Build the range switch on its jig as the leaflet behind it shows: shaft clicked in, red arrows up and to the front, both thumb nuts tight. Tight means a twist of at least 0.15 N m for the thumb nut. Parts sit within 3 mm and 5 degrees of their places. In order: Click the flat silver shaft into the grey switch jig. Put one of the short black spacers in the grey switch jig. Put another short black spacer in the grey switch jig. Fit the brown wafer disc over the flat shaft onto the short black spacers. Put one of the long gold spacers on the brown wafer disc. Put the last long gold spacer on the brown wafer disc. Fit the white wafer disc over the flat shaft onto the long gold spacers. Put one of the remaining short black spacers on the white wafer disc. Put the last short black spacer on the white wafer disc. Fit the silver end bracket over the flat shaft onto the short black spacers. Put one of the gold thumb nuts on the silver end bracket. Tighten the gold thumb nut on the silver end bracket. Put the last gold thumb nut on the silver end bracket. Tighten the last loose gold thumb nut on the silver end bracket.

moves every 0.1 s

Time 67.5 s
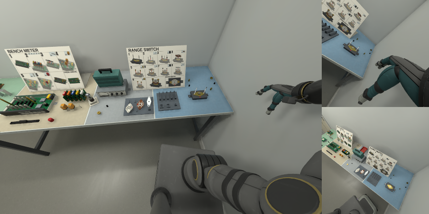C557 R611590311500600500514500599081t513490603i518589604m503589605e552548233

R500500501
Rm500499500
Ri498500500m500484499
Ri496500500m500463488
Ri496500500m501453468
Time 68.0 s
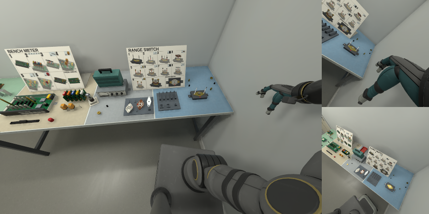C557 R611590311500600500514500599074t513490603i515589604m503563600e552548233

Ri497500500m502464463
Rm502483472
hold
Rm500498494
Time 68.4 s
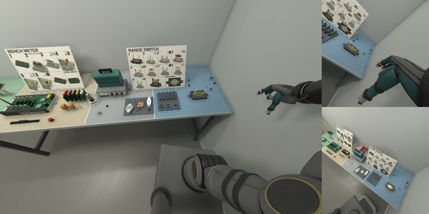C557 R611590311500600500514500599061t513490603i513589604m505537566e552548233

Rm500500496
R493502503t500506501i500495501
R480506507500499500500t500511501i500489501
R463511511500498500500t500512501i500488501
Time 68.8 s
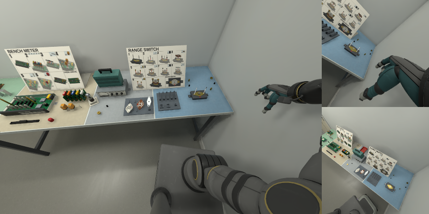C557 R608591311500600500514500599053t513495604i513583605m505537563e551548232

R449516515500497500500t500513500i500487500
R441518517500497500500t500512500i500487500
R437519519500497500500t500512500i500488500
R436520519500497500500t500513500i500488500
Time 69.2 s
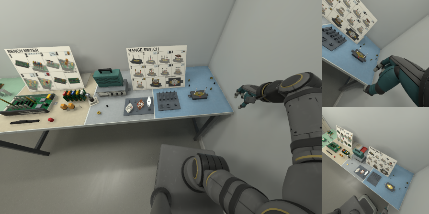C557 R588597318501600500511500599028t513511605i513566605m505537563e547550225

R436520519500496501500t500511500i500488500
R436520519500496501500t500509500i500495500
R436520519500496501500t500502500i500495500
R436520519t500503500
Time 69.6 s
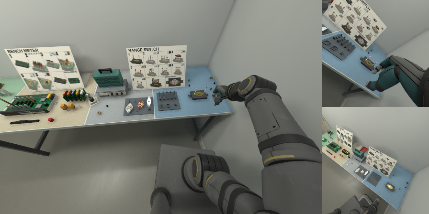C557 R566604324500600500506500600015t513520605i513557605m505537563e545552223

R436520519500497501500t500502499i500496499
R436520519500496501500t501513496i501487496m500500498
R436520519500496501500t500503499i500498499m500500499
R436520519500496501500t501509498i501492498m500500498
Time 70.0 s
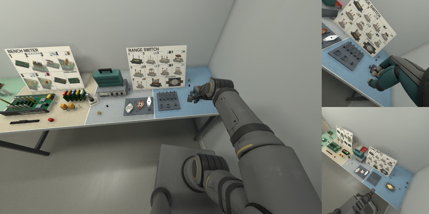C557 R545610330500600500503500600004t513527603i514550603m505537561e543550226

R436520519500497501500t499495502i499507502m500500501
R436519519500496501500t500501500i500499500m500499500
R435519519t499495502i499507502m500500501
R435519520501496501500
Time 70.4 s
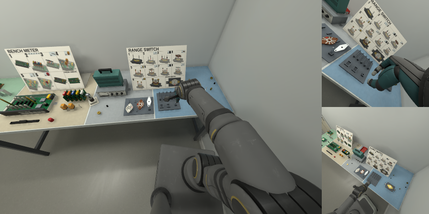C557 R526616336501600499499501600005t513526604i513551604m505537562e541547235

R435520520501496501500
R436520519500496501500
R435520519500496501500t500499500
R437518519
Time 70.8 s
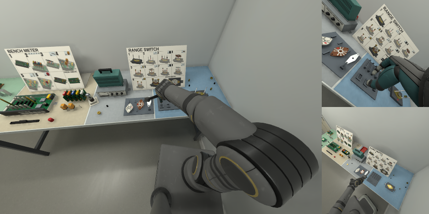C557 R502624342502600499495501600010t513523605i513555605m505537562e540545251

R439517519501497502500
R451517517
R468520511
R485518506501499501500
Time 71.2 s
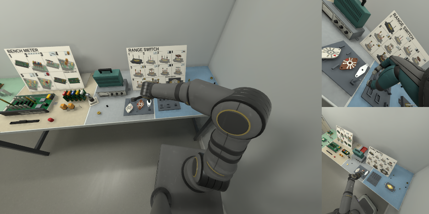C557 R487629347500600499493501600011t512523605i513555605m505537562e545549274

R496512503
hold
hold
hold
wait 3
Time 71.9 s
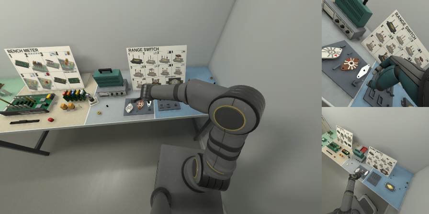C557 R486633347500600500492500600011t512523605i513555605m505537562e545550277

R502499501
hold
hold
R502499500
hold
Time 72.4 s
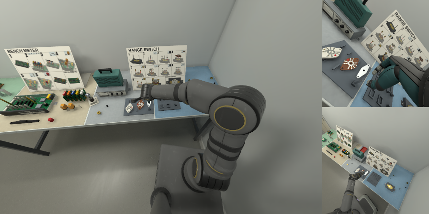C557 R486632348500600500492500600011t512523605i513555605m505537562e545550276

R501499500
hold
R500505500
R499515499
R499524499500501500500
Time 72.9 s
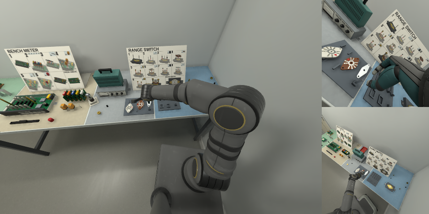C557 R486633347500600500492500600011t512523605i513555605m505537562e545550277

R499527499
R499526499
R500522499
R501515499
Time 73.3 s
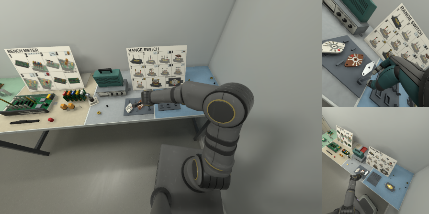C557 R485643347500600500493500600011t512523605i513555605m505537562e543553282

R501508500
hold
hold
hold
Rt500504500i500497500
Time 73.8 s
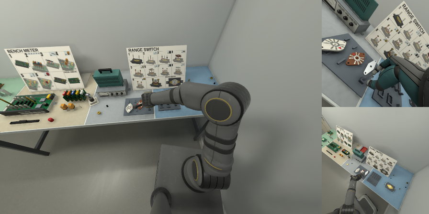C557 R485645347500600500493500600011t512523605i513555605m505537562e543553283

Rt500506500i500495500
Ri500495500
Rt500505500i500495500
Rt500505500i501495500
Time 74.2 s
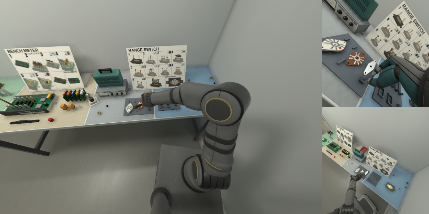C557 R485645347500600500493500600001t513529605i513550606m505537562e543553283

Rt500505500i501494500
Rt500505500i501494500
Rt500505500i501495500
Rt500503498i500496498
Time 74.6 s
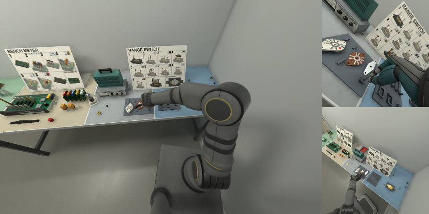C557 R485645347500600500493500600000t513533605i514546606m505537562e543553283

Rt501505498i501495498m500500498
Rt501506498i501494498m500500497
Rt501508498i501493498
R501498500m500500497
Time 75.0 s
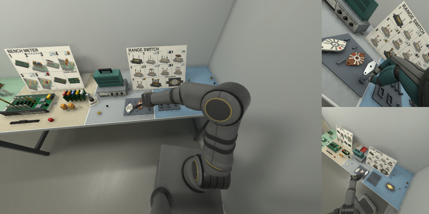C557 R485645347500600500493500600000t513534605i514545606m505537559e543553283

R501490500
R501483500
R501477500
R501478500
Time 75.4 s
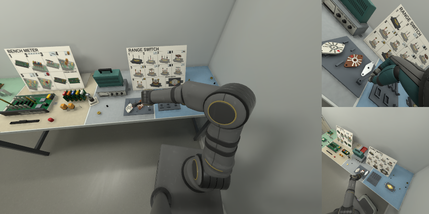C557 R485640347500600500493500600000t513534605i514545606m505537558e543552280

R500484500
hold
hold
hold
R501498501
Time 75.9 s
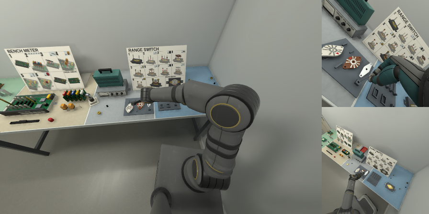C557 R485637347500600500493500600000t513534605i514545606m505537558e544551278

R501487501
R502472501
R504455501
R510446503
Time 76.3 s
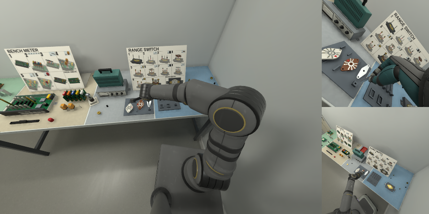C557 R486630347500600500493500600000t513534605i514545606m505537558e544549274

R524449508
R539459514500500500500
R553475519
R560487522
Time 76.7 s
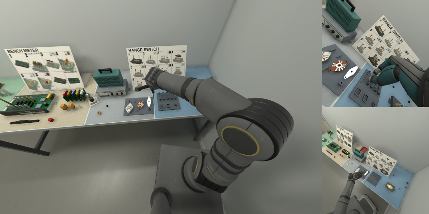C557 R496615351500600500493500600000t513534605i514545606m505537558e544546263

R563495523501501500500
R564498524
R564499524
R565500524
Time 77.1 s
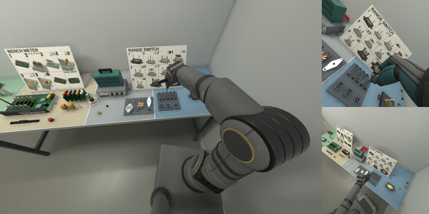C557 R514614357499600501494499600000t513534605i514545606m505537558e545546260

R565500523501501500500
R565500523
R564499523
R564500523
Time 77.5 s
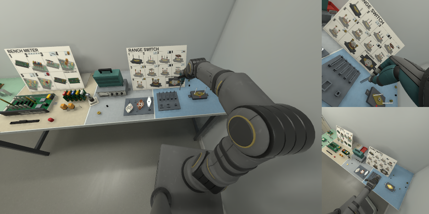C557 R538614366499600502495498600000t513534605i514545606m505537558e550546264

R564500523501501501500e532508519
R564500523e535510519
R564501523
R563505523
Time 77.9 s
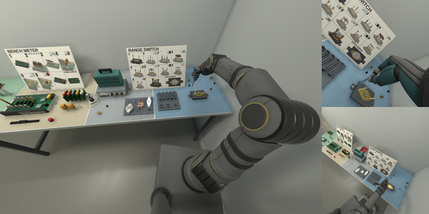C557 R559614373498600502495498600000t513534605i514545606m505537558e561549270

R558516521501500500500
R550529518
R533542512
R517549507501501500500
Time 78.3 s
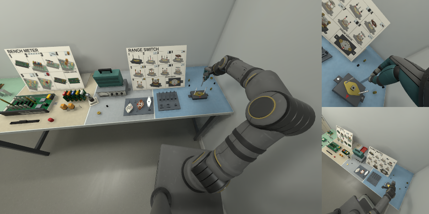C557 R577622380498600503495497600000t513534605i514545606m505537558e572556277

R505545502
R501535500
R500520500
hold
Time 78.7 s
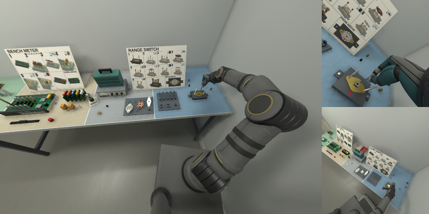C557 R578634380498600503496497600000t513534605i514545606m505537558e575559280

hold
hold
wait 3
R499500500
hold
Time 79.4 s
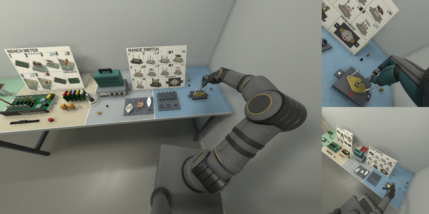C557 R578635380498600504496496600000t513534605i514545606m505537558e575559281

hold
hold
hold
R500503498502500501500
R501507496504500501500
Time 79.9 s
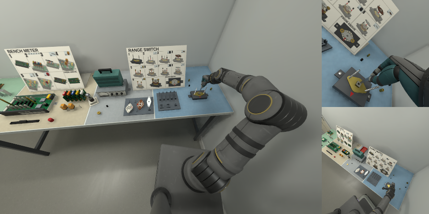C557 R578636380498600504496495600000t513534605i514545606m505537558e575559281

R501509496505500501500
R501509497
R500508499
R500507499
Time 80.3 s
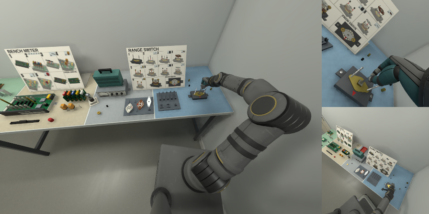C557 R578638379497600508496492600000t513534605i514545606m505537558e576559279

R500505500
R500503500
hold
hold
hold
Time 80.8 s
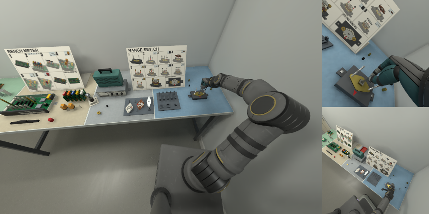C557 R578640379497600508496492600000t513534605i514545606m505537558e577560280

R500503500t501509497i502490496m500500498
R500506500i502489496
R500508500t501510497m500500497
R501508500
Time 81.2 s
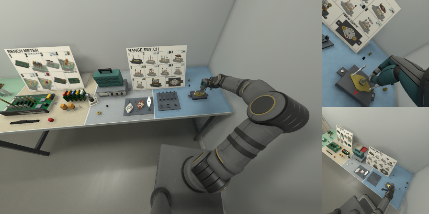C557 R578641379497600508496492600000t513534605i514545606m505537556e577560280

R501509500m500500498
R501510500m500501498
R500509500
hold
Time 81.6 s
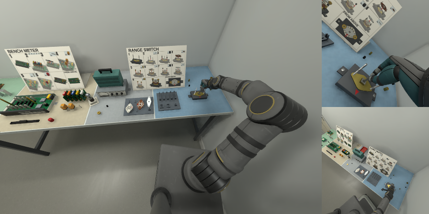C557 R578643379497600509496491600000t512535605i514545606m505538553e577561281

hold
hold
R500502499
R500499499
R500497500
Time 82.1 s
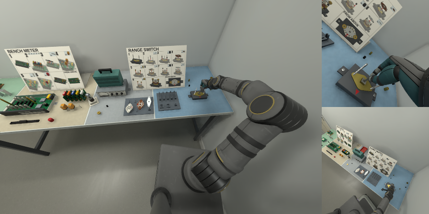C557 R578643379497600509496491600000t512535605i514545606m505538553e577561281

R500495500
R500495500
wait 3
Rt502508497i501492497
Rt501497501i500505501m500497509
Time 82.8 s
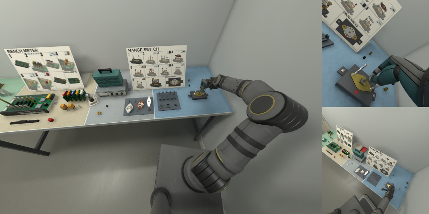C557 R578642379497600508496492600000t512534605i514545606m505538553e577560280

Rt500478502i501524502m499505533
Rt499468501i504536500m499532549
Rt501466499i504535498m500554542
Rt501473497i503518498m501548521
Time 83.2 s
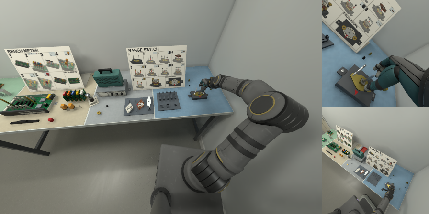C557 R578642379497600508496492600050t512507607i516578607m505561602e577560281

Rt501482496i504512497
Rm500510499
Rt500495499
hold
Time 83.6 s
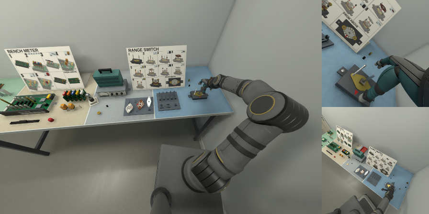C557 R578642379497600508496492600081t513489603i520589604m505590605e577560281

hold
R501488500t500508502i500497501m500497500
R500477502t500514501i500492501m500492500
R495469511499499500500t500516501i500488501m500488500
R489472521498499500500t500512500i500488500m500488500
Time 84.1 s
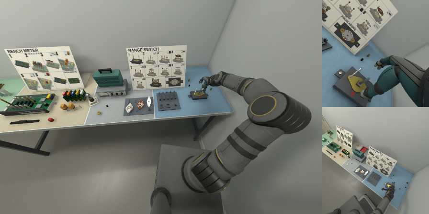C557 R577636380497600508496492600068t513501605i520581606m505583605e576559280

R483481532497498499500t500511500i500489500m500488500
R481491537497498499500t499513500i500489500m500488500
R481498538497498498500t500512500i500488500m500488500
R482502536497498498500t500505500i500489500m500488500
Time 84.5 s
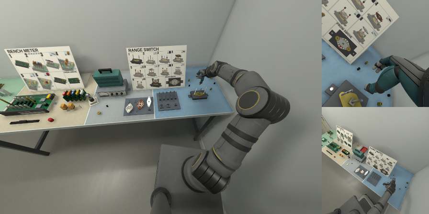C557 R572631391498600504493496600040t513515605i520567606m505568605e572563288

R483508532t500503500i500495500m500495500
R485514529498499499500t500499500m501500500
R487522524498499499500t500505499i500497499m500499499
R490527520t500501500i500498500m500498500
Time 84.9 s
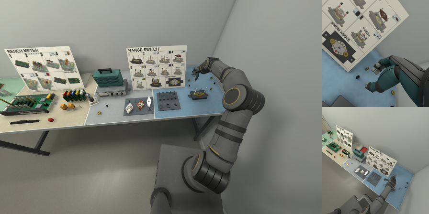C557 R567634400499600501492499600033t513517605i520562606m505563605e569571298

R492530516499499499500t500502500i500498500m500498500
R494531512t500506499i499496500m500496500
R496529508t500499500i499500500m500499500
R498525504t500499500i500501500
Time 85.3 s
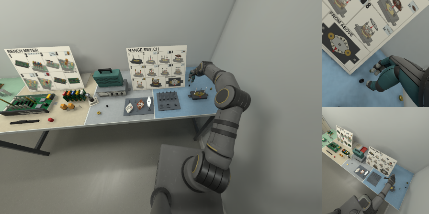C557 R564644405500600500491500600025t513521604i520558605m505560605e568578304

R500515502
R500507500
hold
hold
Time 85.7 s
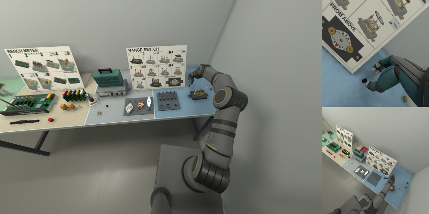C557 R564650406500600500491500600028t513519604i520560605m505560605e568580305

hold
R501510500
R501520500
R501526500
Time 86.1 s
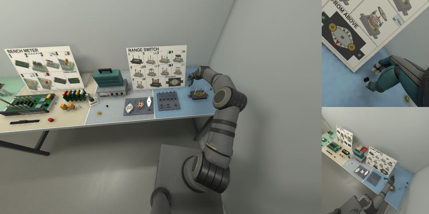C557 R564653406500600500491500600028t513519604i520560605m505560605e568581306

R501522500
R501514500
R501507500
hold
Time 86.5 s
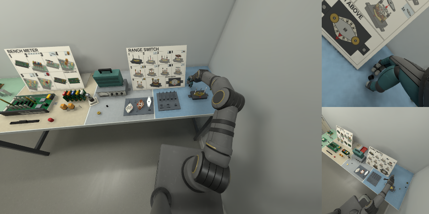C557 R564658406500600500491500600028t513519604i520560605m505560605e568584307

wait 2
Rt500502500i500497500m500497500
Rt500505500i500495500m500495500
Ri500495500
Rt500504500i500495500m500495500
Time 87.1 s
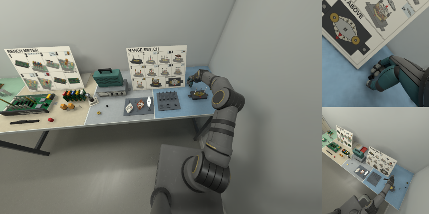C557 R564658406500600500491500600020t513523604i520556605m505556605e568584307

Rt500504500i500495500m500495500
Ri500495500m500495500
Rt500504500i500494500m500495500
Rt500504500i500494500m500495500
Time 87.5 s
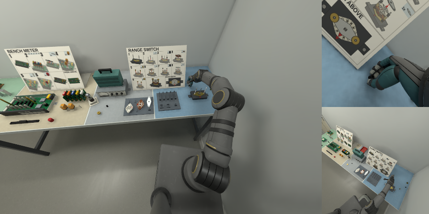C557 R564658406500600500491500600011t513527604i520550606m505550605e568584307

Rt500504500i500494500m500495500
Rt500504500i500494500m500495500
Rt500501500i500498500m500499500
Rt500505498i499497498m500499498
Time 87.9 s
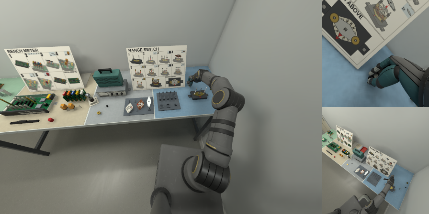C557 R564658406500600500491500600005t513528605i521546607m505546606e568584307

R500499500t501509497i498495498m500497498
R500493500t501510497i499498498
R500487500t502507498i500500499m500498499
R500482499i500501499
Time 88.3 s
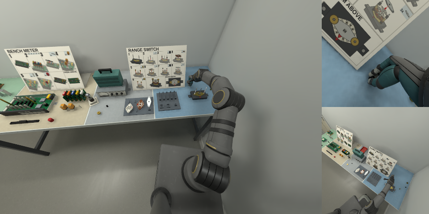C557 R564657406500600500491500600004t512528605i520543606m505546605e568583307

R500483499i500501499
R500487500i500500499
hold
hold
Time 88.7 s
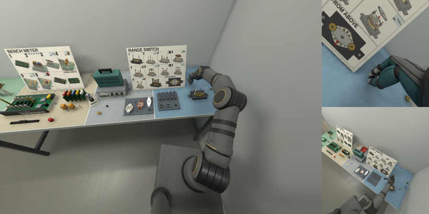C557 R564652406500600500491500600004t512529604i520544606m505547605e568581306

R501499500
hold
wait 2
R501488497
R501476494
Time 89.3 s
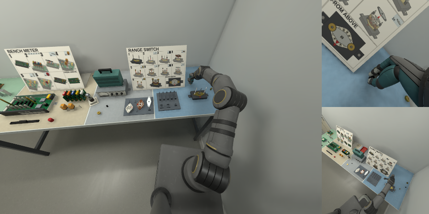C557 R564652406500600500491500600004t512529604i520544606m505547605e568581306

R502465492
R502463490
R502462489
R502463485
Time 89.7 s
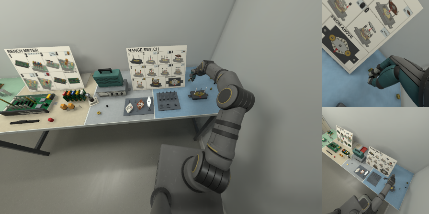C557 R565640403500600500491500600004t512529604i520544606m505547605e568574301

R503466480
R504472474
R505481467
R507489462e506474467
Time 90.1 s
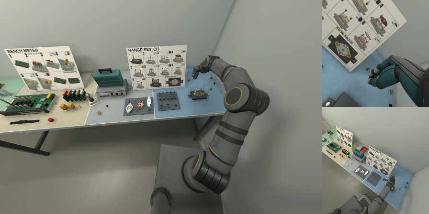C557 R565631397500600501491499600004t512529604i520544606m505547605e568565293

R508495456t503508498i499499499
R508500455t503509497i499498498
R506507464i499498498m500497499
R503514477i500498498
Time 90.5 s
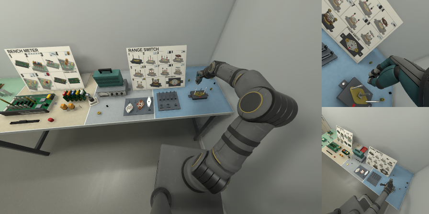C557 R568629381500600501491499600004t513529604i520544606m505547605e569557281

R502513490i500498498
Rt502506499i500499499m500499500
Ri499500499
Ri499500498
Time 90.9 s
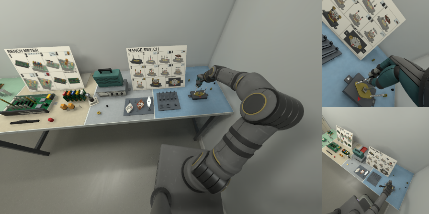C557 R568633379500600500491500600004t513528605i520544606m506547605e569556280

R500500500t502507498i500500499
hold
R500501501i499497498m499498499
R500504501
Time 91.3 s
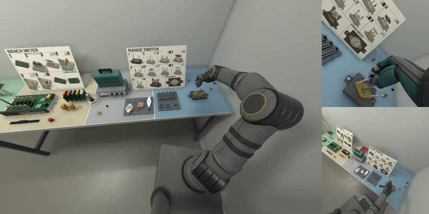C557 R568633379500600500491500600004t514530604i521546606m505547606e569556280

R500506502
R500507501
R500506501
R500506500
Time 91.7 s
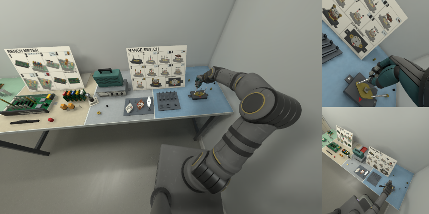C557 R568635379500600500491500600004t514530604i520546605m505547605e570557281

R500505500
Rt500504499i499495499
hold
Rt499505499m500497499
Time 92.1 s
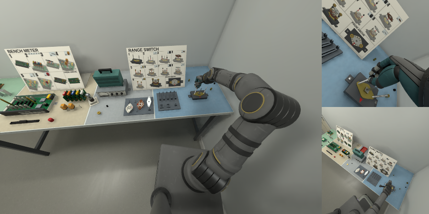C557 R568636379500600500491500600004t514530604i520546606m505547605e570557282

Rt500506498i499495498
Rt500507498
R501501500
R501499500
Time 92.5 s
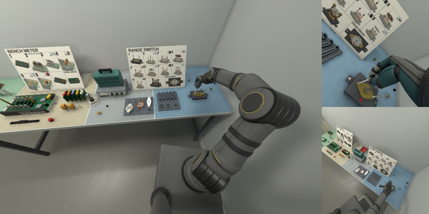C557 R568636379500600500491500600003t514530604i520546605m505546605e570557282

R501496500
R501493500
R500492500
R500493500
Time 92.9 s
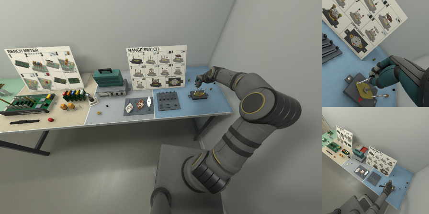C557 R568634379500600500491500600003t513530604i520546605m505547605e570557281

hold
hold
hold
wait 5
R501503500t499506497
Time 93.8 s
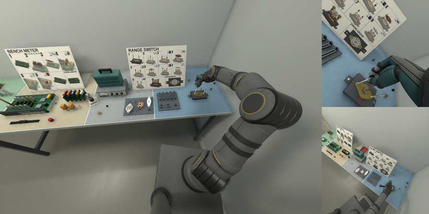C557 R568633379500600500491500600003t513530604i520546605m505547605e569557281

R502506499
R502509499
R501508500
R500506500
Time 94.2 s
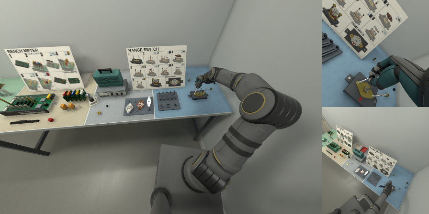C557 R569636379500600500491500600004t512530603i520545605m505547606e570557281

hold
hold
R501500500t501506499m500496498
hold
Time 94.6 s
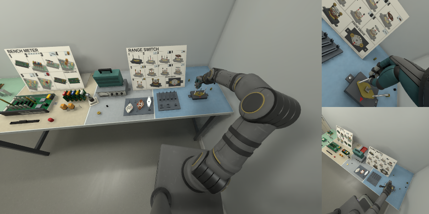C557 R568636379500600500491500600003t512530603i520545605m505547606e570557282

hold
hold
R500509500
R500519500
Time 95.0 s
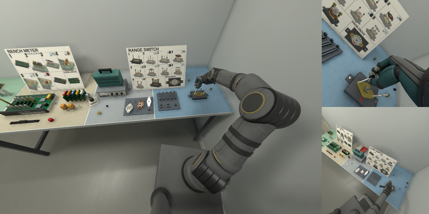C557 R569637379500600500491500600004t512530604i520545605m505547605e570557282

R500527500
R500528500
R500528500
R501527500
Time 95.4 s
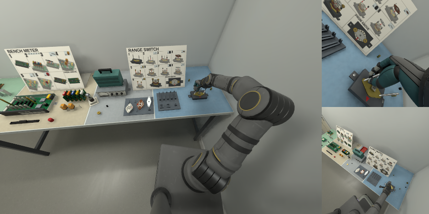C557 R568646379500600500491500600004t512530604i520545605m505547605e571560285

R500523500
R501517500
R500510500
hold
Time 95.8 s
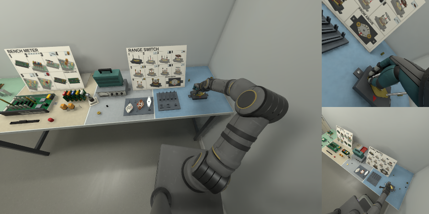C557 R568653379500600500491500600004t512530604i520545605m505547605e572562288

hold
hold
Rt501504499i500498499m500498499
Rt500501500i500499500m500499500
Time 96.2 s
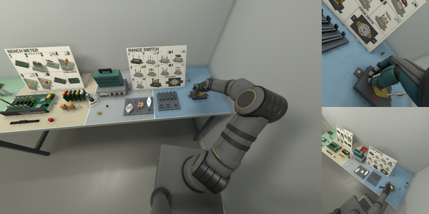C557 R568653379500600500491500600004t512530604i520545605m505546605e572563288

Rt500499500i500501500m500501500
Rt500498500i500502500m500502500
Rt500498500i500503500m500503500
Rt500497500i500504500m500503500
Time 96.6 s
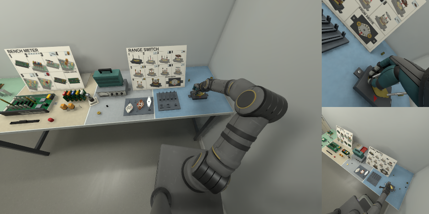C557 R568653379500600500491500600008t512527604i520547605m505548605e572563288

Rt500492500i500511500m500511500
Rt500491500i500514500m500511500
Rt501494500i499515499
Ri500506500
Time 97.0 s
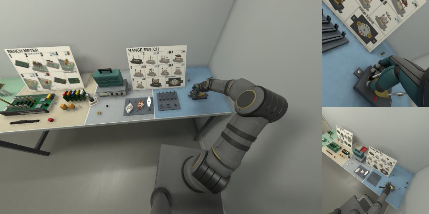C557 R568653379500600500491500600027t512519604i520560605m505559605e572563288

Ri500501500m501501500
Ri500498501
R501493500
R501481500i500499500
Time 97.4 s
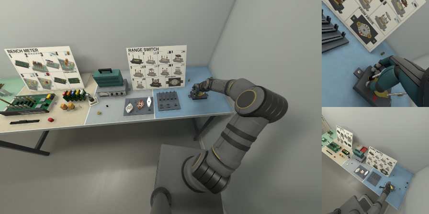C557 R568652379500600500491500600029t513519604i520561605m506560605e572562288

R501467500i500499500
R500458500
R497455499
R490457498
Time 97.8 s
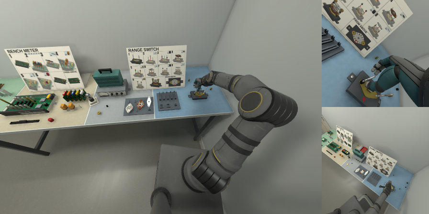C557 R568639379500600500491500600029t513519604i520560605m506560605e570558283

R478467496500501500500
R460484494500502500500
R446498491499503500500
R438506489499503500500
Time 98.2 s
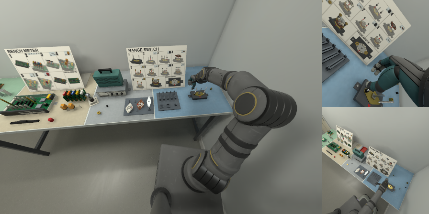C557 R555633377500600500493500600029t513519604i520560605m506560605e563554280

R437508489500503500500
R437509489500504500500
R437509489
R437508489500504500500
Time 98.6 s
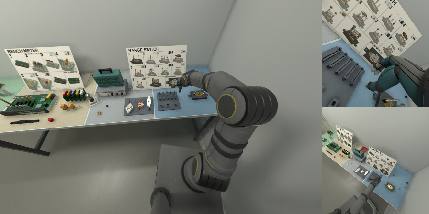C557 R534636373500600500497500600029t513519604i520560605m506560605e551552280

R438508489500504500500
R439508489
R446507490500503500500
R456506492e484504504
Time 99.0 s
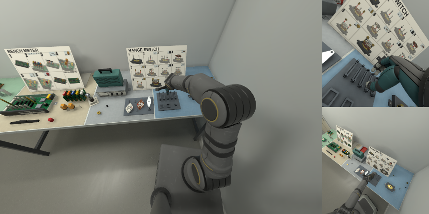C557 R514639370501600500501500600029t513519604i520560605m506560605e541552280

R471503495500502501500
R485501498
hold
hold
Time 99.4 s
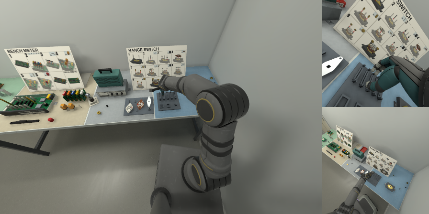C557 R508639369500600500502500600029t513519604i520560605m506560605e539553281

R501500500
hold
hold
hold
R502500500
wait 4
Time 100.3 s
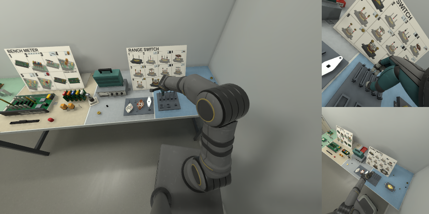C557 R509640369500600500502500600029t513519604i520560605m506560605e539553281

B503502505
B512507519
B524514537
B534521553
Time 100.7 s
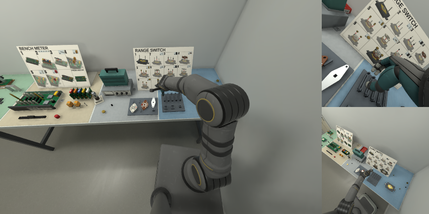C557 R508639369500600500502500600029t513519604i520560605m506560605e540553280

B538525561
B537525560
B532520550
B522513534
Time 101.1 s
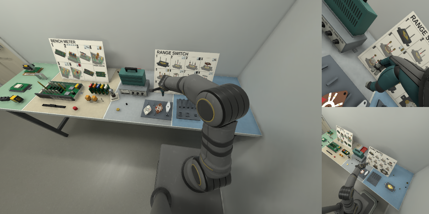C557 R509640369500600500502500600029t513519604i520560605m506560605e540553279

hold
hold
hold
hold
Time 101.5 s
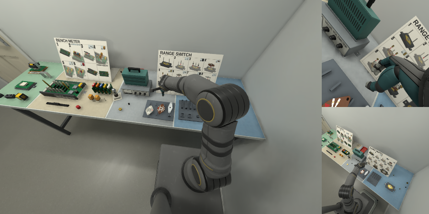C557 R509640369500600500502500600029t513519604i520560605m506560605e539553281

hold
hold
R488501498500501500500
R474502495
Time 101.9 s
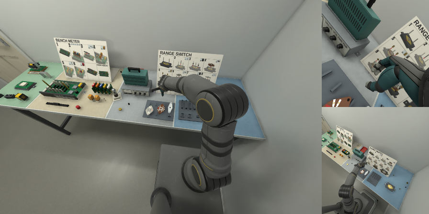C557 R507640369500600500503500600029t513519604i520560605m506560605e538553281

R456504492500502500500
R446505491500503500500
R439506489500504500500
R437506489500504500500
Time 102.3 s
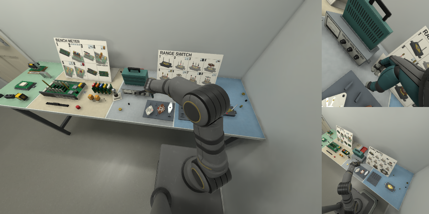C557 R489642366500600499506501600029t513519604i520560605m506560605e531556284

R436506488500504500500
R436506488501504500500
R435506488501504500500
R436506489501503501500
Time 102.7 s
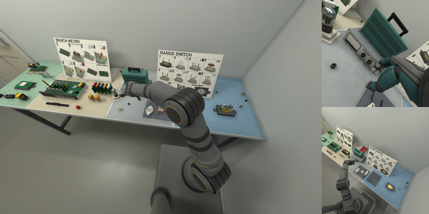C557 R467644362501600500511500599029t513519604i520560605m506560605e520562287

R439506489500503501500
R446507490500503501500
R461511492
R478515496
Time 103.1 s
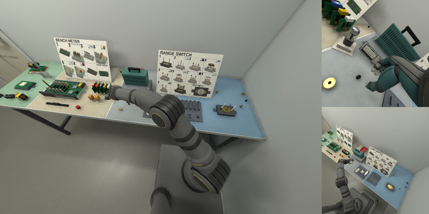C557 R450647359500600500514500599029t513519604i520560605m506560605e509572289

R492513499
R498508500
hold
hold
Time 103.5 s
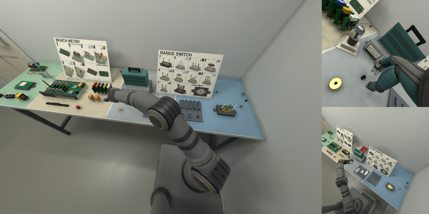C557 R448650359500600500514500599029t513519604i520560605m506560605e507575289

hold
R498509503
R495519505
R495525505
R497523503
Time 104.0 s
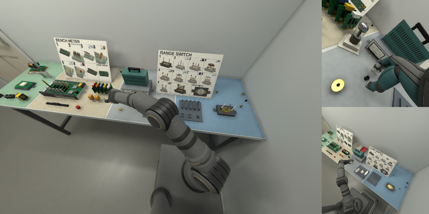C557 R447655360500600500514500599029t513519604i520560605m506560605e505579290

R500515501
hold
hold
hold
Rt500503500i500497500m500497500
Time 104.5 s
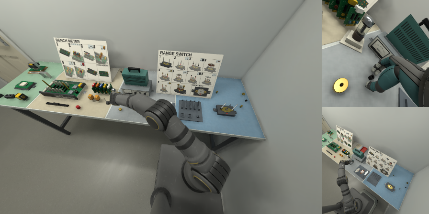C557 R447658360500600500514500599029t513519604i520560605m506560605e504581291

Rt500505500i500495500m500495500
Ri500495500
Rt500504500i500494500m500495500
R501498500t500504500i500494500m500495500
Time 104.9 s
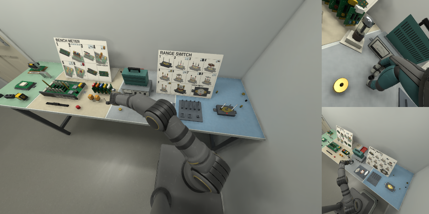C557 R447658360500600500514500599019t513523604i520555606m506555605e504581291

R501493500t500504500i500494500m500495500
R500486500t500504500i500494500m500495500
R501482500t500504500i500494500m500495500
R501482500t500504500i500494500m500495500
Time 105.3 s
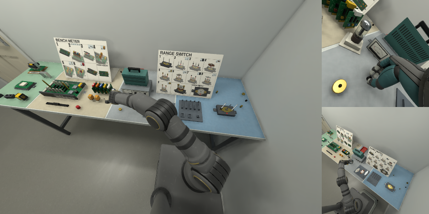C557 R447655360500600500514500599008t513528604i520548606m506549605e505579290

R501488500t499504500i500494500m500495500
Rt499505500m500495500
Rt500505500m500496500
Rt500505500
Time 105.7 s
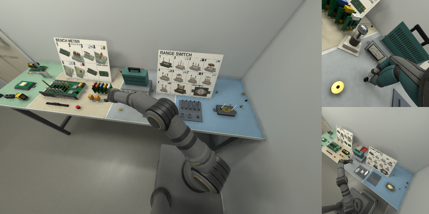C557 R447652360500600500514500599000t513533605i520542606m506543606e505578290

R501499500t500502499i500498499m500498499
Rt501506498i499496499m499496498
Rt501508497i499496498m499495498
R501498501m499496498
R501490501t500502499i500502500m500502499
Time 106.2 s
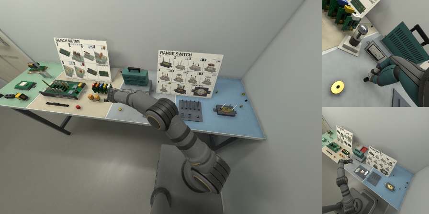C557 R447652360500600500514500599000t513535604i520541605m505541605e505578290

R501483501t500491500i500511501m500511501
R501487500t500484501i500514501m500514501
R501497500i501515500m500515500
R501504500t500490500i500511500m500510500
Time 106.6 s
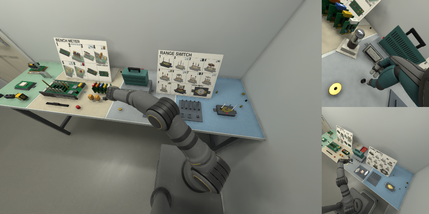C557 R447648360500600500514500599018t513523605i520554606m505554605e506577290

R501504500
hold
Rt500499500m500501500
hold
hold
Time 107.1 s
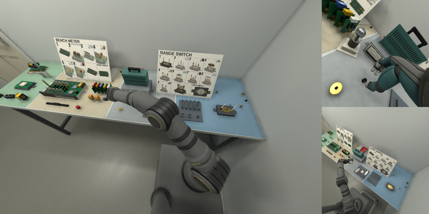C557 R447650360500600500514500599028t513519604i520560606m505560605e506577290

R501510500
R501519500
R501525500
R501522500
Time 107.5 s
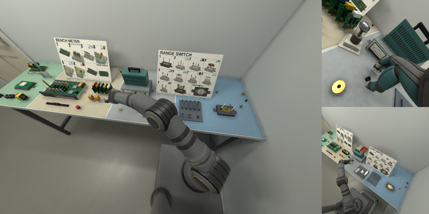C557 R447655360500600500514500599029t513519604i520560606m505560605e505579290

R501515500
hold
R501502500
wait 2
Rt500505500i500494500m500495500
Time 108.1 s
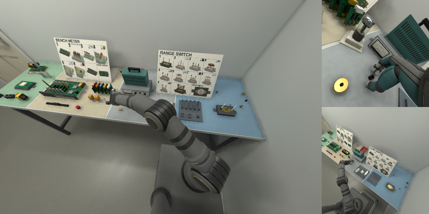C557 R447658360500600500514500599029t513519604i520560606m505560605e504581291

hold
Rt500505500i500494500m500495500
Rt500504500i500493500m500495500
Rt500504500i500494500m500495500
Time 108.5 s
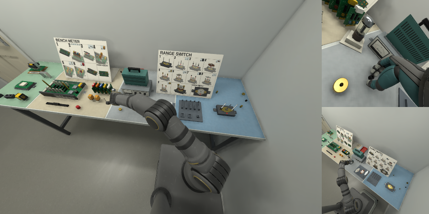C557 R447658360500600500514500599017t513524605i520554606m505554605e504581291

Rt500504500i500493500m500495500
Rt500504500i499493499m500495500
Rt500505500i499493499m500495500
Rt500505500i500494499m500494500
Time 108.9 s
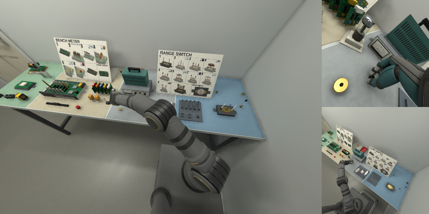C557 R447658360500600500514500599007t513528605i520546606m505548606e504581291

Rt500500499i500499500m500494500
Rt500504499i499498499m500499499
Rt501509497i498496498m500498497
R501497500
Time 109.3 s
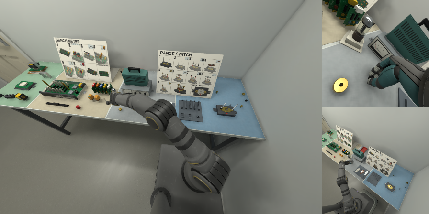C557 R447658360500600500514500599005t513528605i520545606m505546606e504581291

R501490500t501508498i499497499m500498499
R501484500t501507498
R501481500
R501484500i499496498
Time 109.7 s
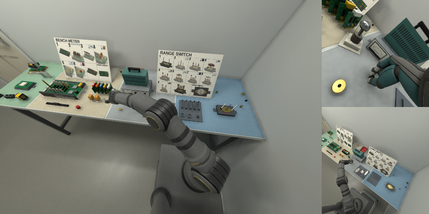C557 R447655360500600500514500599004t513529604i520546606m506547605e505579290

hold
Rm499496498
hold
Ri499495499
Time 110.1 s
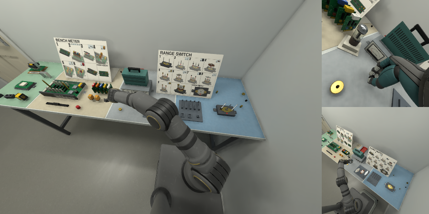C557 R447652360500600500514500599004t513529604i520545605m505546605e505578290

hold
R503498500t500507498
R513491499e510488501
R525483498
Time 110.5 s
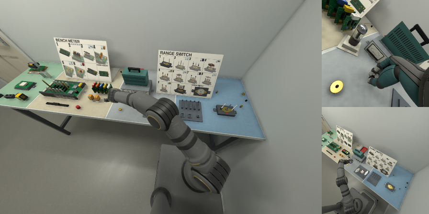C557 R447652360500600500514500599004t513529604i520545606m505546605e506577290

R541473497t501508498
R551467495
R558463495i499495498
R561462494
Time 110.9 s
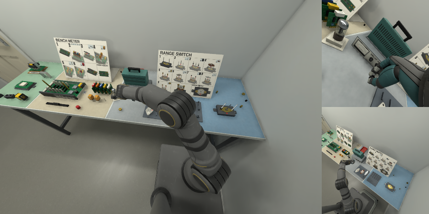C557 R460644359499600500514500599004t512530605i520545606m505546605e517564286

R564465494
R566470494
R568477494
R569483494
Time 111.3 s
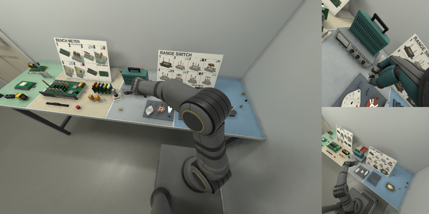C557 R481632357499600501514500599003t512530605i520545606m505546605e530552276

R571489494
R572494494
R572498494
R572499494
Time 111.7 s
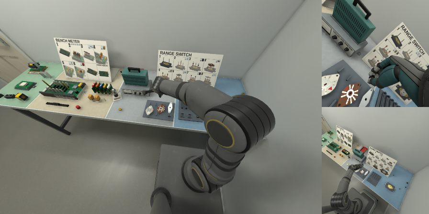C557 R507629354499600500514500599003t512530605i520545606m505546605e540547266

R572499494
R572499493
R571500493
R571500494
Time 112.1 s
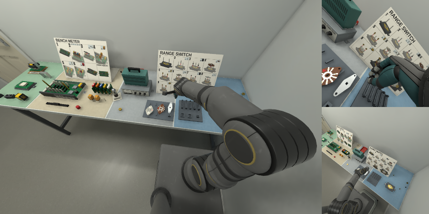C557 R531629352499600500514500599003t512530605i520545606m505546605e546545258

R571500494
R572500494
R572499494
R572500494
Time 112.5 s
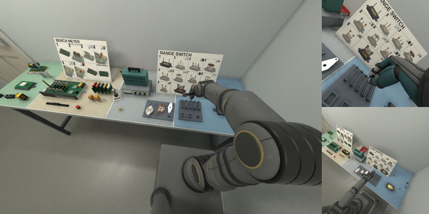C557 R554629349499600500514500599003t512530605i520545606m505546605e549545254

R572499494500500499500
R572500494
R572500494
R571500494
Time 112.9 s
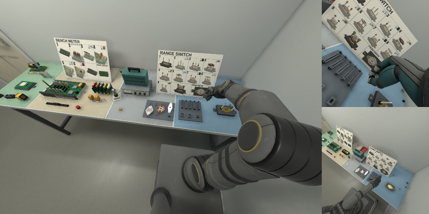C557 R578629347499600500515500599003t512530605i520545606m505546605e551545257

R571500494
R571500494
R571500494
R571500494
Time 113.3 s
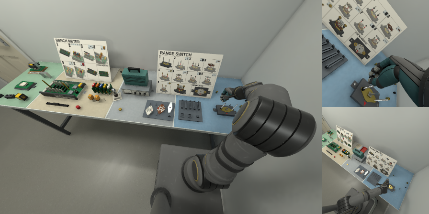C557 R602629345499600500515500599003t512530605i520545606m505546605e553547267

R569501494
R563502494
R546508496
R528514497
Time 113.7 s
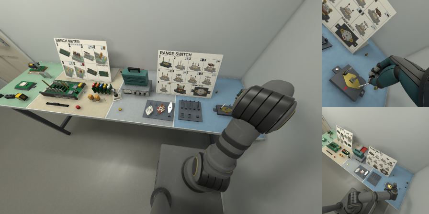C557 R623629342500600500514500599003t512530605i520545606m505546605e560553279

R512513499
hold
hold
R500501500
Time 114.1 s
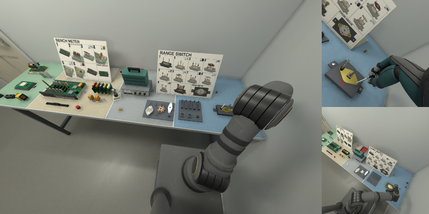C557 R626633342500600500514500599003t512530605i520545606m505546605e563554281

hold
hold
R499503502
R498505503
R498505503t502508497i498494498m501497499
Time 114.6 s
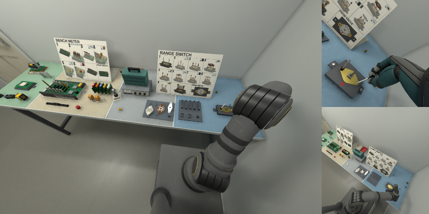C557 R626634342500600500514500599003t512530605i520545606m505546605e563554281

hold
hold
hold
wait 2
R499500500
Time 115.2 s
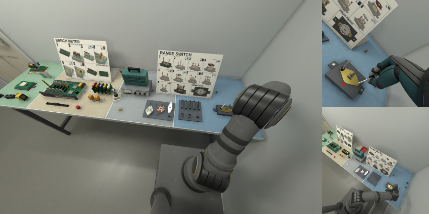C557 R625634343500600500514500599004t513530604i520545606m506547605e563555281

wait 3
R500499501
hold
hold
R500502500
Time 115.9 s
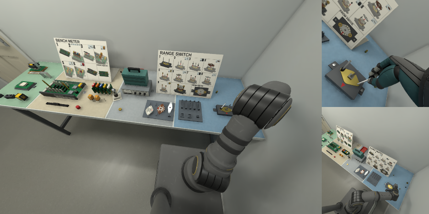C557 R625634343500600500514500599004t513530604i520545606m506547605e563554281

R500505500
R500507500
R500507500
hold
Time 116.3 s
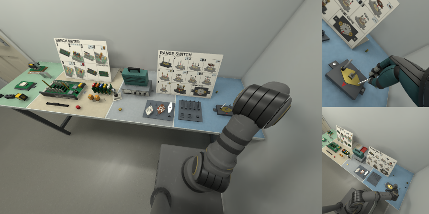C557 R625636343500600500514500599004t513529604i520544606m506547605e563555282

R500503500
hold
hold
hold
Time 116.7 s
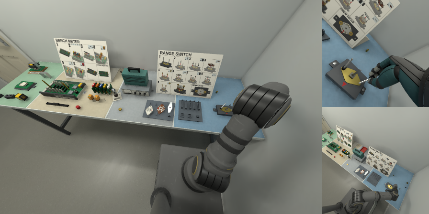C557 R625637343500600500514500599004t513529604i520544606m506547605e563555282

R500509500e500504506
R500519500
R500527500
R500529501
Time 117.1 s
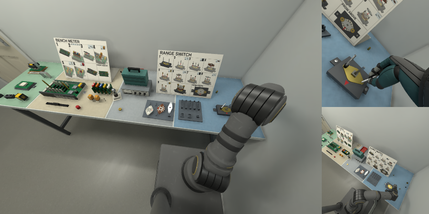C557 R625643343500600500514500599004t513529604i520544606m506547605e564557284

R500528501
R500527501
R500523500
R499517500
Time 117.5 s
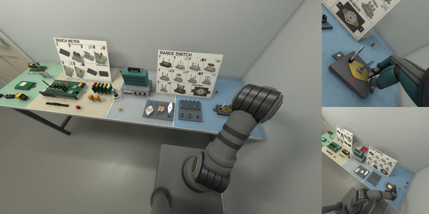C557 R625651343500600500514500599004t513529604i520544606m506546605e567560287

R499510500
hold
hold
hold
Rt501504499i500498499m500498499
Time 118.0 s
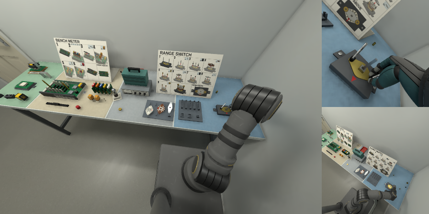C557 R625653343500600500514500599004t513529604i520544606m506546605e568560288

Rt500501500i500501500m500499500
Rt500499500m500501500
Rt500499500i500502500m500502500
Rt500498500i500503500m500503500
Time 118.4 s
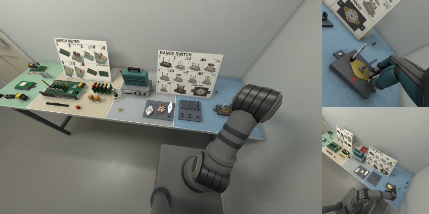C557 R625653343500600500514500599007t512527605i520545605m506547605e568560288

Rt500497499i500504500m500504500
Rt501492499i500512500m500512500
Rt501490500i501519500m500516500
Rt500494501i500518500m499515500
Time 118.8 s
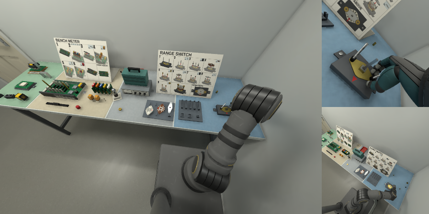C557 R625653343500600500514500599027t513519604i520558605m506560605e568560288

Ri500510500m500505500
Ri500500501m500499500
Rt500501500m500496501
R501492500i500497500m500497500
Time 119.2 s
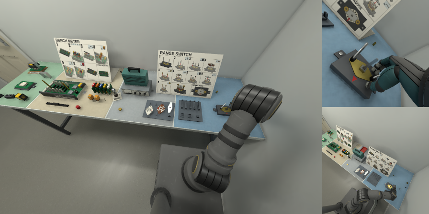C557 R625653343500600500514500599030t512518605i520562606m505561605e568560288

R501479500i500498500
R500464501
R500453501
R500452500
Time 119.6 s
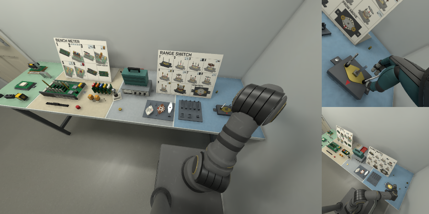C557 R625641343500600500514500599029t513519605i520560606m505560605e565557284

R501457500
R500469500
R500482500
hold
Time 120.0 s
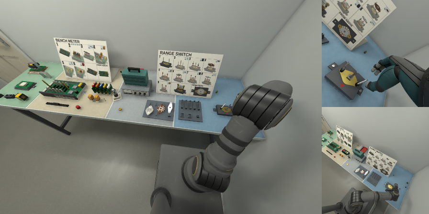C557 R625632343500600500514500599029t513519605i520560606m505560605e562554281

hold
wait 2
Rt500497501i500504501m500497499
Rt500488501i498514501m499486489
Rt500478500i497523500m499478474
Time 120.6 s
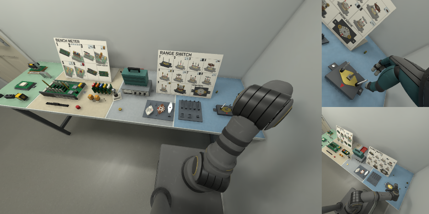C557 R625631343500600500514500599032t512515606i520565607m505555602e562554280

Rt500475498i496524498m500480466
Rt500481497i495516497m501491473
Rm501498483
Ri497502499m500500492
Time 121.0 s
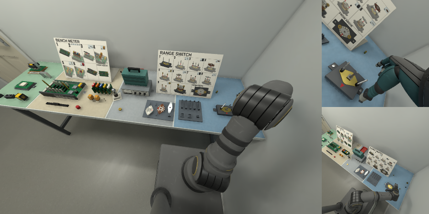C557 R625631343500600500514500599059t512491604i514588604m505537567e562554280

Rm500500495
hold
hold
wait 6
R489500501500505500500t501508501i500497501
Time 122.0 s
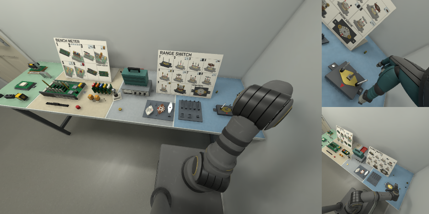C557 R625631343500600500515500599060t512490603i513589604m505537562e562554280

R476500501500510499500t501510498i500492500
R460499502500516499500t500509498i500489496
R451499501500520498500t500507494i500494497
R451499499501520498500t500504498i500497498
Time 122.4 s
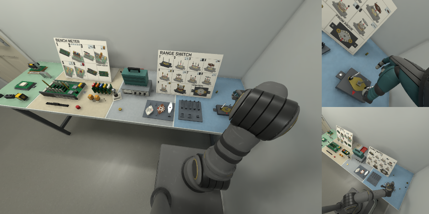C557 R612631343502600500533500595043t513501600i513578602m505537562e555549273

R456499497501518498500t500508500i500493501m500500499
R461499496501516499500t500500499i500498497m500500501
R466500496501514499500t500505498i500496500m500500499
R470501496501512500500t500510498i500492500m500500497
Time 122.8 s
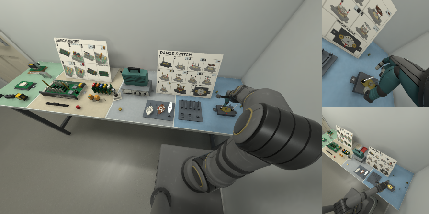C557 R599631342503600501549498587037t513506599i513574601m505537562e551546261

R474501495500510500500t500498499i500502498m499500500e511498475
R476500495500510500500m500500501
R474500493500511499500
R465499489501516499500
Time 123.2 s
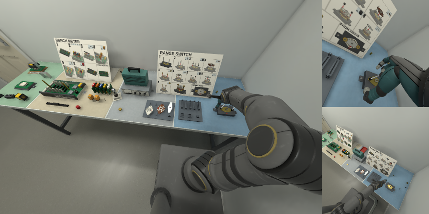C557 R590632340503600500559498581040t513503598i513575599m505537562e554545254

R454499485502520498500
R446498484503523497500t499499500
R444498485503524497500
R443499490502524498500
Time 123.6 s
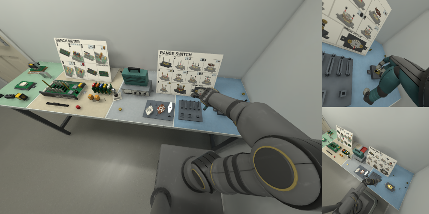C557 R573631335507600502577493563041t512503598i513576599m505537562e554545248

R442500496502525499500
R441501504502525499500
R441501510502524499500
R442501516502524499500
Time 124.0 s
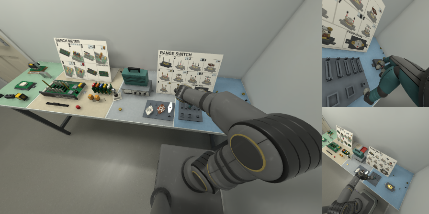C557 R556631335509600503590490542041t512503598i513576599m505537562e547545256

R443501520502524499500
R443503522502524499500
R442505522503523499500e455521542
R442509519503523500500
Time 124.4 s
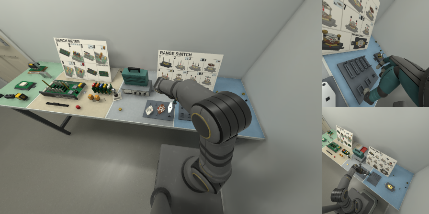C557 R534632343512599503599488511041t512503598i513576599m505537562e533550272

R443513516504523500500
R443518511504523500500
R444522508504523499500
R446525505503522499500
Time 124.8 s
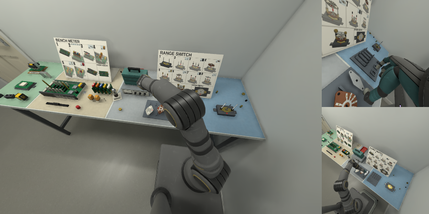C557 R515638347514599504598487484041t512503598i513576599m505537562e519561284

R452527503503520499500
R466527501502514500500
R480524500502508501500
R493516500501504501500
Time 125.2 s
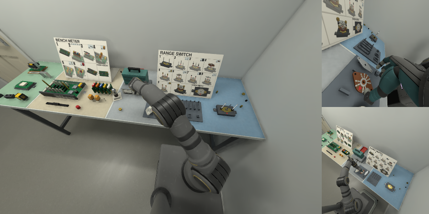C557 R504647348515599504594487468041t512503598i513576599m505537562e511573291

hold
hold
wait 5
R502499500
hold
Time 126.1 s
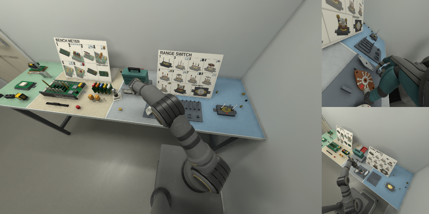C557 R503648348515599504594487467041t512503598i513576599m505537562e510574291

hold
hold
R501501500
R502510500
R504520499499499500500
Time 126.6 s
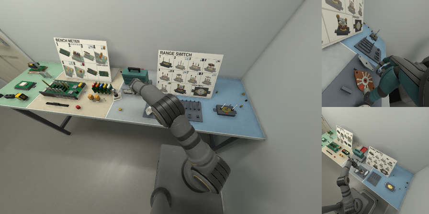C557 R504649348515599504594487467041t512502598i513576599m505537562e510574291

R505524499
R505521500
R504516500
R503513500
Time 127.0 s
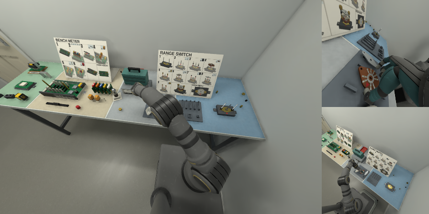C557 R505656347515599503594487468041t512503598i513576599m505537562e509577293

R502509500
hold
Rt501500500
R501504500500500499500
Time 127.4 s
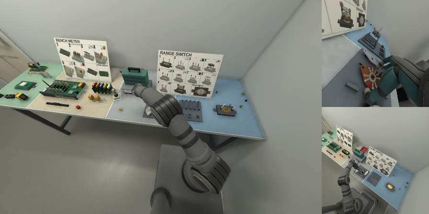C557 R505657348514599504594488468041t512503598i513576599m505537562e509577293

hold
R502503500t501499501
Rt501504495i500495494
R502505501
R502505501t500504495i500496494
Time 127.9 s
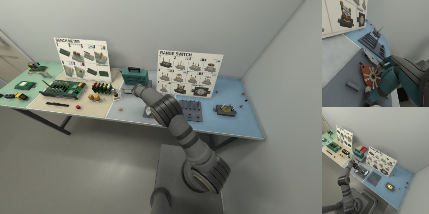C557 R505658348515599504594487468035t513506594i513571594m505537562e509578293

R502503501t500504497i500496497
R502502500t500502499i500499500
Rt500504500i500497501m500500499
Rt500504500i500496501m500500497
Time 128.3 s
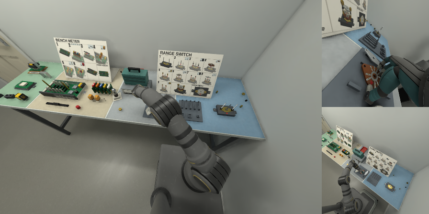C557 R505659348515599504594487468033t513509592i513571593m505537562e509578293

hold
Rm500500497
Rm500500497
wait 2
R501499500m500500497
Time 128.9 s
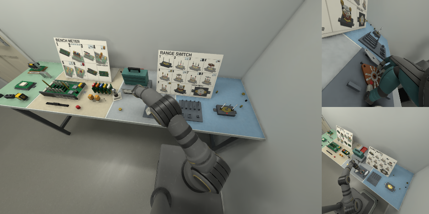C557 R505659348516599504594486468032t513509592i512570593m505537557e509578293

R501496500
R501492500
R500489500
R500486500t500503499m500501499
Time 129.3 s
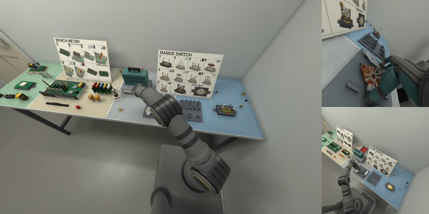C557 R505657348516599504594486468030t513510592i513569593m505537555e509577293

R500484500
R501486500
R501491500i501497499
hold
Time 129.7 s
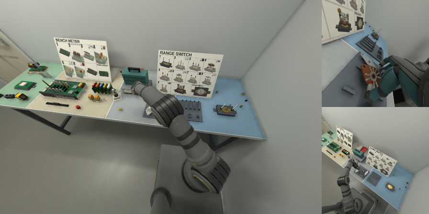C557 R505653348515599504594487468030t513510591i513569593m505538554e510575292

hold
hold
R509488500499496500500t500504500i500496499
R518475499499492500500t500507499i500493498
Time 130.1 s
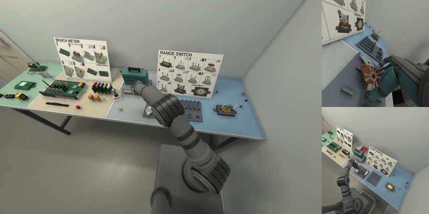C557 R506652348515599504594486469031t513510591i513569593m505538554e510575292

R530459499498488501500
R537450499498485501500m500500499
R543446501497482500500t501509498i501491497
R546446502497480500500
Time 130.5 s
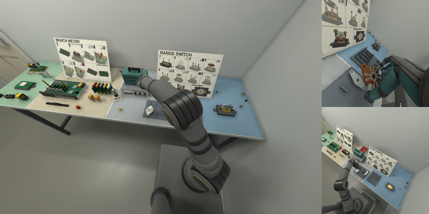C557 R518635347514599504598487488030t513511592i513569593m505538553e518562284

R550453505496478500500
R554462510497477500500
R557474515497476500500
R557483518497476500500
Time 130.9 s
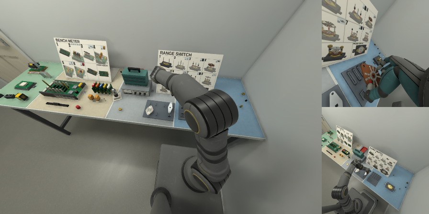C557 R533623350512599504599488511030t513511591i513569592m505538553e530552275

R557491519497476500500
R556496518497476501500
R556498514497476501500
R556499509497476501500
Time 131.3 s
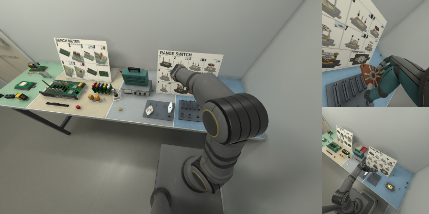C557 R554621356510599503590490542030t513511591i513569592m505538553e538548270

R556499502498476501500
R556500496498475501500
R556500488498475501500
R556500482498475501500
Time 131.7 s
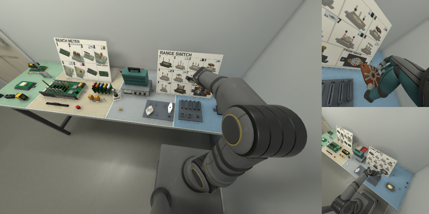C557 R573621354508600502575492566030t513511591i513569592m505538553e546546263

R556500479498476501500
R555502478498476501500
R551504481498478501500
R546506484499479501500
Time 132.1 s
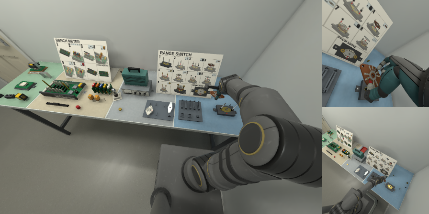C557 R590622347506600502555495584030t513511591i513569592m505538553e551545256

R542508488499481500500
R539509492499483500500
R538510495499484500500
R537512497499484500500
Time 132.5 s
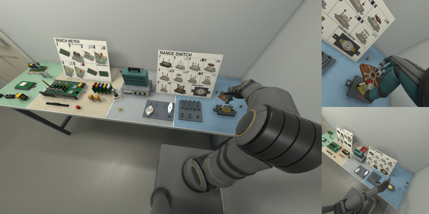C557 R603626344505600501537497593030t513511591i513569592m505538553e551546260

R541516499500482500500
R541519500500481500500
R533522501501485500500
R520522501501490500500
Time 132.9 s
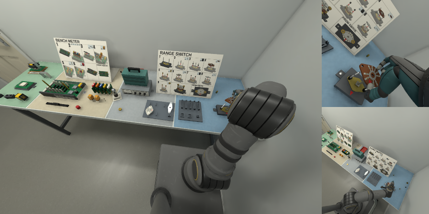C557 R615631343504600501521498598029t513511591i513569592m505538553e554550274

R509516501
R503509500
hold
hold
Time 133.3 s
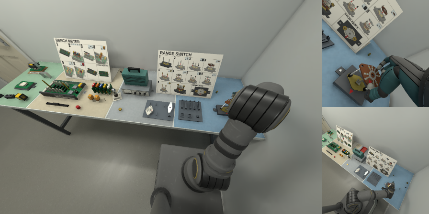C557 R617635343504600502516497599029t513511591i513569592m505538553e557551278

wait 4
R499500501
hold
hold
hold
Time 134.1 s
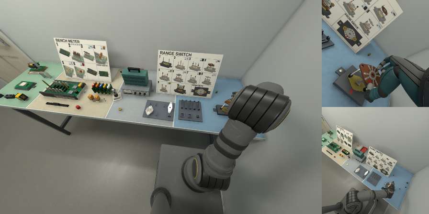C557 R616635344504600502517497599030t513511591i513569592m505538553e557551278

R500500500500500501500
R501501499500501502500
R503502499500502504500
R504502499500503504500
R503502499500503504500t499507498i502491497
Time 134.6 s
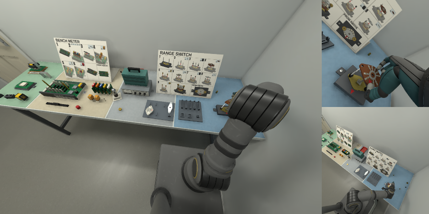C557 R617636343501600502518498598030t513511591i513569592m505538553e557552279

hold
R501501500
hold
hold
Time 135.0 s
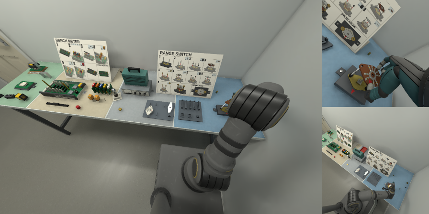C557 R617636343499600502520498598030t513512591i513569592m505538553e558552279

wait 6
R500501500499502500500
R501502499499504500500
R501504499
R500505500
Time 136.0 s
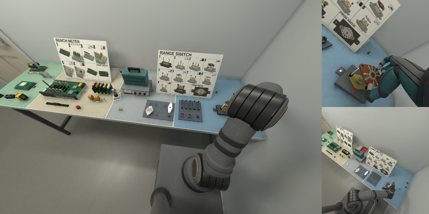C557 R617637343499600501523499597030t513512591i513569592m505538553e557552279

R500506500
R500505501
R500504500
hold
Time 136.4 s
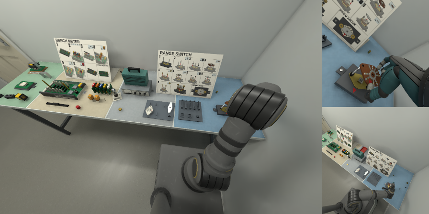C557 R617639343499600501524499597029t513512591i513570592m505538553e558553280

hold
hold
R500496500
R500492500500500499500
R500491500499500497500
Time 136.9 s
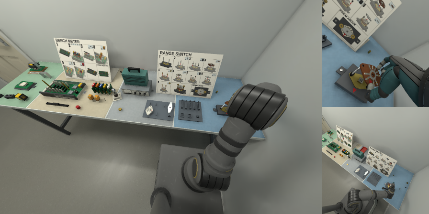C557 R617638343499600501524499597029t512512591i513570592m505538553e557552279

R500492500499500494500t502507498i501490498
hold
R500498501499500497500
hold
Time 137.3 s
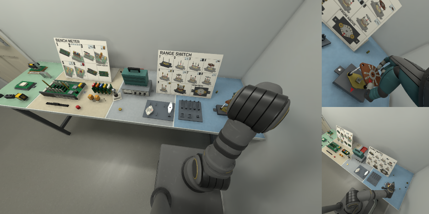C557 R618636343504600500524499597029t514512591i513570592m505538553e556551278

hold
R500500500
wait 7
R501501500500498500500
R502503500500496500500t499507498
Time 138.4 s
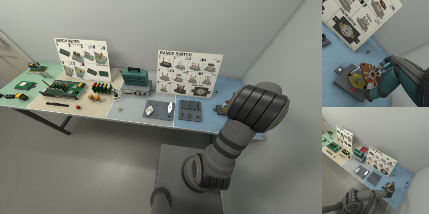C557 R617636343505600500523499597029t514512591i513570592m505538553e556551278

R502504500500496500500
R501505500
R501505500
R500506500
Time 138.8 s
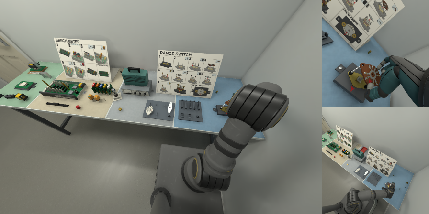C557 R618638343505600500520499598029t514512591i513570592m505538553e557552279

hold
hold
hold
hold
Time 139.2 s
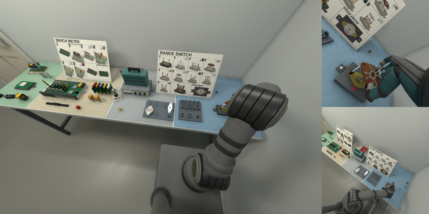C557 R618639343505600500520499598029t514512591i513570592m505538553e557552279

R500506500
R500512500
R500517500
R500518500
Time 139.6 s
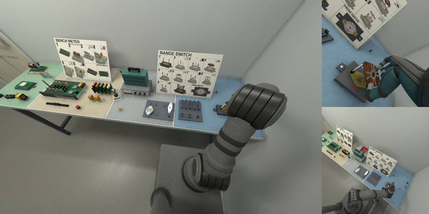C557 R618641343505600500520499598029t513512591i513570592m505538553e558553280

R499521500
R499526501
R499529501
R498527499
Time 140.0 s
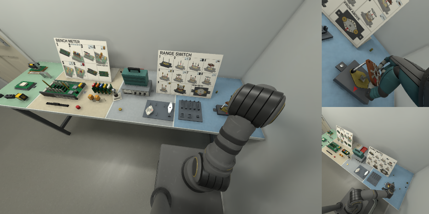C557 R619644344505600502520497598026t513515590i513569587m505538553e560554283

R499522498t500502500i500493501
R499522497t500503500i500494499
Rt501504500i501494499
Rt501505499i501493498
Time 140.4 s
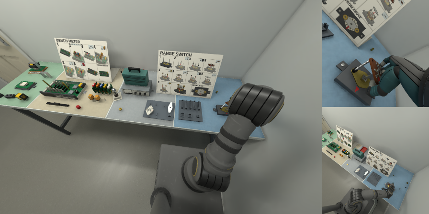C557 R619647345506600503520495598017t513520590i514562591m505538552e561555284

R502501502500500500500t501505499i501493498
Rt501504499i501493498
hold
Rt501503500i501493499
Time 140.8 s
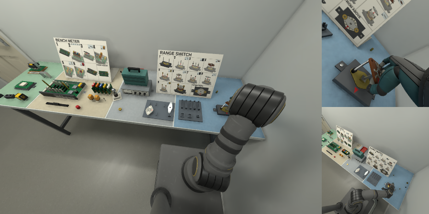C557 R619646344507600504520495598012t514524589i514558590m505538552e560554282

R500501500t500504499
Rt500504500
Rt501497508i499502507m500500502
Rt499483516i498518515m500499506
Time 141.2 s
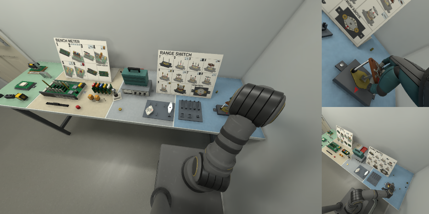C557 R619647344507600504520495598010t515525591i515556592m505538552e561555282

Rt499472514i498528513m500498507
Rt498473507i499522506m500499508
Rt499478499i500510500m500500507
Rt499491499i500504499m500501507
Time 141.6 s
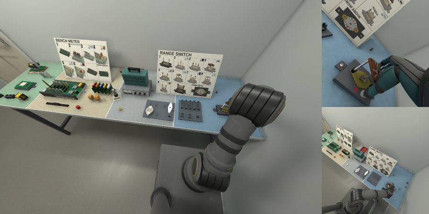C557 R619646344506600504520495598051t513495605i512582605m505536558e561554283

Rt499498500m500502506
Rm500502507
hold
Rt500501500m499501507
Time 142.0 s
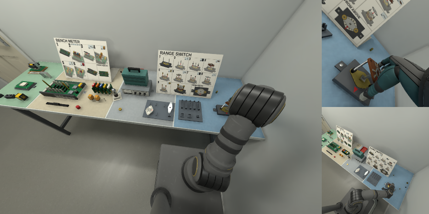C557 R619646344506600504520495598055t512493604i512585605m506536561e560554283

hold
hold
hold
R500495501m500502506
R500486501499500501500
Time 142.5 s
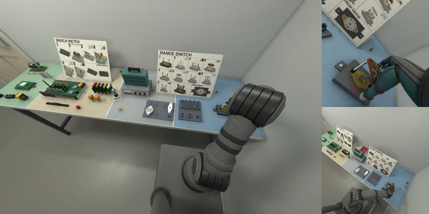C557 R619646344506600504520495598055t512494604i512585605m505536563e560554282

R500478502498499503500
R501475501498499506500m500500499
R503477501496498512500m500499496
R504481501494497516500
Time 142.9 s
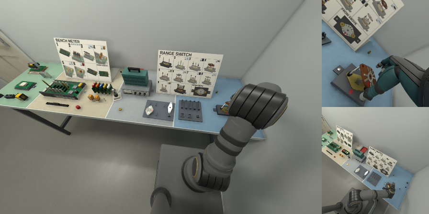C557 R619639344502600502519497598055t512494604i512585605m505538566e559553281

R505485501493497520500m500499497
R505488501493497520500
R505491501494498518500
R504493501496498514500
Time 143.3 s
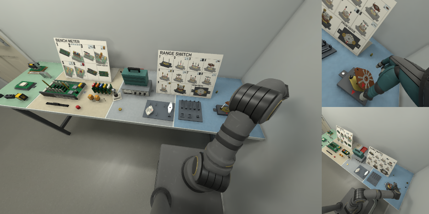C557 R620634344479597494515510598055t512494604i512585605m505537563e564558286

hold
R501498500499499504500
hold
hold
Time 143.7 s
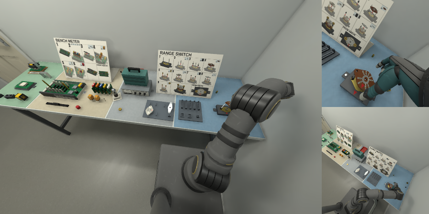C557 R620633344471595491513513598055t512494604i512585605m505537563e567560288

R500500500
hold
Ri501500500
Rt500499500i502502500m500501509
Rt500497500i505503500m499512529
Rt500497499i506503499m500531539
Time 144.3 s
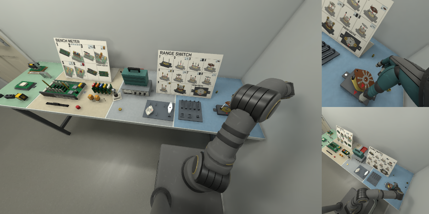C557 R620633344471595491513513598060t512491604i516588605m504540582e567560288

Rt500497499i505502499m501549532
Rm501538516
Ri502503499m501526503
Rm500511499
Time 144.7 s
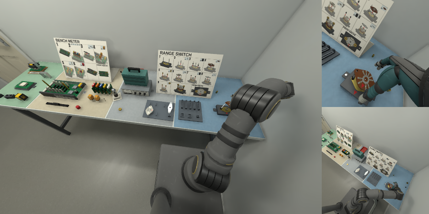C557 R620633344471595491513513598081t512489603i520586605m505585606e567560288

hold
hold
hold
R497508500498499501500t500509501i500495500m500495500
R495515500497498501500m500494500
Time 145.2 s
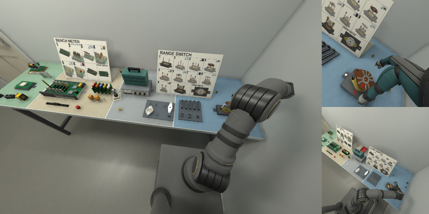C557 R620633344471595491512513598081t512491604i520586605m505588605e567560288

R493520500497497501500t500508501i500496500m500494500
R494519499498498501500t500505500i500500499m500494500
R496513499i500502498m500495500
Ri500503498
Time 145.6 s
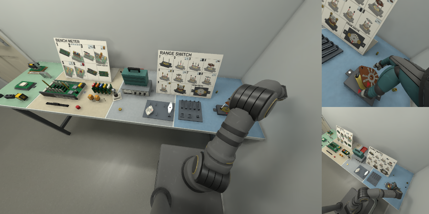C557 R618639344470595487510516598067t512500604i520579607m505580605e568562290

Rt500505501i500505499
Rt501513501i500501500m500494501
R500500500t500499500i501503498m500499500
hold
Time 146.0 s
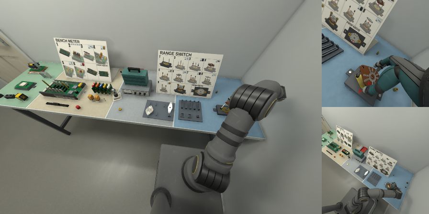C557 R617640344470595487510516598059t513507605i520581607m505576605e568562290

Rt500495500i500502499m500497500
Ri500503498m500495500
Rt500499500i500503498
Rt500498499i500503498m501495500
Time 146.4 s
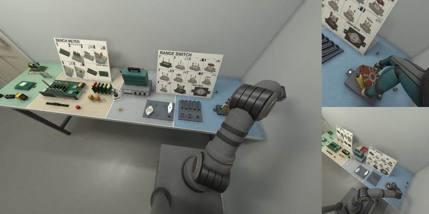C557 R617640344470595487510516598062t513501605i520579607m505573605e568562290

Ri500508498m501495500
Rt500498500m500495500
Rm500498500
Rt500506501i500501500
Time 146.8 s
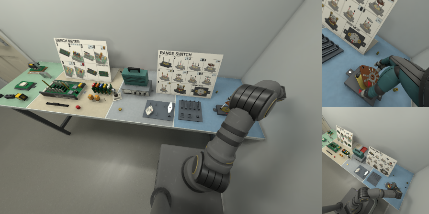C557 R617640344470595487510516598066t512499604i520586605m505569605e568562290

Rt500511500i500497501m500497499
Rt501513500i500495501m500495499
Ri500496501
Rt500508500i500496501m500493499
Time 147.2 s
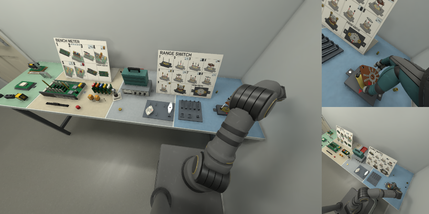C557 R617640344470595487510516598055t513507605i520582606m505569605e568562290

Rt500508499i500497500m500492499
hold
Ri500498500
Rt501509500i500498500m500491499
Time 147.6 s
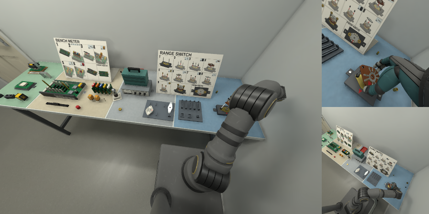C557 R617640344470595487510516598053t513508604i519578607m506569605e568562290

Rt501510500
hold
hold
R499499500503500497500
R499498500505501493500
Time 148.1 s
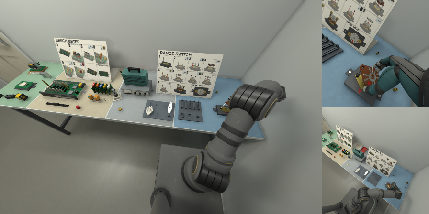C557 R617640344472595489510515598052t513508605i519576607m506569606e568562290

R499497499507501491500
R499496499506501490500
R499496499505500491500
R499496499504500491500
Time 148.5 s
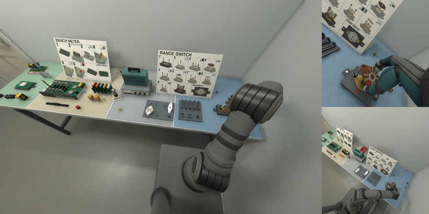C557 R617639344481598495512507599052t513509605i519576607m506569606e564558286

R499496500504501492500t500509499m500490497
R498497500503501492500
R498497499502501493500
R498498499501500493500
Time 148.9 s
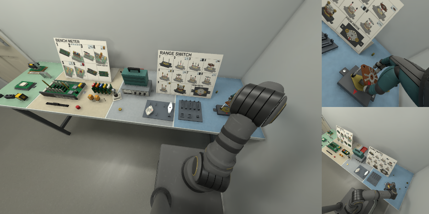C557 R617639344491600499513502599050t513509605i519576607m506567605e562555283

R498499499500500493500
R498500500500500494500
R499500500500500495500t501510499i500499499m500491499
Re496499501
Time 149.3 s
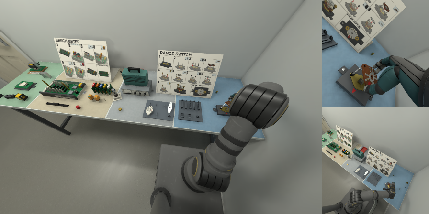C557 R617639344498600500514501599050t512509604i519576606m506567605e560554281

hold
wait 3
Rt500505500m500495499
Rt500499500m500499500
Ri500501500m500501500
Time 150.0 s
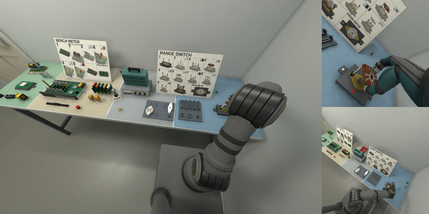C557 R617639344499600500513501599050t512509605i519575606m506567606e559554281

Rt500498500i500502500m500502500
Rt500498500i500503500m500503500
R500500500t500497500i500504500m500504500
Rt500491500i500506500m500514500
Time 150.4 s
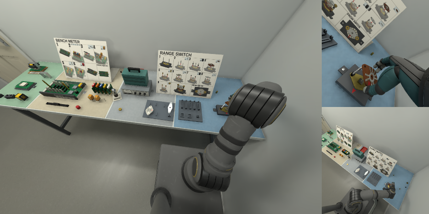C557 R617639344499600499513501599055t512507605i519578606m506570606e559554281

Rt500490500i500506500m500517499
Ri500505500m500510500
hold
R500496500i500499500m500498500
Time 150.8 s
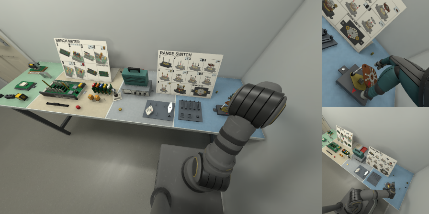C557 R617639344499600499513501599075t512497605i520586606m506584606e559554281

R500488500i500497500
R503483500500500502500i501500499
R507482500500500505500
R514488499501501509500i501504498
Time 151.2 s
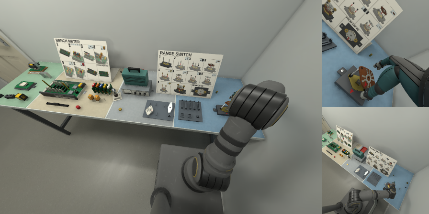C557 R618634344497600499513501599072t512497604i520580607m506582605e559553280

R519496498502501512500
R521501498502501513500
R519503498502501512500
R513502499501501509500
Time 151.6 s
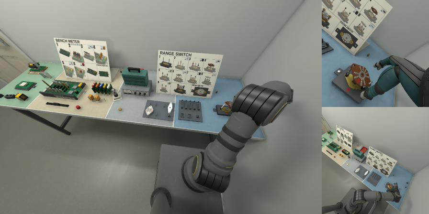C557 R623633343483599501514501599072t512496604i520581607m506582605e566557285

hold
R502500500
hold
hold
Ri500504498m500499500
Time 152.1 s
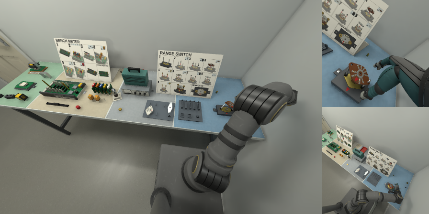C557 R625634343479598502515501599072t512496604i520581607m506582605e568559286

Rt501498500i498505498m499488498
Rt501496500i496507498m498466486
Rt500494499i494508497m499460470
Rt500495499m501469461
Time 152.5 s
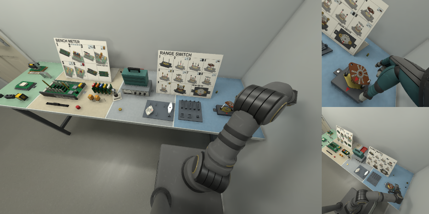C557 R625634343479598502515501599061t513492604i515586605m504545585e568559286

Ri497504498
hold
Ri499503499m500499495
hold
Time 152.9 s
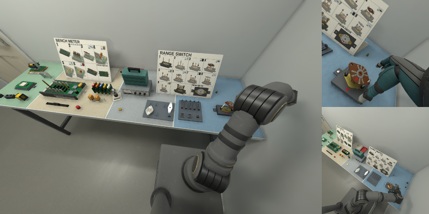C557 R625634343479598502515501599060t512490603i513587605m505537563e568559286

Rt500505501i499494499
Rt501509500i500488494
Rt500512495i500488492
Rt500513488i500489487
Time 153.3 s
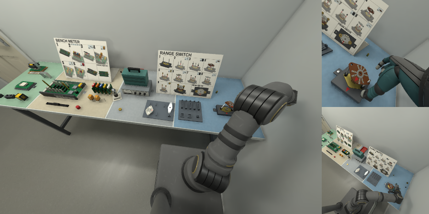C557 R625634343479598502515501599042t513501602i513574598m505537562e568559286

Rt500511487i501490491
Rt500510491i500496495
Rt500504496i500497499
Rt500504499
Rt500502499
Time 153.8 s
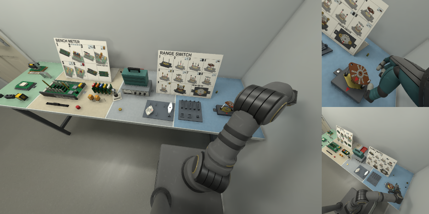C557 R625634343479598502515501599027t513512591i513566592m505537562e568559286

Rt500505499i500496499m500500499
Rt500501500i500499500m501500500
Rm500499500
Rm500500501
Rt500499500i500501500
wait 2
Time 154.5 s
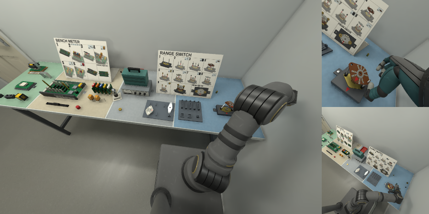C557 R625634343479598502515501599025t513513591i513565592m505537563e568559286

R501509500
R502518500
R503526500
R503527500
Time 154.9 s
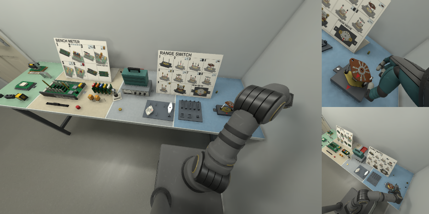C557 R625639343479598502515501599025t513513591i513565592m505537563e569560287

R502525500
R501522500
R500519500
R500516500
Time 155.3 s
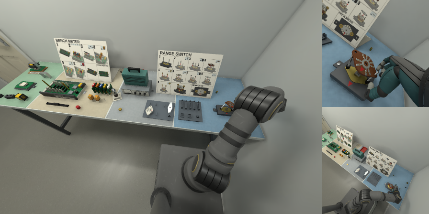C557 R626647343479598502515501599025t513513591i513565592m505537563e572563289

R500511500
R500506500
hold
hold
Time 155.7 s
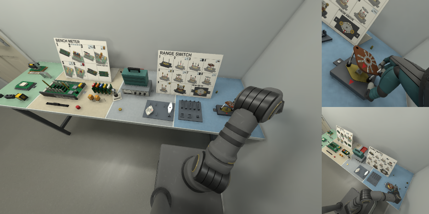C557 R626649342479598502515501599025t513513591i513565592m505537563e572564290

hold
R499498500501499500500t500502500i500497500
R499497501t501508500i501492500
Rt501511500i501488500
Rt501510500i501488500
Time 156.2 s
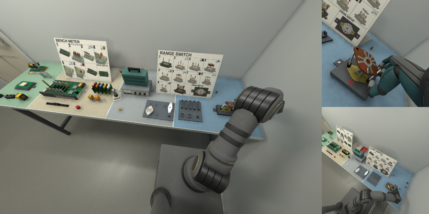C557 R626649343479598503514500599013t514521591i514556592m505537563e572564289

Ri501495500
Rt501504500i501496500
Rt500499500i500498499m500500499
Rt500499498i501492497m500500498
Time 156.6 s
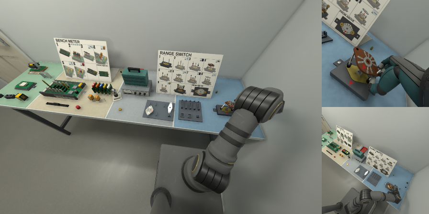C557 R626649343479598503514500599006t514525591i515551591m505537562e572564289

Rt500498500i500499500m500500499
Rt500502500
Rt501506498i501497499m500500499
Rt500502500i499501501m500500501
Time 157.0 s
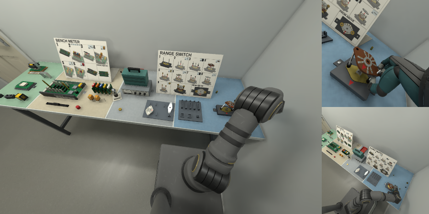C557 R626649343479598503514500599002t515528590i516548591m505537561e572564289

Ri500499500
Rt500503499i500497499m500500499
R500498500t500501500i500500501m500500501
R501496500t500503499i500498499m500500501
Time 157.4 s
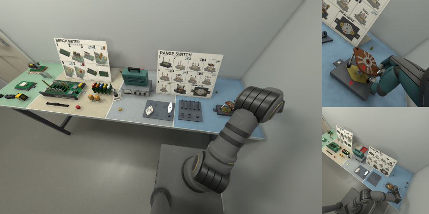C557 R626648343479598503514500599000t515529589i515547591m505537562e572564289

R501494500t500501501i500502501m500500501
R501493501
R500493501
R500492501
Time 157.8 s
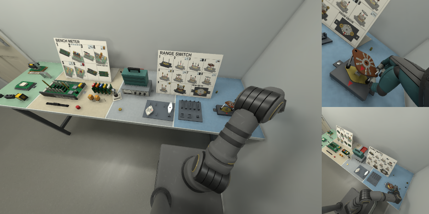C557 R626647343479598503514500599002t514528592i515549592m505537562e572563289

R500492500
R500491500t501503498
R500492500
Rt502505497i500498498
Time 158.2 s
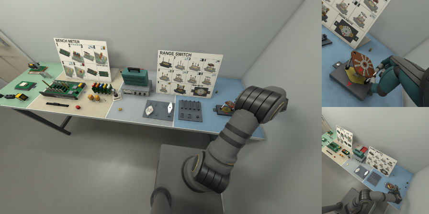C557 R626645343479598503514500599004t514527592i515551593m505537562e571563288

Ri500497498
Rt502506497
R499498501t501504498
Rt501506497i501494497m500500499
Rt501505497i501495497m500500498
Rt500502499i500498499m500500499
Rt500499500i500501500m500500501
Ri500502500
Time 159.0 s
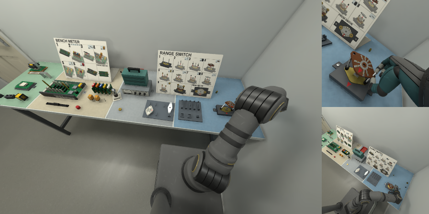C557 R626644343479598503514500599005t513526592i515551592m505537561e571562288

Rt501498500i500503500
Rt501498500i500503500
Rt501494500i499506500
Rt500493500
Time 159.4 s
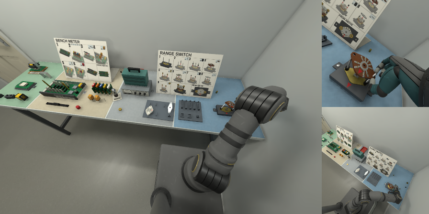C557 R626644343479598503514500599010t513523592i515555593m505537562e571562288

Rt500495499i499503499
Rt501500499i500501499
R500501500
R499504500
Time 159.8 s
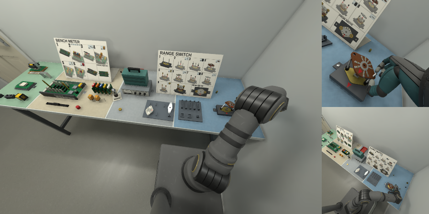C557 R626644343479598503514500599014t514521591i514558592m505537562e571562288

R499508500t500501500e499503504
R499511500e500504505
R499512500e500504505
hold
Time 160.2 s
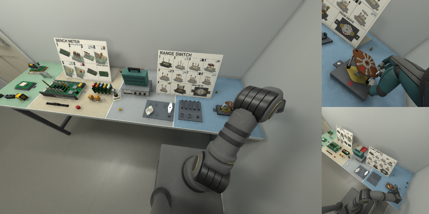C557 R625648343479598503514500599014t514521591i514558592m505537562e572564290

hold
hold
hold
Rt500505500i500495500
hold
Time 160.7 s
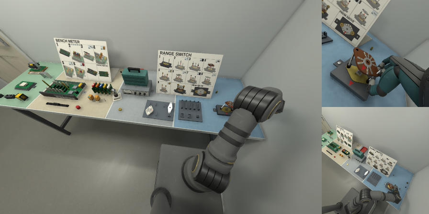C557 R625648343479598503514500599011t514523591i514556592m505537562e572564290

hold
Ri500495500
Ri500495500
Rt500501500i501495500
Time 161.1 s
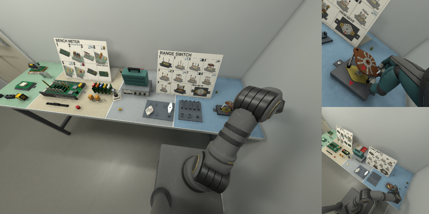C557 R625648343479598503514500599005t514526591i515550592m505537562e572564290

Rt500502500i500496500
Rt500503500i500497500
Rt500503500
Rt500504500
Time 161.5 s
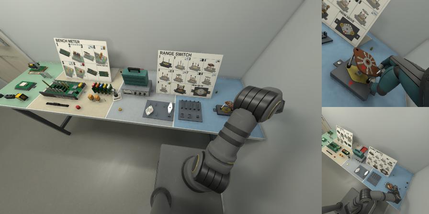C557 R625648343479598503514500599001t514529591i515547592m505537562e572564290

Rt500501499i500498499
Rt501505497i501494497m500500498
Rt501508495i502490495m500500497
Rt500501500i500501500m500500501
R500500500t500501501i500503501
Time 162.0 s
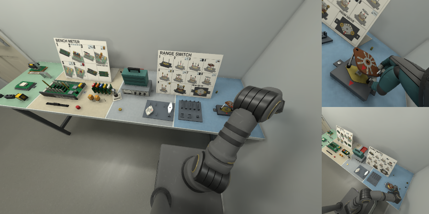C557 R625648343479598503514500599000t515531590i516545591m505537560e572564290

Ri499503501m500500502
Rm500500501
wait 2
R500498501i500499500
R500497501
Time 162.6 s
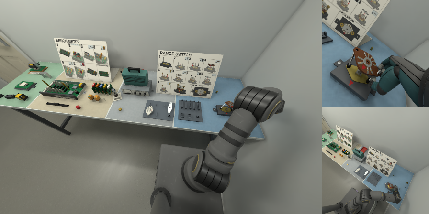C557 R625648343479598503514500599000t515531591i515548592m505536562e572564290

R500495501m499500501
R500494500
R500493500t500502499
R501493500
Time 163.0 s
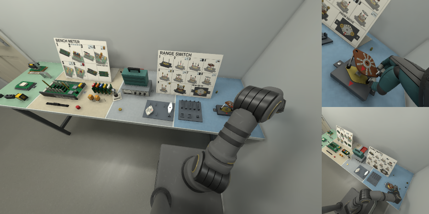C557 R625647343479598503514500599000t514531592i515547592m505536563e571563289

R501493501t500503498
Ri500499499
Rt501504497
Ri501499498
Rt501505496
R500495500t501505495i500498497m500500499
Rt501506495i500498497
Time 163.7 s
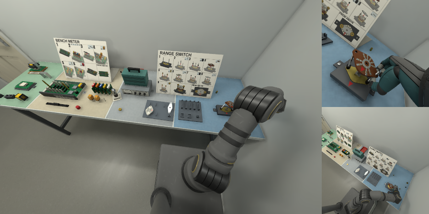C557 R625647342479598503514500599000t514530592i516548593m505536563e571563289

hold
R501494500503500499500t501508498i501494499
R501493500506501499500t501507498i501495499
R501493500510501498500t501505498i501496499
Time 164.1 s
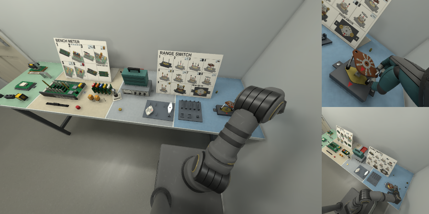C557 R625646343480598507514496599000t514530594i515547594m505536562e571563288

R501494499512502498500t502511493i502491494m500500499
R500494499512501498500t503518488i503485489m501500498
Rt504523484i504481485m501500497
R500493500500500500500t503521485
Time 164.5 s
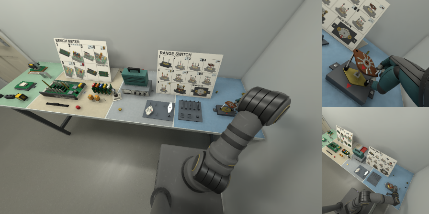C557 R625647343482597518515485598000t514532592i515546593m506536560e572561286

R500492501491499502500m500500497
R500492502485498502500
R501491501481498503500m500500497
R501491501481498502500
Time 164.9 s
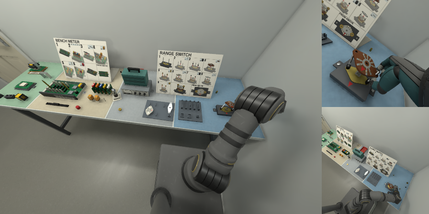C557 R625647342479598504514499599000t514532592i516545593m506536557e571563288

R501491501482498502500
R501491500486499501500t504522485i504483486m500500498
hold
R501491499499500500500
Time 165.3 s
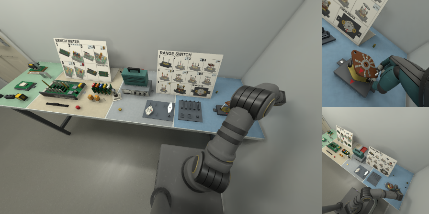C557 R625646342477596487513516598000t513532594i516545593m506536554e571565292

R500491499508501499500t505522482i504482485m500501498
R500491499513501498500
R500491499513501498500
R501491499509501498500t505523483i504481485
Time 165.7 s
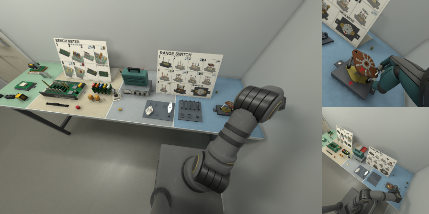C557 R625646342479598500514503599000t513533594i516545593m506537553e571563289

R501491500505501499500
hold
hold
hold
R500490500505500499500
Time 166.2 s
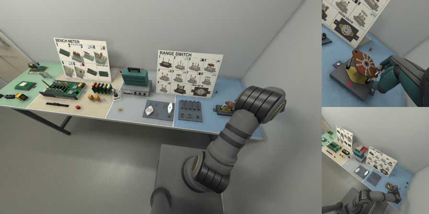C557 R625646342480598503515500599000t513533594i516545594m506537553e571562288

R500490500510500499500
R500489500514501498500
R501488500514501498500
R499492500
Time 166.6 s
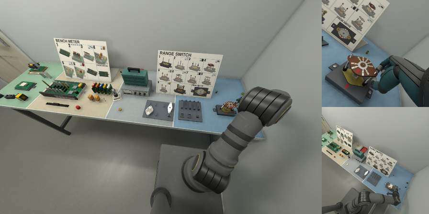C557 R626644343482597516516487598000t511533594i516543594m506537553e572561285

hold
R496497499495499502500t507518486i504484485
R496496498488498503500t508516488
R496496498482497503500i504485486
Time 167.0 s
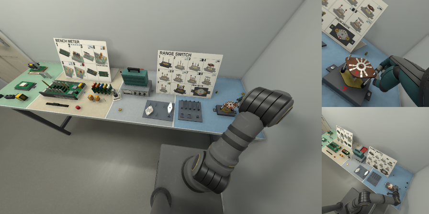C557 R626644343482597517516486598000t509541590i516540591m506537553e572561285

R496496498479497503500e492508516
R497496498479498503500t509515488i504484486
R497496497481498502500
R497496497486499501500
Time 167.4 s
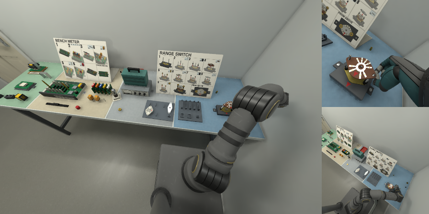C557 R626644343478597493513510599000t509542590i516541592m506537553e570564290

R497497496493499500500
R496497496503500500500
R496497496511501499500t509515487
R496497495514501499500
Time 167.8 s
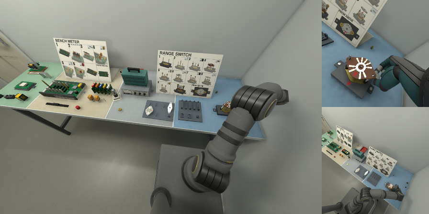C557 R626644343478597492513511599000t509543590i516541592m506537553e570564290

R496497496512501498500
Rt509513489i504483485
hold
R497497496501500500500
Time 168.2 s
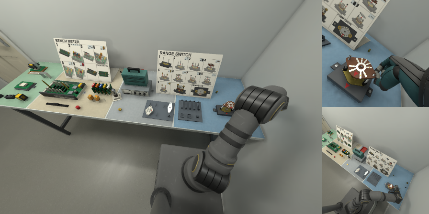C557 R626644343480598503515500599000t509545589i516541592m506537553e571562288

hold
hold
hold
R496499497t508510492i504485487m500500501
R496500497t507501497i502494493m500500504
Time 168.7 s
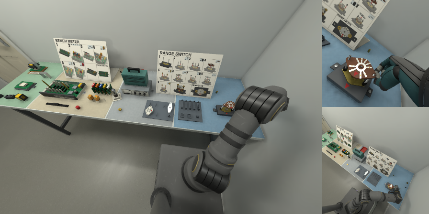C557 R626644343480598504515499599000t509545589i516541592m506537553e571562287

Rt504490501i500504498m500500505
R497500497t503486502i499508500m499499508
R497501498i499507500
Rt504492501
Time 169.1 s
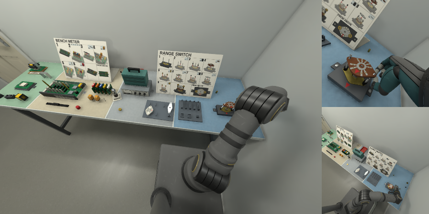C557 R626644343480598504515499599000t509532591i515548592m505536561e571562288

R496504499t506495500i500502499m500500502
R497505499t507498499
R498507499t507499499
R498507499
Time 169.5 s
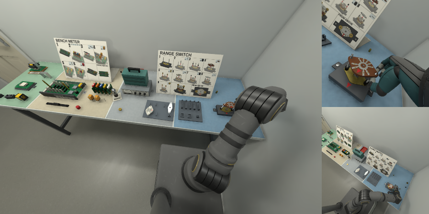C557 R626645343480598504515499599003t517528591i515550591m505536562e572562288

R499507499t501501499
R499507499t498505498i500497499m500500499
R500506500t498509497i501494497m500500497
R500505500t498501500i500499500m500501500
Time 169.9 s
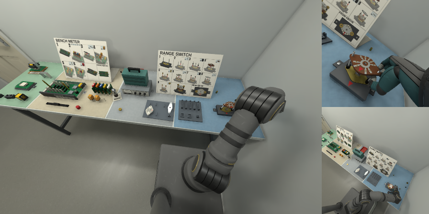C557 R626647343480598503514500599000t516532589i516546590m505536561e572563289

Rt499503499i500497499m500500499
Rt500501500i500499500m500500497
Rt500502499i500498499m500500497
Rt500502500i500499500m500500497
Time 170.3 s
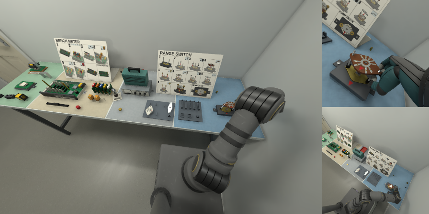C557 R626648343480598503514500599000t515532589i516546590m505536559e572563289

Rt500501500m500500498
Rt500500501i500500501
hold
Rt500500499i500500499m500500501
Rt500499499i500501499
Rt500498499i500502499
Rt500498500i500503500
R500500500t500497500i499503500
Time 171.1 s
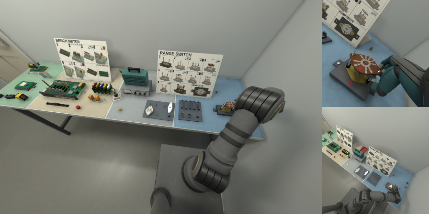C557 R626648343480598503514500599001t515529589i516548590m505536558e572563289

Rt499492501i498509501m500500502
Rt499487501i498514501
Rt499488502i498514501
Rt499491501m500500503
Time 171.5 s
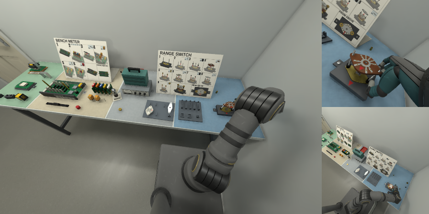C557 R626648343480598503514500599020t514517591i514562591m505536560e572563289

Rt499495500
Ri500502500
hold
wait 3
R500494500
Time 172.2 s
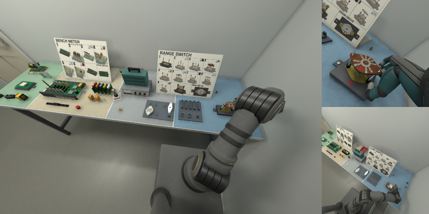C557 R626648343480598503514500599025t513514590i513565591m505536562e572563289

R500484500
R500474500
R499468500
R495469501499500496500
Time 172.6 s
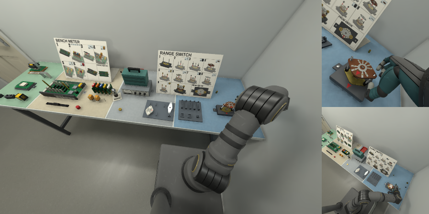C557 R626641343480598503514500599025t513514590i513565591m505536562e570561287

R489474502497500491500
R482482503496499485500
R478488504494499481500
R478492503494500481500
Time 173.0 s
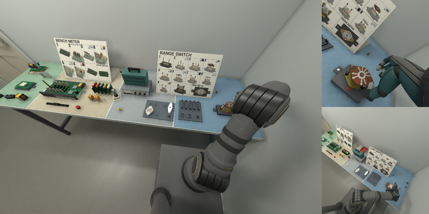C557 R621634343493600499514502599025t513514590i513565591m505536562e562555282

R481495503495500484500
R488496502497500489500
R494498502
R498499501
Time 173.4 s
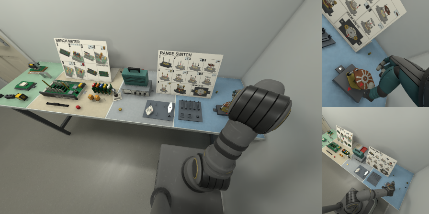C557 R617633344509600495515504599025t513514590i513565591m505536562e556551277

hold
hold
hold
Rt501498503i500503505m500500504
Rt501493510i501510511m499502518
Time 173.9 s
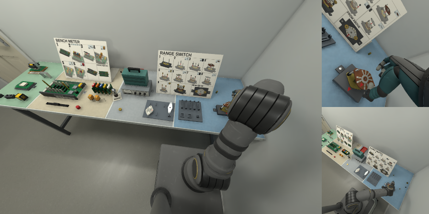C557 R617633344509599495515504599026t513513591i513566592m505536563e556551277

Rt501484513i502518512m499519535
Rt500479510i504519508m500546538
Rt499483504i505510503m501546525
Ri503502501m501536509
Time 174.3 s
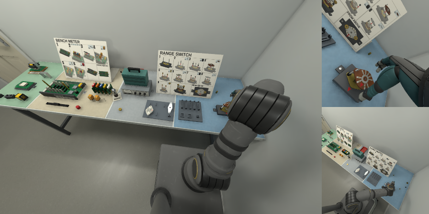C557 R617633344509599495514504599079t514492604i518587605m505578606e556551277

Ri503502500m501518500
hold
hold
Rm500501500
R500504500t499509501i500495501m500495500
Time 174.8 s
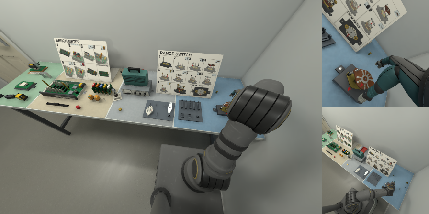C557 R617633344509599495514504599081t513490603i520589604m506590605e556551277

R500513500i500490501m500489500
R500520500i500494501m500489500
R501523500t500504500i500495500m500495500
R501519500t500503500i500499500
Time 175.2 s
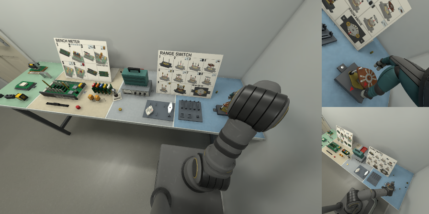C557 R617638344509599495515504599069t513499604i520581606m505579605e557552279

R500512500t501512501i500494501m500496500
Rt500501500i501500500m500499500
Ri500499500m500499500
hold
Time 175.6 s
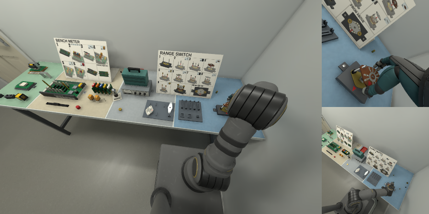C557 R617641344509599495515504599062t513503605i520578606m505578605e558553280

hold
Rt500504500i500497500m500495500
hold
Rt500505500i500497500m500495500
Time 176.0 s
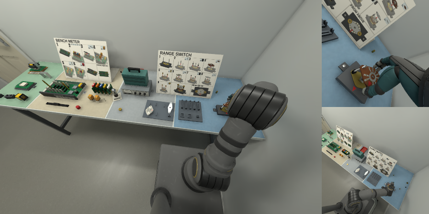C557 R617641344509599495515504599058t513505605i520576606m505574605e558553280

Rt500504500i500497500m500495500
Rt500504500i500497500m500495500
Rt500504500i500497500m500495500
Rt500499500i500497500m500499500
Ri500497500
Ri500496500
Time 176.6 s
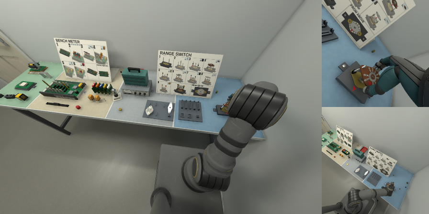C557 R617641344509599495514504599052t513507605i520571606m505570605e558553280

Ri500496500
Ri500500499
Rt500504500i500499500m500498500
Rt500509500i500497500m500496499
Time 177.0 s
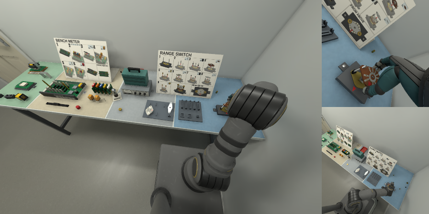C557 R617641344509599495514504599051t513506605i520570605m505570605e558553280

Rt501512499i500495500m500494499
hold
Rt501511499i499494499m500493499
hold
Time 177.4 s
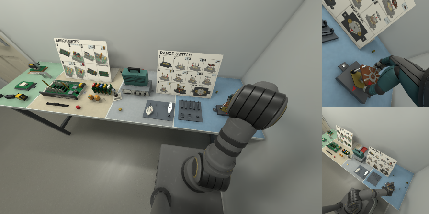C557 R617641344509599495515504599048t513509604i520569605m505569605e558553280

R501500500501500502500
R501501500502500505500
R502501500503500507500e505504505
R502502499503500508500
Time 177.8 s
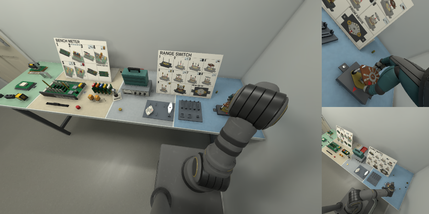C557 R617641344505600496514503599048t513508604i520569605m505569605e559553280

R502501499504500508500
R502501499503500507500
R501502500503500505500
R500504500501500503500
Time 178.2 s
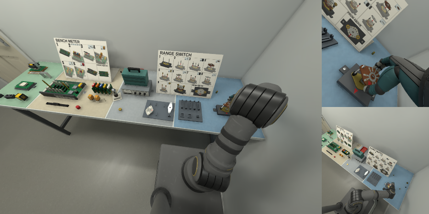C557 R617641344497600500514500599048t513508604i520569605m505569605e561554282

R500505500
R500505500
hold
hold
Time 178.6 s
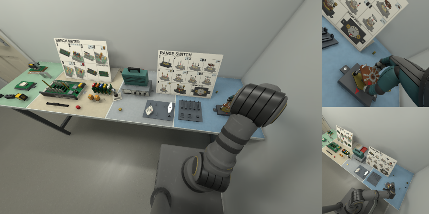C557 R617643344495600501514500599048t513508604i520569605m505569605e562555283

hold
R500505500
R500509500
R500513500
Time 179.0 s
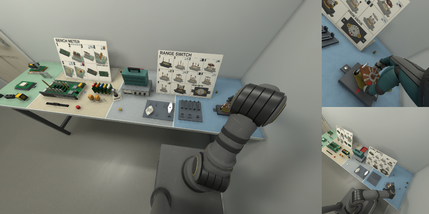C557 R617645344495600501514500599048t513508604i520569605m505569605e562555283

R501514500
R500513500
R500512500
R500511500
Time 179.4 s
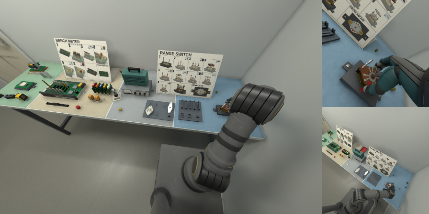C557 R617649344495600500514500599048t513508604i520569605m505569605e564557285

R500509500
R500506500
hold
hold
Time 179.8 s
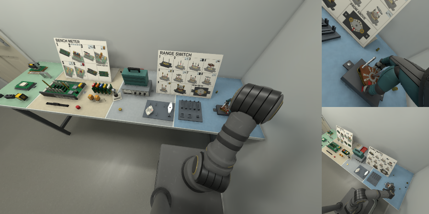C557 R617651344495600501514500599048t513508604i520569605m505569605e564558286

hold
Rt500508499i500496500m500495499
Rt500503500i500499500m500498500
Rt500499500i500501500m500501500
Rt500499500i500501500
Rt500498500i500502500m500502500
Rt500498500i500503500m500502500
Rt500495500i500506500m500507500
Rt500493500i500508500m500508500
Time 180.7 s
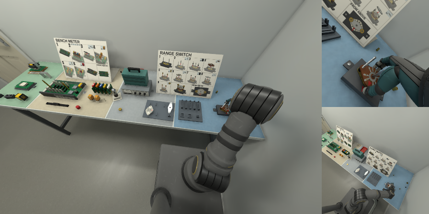C557 R617651344495600500514500599058t512504604i520575605m505574605e564558286

Ri500506500
hold
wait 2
R501498500
R501488500
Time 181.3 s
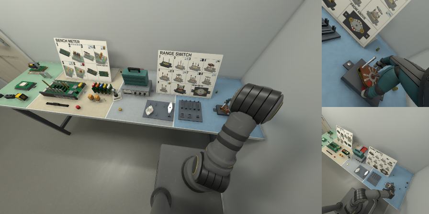C557 R617651344495600500514500599068t512499604i520579605m505579605e564558286

R501476500
R500464501
R500459500
R500462500
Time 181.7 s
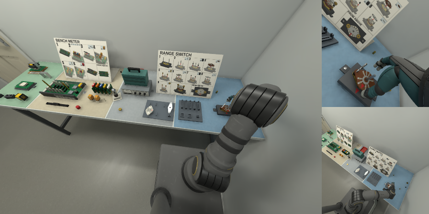C557 R617642344496600501514500599068t512499604i520579605m505579605e562554282

R500469500
R500480500
hold
hold
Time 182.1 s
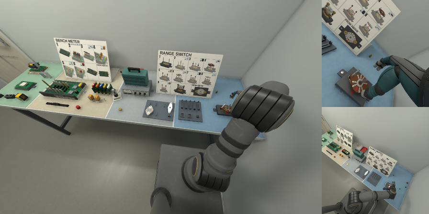C557 R617633344495600501514500599068t512499604i520579605m505579605e560552278

hold
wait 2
Rt500498500i498503500m499489498
Rt500494500i495507500m499472487
Rt500492499i494508499m499461468
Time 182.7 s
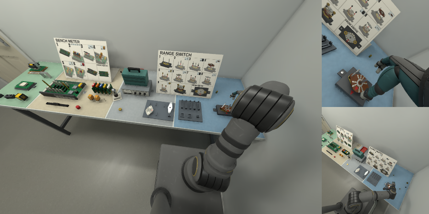C557 R617633344495600501514500599065t512495604i517585605m505559598e560552278

Rt501493499i495506499m500471463
Rm501485474
Rm500496489
Rt500499500m501498494
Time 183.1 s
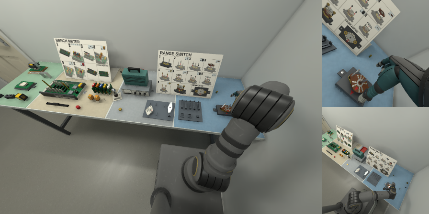C557 R617633344495600501514500599061t513490603i513589604m505537567e560552278

hold
Rt499505501i499490501
Rt500511501i500485501
Rt500513501i500485501
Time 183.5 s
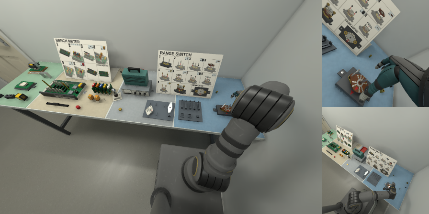C557 R617633344495600501514500599053t512493604i513580605m506536563e560552278

Ri500487500
Rt500507499i500487500
Rt500505498i500488500
Rt500509499i500488500
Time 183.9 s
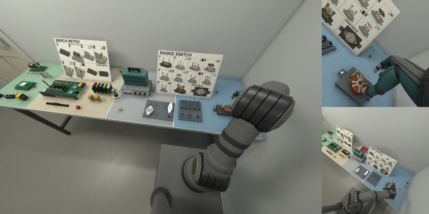C557 R617633344495600501514500599031t513506604i513562605m506536563e560552278

Rt500511500i500495500
Rt500512500i500495500
Rt500511500
Rt500501500i500496499
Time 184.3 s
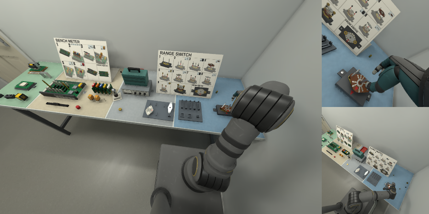C557 R617633344495600501514500599016t513517604i513557605m506536563e560552278

Rt501510498i502487496m500500498
Rt500502500i499500500m499500500
Rt500504500i499503501
Rt500503500i500500501m500501500
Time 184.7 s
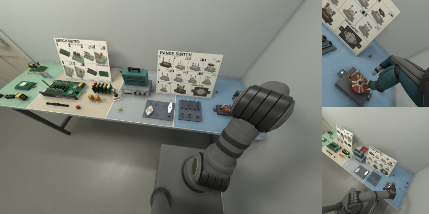C557 R617633344495600501514500599010t513522604i513554605m505536563e560552278

Rt501514496i502487495m500500498
Rt500501500i500499500m501500500
Rt499497501i499506501m500500501
hold
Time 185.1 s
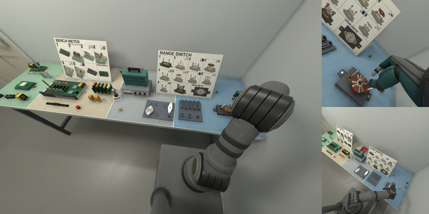C557 R617633344495600501514500599006t513525604i513552604m505537562e560552278

Ri499506501
R500503501500500499500
R500509501500500497500
R500514501500500496500
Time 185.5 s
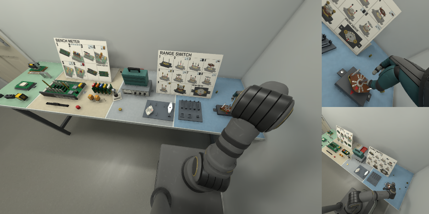C557 R617634344496600501514500599010t512523604i513555605m505537563e560552279

R500516500499500496500
R500515500
R500514500
R500511500
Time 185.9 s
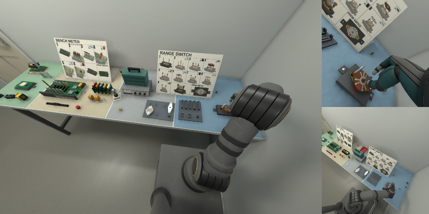C557 R617640344500600500514500599010t512523604i513555605m505537563e560553280

R500507500
hold
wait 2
Rt500503500i500498500
Rt500505500i500496500
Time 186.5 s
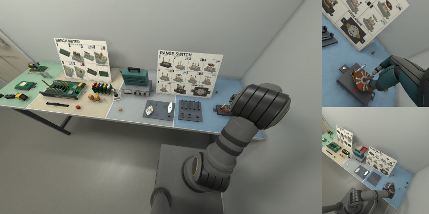C557 R617641344500600500514500599010t512523604i513555605m505537563e561554281

Rt500505500
Rt500505500i500496500
Rt500504500i500496500
Rt500504500i500496500
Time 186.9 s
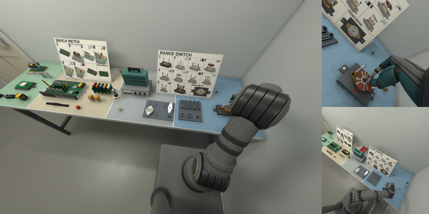C557 R617641344500600500514500599003t513529604i513551605m505537563e561554281

Rt500504500i501495500
Rt500504500i501495500
Rt500504500i501495500
Rt500502500i500497500
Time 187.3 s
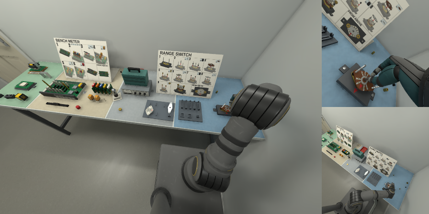C557 R617641344500600500514500599000t513533605i514546606m505537563e561554281

Rt500504498i500496498m500500499
Rt501508496i501492496m500500497
Rt501508497
Rt501508497i502492497m500500497
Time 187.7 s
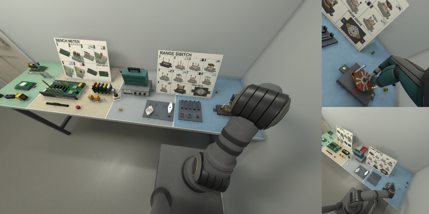C557 R617641344500600500514500599000t513534604i514545605m505537560e561554281

Rm500500497
Ri501492498
Rm500500497
hold
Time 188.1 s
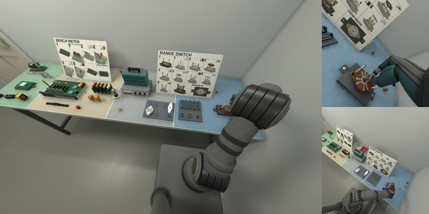C557 R617641344500600500514500599000t513534604i514545606m505537557e561554281

hold
R501503500m500500498
R501506500
R500507500
Rm500501498
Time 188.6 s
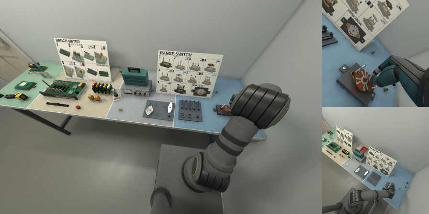C557 R617642344500600500514500599000t513534604i514545606m505537555e561554281

hold
hold
hold
R500501500
R500499500
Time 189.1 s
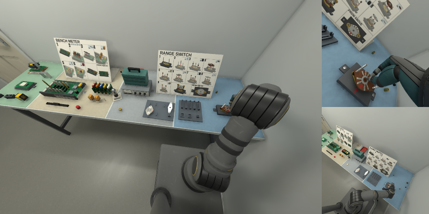C557 R617642344500600500514500599000t513534604i514545606m505538553e561554281

R500496500
R501495500500500500500
hold
hold
hold
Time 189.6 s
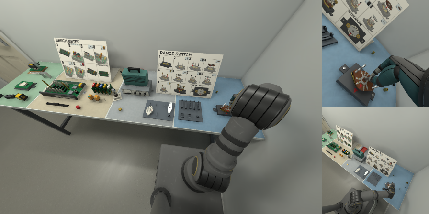C557 R617641344500600500514500599000t513534604i514545606m505538553e561554280

Rt500507498i501493498
Rt500502500i501499500m500499503
Rt500488502i500514502m499497517
R500498500t499469502i502529502m499512542
Rt500462500i504536500m500540548
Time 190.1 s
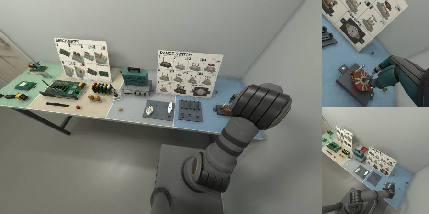C557 R617641344500600500514500599022t512516607i514564608m504538582e561553280

Rt500469498i504527498m500554534
Rt501480496i505514497m501543512
Ri503510497
Rm501508499
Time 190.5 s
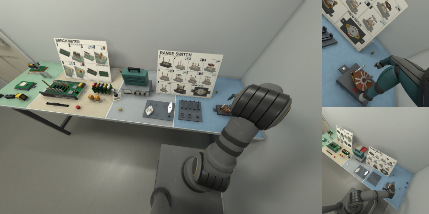C557 R617641344500600500514500599081t513491603i519584606m505588605e561553280

hold
Rm500501500
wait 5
R500486501t500509501i500498500m500495500
R503473501t500515501i500492500m500490500
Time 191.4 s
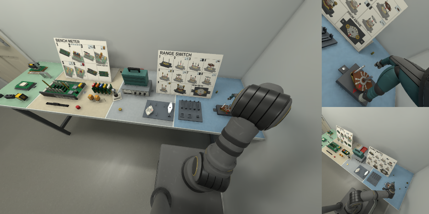C557 R617639344500600500514500599079t513494604i519584606m505587605e560553280

R515462505t499516501i500491500m500487500e496498499
R531462508t499514500m500487500
R547472514t500513500i501493499m500488500
R558487517t500513500i501490499m500488500
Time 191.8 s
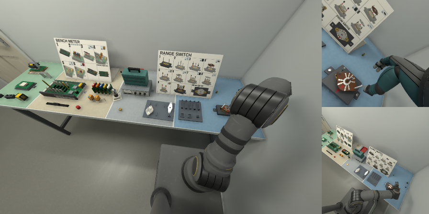C557 R627627347500600500514500599048t513511604i520573606m505571605e562554282

R559509517t500506500i500490499m500488500
R554529515t500504500i500489500m500493500
R542544512t500502500i500495500m500495500
R530551509i500496500m500497500
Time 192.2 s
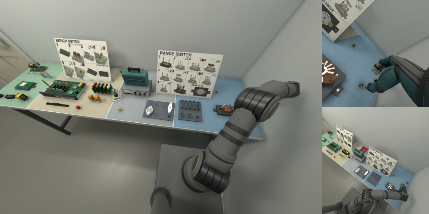C557 R644636351499600499514501599033t513517604i520562605m505562605e575567291

R517547505t500501500i500499500m500499500
R509538502t500505499i500497500m500497499
R503523501t501500500i500501500m500499500
Rt500504500i500498500m500497500
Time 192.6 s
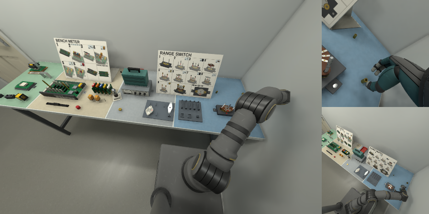C557 R648648352500600500514500599028t513520604i520561605m505559605e581574294

Rt500499500i500499500m500501500
Rt500503500i500498500m500499500
Rt500498500m500501500
hold
R501505500
R502515500i500501500
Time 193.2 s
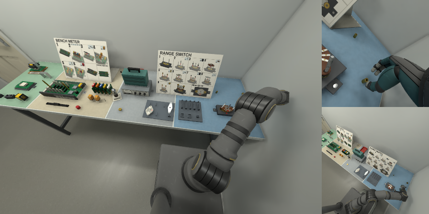C557 R648649352500600500514500599028t513519604i520559605m505559605e581575294

R502523500e505512506
R502524501
R501519500
R500511500
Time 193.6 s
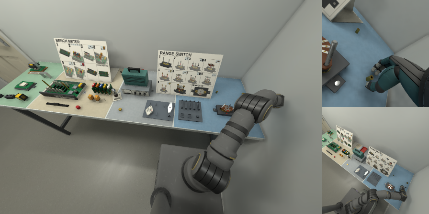C557 R648656352500600500514500599029t513518604i520560605m505560605e582578296

hold
hold
hold
hold
Rt500504500i500496500m500496500
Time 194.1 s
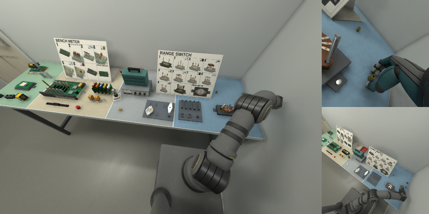C557 R648658352500600500514500599029t513518604i520560605m505559605e583579296

hold
Rt500504500i500496500m500496500
Rt500504500i500496500m500496500
Ri500496500m500496500
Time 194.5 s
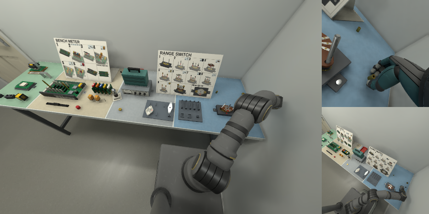C557 R648658352500600500514500599019t513523604i520555605m505554605e583579296

Rt500503500i500496500m500496500
Rt500503500i500495500m500496500
Rt500503500i500495500m500496500
Rt500503500i500495500m500496500
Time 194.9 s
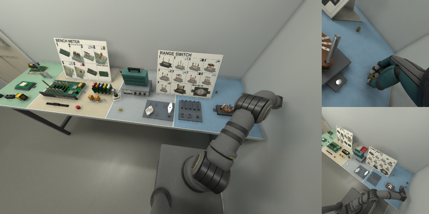C557 R648658352500600500514500599011t513526604i520550605m505550605e583579296

Rt500504500i500495500m500496500
Ri500495500m500496500
Rt500499500i500499500m500496500
Rt500501500i499499500m500500499
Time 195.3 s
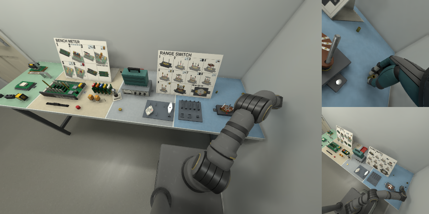C557 R648658352500600500514500599006t513527605i520546606m505546605e583579296

Rt500506498i499497499m500499499
Rt500509498m500499499
Rt500506498
Rm500497499
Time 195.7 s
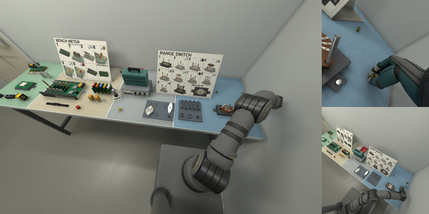C557 R648658352500600500514500599004t513529604i520546606m505547605e583579296

Ri499496499
R500498500t500505499
R500493500
R500487500t501506498
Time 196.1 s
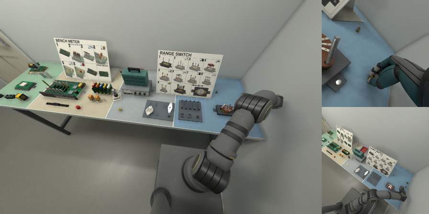C557 R648657352500600500514500599004t513529604i520546606m505546605e583579296

R500483500t501507498i499497498
R500482500
R500488500i499496498
hold
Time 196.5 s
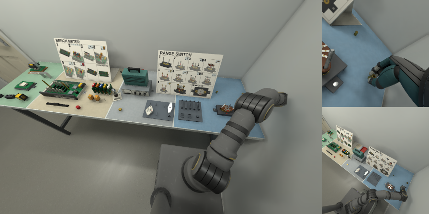C557 R648651352500600500514500599004t513529604i520546605m505546605e582576295

hold
hold
R490494505
R480489510t500507498
R470484514
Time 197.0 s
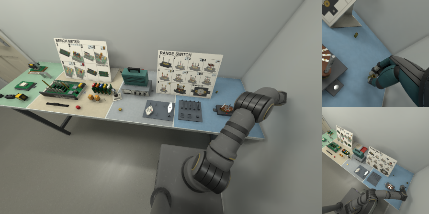C557 R646650354500600500514500599004t513529604i520546605m505546605e579575295

R467483515
R465482515
R463481513
R460478507
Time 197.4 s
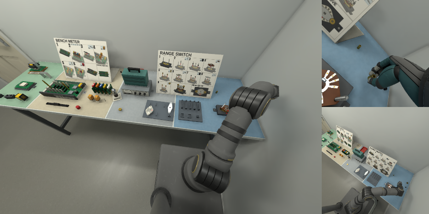C557 R634644359500600500514500599004t513530604i520546605m505546605e572568294

R457476500
R455473487
R454472476
R456471466
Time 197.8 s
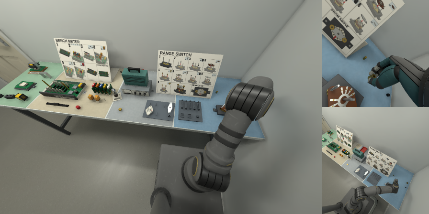C557 R620636356501600500514500599004t513530604i520546605m505546605e561558287

R461475463
R471488470
R483502480
R492508491
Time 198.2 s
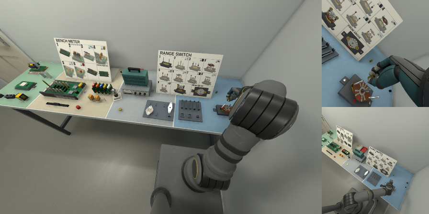C557 R609630346500600501514499599004t513530604i520546605m505546605e555549273

hold
hold
hold
R500503500
R499505499
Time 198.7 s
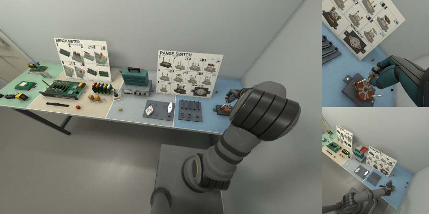C557 R608632345500600500514500599004t513530604i520546605m505546605e555549273

R499507499
R500507500
R500508500t501507498m500496498
R500507500
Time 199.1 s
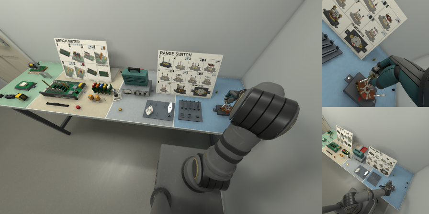C557 R608634345500600500514500599004t513530604i520546605m505546605e555550274

R500505500
hold
hold
hold
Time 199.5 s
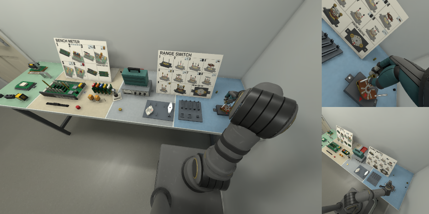C557 R608636345500600500514500599004t513530604i520546605m506546605e556550274

hold
R500507500e499503506
R500515500
R500521500
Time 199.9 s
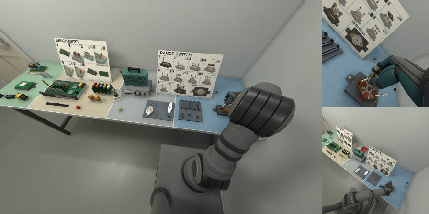C557 R608637345500600500514500599004t513530604i520546605m506546605e555550276

R500523500
R500521500
R500519499
R500515500
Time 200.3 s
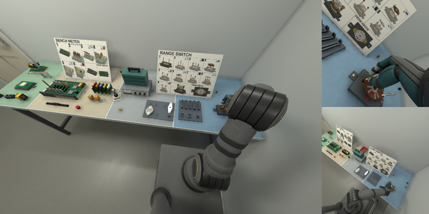C557 R608644345500600500514500599004t513530604i520546605m506546605e557552279

R500512500
R500508500
hold
hold
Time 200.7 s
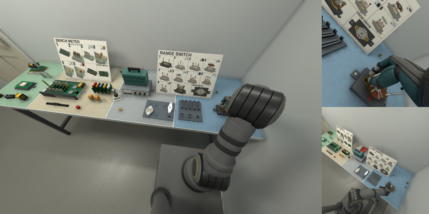C557 R608648345500600500514500599004t513530604i520546605m506546605e558553281

hold
Rt500503499i500498499m500498499
Rt500499500i500499500m500499500
Ri500501500m500501500
Rt500498500i500502500m500502500
Rt500498500i500503500m500503500
Rt500497500i500503500m500503500
Rt500492500i500510500m500511500
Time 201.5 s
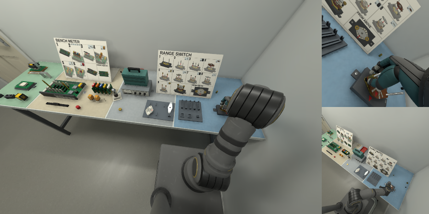C557 R608648345500600500514500599010t513527604i521549605m506549605e558553281

Rt500492500i499511500m500512500
Rm500509500
hold
hold
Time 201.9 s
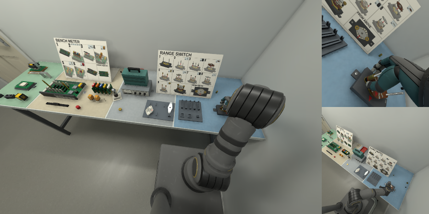C557 R608648345500600500514500599028t513519604i520560605m506560605e558553281

hold
R500493500
R500481500
R500467500
R500456501
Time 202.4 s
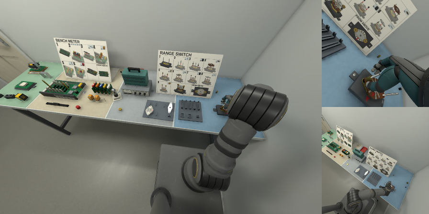C557 R607643345500600500514500599029t513519604i520560605m506560605e557552278

R502455510
R505458526
R507469544
R509480557
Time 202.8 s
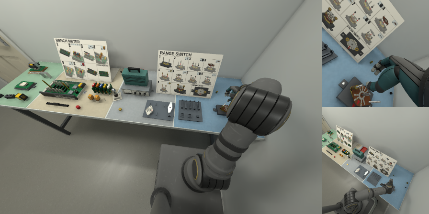C557 R609629352500600500514500599029t513519604i520560605m506560605e555551277

R509492562
R509501563e507533548
R508510558501501500500
R507519551
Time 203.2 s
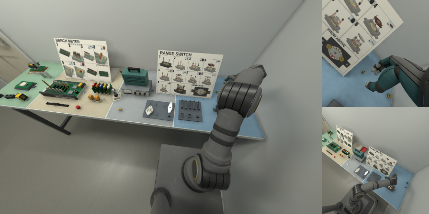C557 R612627372500600499514501599029t513519604i520560605m506560605e557561293

R506527540
R506532530
R504535522
R504535517
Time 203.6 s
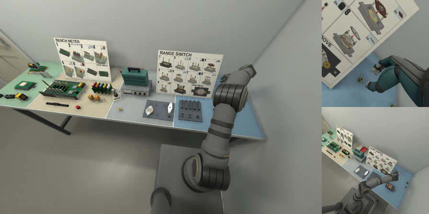C557 R614637383500600499515501599029t513519604i520560605m506560605e561571301

R502533513
R502529508
R501522504
hold
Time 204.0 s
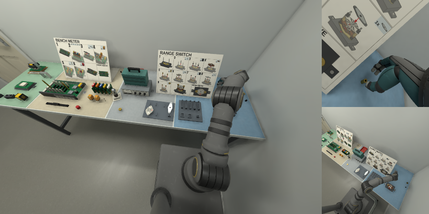C557 R614647387500600500515500599029t513519604i520560605m506560605e564577305

hold
R500501500
hold
hold
R502510500
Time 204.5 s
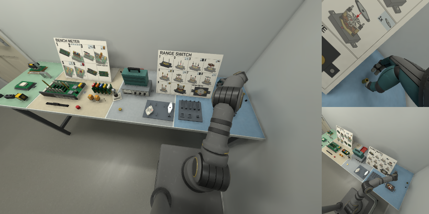C557 R614649387500600500515500599029t513519604i520560605m506560605e564577305

R503519500
R503525500
R501522500
R501515499
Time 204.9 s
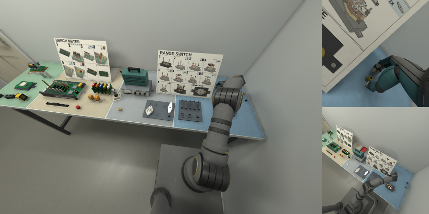C557 R615655387500600500515500599029t513519604i520560605m506560605e566580306

hold
hold
hold
hold
Rt500504500i500495500m500496500
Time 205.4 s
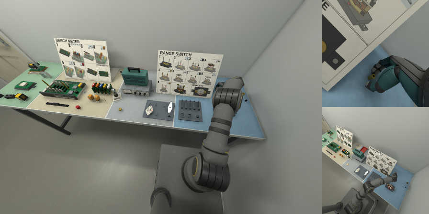C557 R615657387500600500515500599029t513519604i520560605m506560605e566581306

hold
Rt500504500i500495500m500495500
Rt500504500i500494500m500495500
Ri500495500m500495500
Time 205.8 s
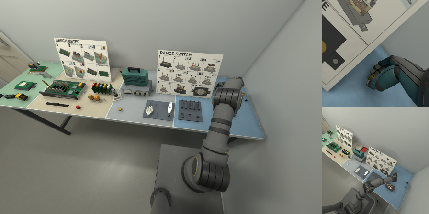C557 R615657387500600500515500599017t513524604i520553606m506554605e566581306

Rt500503500i500494500m500495500
R500500500t500503500i500494500m500495500
Rt500503500i500494500m500495500
Rt500504500i500494499m500495500
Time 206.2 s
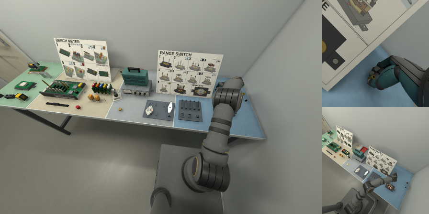C557 R615657387500600500515500599008t513527604i520546606m506548605e566581306

Rt499504500i500494499m500495500
Rt500499500i500499500m500495500
Rt500502499i499499499m500499499
Rt501507498i499497499m499498498
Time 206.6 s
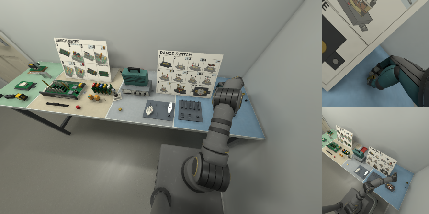C557 R615657387500600500515500599006t513526604i520544605m506545605e566581306

Ri499498499m499500499
Ri500497499m500499499
Ri499497499m500498499
Ri499496499
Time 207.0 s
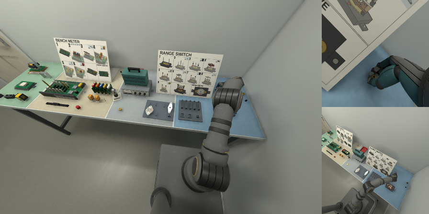C557 R615657387500600500515500599005t513528604i520545606m505546605e566581306

hold
hold
R500493500m500497499
R500487500
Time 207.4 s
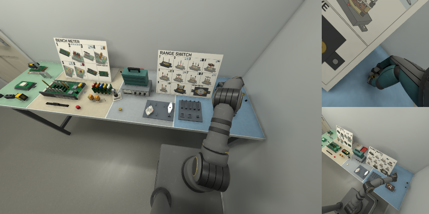C557 R615656387500600500515500599004t513528604i520544606m505546605e566581306

R500482500i499496498
R500482500t500506498
R500487500
R501493500t500507498
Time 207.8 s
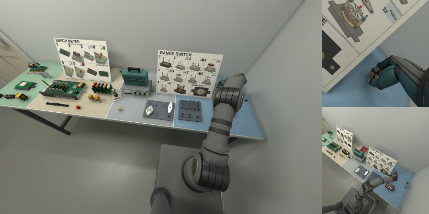C557 R615651387500600500515500599004t513528604i520544605m505546605e565578305

Rt501507498
hold
hold
R502495490m500497498e496493497
R504490480t501508498
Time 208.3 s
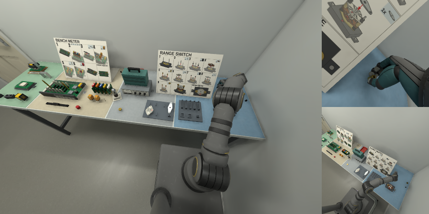C557 R615651386500600500515500599004t513528604i520544605m506546605e565578305

R506484471
R508483468
R508482467
R508483467
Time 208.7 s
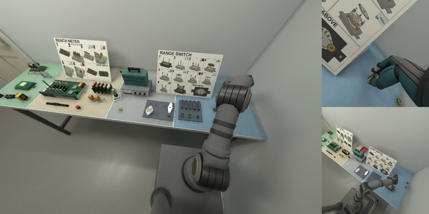C557 R618646376500600501515499599004t513529604i520544605m506546605e564570300

R508482467
R508483467
R508482467
R508483467
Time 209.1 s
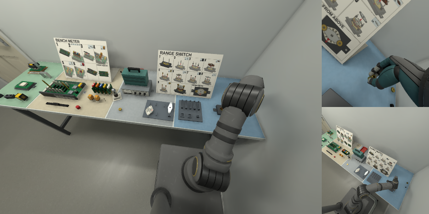C557 R620640365500600501515499599004t513529604i520544605m506546605e563563293

R508482467
R509483467
R509483467
R508483467
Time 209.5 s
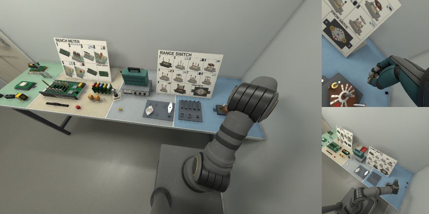C557 R622635356500600501515499599004t513529604i520544605m506546605e563557286

R508483467
R508485468
R506495476
R503506485
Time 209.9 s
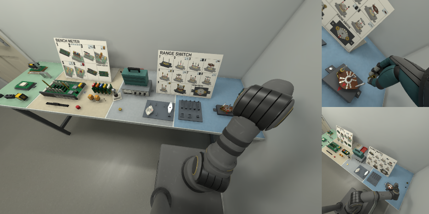C557 R625629344500600501515499599004t513529604i520544605m506546605e562553280

R502509494
hold
hold
R500500500
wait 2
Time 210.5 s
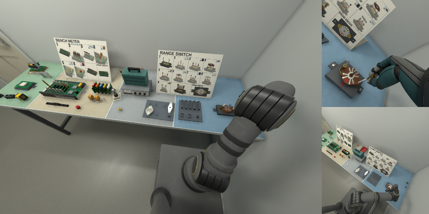C557 R625632342500600500515500599004t513529604i520544605m506546605e563554279

R500503502
R500505503
R500505503
hold
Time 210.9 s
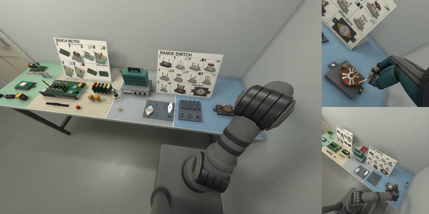C557 R625633343500600500515500599004t513529604i520544605m506546605e563554280

Rt502507498
R500500501
hold
hold
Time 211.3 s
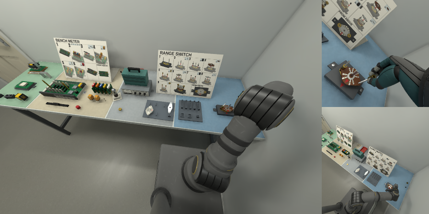C557 R625633343500600500515500599004t513529604i520544605m506546605e563554280

R500502500
R500505500
R500507500
R500507500
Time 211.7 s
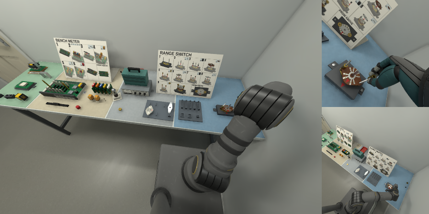C557 R625635343500600500515500599004t514529604i520544605m506546605e563554281

hold
hold
hold
hold
R500507501e500502506
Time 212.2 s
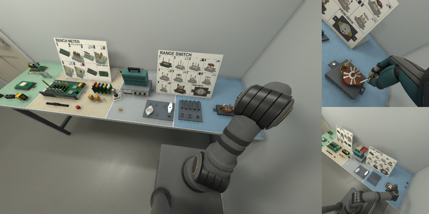C557 R625636343500600500515500599004t514529604i520544605m506546605e564555281

R500514501
R500521500
R500523500
R500521500
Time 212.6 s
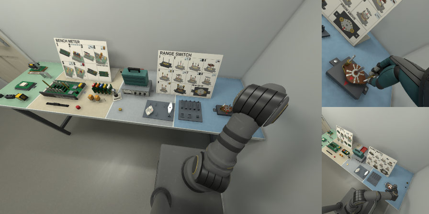C557 R625642343500600500515500599004t514529604i520544605m506546605e565556284

R500519500
R500515500
R500512500
hold
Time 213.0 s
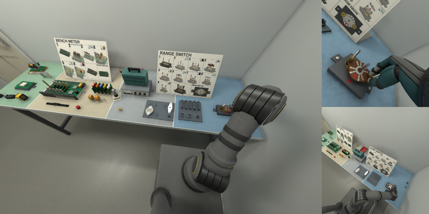C557 R625648343500600500515500599004t514529604i520544605m506546605e566558285

hold
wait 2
Rt500504499i499498499m500499500
Rt499500500i500499500m500499500
Rt500499500i500501500m500501500
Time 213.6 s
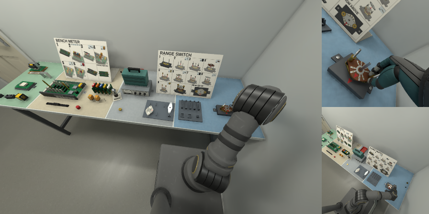C557 R625648343500600500515500599005t513528604i520545605m506546605e567558285

Rt500498500i500502500m500502500
Rt500498500i500503500m500503500
Rt500497500i500503500m500503500
Rt500492500i500512500m500510500
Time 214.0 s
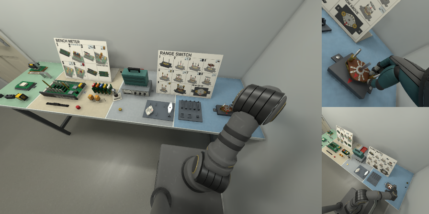C557 R625648343500600500515500599010t513526604i520548605m506549605e567558285

Rt500487500i500516500m500515500
Rt500483500i500520500m500518500
Rt500482500i500519500m500519500
Rt500484500i500516500m500516500
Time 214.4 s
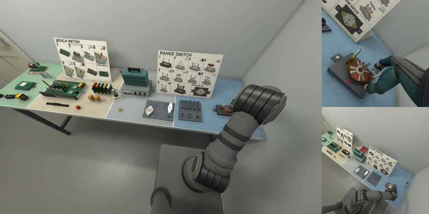C557 R625648343500600500515500599046t513509605i520568606m506568605e567558285

Rt500491500
hold
hold
R500493500
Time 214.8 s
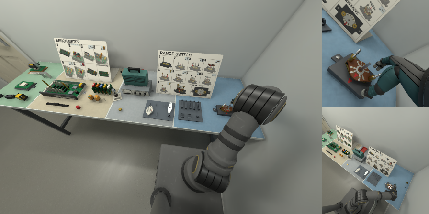C557 R625648343500600500515500599065t513500605i520578606m506578605e567558285

R500479501
R499465501500499500500
R496455501500498500500
R486459500499494500500
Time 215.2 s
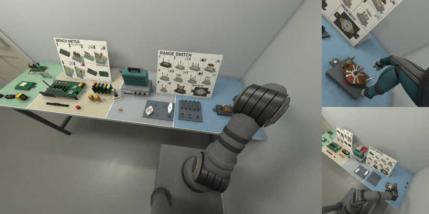C557 R625639343500600500514500599065t513500605i520578606m506578605e564555282

R470474500499487499500
R455491501498480499500
R446501502498476499500
R444504502497476499500
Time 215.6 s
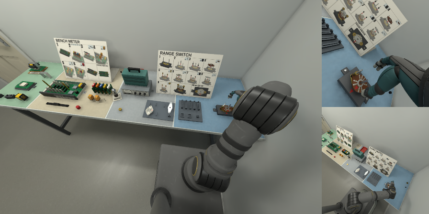C557 R615633343501600499499501600065t513500605i520578606m506578605e559551276

R444505502497476499500
R444505501497476500500
R444505502497475500500
R444505501497475500500
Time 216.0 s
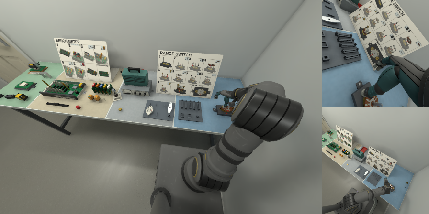C557 R594634344503600496468504595065t513500605i520578606m506578605e556549272

R444505502497475500500
R444505502497475500500
R445505502497475500500
R445505501496476500500
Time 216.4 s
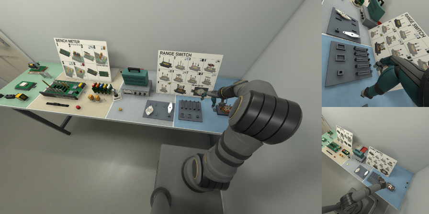C557 R575636344505600494442508581065t513500605i520578606m506578605e553548271

R445505501496476501500
R444504502496476501500
R444504502496476501500
R444505502496476501500
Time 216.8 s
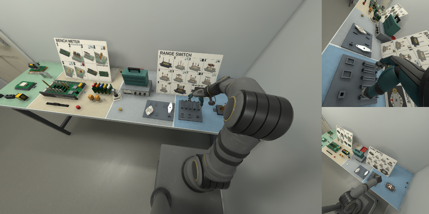C557 R556638345507599492422511562065t513500605i520578606m506578605e550549273

R444505501496475501500e487505513
R445505501496475501500
R445505501496475501500
R445505502496476501500
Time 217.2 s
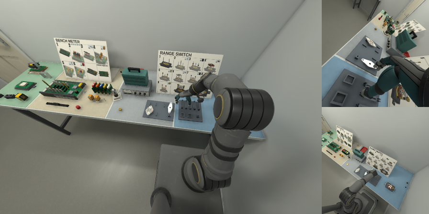C557 R538639345509599489408513536065t513500605i520578606m506578605e546550278

R444505502496476502500
R444505502496476502500
R445505501496476502500
R445504501496476502500
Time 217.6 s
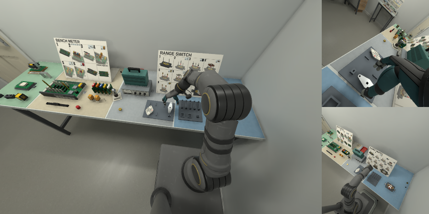C557 R521641346511599487402513512065t513500605i520578606m506578605e542554284

R445504501495476502500
R445504501495476502500
R444505501495476503500
R445505501495477503500e474529524
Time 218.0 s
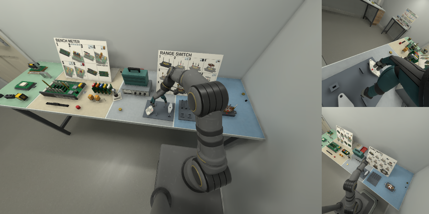C557 R500643346513598485403510480065t513500605i520578606m506578605e535561293

R448505502495478503500
R457508501496482502500
R471514501498488502500
R485516500499494501500
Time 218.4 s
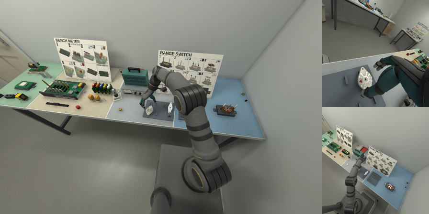C557 R486645347515597483409507460065t513500605i520578606m506578605e527572300

hold
hold
hold
hold
hold
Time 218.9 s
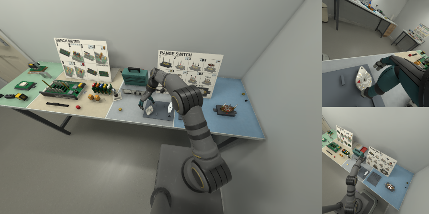C557 R483648347515597483410506456065t513500605i520578606m506578605e526574301

hold
R502499500
hold
hold
R504509497500499501500
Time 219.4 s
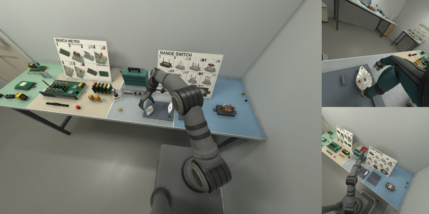C557 R484648347514597483410506457065t513500605i520578606m506578605e526574301

R505519495501499502500
R506525494
R505522495
R503514497
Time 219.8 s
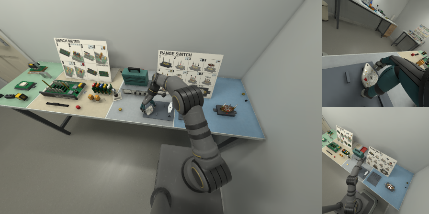C557 R485656345513598484410505456065t513500605i520578606m506578605e527574302

hold
R501502500
hold
Rm499501501
hold
Rt500504500i500496500m499495501
hold
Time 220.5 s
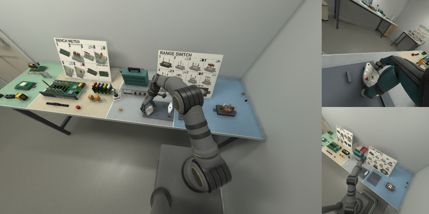C557 R485656345512598484410504456064t513501605i520577606m506578605e527575302

Rt500504500
Rt500504500i500496500m500495500
Rt500504500i500496500m500495500
Rt500504500i500496500m500495500
Rt500504500i500496500m500495500
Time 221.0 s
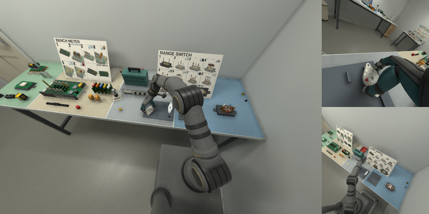C557 R485656345512598484410504456053t513506605i520571606m506573605e527575302

Rt500499500i500501500m499495500
Rm499495500
Rm499495500
R502497500m500495500
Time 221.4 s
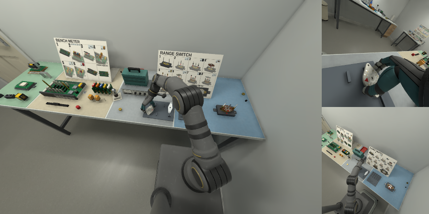C557 R485656345513598484410504456053t513506605i520572606m505570605e527575302

R502491500t500504500i500499500m500499500
R501485500t500509500i500497500m500499500
R501481500t500513499i499495499m500497499
R501484500t500511499m500495499
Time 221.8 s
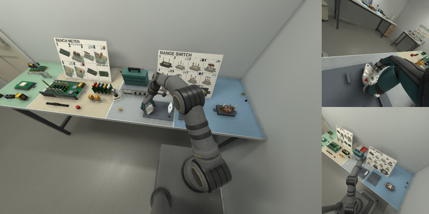C557 R485654345513598484410505456050t513507605i520571606m505570605e528573301

R501490500t500511499i499494500m500492499
hold
Ri500494500
hold
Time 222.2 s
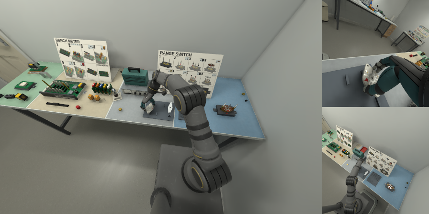C557 R485650345513598484410505456046t513509604i520569605m505568605e528572301

Rt500512499i500494500m500493499
Rt500509499i500494500m500494500
Rt500499501i500498500m500499501
R501504500t500501501i500495500m500497501
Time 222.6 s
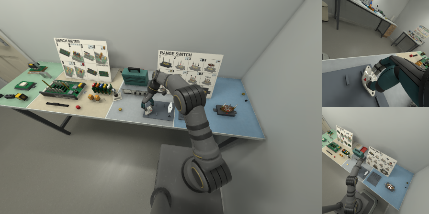C557 R485650345513598484410505456027t513522603i520562605m505560604e528572301

R501509500t500501501i500495500m500496501
R501514500t500504500m500495500
R501515500t500505500i500495500m500495500
R501512500t500504500i500495500m500494500
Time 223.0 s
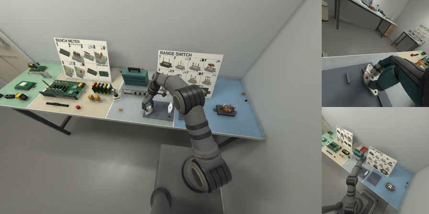C557 R485654345513598484410505456020t513523605i520556605m505555605e528574302

Rt500504500i500495500m500495500
Rt500505500i500495500m500495500
Rt499505500i500494500m500495500
R502506499t499506500i500494500m500495500
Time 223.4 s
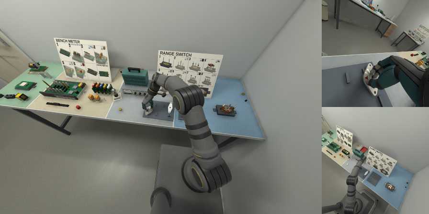C557 R485654346513598484410504456014t513525605i520553606m505550605e527574302

Rt499507500i500494500m500495500
Rt499507499i500493499m500495500
Rt500500499i500502499m500506500
Rt500492498i500509499m500513500
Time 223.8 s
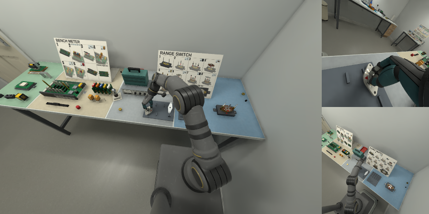C557 R485654345513598484410505456005t513529606i520547606m505544605e527574302

Rt500484498i500516499m500520500
Rt500475498i501525499m500524500
Rt500468498i500531498m499528499
Rt500469496i499527498m499532497
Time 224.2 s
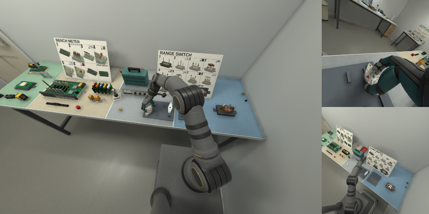C557 R485655345513598484410505456048t513507603i521571604m505566603e527574302

Rt500489500i499510500m499528497
Rt500502502i500499502m500513499
Ri500494502m501495503
Rt500506502m501488504
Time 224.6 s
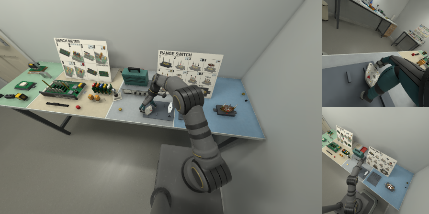C557 R485656345513598484410505456075t513498604i520580605m505589602e527574302

R501496500i500498501
R501485500m500494501
R501475500500503500500
R500470499501509499500
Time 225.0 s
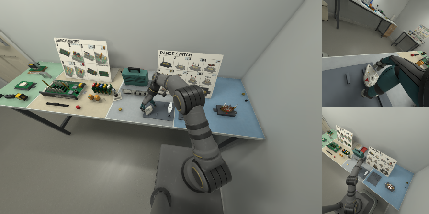C557 R485652345513598484410505456066t513500605i520578606m505579605e528573301

R500471497502516497500
R500474496503521496500e502474476
R500476496503523496500e502474474
R500478496503523497500
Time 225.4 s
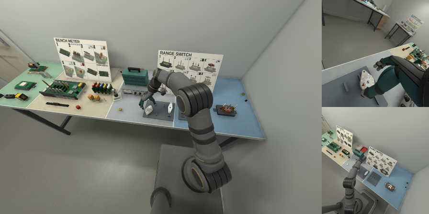C557 R485643344513598484403509476065t513501605i520578606m505578605e529564294

R500478496503523497500
R500478496503523496500
R501478496503523496500
R500478497503523496500
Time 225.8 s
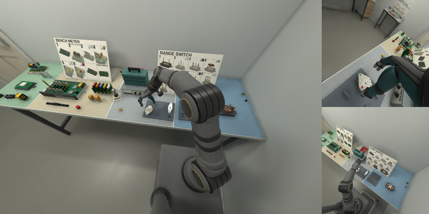C557 R485636343513598484401514503065t513501605i520578606m505578605e531557285

R500478497503523496500
R500478496503523496500
R500478496504523496500
R500478496504523497500
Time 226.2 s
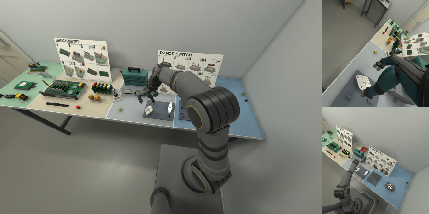C557 R484629342513598484406518530065t513501605i520578606m505578605e533552277

R500478496504523497500
R500478497503523496500
R500478496503523496500
R500478497503523496500
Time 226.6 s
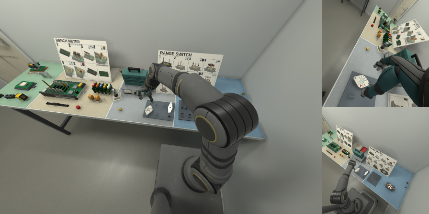C557 R484623340513598484417519552065t513501605i520578606m505578605e535549269

R499478496503523496500
R499478496503523496500
R500478496503523496500
R500479497504522497500
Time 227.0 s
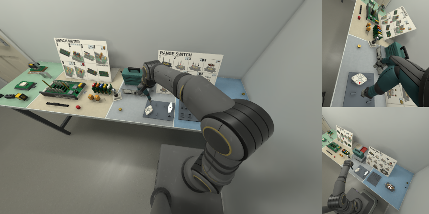C557 R484616339514598484434521572065t513501605i520578606m505578605e537547264

R500480498504521497500
R500484498503517497500
R500487498502513498500
hold
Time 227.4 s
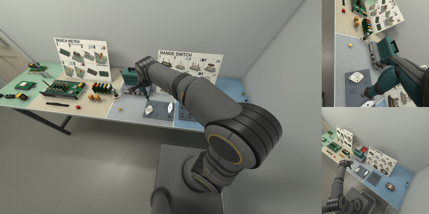C557 R483609338514598485455520587065t513501605i520578606m505578605e538546261

R501496500
R501499500500501500500
hold
hold
hold
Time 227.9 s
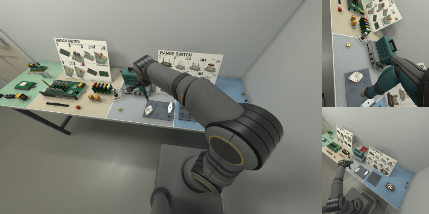C557 R483608338513598485458519588065t513501605i520578606m505578605e538546261

R501500501 B507500500
B520500500
B534500500
B540500500
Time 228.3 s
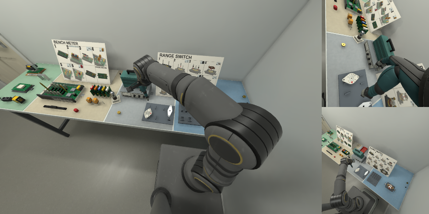C557 R483608338513598485457519588065t513501605i520578606m505578605e538546260

B534500500
B519500500
hold
hold
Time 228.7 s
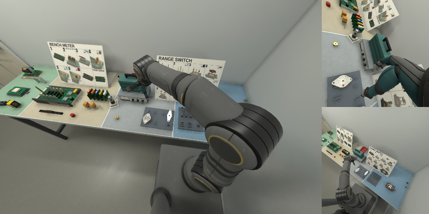C557 R483608338513598485457519588065t513501605i520578606m505578605e538546261

hold
hold
R501503500501505499500
R501507499501509499500
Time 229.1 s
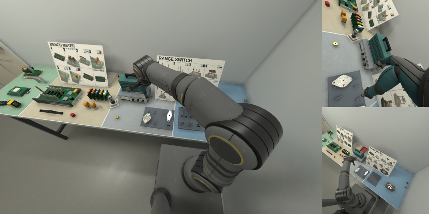C557 R483609338513598485460519590065t513501605i520578606m505578605e538546261

R500512498502515498500
R500515498503519497500
R500517497503522497500
R500518496503522496500
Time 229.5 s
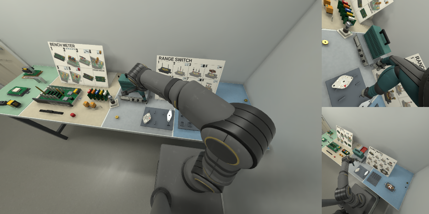C557 R483614337513598485481518597065t513501605i520578606m505578605e536547262

R500518496503523497500
R500519497503522496500
R500518497504523496500
R500518497504523496500
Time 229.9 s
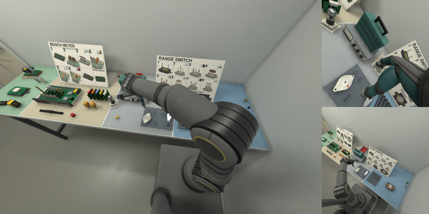C557 R483620336514598485507514599065t513501605i520578606m505578605e532548263

R500518496504523497500
R500518497503523497500
R500518496503522497500
R501518497503522496500
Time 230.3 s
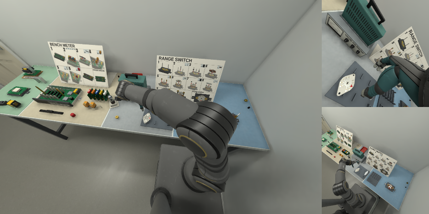C557 R482626335513598485530510595065t513501605i520578606m505578605e525550265

R500518496503522496500
R500519496503523496500
R500519497503523496500
R501519497503523496500
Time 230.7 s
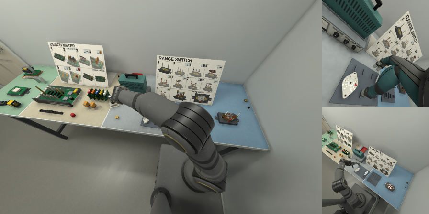C557 R482632333514598485554505584065t513501605i520578606m505578605e518554268

R501518497503523497500
R500518496504523497500
R500518496504522497500
R500518496503522496500
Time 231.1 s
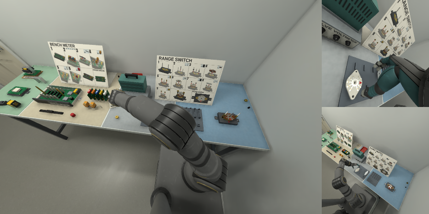C557 R482638332514598485575499567065t513501605i520578606m505578605e511560271

R500518497503521496500
R500519497502520497500
R501521498502515498500
R501521499501509499500
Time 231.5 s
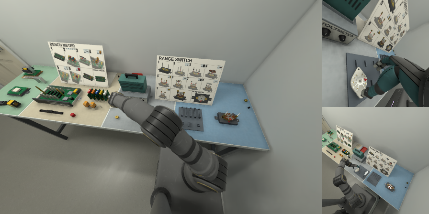C557 R482646331514598485588494546065t513501605i520578606m505578605e505566274

R501515500
hold
hold
hold
hold
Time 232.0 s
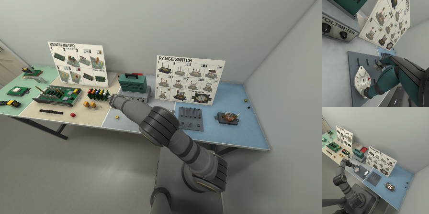C557 R482649331514598485589494545065t513501605i520578606m505578605e503568275

R500509500501504500500
R499519499502506501500
R500525498501506501500
R501522498
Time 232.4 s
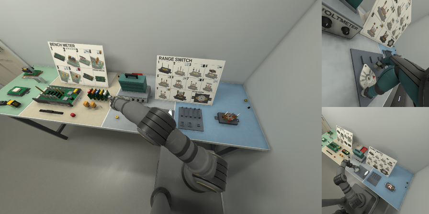C557 R481654330513598485592494540065t513501605i520578606m505578605e501571276

R502514498500502500500
hold
R501502500
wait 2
Rt500504500i500496500m500495500
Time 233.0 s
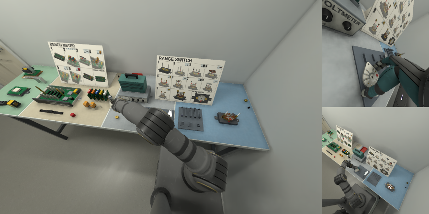C557 R481657330513598485592494539065t512500605i520578606m505578605e500572277

hold
Ri500496500m500495500
Rt500505500i500496500m500495500
Ri500496500m500495500
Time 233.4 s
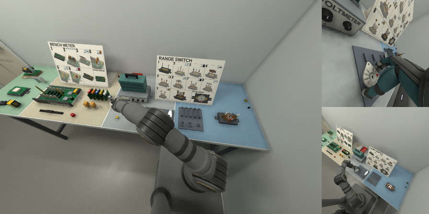C557 R481657330513598485592494539059t512501604i520574606m505573605e501572277

Rt500505500i500496500m500495500
Rt500506500i500496500m500495500
Ri500496500m500495500
Rt501506500i500496500m500495500
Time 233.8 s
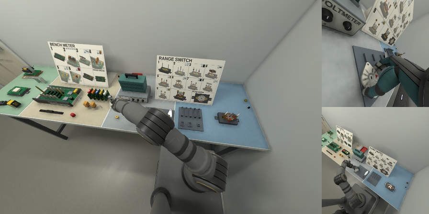C557 R481657330513598485592494539053t512503604i520569606m505567605e501572277

Rt501502500i500495500m500495500
Ri500495500m500501500
Rt501507501i500499500m500499500
R501497500t501512500i500499499m500497499
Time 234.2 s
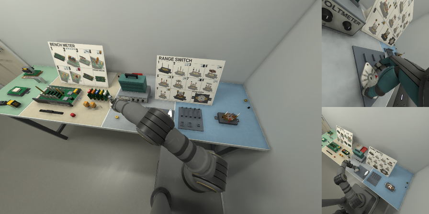C557 R481657330513598485592494539051t512502604i520566606m505565605e500572277

R501491501t501516500i500497499m500494498
R501485501t501514500
R501481501i499493500m500494499
R501484500
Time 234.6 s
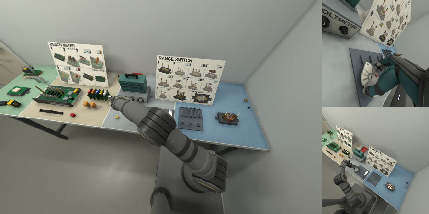C557 R481653330513598485592494539048t513505605i520567605m505565605e501571276

R501490500
hold
hold
hold
R511490500501503500500
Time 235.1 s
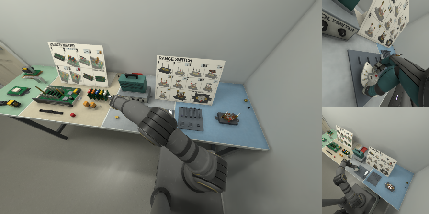C557 R481651330513598485592493539048t513505605i520567606m505565605e502570276

R521480500502506500500
R535467500503510500500
R543460499503513500500
R549457499503515499500
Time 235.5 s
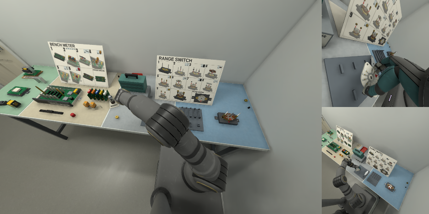C557 R492641330511599487596493528048t513505605i520567606m505565605e508563273

R553458499503516499500
R557463500503517499500
R560468500503518499500
R564477499504520499500t499513499
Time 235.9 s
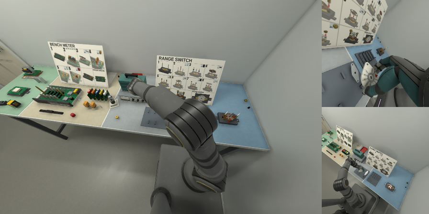C557 R508630329510599489599492511048t513505605i520567606m505565605e519554270

R566485499504520499500
R568492499504521499500
R569496499504521500500
R569498499503521500500
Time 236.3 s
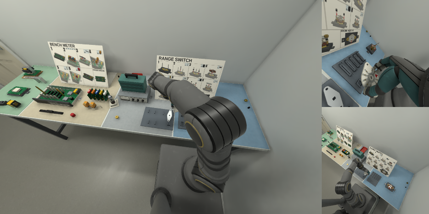C557 R533626329507599492598492483048t511505604i520567606m505565606e529550268

R569499499503521500500t502512500
R569500499503521500500
R568500499504521500500
R568499499504521500500
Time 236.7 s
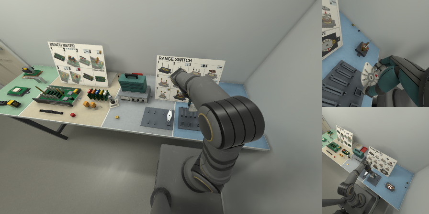C557 R556626328505600494591493460048t512505604i520567606m505565606e536548268

R568499499503521500500e505502509
R569500499503521500500
R569501499503521501500
R569502499503521501500
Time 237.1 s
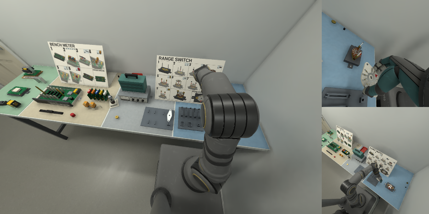C557 R578626328503600497578496438048t512505604i520567606m505565606e537549272

R568504499503521501500
R568507499503521501500
R567509499503521501500
R565511499503520501500
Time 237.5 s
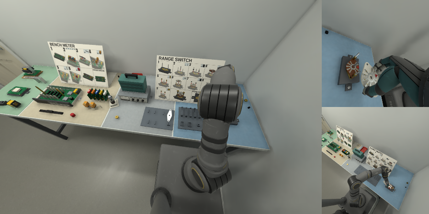C557 R601628327501600499561499421048t512505604i520567606m505565606e540554284

R559512499502518501500
R542515499502513501500
R525518499
R510514500
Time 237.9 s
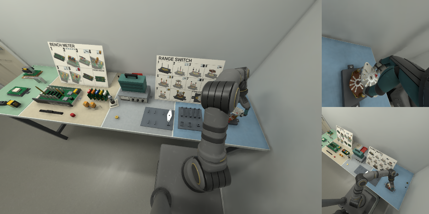C557 R614633327499600501549501413048t512505604i520567606m505565606e546562295

hold
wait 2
R500500500
hold
R499501500500501499500
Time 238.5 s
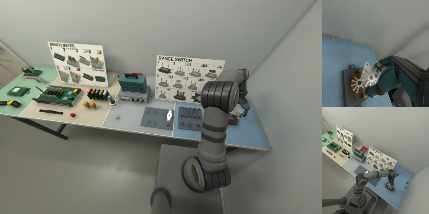C557 R615635327500600501549501413048t512505604i520567606m505565606e547562296

R497504500500503499500
R497506499499503499500
R498507499
R499507500
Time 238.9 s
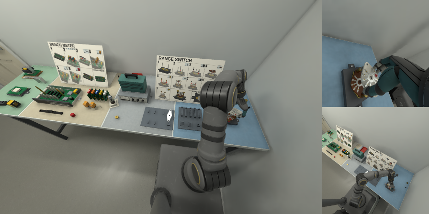C557 R614636327501600500547500412048t512505604i520567606m505565606e546563296

R500506500500501500500
R500505500
hold
hold
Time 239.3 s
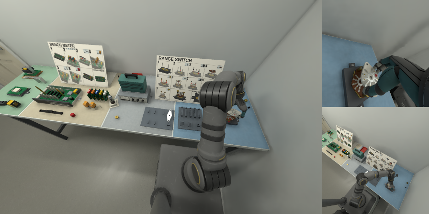C557 R614638327501600500546500411048t512505604i520567606m505565606e546564297

hold
hold
hold
R500500500
R499500500
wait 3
R500503500
R500506500
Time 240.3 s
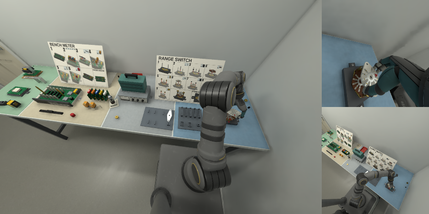C557 R614639327501600501546500411048t513505605i520567606m505565606e546564297

hold
Rt499512500
hold
hold
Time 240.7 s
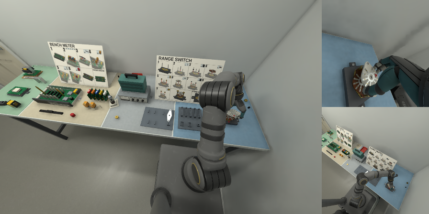C557 R614640327501600500546500411048t513505605i520567606m505565606e546564298

R499505500
R499509500
R499512500
R500512500
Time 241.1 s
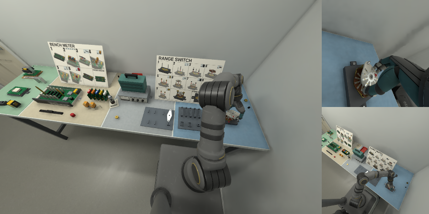C557 R614642327501600500546500411048t512506605i520567606m505565606e546565298

R500510500
R500508501
R499505501
hold
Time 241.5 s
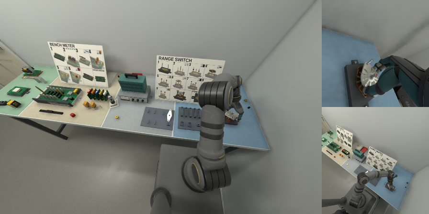C557 R614645327501600500546500411048t512506605i520567606m505565606e547566299

hold
R500501500t499509499i500495499m500496499
Rt500503500i500498500m500498500
Rt500499500i500501500m500501500
Rt500499500
Rt500498500i500502500m500502500
Rt500498500i500503500m500503500
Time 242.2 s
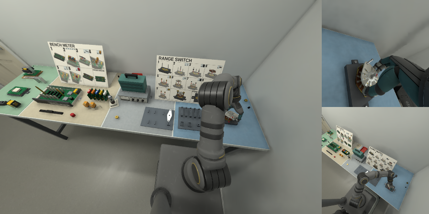C557 R614645327501600501546500411051t512504605i520569606m505566606e547566299

Rt500494500i500507500m500507500
Rt500493500i500510500m500512500
Rt500496500
Rt501500500
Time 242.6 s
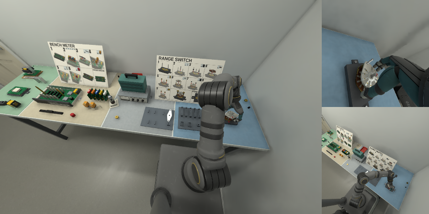C557 R613645327501600500546500411068t512497605i520578606m505577606e547566299

R500498500
R500487500
R500475500t500501500
R500468500
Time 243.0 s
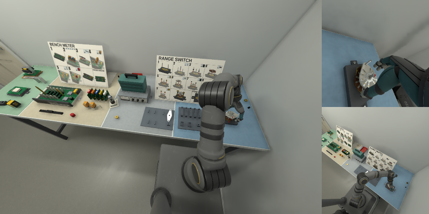C557 R613642327501600501546500411068t513499605i520579606m505579606e546565298

R501469500
R501479500
hold
hold
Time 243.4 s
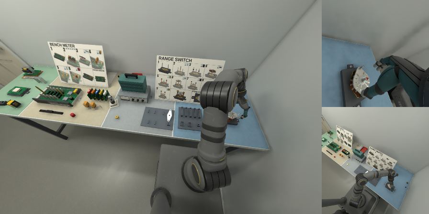C557 R613634327501600501546500411067t513499605i520579606m505579606e546562296

hold
hold
R504493502500495500500t500505500i500496500m500495500
R508485504500489499500t500510500i500491500m500489500
R512477507500483499500t500511500i500490500m500488500
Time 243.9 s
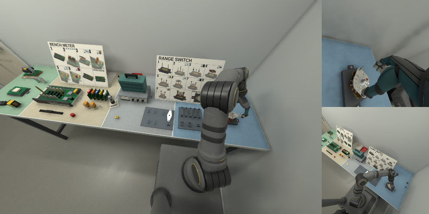C557 R614632327501600501550500413059t513503605i520576606m505574606e546562295

R515472508499479499500t500511500i500490500m500488500
R517472509499477499500t500510500i500490500
R518474509499476499500t500509500i500491500m500494500
R518480509499476498500t500502500m500496500
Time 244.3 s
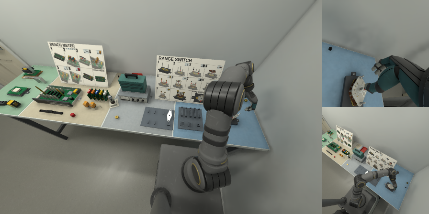C557 R619624330502600500567499426037t513514605i520565606m505563606e547558291

R518484509499476498500t500503500
R518488509498476498500t500505499i499495499m500496499
R518490509498476499500t500502500i500499500m500499500
R518493509498475499500
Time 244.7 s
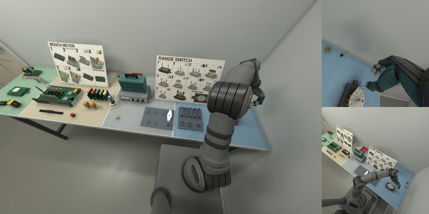C557 R625619332503600499585497448027t513519604i520559605m505559605e548556287

R518494509499475499500m500501500
R517496509499475499500i500501500
R518496509499476499500
R517497509498476499500
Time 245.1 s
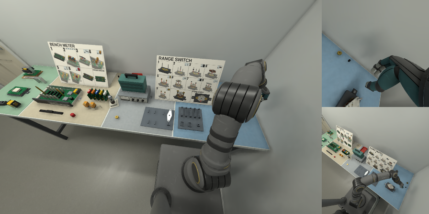C557 R631617336505600498597495478029t513519605i520560606m505560605e550554284

R518498509498476499500
R518499509498476499500
R518500509498476499500
R518501510499476499500
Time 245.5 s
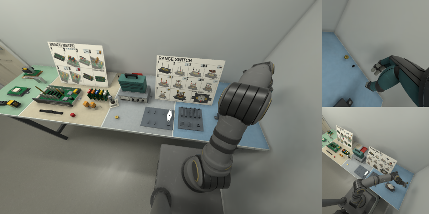C557 R637616339506600497600494505029t513519605i520560606m505560605e553553283

R518501509499476499500
R518503509498476499500
R518504509498476499500
R518506509497476500500
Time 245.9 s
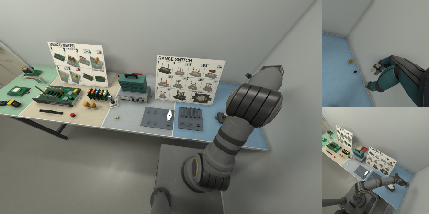C557 R643617342508600496594493533029t513519605i520560606m505560605e559554282

R518508509498476500500
R518511509498475500500
R517513509498475500500
R517517509497475499500
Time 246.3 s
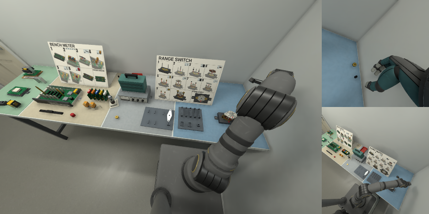C557 R649620344509599496583495555029t513519605i520560606m505560605e567556281

R517522509497476499500
R517529509497477500500
R517534508498478500500
R515538507498480500500
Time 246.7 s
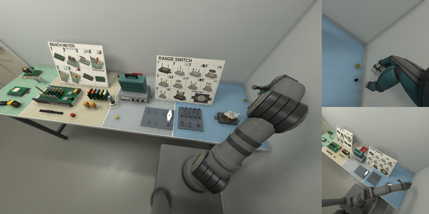C557 R655629348511599494563497578029t513519605i520560606m505560605e577561281

R513539507498481500500
R512538507498483500500
R511537506498485500500
R508533504499489500500
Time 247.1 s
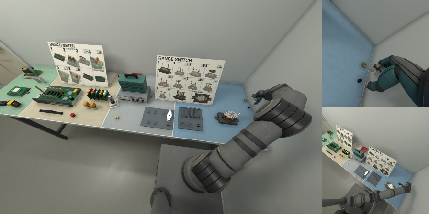C557 R659642350512599494545500589029t513519605i520560606m505560605e588569280

R504529502
R501519501500497500500
hold
hold
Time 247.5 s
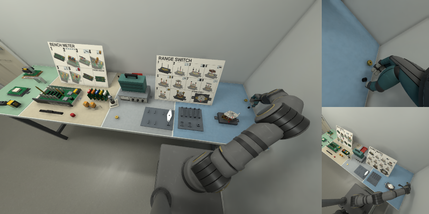C557 R660650350512599494540500592029t513519605i520560606m505560605e592573281

hold
hold
R501500501499500497500
R502499501497500494500
R503499501497500492500
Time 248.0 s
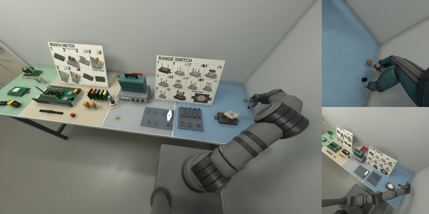C557 R661650350515599493540500592029t513519605i520560606m505560605e591573281

R503499501497500492500
hold
hold
R500499500499500499500
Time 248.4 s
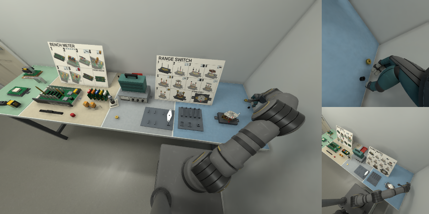C557 R662650351521597491540500592029t513519605i520560606m505560605e589572283

hold
hold
hold
R500510499
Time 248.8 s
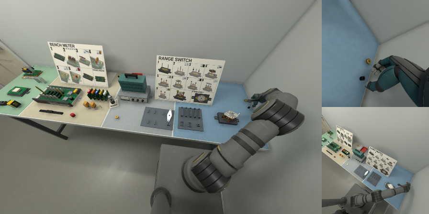C557 R662650350522597490540500592029t513519605i520560606m505560605e589572283

R500520499
R500526499
R500524500
R499515500
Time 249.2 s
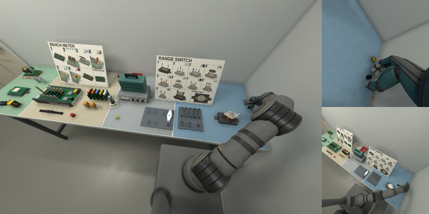C557 R662657350522597490540500592029t513519605i520560606m505560605e591575284

hold
hold
hold
Rt500504500i500496500m500497500
Rt500506500i500494500m500495500
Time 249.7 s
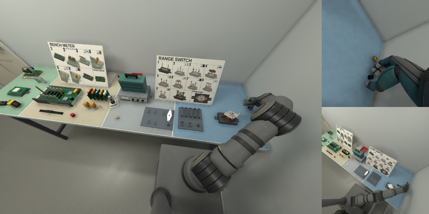C557 R662658350522597491540500592026t513520605i520559606m505558605e591575284

Rt500506500m500495500
Rt500505500i500493500m500495500
R500502499t500505500i500493500m500495500
Rt500505500i500492499m500495500
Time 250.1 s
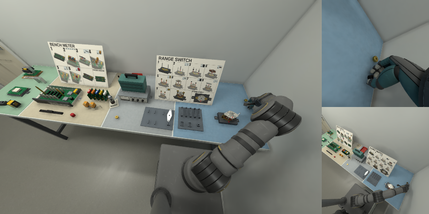C557 R662658350522597491540500592014t513527605i520554606m505552605e591575284

Rt500505500i500491499m500495500
Rt500506500i500491499m500495500
Rt500506500m500495500
Rt500500499i499499499m500495500
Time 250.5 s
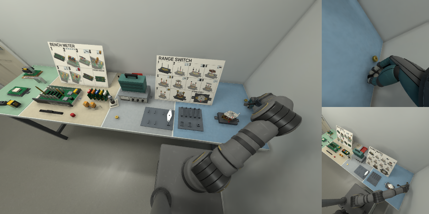C557 R662658350522597491540500592006t513530606i521549607m505547606e592575284

Rt500504499i499496499m500499500
Rt500509497i498493498m500498498
Rt501513496i499491498m500498498
Rm500497498
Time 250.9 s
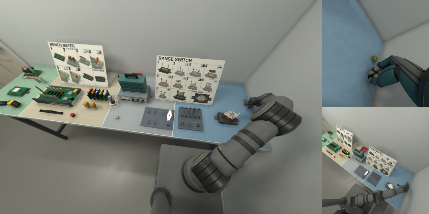C557 R662658350522597491540500592003t512532605i521549607m505546605e592575284

Rt502510497
hold
Ri497492497
R498499500
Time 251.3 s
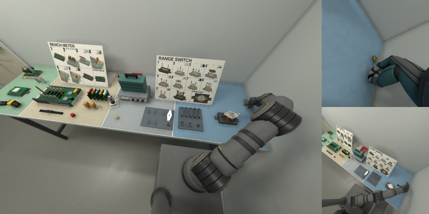C557 R662658350522597491540500592002t511532604i521548607m505546605e592575284

R498493500
R499487500t504509497
R500482500
R500484500
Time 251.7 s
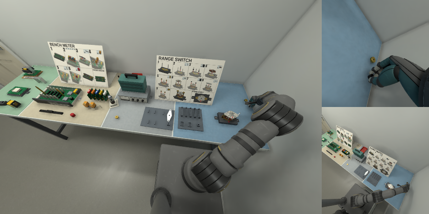C557 R662655350522597490540500592002t512532604i521549607m505545605e590574283

hold
hold
hold
hold
R489496501500499500500
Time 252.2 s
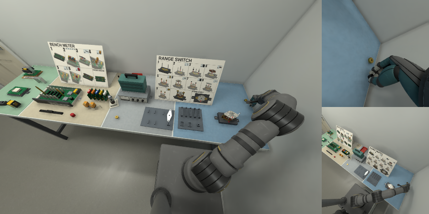C557 R661652350522597490540500592002t512532604i521549607m505545605e590573283

R478492502500498500500
R467488504500496500500
R463487504500496500500
R462487504500496500500
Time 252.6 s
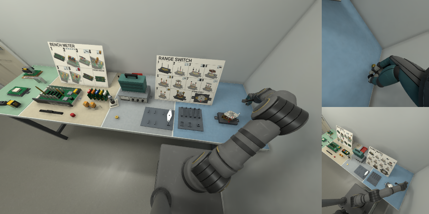C557 R653649351523597491537500593002t512532604i521549607m505545605e585567282

R461486504500496500500
R460486502500495501500t505509498i498491497
R459485500500495501500
R457484495499495501500
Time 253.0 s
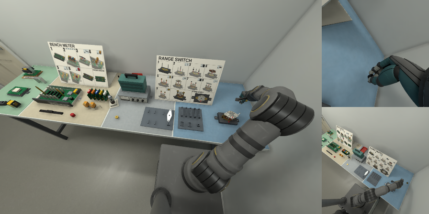C557 R638644352523597493531500595003t513532605i521549607m505545604e578560279

R455482491499494500500
R453481483499494500500
R452480476500493500500
R453479467500493501500t503510496m499500500
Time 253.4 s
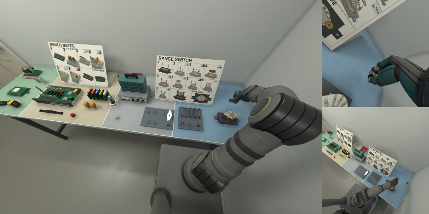C557 R622638346524597494524500597002t513532605i521549607m505544604e568552271

R454478460500493501500
R457479457499493501500
R460482458499494500500
R471494469499495500500
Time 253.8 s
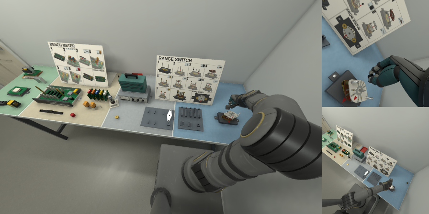C557 R608631333524597496517500599002t513532604i521549607m504545604e553546258

R482506481t503508497i497490496m501498499
R493510492
Rt503506499i498492497m501499500
Rt503507498
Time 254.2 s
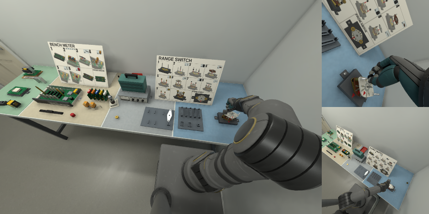C557 R605633329524597496515500599003t513531605i521548606m505544604e548545255

Rm500501500
R501500500t503508498
hold
hold
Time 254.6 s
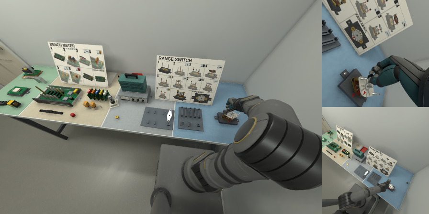C557 R605633329524597496515500599003t513531605i521549606m505545604e548545255

hold
R502501500
R504503500
hold
R503502501
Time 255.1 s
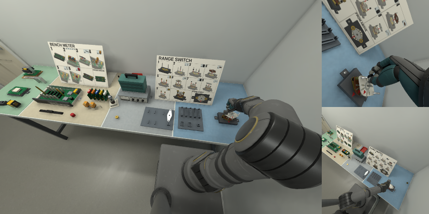C557 R606634329524597496515500599003t513531605i521549606m505545604e549545256

hold
hold
hold
R500502500
R500505500
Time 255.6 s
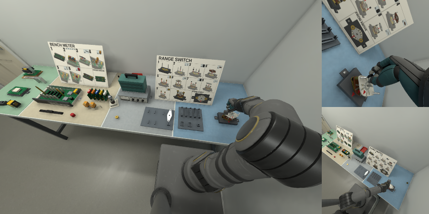C557 R606634329524597496515500599003t513531605i521549606m505545604e550545256

R500507500
R500507501
hold
hold
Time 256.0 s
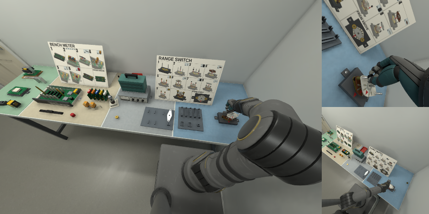C557 R606636329524597496515500599003t513531605i521549606m505545604e551545257

hold
hold
hold
R501500501
hold
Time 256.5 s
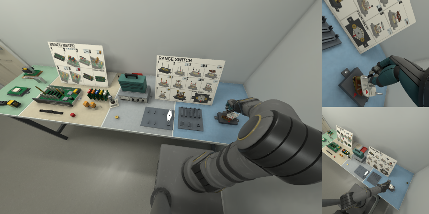C557 R606636329524597496515500599003t513531605i521549606m505545604e551545257

hold
R501508501
R501515501
R501519501
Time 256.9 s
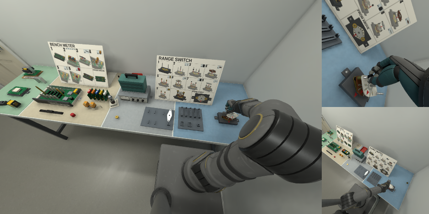C557 R606638329524597496515500599003t513531605i521548606m505545604e552546258

R501516501t503509497m500499500
R500510501
Rt503510497
Rt503511497i498492498m500499500
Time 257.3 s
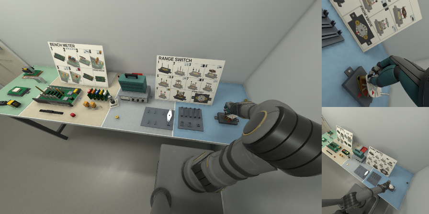C557 R606642329524597496515500599003t513530605i521548606m505544604e555546259

hold
hold
hold
Rt502508498i499494498
Rt501503499i500498499
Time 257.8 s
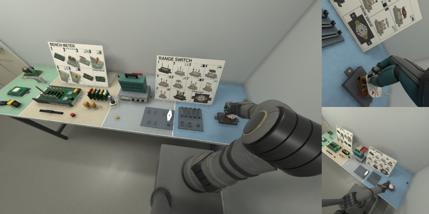C557 R606642329524597496515500599003t513530605i521548607m505544604e555546259

Rt500499500i500501500m500501500
Rt500499500i499502500m500502500
Rt500498500i500502500m500503500
Rt500498500i500503500m500503500
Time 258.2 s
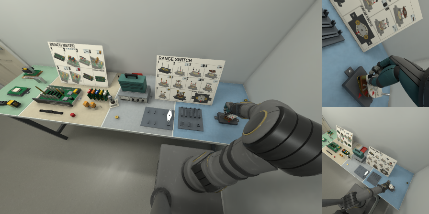C557 R606642329524597496515500599007t513528605i521550606m505546604e555546259

Rt501495499i499506499m500506500
Rt500491499i499510499m500511501
Rt500491499i499509499m500512501
hold
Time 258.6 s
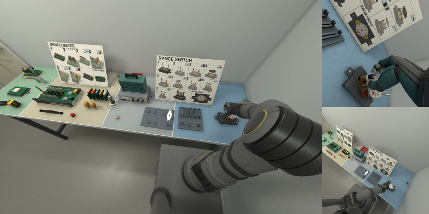C557 R606642329524597496515500599026t513520604i520559605m505557605e555546259

Rt500497500i500502500
Rm500502500
R500498500
R500487501t500501500
R499474501500499501500
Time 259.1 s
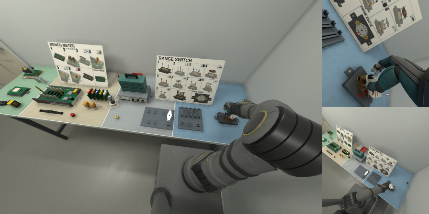C557 R606642329524597496515500599030t513518605i520560605m505560605e554546259

R490465499499495502500
R478465496498490504500
R465470493497485505500
R457476492497481506500
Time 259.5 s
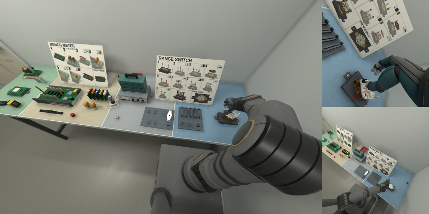C557 R601631329522598497508501600029t513519604i520560605m505560605e545545253

R453480492497480507500
R454482493497480507500
R461486494497483507500
R470489495498486505500
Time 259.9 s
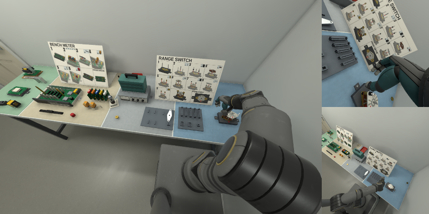C557 R586624326516599498486504599029t513519604i520560605m505560605e538546247

R482494497499491504500
hold
hold
hold
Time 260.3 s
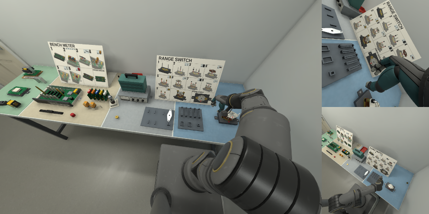C557 R580622325512599498476505597029t513519604i520560605m505560605e536546246

hold
B500502500
B501506500
B501514500
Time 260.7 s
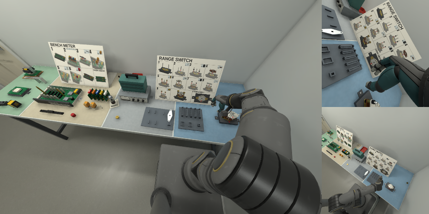C557 R580622325512599498476505597029t513519604i520560605m505560605e537546246

B502522500
B502529500
B503536500
B504543500
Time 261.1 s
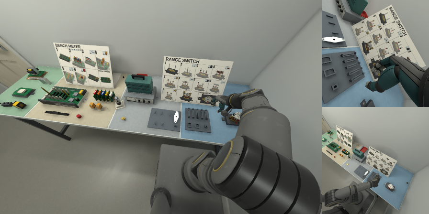C557 R580622325512599498476505597029t513519604i520560605m505560605e538546246

B505550499
B505555499
B505560500
B506565500
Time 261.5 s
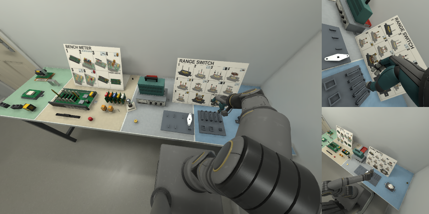C557 R580622325512599498476505597029t513519604i520560605m505560605e539546245

B506569500
B506572499
B506575499
B507577499
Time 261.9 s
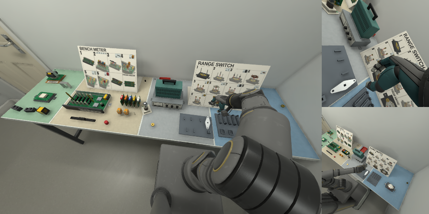C557 R580622325512599498476505597029t513519604i520560605m505560605e540546245

B507578500
B507577500
B507577500
B507575499
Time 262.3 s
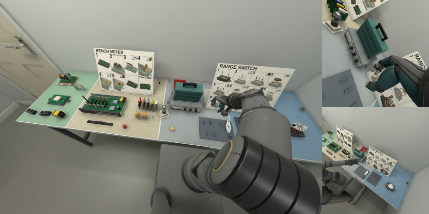C557 R580622325512599498476505597029t513519604i520560605m505560605e540546245

B507573499
B506570499
B506567500
B505563500
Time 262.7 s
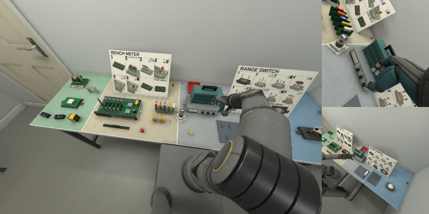C557 R580622325512599498476505597029t513519604i520560605m505560605e537546246

B505557500
B504552500
B504545500
B504539499
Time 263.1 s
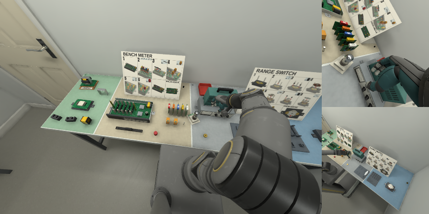C557 R580622325512599498476505597029t513519604i520560605m505560605e539546245

B503532499
B502525500
B501517500
B501509500
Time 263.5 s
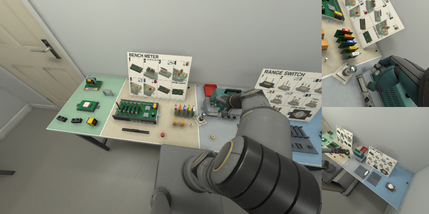C557 R580622325512599498476505597029t513519604i520560605m505560605e537546246

hold
hold
hold
hold
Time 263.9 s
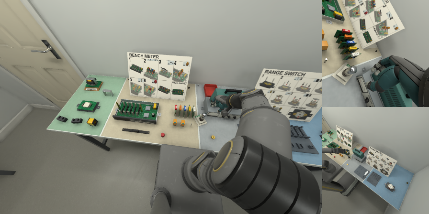C557 R580622325512599498476505597029t513519604i520560605m505560605e536546246

R495503513500496501500
R490506527500492503500
R485510545499488504500
R483511556499487505500
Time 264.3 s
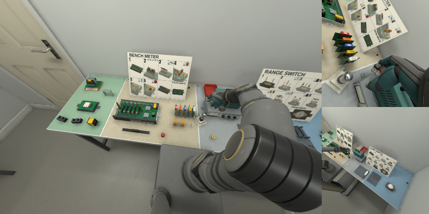C557 R577624334509600498467505594029t513519604i520560605m505560605e542545251

R486511564500488505500
R490509568501490504500
R495508570501492504500
R498508570501494503500
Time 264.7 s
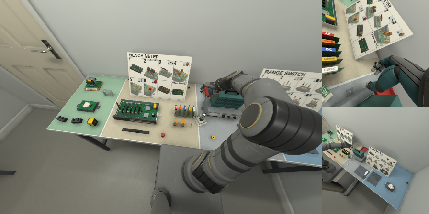C557 R573627354505600498457504590029t513519604i520560605m505560605e557548266

R499509567501494503500
R497511564501495502500
R494514558501495502500
R491517553501495501500
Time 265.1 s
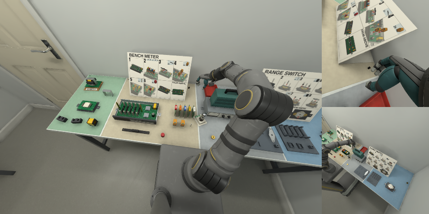C557 R572631375502600498451502587029t513519604i520560605m505560605e567557284

R489519546501494501500
R487521541502494501500
R486522536502494501500
R485523532501495501500
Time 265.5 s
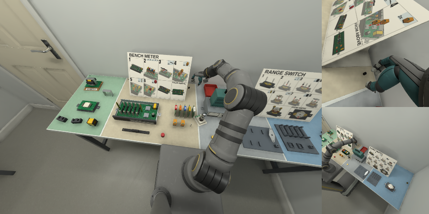C557 R568639391500600499444501583029t513519604i520560605m505560605e569569296

R485523529501495500500
R486524526501495500500
R490524519
R494523512
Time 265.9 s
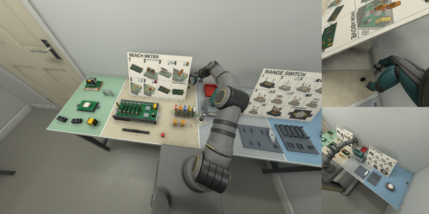C557 R563647399500600500440501580029t513519604i520560605m505560605e568580305

R497516505
hold
hold
hold
hold
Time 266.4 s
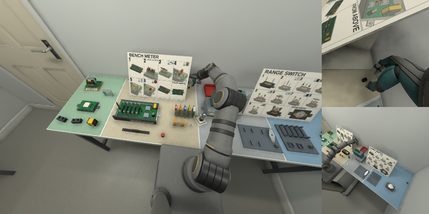C557 R563650400500600500440500580029t513519604i520560605m505560605e568582306

hold
hold
hold
R500499499
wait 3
R500510500
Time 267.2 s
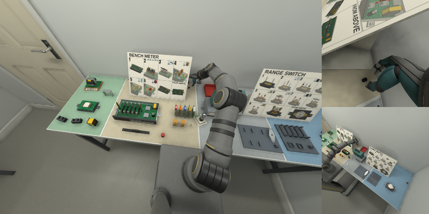C557 R563650400500600500440500580029t513519604i520560605m505560605e568582306

R500520501
R500525501
R500522501
R500514500
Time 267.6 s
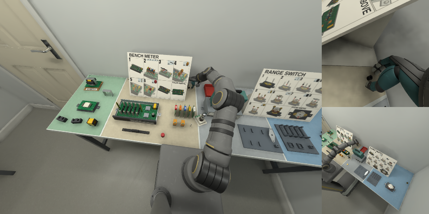C557 R563656400500600500440500580029t513519604i520560605m505560605e569585307

R500507500
hold
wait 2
Rt500505500i500495500m500495500
hold
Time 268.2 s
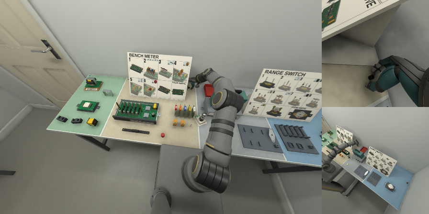C557 R563658400500600500440500580027t513520604i520559606m505559605e569586308

Rt500505500i500494500
Rt500504500i500494500m500495500
Rt500504500i500494500m500495500
Rt500504500i500494500
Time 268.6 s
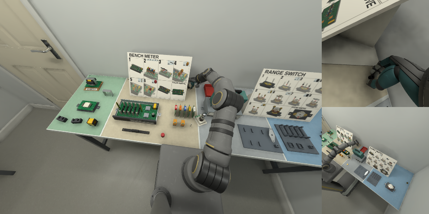C557 R563658400500600500440500580014t513525605i520552606m505553605e569586308

Rt500504500i500494500m500495500
Rt500504500i500494500m500495500
Rt500505500i500494500m500495500
Rt499500500i500498499m500495500
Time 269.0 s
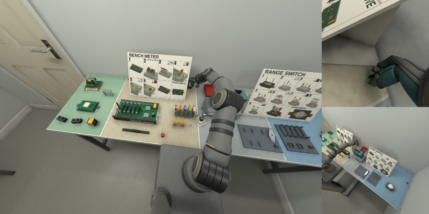C557 R563658400500600500440500580006t513529605i520547606m505548605e569586308

Rt500502500i499496499m500499500
Rt501507498i498495498m500498499
Rt502512496i499496498m500498498
Rt502511497i500499499
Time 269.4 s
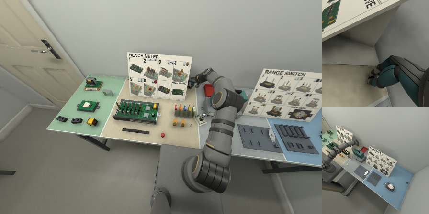C557 R563658400500600500440500580004t512528605i520543606m506546605e569586308

Rt502508498
hold
R500499500
R500493500t502509497
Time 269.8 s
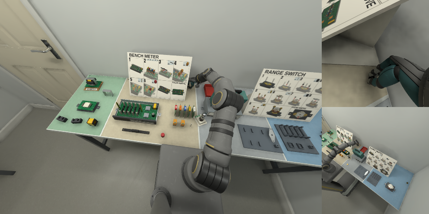C557 R563658400500600500440500580004t512528605i520543606m506546605e569586308

R500487500
R500482499
R501483499
R501487500t503508498
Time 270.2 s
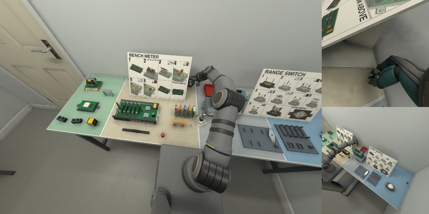C557 R562654400500600500440500580003t512529605i520543606m506547605e569584307

hold
Ri499499499
Rt503510497
hold
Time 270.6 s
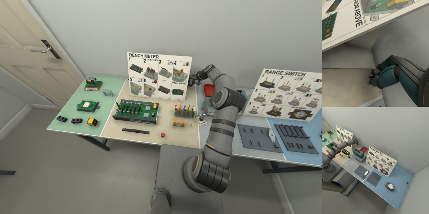C557 R563652400500600500440500580004t512529605i520543606m506547605e568583307

hold
R504489496i500498499m499497498
R509479492500501500500
R513468489500502500500
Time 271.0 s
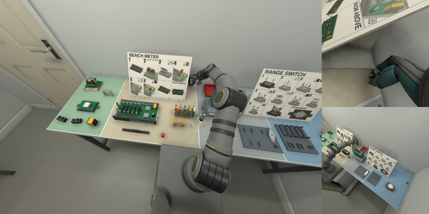C557 R563651399500600500440500580003t512529605i520543606m505547605e569581305

R514465488500503500500i499498499m500497499
R515464488499503500500
R515464488499503500500
R515464488499503500500
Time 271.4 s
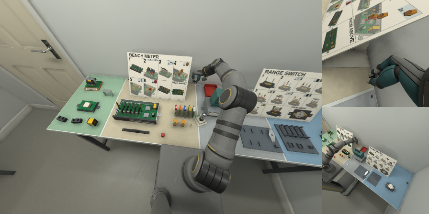C557 R568638395500600500443500582003t513529605i520543606m505547605e569574301

R515464488500503500500
R515464488500503500500
R515464488500503500500
R515464488500503501500
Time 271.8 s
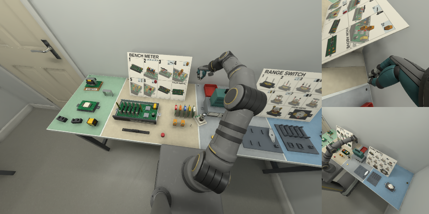C557 R573626391500600500446500584003t513529605i520543606m505547605e570568296

R515464488500503500500
R516464488500504500500
R518464486500504500500
R521464483500505500500
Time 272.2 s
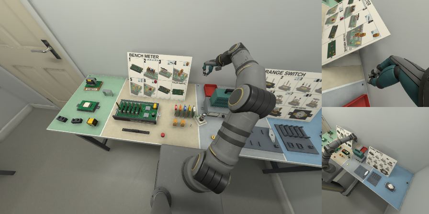C557 R578615388500600500449500586003t513529605i520543606m505547605e569564292

R525466480500505500500
R531470475499506500500
R537474470499507500500
R543481465499509500500
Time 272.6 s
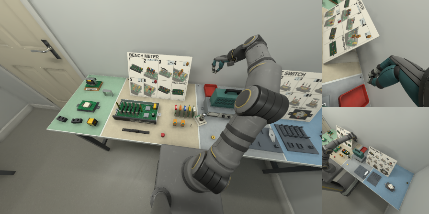C557 R588603379500600500456500590003t513529605i520543606m505547605e570560286

R548488461500511500500
R551495458500511500500
R553498457500511500500
R554500457499511500500
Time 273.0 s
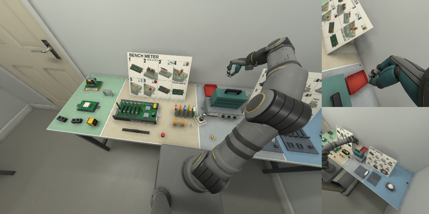C557 R604600366500600501467500594003t513530604i520543606m505547605e571556277

R554500457499512500500t501509497i500499499m500496498
R554500457500512500500
R554500457500512500500
R554500456500511500500
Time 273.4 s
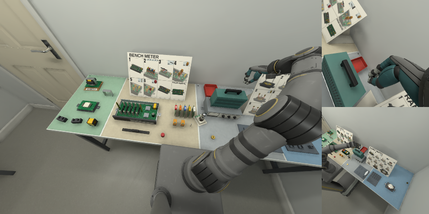C557 R622600351500600500481500598002t513530604i520542606m505547605e574554272

R554501457499511500500
R554505457499511500500
R553511458500511500500
R551519459500511500500
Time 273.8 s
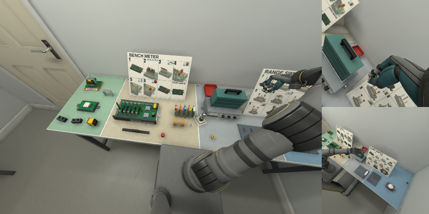C557 R640602336500600500493500600002t513530604i520542606m505547605e579556268

R548527461500511500500
R545536464500510500500
R542542466500509500500
R539545468500508500500
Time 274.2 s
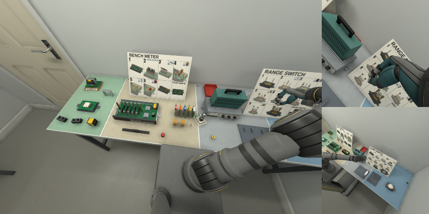C557 R655612324500600500505500600002t513530604i520542606m505547605e586560266

R535545471499508500500
R529538477499507499500t500508497
R522529482499505499500
R513517489500503499500
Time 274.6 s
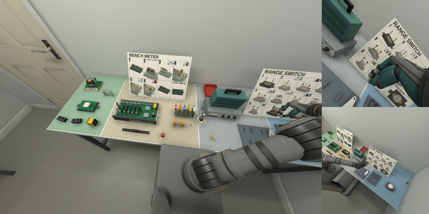C557 R666626315500600500513500599002t513530604i520542606m505547605e592565265

R506508495
hold
R500500501
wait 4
R499500501
hold
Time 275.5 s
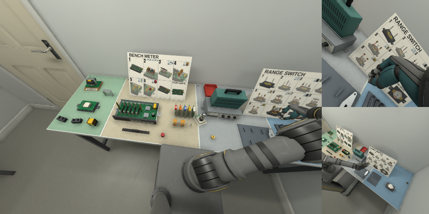C557 R667628314500600500514500599002t513530604i520542605m505547605e593566264

hold
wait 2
B500496500
B499487500
R501500501 B499477500
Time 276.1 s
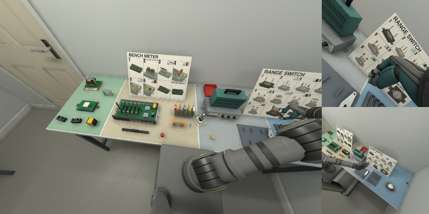C557 R668628314500600500514500599002t513530604i520542605m505547605e594566264

B498467500
B498459500
B497451499
B497443499
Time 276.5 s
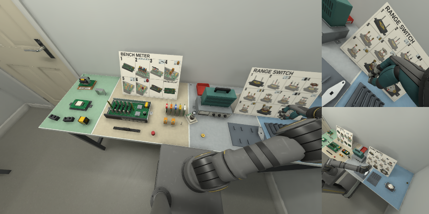C557 R667628314500600500514500599002t513530604i520542606m505547605e594566264

B497437499
B496432500
B496429500
B496426500
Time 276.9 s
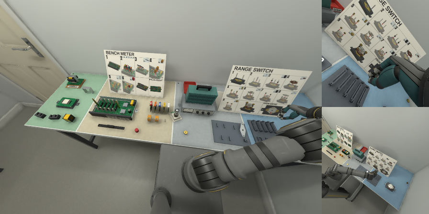C557 R667628314500600500514500599002t513530604i520542606m505548605e594566264

B496426499
B496426499
B496428499
Rt499507498i500500499m500495497 B496430500
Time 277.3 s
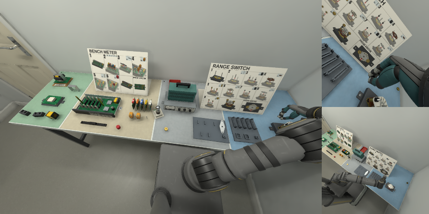C557 R667628314500600500514500599002t513530604i520542606m505548605e593566264

B496435500
B497441500
B498448499
B498455499
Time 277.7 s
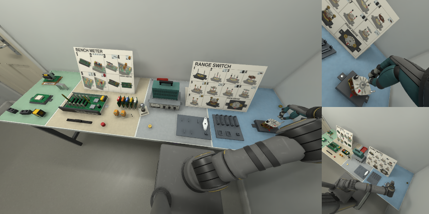C557 R667628314500600500514500599002t512530604i520541605m505548605e593566264

Rt501508498i500502500 B498464500
B498473500
B499483500
hold
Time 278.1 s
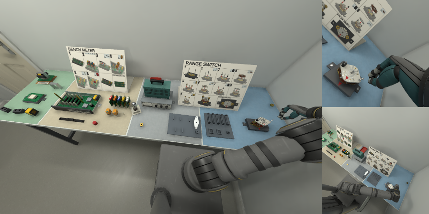C557 R667628314500600500514500599002t512530604i520541605m505548605e593566264

hold
hold
hold
hold
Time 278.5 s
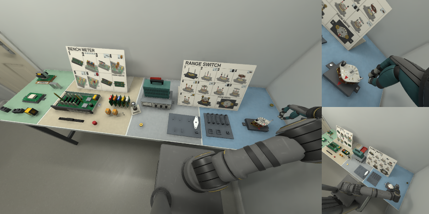C557 R667628314500600500514500599002t512530604i520542605m505548605e593566264

R498505501
R497510502
R496514503t502508498m499494498
R497514503500499500500
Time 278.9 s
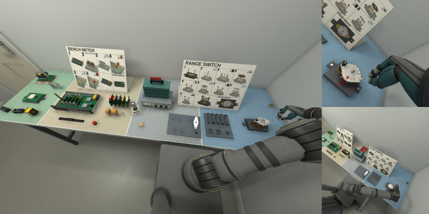C557 R667630314500600500514500599002t512530604i520542605m505548605e593566264

hold
R499505501
Rm500493497
hold
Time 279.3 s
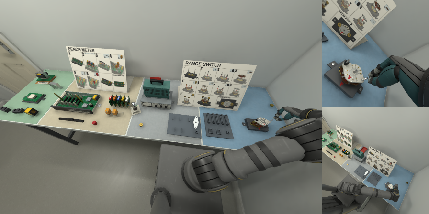C557 R666633315500600500513500599002t513530604i520542606m504547605e594567264

hold
R497502502m500495497
R495504502
R494504503
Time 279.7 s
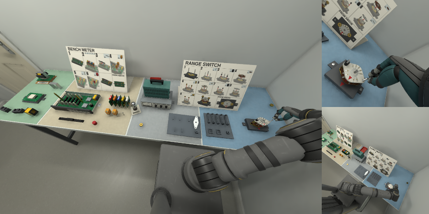C557 R666633315500600500513500599002t513530605i520542606m504547605e593567264

hold
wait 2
R500499500
hold
hold
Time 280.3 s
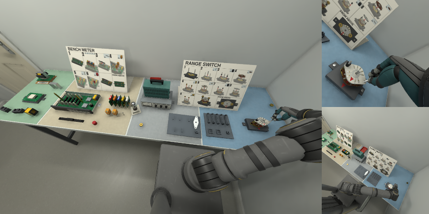C557 R664634315500600500513500599002t513531604i520542606m504547605e593566264

Rt499508497i500500499
R501500500
hold
hold
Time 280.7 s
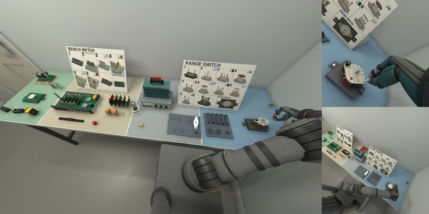C557 R665634315500600500513500599001t512531604i520542605m504547605e593566264

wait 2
R500502501
R500504501t500505498i500502500m501496498
R500506501
R499506500
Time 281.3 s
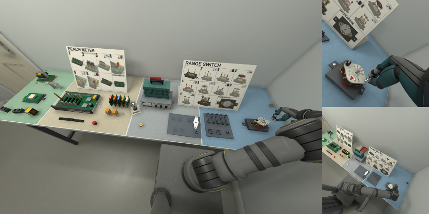C557 R665635315500600500513500599002t512530604i520542605m505548605e593567264

R499505500
hold
hold
Rt501507499m499495498
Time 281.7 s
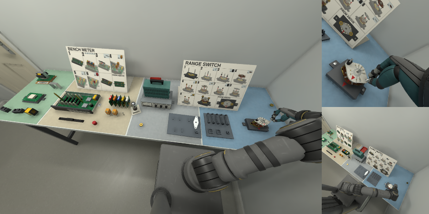C557 R665637315500600500513500599002t512530604i520542605m506548605e594567264

hold
Rt501507498
R500503501m500494497
R500511501
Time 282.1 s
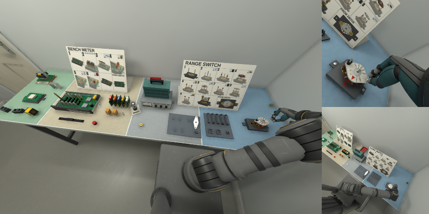C557 R665637315500600500513500599002t512530604i520542605m505548605e594567264

R500516501t501507498
R500517501t501508498m500495498
R500512501
hold
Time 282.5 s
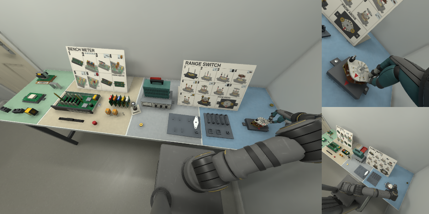C557 R665642315500600500513500599002t512530605i520542605m505547605e595568265

hold
Rt501509497
Rm500494497
hold
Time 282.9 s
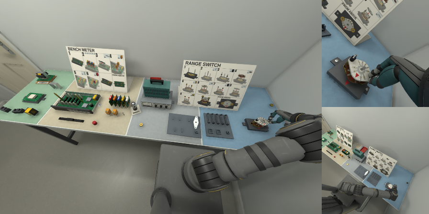C557 R665642315500600500513500599002t512530604i520542605m505547605e595568265

Rt500506498i501503501m500496498
Rt500502499i500501500m500499499
Rt500499500m500501500
Rt500499500i500501500m500501500
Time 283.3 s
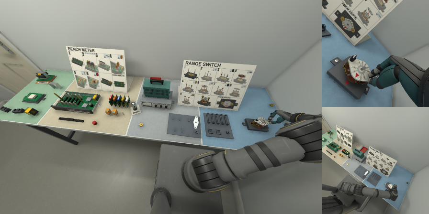C557 R665642315500600500513500599003t512529604i520541605m505548605e595568265

R500500500t500498500i500503501m500502500
Rt500498500i501505501m500503500
Rt500495500i501509501m500506500
Rt501490500i500520499m500511500
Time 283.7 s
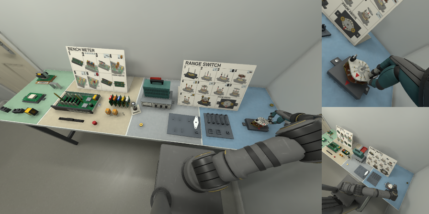C557 R665642315500600500513500599009t512526605i520543606m505552605e595568265

Rt501486500i500528497m500515501
Rt501486500i499531493m500514500
Rt500492500i500516497m500508500
Ri500502501
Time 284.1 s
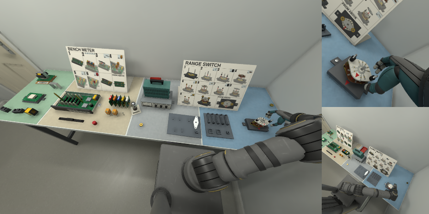C557 R665642315500600500513500599046t513512605i519573602m505567605e595568265

Ri501495503
hold
R500498501i500497501
R500486501
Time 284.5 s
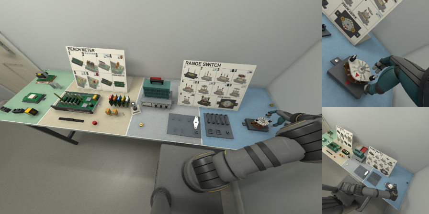C557 R665642315500600500513500599045t513511605i520569605m505567605e595568265

R498474501
R487468501500495500500
R473471501501489499500
R457482501502483499500
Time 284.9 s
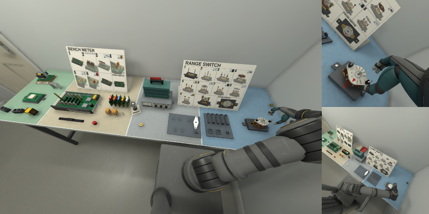C557 R661634315500600500509500600044t513511605i520568605m505567605e591564264

R448491501502479499500
R442497502502477499500
R440499502502476499500
R440500502502476499500
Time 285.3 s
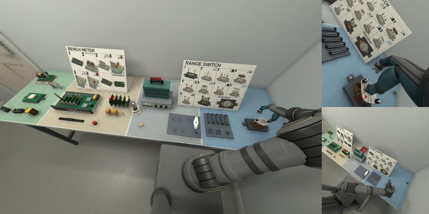C557 R644631316502600503484497599044t513511605i520568605m505567605e583557261

R439500502502476499500
R440500502502476499500
R440500502502475498500
R440500502501475498500
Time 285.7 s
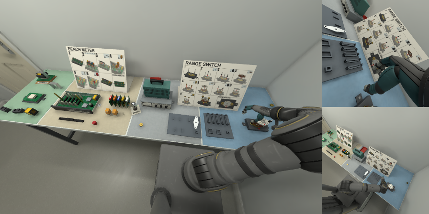C557 R624631317503600506458496591044t513511605i520568605m505567605e574551259

R440500502501475498500
R439500502501476498500
R440500502501476498500
R440501502502476497500
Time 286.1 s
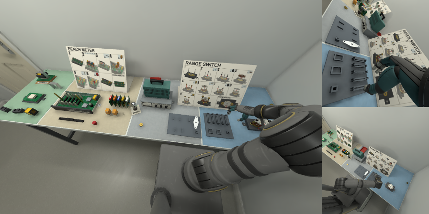C557 R604631317505599509434496575044t513511605i520568605m505567605e564548258

R440502502501476497500
R440506502501476497500
R441509502501476497500
R441516502501476497500
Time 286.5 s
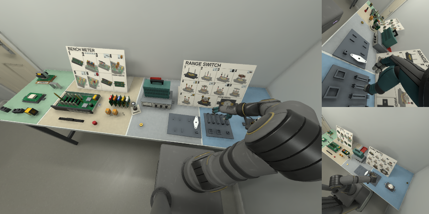C557 R584633318506599512416498554044t513511605i520568605m505567605e555546257

R442521501501477496500
R444527501501478496500
R449529501501480497500
R463529501501485498500
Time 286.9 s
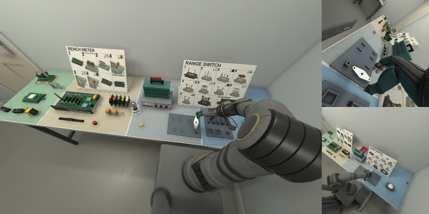C557 R565641319507599515405502531044t513511605i520568605m505567605e551545258

R478526501500491499500
R492517501
R497509500
hold
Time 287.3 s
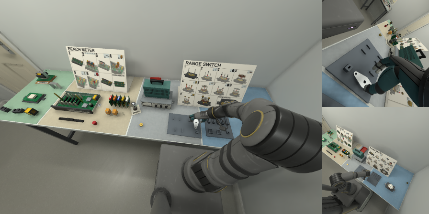C557 R559648319507599515403503523044t513511605i520568605m505567605e554546260

hold
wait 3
R501500501
R502500501
hold
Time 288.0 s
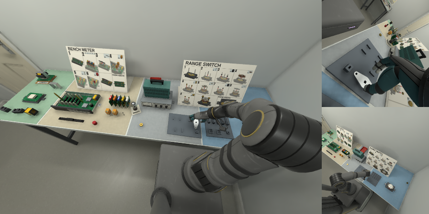C557 R559648319507599515403503523044t513511605i520568605m505567605e554546260

hold
hold
hold
R503510504501499500500
R505519506502498500500
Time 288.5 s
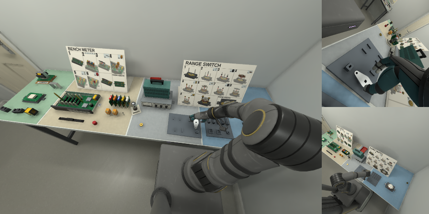C557 R560649319507599516403503523044t513511605i520568605m505567605e555546261

R506525507
R504522506
R502515503
hold
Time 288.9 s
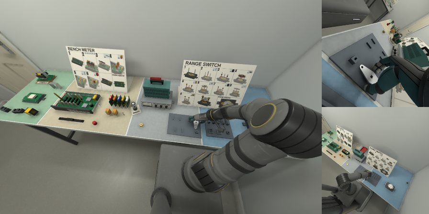C557 R561657321506598517402503522044t513511605i520568605m505567605e563549265

hold
hold
Rt500503500i501497500m500497500
Rt500505500i501495500m500495500
hold
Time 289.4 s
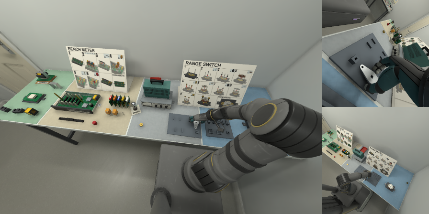C557 R561657321506598517402502522039t513514605i520566605m505564605e564549266

Rt500505500i500495500m500495500
Rt500505500i500495500m500495500
Rm500495500
Rt500504500i500495500m500495500
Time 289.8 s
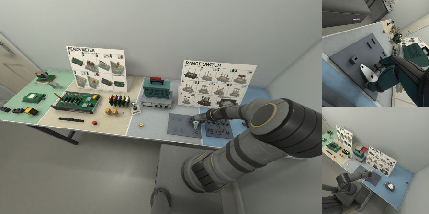C557 R561657321506598517402502522030t513518605i520563605m505559605e564549266

Rt500505500m500495500
Rt500500499i500495500m500501500
Ri500495500
R501499501i500495500
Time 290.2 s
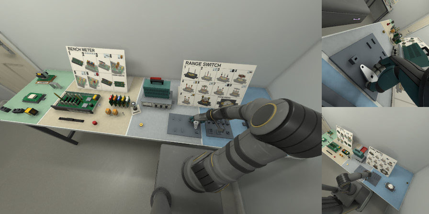C557 R561657321506598517402502522029t513518604i520560605m505559605e564549266

R501494501t500504500i500499500m500498500
R501488501t500509499i499499499m500496499
R500483500t501512498i499498499m500494498
R500483500t501508498m500496498
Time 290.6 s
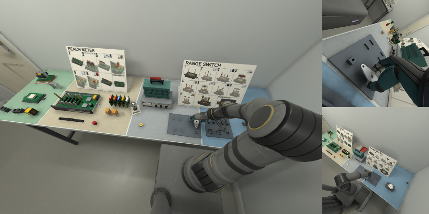C557 R561654321507598517402503522027t513520604i520560605m505558605e561548264

R500488500
Rt500507499i500496499m500496499
hold
hold
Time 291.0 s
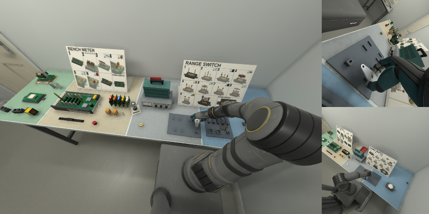C557 R561651321507598517402503522027t513519604i520559605m505558605e559547263

R509488500500504501500
R519475500500508502500
R532460499500513502500
R540453498499517503500
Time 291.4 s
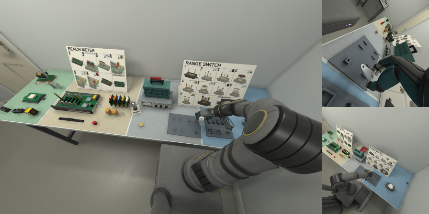C557 R568642321507598517405501531027t513519605i520559605m505558605e555546260

R547453498499520503500t501510498m500495499
R551458498499522504500t501511498i499496500
R555467498499524504500i499495499
R556477498499525503500m500494498
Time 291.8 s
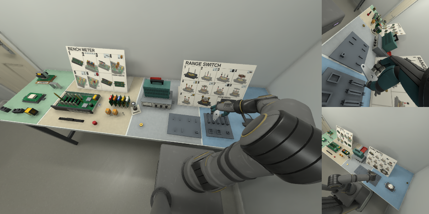C557 R584628320506599514416498554026t513520605i520559605m505558606e553546257

R556486498499525503500
R556493498499524503500
R556497498499524503500i499496499m500495498
R557499498499524502500t500509498
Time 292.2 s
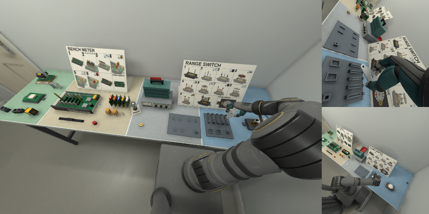C557 R603626319506599511435496575026t513520605i520559605m505558605e559547258

R556500498499525502500
R556500498499525501500t500511497i500495499e525507499
R556500499500525501500
R556500498500525501500
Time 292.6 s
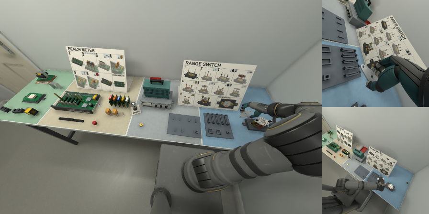C557 R622626318507599508459495591026t513520604i520559605m505558605e568549258

R556502498500525501500
R555503498499525501500
R556506499499524501500
R555508499500524501500
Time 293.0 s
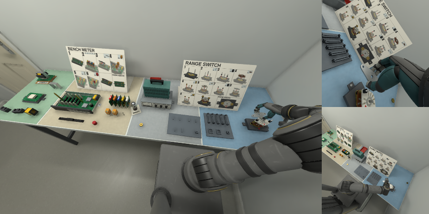C557 R640627317506600505486496599026t513520604i520559605m505558605e576553259

R554510499500524500500
R549513499500522500500
R536517499499516500500
R522520500500510500500
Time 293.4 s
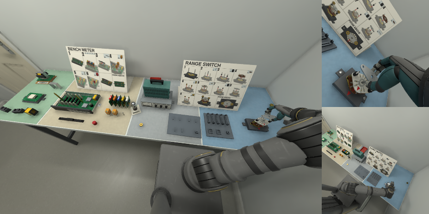C557 R655631316506600504508496600026t513520604i520559605m505558605e584558261

R510515500500505499500
Rt501509498i499496499
Rt501507499i499497500m500496499
hold
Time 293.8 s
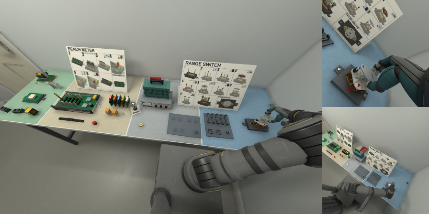C557 R657635316507600503512496599027t513520604i520559605m505558605e586559261

hold
hold
hold
R499500501
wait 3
R498502500499500502500
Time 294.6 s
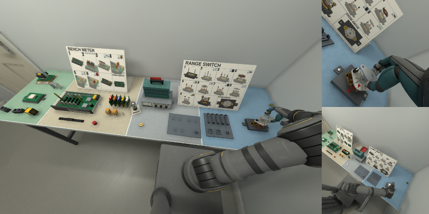C557 R657635316507600503512496599027t513520605i520559605m505558605e586559261

R498504500499500503500
R498506500
R499507501
R499506501
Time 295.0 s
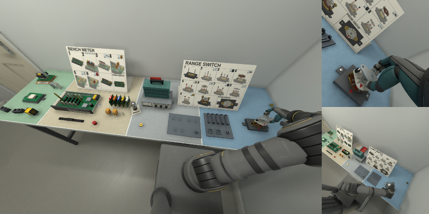C557 R656637316505600503512497599027t513520605i520559605m505558605e587560262

R499506501
hold
hold
hold
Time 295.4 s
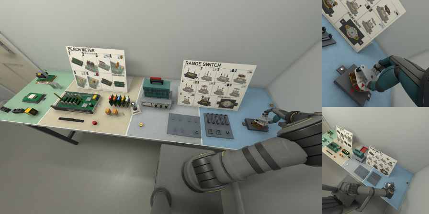C557 R656638316505600503512497599027t513520605i520559605m505558605e587560262

hold
R500503500
R500506500
R500507500
R499507500
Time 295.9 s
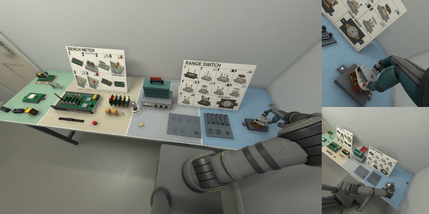C557 R656640316505600503512497599027t513520605i520559605m505558605e588561262

hold
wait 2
Rt502509498i500496499m500495499
Rt502511498i500495499
R500500501m500494498
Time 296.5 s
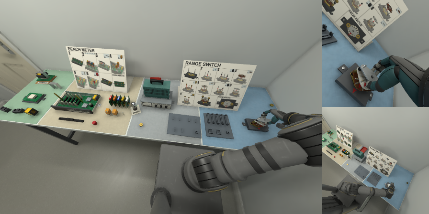C557 R656641316505600503512497599026t513520604i520559605m505558605e588561262

hold
hold
Rt501505499i500498499m500497499
Rt500501500i500501500m500500501
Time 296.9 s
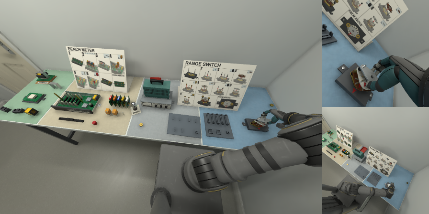C557 R656641316505600503512497599027t513519605i521559605m505558605e588561262

Rt500499500m500501500
Rt500499500i500502500m500502500
Rt500498500i500502500m500503500
Rt500498500i500503500m500503500
Rt500492500i500508500m500508500
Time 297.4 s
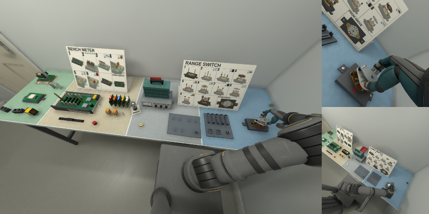C557 R656641316505600503512497599032t513517605i521562605m505561606e588561262

R500500500m500508500
hold
hold
hold
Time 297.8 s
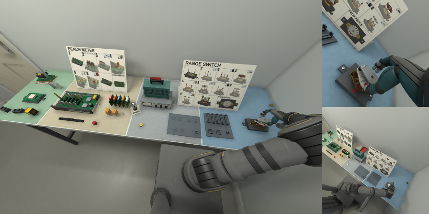C557 R656641316505600503512497599046t513510605i521569605m505569606e588561262

hold
R500495500
R500487500
R500481501
R499480501
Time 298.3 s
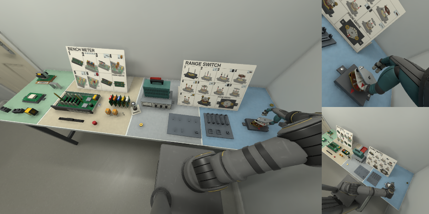C557 R656637316505600503512497599046t513510605i521569605m505569606e587560262

R500484501
R500490500
hold
hold
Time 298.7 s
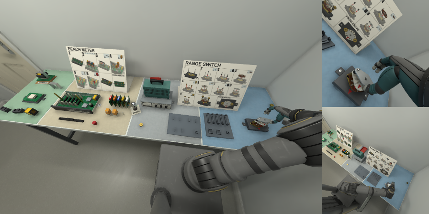C557 R656634316505600503512497599046t513510605i521569605m505569606e586559262

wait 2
Re504501492
Re507503484
Re510505477
Re511506474
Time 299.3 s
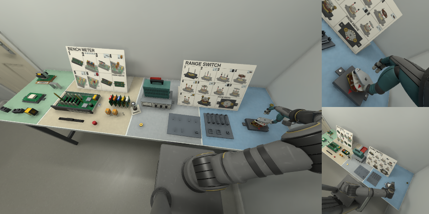C557 R656634316505600502512497599046t513510605i521569605m505569606e588560258

R500499501e512508474
Re512509473
Re512512474
Re513514474
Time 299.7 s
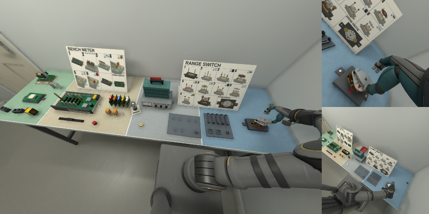C557 R656634316505600502512497599046t513510605i521569605m505569606e591563249

Re513516474
Re514518474
Re514521475
Re514524476
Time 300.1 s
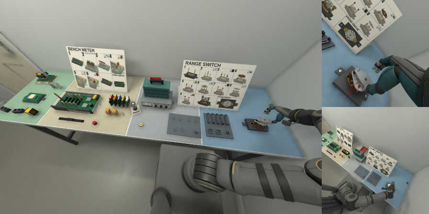C557 R656634316505600502512497599046t513510605i521569605m505569606e596568240

Re514526477
Re515529479
Re515532480
Re514535482
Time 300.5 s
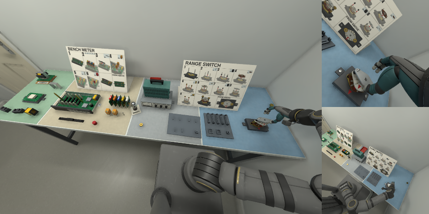C557 R656634316504600502512497599046t513510605i521569605m505569606e600578233

Re514539484
Re514542488
R498499500t500503500i499497500m500497500e512541490
R488494500t500506499i499498500m500497499e505525490
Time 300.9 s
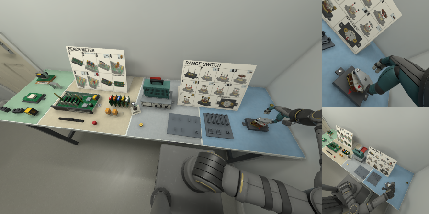C557 R656633316504600503512497599046t513510605i520568605m505569606e604591228

R475487501t501514498i499494499m500494498e496506486
R459480501t500503500i500499500m500498500e488488482
R448475501t500497500i500499500e483479481
R441473501499500501500e480476481
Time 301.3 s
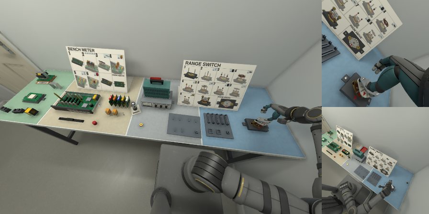C557 R645628316505600503512497599036t513517604i520565605m505565605e602590222

R438473502
R436475505
R435479507
R434483509
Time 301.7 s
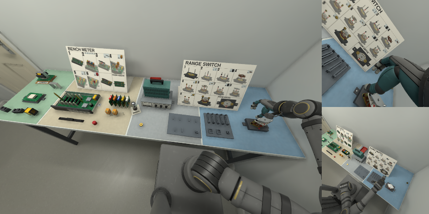C557 R627620317505600502513497599040t513513604i520565605m505565605e594581217

R434488512500500502500e485481497
R434493515
R434496517
R434499518
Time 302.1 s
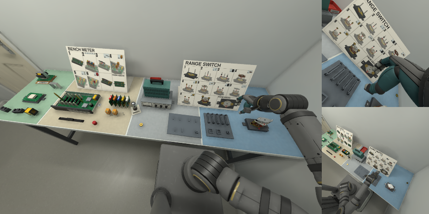C557 R603616322504600502513497599040t513513604i520565605m505565605e589574217

R434500519499499502500e494480516
R434500519e495480520
R434500518e493479522
R434500514500500501500e488476521
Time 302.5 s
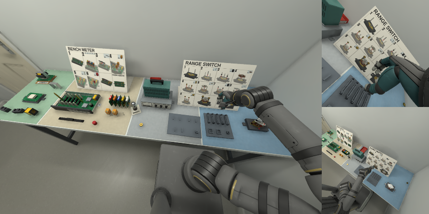C557 R580616328503600501513499599040t513513604i520565605m505565605e586567223

R433500509
R432500503
R432501498e490485518
R433501492500500501500e499491520
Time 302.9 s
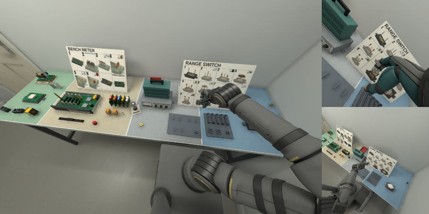C557 R561616330503600501513498599040t513513604i520565605m505565605e582560229

R434500488e501493521
R435500485e502493526
R435500484499500501500e501492533
R435501484499500502500e499491541
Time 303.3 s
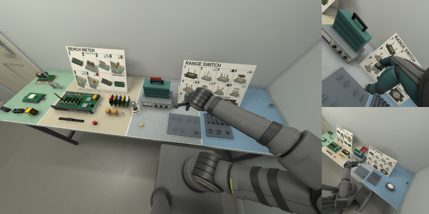C557 R536616325503600501513499599040t513513604i520565605m505565605e582557238

R435502484e490488544
R435507486e479485546
R435513488e468483545
R437520491e457482541
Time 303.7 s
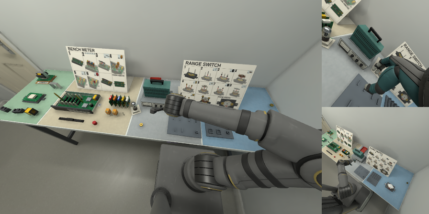C557 R516617321502600500513499599040t513513604i520565605m505565605e576552253

R439527494e446483533
R442533496e434484520
R445538498499500501500e420486500
R447540500
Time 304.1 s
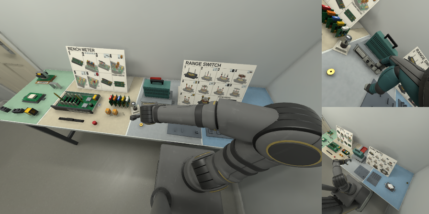C557 R496627319502600500513500599040t513513604i520565605m505565605e555546261

R448539502500500502500
R450538503e406516461
R455537503
R469536503
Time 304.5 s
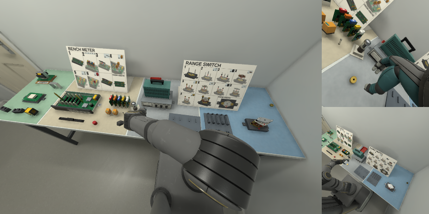C557 R477641319501600500514500599040t513513604i520565605m505565605e523550250

R483530502
R494520501
R499509501
hold
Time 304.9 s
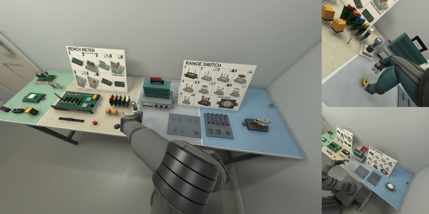C557 R472649319501600500513500599040t513513604i520565605m505565605e514554248

hold
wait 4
R502499500
hold
hold
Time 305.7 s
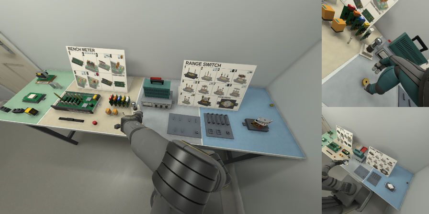C557 R472649319500600500513500599040t513513604i520565605m505565605e514554248

hold
R505510500
R507519499e491505501
R507525499e488507503
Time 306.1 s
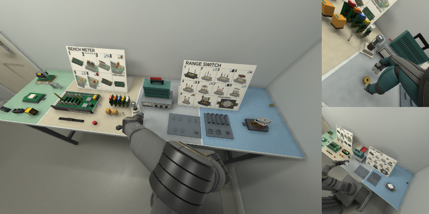C557 R473653319500600500513500599040t513513604i520565605m505565605e513555248

R504523499e489507504
R502515500e492506502
hold
hold
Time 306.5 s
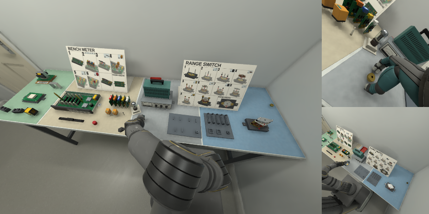C557 R474658319500600500513500599040t513513604i520565605m505565605e510557249

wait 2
Rt500505500i500495500m500495500
hold
Rm500495500
Rt500504500i500496500m500495500
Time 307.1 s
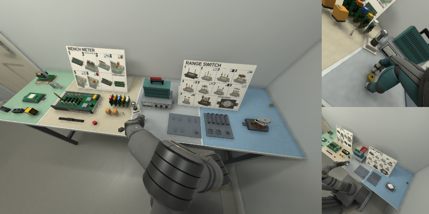C557 R474658319500600500513500599032t513517604i520561605m505561605e510557249

Ri500496500m500495500
Rt500503500i500496500m500495500
Rt500503500i500496500m500494499
Rt500503500i500496500m500494500
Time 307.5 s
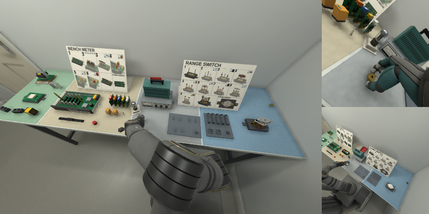C557 R474658319500600500513500599023t513520604i520556605m505555605e510557249

Rt500504500i500496500m500495500
Ri500496500m500495500
Rt500499500i500496500m500500499
Rt500501500i500499500m500499499
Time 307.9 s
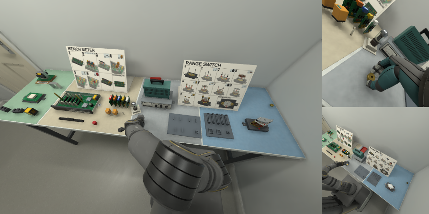C557 R474658319500600500513500599017t513521604i520552605m505550606e510557249

Rt500506499i500499499m500497499
Rt501511498i500498499m500495499
Rt500507498i500499499m500497499
Rt500507498i499497499
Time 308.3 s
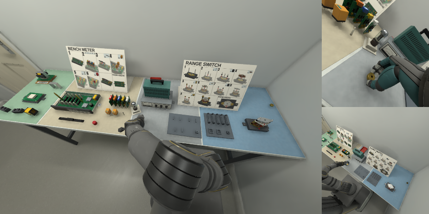C557 R474658319500600500513500599016t513523604i520553605m506550605e510557249

R501496500m500497498
R501490501t500507499i499495499m500496499
R501484501
R502482501t500508498e510493496
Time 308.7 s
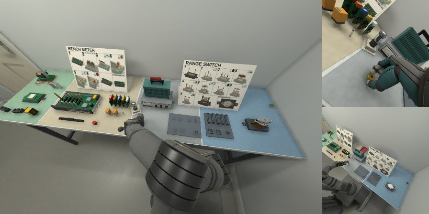C557 R474656319500600500513500599015t513523604i520552605m506550605e511556249

R502485500
R501491500t501509498m499496498
hold
hold
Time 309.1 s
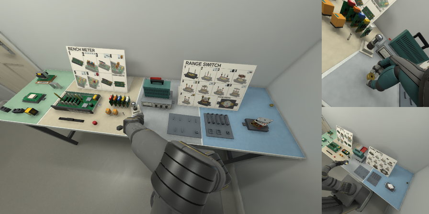C557 R474652319500600500513500599015t513523604i520552605m505549605e513555248

hold
R512498505t501509498
R523496509i499495498
R534495513
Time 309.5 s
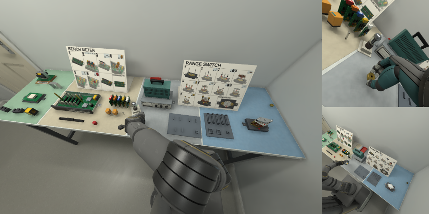C557 R475652319500600500513500599015t513524604i520552605m505549605e515554248

R537495514t500510497
R539495514
R539495514
R539494514i499494498e523490509
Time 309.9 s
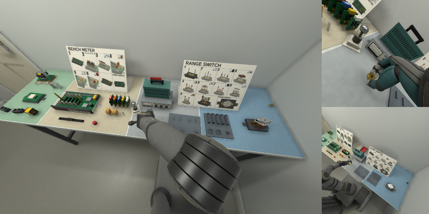C557 R489650324500600500513500599014t513524604i520553605m505549605e521550250

R539494515e524491509
R539494515e525492510
R539495515
R539495514
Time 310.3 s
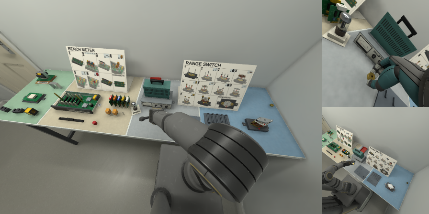C557 R502648329500600500513500599014t513524604i520553605m505549605e529547253

R539495515
R539495515
R539495514
R539495514
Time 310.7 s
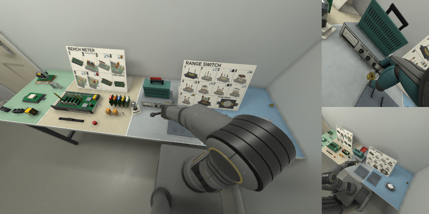C557 R514646334500600500513500599014t513524604i520553605m505549605e538546255

R539494514
R539494515
R539494515
R539494515
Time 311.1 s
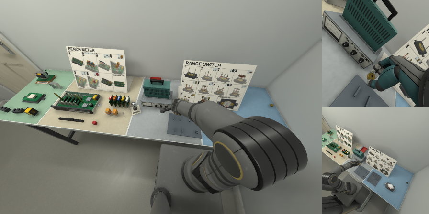C557 R527645338500600500513500599014t513524604i520553605m505549605e540546255

R539494515
R539494514
R539495514
R539494514
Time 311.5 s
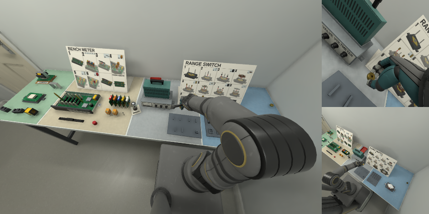C557 R540643343500600500513500599014t513524604i520553605m505549605e544545257

R539494513
R540494511
R541494509
R541494506
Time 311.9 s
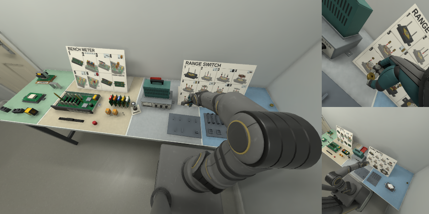C557 R551642346500600500514500599014t513524604i520553605m505549605e547546259

R541494503
R541494499
R541494496
R541494493
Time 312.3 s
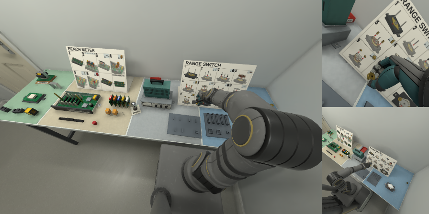C557 R566639347500600500514500599014t513524604i520553605m505549605e550546260

R540494491
R540495489
R539495487
R539495487
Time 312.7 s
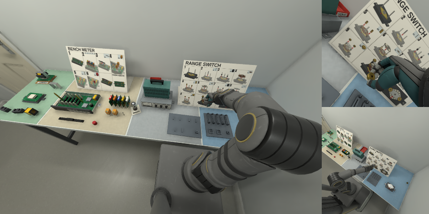C557 R578638344500600500513500599014t513524604i520553605m505549605e551546259

R538495486
R539495486
R538495486
R539495486
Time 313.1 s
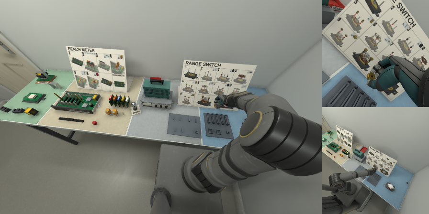C557 R592636338500600500513500599014t513524604i520553605m505549605e553546259

R538495486
R539495486
R538495486
R539495486
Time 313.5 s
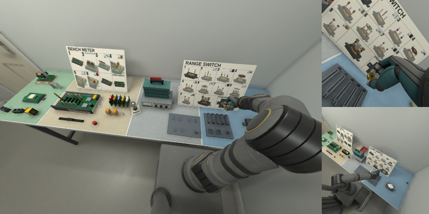C557 R605634333500600500513500599014t513524604i520553605m505549605e557546260

R538495486
R539495486
R538495487
R538495487
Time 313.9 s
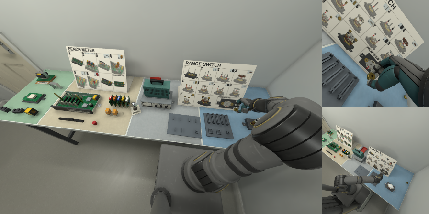C557 R618633329500600500513500599014t513524604i520553605m505549605e563548261

R538494486
R538495486
R539495486
R538495486
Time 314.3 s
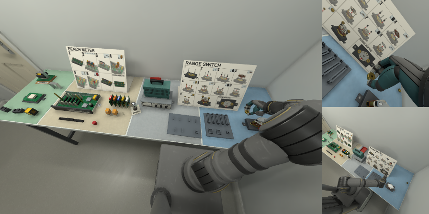C557 R629631324500600500513500599014t513524604i520553605m505549605e569550262

R538495486
R538495486
R537497487
R528504490
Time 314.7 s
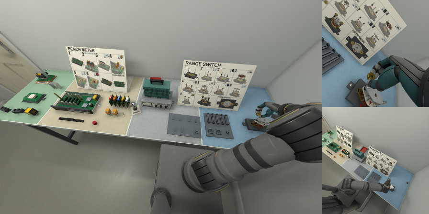C557 R643629319500600500513500599014t513524604i520553605m505549605e576553263

R517511494e516509498
R508511498i499493498m501498499
R503507500
hold
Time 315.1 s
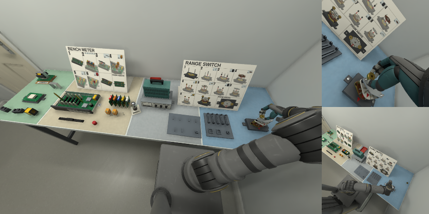C557 R647632317500600500513500599014t513524604i520553605m506549605e580556263

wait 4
R499500500
hold
hold
hold
R501502500t502510497
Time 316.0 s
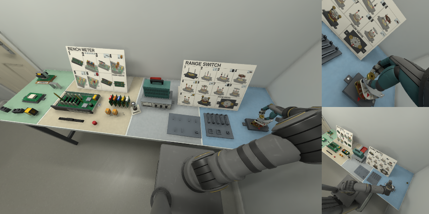C557 R647633317500600500513500599014t513524604i520553605m506549605e580555263

R503504501
R503504501
hold
R500501500
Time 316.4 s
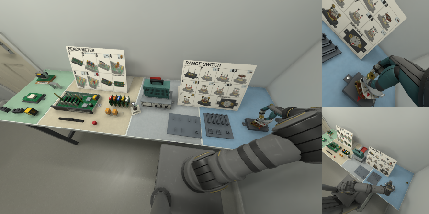C557 R648634317500600500513500599014t514525604i520553605m506549605e581556263

hold
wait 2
R500502501
R500505501
R500507501
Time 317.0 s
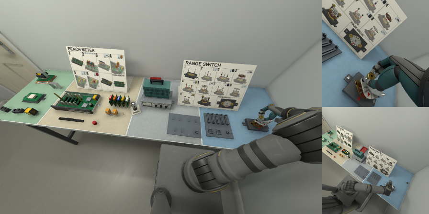C557 R648634317500600500513500599014t514525604i520553605m506549605e581556263

R500508500
hold
hold
hold
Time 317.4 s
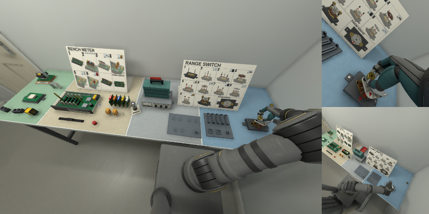C557 R648637317500600500513500599014t514525604i520553605m506549605e582557263

hold
R499503501
R499505501
R499505501
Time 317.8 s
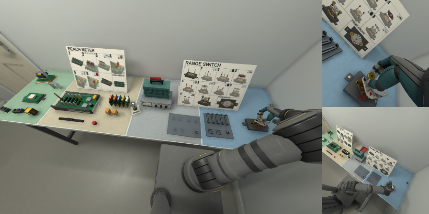C557 R648637317500600500513500599014t513525604i520553605m506549605e582557263

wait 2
Rt501505499i499496499m500499500
Rt501500500i500500501m500500501
Rt500499500i500501500m500501500
Rt500499500i500502500m500502500
R499502500t500498500i500502500m500503500
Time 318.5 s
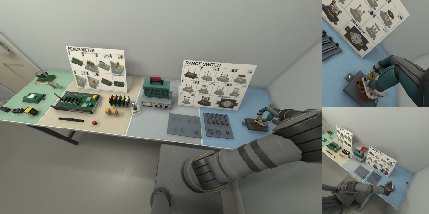C557 R648638317500600500514500599017t513523604i520554605m506550605e583557263

Rt500497500i500503500m500503500
Rt500496500i500504500m500505500
Rt500498500
Rt501500500
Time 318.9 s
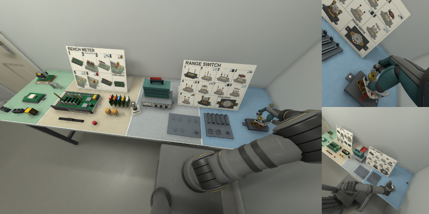C557 R648638317500600500513500599025t513520604i520558605m506555605e583557263

Rt500501500m500504500
R506500503t500500501
R517500507t499499500m500503500
R515500512i500501500
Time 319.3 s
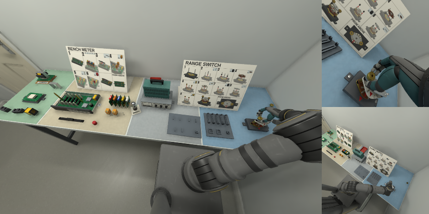C557 R649638318500600500513500599026t513520604i520559605m506559605e584558264

R500499516
R481499513
R468499505
R468500493t505502500
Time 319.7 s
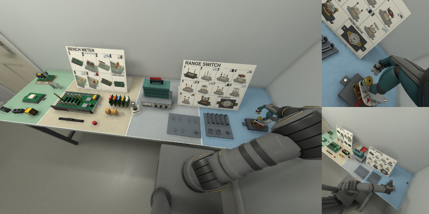C557 R648638321501600500513500599033t503514604i520560605m506559605e583558265

R474500483t511506501
R492500476t510509500
R512500474t502503500
R526500482t499500500
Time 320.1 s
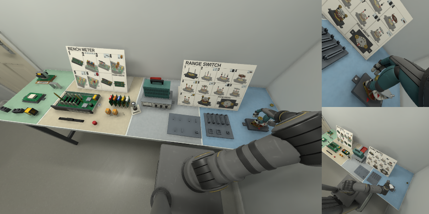C557 R643638315500600500513500599028t515520604i520560605m506561605e579554262

R534500494
R534500505m498492499
R525500516i498495499m498490498
R507500525i498492499m499497499
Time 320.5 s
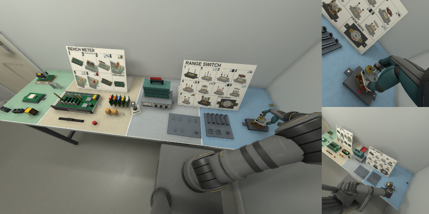C557 R653638315500600500513500599029t513519604i520561605m505559605e586559263

R488500528i500498500m499500500
R474500519m500501500
R467499506
R468500493m501501500
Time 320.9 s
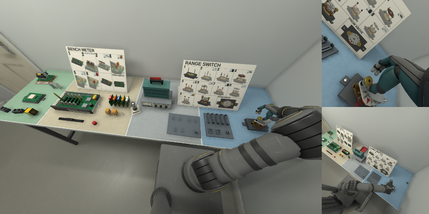C557 R648638321501600500513500599033t504514604i520559605m505559605e582558265

R474500483t511506501
R492500476t509509500
R512500474t502503500
R526500482t499500500
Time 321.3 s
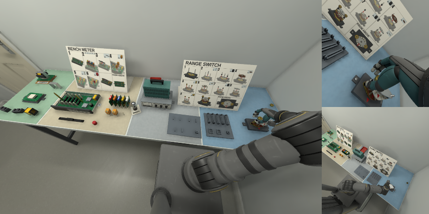C557 R643638315500600500513500599028t515520605i520559605m506561605e579554262

R534500494
R533500505m498492499
R525500516i498496499m498490498
R507500524i498493499m499497500
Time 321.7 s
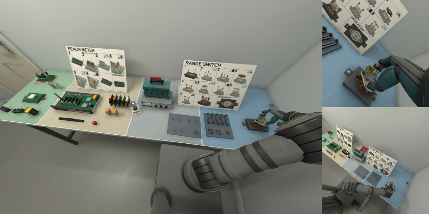C557 R653638315500600500513500599028t513519605i521561606m505559605e585559263

R488500527i499498500
R475500519m500502501
R467500506
R468500493
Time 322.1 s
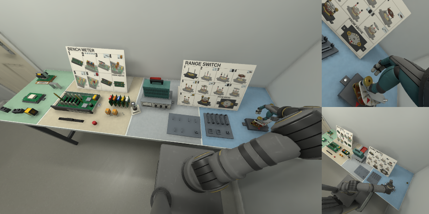C557 R648638321501600500513500599033t504514604i520559606m505559606e582558265

R474500483t510506500
R492499476t509509500
R512500474t502503500
R526500482t499500500
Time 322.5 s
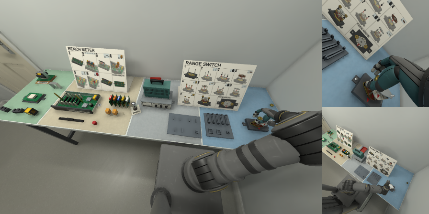C557 R642638316501600500513500599027t514520605i520559606m505560606e579554262

R534500494m500498499
R534501505m499491498
R526501516m499491497
R507501524i498493499m500497499
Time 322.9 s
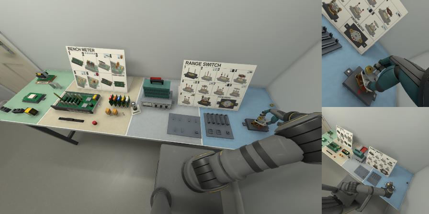C557 R653638315500600500513500599028t513519605i520561606m505559605e585559264

R488500527i500498499m500501500
R474499519
R467499507i500501500
R468499493t504502500
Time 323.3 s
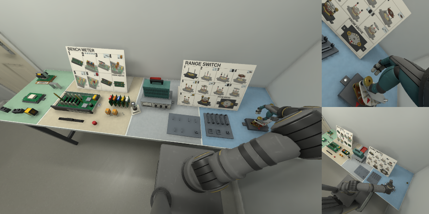C557 R648638321501600500513500599033t503514604i520559605m505560605e582558265

R475499482t511506500
R492500476t510509499
R512500474t502503500
R525500482t499500500
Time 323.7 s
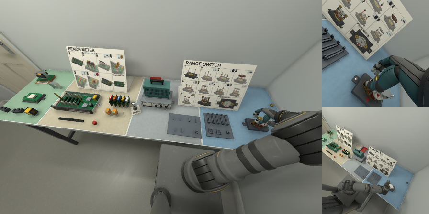C557 R643638316501600500513500599027t514520604i520560605m505560605e579554262

R534500494m500498500
R534501505m499491499
R526501516m499490498
R507501525i499493499m499497499
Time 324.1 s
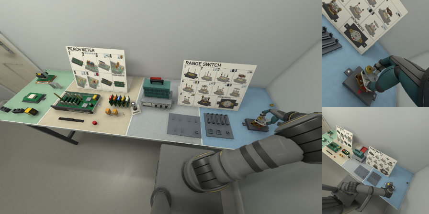C557 R653638315500600500513500599028t513519604i520561606m506559605e585559264

R488500527i500498500m500501500
R474499519
R467499506
R468499493
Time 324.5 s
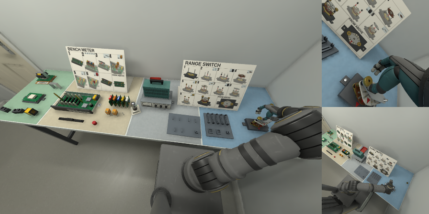C557 R648638321501600500513500599033t504514604i520559605m506560605e582558265

R474500483t511505501
R493500482t510509500
R514500490t502503500
R522500500t499501500
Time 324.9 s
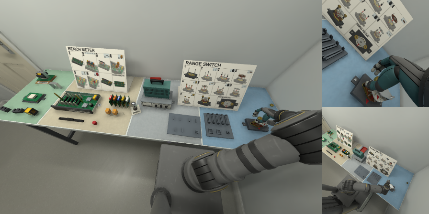C557 R644638316501600500513500599027t515520605i520559605m506560605e579555263

R517500504t498499500
hold
hold
hold
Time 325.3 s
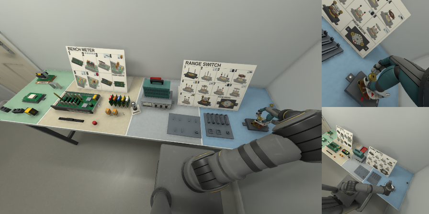C557 R648638317500600500513500599028t513519605i520559605m506560605e582557264

R512500504
R520500509
R511500515
R492500517
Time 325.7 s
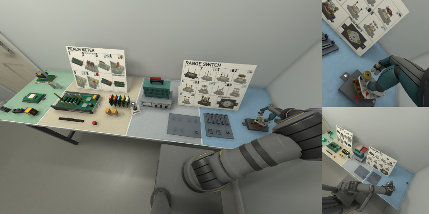C557 R652638319500600500513500599028t513519605i520559605m506560605e585560265

R473499510
R467499499
R470500487t508504500
R482500479t511509500
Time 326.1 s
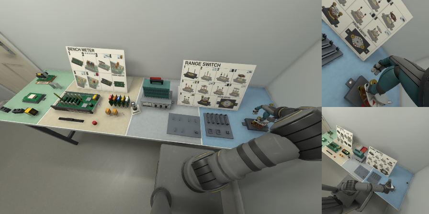C557 R643638320501600500513500599032t510515605i520559605m506560605e580556264

R503500474t504505500
R519500477t500501500
R530500488
R535500499m499495499
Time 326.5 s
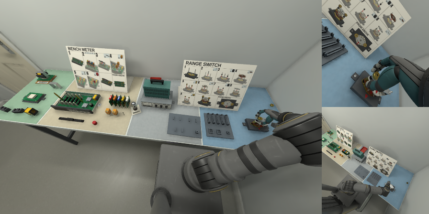C557 R646638313500600500513500599032t513520605i520560606m507568607e581556262

R530501511m498489498
R518501521i498493499
R497500527i499496499m500499500
R481499525m500501500
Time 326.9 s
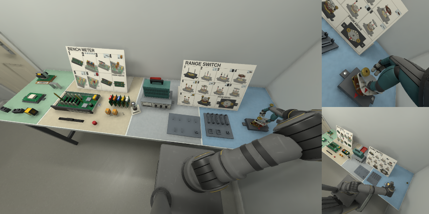C557 R653638319500600500513500599027t513519605i520559605m505558605e586560265

R470499513
R466500500i500501500m500501500
R470500487t508503500
R481499479t512508500
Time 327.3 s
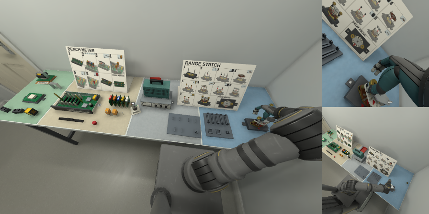C557 R643638320501600500513500599032t509515605i520559605m505559605e580556264

R503500473t505505499
R519500477t500501500
R530500488
R536500499
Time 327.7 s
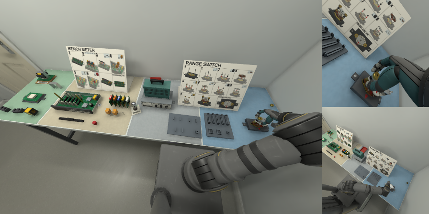C557 R646638313500600500513500599033t513519604i520561605m507568607e581556262

R530501511i500499500m498490498
R517501521i498492500m499494499
R496500527m500499500
R481500525i500499500
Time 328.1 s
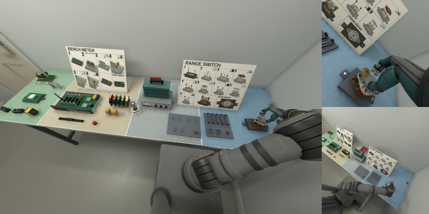C557 R653638317500600500513500599028t513519604i520560606m505558605e586560265

R470499513
R467500500
R470500487t507504500
R481500479t511508500
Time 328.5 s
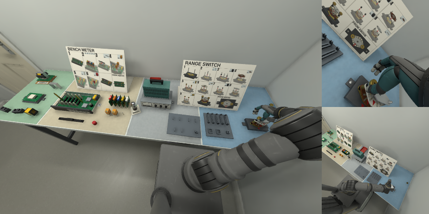C557 R643638320501600500513500599031t510515605i520559605m505559605e580556264

R503500474t505505500
R519500477t501501500
R530500488t499500500
R536500499
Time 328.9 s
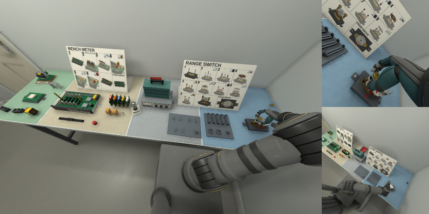C557 R646638313500600500513500599032t514520604i520560605m507568607e581556262

R530501511m498490498
R518500521m499494499
R497500527i499496499m500499500
R481499525
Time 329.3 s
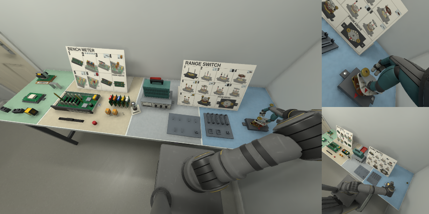C557 R653638319500600500513500599027t513519604i520560605m505558605e586560265

R470499513
R466500499i500501500
R470500487
R481500479t512508500
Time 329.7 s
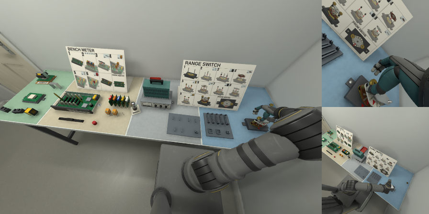C557 R643638320501600500513500599031t510515605i520559605m505559605e580556264

R503500474t505505500
R519500477t501501500
R530500488t499500500
R536500499
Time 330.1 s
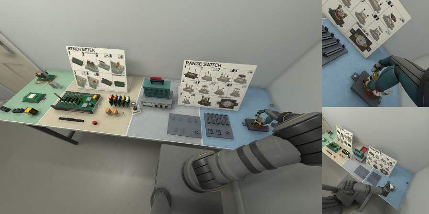C557 R646638313500600500513500599032t514520604i520560605m507568607e581556262

R530501511m498490498
R518501521i497493500m499494498
R497500527i499495500m500499499
R481499525i500498500m500501500
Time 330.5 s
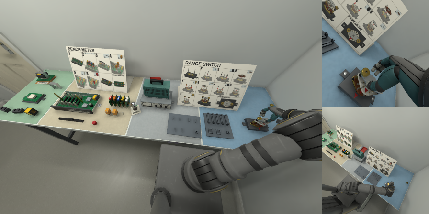C557 R653638319500600500513500599027t513519604i520560605m505558605e586560265

R470499513
R466500500i500501500
R470500487i500501500
R480500479t513506501
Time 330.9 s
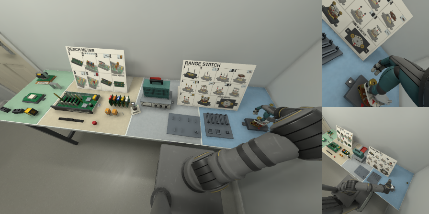C557 R643638320500600500513500599032t508515604i520559605m505560605e580556264

R502499474
R518500478t501501500
R519500495
R516500510m499495499
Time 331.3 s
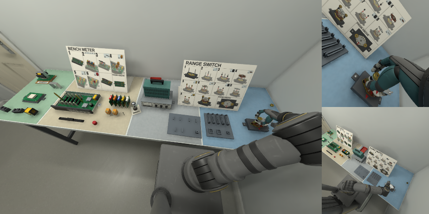C557 R646638314500600500513500599032t514519605i520560605m507568606e581555262

R509501513m498490498
R504500510m499492499
Rm500498500
Rm500501500
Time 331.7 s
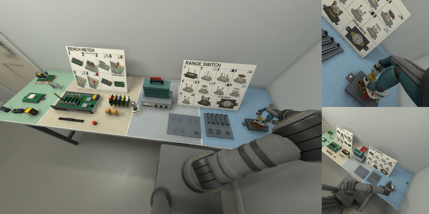C557 R648638317500600500513500599027t513519604i520560605m505558605e582557264

Rm500502500
R500500501
R500500501500490500500
R500500501500473500500
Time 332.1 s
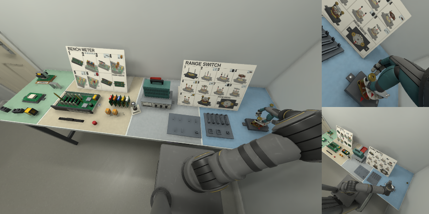C557 R648638317500600500508500600028t513519604i520560605m505560605e583557264

R501501500500457500500
R501501500500448500500
R501501498500454501500
R503500495500471501500
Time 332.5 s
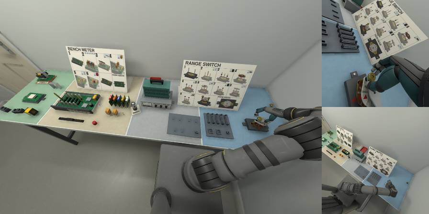C557 R648638317500600500456500590028t513519604i520560605m505560605e593566266

R504500492500492500500
R504500492500508500500
R502500494500518500500
R502500494500522500500
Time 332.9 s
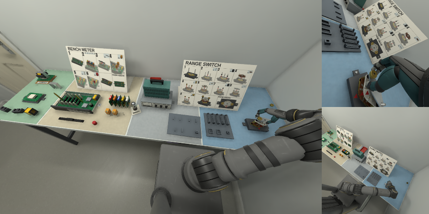C557 R649638315500600500462500592031t513519604i521563606m505562605e594567265

R501500494500524500500i499496500m500498500
R501500495499524500500m500497500
R500500496499525500500i499494499m500495499
R500500497499525500500i499493499
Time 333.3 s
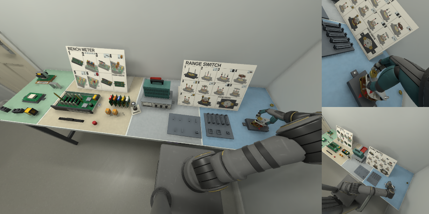C557 R648638314500600500487500599032t513519604i521564606m505564606e589561263

R500500497500525500500i498492498m500493498
R500500497500525499500i498492498m500492498
R500500496500525499500i498491498m500492498
R499500496499525499500m500492498
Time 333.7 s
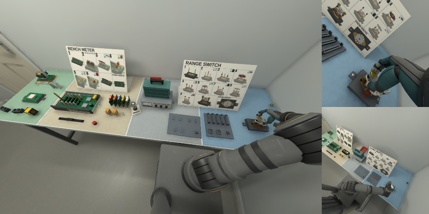C557 R647638314500600500515500599031t513519604i521561605m505563606e583557262

R500499496499525500500i498492499m500491498
R500500496499525500500i497492499
R500500496500525500500i497492499m500490498
R500500496500525499500m500489497
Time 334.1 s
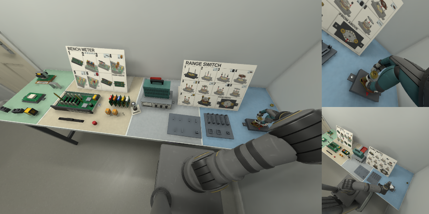C557 R646638314499600500540500592030t513519604i521560605m506563606e577553262

R500500495500525499500
R500500495499525500500m499488496
R500500495499525500500m499487496
R500500495499526500500m498486496
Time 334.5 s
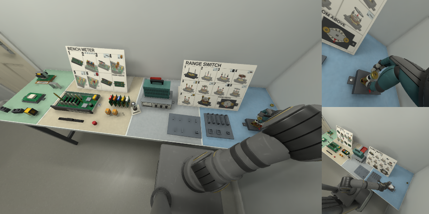C557 R645638315499600500563500578030t513519604i520558605m507564606e572551263

R500500494500526500500m498484495
R500500494500526500500
R500501493500526500500i498496498m497482494
R500501493499526500500
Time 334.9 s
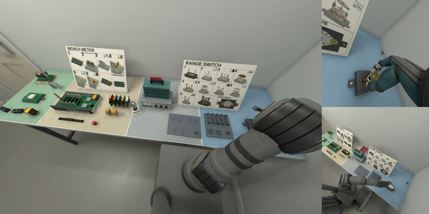C557 R644638316499600500581500558029t513519604i519556605m508565607e567550266

R501501493499526500500i498498499m497480493
R501501493499526500500i499499500m497479493
R501501492499526500500i499500500m496478492
R500501492499527500500i500501500m495477491
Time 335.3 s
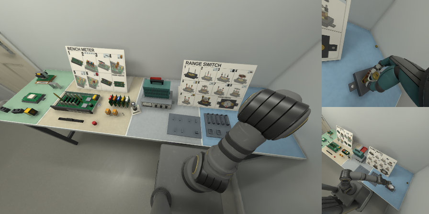C557 R644638317500600501594500535029t513519604i519555604m509565606e561551273

R501500491499523500500i500502500m494476491
Ri500503501m494475490
R501500488499509500500i501503501m495474489
hold
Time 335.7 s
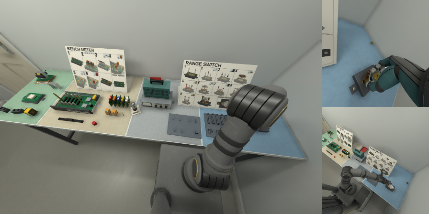C557 R644638318500600501598500522030t513519604i519558605m509564606e557552278

Rm495473488
Ri501501500m494473487
R501500487m495472487
R504500486m497471486
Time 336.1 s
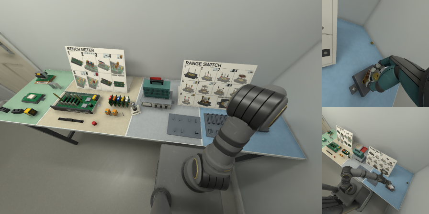C557 R644638318500600501598499522030t513519604i520559605m509564606e557552278

R509500490m495472485
R512501497499498501500m492472485
R508502499499484501500i499501500m495474486
R502501501500470501500m498482489
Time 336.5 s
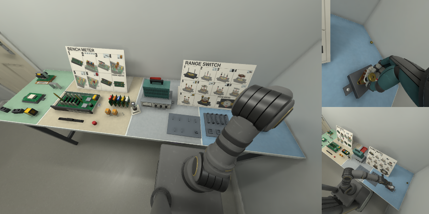C557 R648639317499600500596501530021t513519604i519557604m503548601e561553279

R499500500500461500500i500503501m500487492
R498499500500456500500i501504502m502492495
R498499502500454499500i501504501m501498498e528501468
R498498503501449500500i501501500m500501501
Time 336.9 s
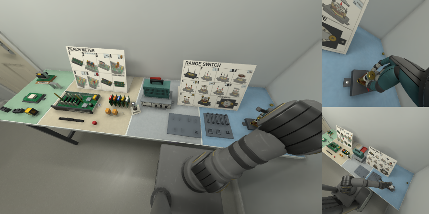C557 R648639316500600498570502571019t513519604i520561606m503540595e571552267

R498498504502443500500m500504502
R498499505502438500500i500499500m499507505
R498500505502435500500m499512506
R497500505501434500500m499515509
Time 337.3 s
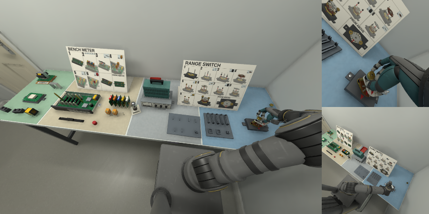C557 R648638317501600499517501599019t513519604i520560605m503541596e582557262

R497501504501433501500m500519509
R497501502500445501500m500522510
R499502498500465501500m501524509
R500503494500489501500m502525508
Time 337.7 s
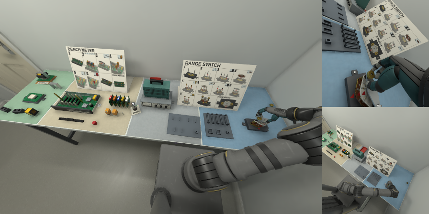C557 R649637316501600500453500588024t513519604i520562606m504549600e595568263

R499504494500507501500m502526508
R498505494499518501500i500496499m503527507
R497505494499523501500i499494499m503526507
R496506495499524501500i499492499m504526506
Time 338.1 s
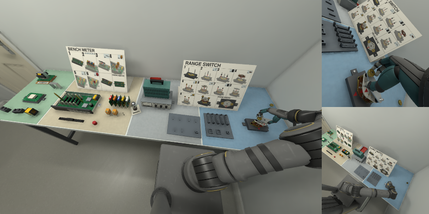C557 R650637314501600501470499595031t513519604i521567606m504557603e593565262

R495506497499525501500i498489498m504525506
R495507498498525501500i498487498m505524505
R495508499498525501500i497485498m505523505
R498503498499525500500i498486498m500494500
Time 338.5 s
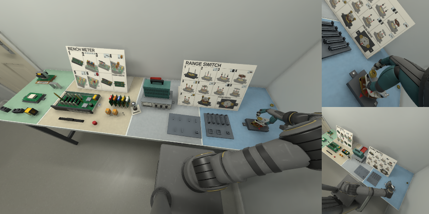C557 R648638314500600500498500600041t513519604i521563606m509581608e587560260

R498501497499525500500i498487498m497482498
R499501497499526500500i497487497m497481497
R499501497499526500500i497487497m498489497
R499501497500527500500i497487497
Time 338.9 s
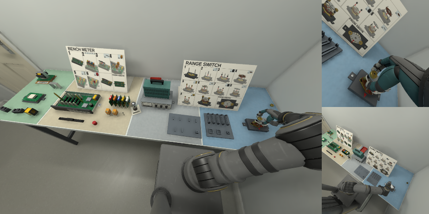C557 R647638314500600500525500597031t513519604i520561605m506564606e581555260

R500501496500526500500m499495498
R500501496500527500500m499494498
R500501495499526500500
R500500495499527499500m500493499
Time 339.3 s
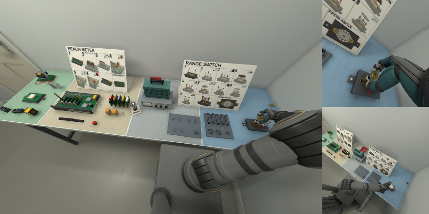C557 R646638315499600500551500586030t513519604i520559605m505564606e575552260

R500500495499527499500m500492498
R501500495500523499500m500490498
R502500494500515500500i497491498m499489497
Rm499488497
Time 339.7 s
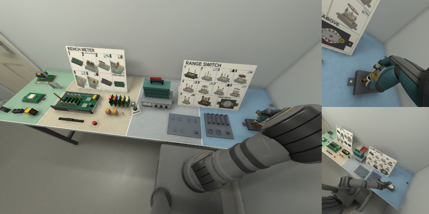C557 R645638315500600501568500573029t513519604i520557605m506564606e570550262

Ri497493499m499487497
Ri498494499m499487496
Rm499486496
R504500493t500497500i498498499m499488496
R507498498t500494500i497501499m499492496
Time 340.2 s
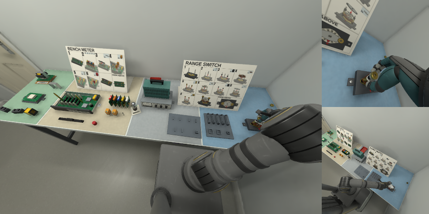C557 R645638315500600501569500572030t513519604i520559605m505563606e570550262

R509493504i497502499
R509479509499501499500i498501499m500495497
R508467514499499499500i499502500m501500500
R512466528499494497500i502504500m501507502
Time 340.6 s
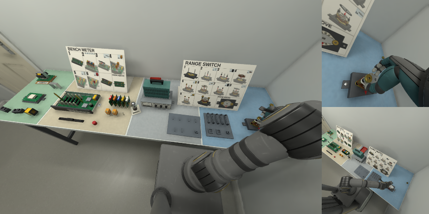C557 R648634317500600500570500572033t513514604i517561605m505557602e570551265

R517477541498489496500i502504501m500508503
R519502547498487496500m500507502
R517524543498488496500i501502500
R512536530499491497500
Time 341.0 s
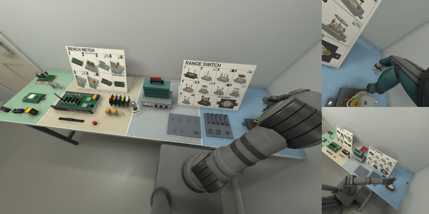C557 R654630331504600497560500580039t513513604i519565605m505565605e576556271

R508534519
R504523509500497499500
hold
R500504501
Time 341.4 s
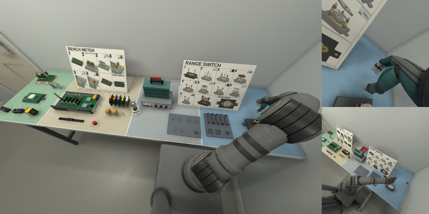C557 R656639336506600497556499583040t513513604i520566605m505565605e582560274

hold
hold
hold
B500496500
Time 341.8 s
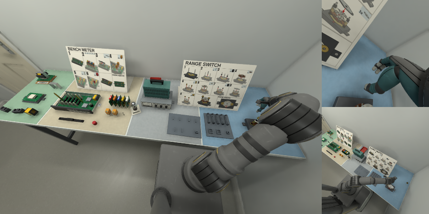C557 R656639336506600497555499583040t513513604i520566605m505565605e582560274

B502485500
B504470500
R503501500500500500500 B506455500
B508446501
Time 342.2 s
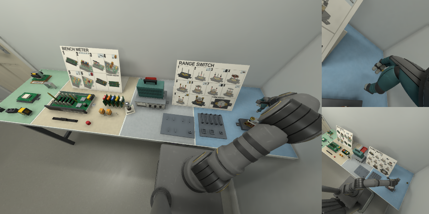C557 R656639336506600497556499583040t513513604i520566605m505565605e580560274

B509441501
B508442501
B507448500
B505460500
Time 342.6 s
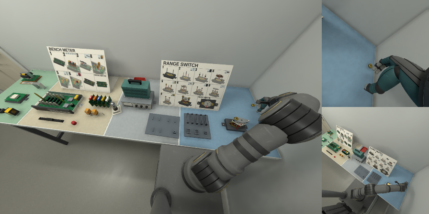C557 R656639336506600497555499583040t513513604i520566605m505565605e579560274

B503475500
hold
hold
hold
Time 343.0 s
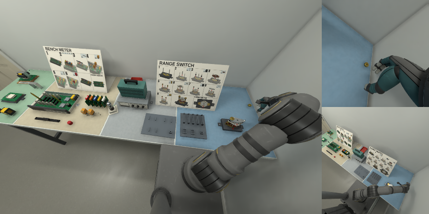C557 R656639336506600497555499583040t513513604i520566605m505565605e582560274

hold
hold
hold
R493502512500498499500
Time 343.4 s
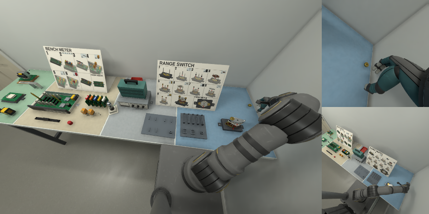C557 R656639336506600497555499583040t513513604i520566605m505565605e582560274

R486504524499496499500
R483508539498492498500
R487510545498490497500
R504511540498490497500
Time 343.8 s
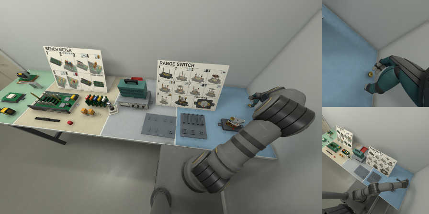C557 R652642348509600496548499588040t513513604i520566605m505565605e582563279

R520510529498491497500
R533509517498493497500
R535510510499494498500
R527513505499496498500
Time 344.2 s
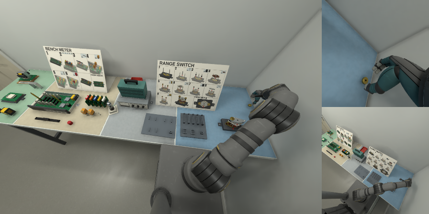C557 R661645354512599494540500592040t513513604i520566605m505565605e589573285

R517516503500497499500
R507513501
hold
hold
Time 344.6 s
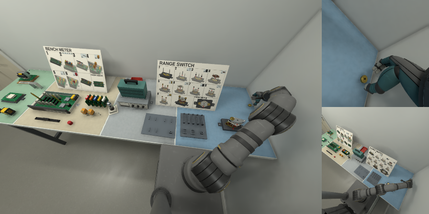C557 R664649354513599495538500592040t513513604i520566605m505565605e592578286

hold
R500500501
hold
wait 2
R501510500
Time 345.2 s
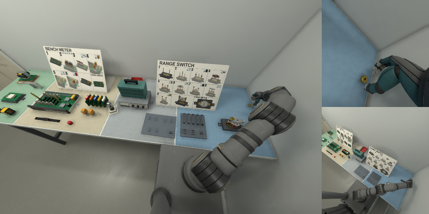C557 R664649355513599495539500592040t513513604i520566605m505565605e592579286

R503520501
R503525501
R502522501
R500514500
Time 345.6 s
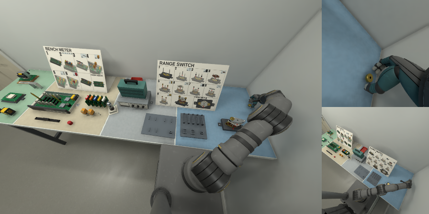C557 R665657355513599495539500592040t513513604i520566605m505565605e594582286

R500508500
hold
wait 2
Rt500503500i500498500m500497500
Rt500506500i500496500m500495500
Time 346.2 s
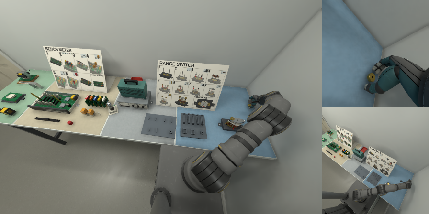C557 R665658355513599495539500592039t513514604i520566605m505565605e595583287

Ri500496500m500495500
Rt500505500i500496500m500495500
Rt500504500i500496500m500495500
Rt500504500i500496500m500495500
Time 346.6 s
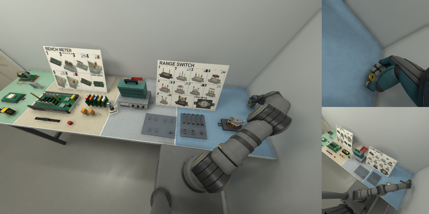C557 R665658355513599495539500592029t513519605i520561605m505559605e595583287

Rt500504500i500496500m500495500
Rt500504500i500496500m500495500
Rt500504500i500496500m500495500
Rt499504500i500496500m500495500
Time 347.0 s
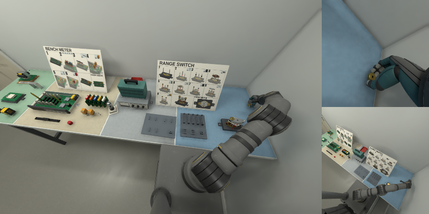C557 R665658355513599495539500592019t513523605i520556605m505553605e595583287

Rt499499500i500496501m500500499
Ri500496500m500500499
R499498500t500505499i500500499m500497499
R500493500t501511498i500499499m500495499
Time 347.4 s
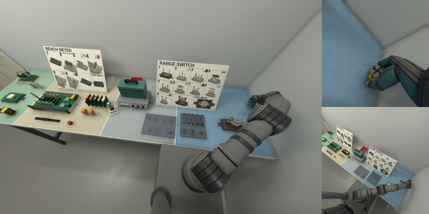C557 R665658355513599495539500592018t512522605i520553605m505552605e595583287

R500487500t501510498i500501499m500496499
R500483500i500498500m500496499
R500482500t501508498i499497499m500495498
R499487500i499496499
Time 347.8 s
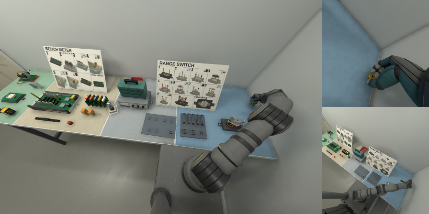C557 R665654355513599495539500592016t513525605i520555605m505552606e594581286

hold
hold
Rm499494498
hold
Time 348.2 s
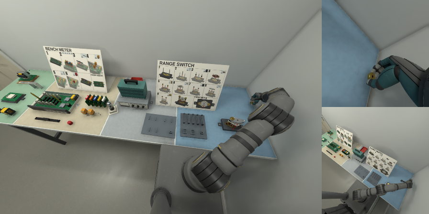C557 R665652355513599495538500592015t513525605i520554605m506552605e593580286

hold
R497490497
R493480494500499500500
R490470490500498500500
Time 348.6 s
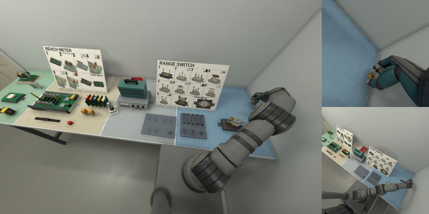C557 R664649354513599495538500592015t514525605i520554605m505551605e592578285

R488467488
R487466487500497500500
R485466485500497500500
R480468480500496500500
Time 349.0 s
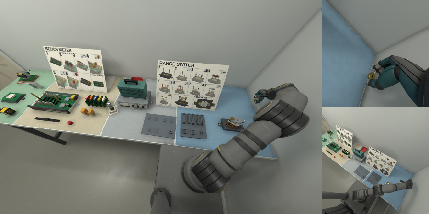C557 R660638350513599495536500593015t514525605i520554605m505551605e588569280

R475471475499496500500
R469477469499494501500t499510497
R464482465499493501500t499511497i500496499
R460489459500492501500m500494497
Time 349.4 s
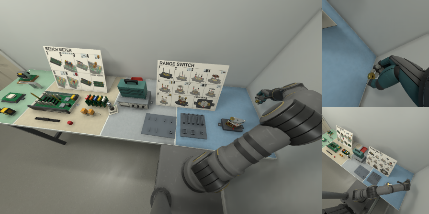C557 R651630341514599496530500595015t513525605i520554605m505551605e580558272

R457494456500492501500
R455499454500492501500t501510497i499496499
R455500454499491501500
R456501456499492500500
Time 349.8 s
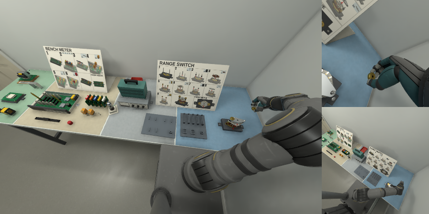C557 R638628328514599497522499597015t513525605i520554605m505551605e568549261

R461502461499492500500
R471509472
R484514484
R494514493
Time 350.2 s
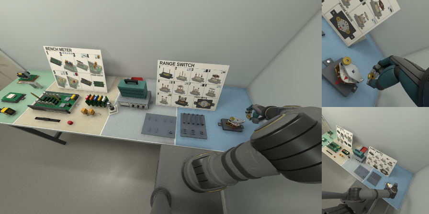C557 R625631315515599498514500599015t513525605i520554605m505551605e558546256

R498508498500499501500
hold
R500500501
hold
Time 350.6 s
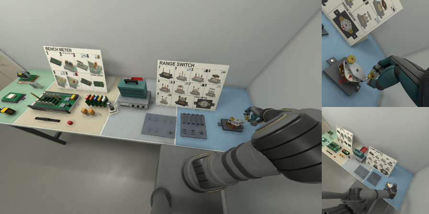C557 R625633315514599498513500599015t513525605i520554605m505551605e559546256

hold
R502502501
R504504501
R504505501
hold
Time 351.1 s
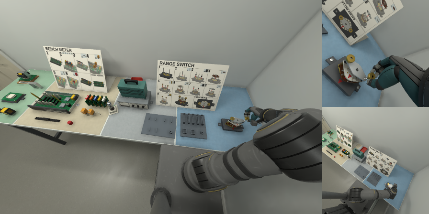C557 R626633315514599498513500599015t513525605i520554605m505551605e560547257

hold
hold
R500502501
R500505501
R500507501
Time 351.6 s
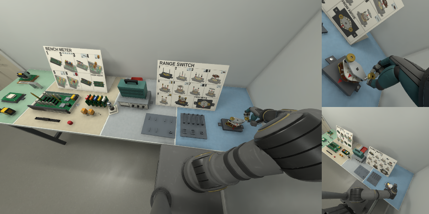C557 R626634315514599498513500599015t513525605i520554605m505551605e561547257

R500507500
R500505500
hold
hold
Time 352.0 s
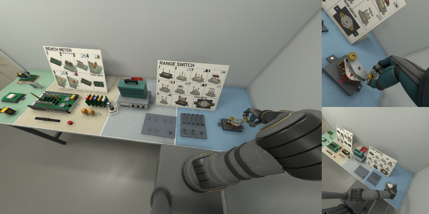C557 R626636315514599498513500599015t513525605i520554605m505551605e562547257

hold
R500503501
R500505501t499510497
hold
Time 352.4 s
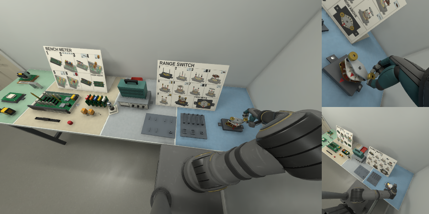C557 R626637315514599498513500599015t513525605i520553605m505551605e562547257

hold
R501502501
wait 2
Rt500508498m500496499
Rt500503500i500499500m500499500
Rt500499500i500501500m500501500
Rt500499500i500502500m500501500
Rt500498500i500502500m500502500
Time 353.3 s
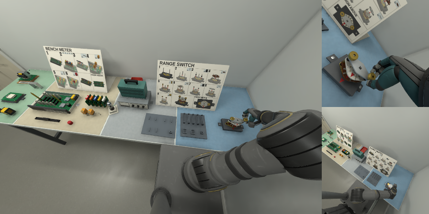C557 R626638315514599498513500599018t513523605i520554605m505552605e563547257

Rt500498500i500503500m500503500
Rt500496500i500505500m500506500
Ri500503500m500506500
R500500500
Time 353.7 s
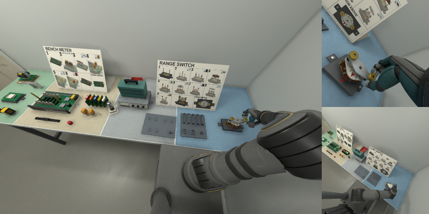C557 R626638315514599498513500599026t513520605i520559605m505557605e563547257

Ri500501500
R500500500500500501500m501501500
R500500501501500508500
R503500502502500514500
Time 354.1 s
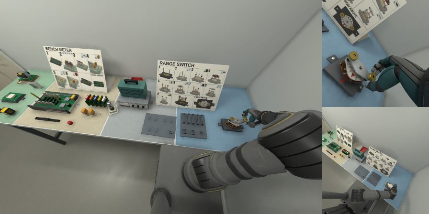C557 R626638315512599499513500599028t512519605i520560605m505559605e563547257

R513500504501500514500
R521500508
R510500514
R491500517
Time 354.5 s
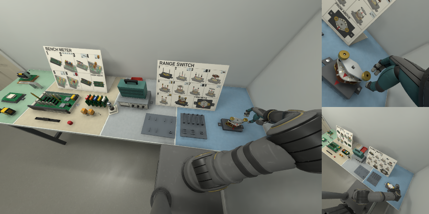C557 R630638317500600499513501599028t512519605i520560605m506559605e571550259

R473500510
R467500499
R470500487t509505500
R482499479t512510499
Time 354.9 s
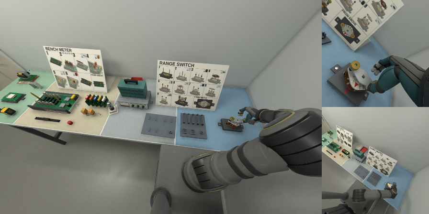C557 R621638317500600500513500599030t512517605i520560605m506559605e565548258

R503500474t504505499
R519500477t500501500
R530500488500500500500
R536500499
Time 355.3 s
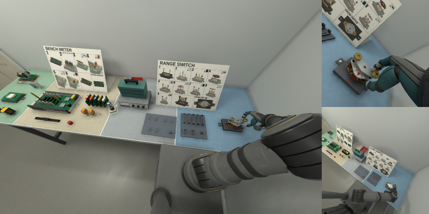C557 R625638311500600500512500599034t513519604i521563605m507568606e565548257

R530501512m498490498
R518501521i498493500m498493499
R497500527m499499500
R481499525i500499500
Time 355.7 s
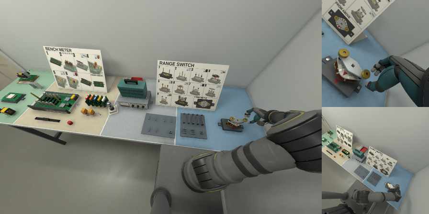C557 R630638317500600500513500599027t513519605i520559606m505558605e571550259

R470499513
R466500500t501501500
R470500487t508505500
R482500479t511510500
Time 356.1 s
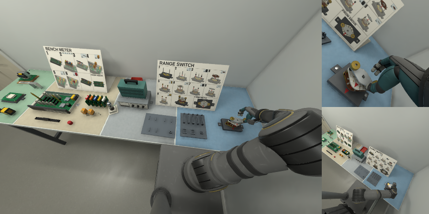C557 R620638317500600500513500599030t511517605i520559605m505559605e565548258

R504500474t504505499
R519500477t501501500
R530500488t499499500
R535500499
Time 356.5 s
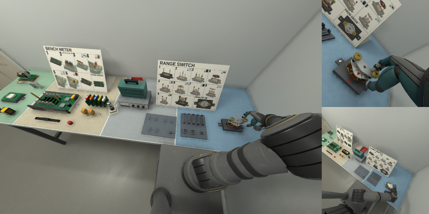C557 R625638311500600500512500599033t513520604i521563606m506567607e565548257

R530501512m499489498
R518500522i498493499
R498500527m500499500
R481500524i500499500
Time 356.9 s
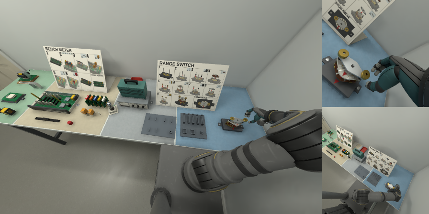C557 R630638318500600500513500599027t513519604i520559605m505559605e571550260

R470500512
R466500500
R470500488t508504500
R482500479t511509500
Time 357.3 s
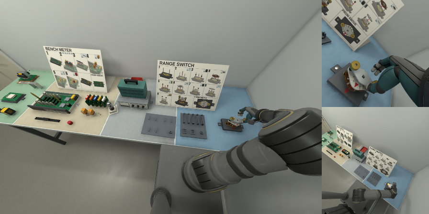C557 R621638317500600500513500599030t511517604i520559605m505559605e565548259

R503500474t504505500
R519500476t501501500
R530500489t499500500
R536500500
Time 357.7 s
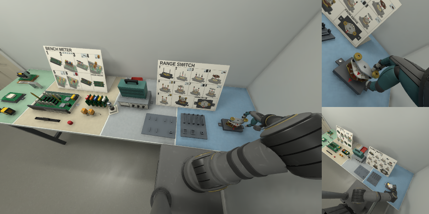C557 R625638311500600500513500599033t513519604i522563606m506568607e565548257

R530500512m498489498
R518500521
R497500527i498496499m500499499
R481500525i499499500m500501500
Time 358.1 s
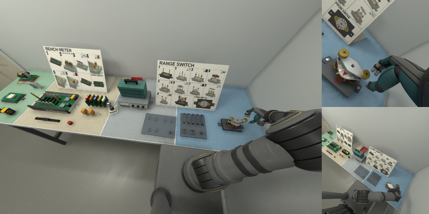C557 R630638318500600500513500599027t513519604i520559605m505559605e571550260

R470500513
R466500500
R470500487t509504501
R481500479t512509501
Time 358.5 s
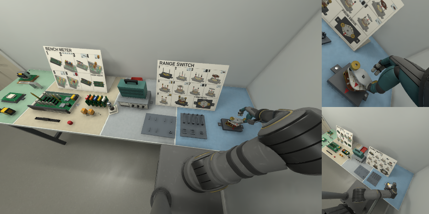C557 R621638318500600500513500599032t510515605i520559605m505560605e564548259

R504500474t504505500
R520500477t500501500
R531500488
R535500499
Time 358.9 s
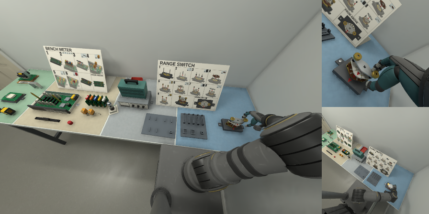C557 R625638311500600500512500599033t513519605i521563606m506567607e565548257

R529500512i500499500m499489498
R518500521
R497500527i499495499m500499500
R481500525i500499500
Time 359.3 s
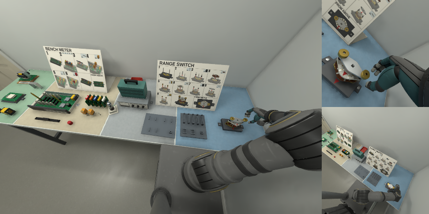C557 R630638317500600500513500599027t513519605i520559605m505559605e571550260

R470500513
R469500501
R482500491t508505500
R501500487t512510500
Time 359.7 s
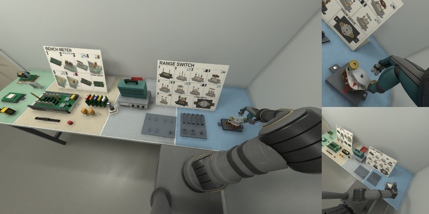C557 R622638318500600500513500599030t511517605i520559606m505559605e565548259

R513500488t505506499
R511500493t501501500
Rt499499500
Rt498499500
hold
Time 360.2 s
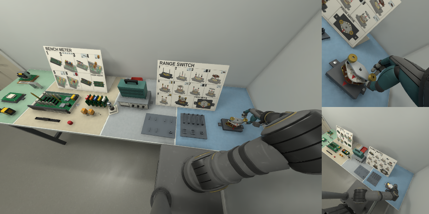C557 R625638315500600500513500599027t513519604i520559606m505559605e567549259

hold
R512500504
R521500509
R512500514
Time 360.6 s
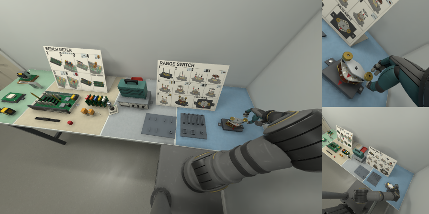C557 R628638316500600500513500599027t513519604i520559606m505559605e569549260

R492500516
R474500510
R466500500
R470500488t509504501
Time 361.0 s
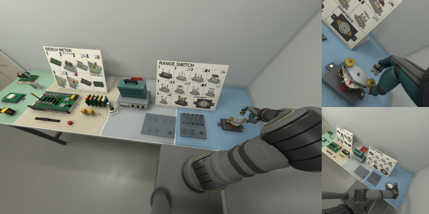C557 R622638319500600500513500599035t506512604i520559606m505559605e566549260

R481499479t513509501
R503500474t506505500
R519500476t501501500
R530500488t498500500
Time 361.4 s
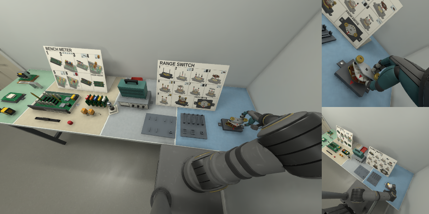C557 R622638312500600500513500599029t515520605i520559606m506564606e563547257

R535500500t498499500
R530501512m498489498
R519501521m499493498
R498500526i499496499m500499500
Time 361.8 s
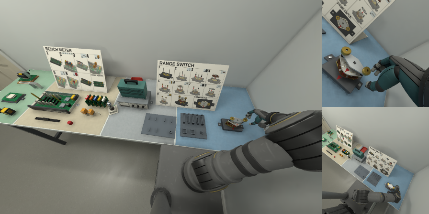C557 R631638314500600500513500599028t513519605i520560606m505559605e570550260

R481500525
R470499513
R466500500
R470500487t508504500i500501500
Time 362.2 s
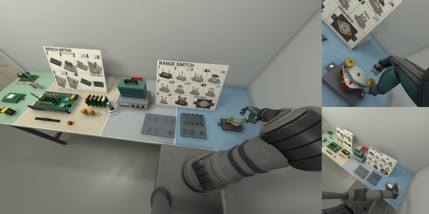C557 R622638319500600500513500599034t507512605i520559605m505559605e566549260

R481500479t512510500
R503500474t504505500
R519500477t501501500
R530500489t499499500
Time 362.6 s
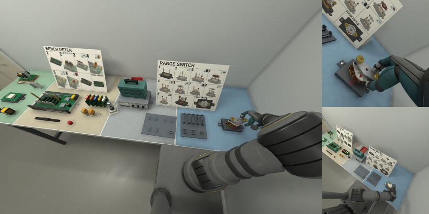C557 R622638312500600500513500599029t514520605i520560605m506564606e563547258

R536500499e527509502
R530500512m498489498
R519500521t499500500i498493500m499493498
R497500527i499495500m500499500
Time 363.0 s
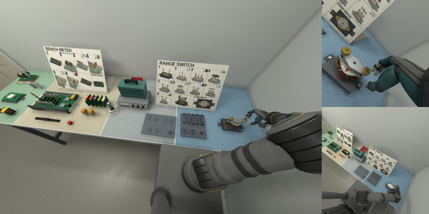C557 R631638315500600500513500599028t513519605i520560605m505558605e570550259

R481500525i500499500m500501500
R470500513
R466500500
R470500487t509504500
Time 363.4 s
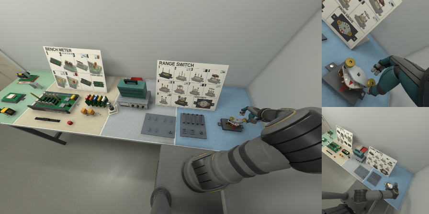C557 R624638319500600500513500599036t503511604i520559605m505559605e566549260

R481499479t512510500
R504500474t505505500
R520500476t500501500
R531500488
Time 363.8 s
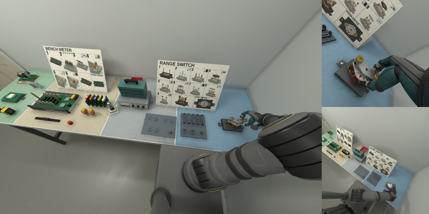C557 R623638311500600500513500599031t514520605i520560605m507567607e563547257

R535500499
R529501512m499489498
R518500522i497493499
R497500527i499495499m500499500
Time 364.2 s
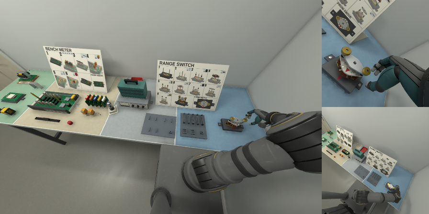C557 R631638315500600500513500599028t513519604i520560605m506559605e570550259

R481500525i500499500
R470500513
R467500500
R471500487t509505500
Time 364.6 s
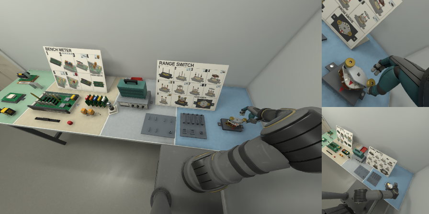C557 R622638319500600500513500599035t507512605i520560605m505559605e566549260

R481500479t512510500
R503500474t504505500
R519500477t500501500
R531500488
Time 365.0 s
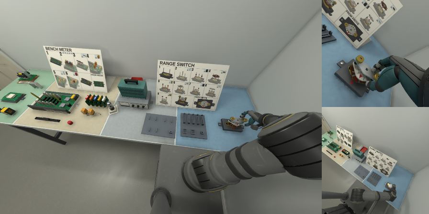C557 R623638311500600500513500599031t514520604i520560605m507567607e563547257

R536500500
R529500512m498489498
R519500521i497493499m499493498
R497500526m500499499
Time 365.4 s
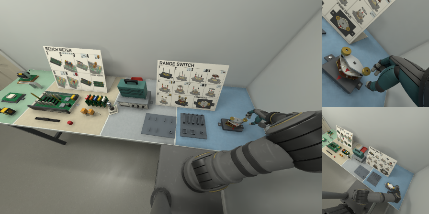C557 R631638315500600500513500599027t513519604i520560605m505558605e570550259

R481500525i500499500m500501500
R470500513
R466500500
R470500487t509504500
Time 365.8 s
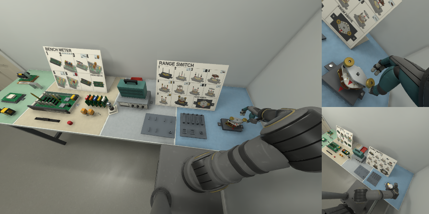C557 R623638319500600500513500599034t502513604i520559605m505559605e566549260

R479500479t514507501
R502500474t508505500
R518500478t501501500
R520500495
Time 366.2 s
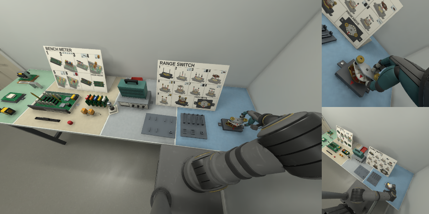C557 R622638312500600500512500599030t514520604i520559605m507565606e563547257

R517500510
R512500514m498492499
Rm499492498
Rm500498500
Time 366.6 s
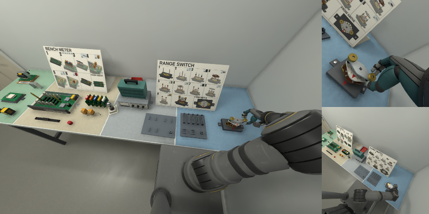C557 R625638315500600500513500599027t513519604i520559605m505558605e566549259

hold
Rm500501500
Rm500501500
R500500500500491500500
R500500501500474500500
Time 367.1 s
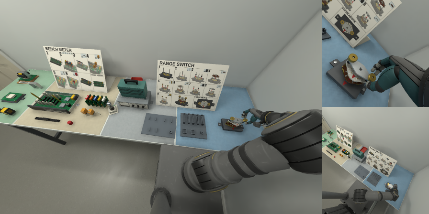C557 R626638315500600500509500600028t513519604i520559605m505559605e567549259

R500501501500458500500
R501501501500449500500
R500501500500446500500
R500500499500445500500
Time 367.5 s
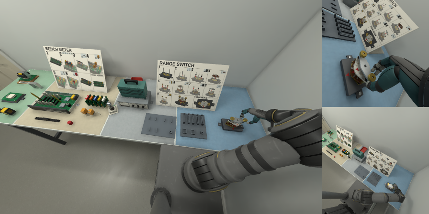C557 R625638315501600500453500588028t513519604i520559605m505559605e577553262

R502500498500455501500
R505500496500472501500
R507500495500492501500
R506500495500508500500
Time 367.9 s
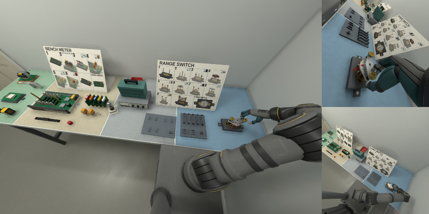C557 R627638314500600500428499570028t513519604i520560605m505560605e585559264

R504500495500518500500
R503500495499523500500
R502500495499524500500
R502500496499524500500i499497499m500497499
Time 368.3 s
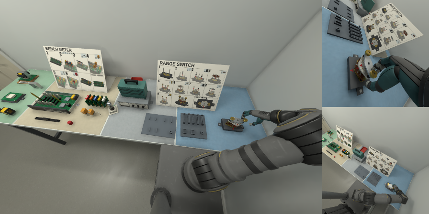C557 R627638313499600500444500583031t513519604i521562606m505563606e582556262

R501500497500524499500i498496499m500495499
R501500497500525499500i498495499m500494499
R501500497500525499500i498494499m500493498
R501500497500525500500i498494499m500492498
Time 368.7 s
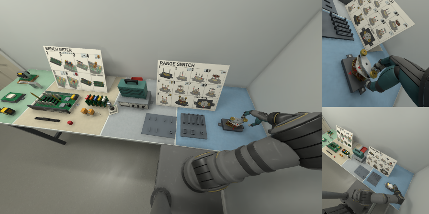C557 R627638312500600500471500596032t513519604i521562605m506564606e576553260

R501500497500525500500m499491498
R501500497500525500500i498493499m499490498
R501500497500525499500i498493499
R500500497500525499500m499489497
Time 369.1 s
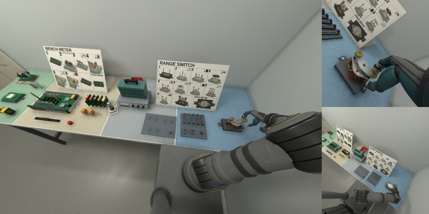C557 R626638312499600500495500600031t513519604i520561605m505563606e570550259

R500500496499525499500i498493499m500489497
R500500496499525500500i498493499m500489497
R501500496500525500500i498493499m500488496
R501500496500525500500
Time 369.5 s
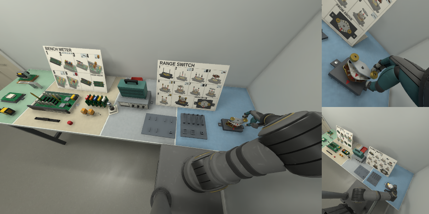C557 R625638312500600500525500597029t513519604i520559605m506563606e564548257

R501499496500525500500m499487496
R501499495500526500500
R500500495499526500500m499486495
R500500495499526499500m500485495
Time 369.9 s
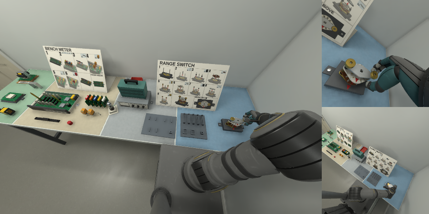C557 R624638312499600500550500587029t513519604i520559606m505563606e559546256

R500500495499525499500
R500500495500525499500m500484494
R500500495500525500500m499483494
R499500495500525500500i497496498m498482494
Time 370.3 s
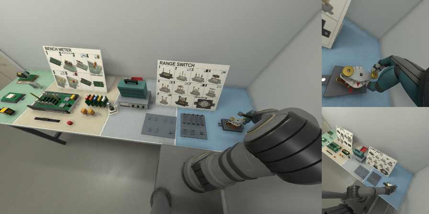C557 R623638313500600500571501571030t513519604i521558605m507564606e555546256

R499500495500525500500m498481493
R499500495500524500500m498480493
R499500495500522500500
R500500494500515500500m498479492
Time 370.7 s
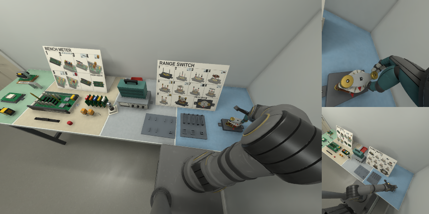C557 R623638313500600500586500551030t513519604i519560605m506563606e553546256

R499500493500509500500i498496499m498479492
Rm499480492
Ri498494500
hold
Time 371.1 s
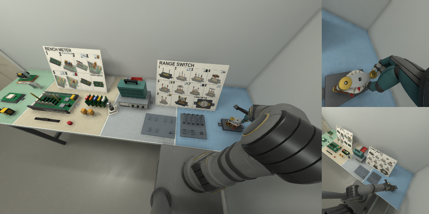C557 R623638313500600500588500547028t513519604i519562605m503558605e553546256

Ri499493499
R497500496i499492499m502484493
R502500500
R506500505500500500500
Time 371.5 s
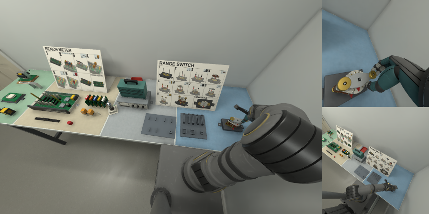C557 R624638313500600500588500547027t513519604i520560606m505558605e553546257

R506501505500493501500i498492498
R503500504500485500500m500489495
R500499502500478500500i500498499m500493497
R499498501500476499500m500496498
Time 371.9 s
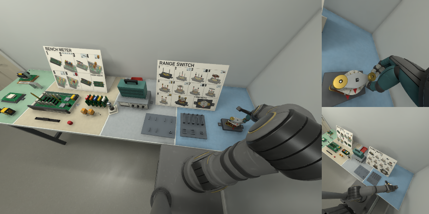C557 R626639315499600499579501561021t513519604i519555604m505550602e556546258

R498498501500475500500i501501500m500498499
R498499502501471500500i500501500m500500499
R498499502501462500500i500502500m500501500e520503491
R498499503501453500500i500502501m500503501
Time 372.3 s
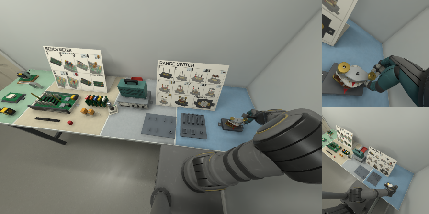C557 R626639314500600499558501581022t513519604i519556604m505551602e560547257

R498498503501444500500i501502501m501504502
R499498503502438500500i501502501m501504502
R500499501501434501500m500504501
R501500499501433501500m500504501
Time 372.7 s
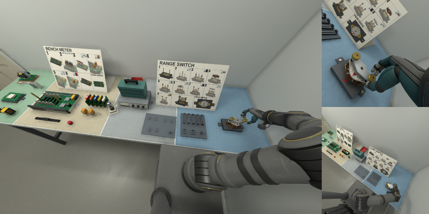C557 R625638315500600500484500599026t513519604i520559606m506557605e574551253

R503501496500449500500i500501500
R505501493
R504500492500496500500m500501500
R503500493500512501500
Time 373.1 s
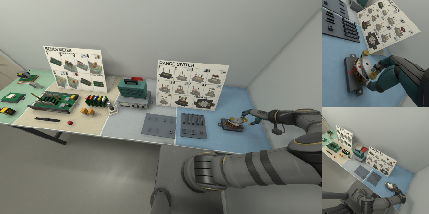C557 R626638313500600500454500589029t513519604i520560606m506560605e584557252

R502499494500521500500
R501500494500525500500
R500500495499526500500i500497499
R500500496499526500500m499495499
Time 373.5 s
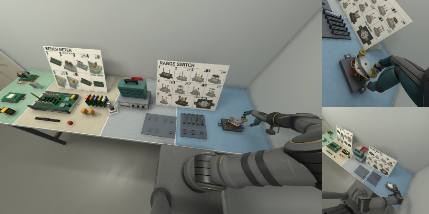C557 R626638312500600500478500598032t513519604i521563606m506564606e578553251

R500500497500526500500i499495499m499494499
R500500497500526500500m499493499
R500500497500526500500i498494499m500492499
R500500497500526500500i498494499
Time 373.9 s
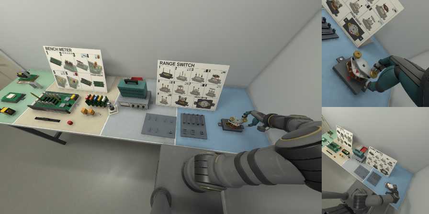C557 R625638312500600500506500600031t513519604i521562605m505564606e571550252

R500500497500527500500i498493499m500491498
R500500497500527500500m500490497
R500500497499527499500m500489497
R501500497499527499500m499488496
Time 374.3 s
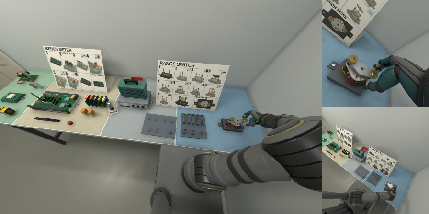C557 R624638312500600500534500594031t513519604i521560605m506564606e564547253

R501500496499527499500i497495499m499487496
R500500496500527500500m499486496
R499500496500527500500i497494499m499486496
R498500496500526500500
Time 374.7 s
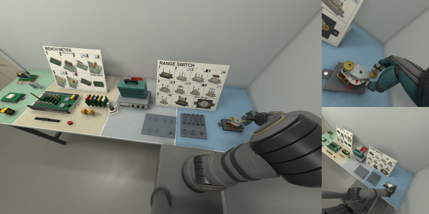C557 R624638312500600500560500580030t513519604i520561606m505563606e557546255

R499500496500520500500m500485495
Ri498493498
R501500495500506500500m500484494
Rm499483494
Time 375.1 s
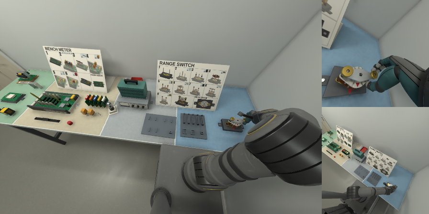C557 R623638313500600500569500572030t513519604i520559605m506563606e555546255

hold
Ri498494499m499483494
Rm499482494
R501500495
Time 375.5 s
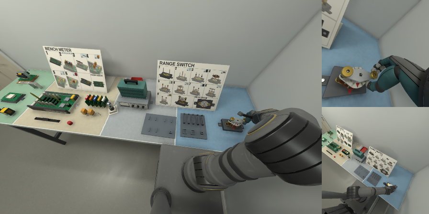C557 R623638313500600500569500572029t513519604i520559605m505562606e555546255

R505500500m500481493
R508500505500499500500
R507500505500488500500
R504500503500476500500e521503491
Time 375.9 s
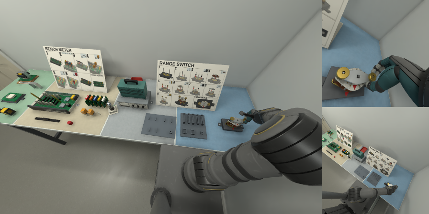C557 R625639315500600499564501576022t513519604i518555604m506552603e558546256

R501498501500465500500i499500500m499491496e525505486
R500498500501456500500m499494497
R499498500501450500500i500502501m499496498
R499498500501446500500i501503501m500498499
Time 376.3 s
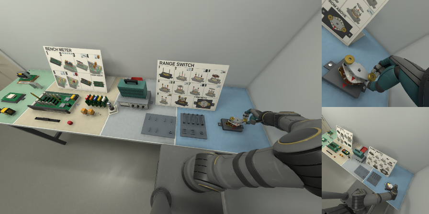C557 R626638315500600499520501598021t513519604i518556605m504550602e568549251

R498498500501444500500i502504501m500501500
R497499501501443500500m501502500
R499499499500449500500m501504501
R503501496500466500500m501504501
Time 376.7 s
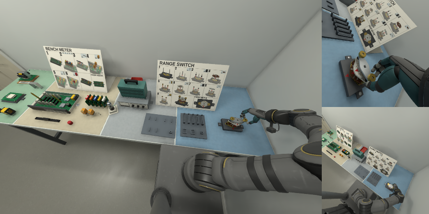C557 R625638315501600500458500591025t513519604i520559606m505554603e583556248

R505500493499486501500m500505502
R504500493500505500500m500504502
R503500493500516500500m500503501
R502501494500523500500
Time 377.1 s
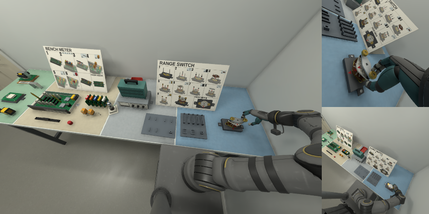C557 R627638313500600500461500592030t513519604i520562606m506561606e585557247

R501500494500525500500m500499500
R501500495499526500500i500497499
R500500496499526500500m500496499
R500501497500526500500i499495499m500494499
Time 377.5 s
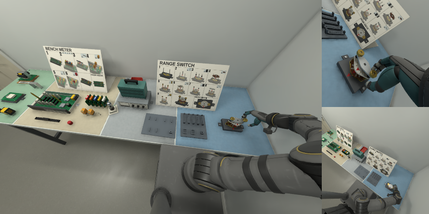C557 R626638312500600500488500599032t513519604i521563606m506564606e578553247

R499501498500526500500i498494499m500493498
R499500498500526500500i498493499m500492498
R499500498499526500500i498493499m500491498
R500500497500527499500i498493499
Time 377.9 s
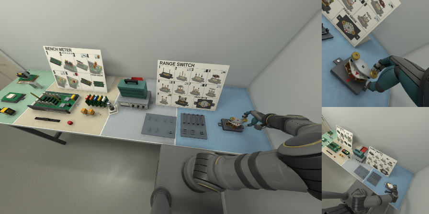C557 R625638312499600500516500599031t513519604i521561605m506564606e570549249

R500500497500527499500m499490498
R500500497500527500500m499489497
R500500497499527500500i498494499m499488497
R501500496499527500500m499487496
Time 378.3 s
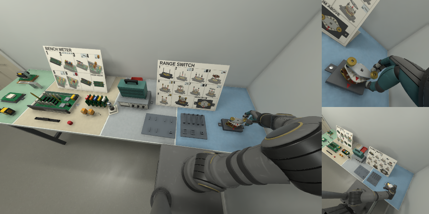C557 R624638312499600500544500590030t513519604i521559605m506564606e562547252

R501500496500527499500m499486496
R501500496500527499500i497496499m499485496
R501500495500525499500m499484495
R502500494500518500500i497497499m499483495
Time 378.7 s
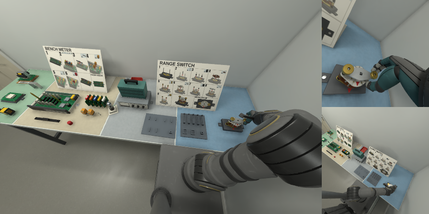C557 R623638312500600500564500577030t513519604i520560605m506564606e556546255

Ri498496499m499483494
hold
Rm499483494
R500500495i498494499m500483494
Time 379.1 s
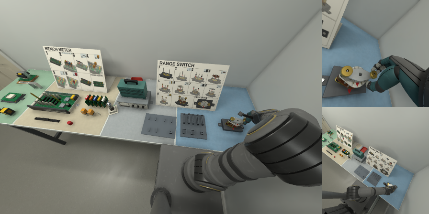C557 R623638312500600500570500572030t513519604i520561606m505562606e554546255

Ri498493498
Rm500482493
hold
R501499497t500495500i497499499m499487494
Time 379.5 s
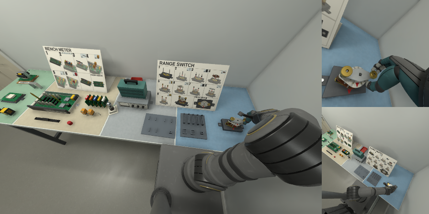C557 R623638312500600500570500572030t513519604i520561605m505562606e554546255

R505496502t500489500i497506500m500494496
R507489505500500500500t500484500i496514500m500501497
R506475504500497500500t500483500i497519500m500510500
R502466499500492500500i501515500m500517502
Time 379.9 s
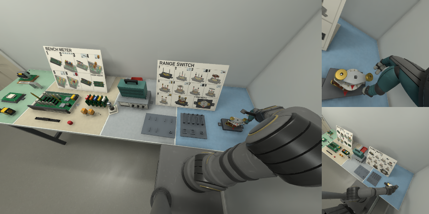C557 R625633314500600500569500573056t513502605i517577605m505566604e555546256

R500464493500486500500m500516502
R499467488500480500500i503502500m500512501
R498470486500477500500i502500500
R499472487500478500500
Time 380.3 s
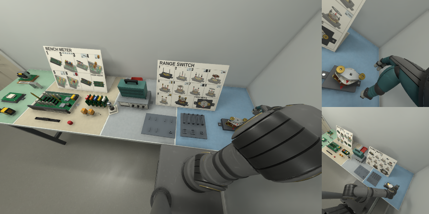C557 R625622310500600500551500586070t513498604i520581605m505580605e549545257

R499478489500482500500
R499484492500487500500
hold
hold
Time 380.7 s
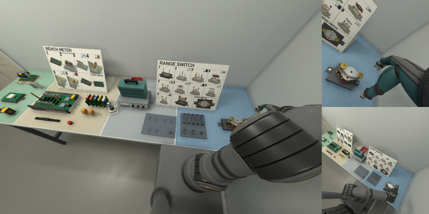C557 R624617308501600500538500592070t513498604i520581605m505580605e548545256

R501499500500499501500
R501500500
hold
hold
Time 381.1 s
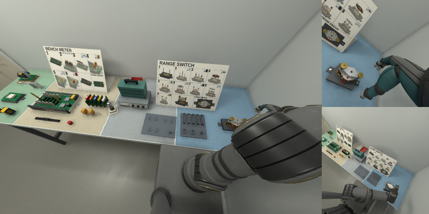C557 R625617307500600500537500593070t513498604i520581605m505580605e548545256

hold
hold
hold
hold
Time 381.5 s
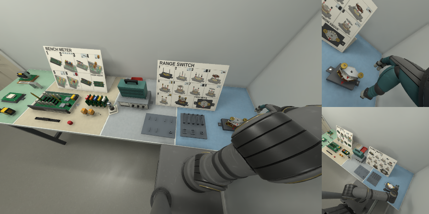C557 R625617307500600500538500593070t513498604i520581605m505580605e548545256

hold
hold
hold
hold
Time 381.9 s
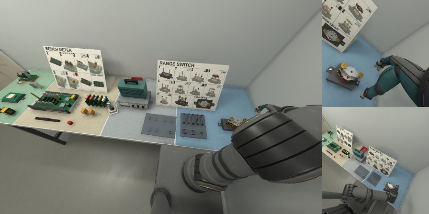C557 R625617307500600500538500593070t513498604i520581605m505580605e548545256

done
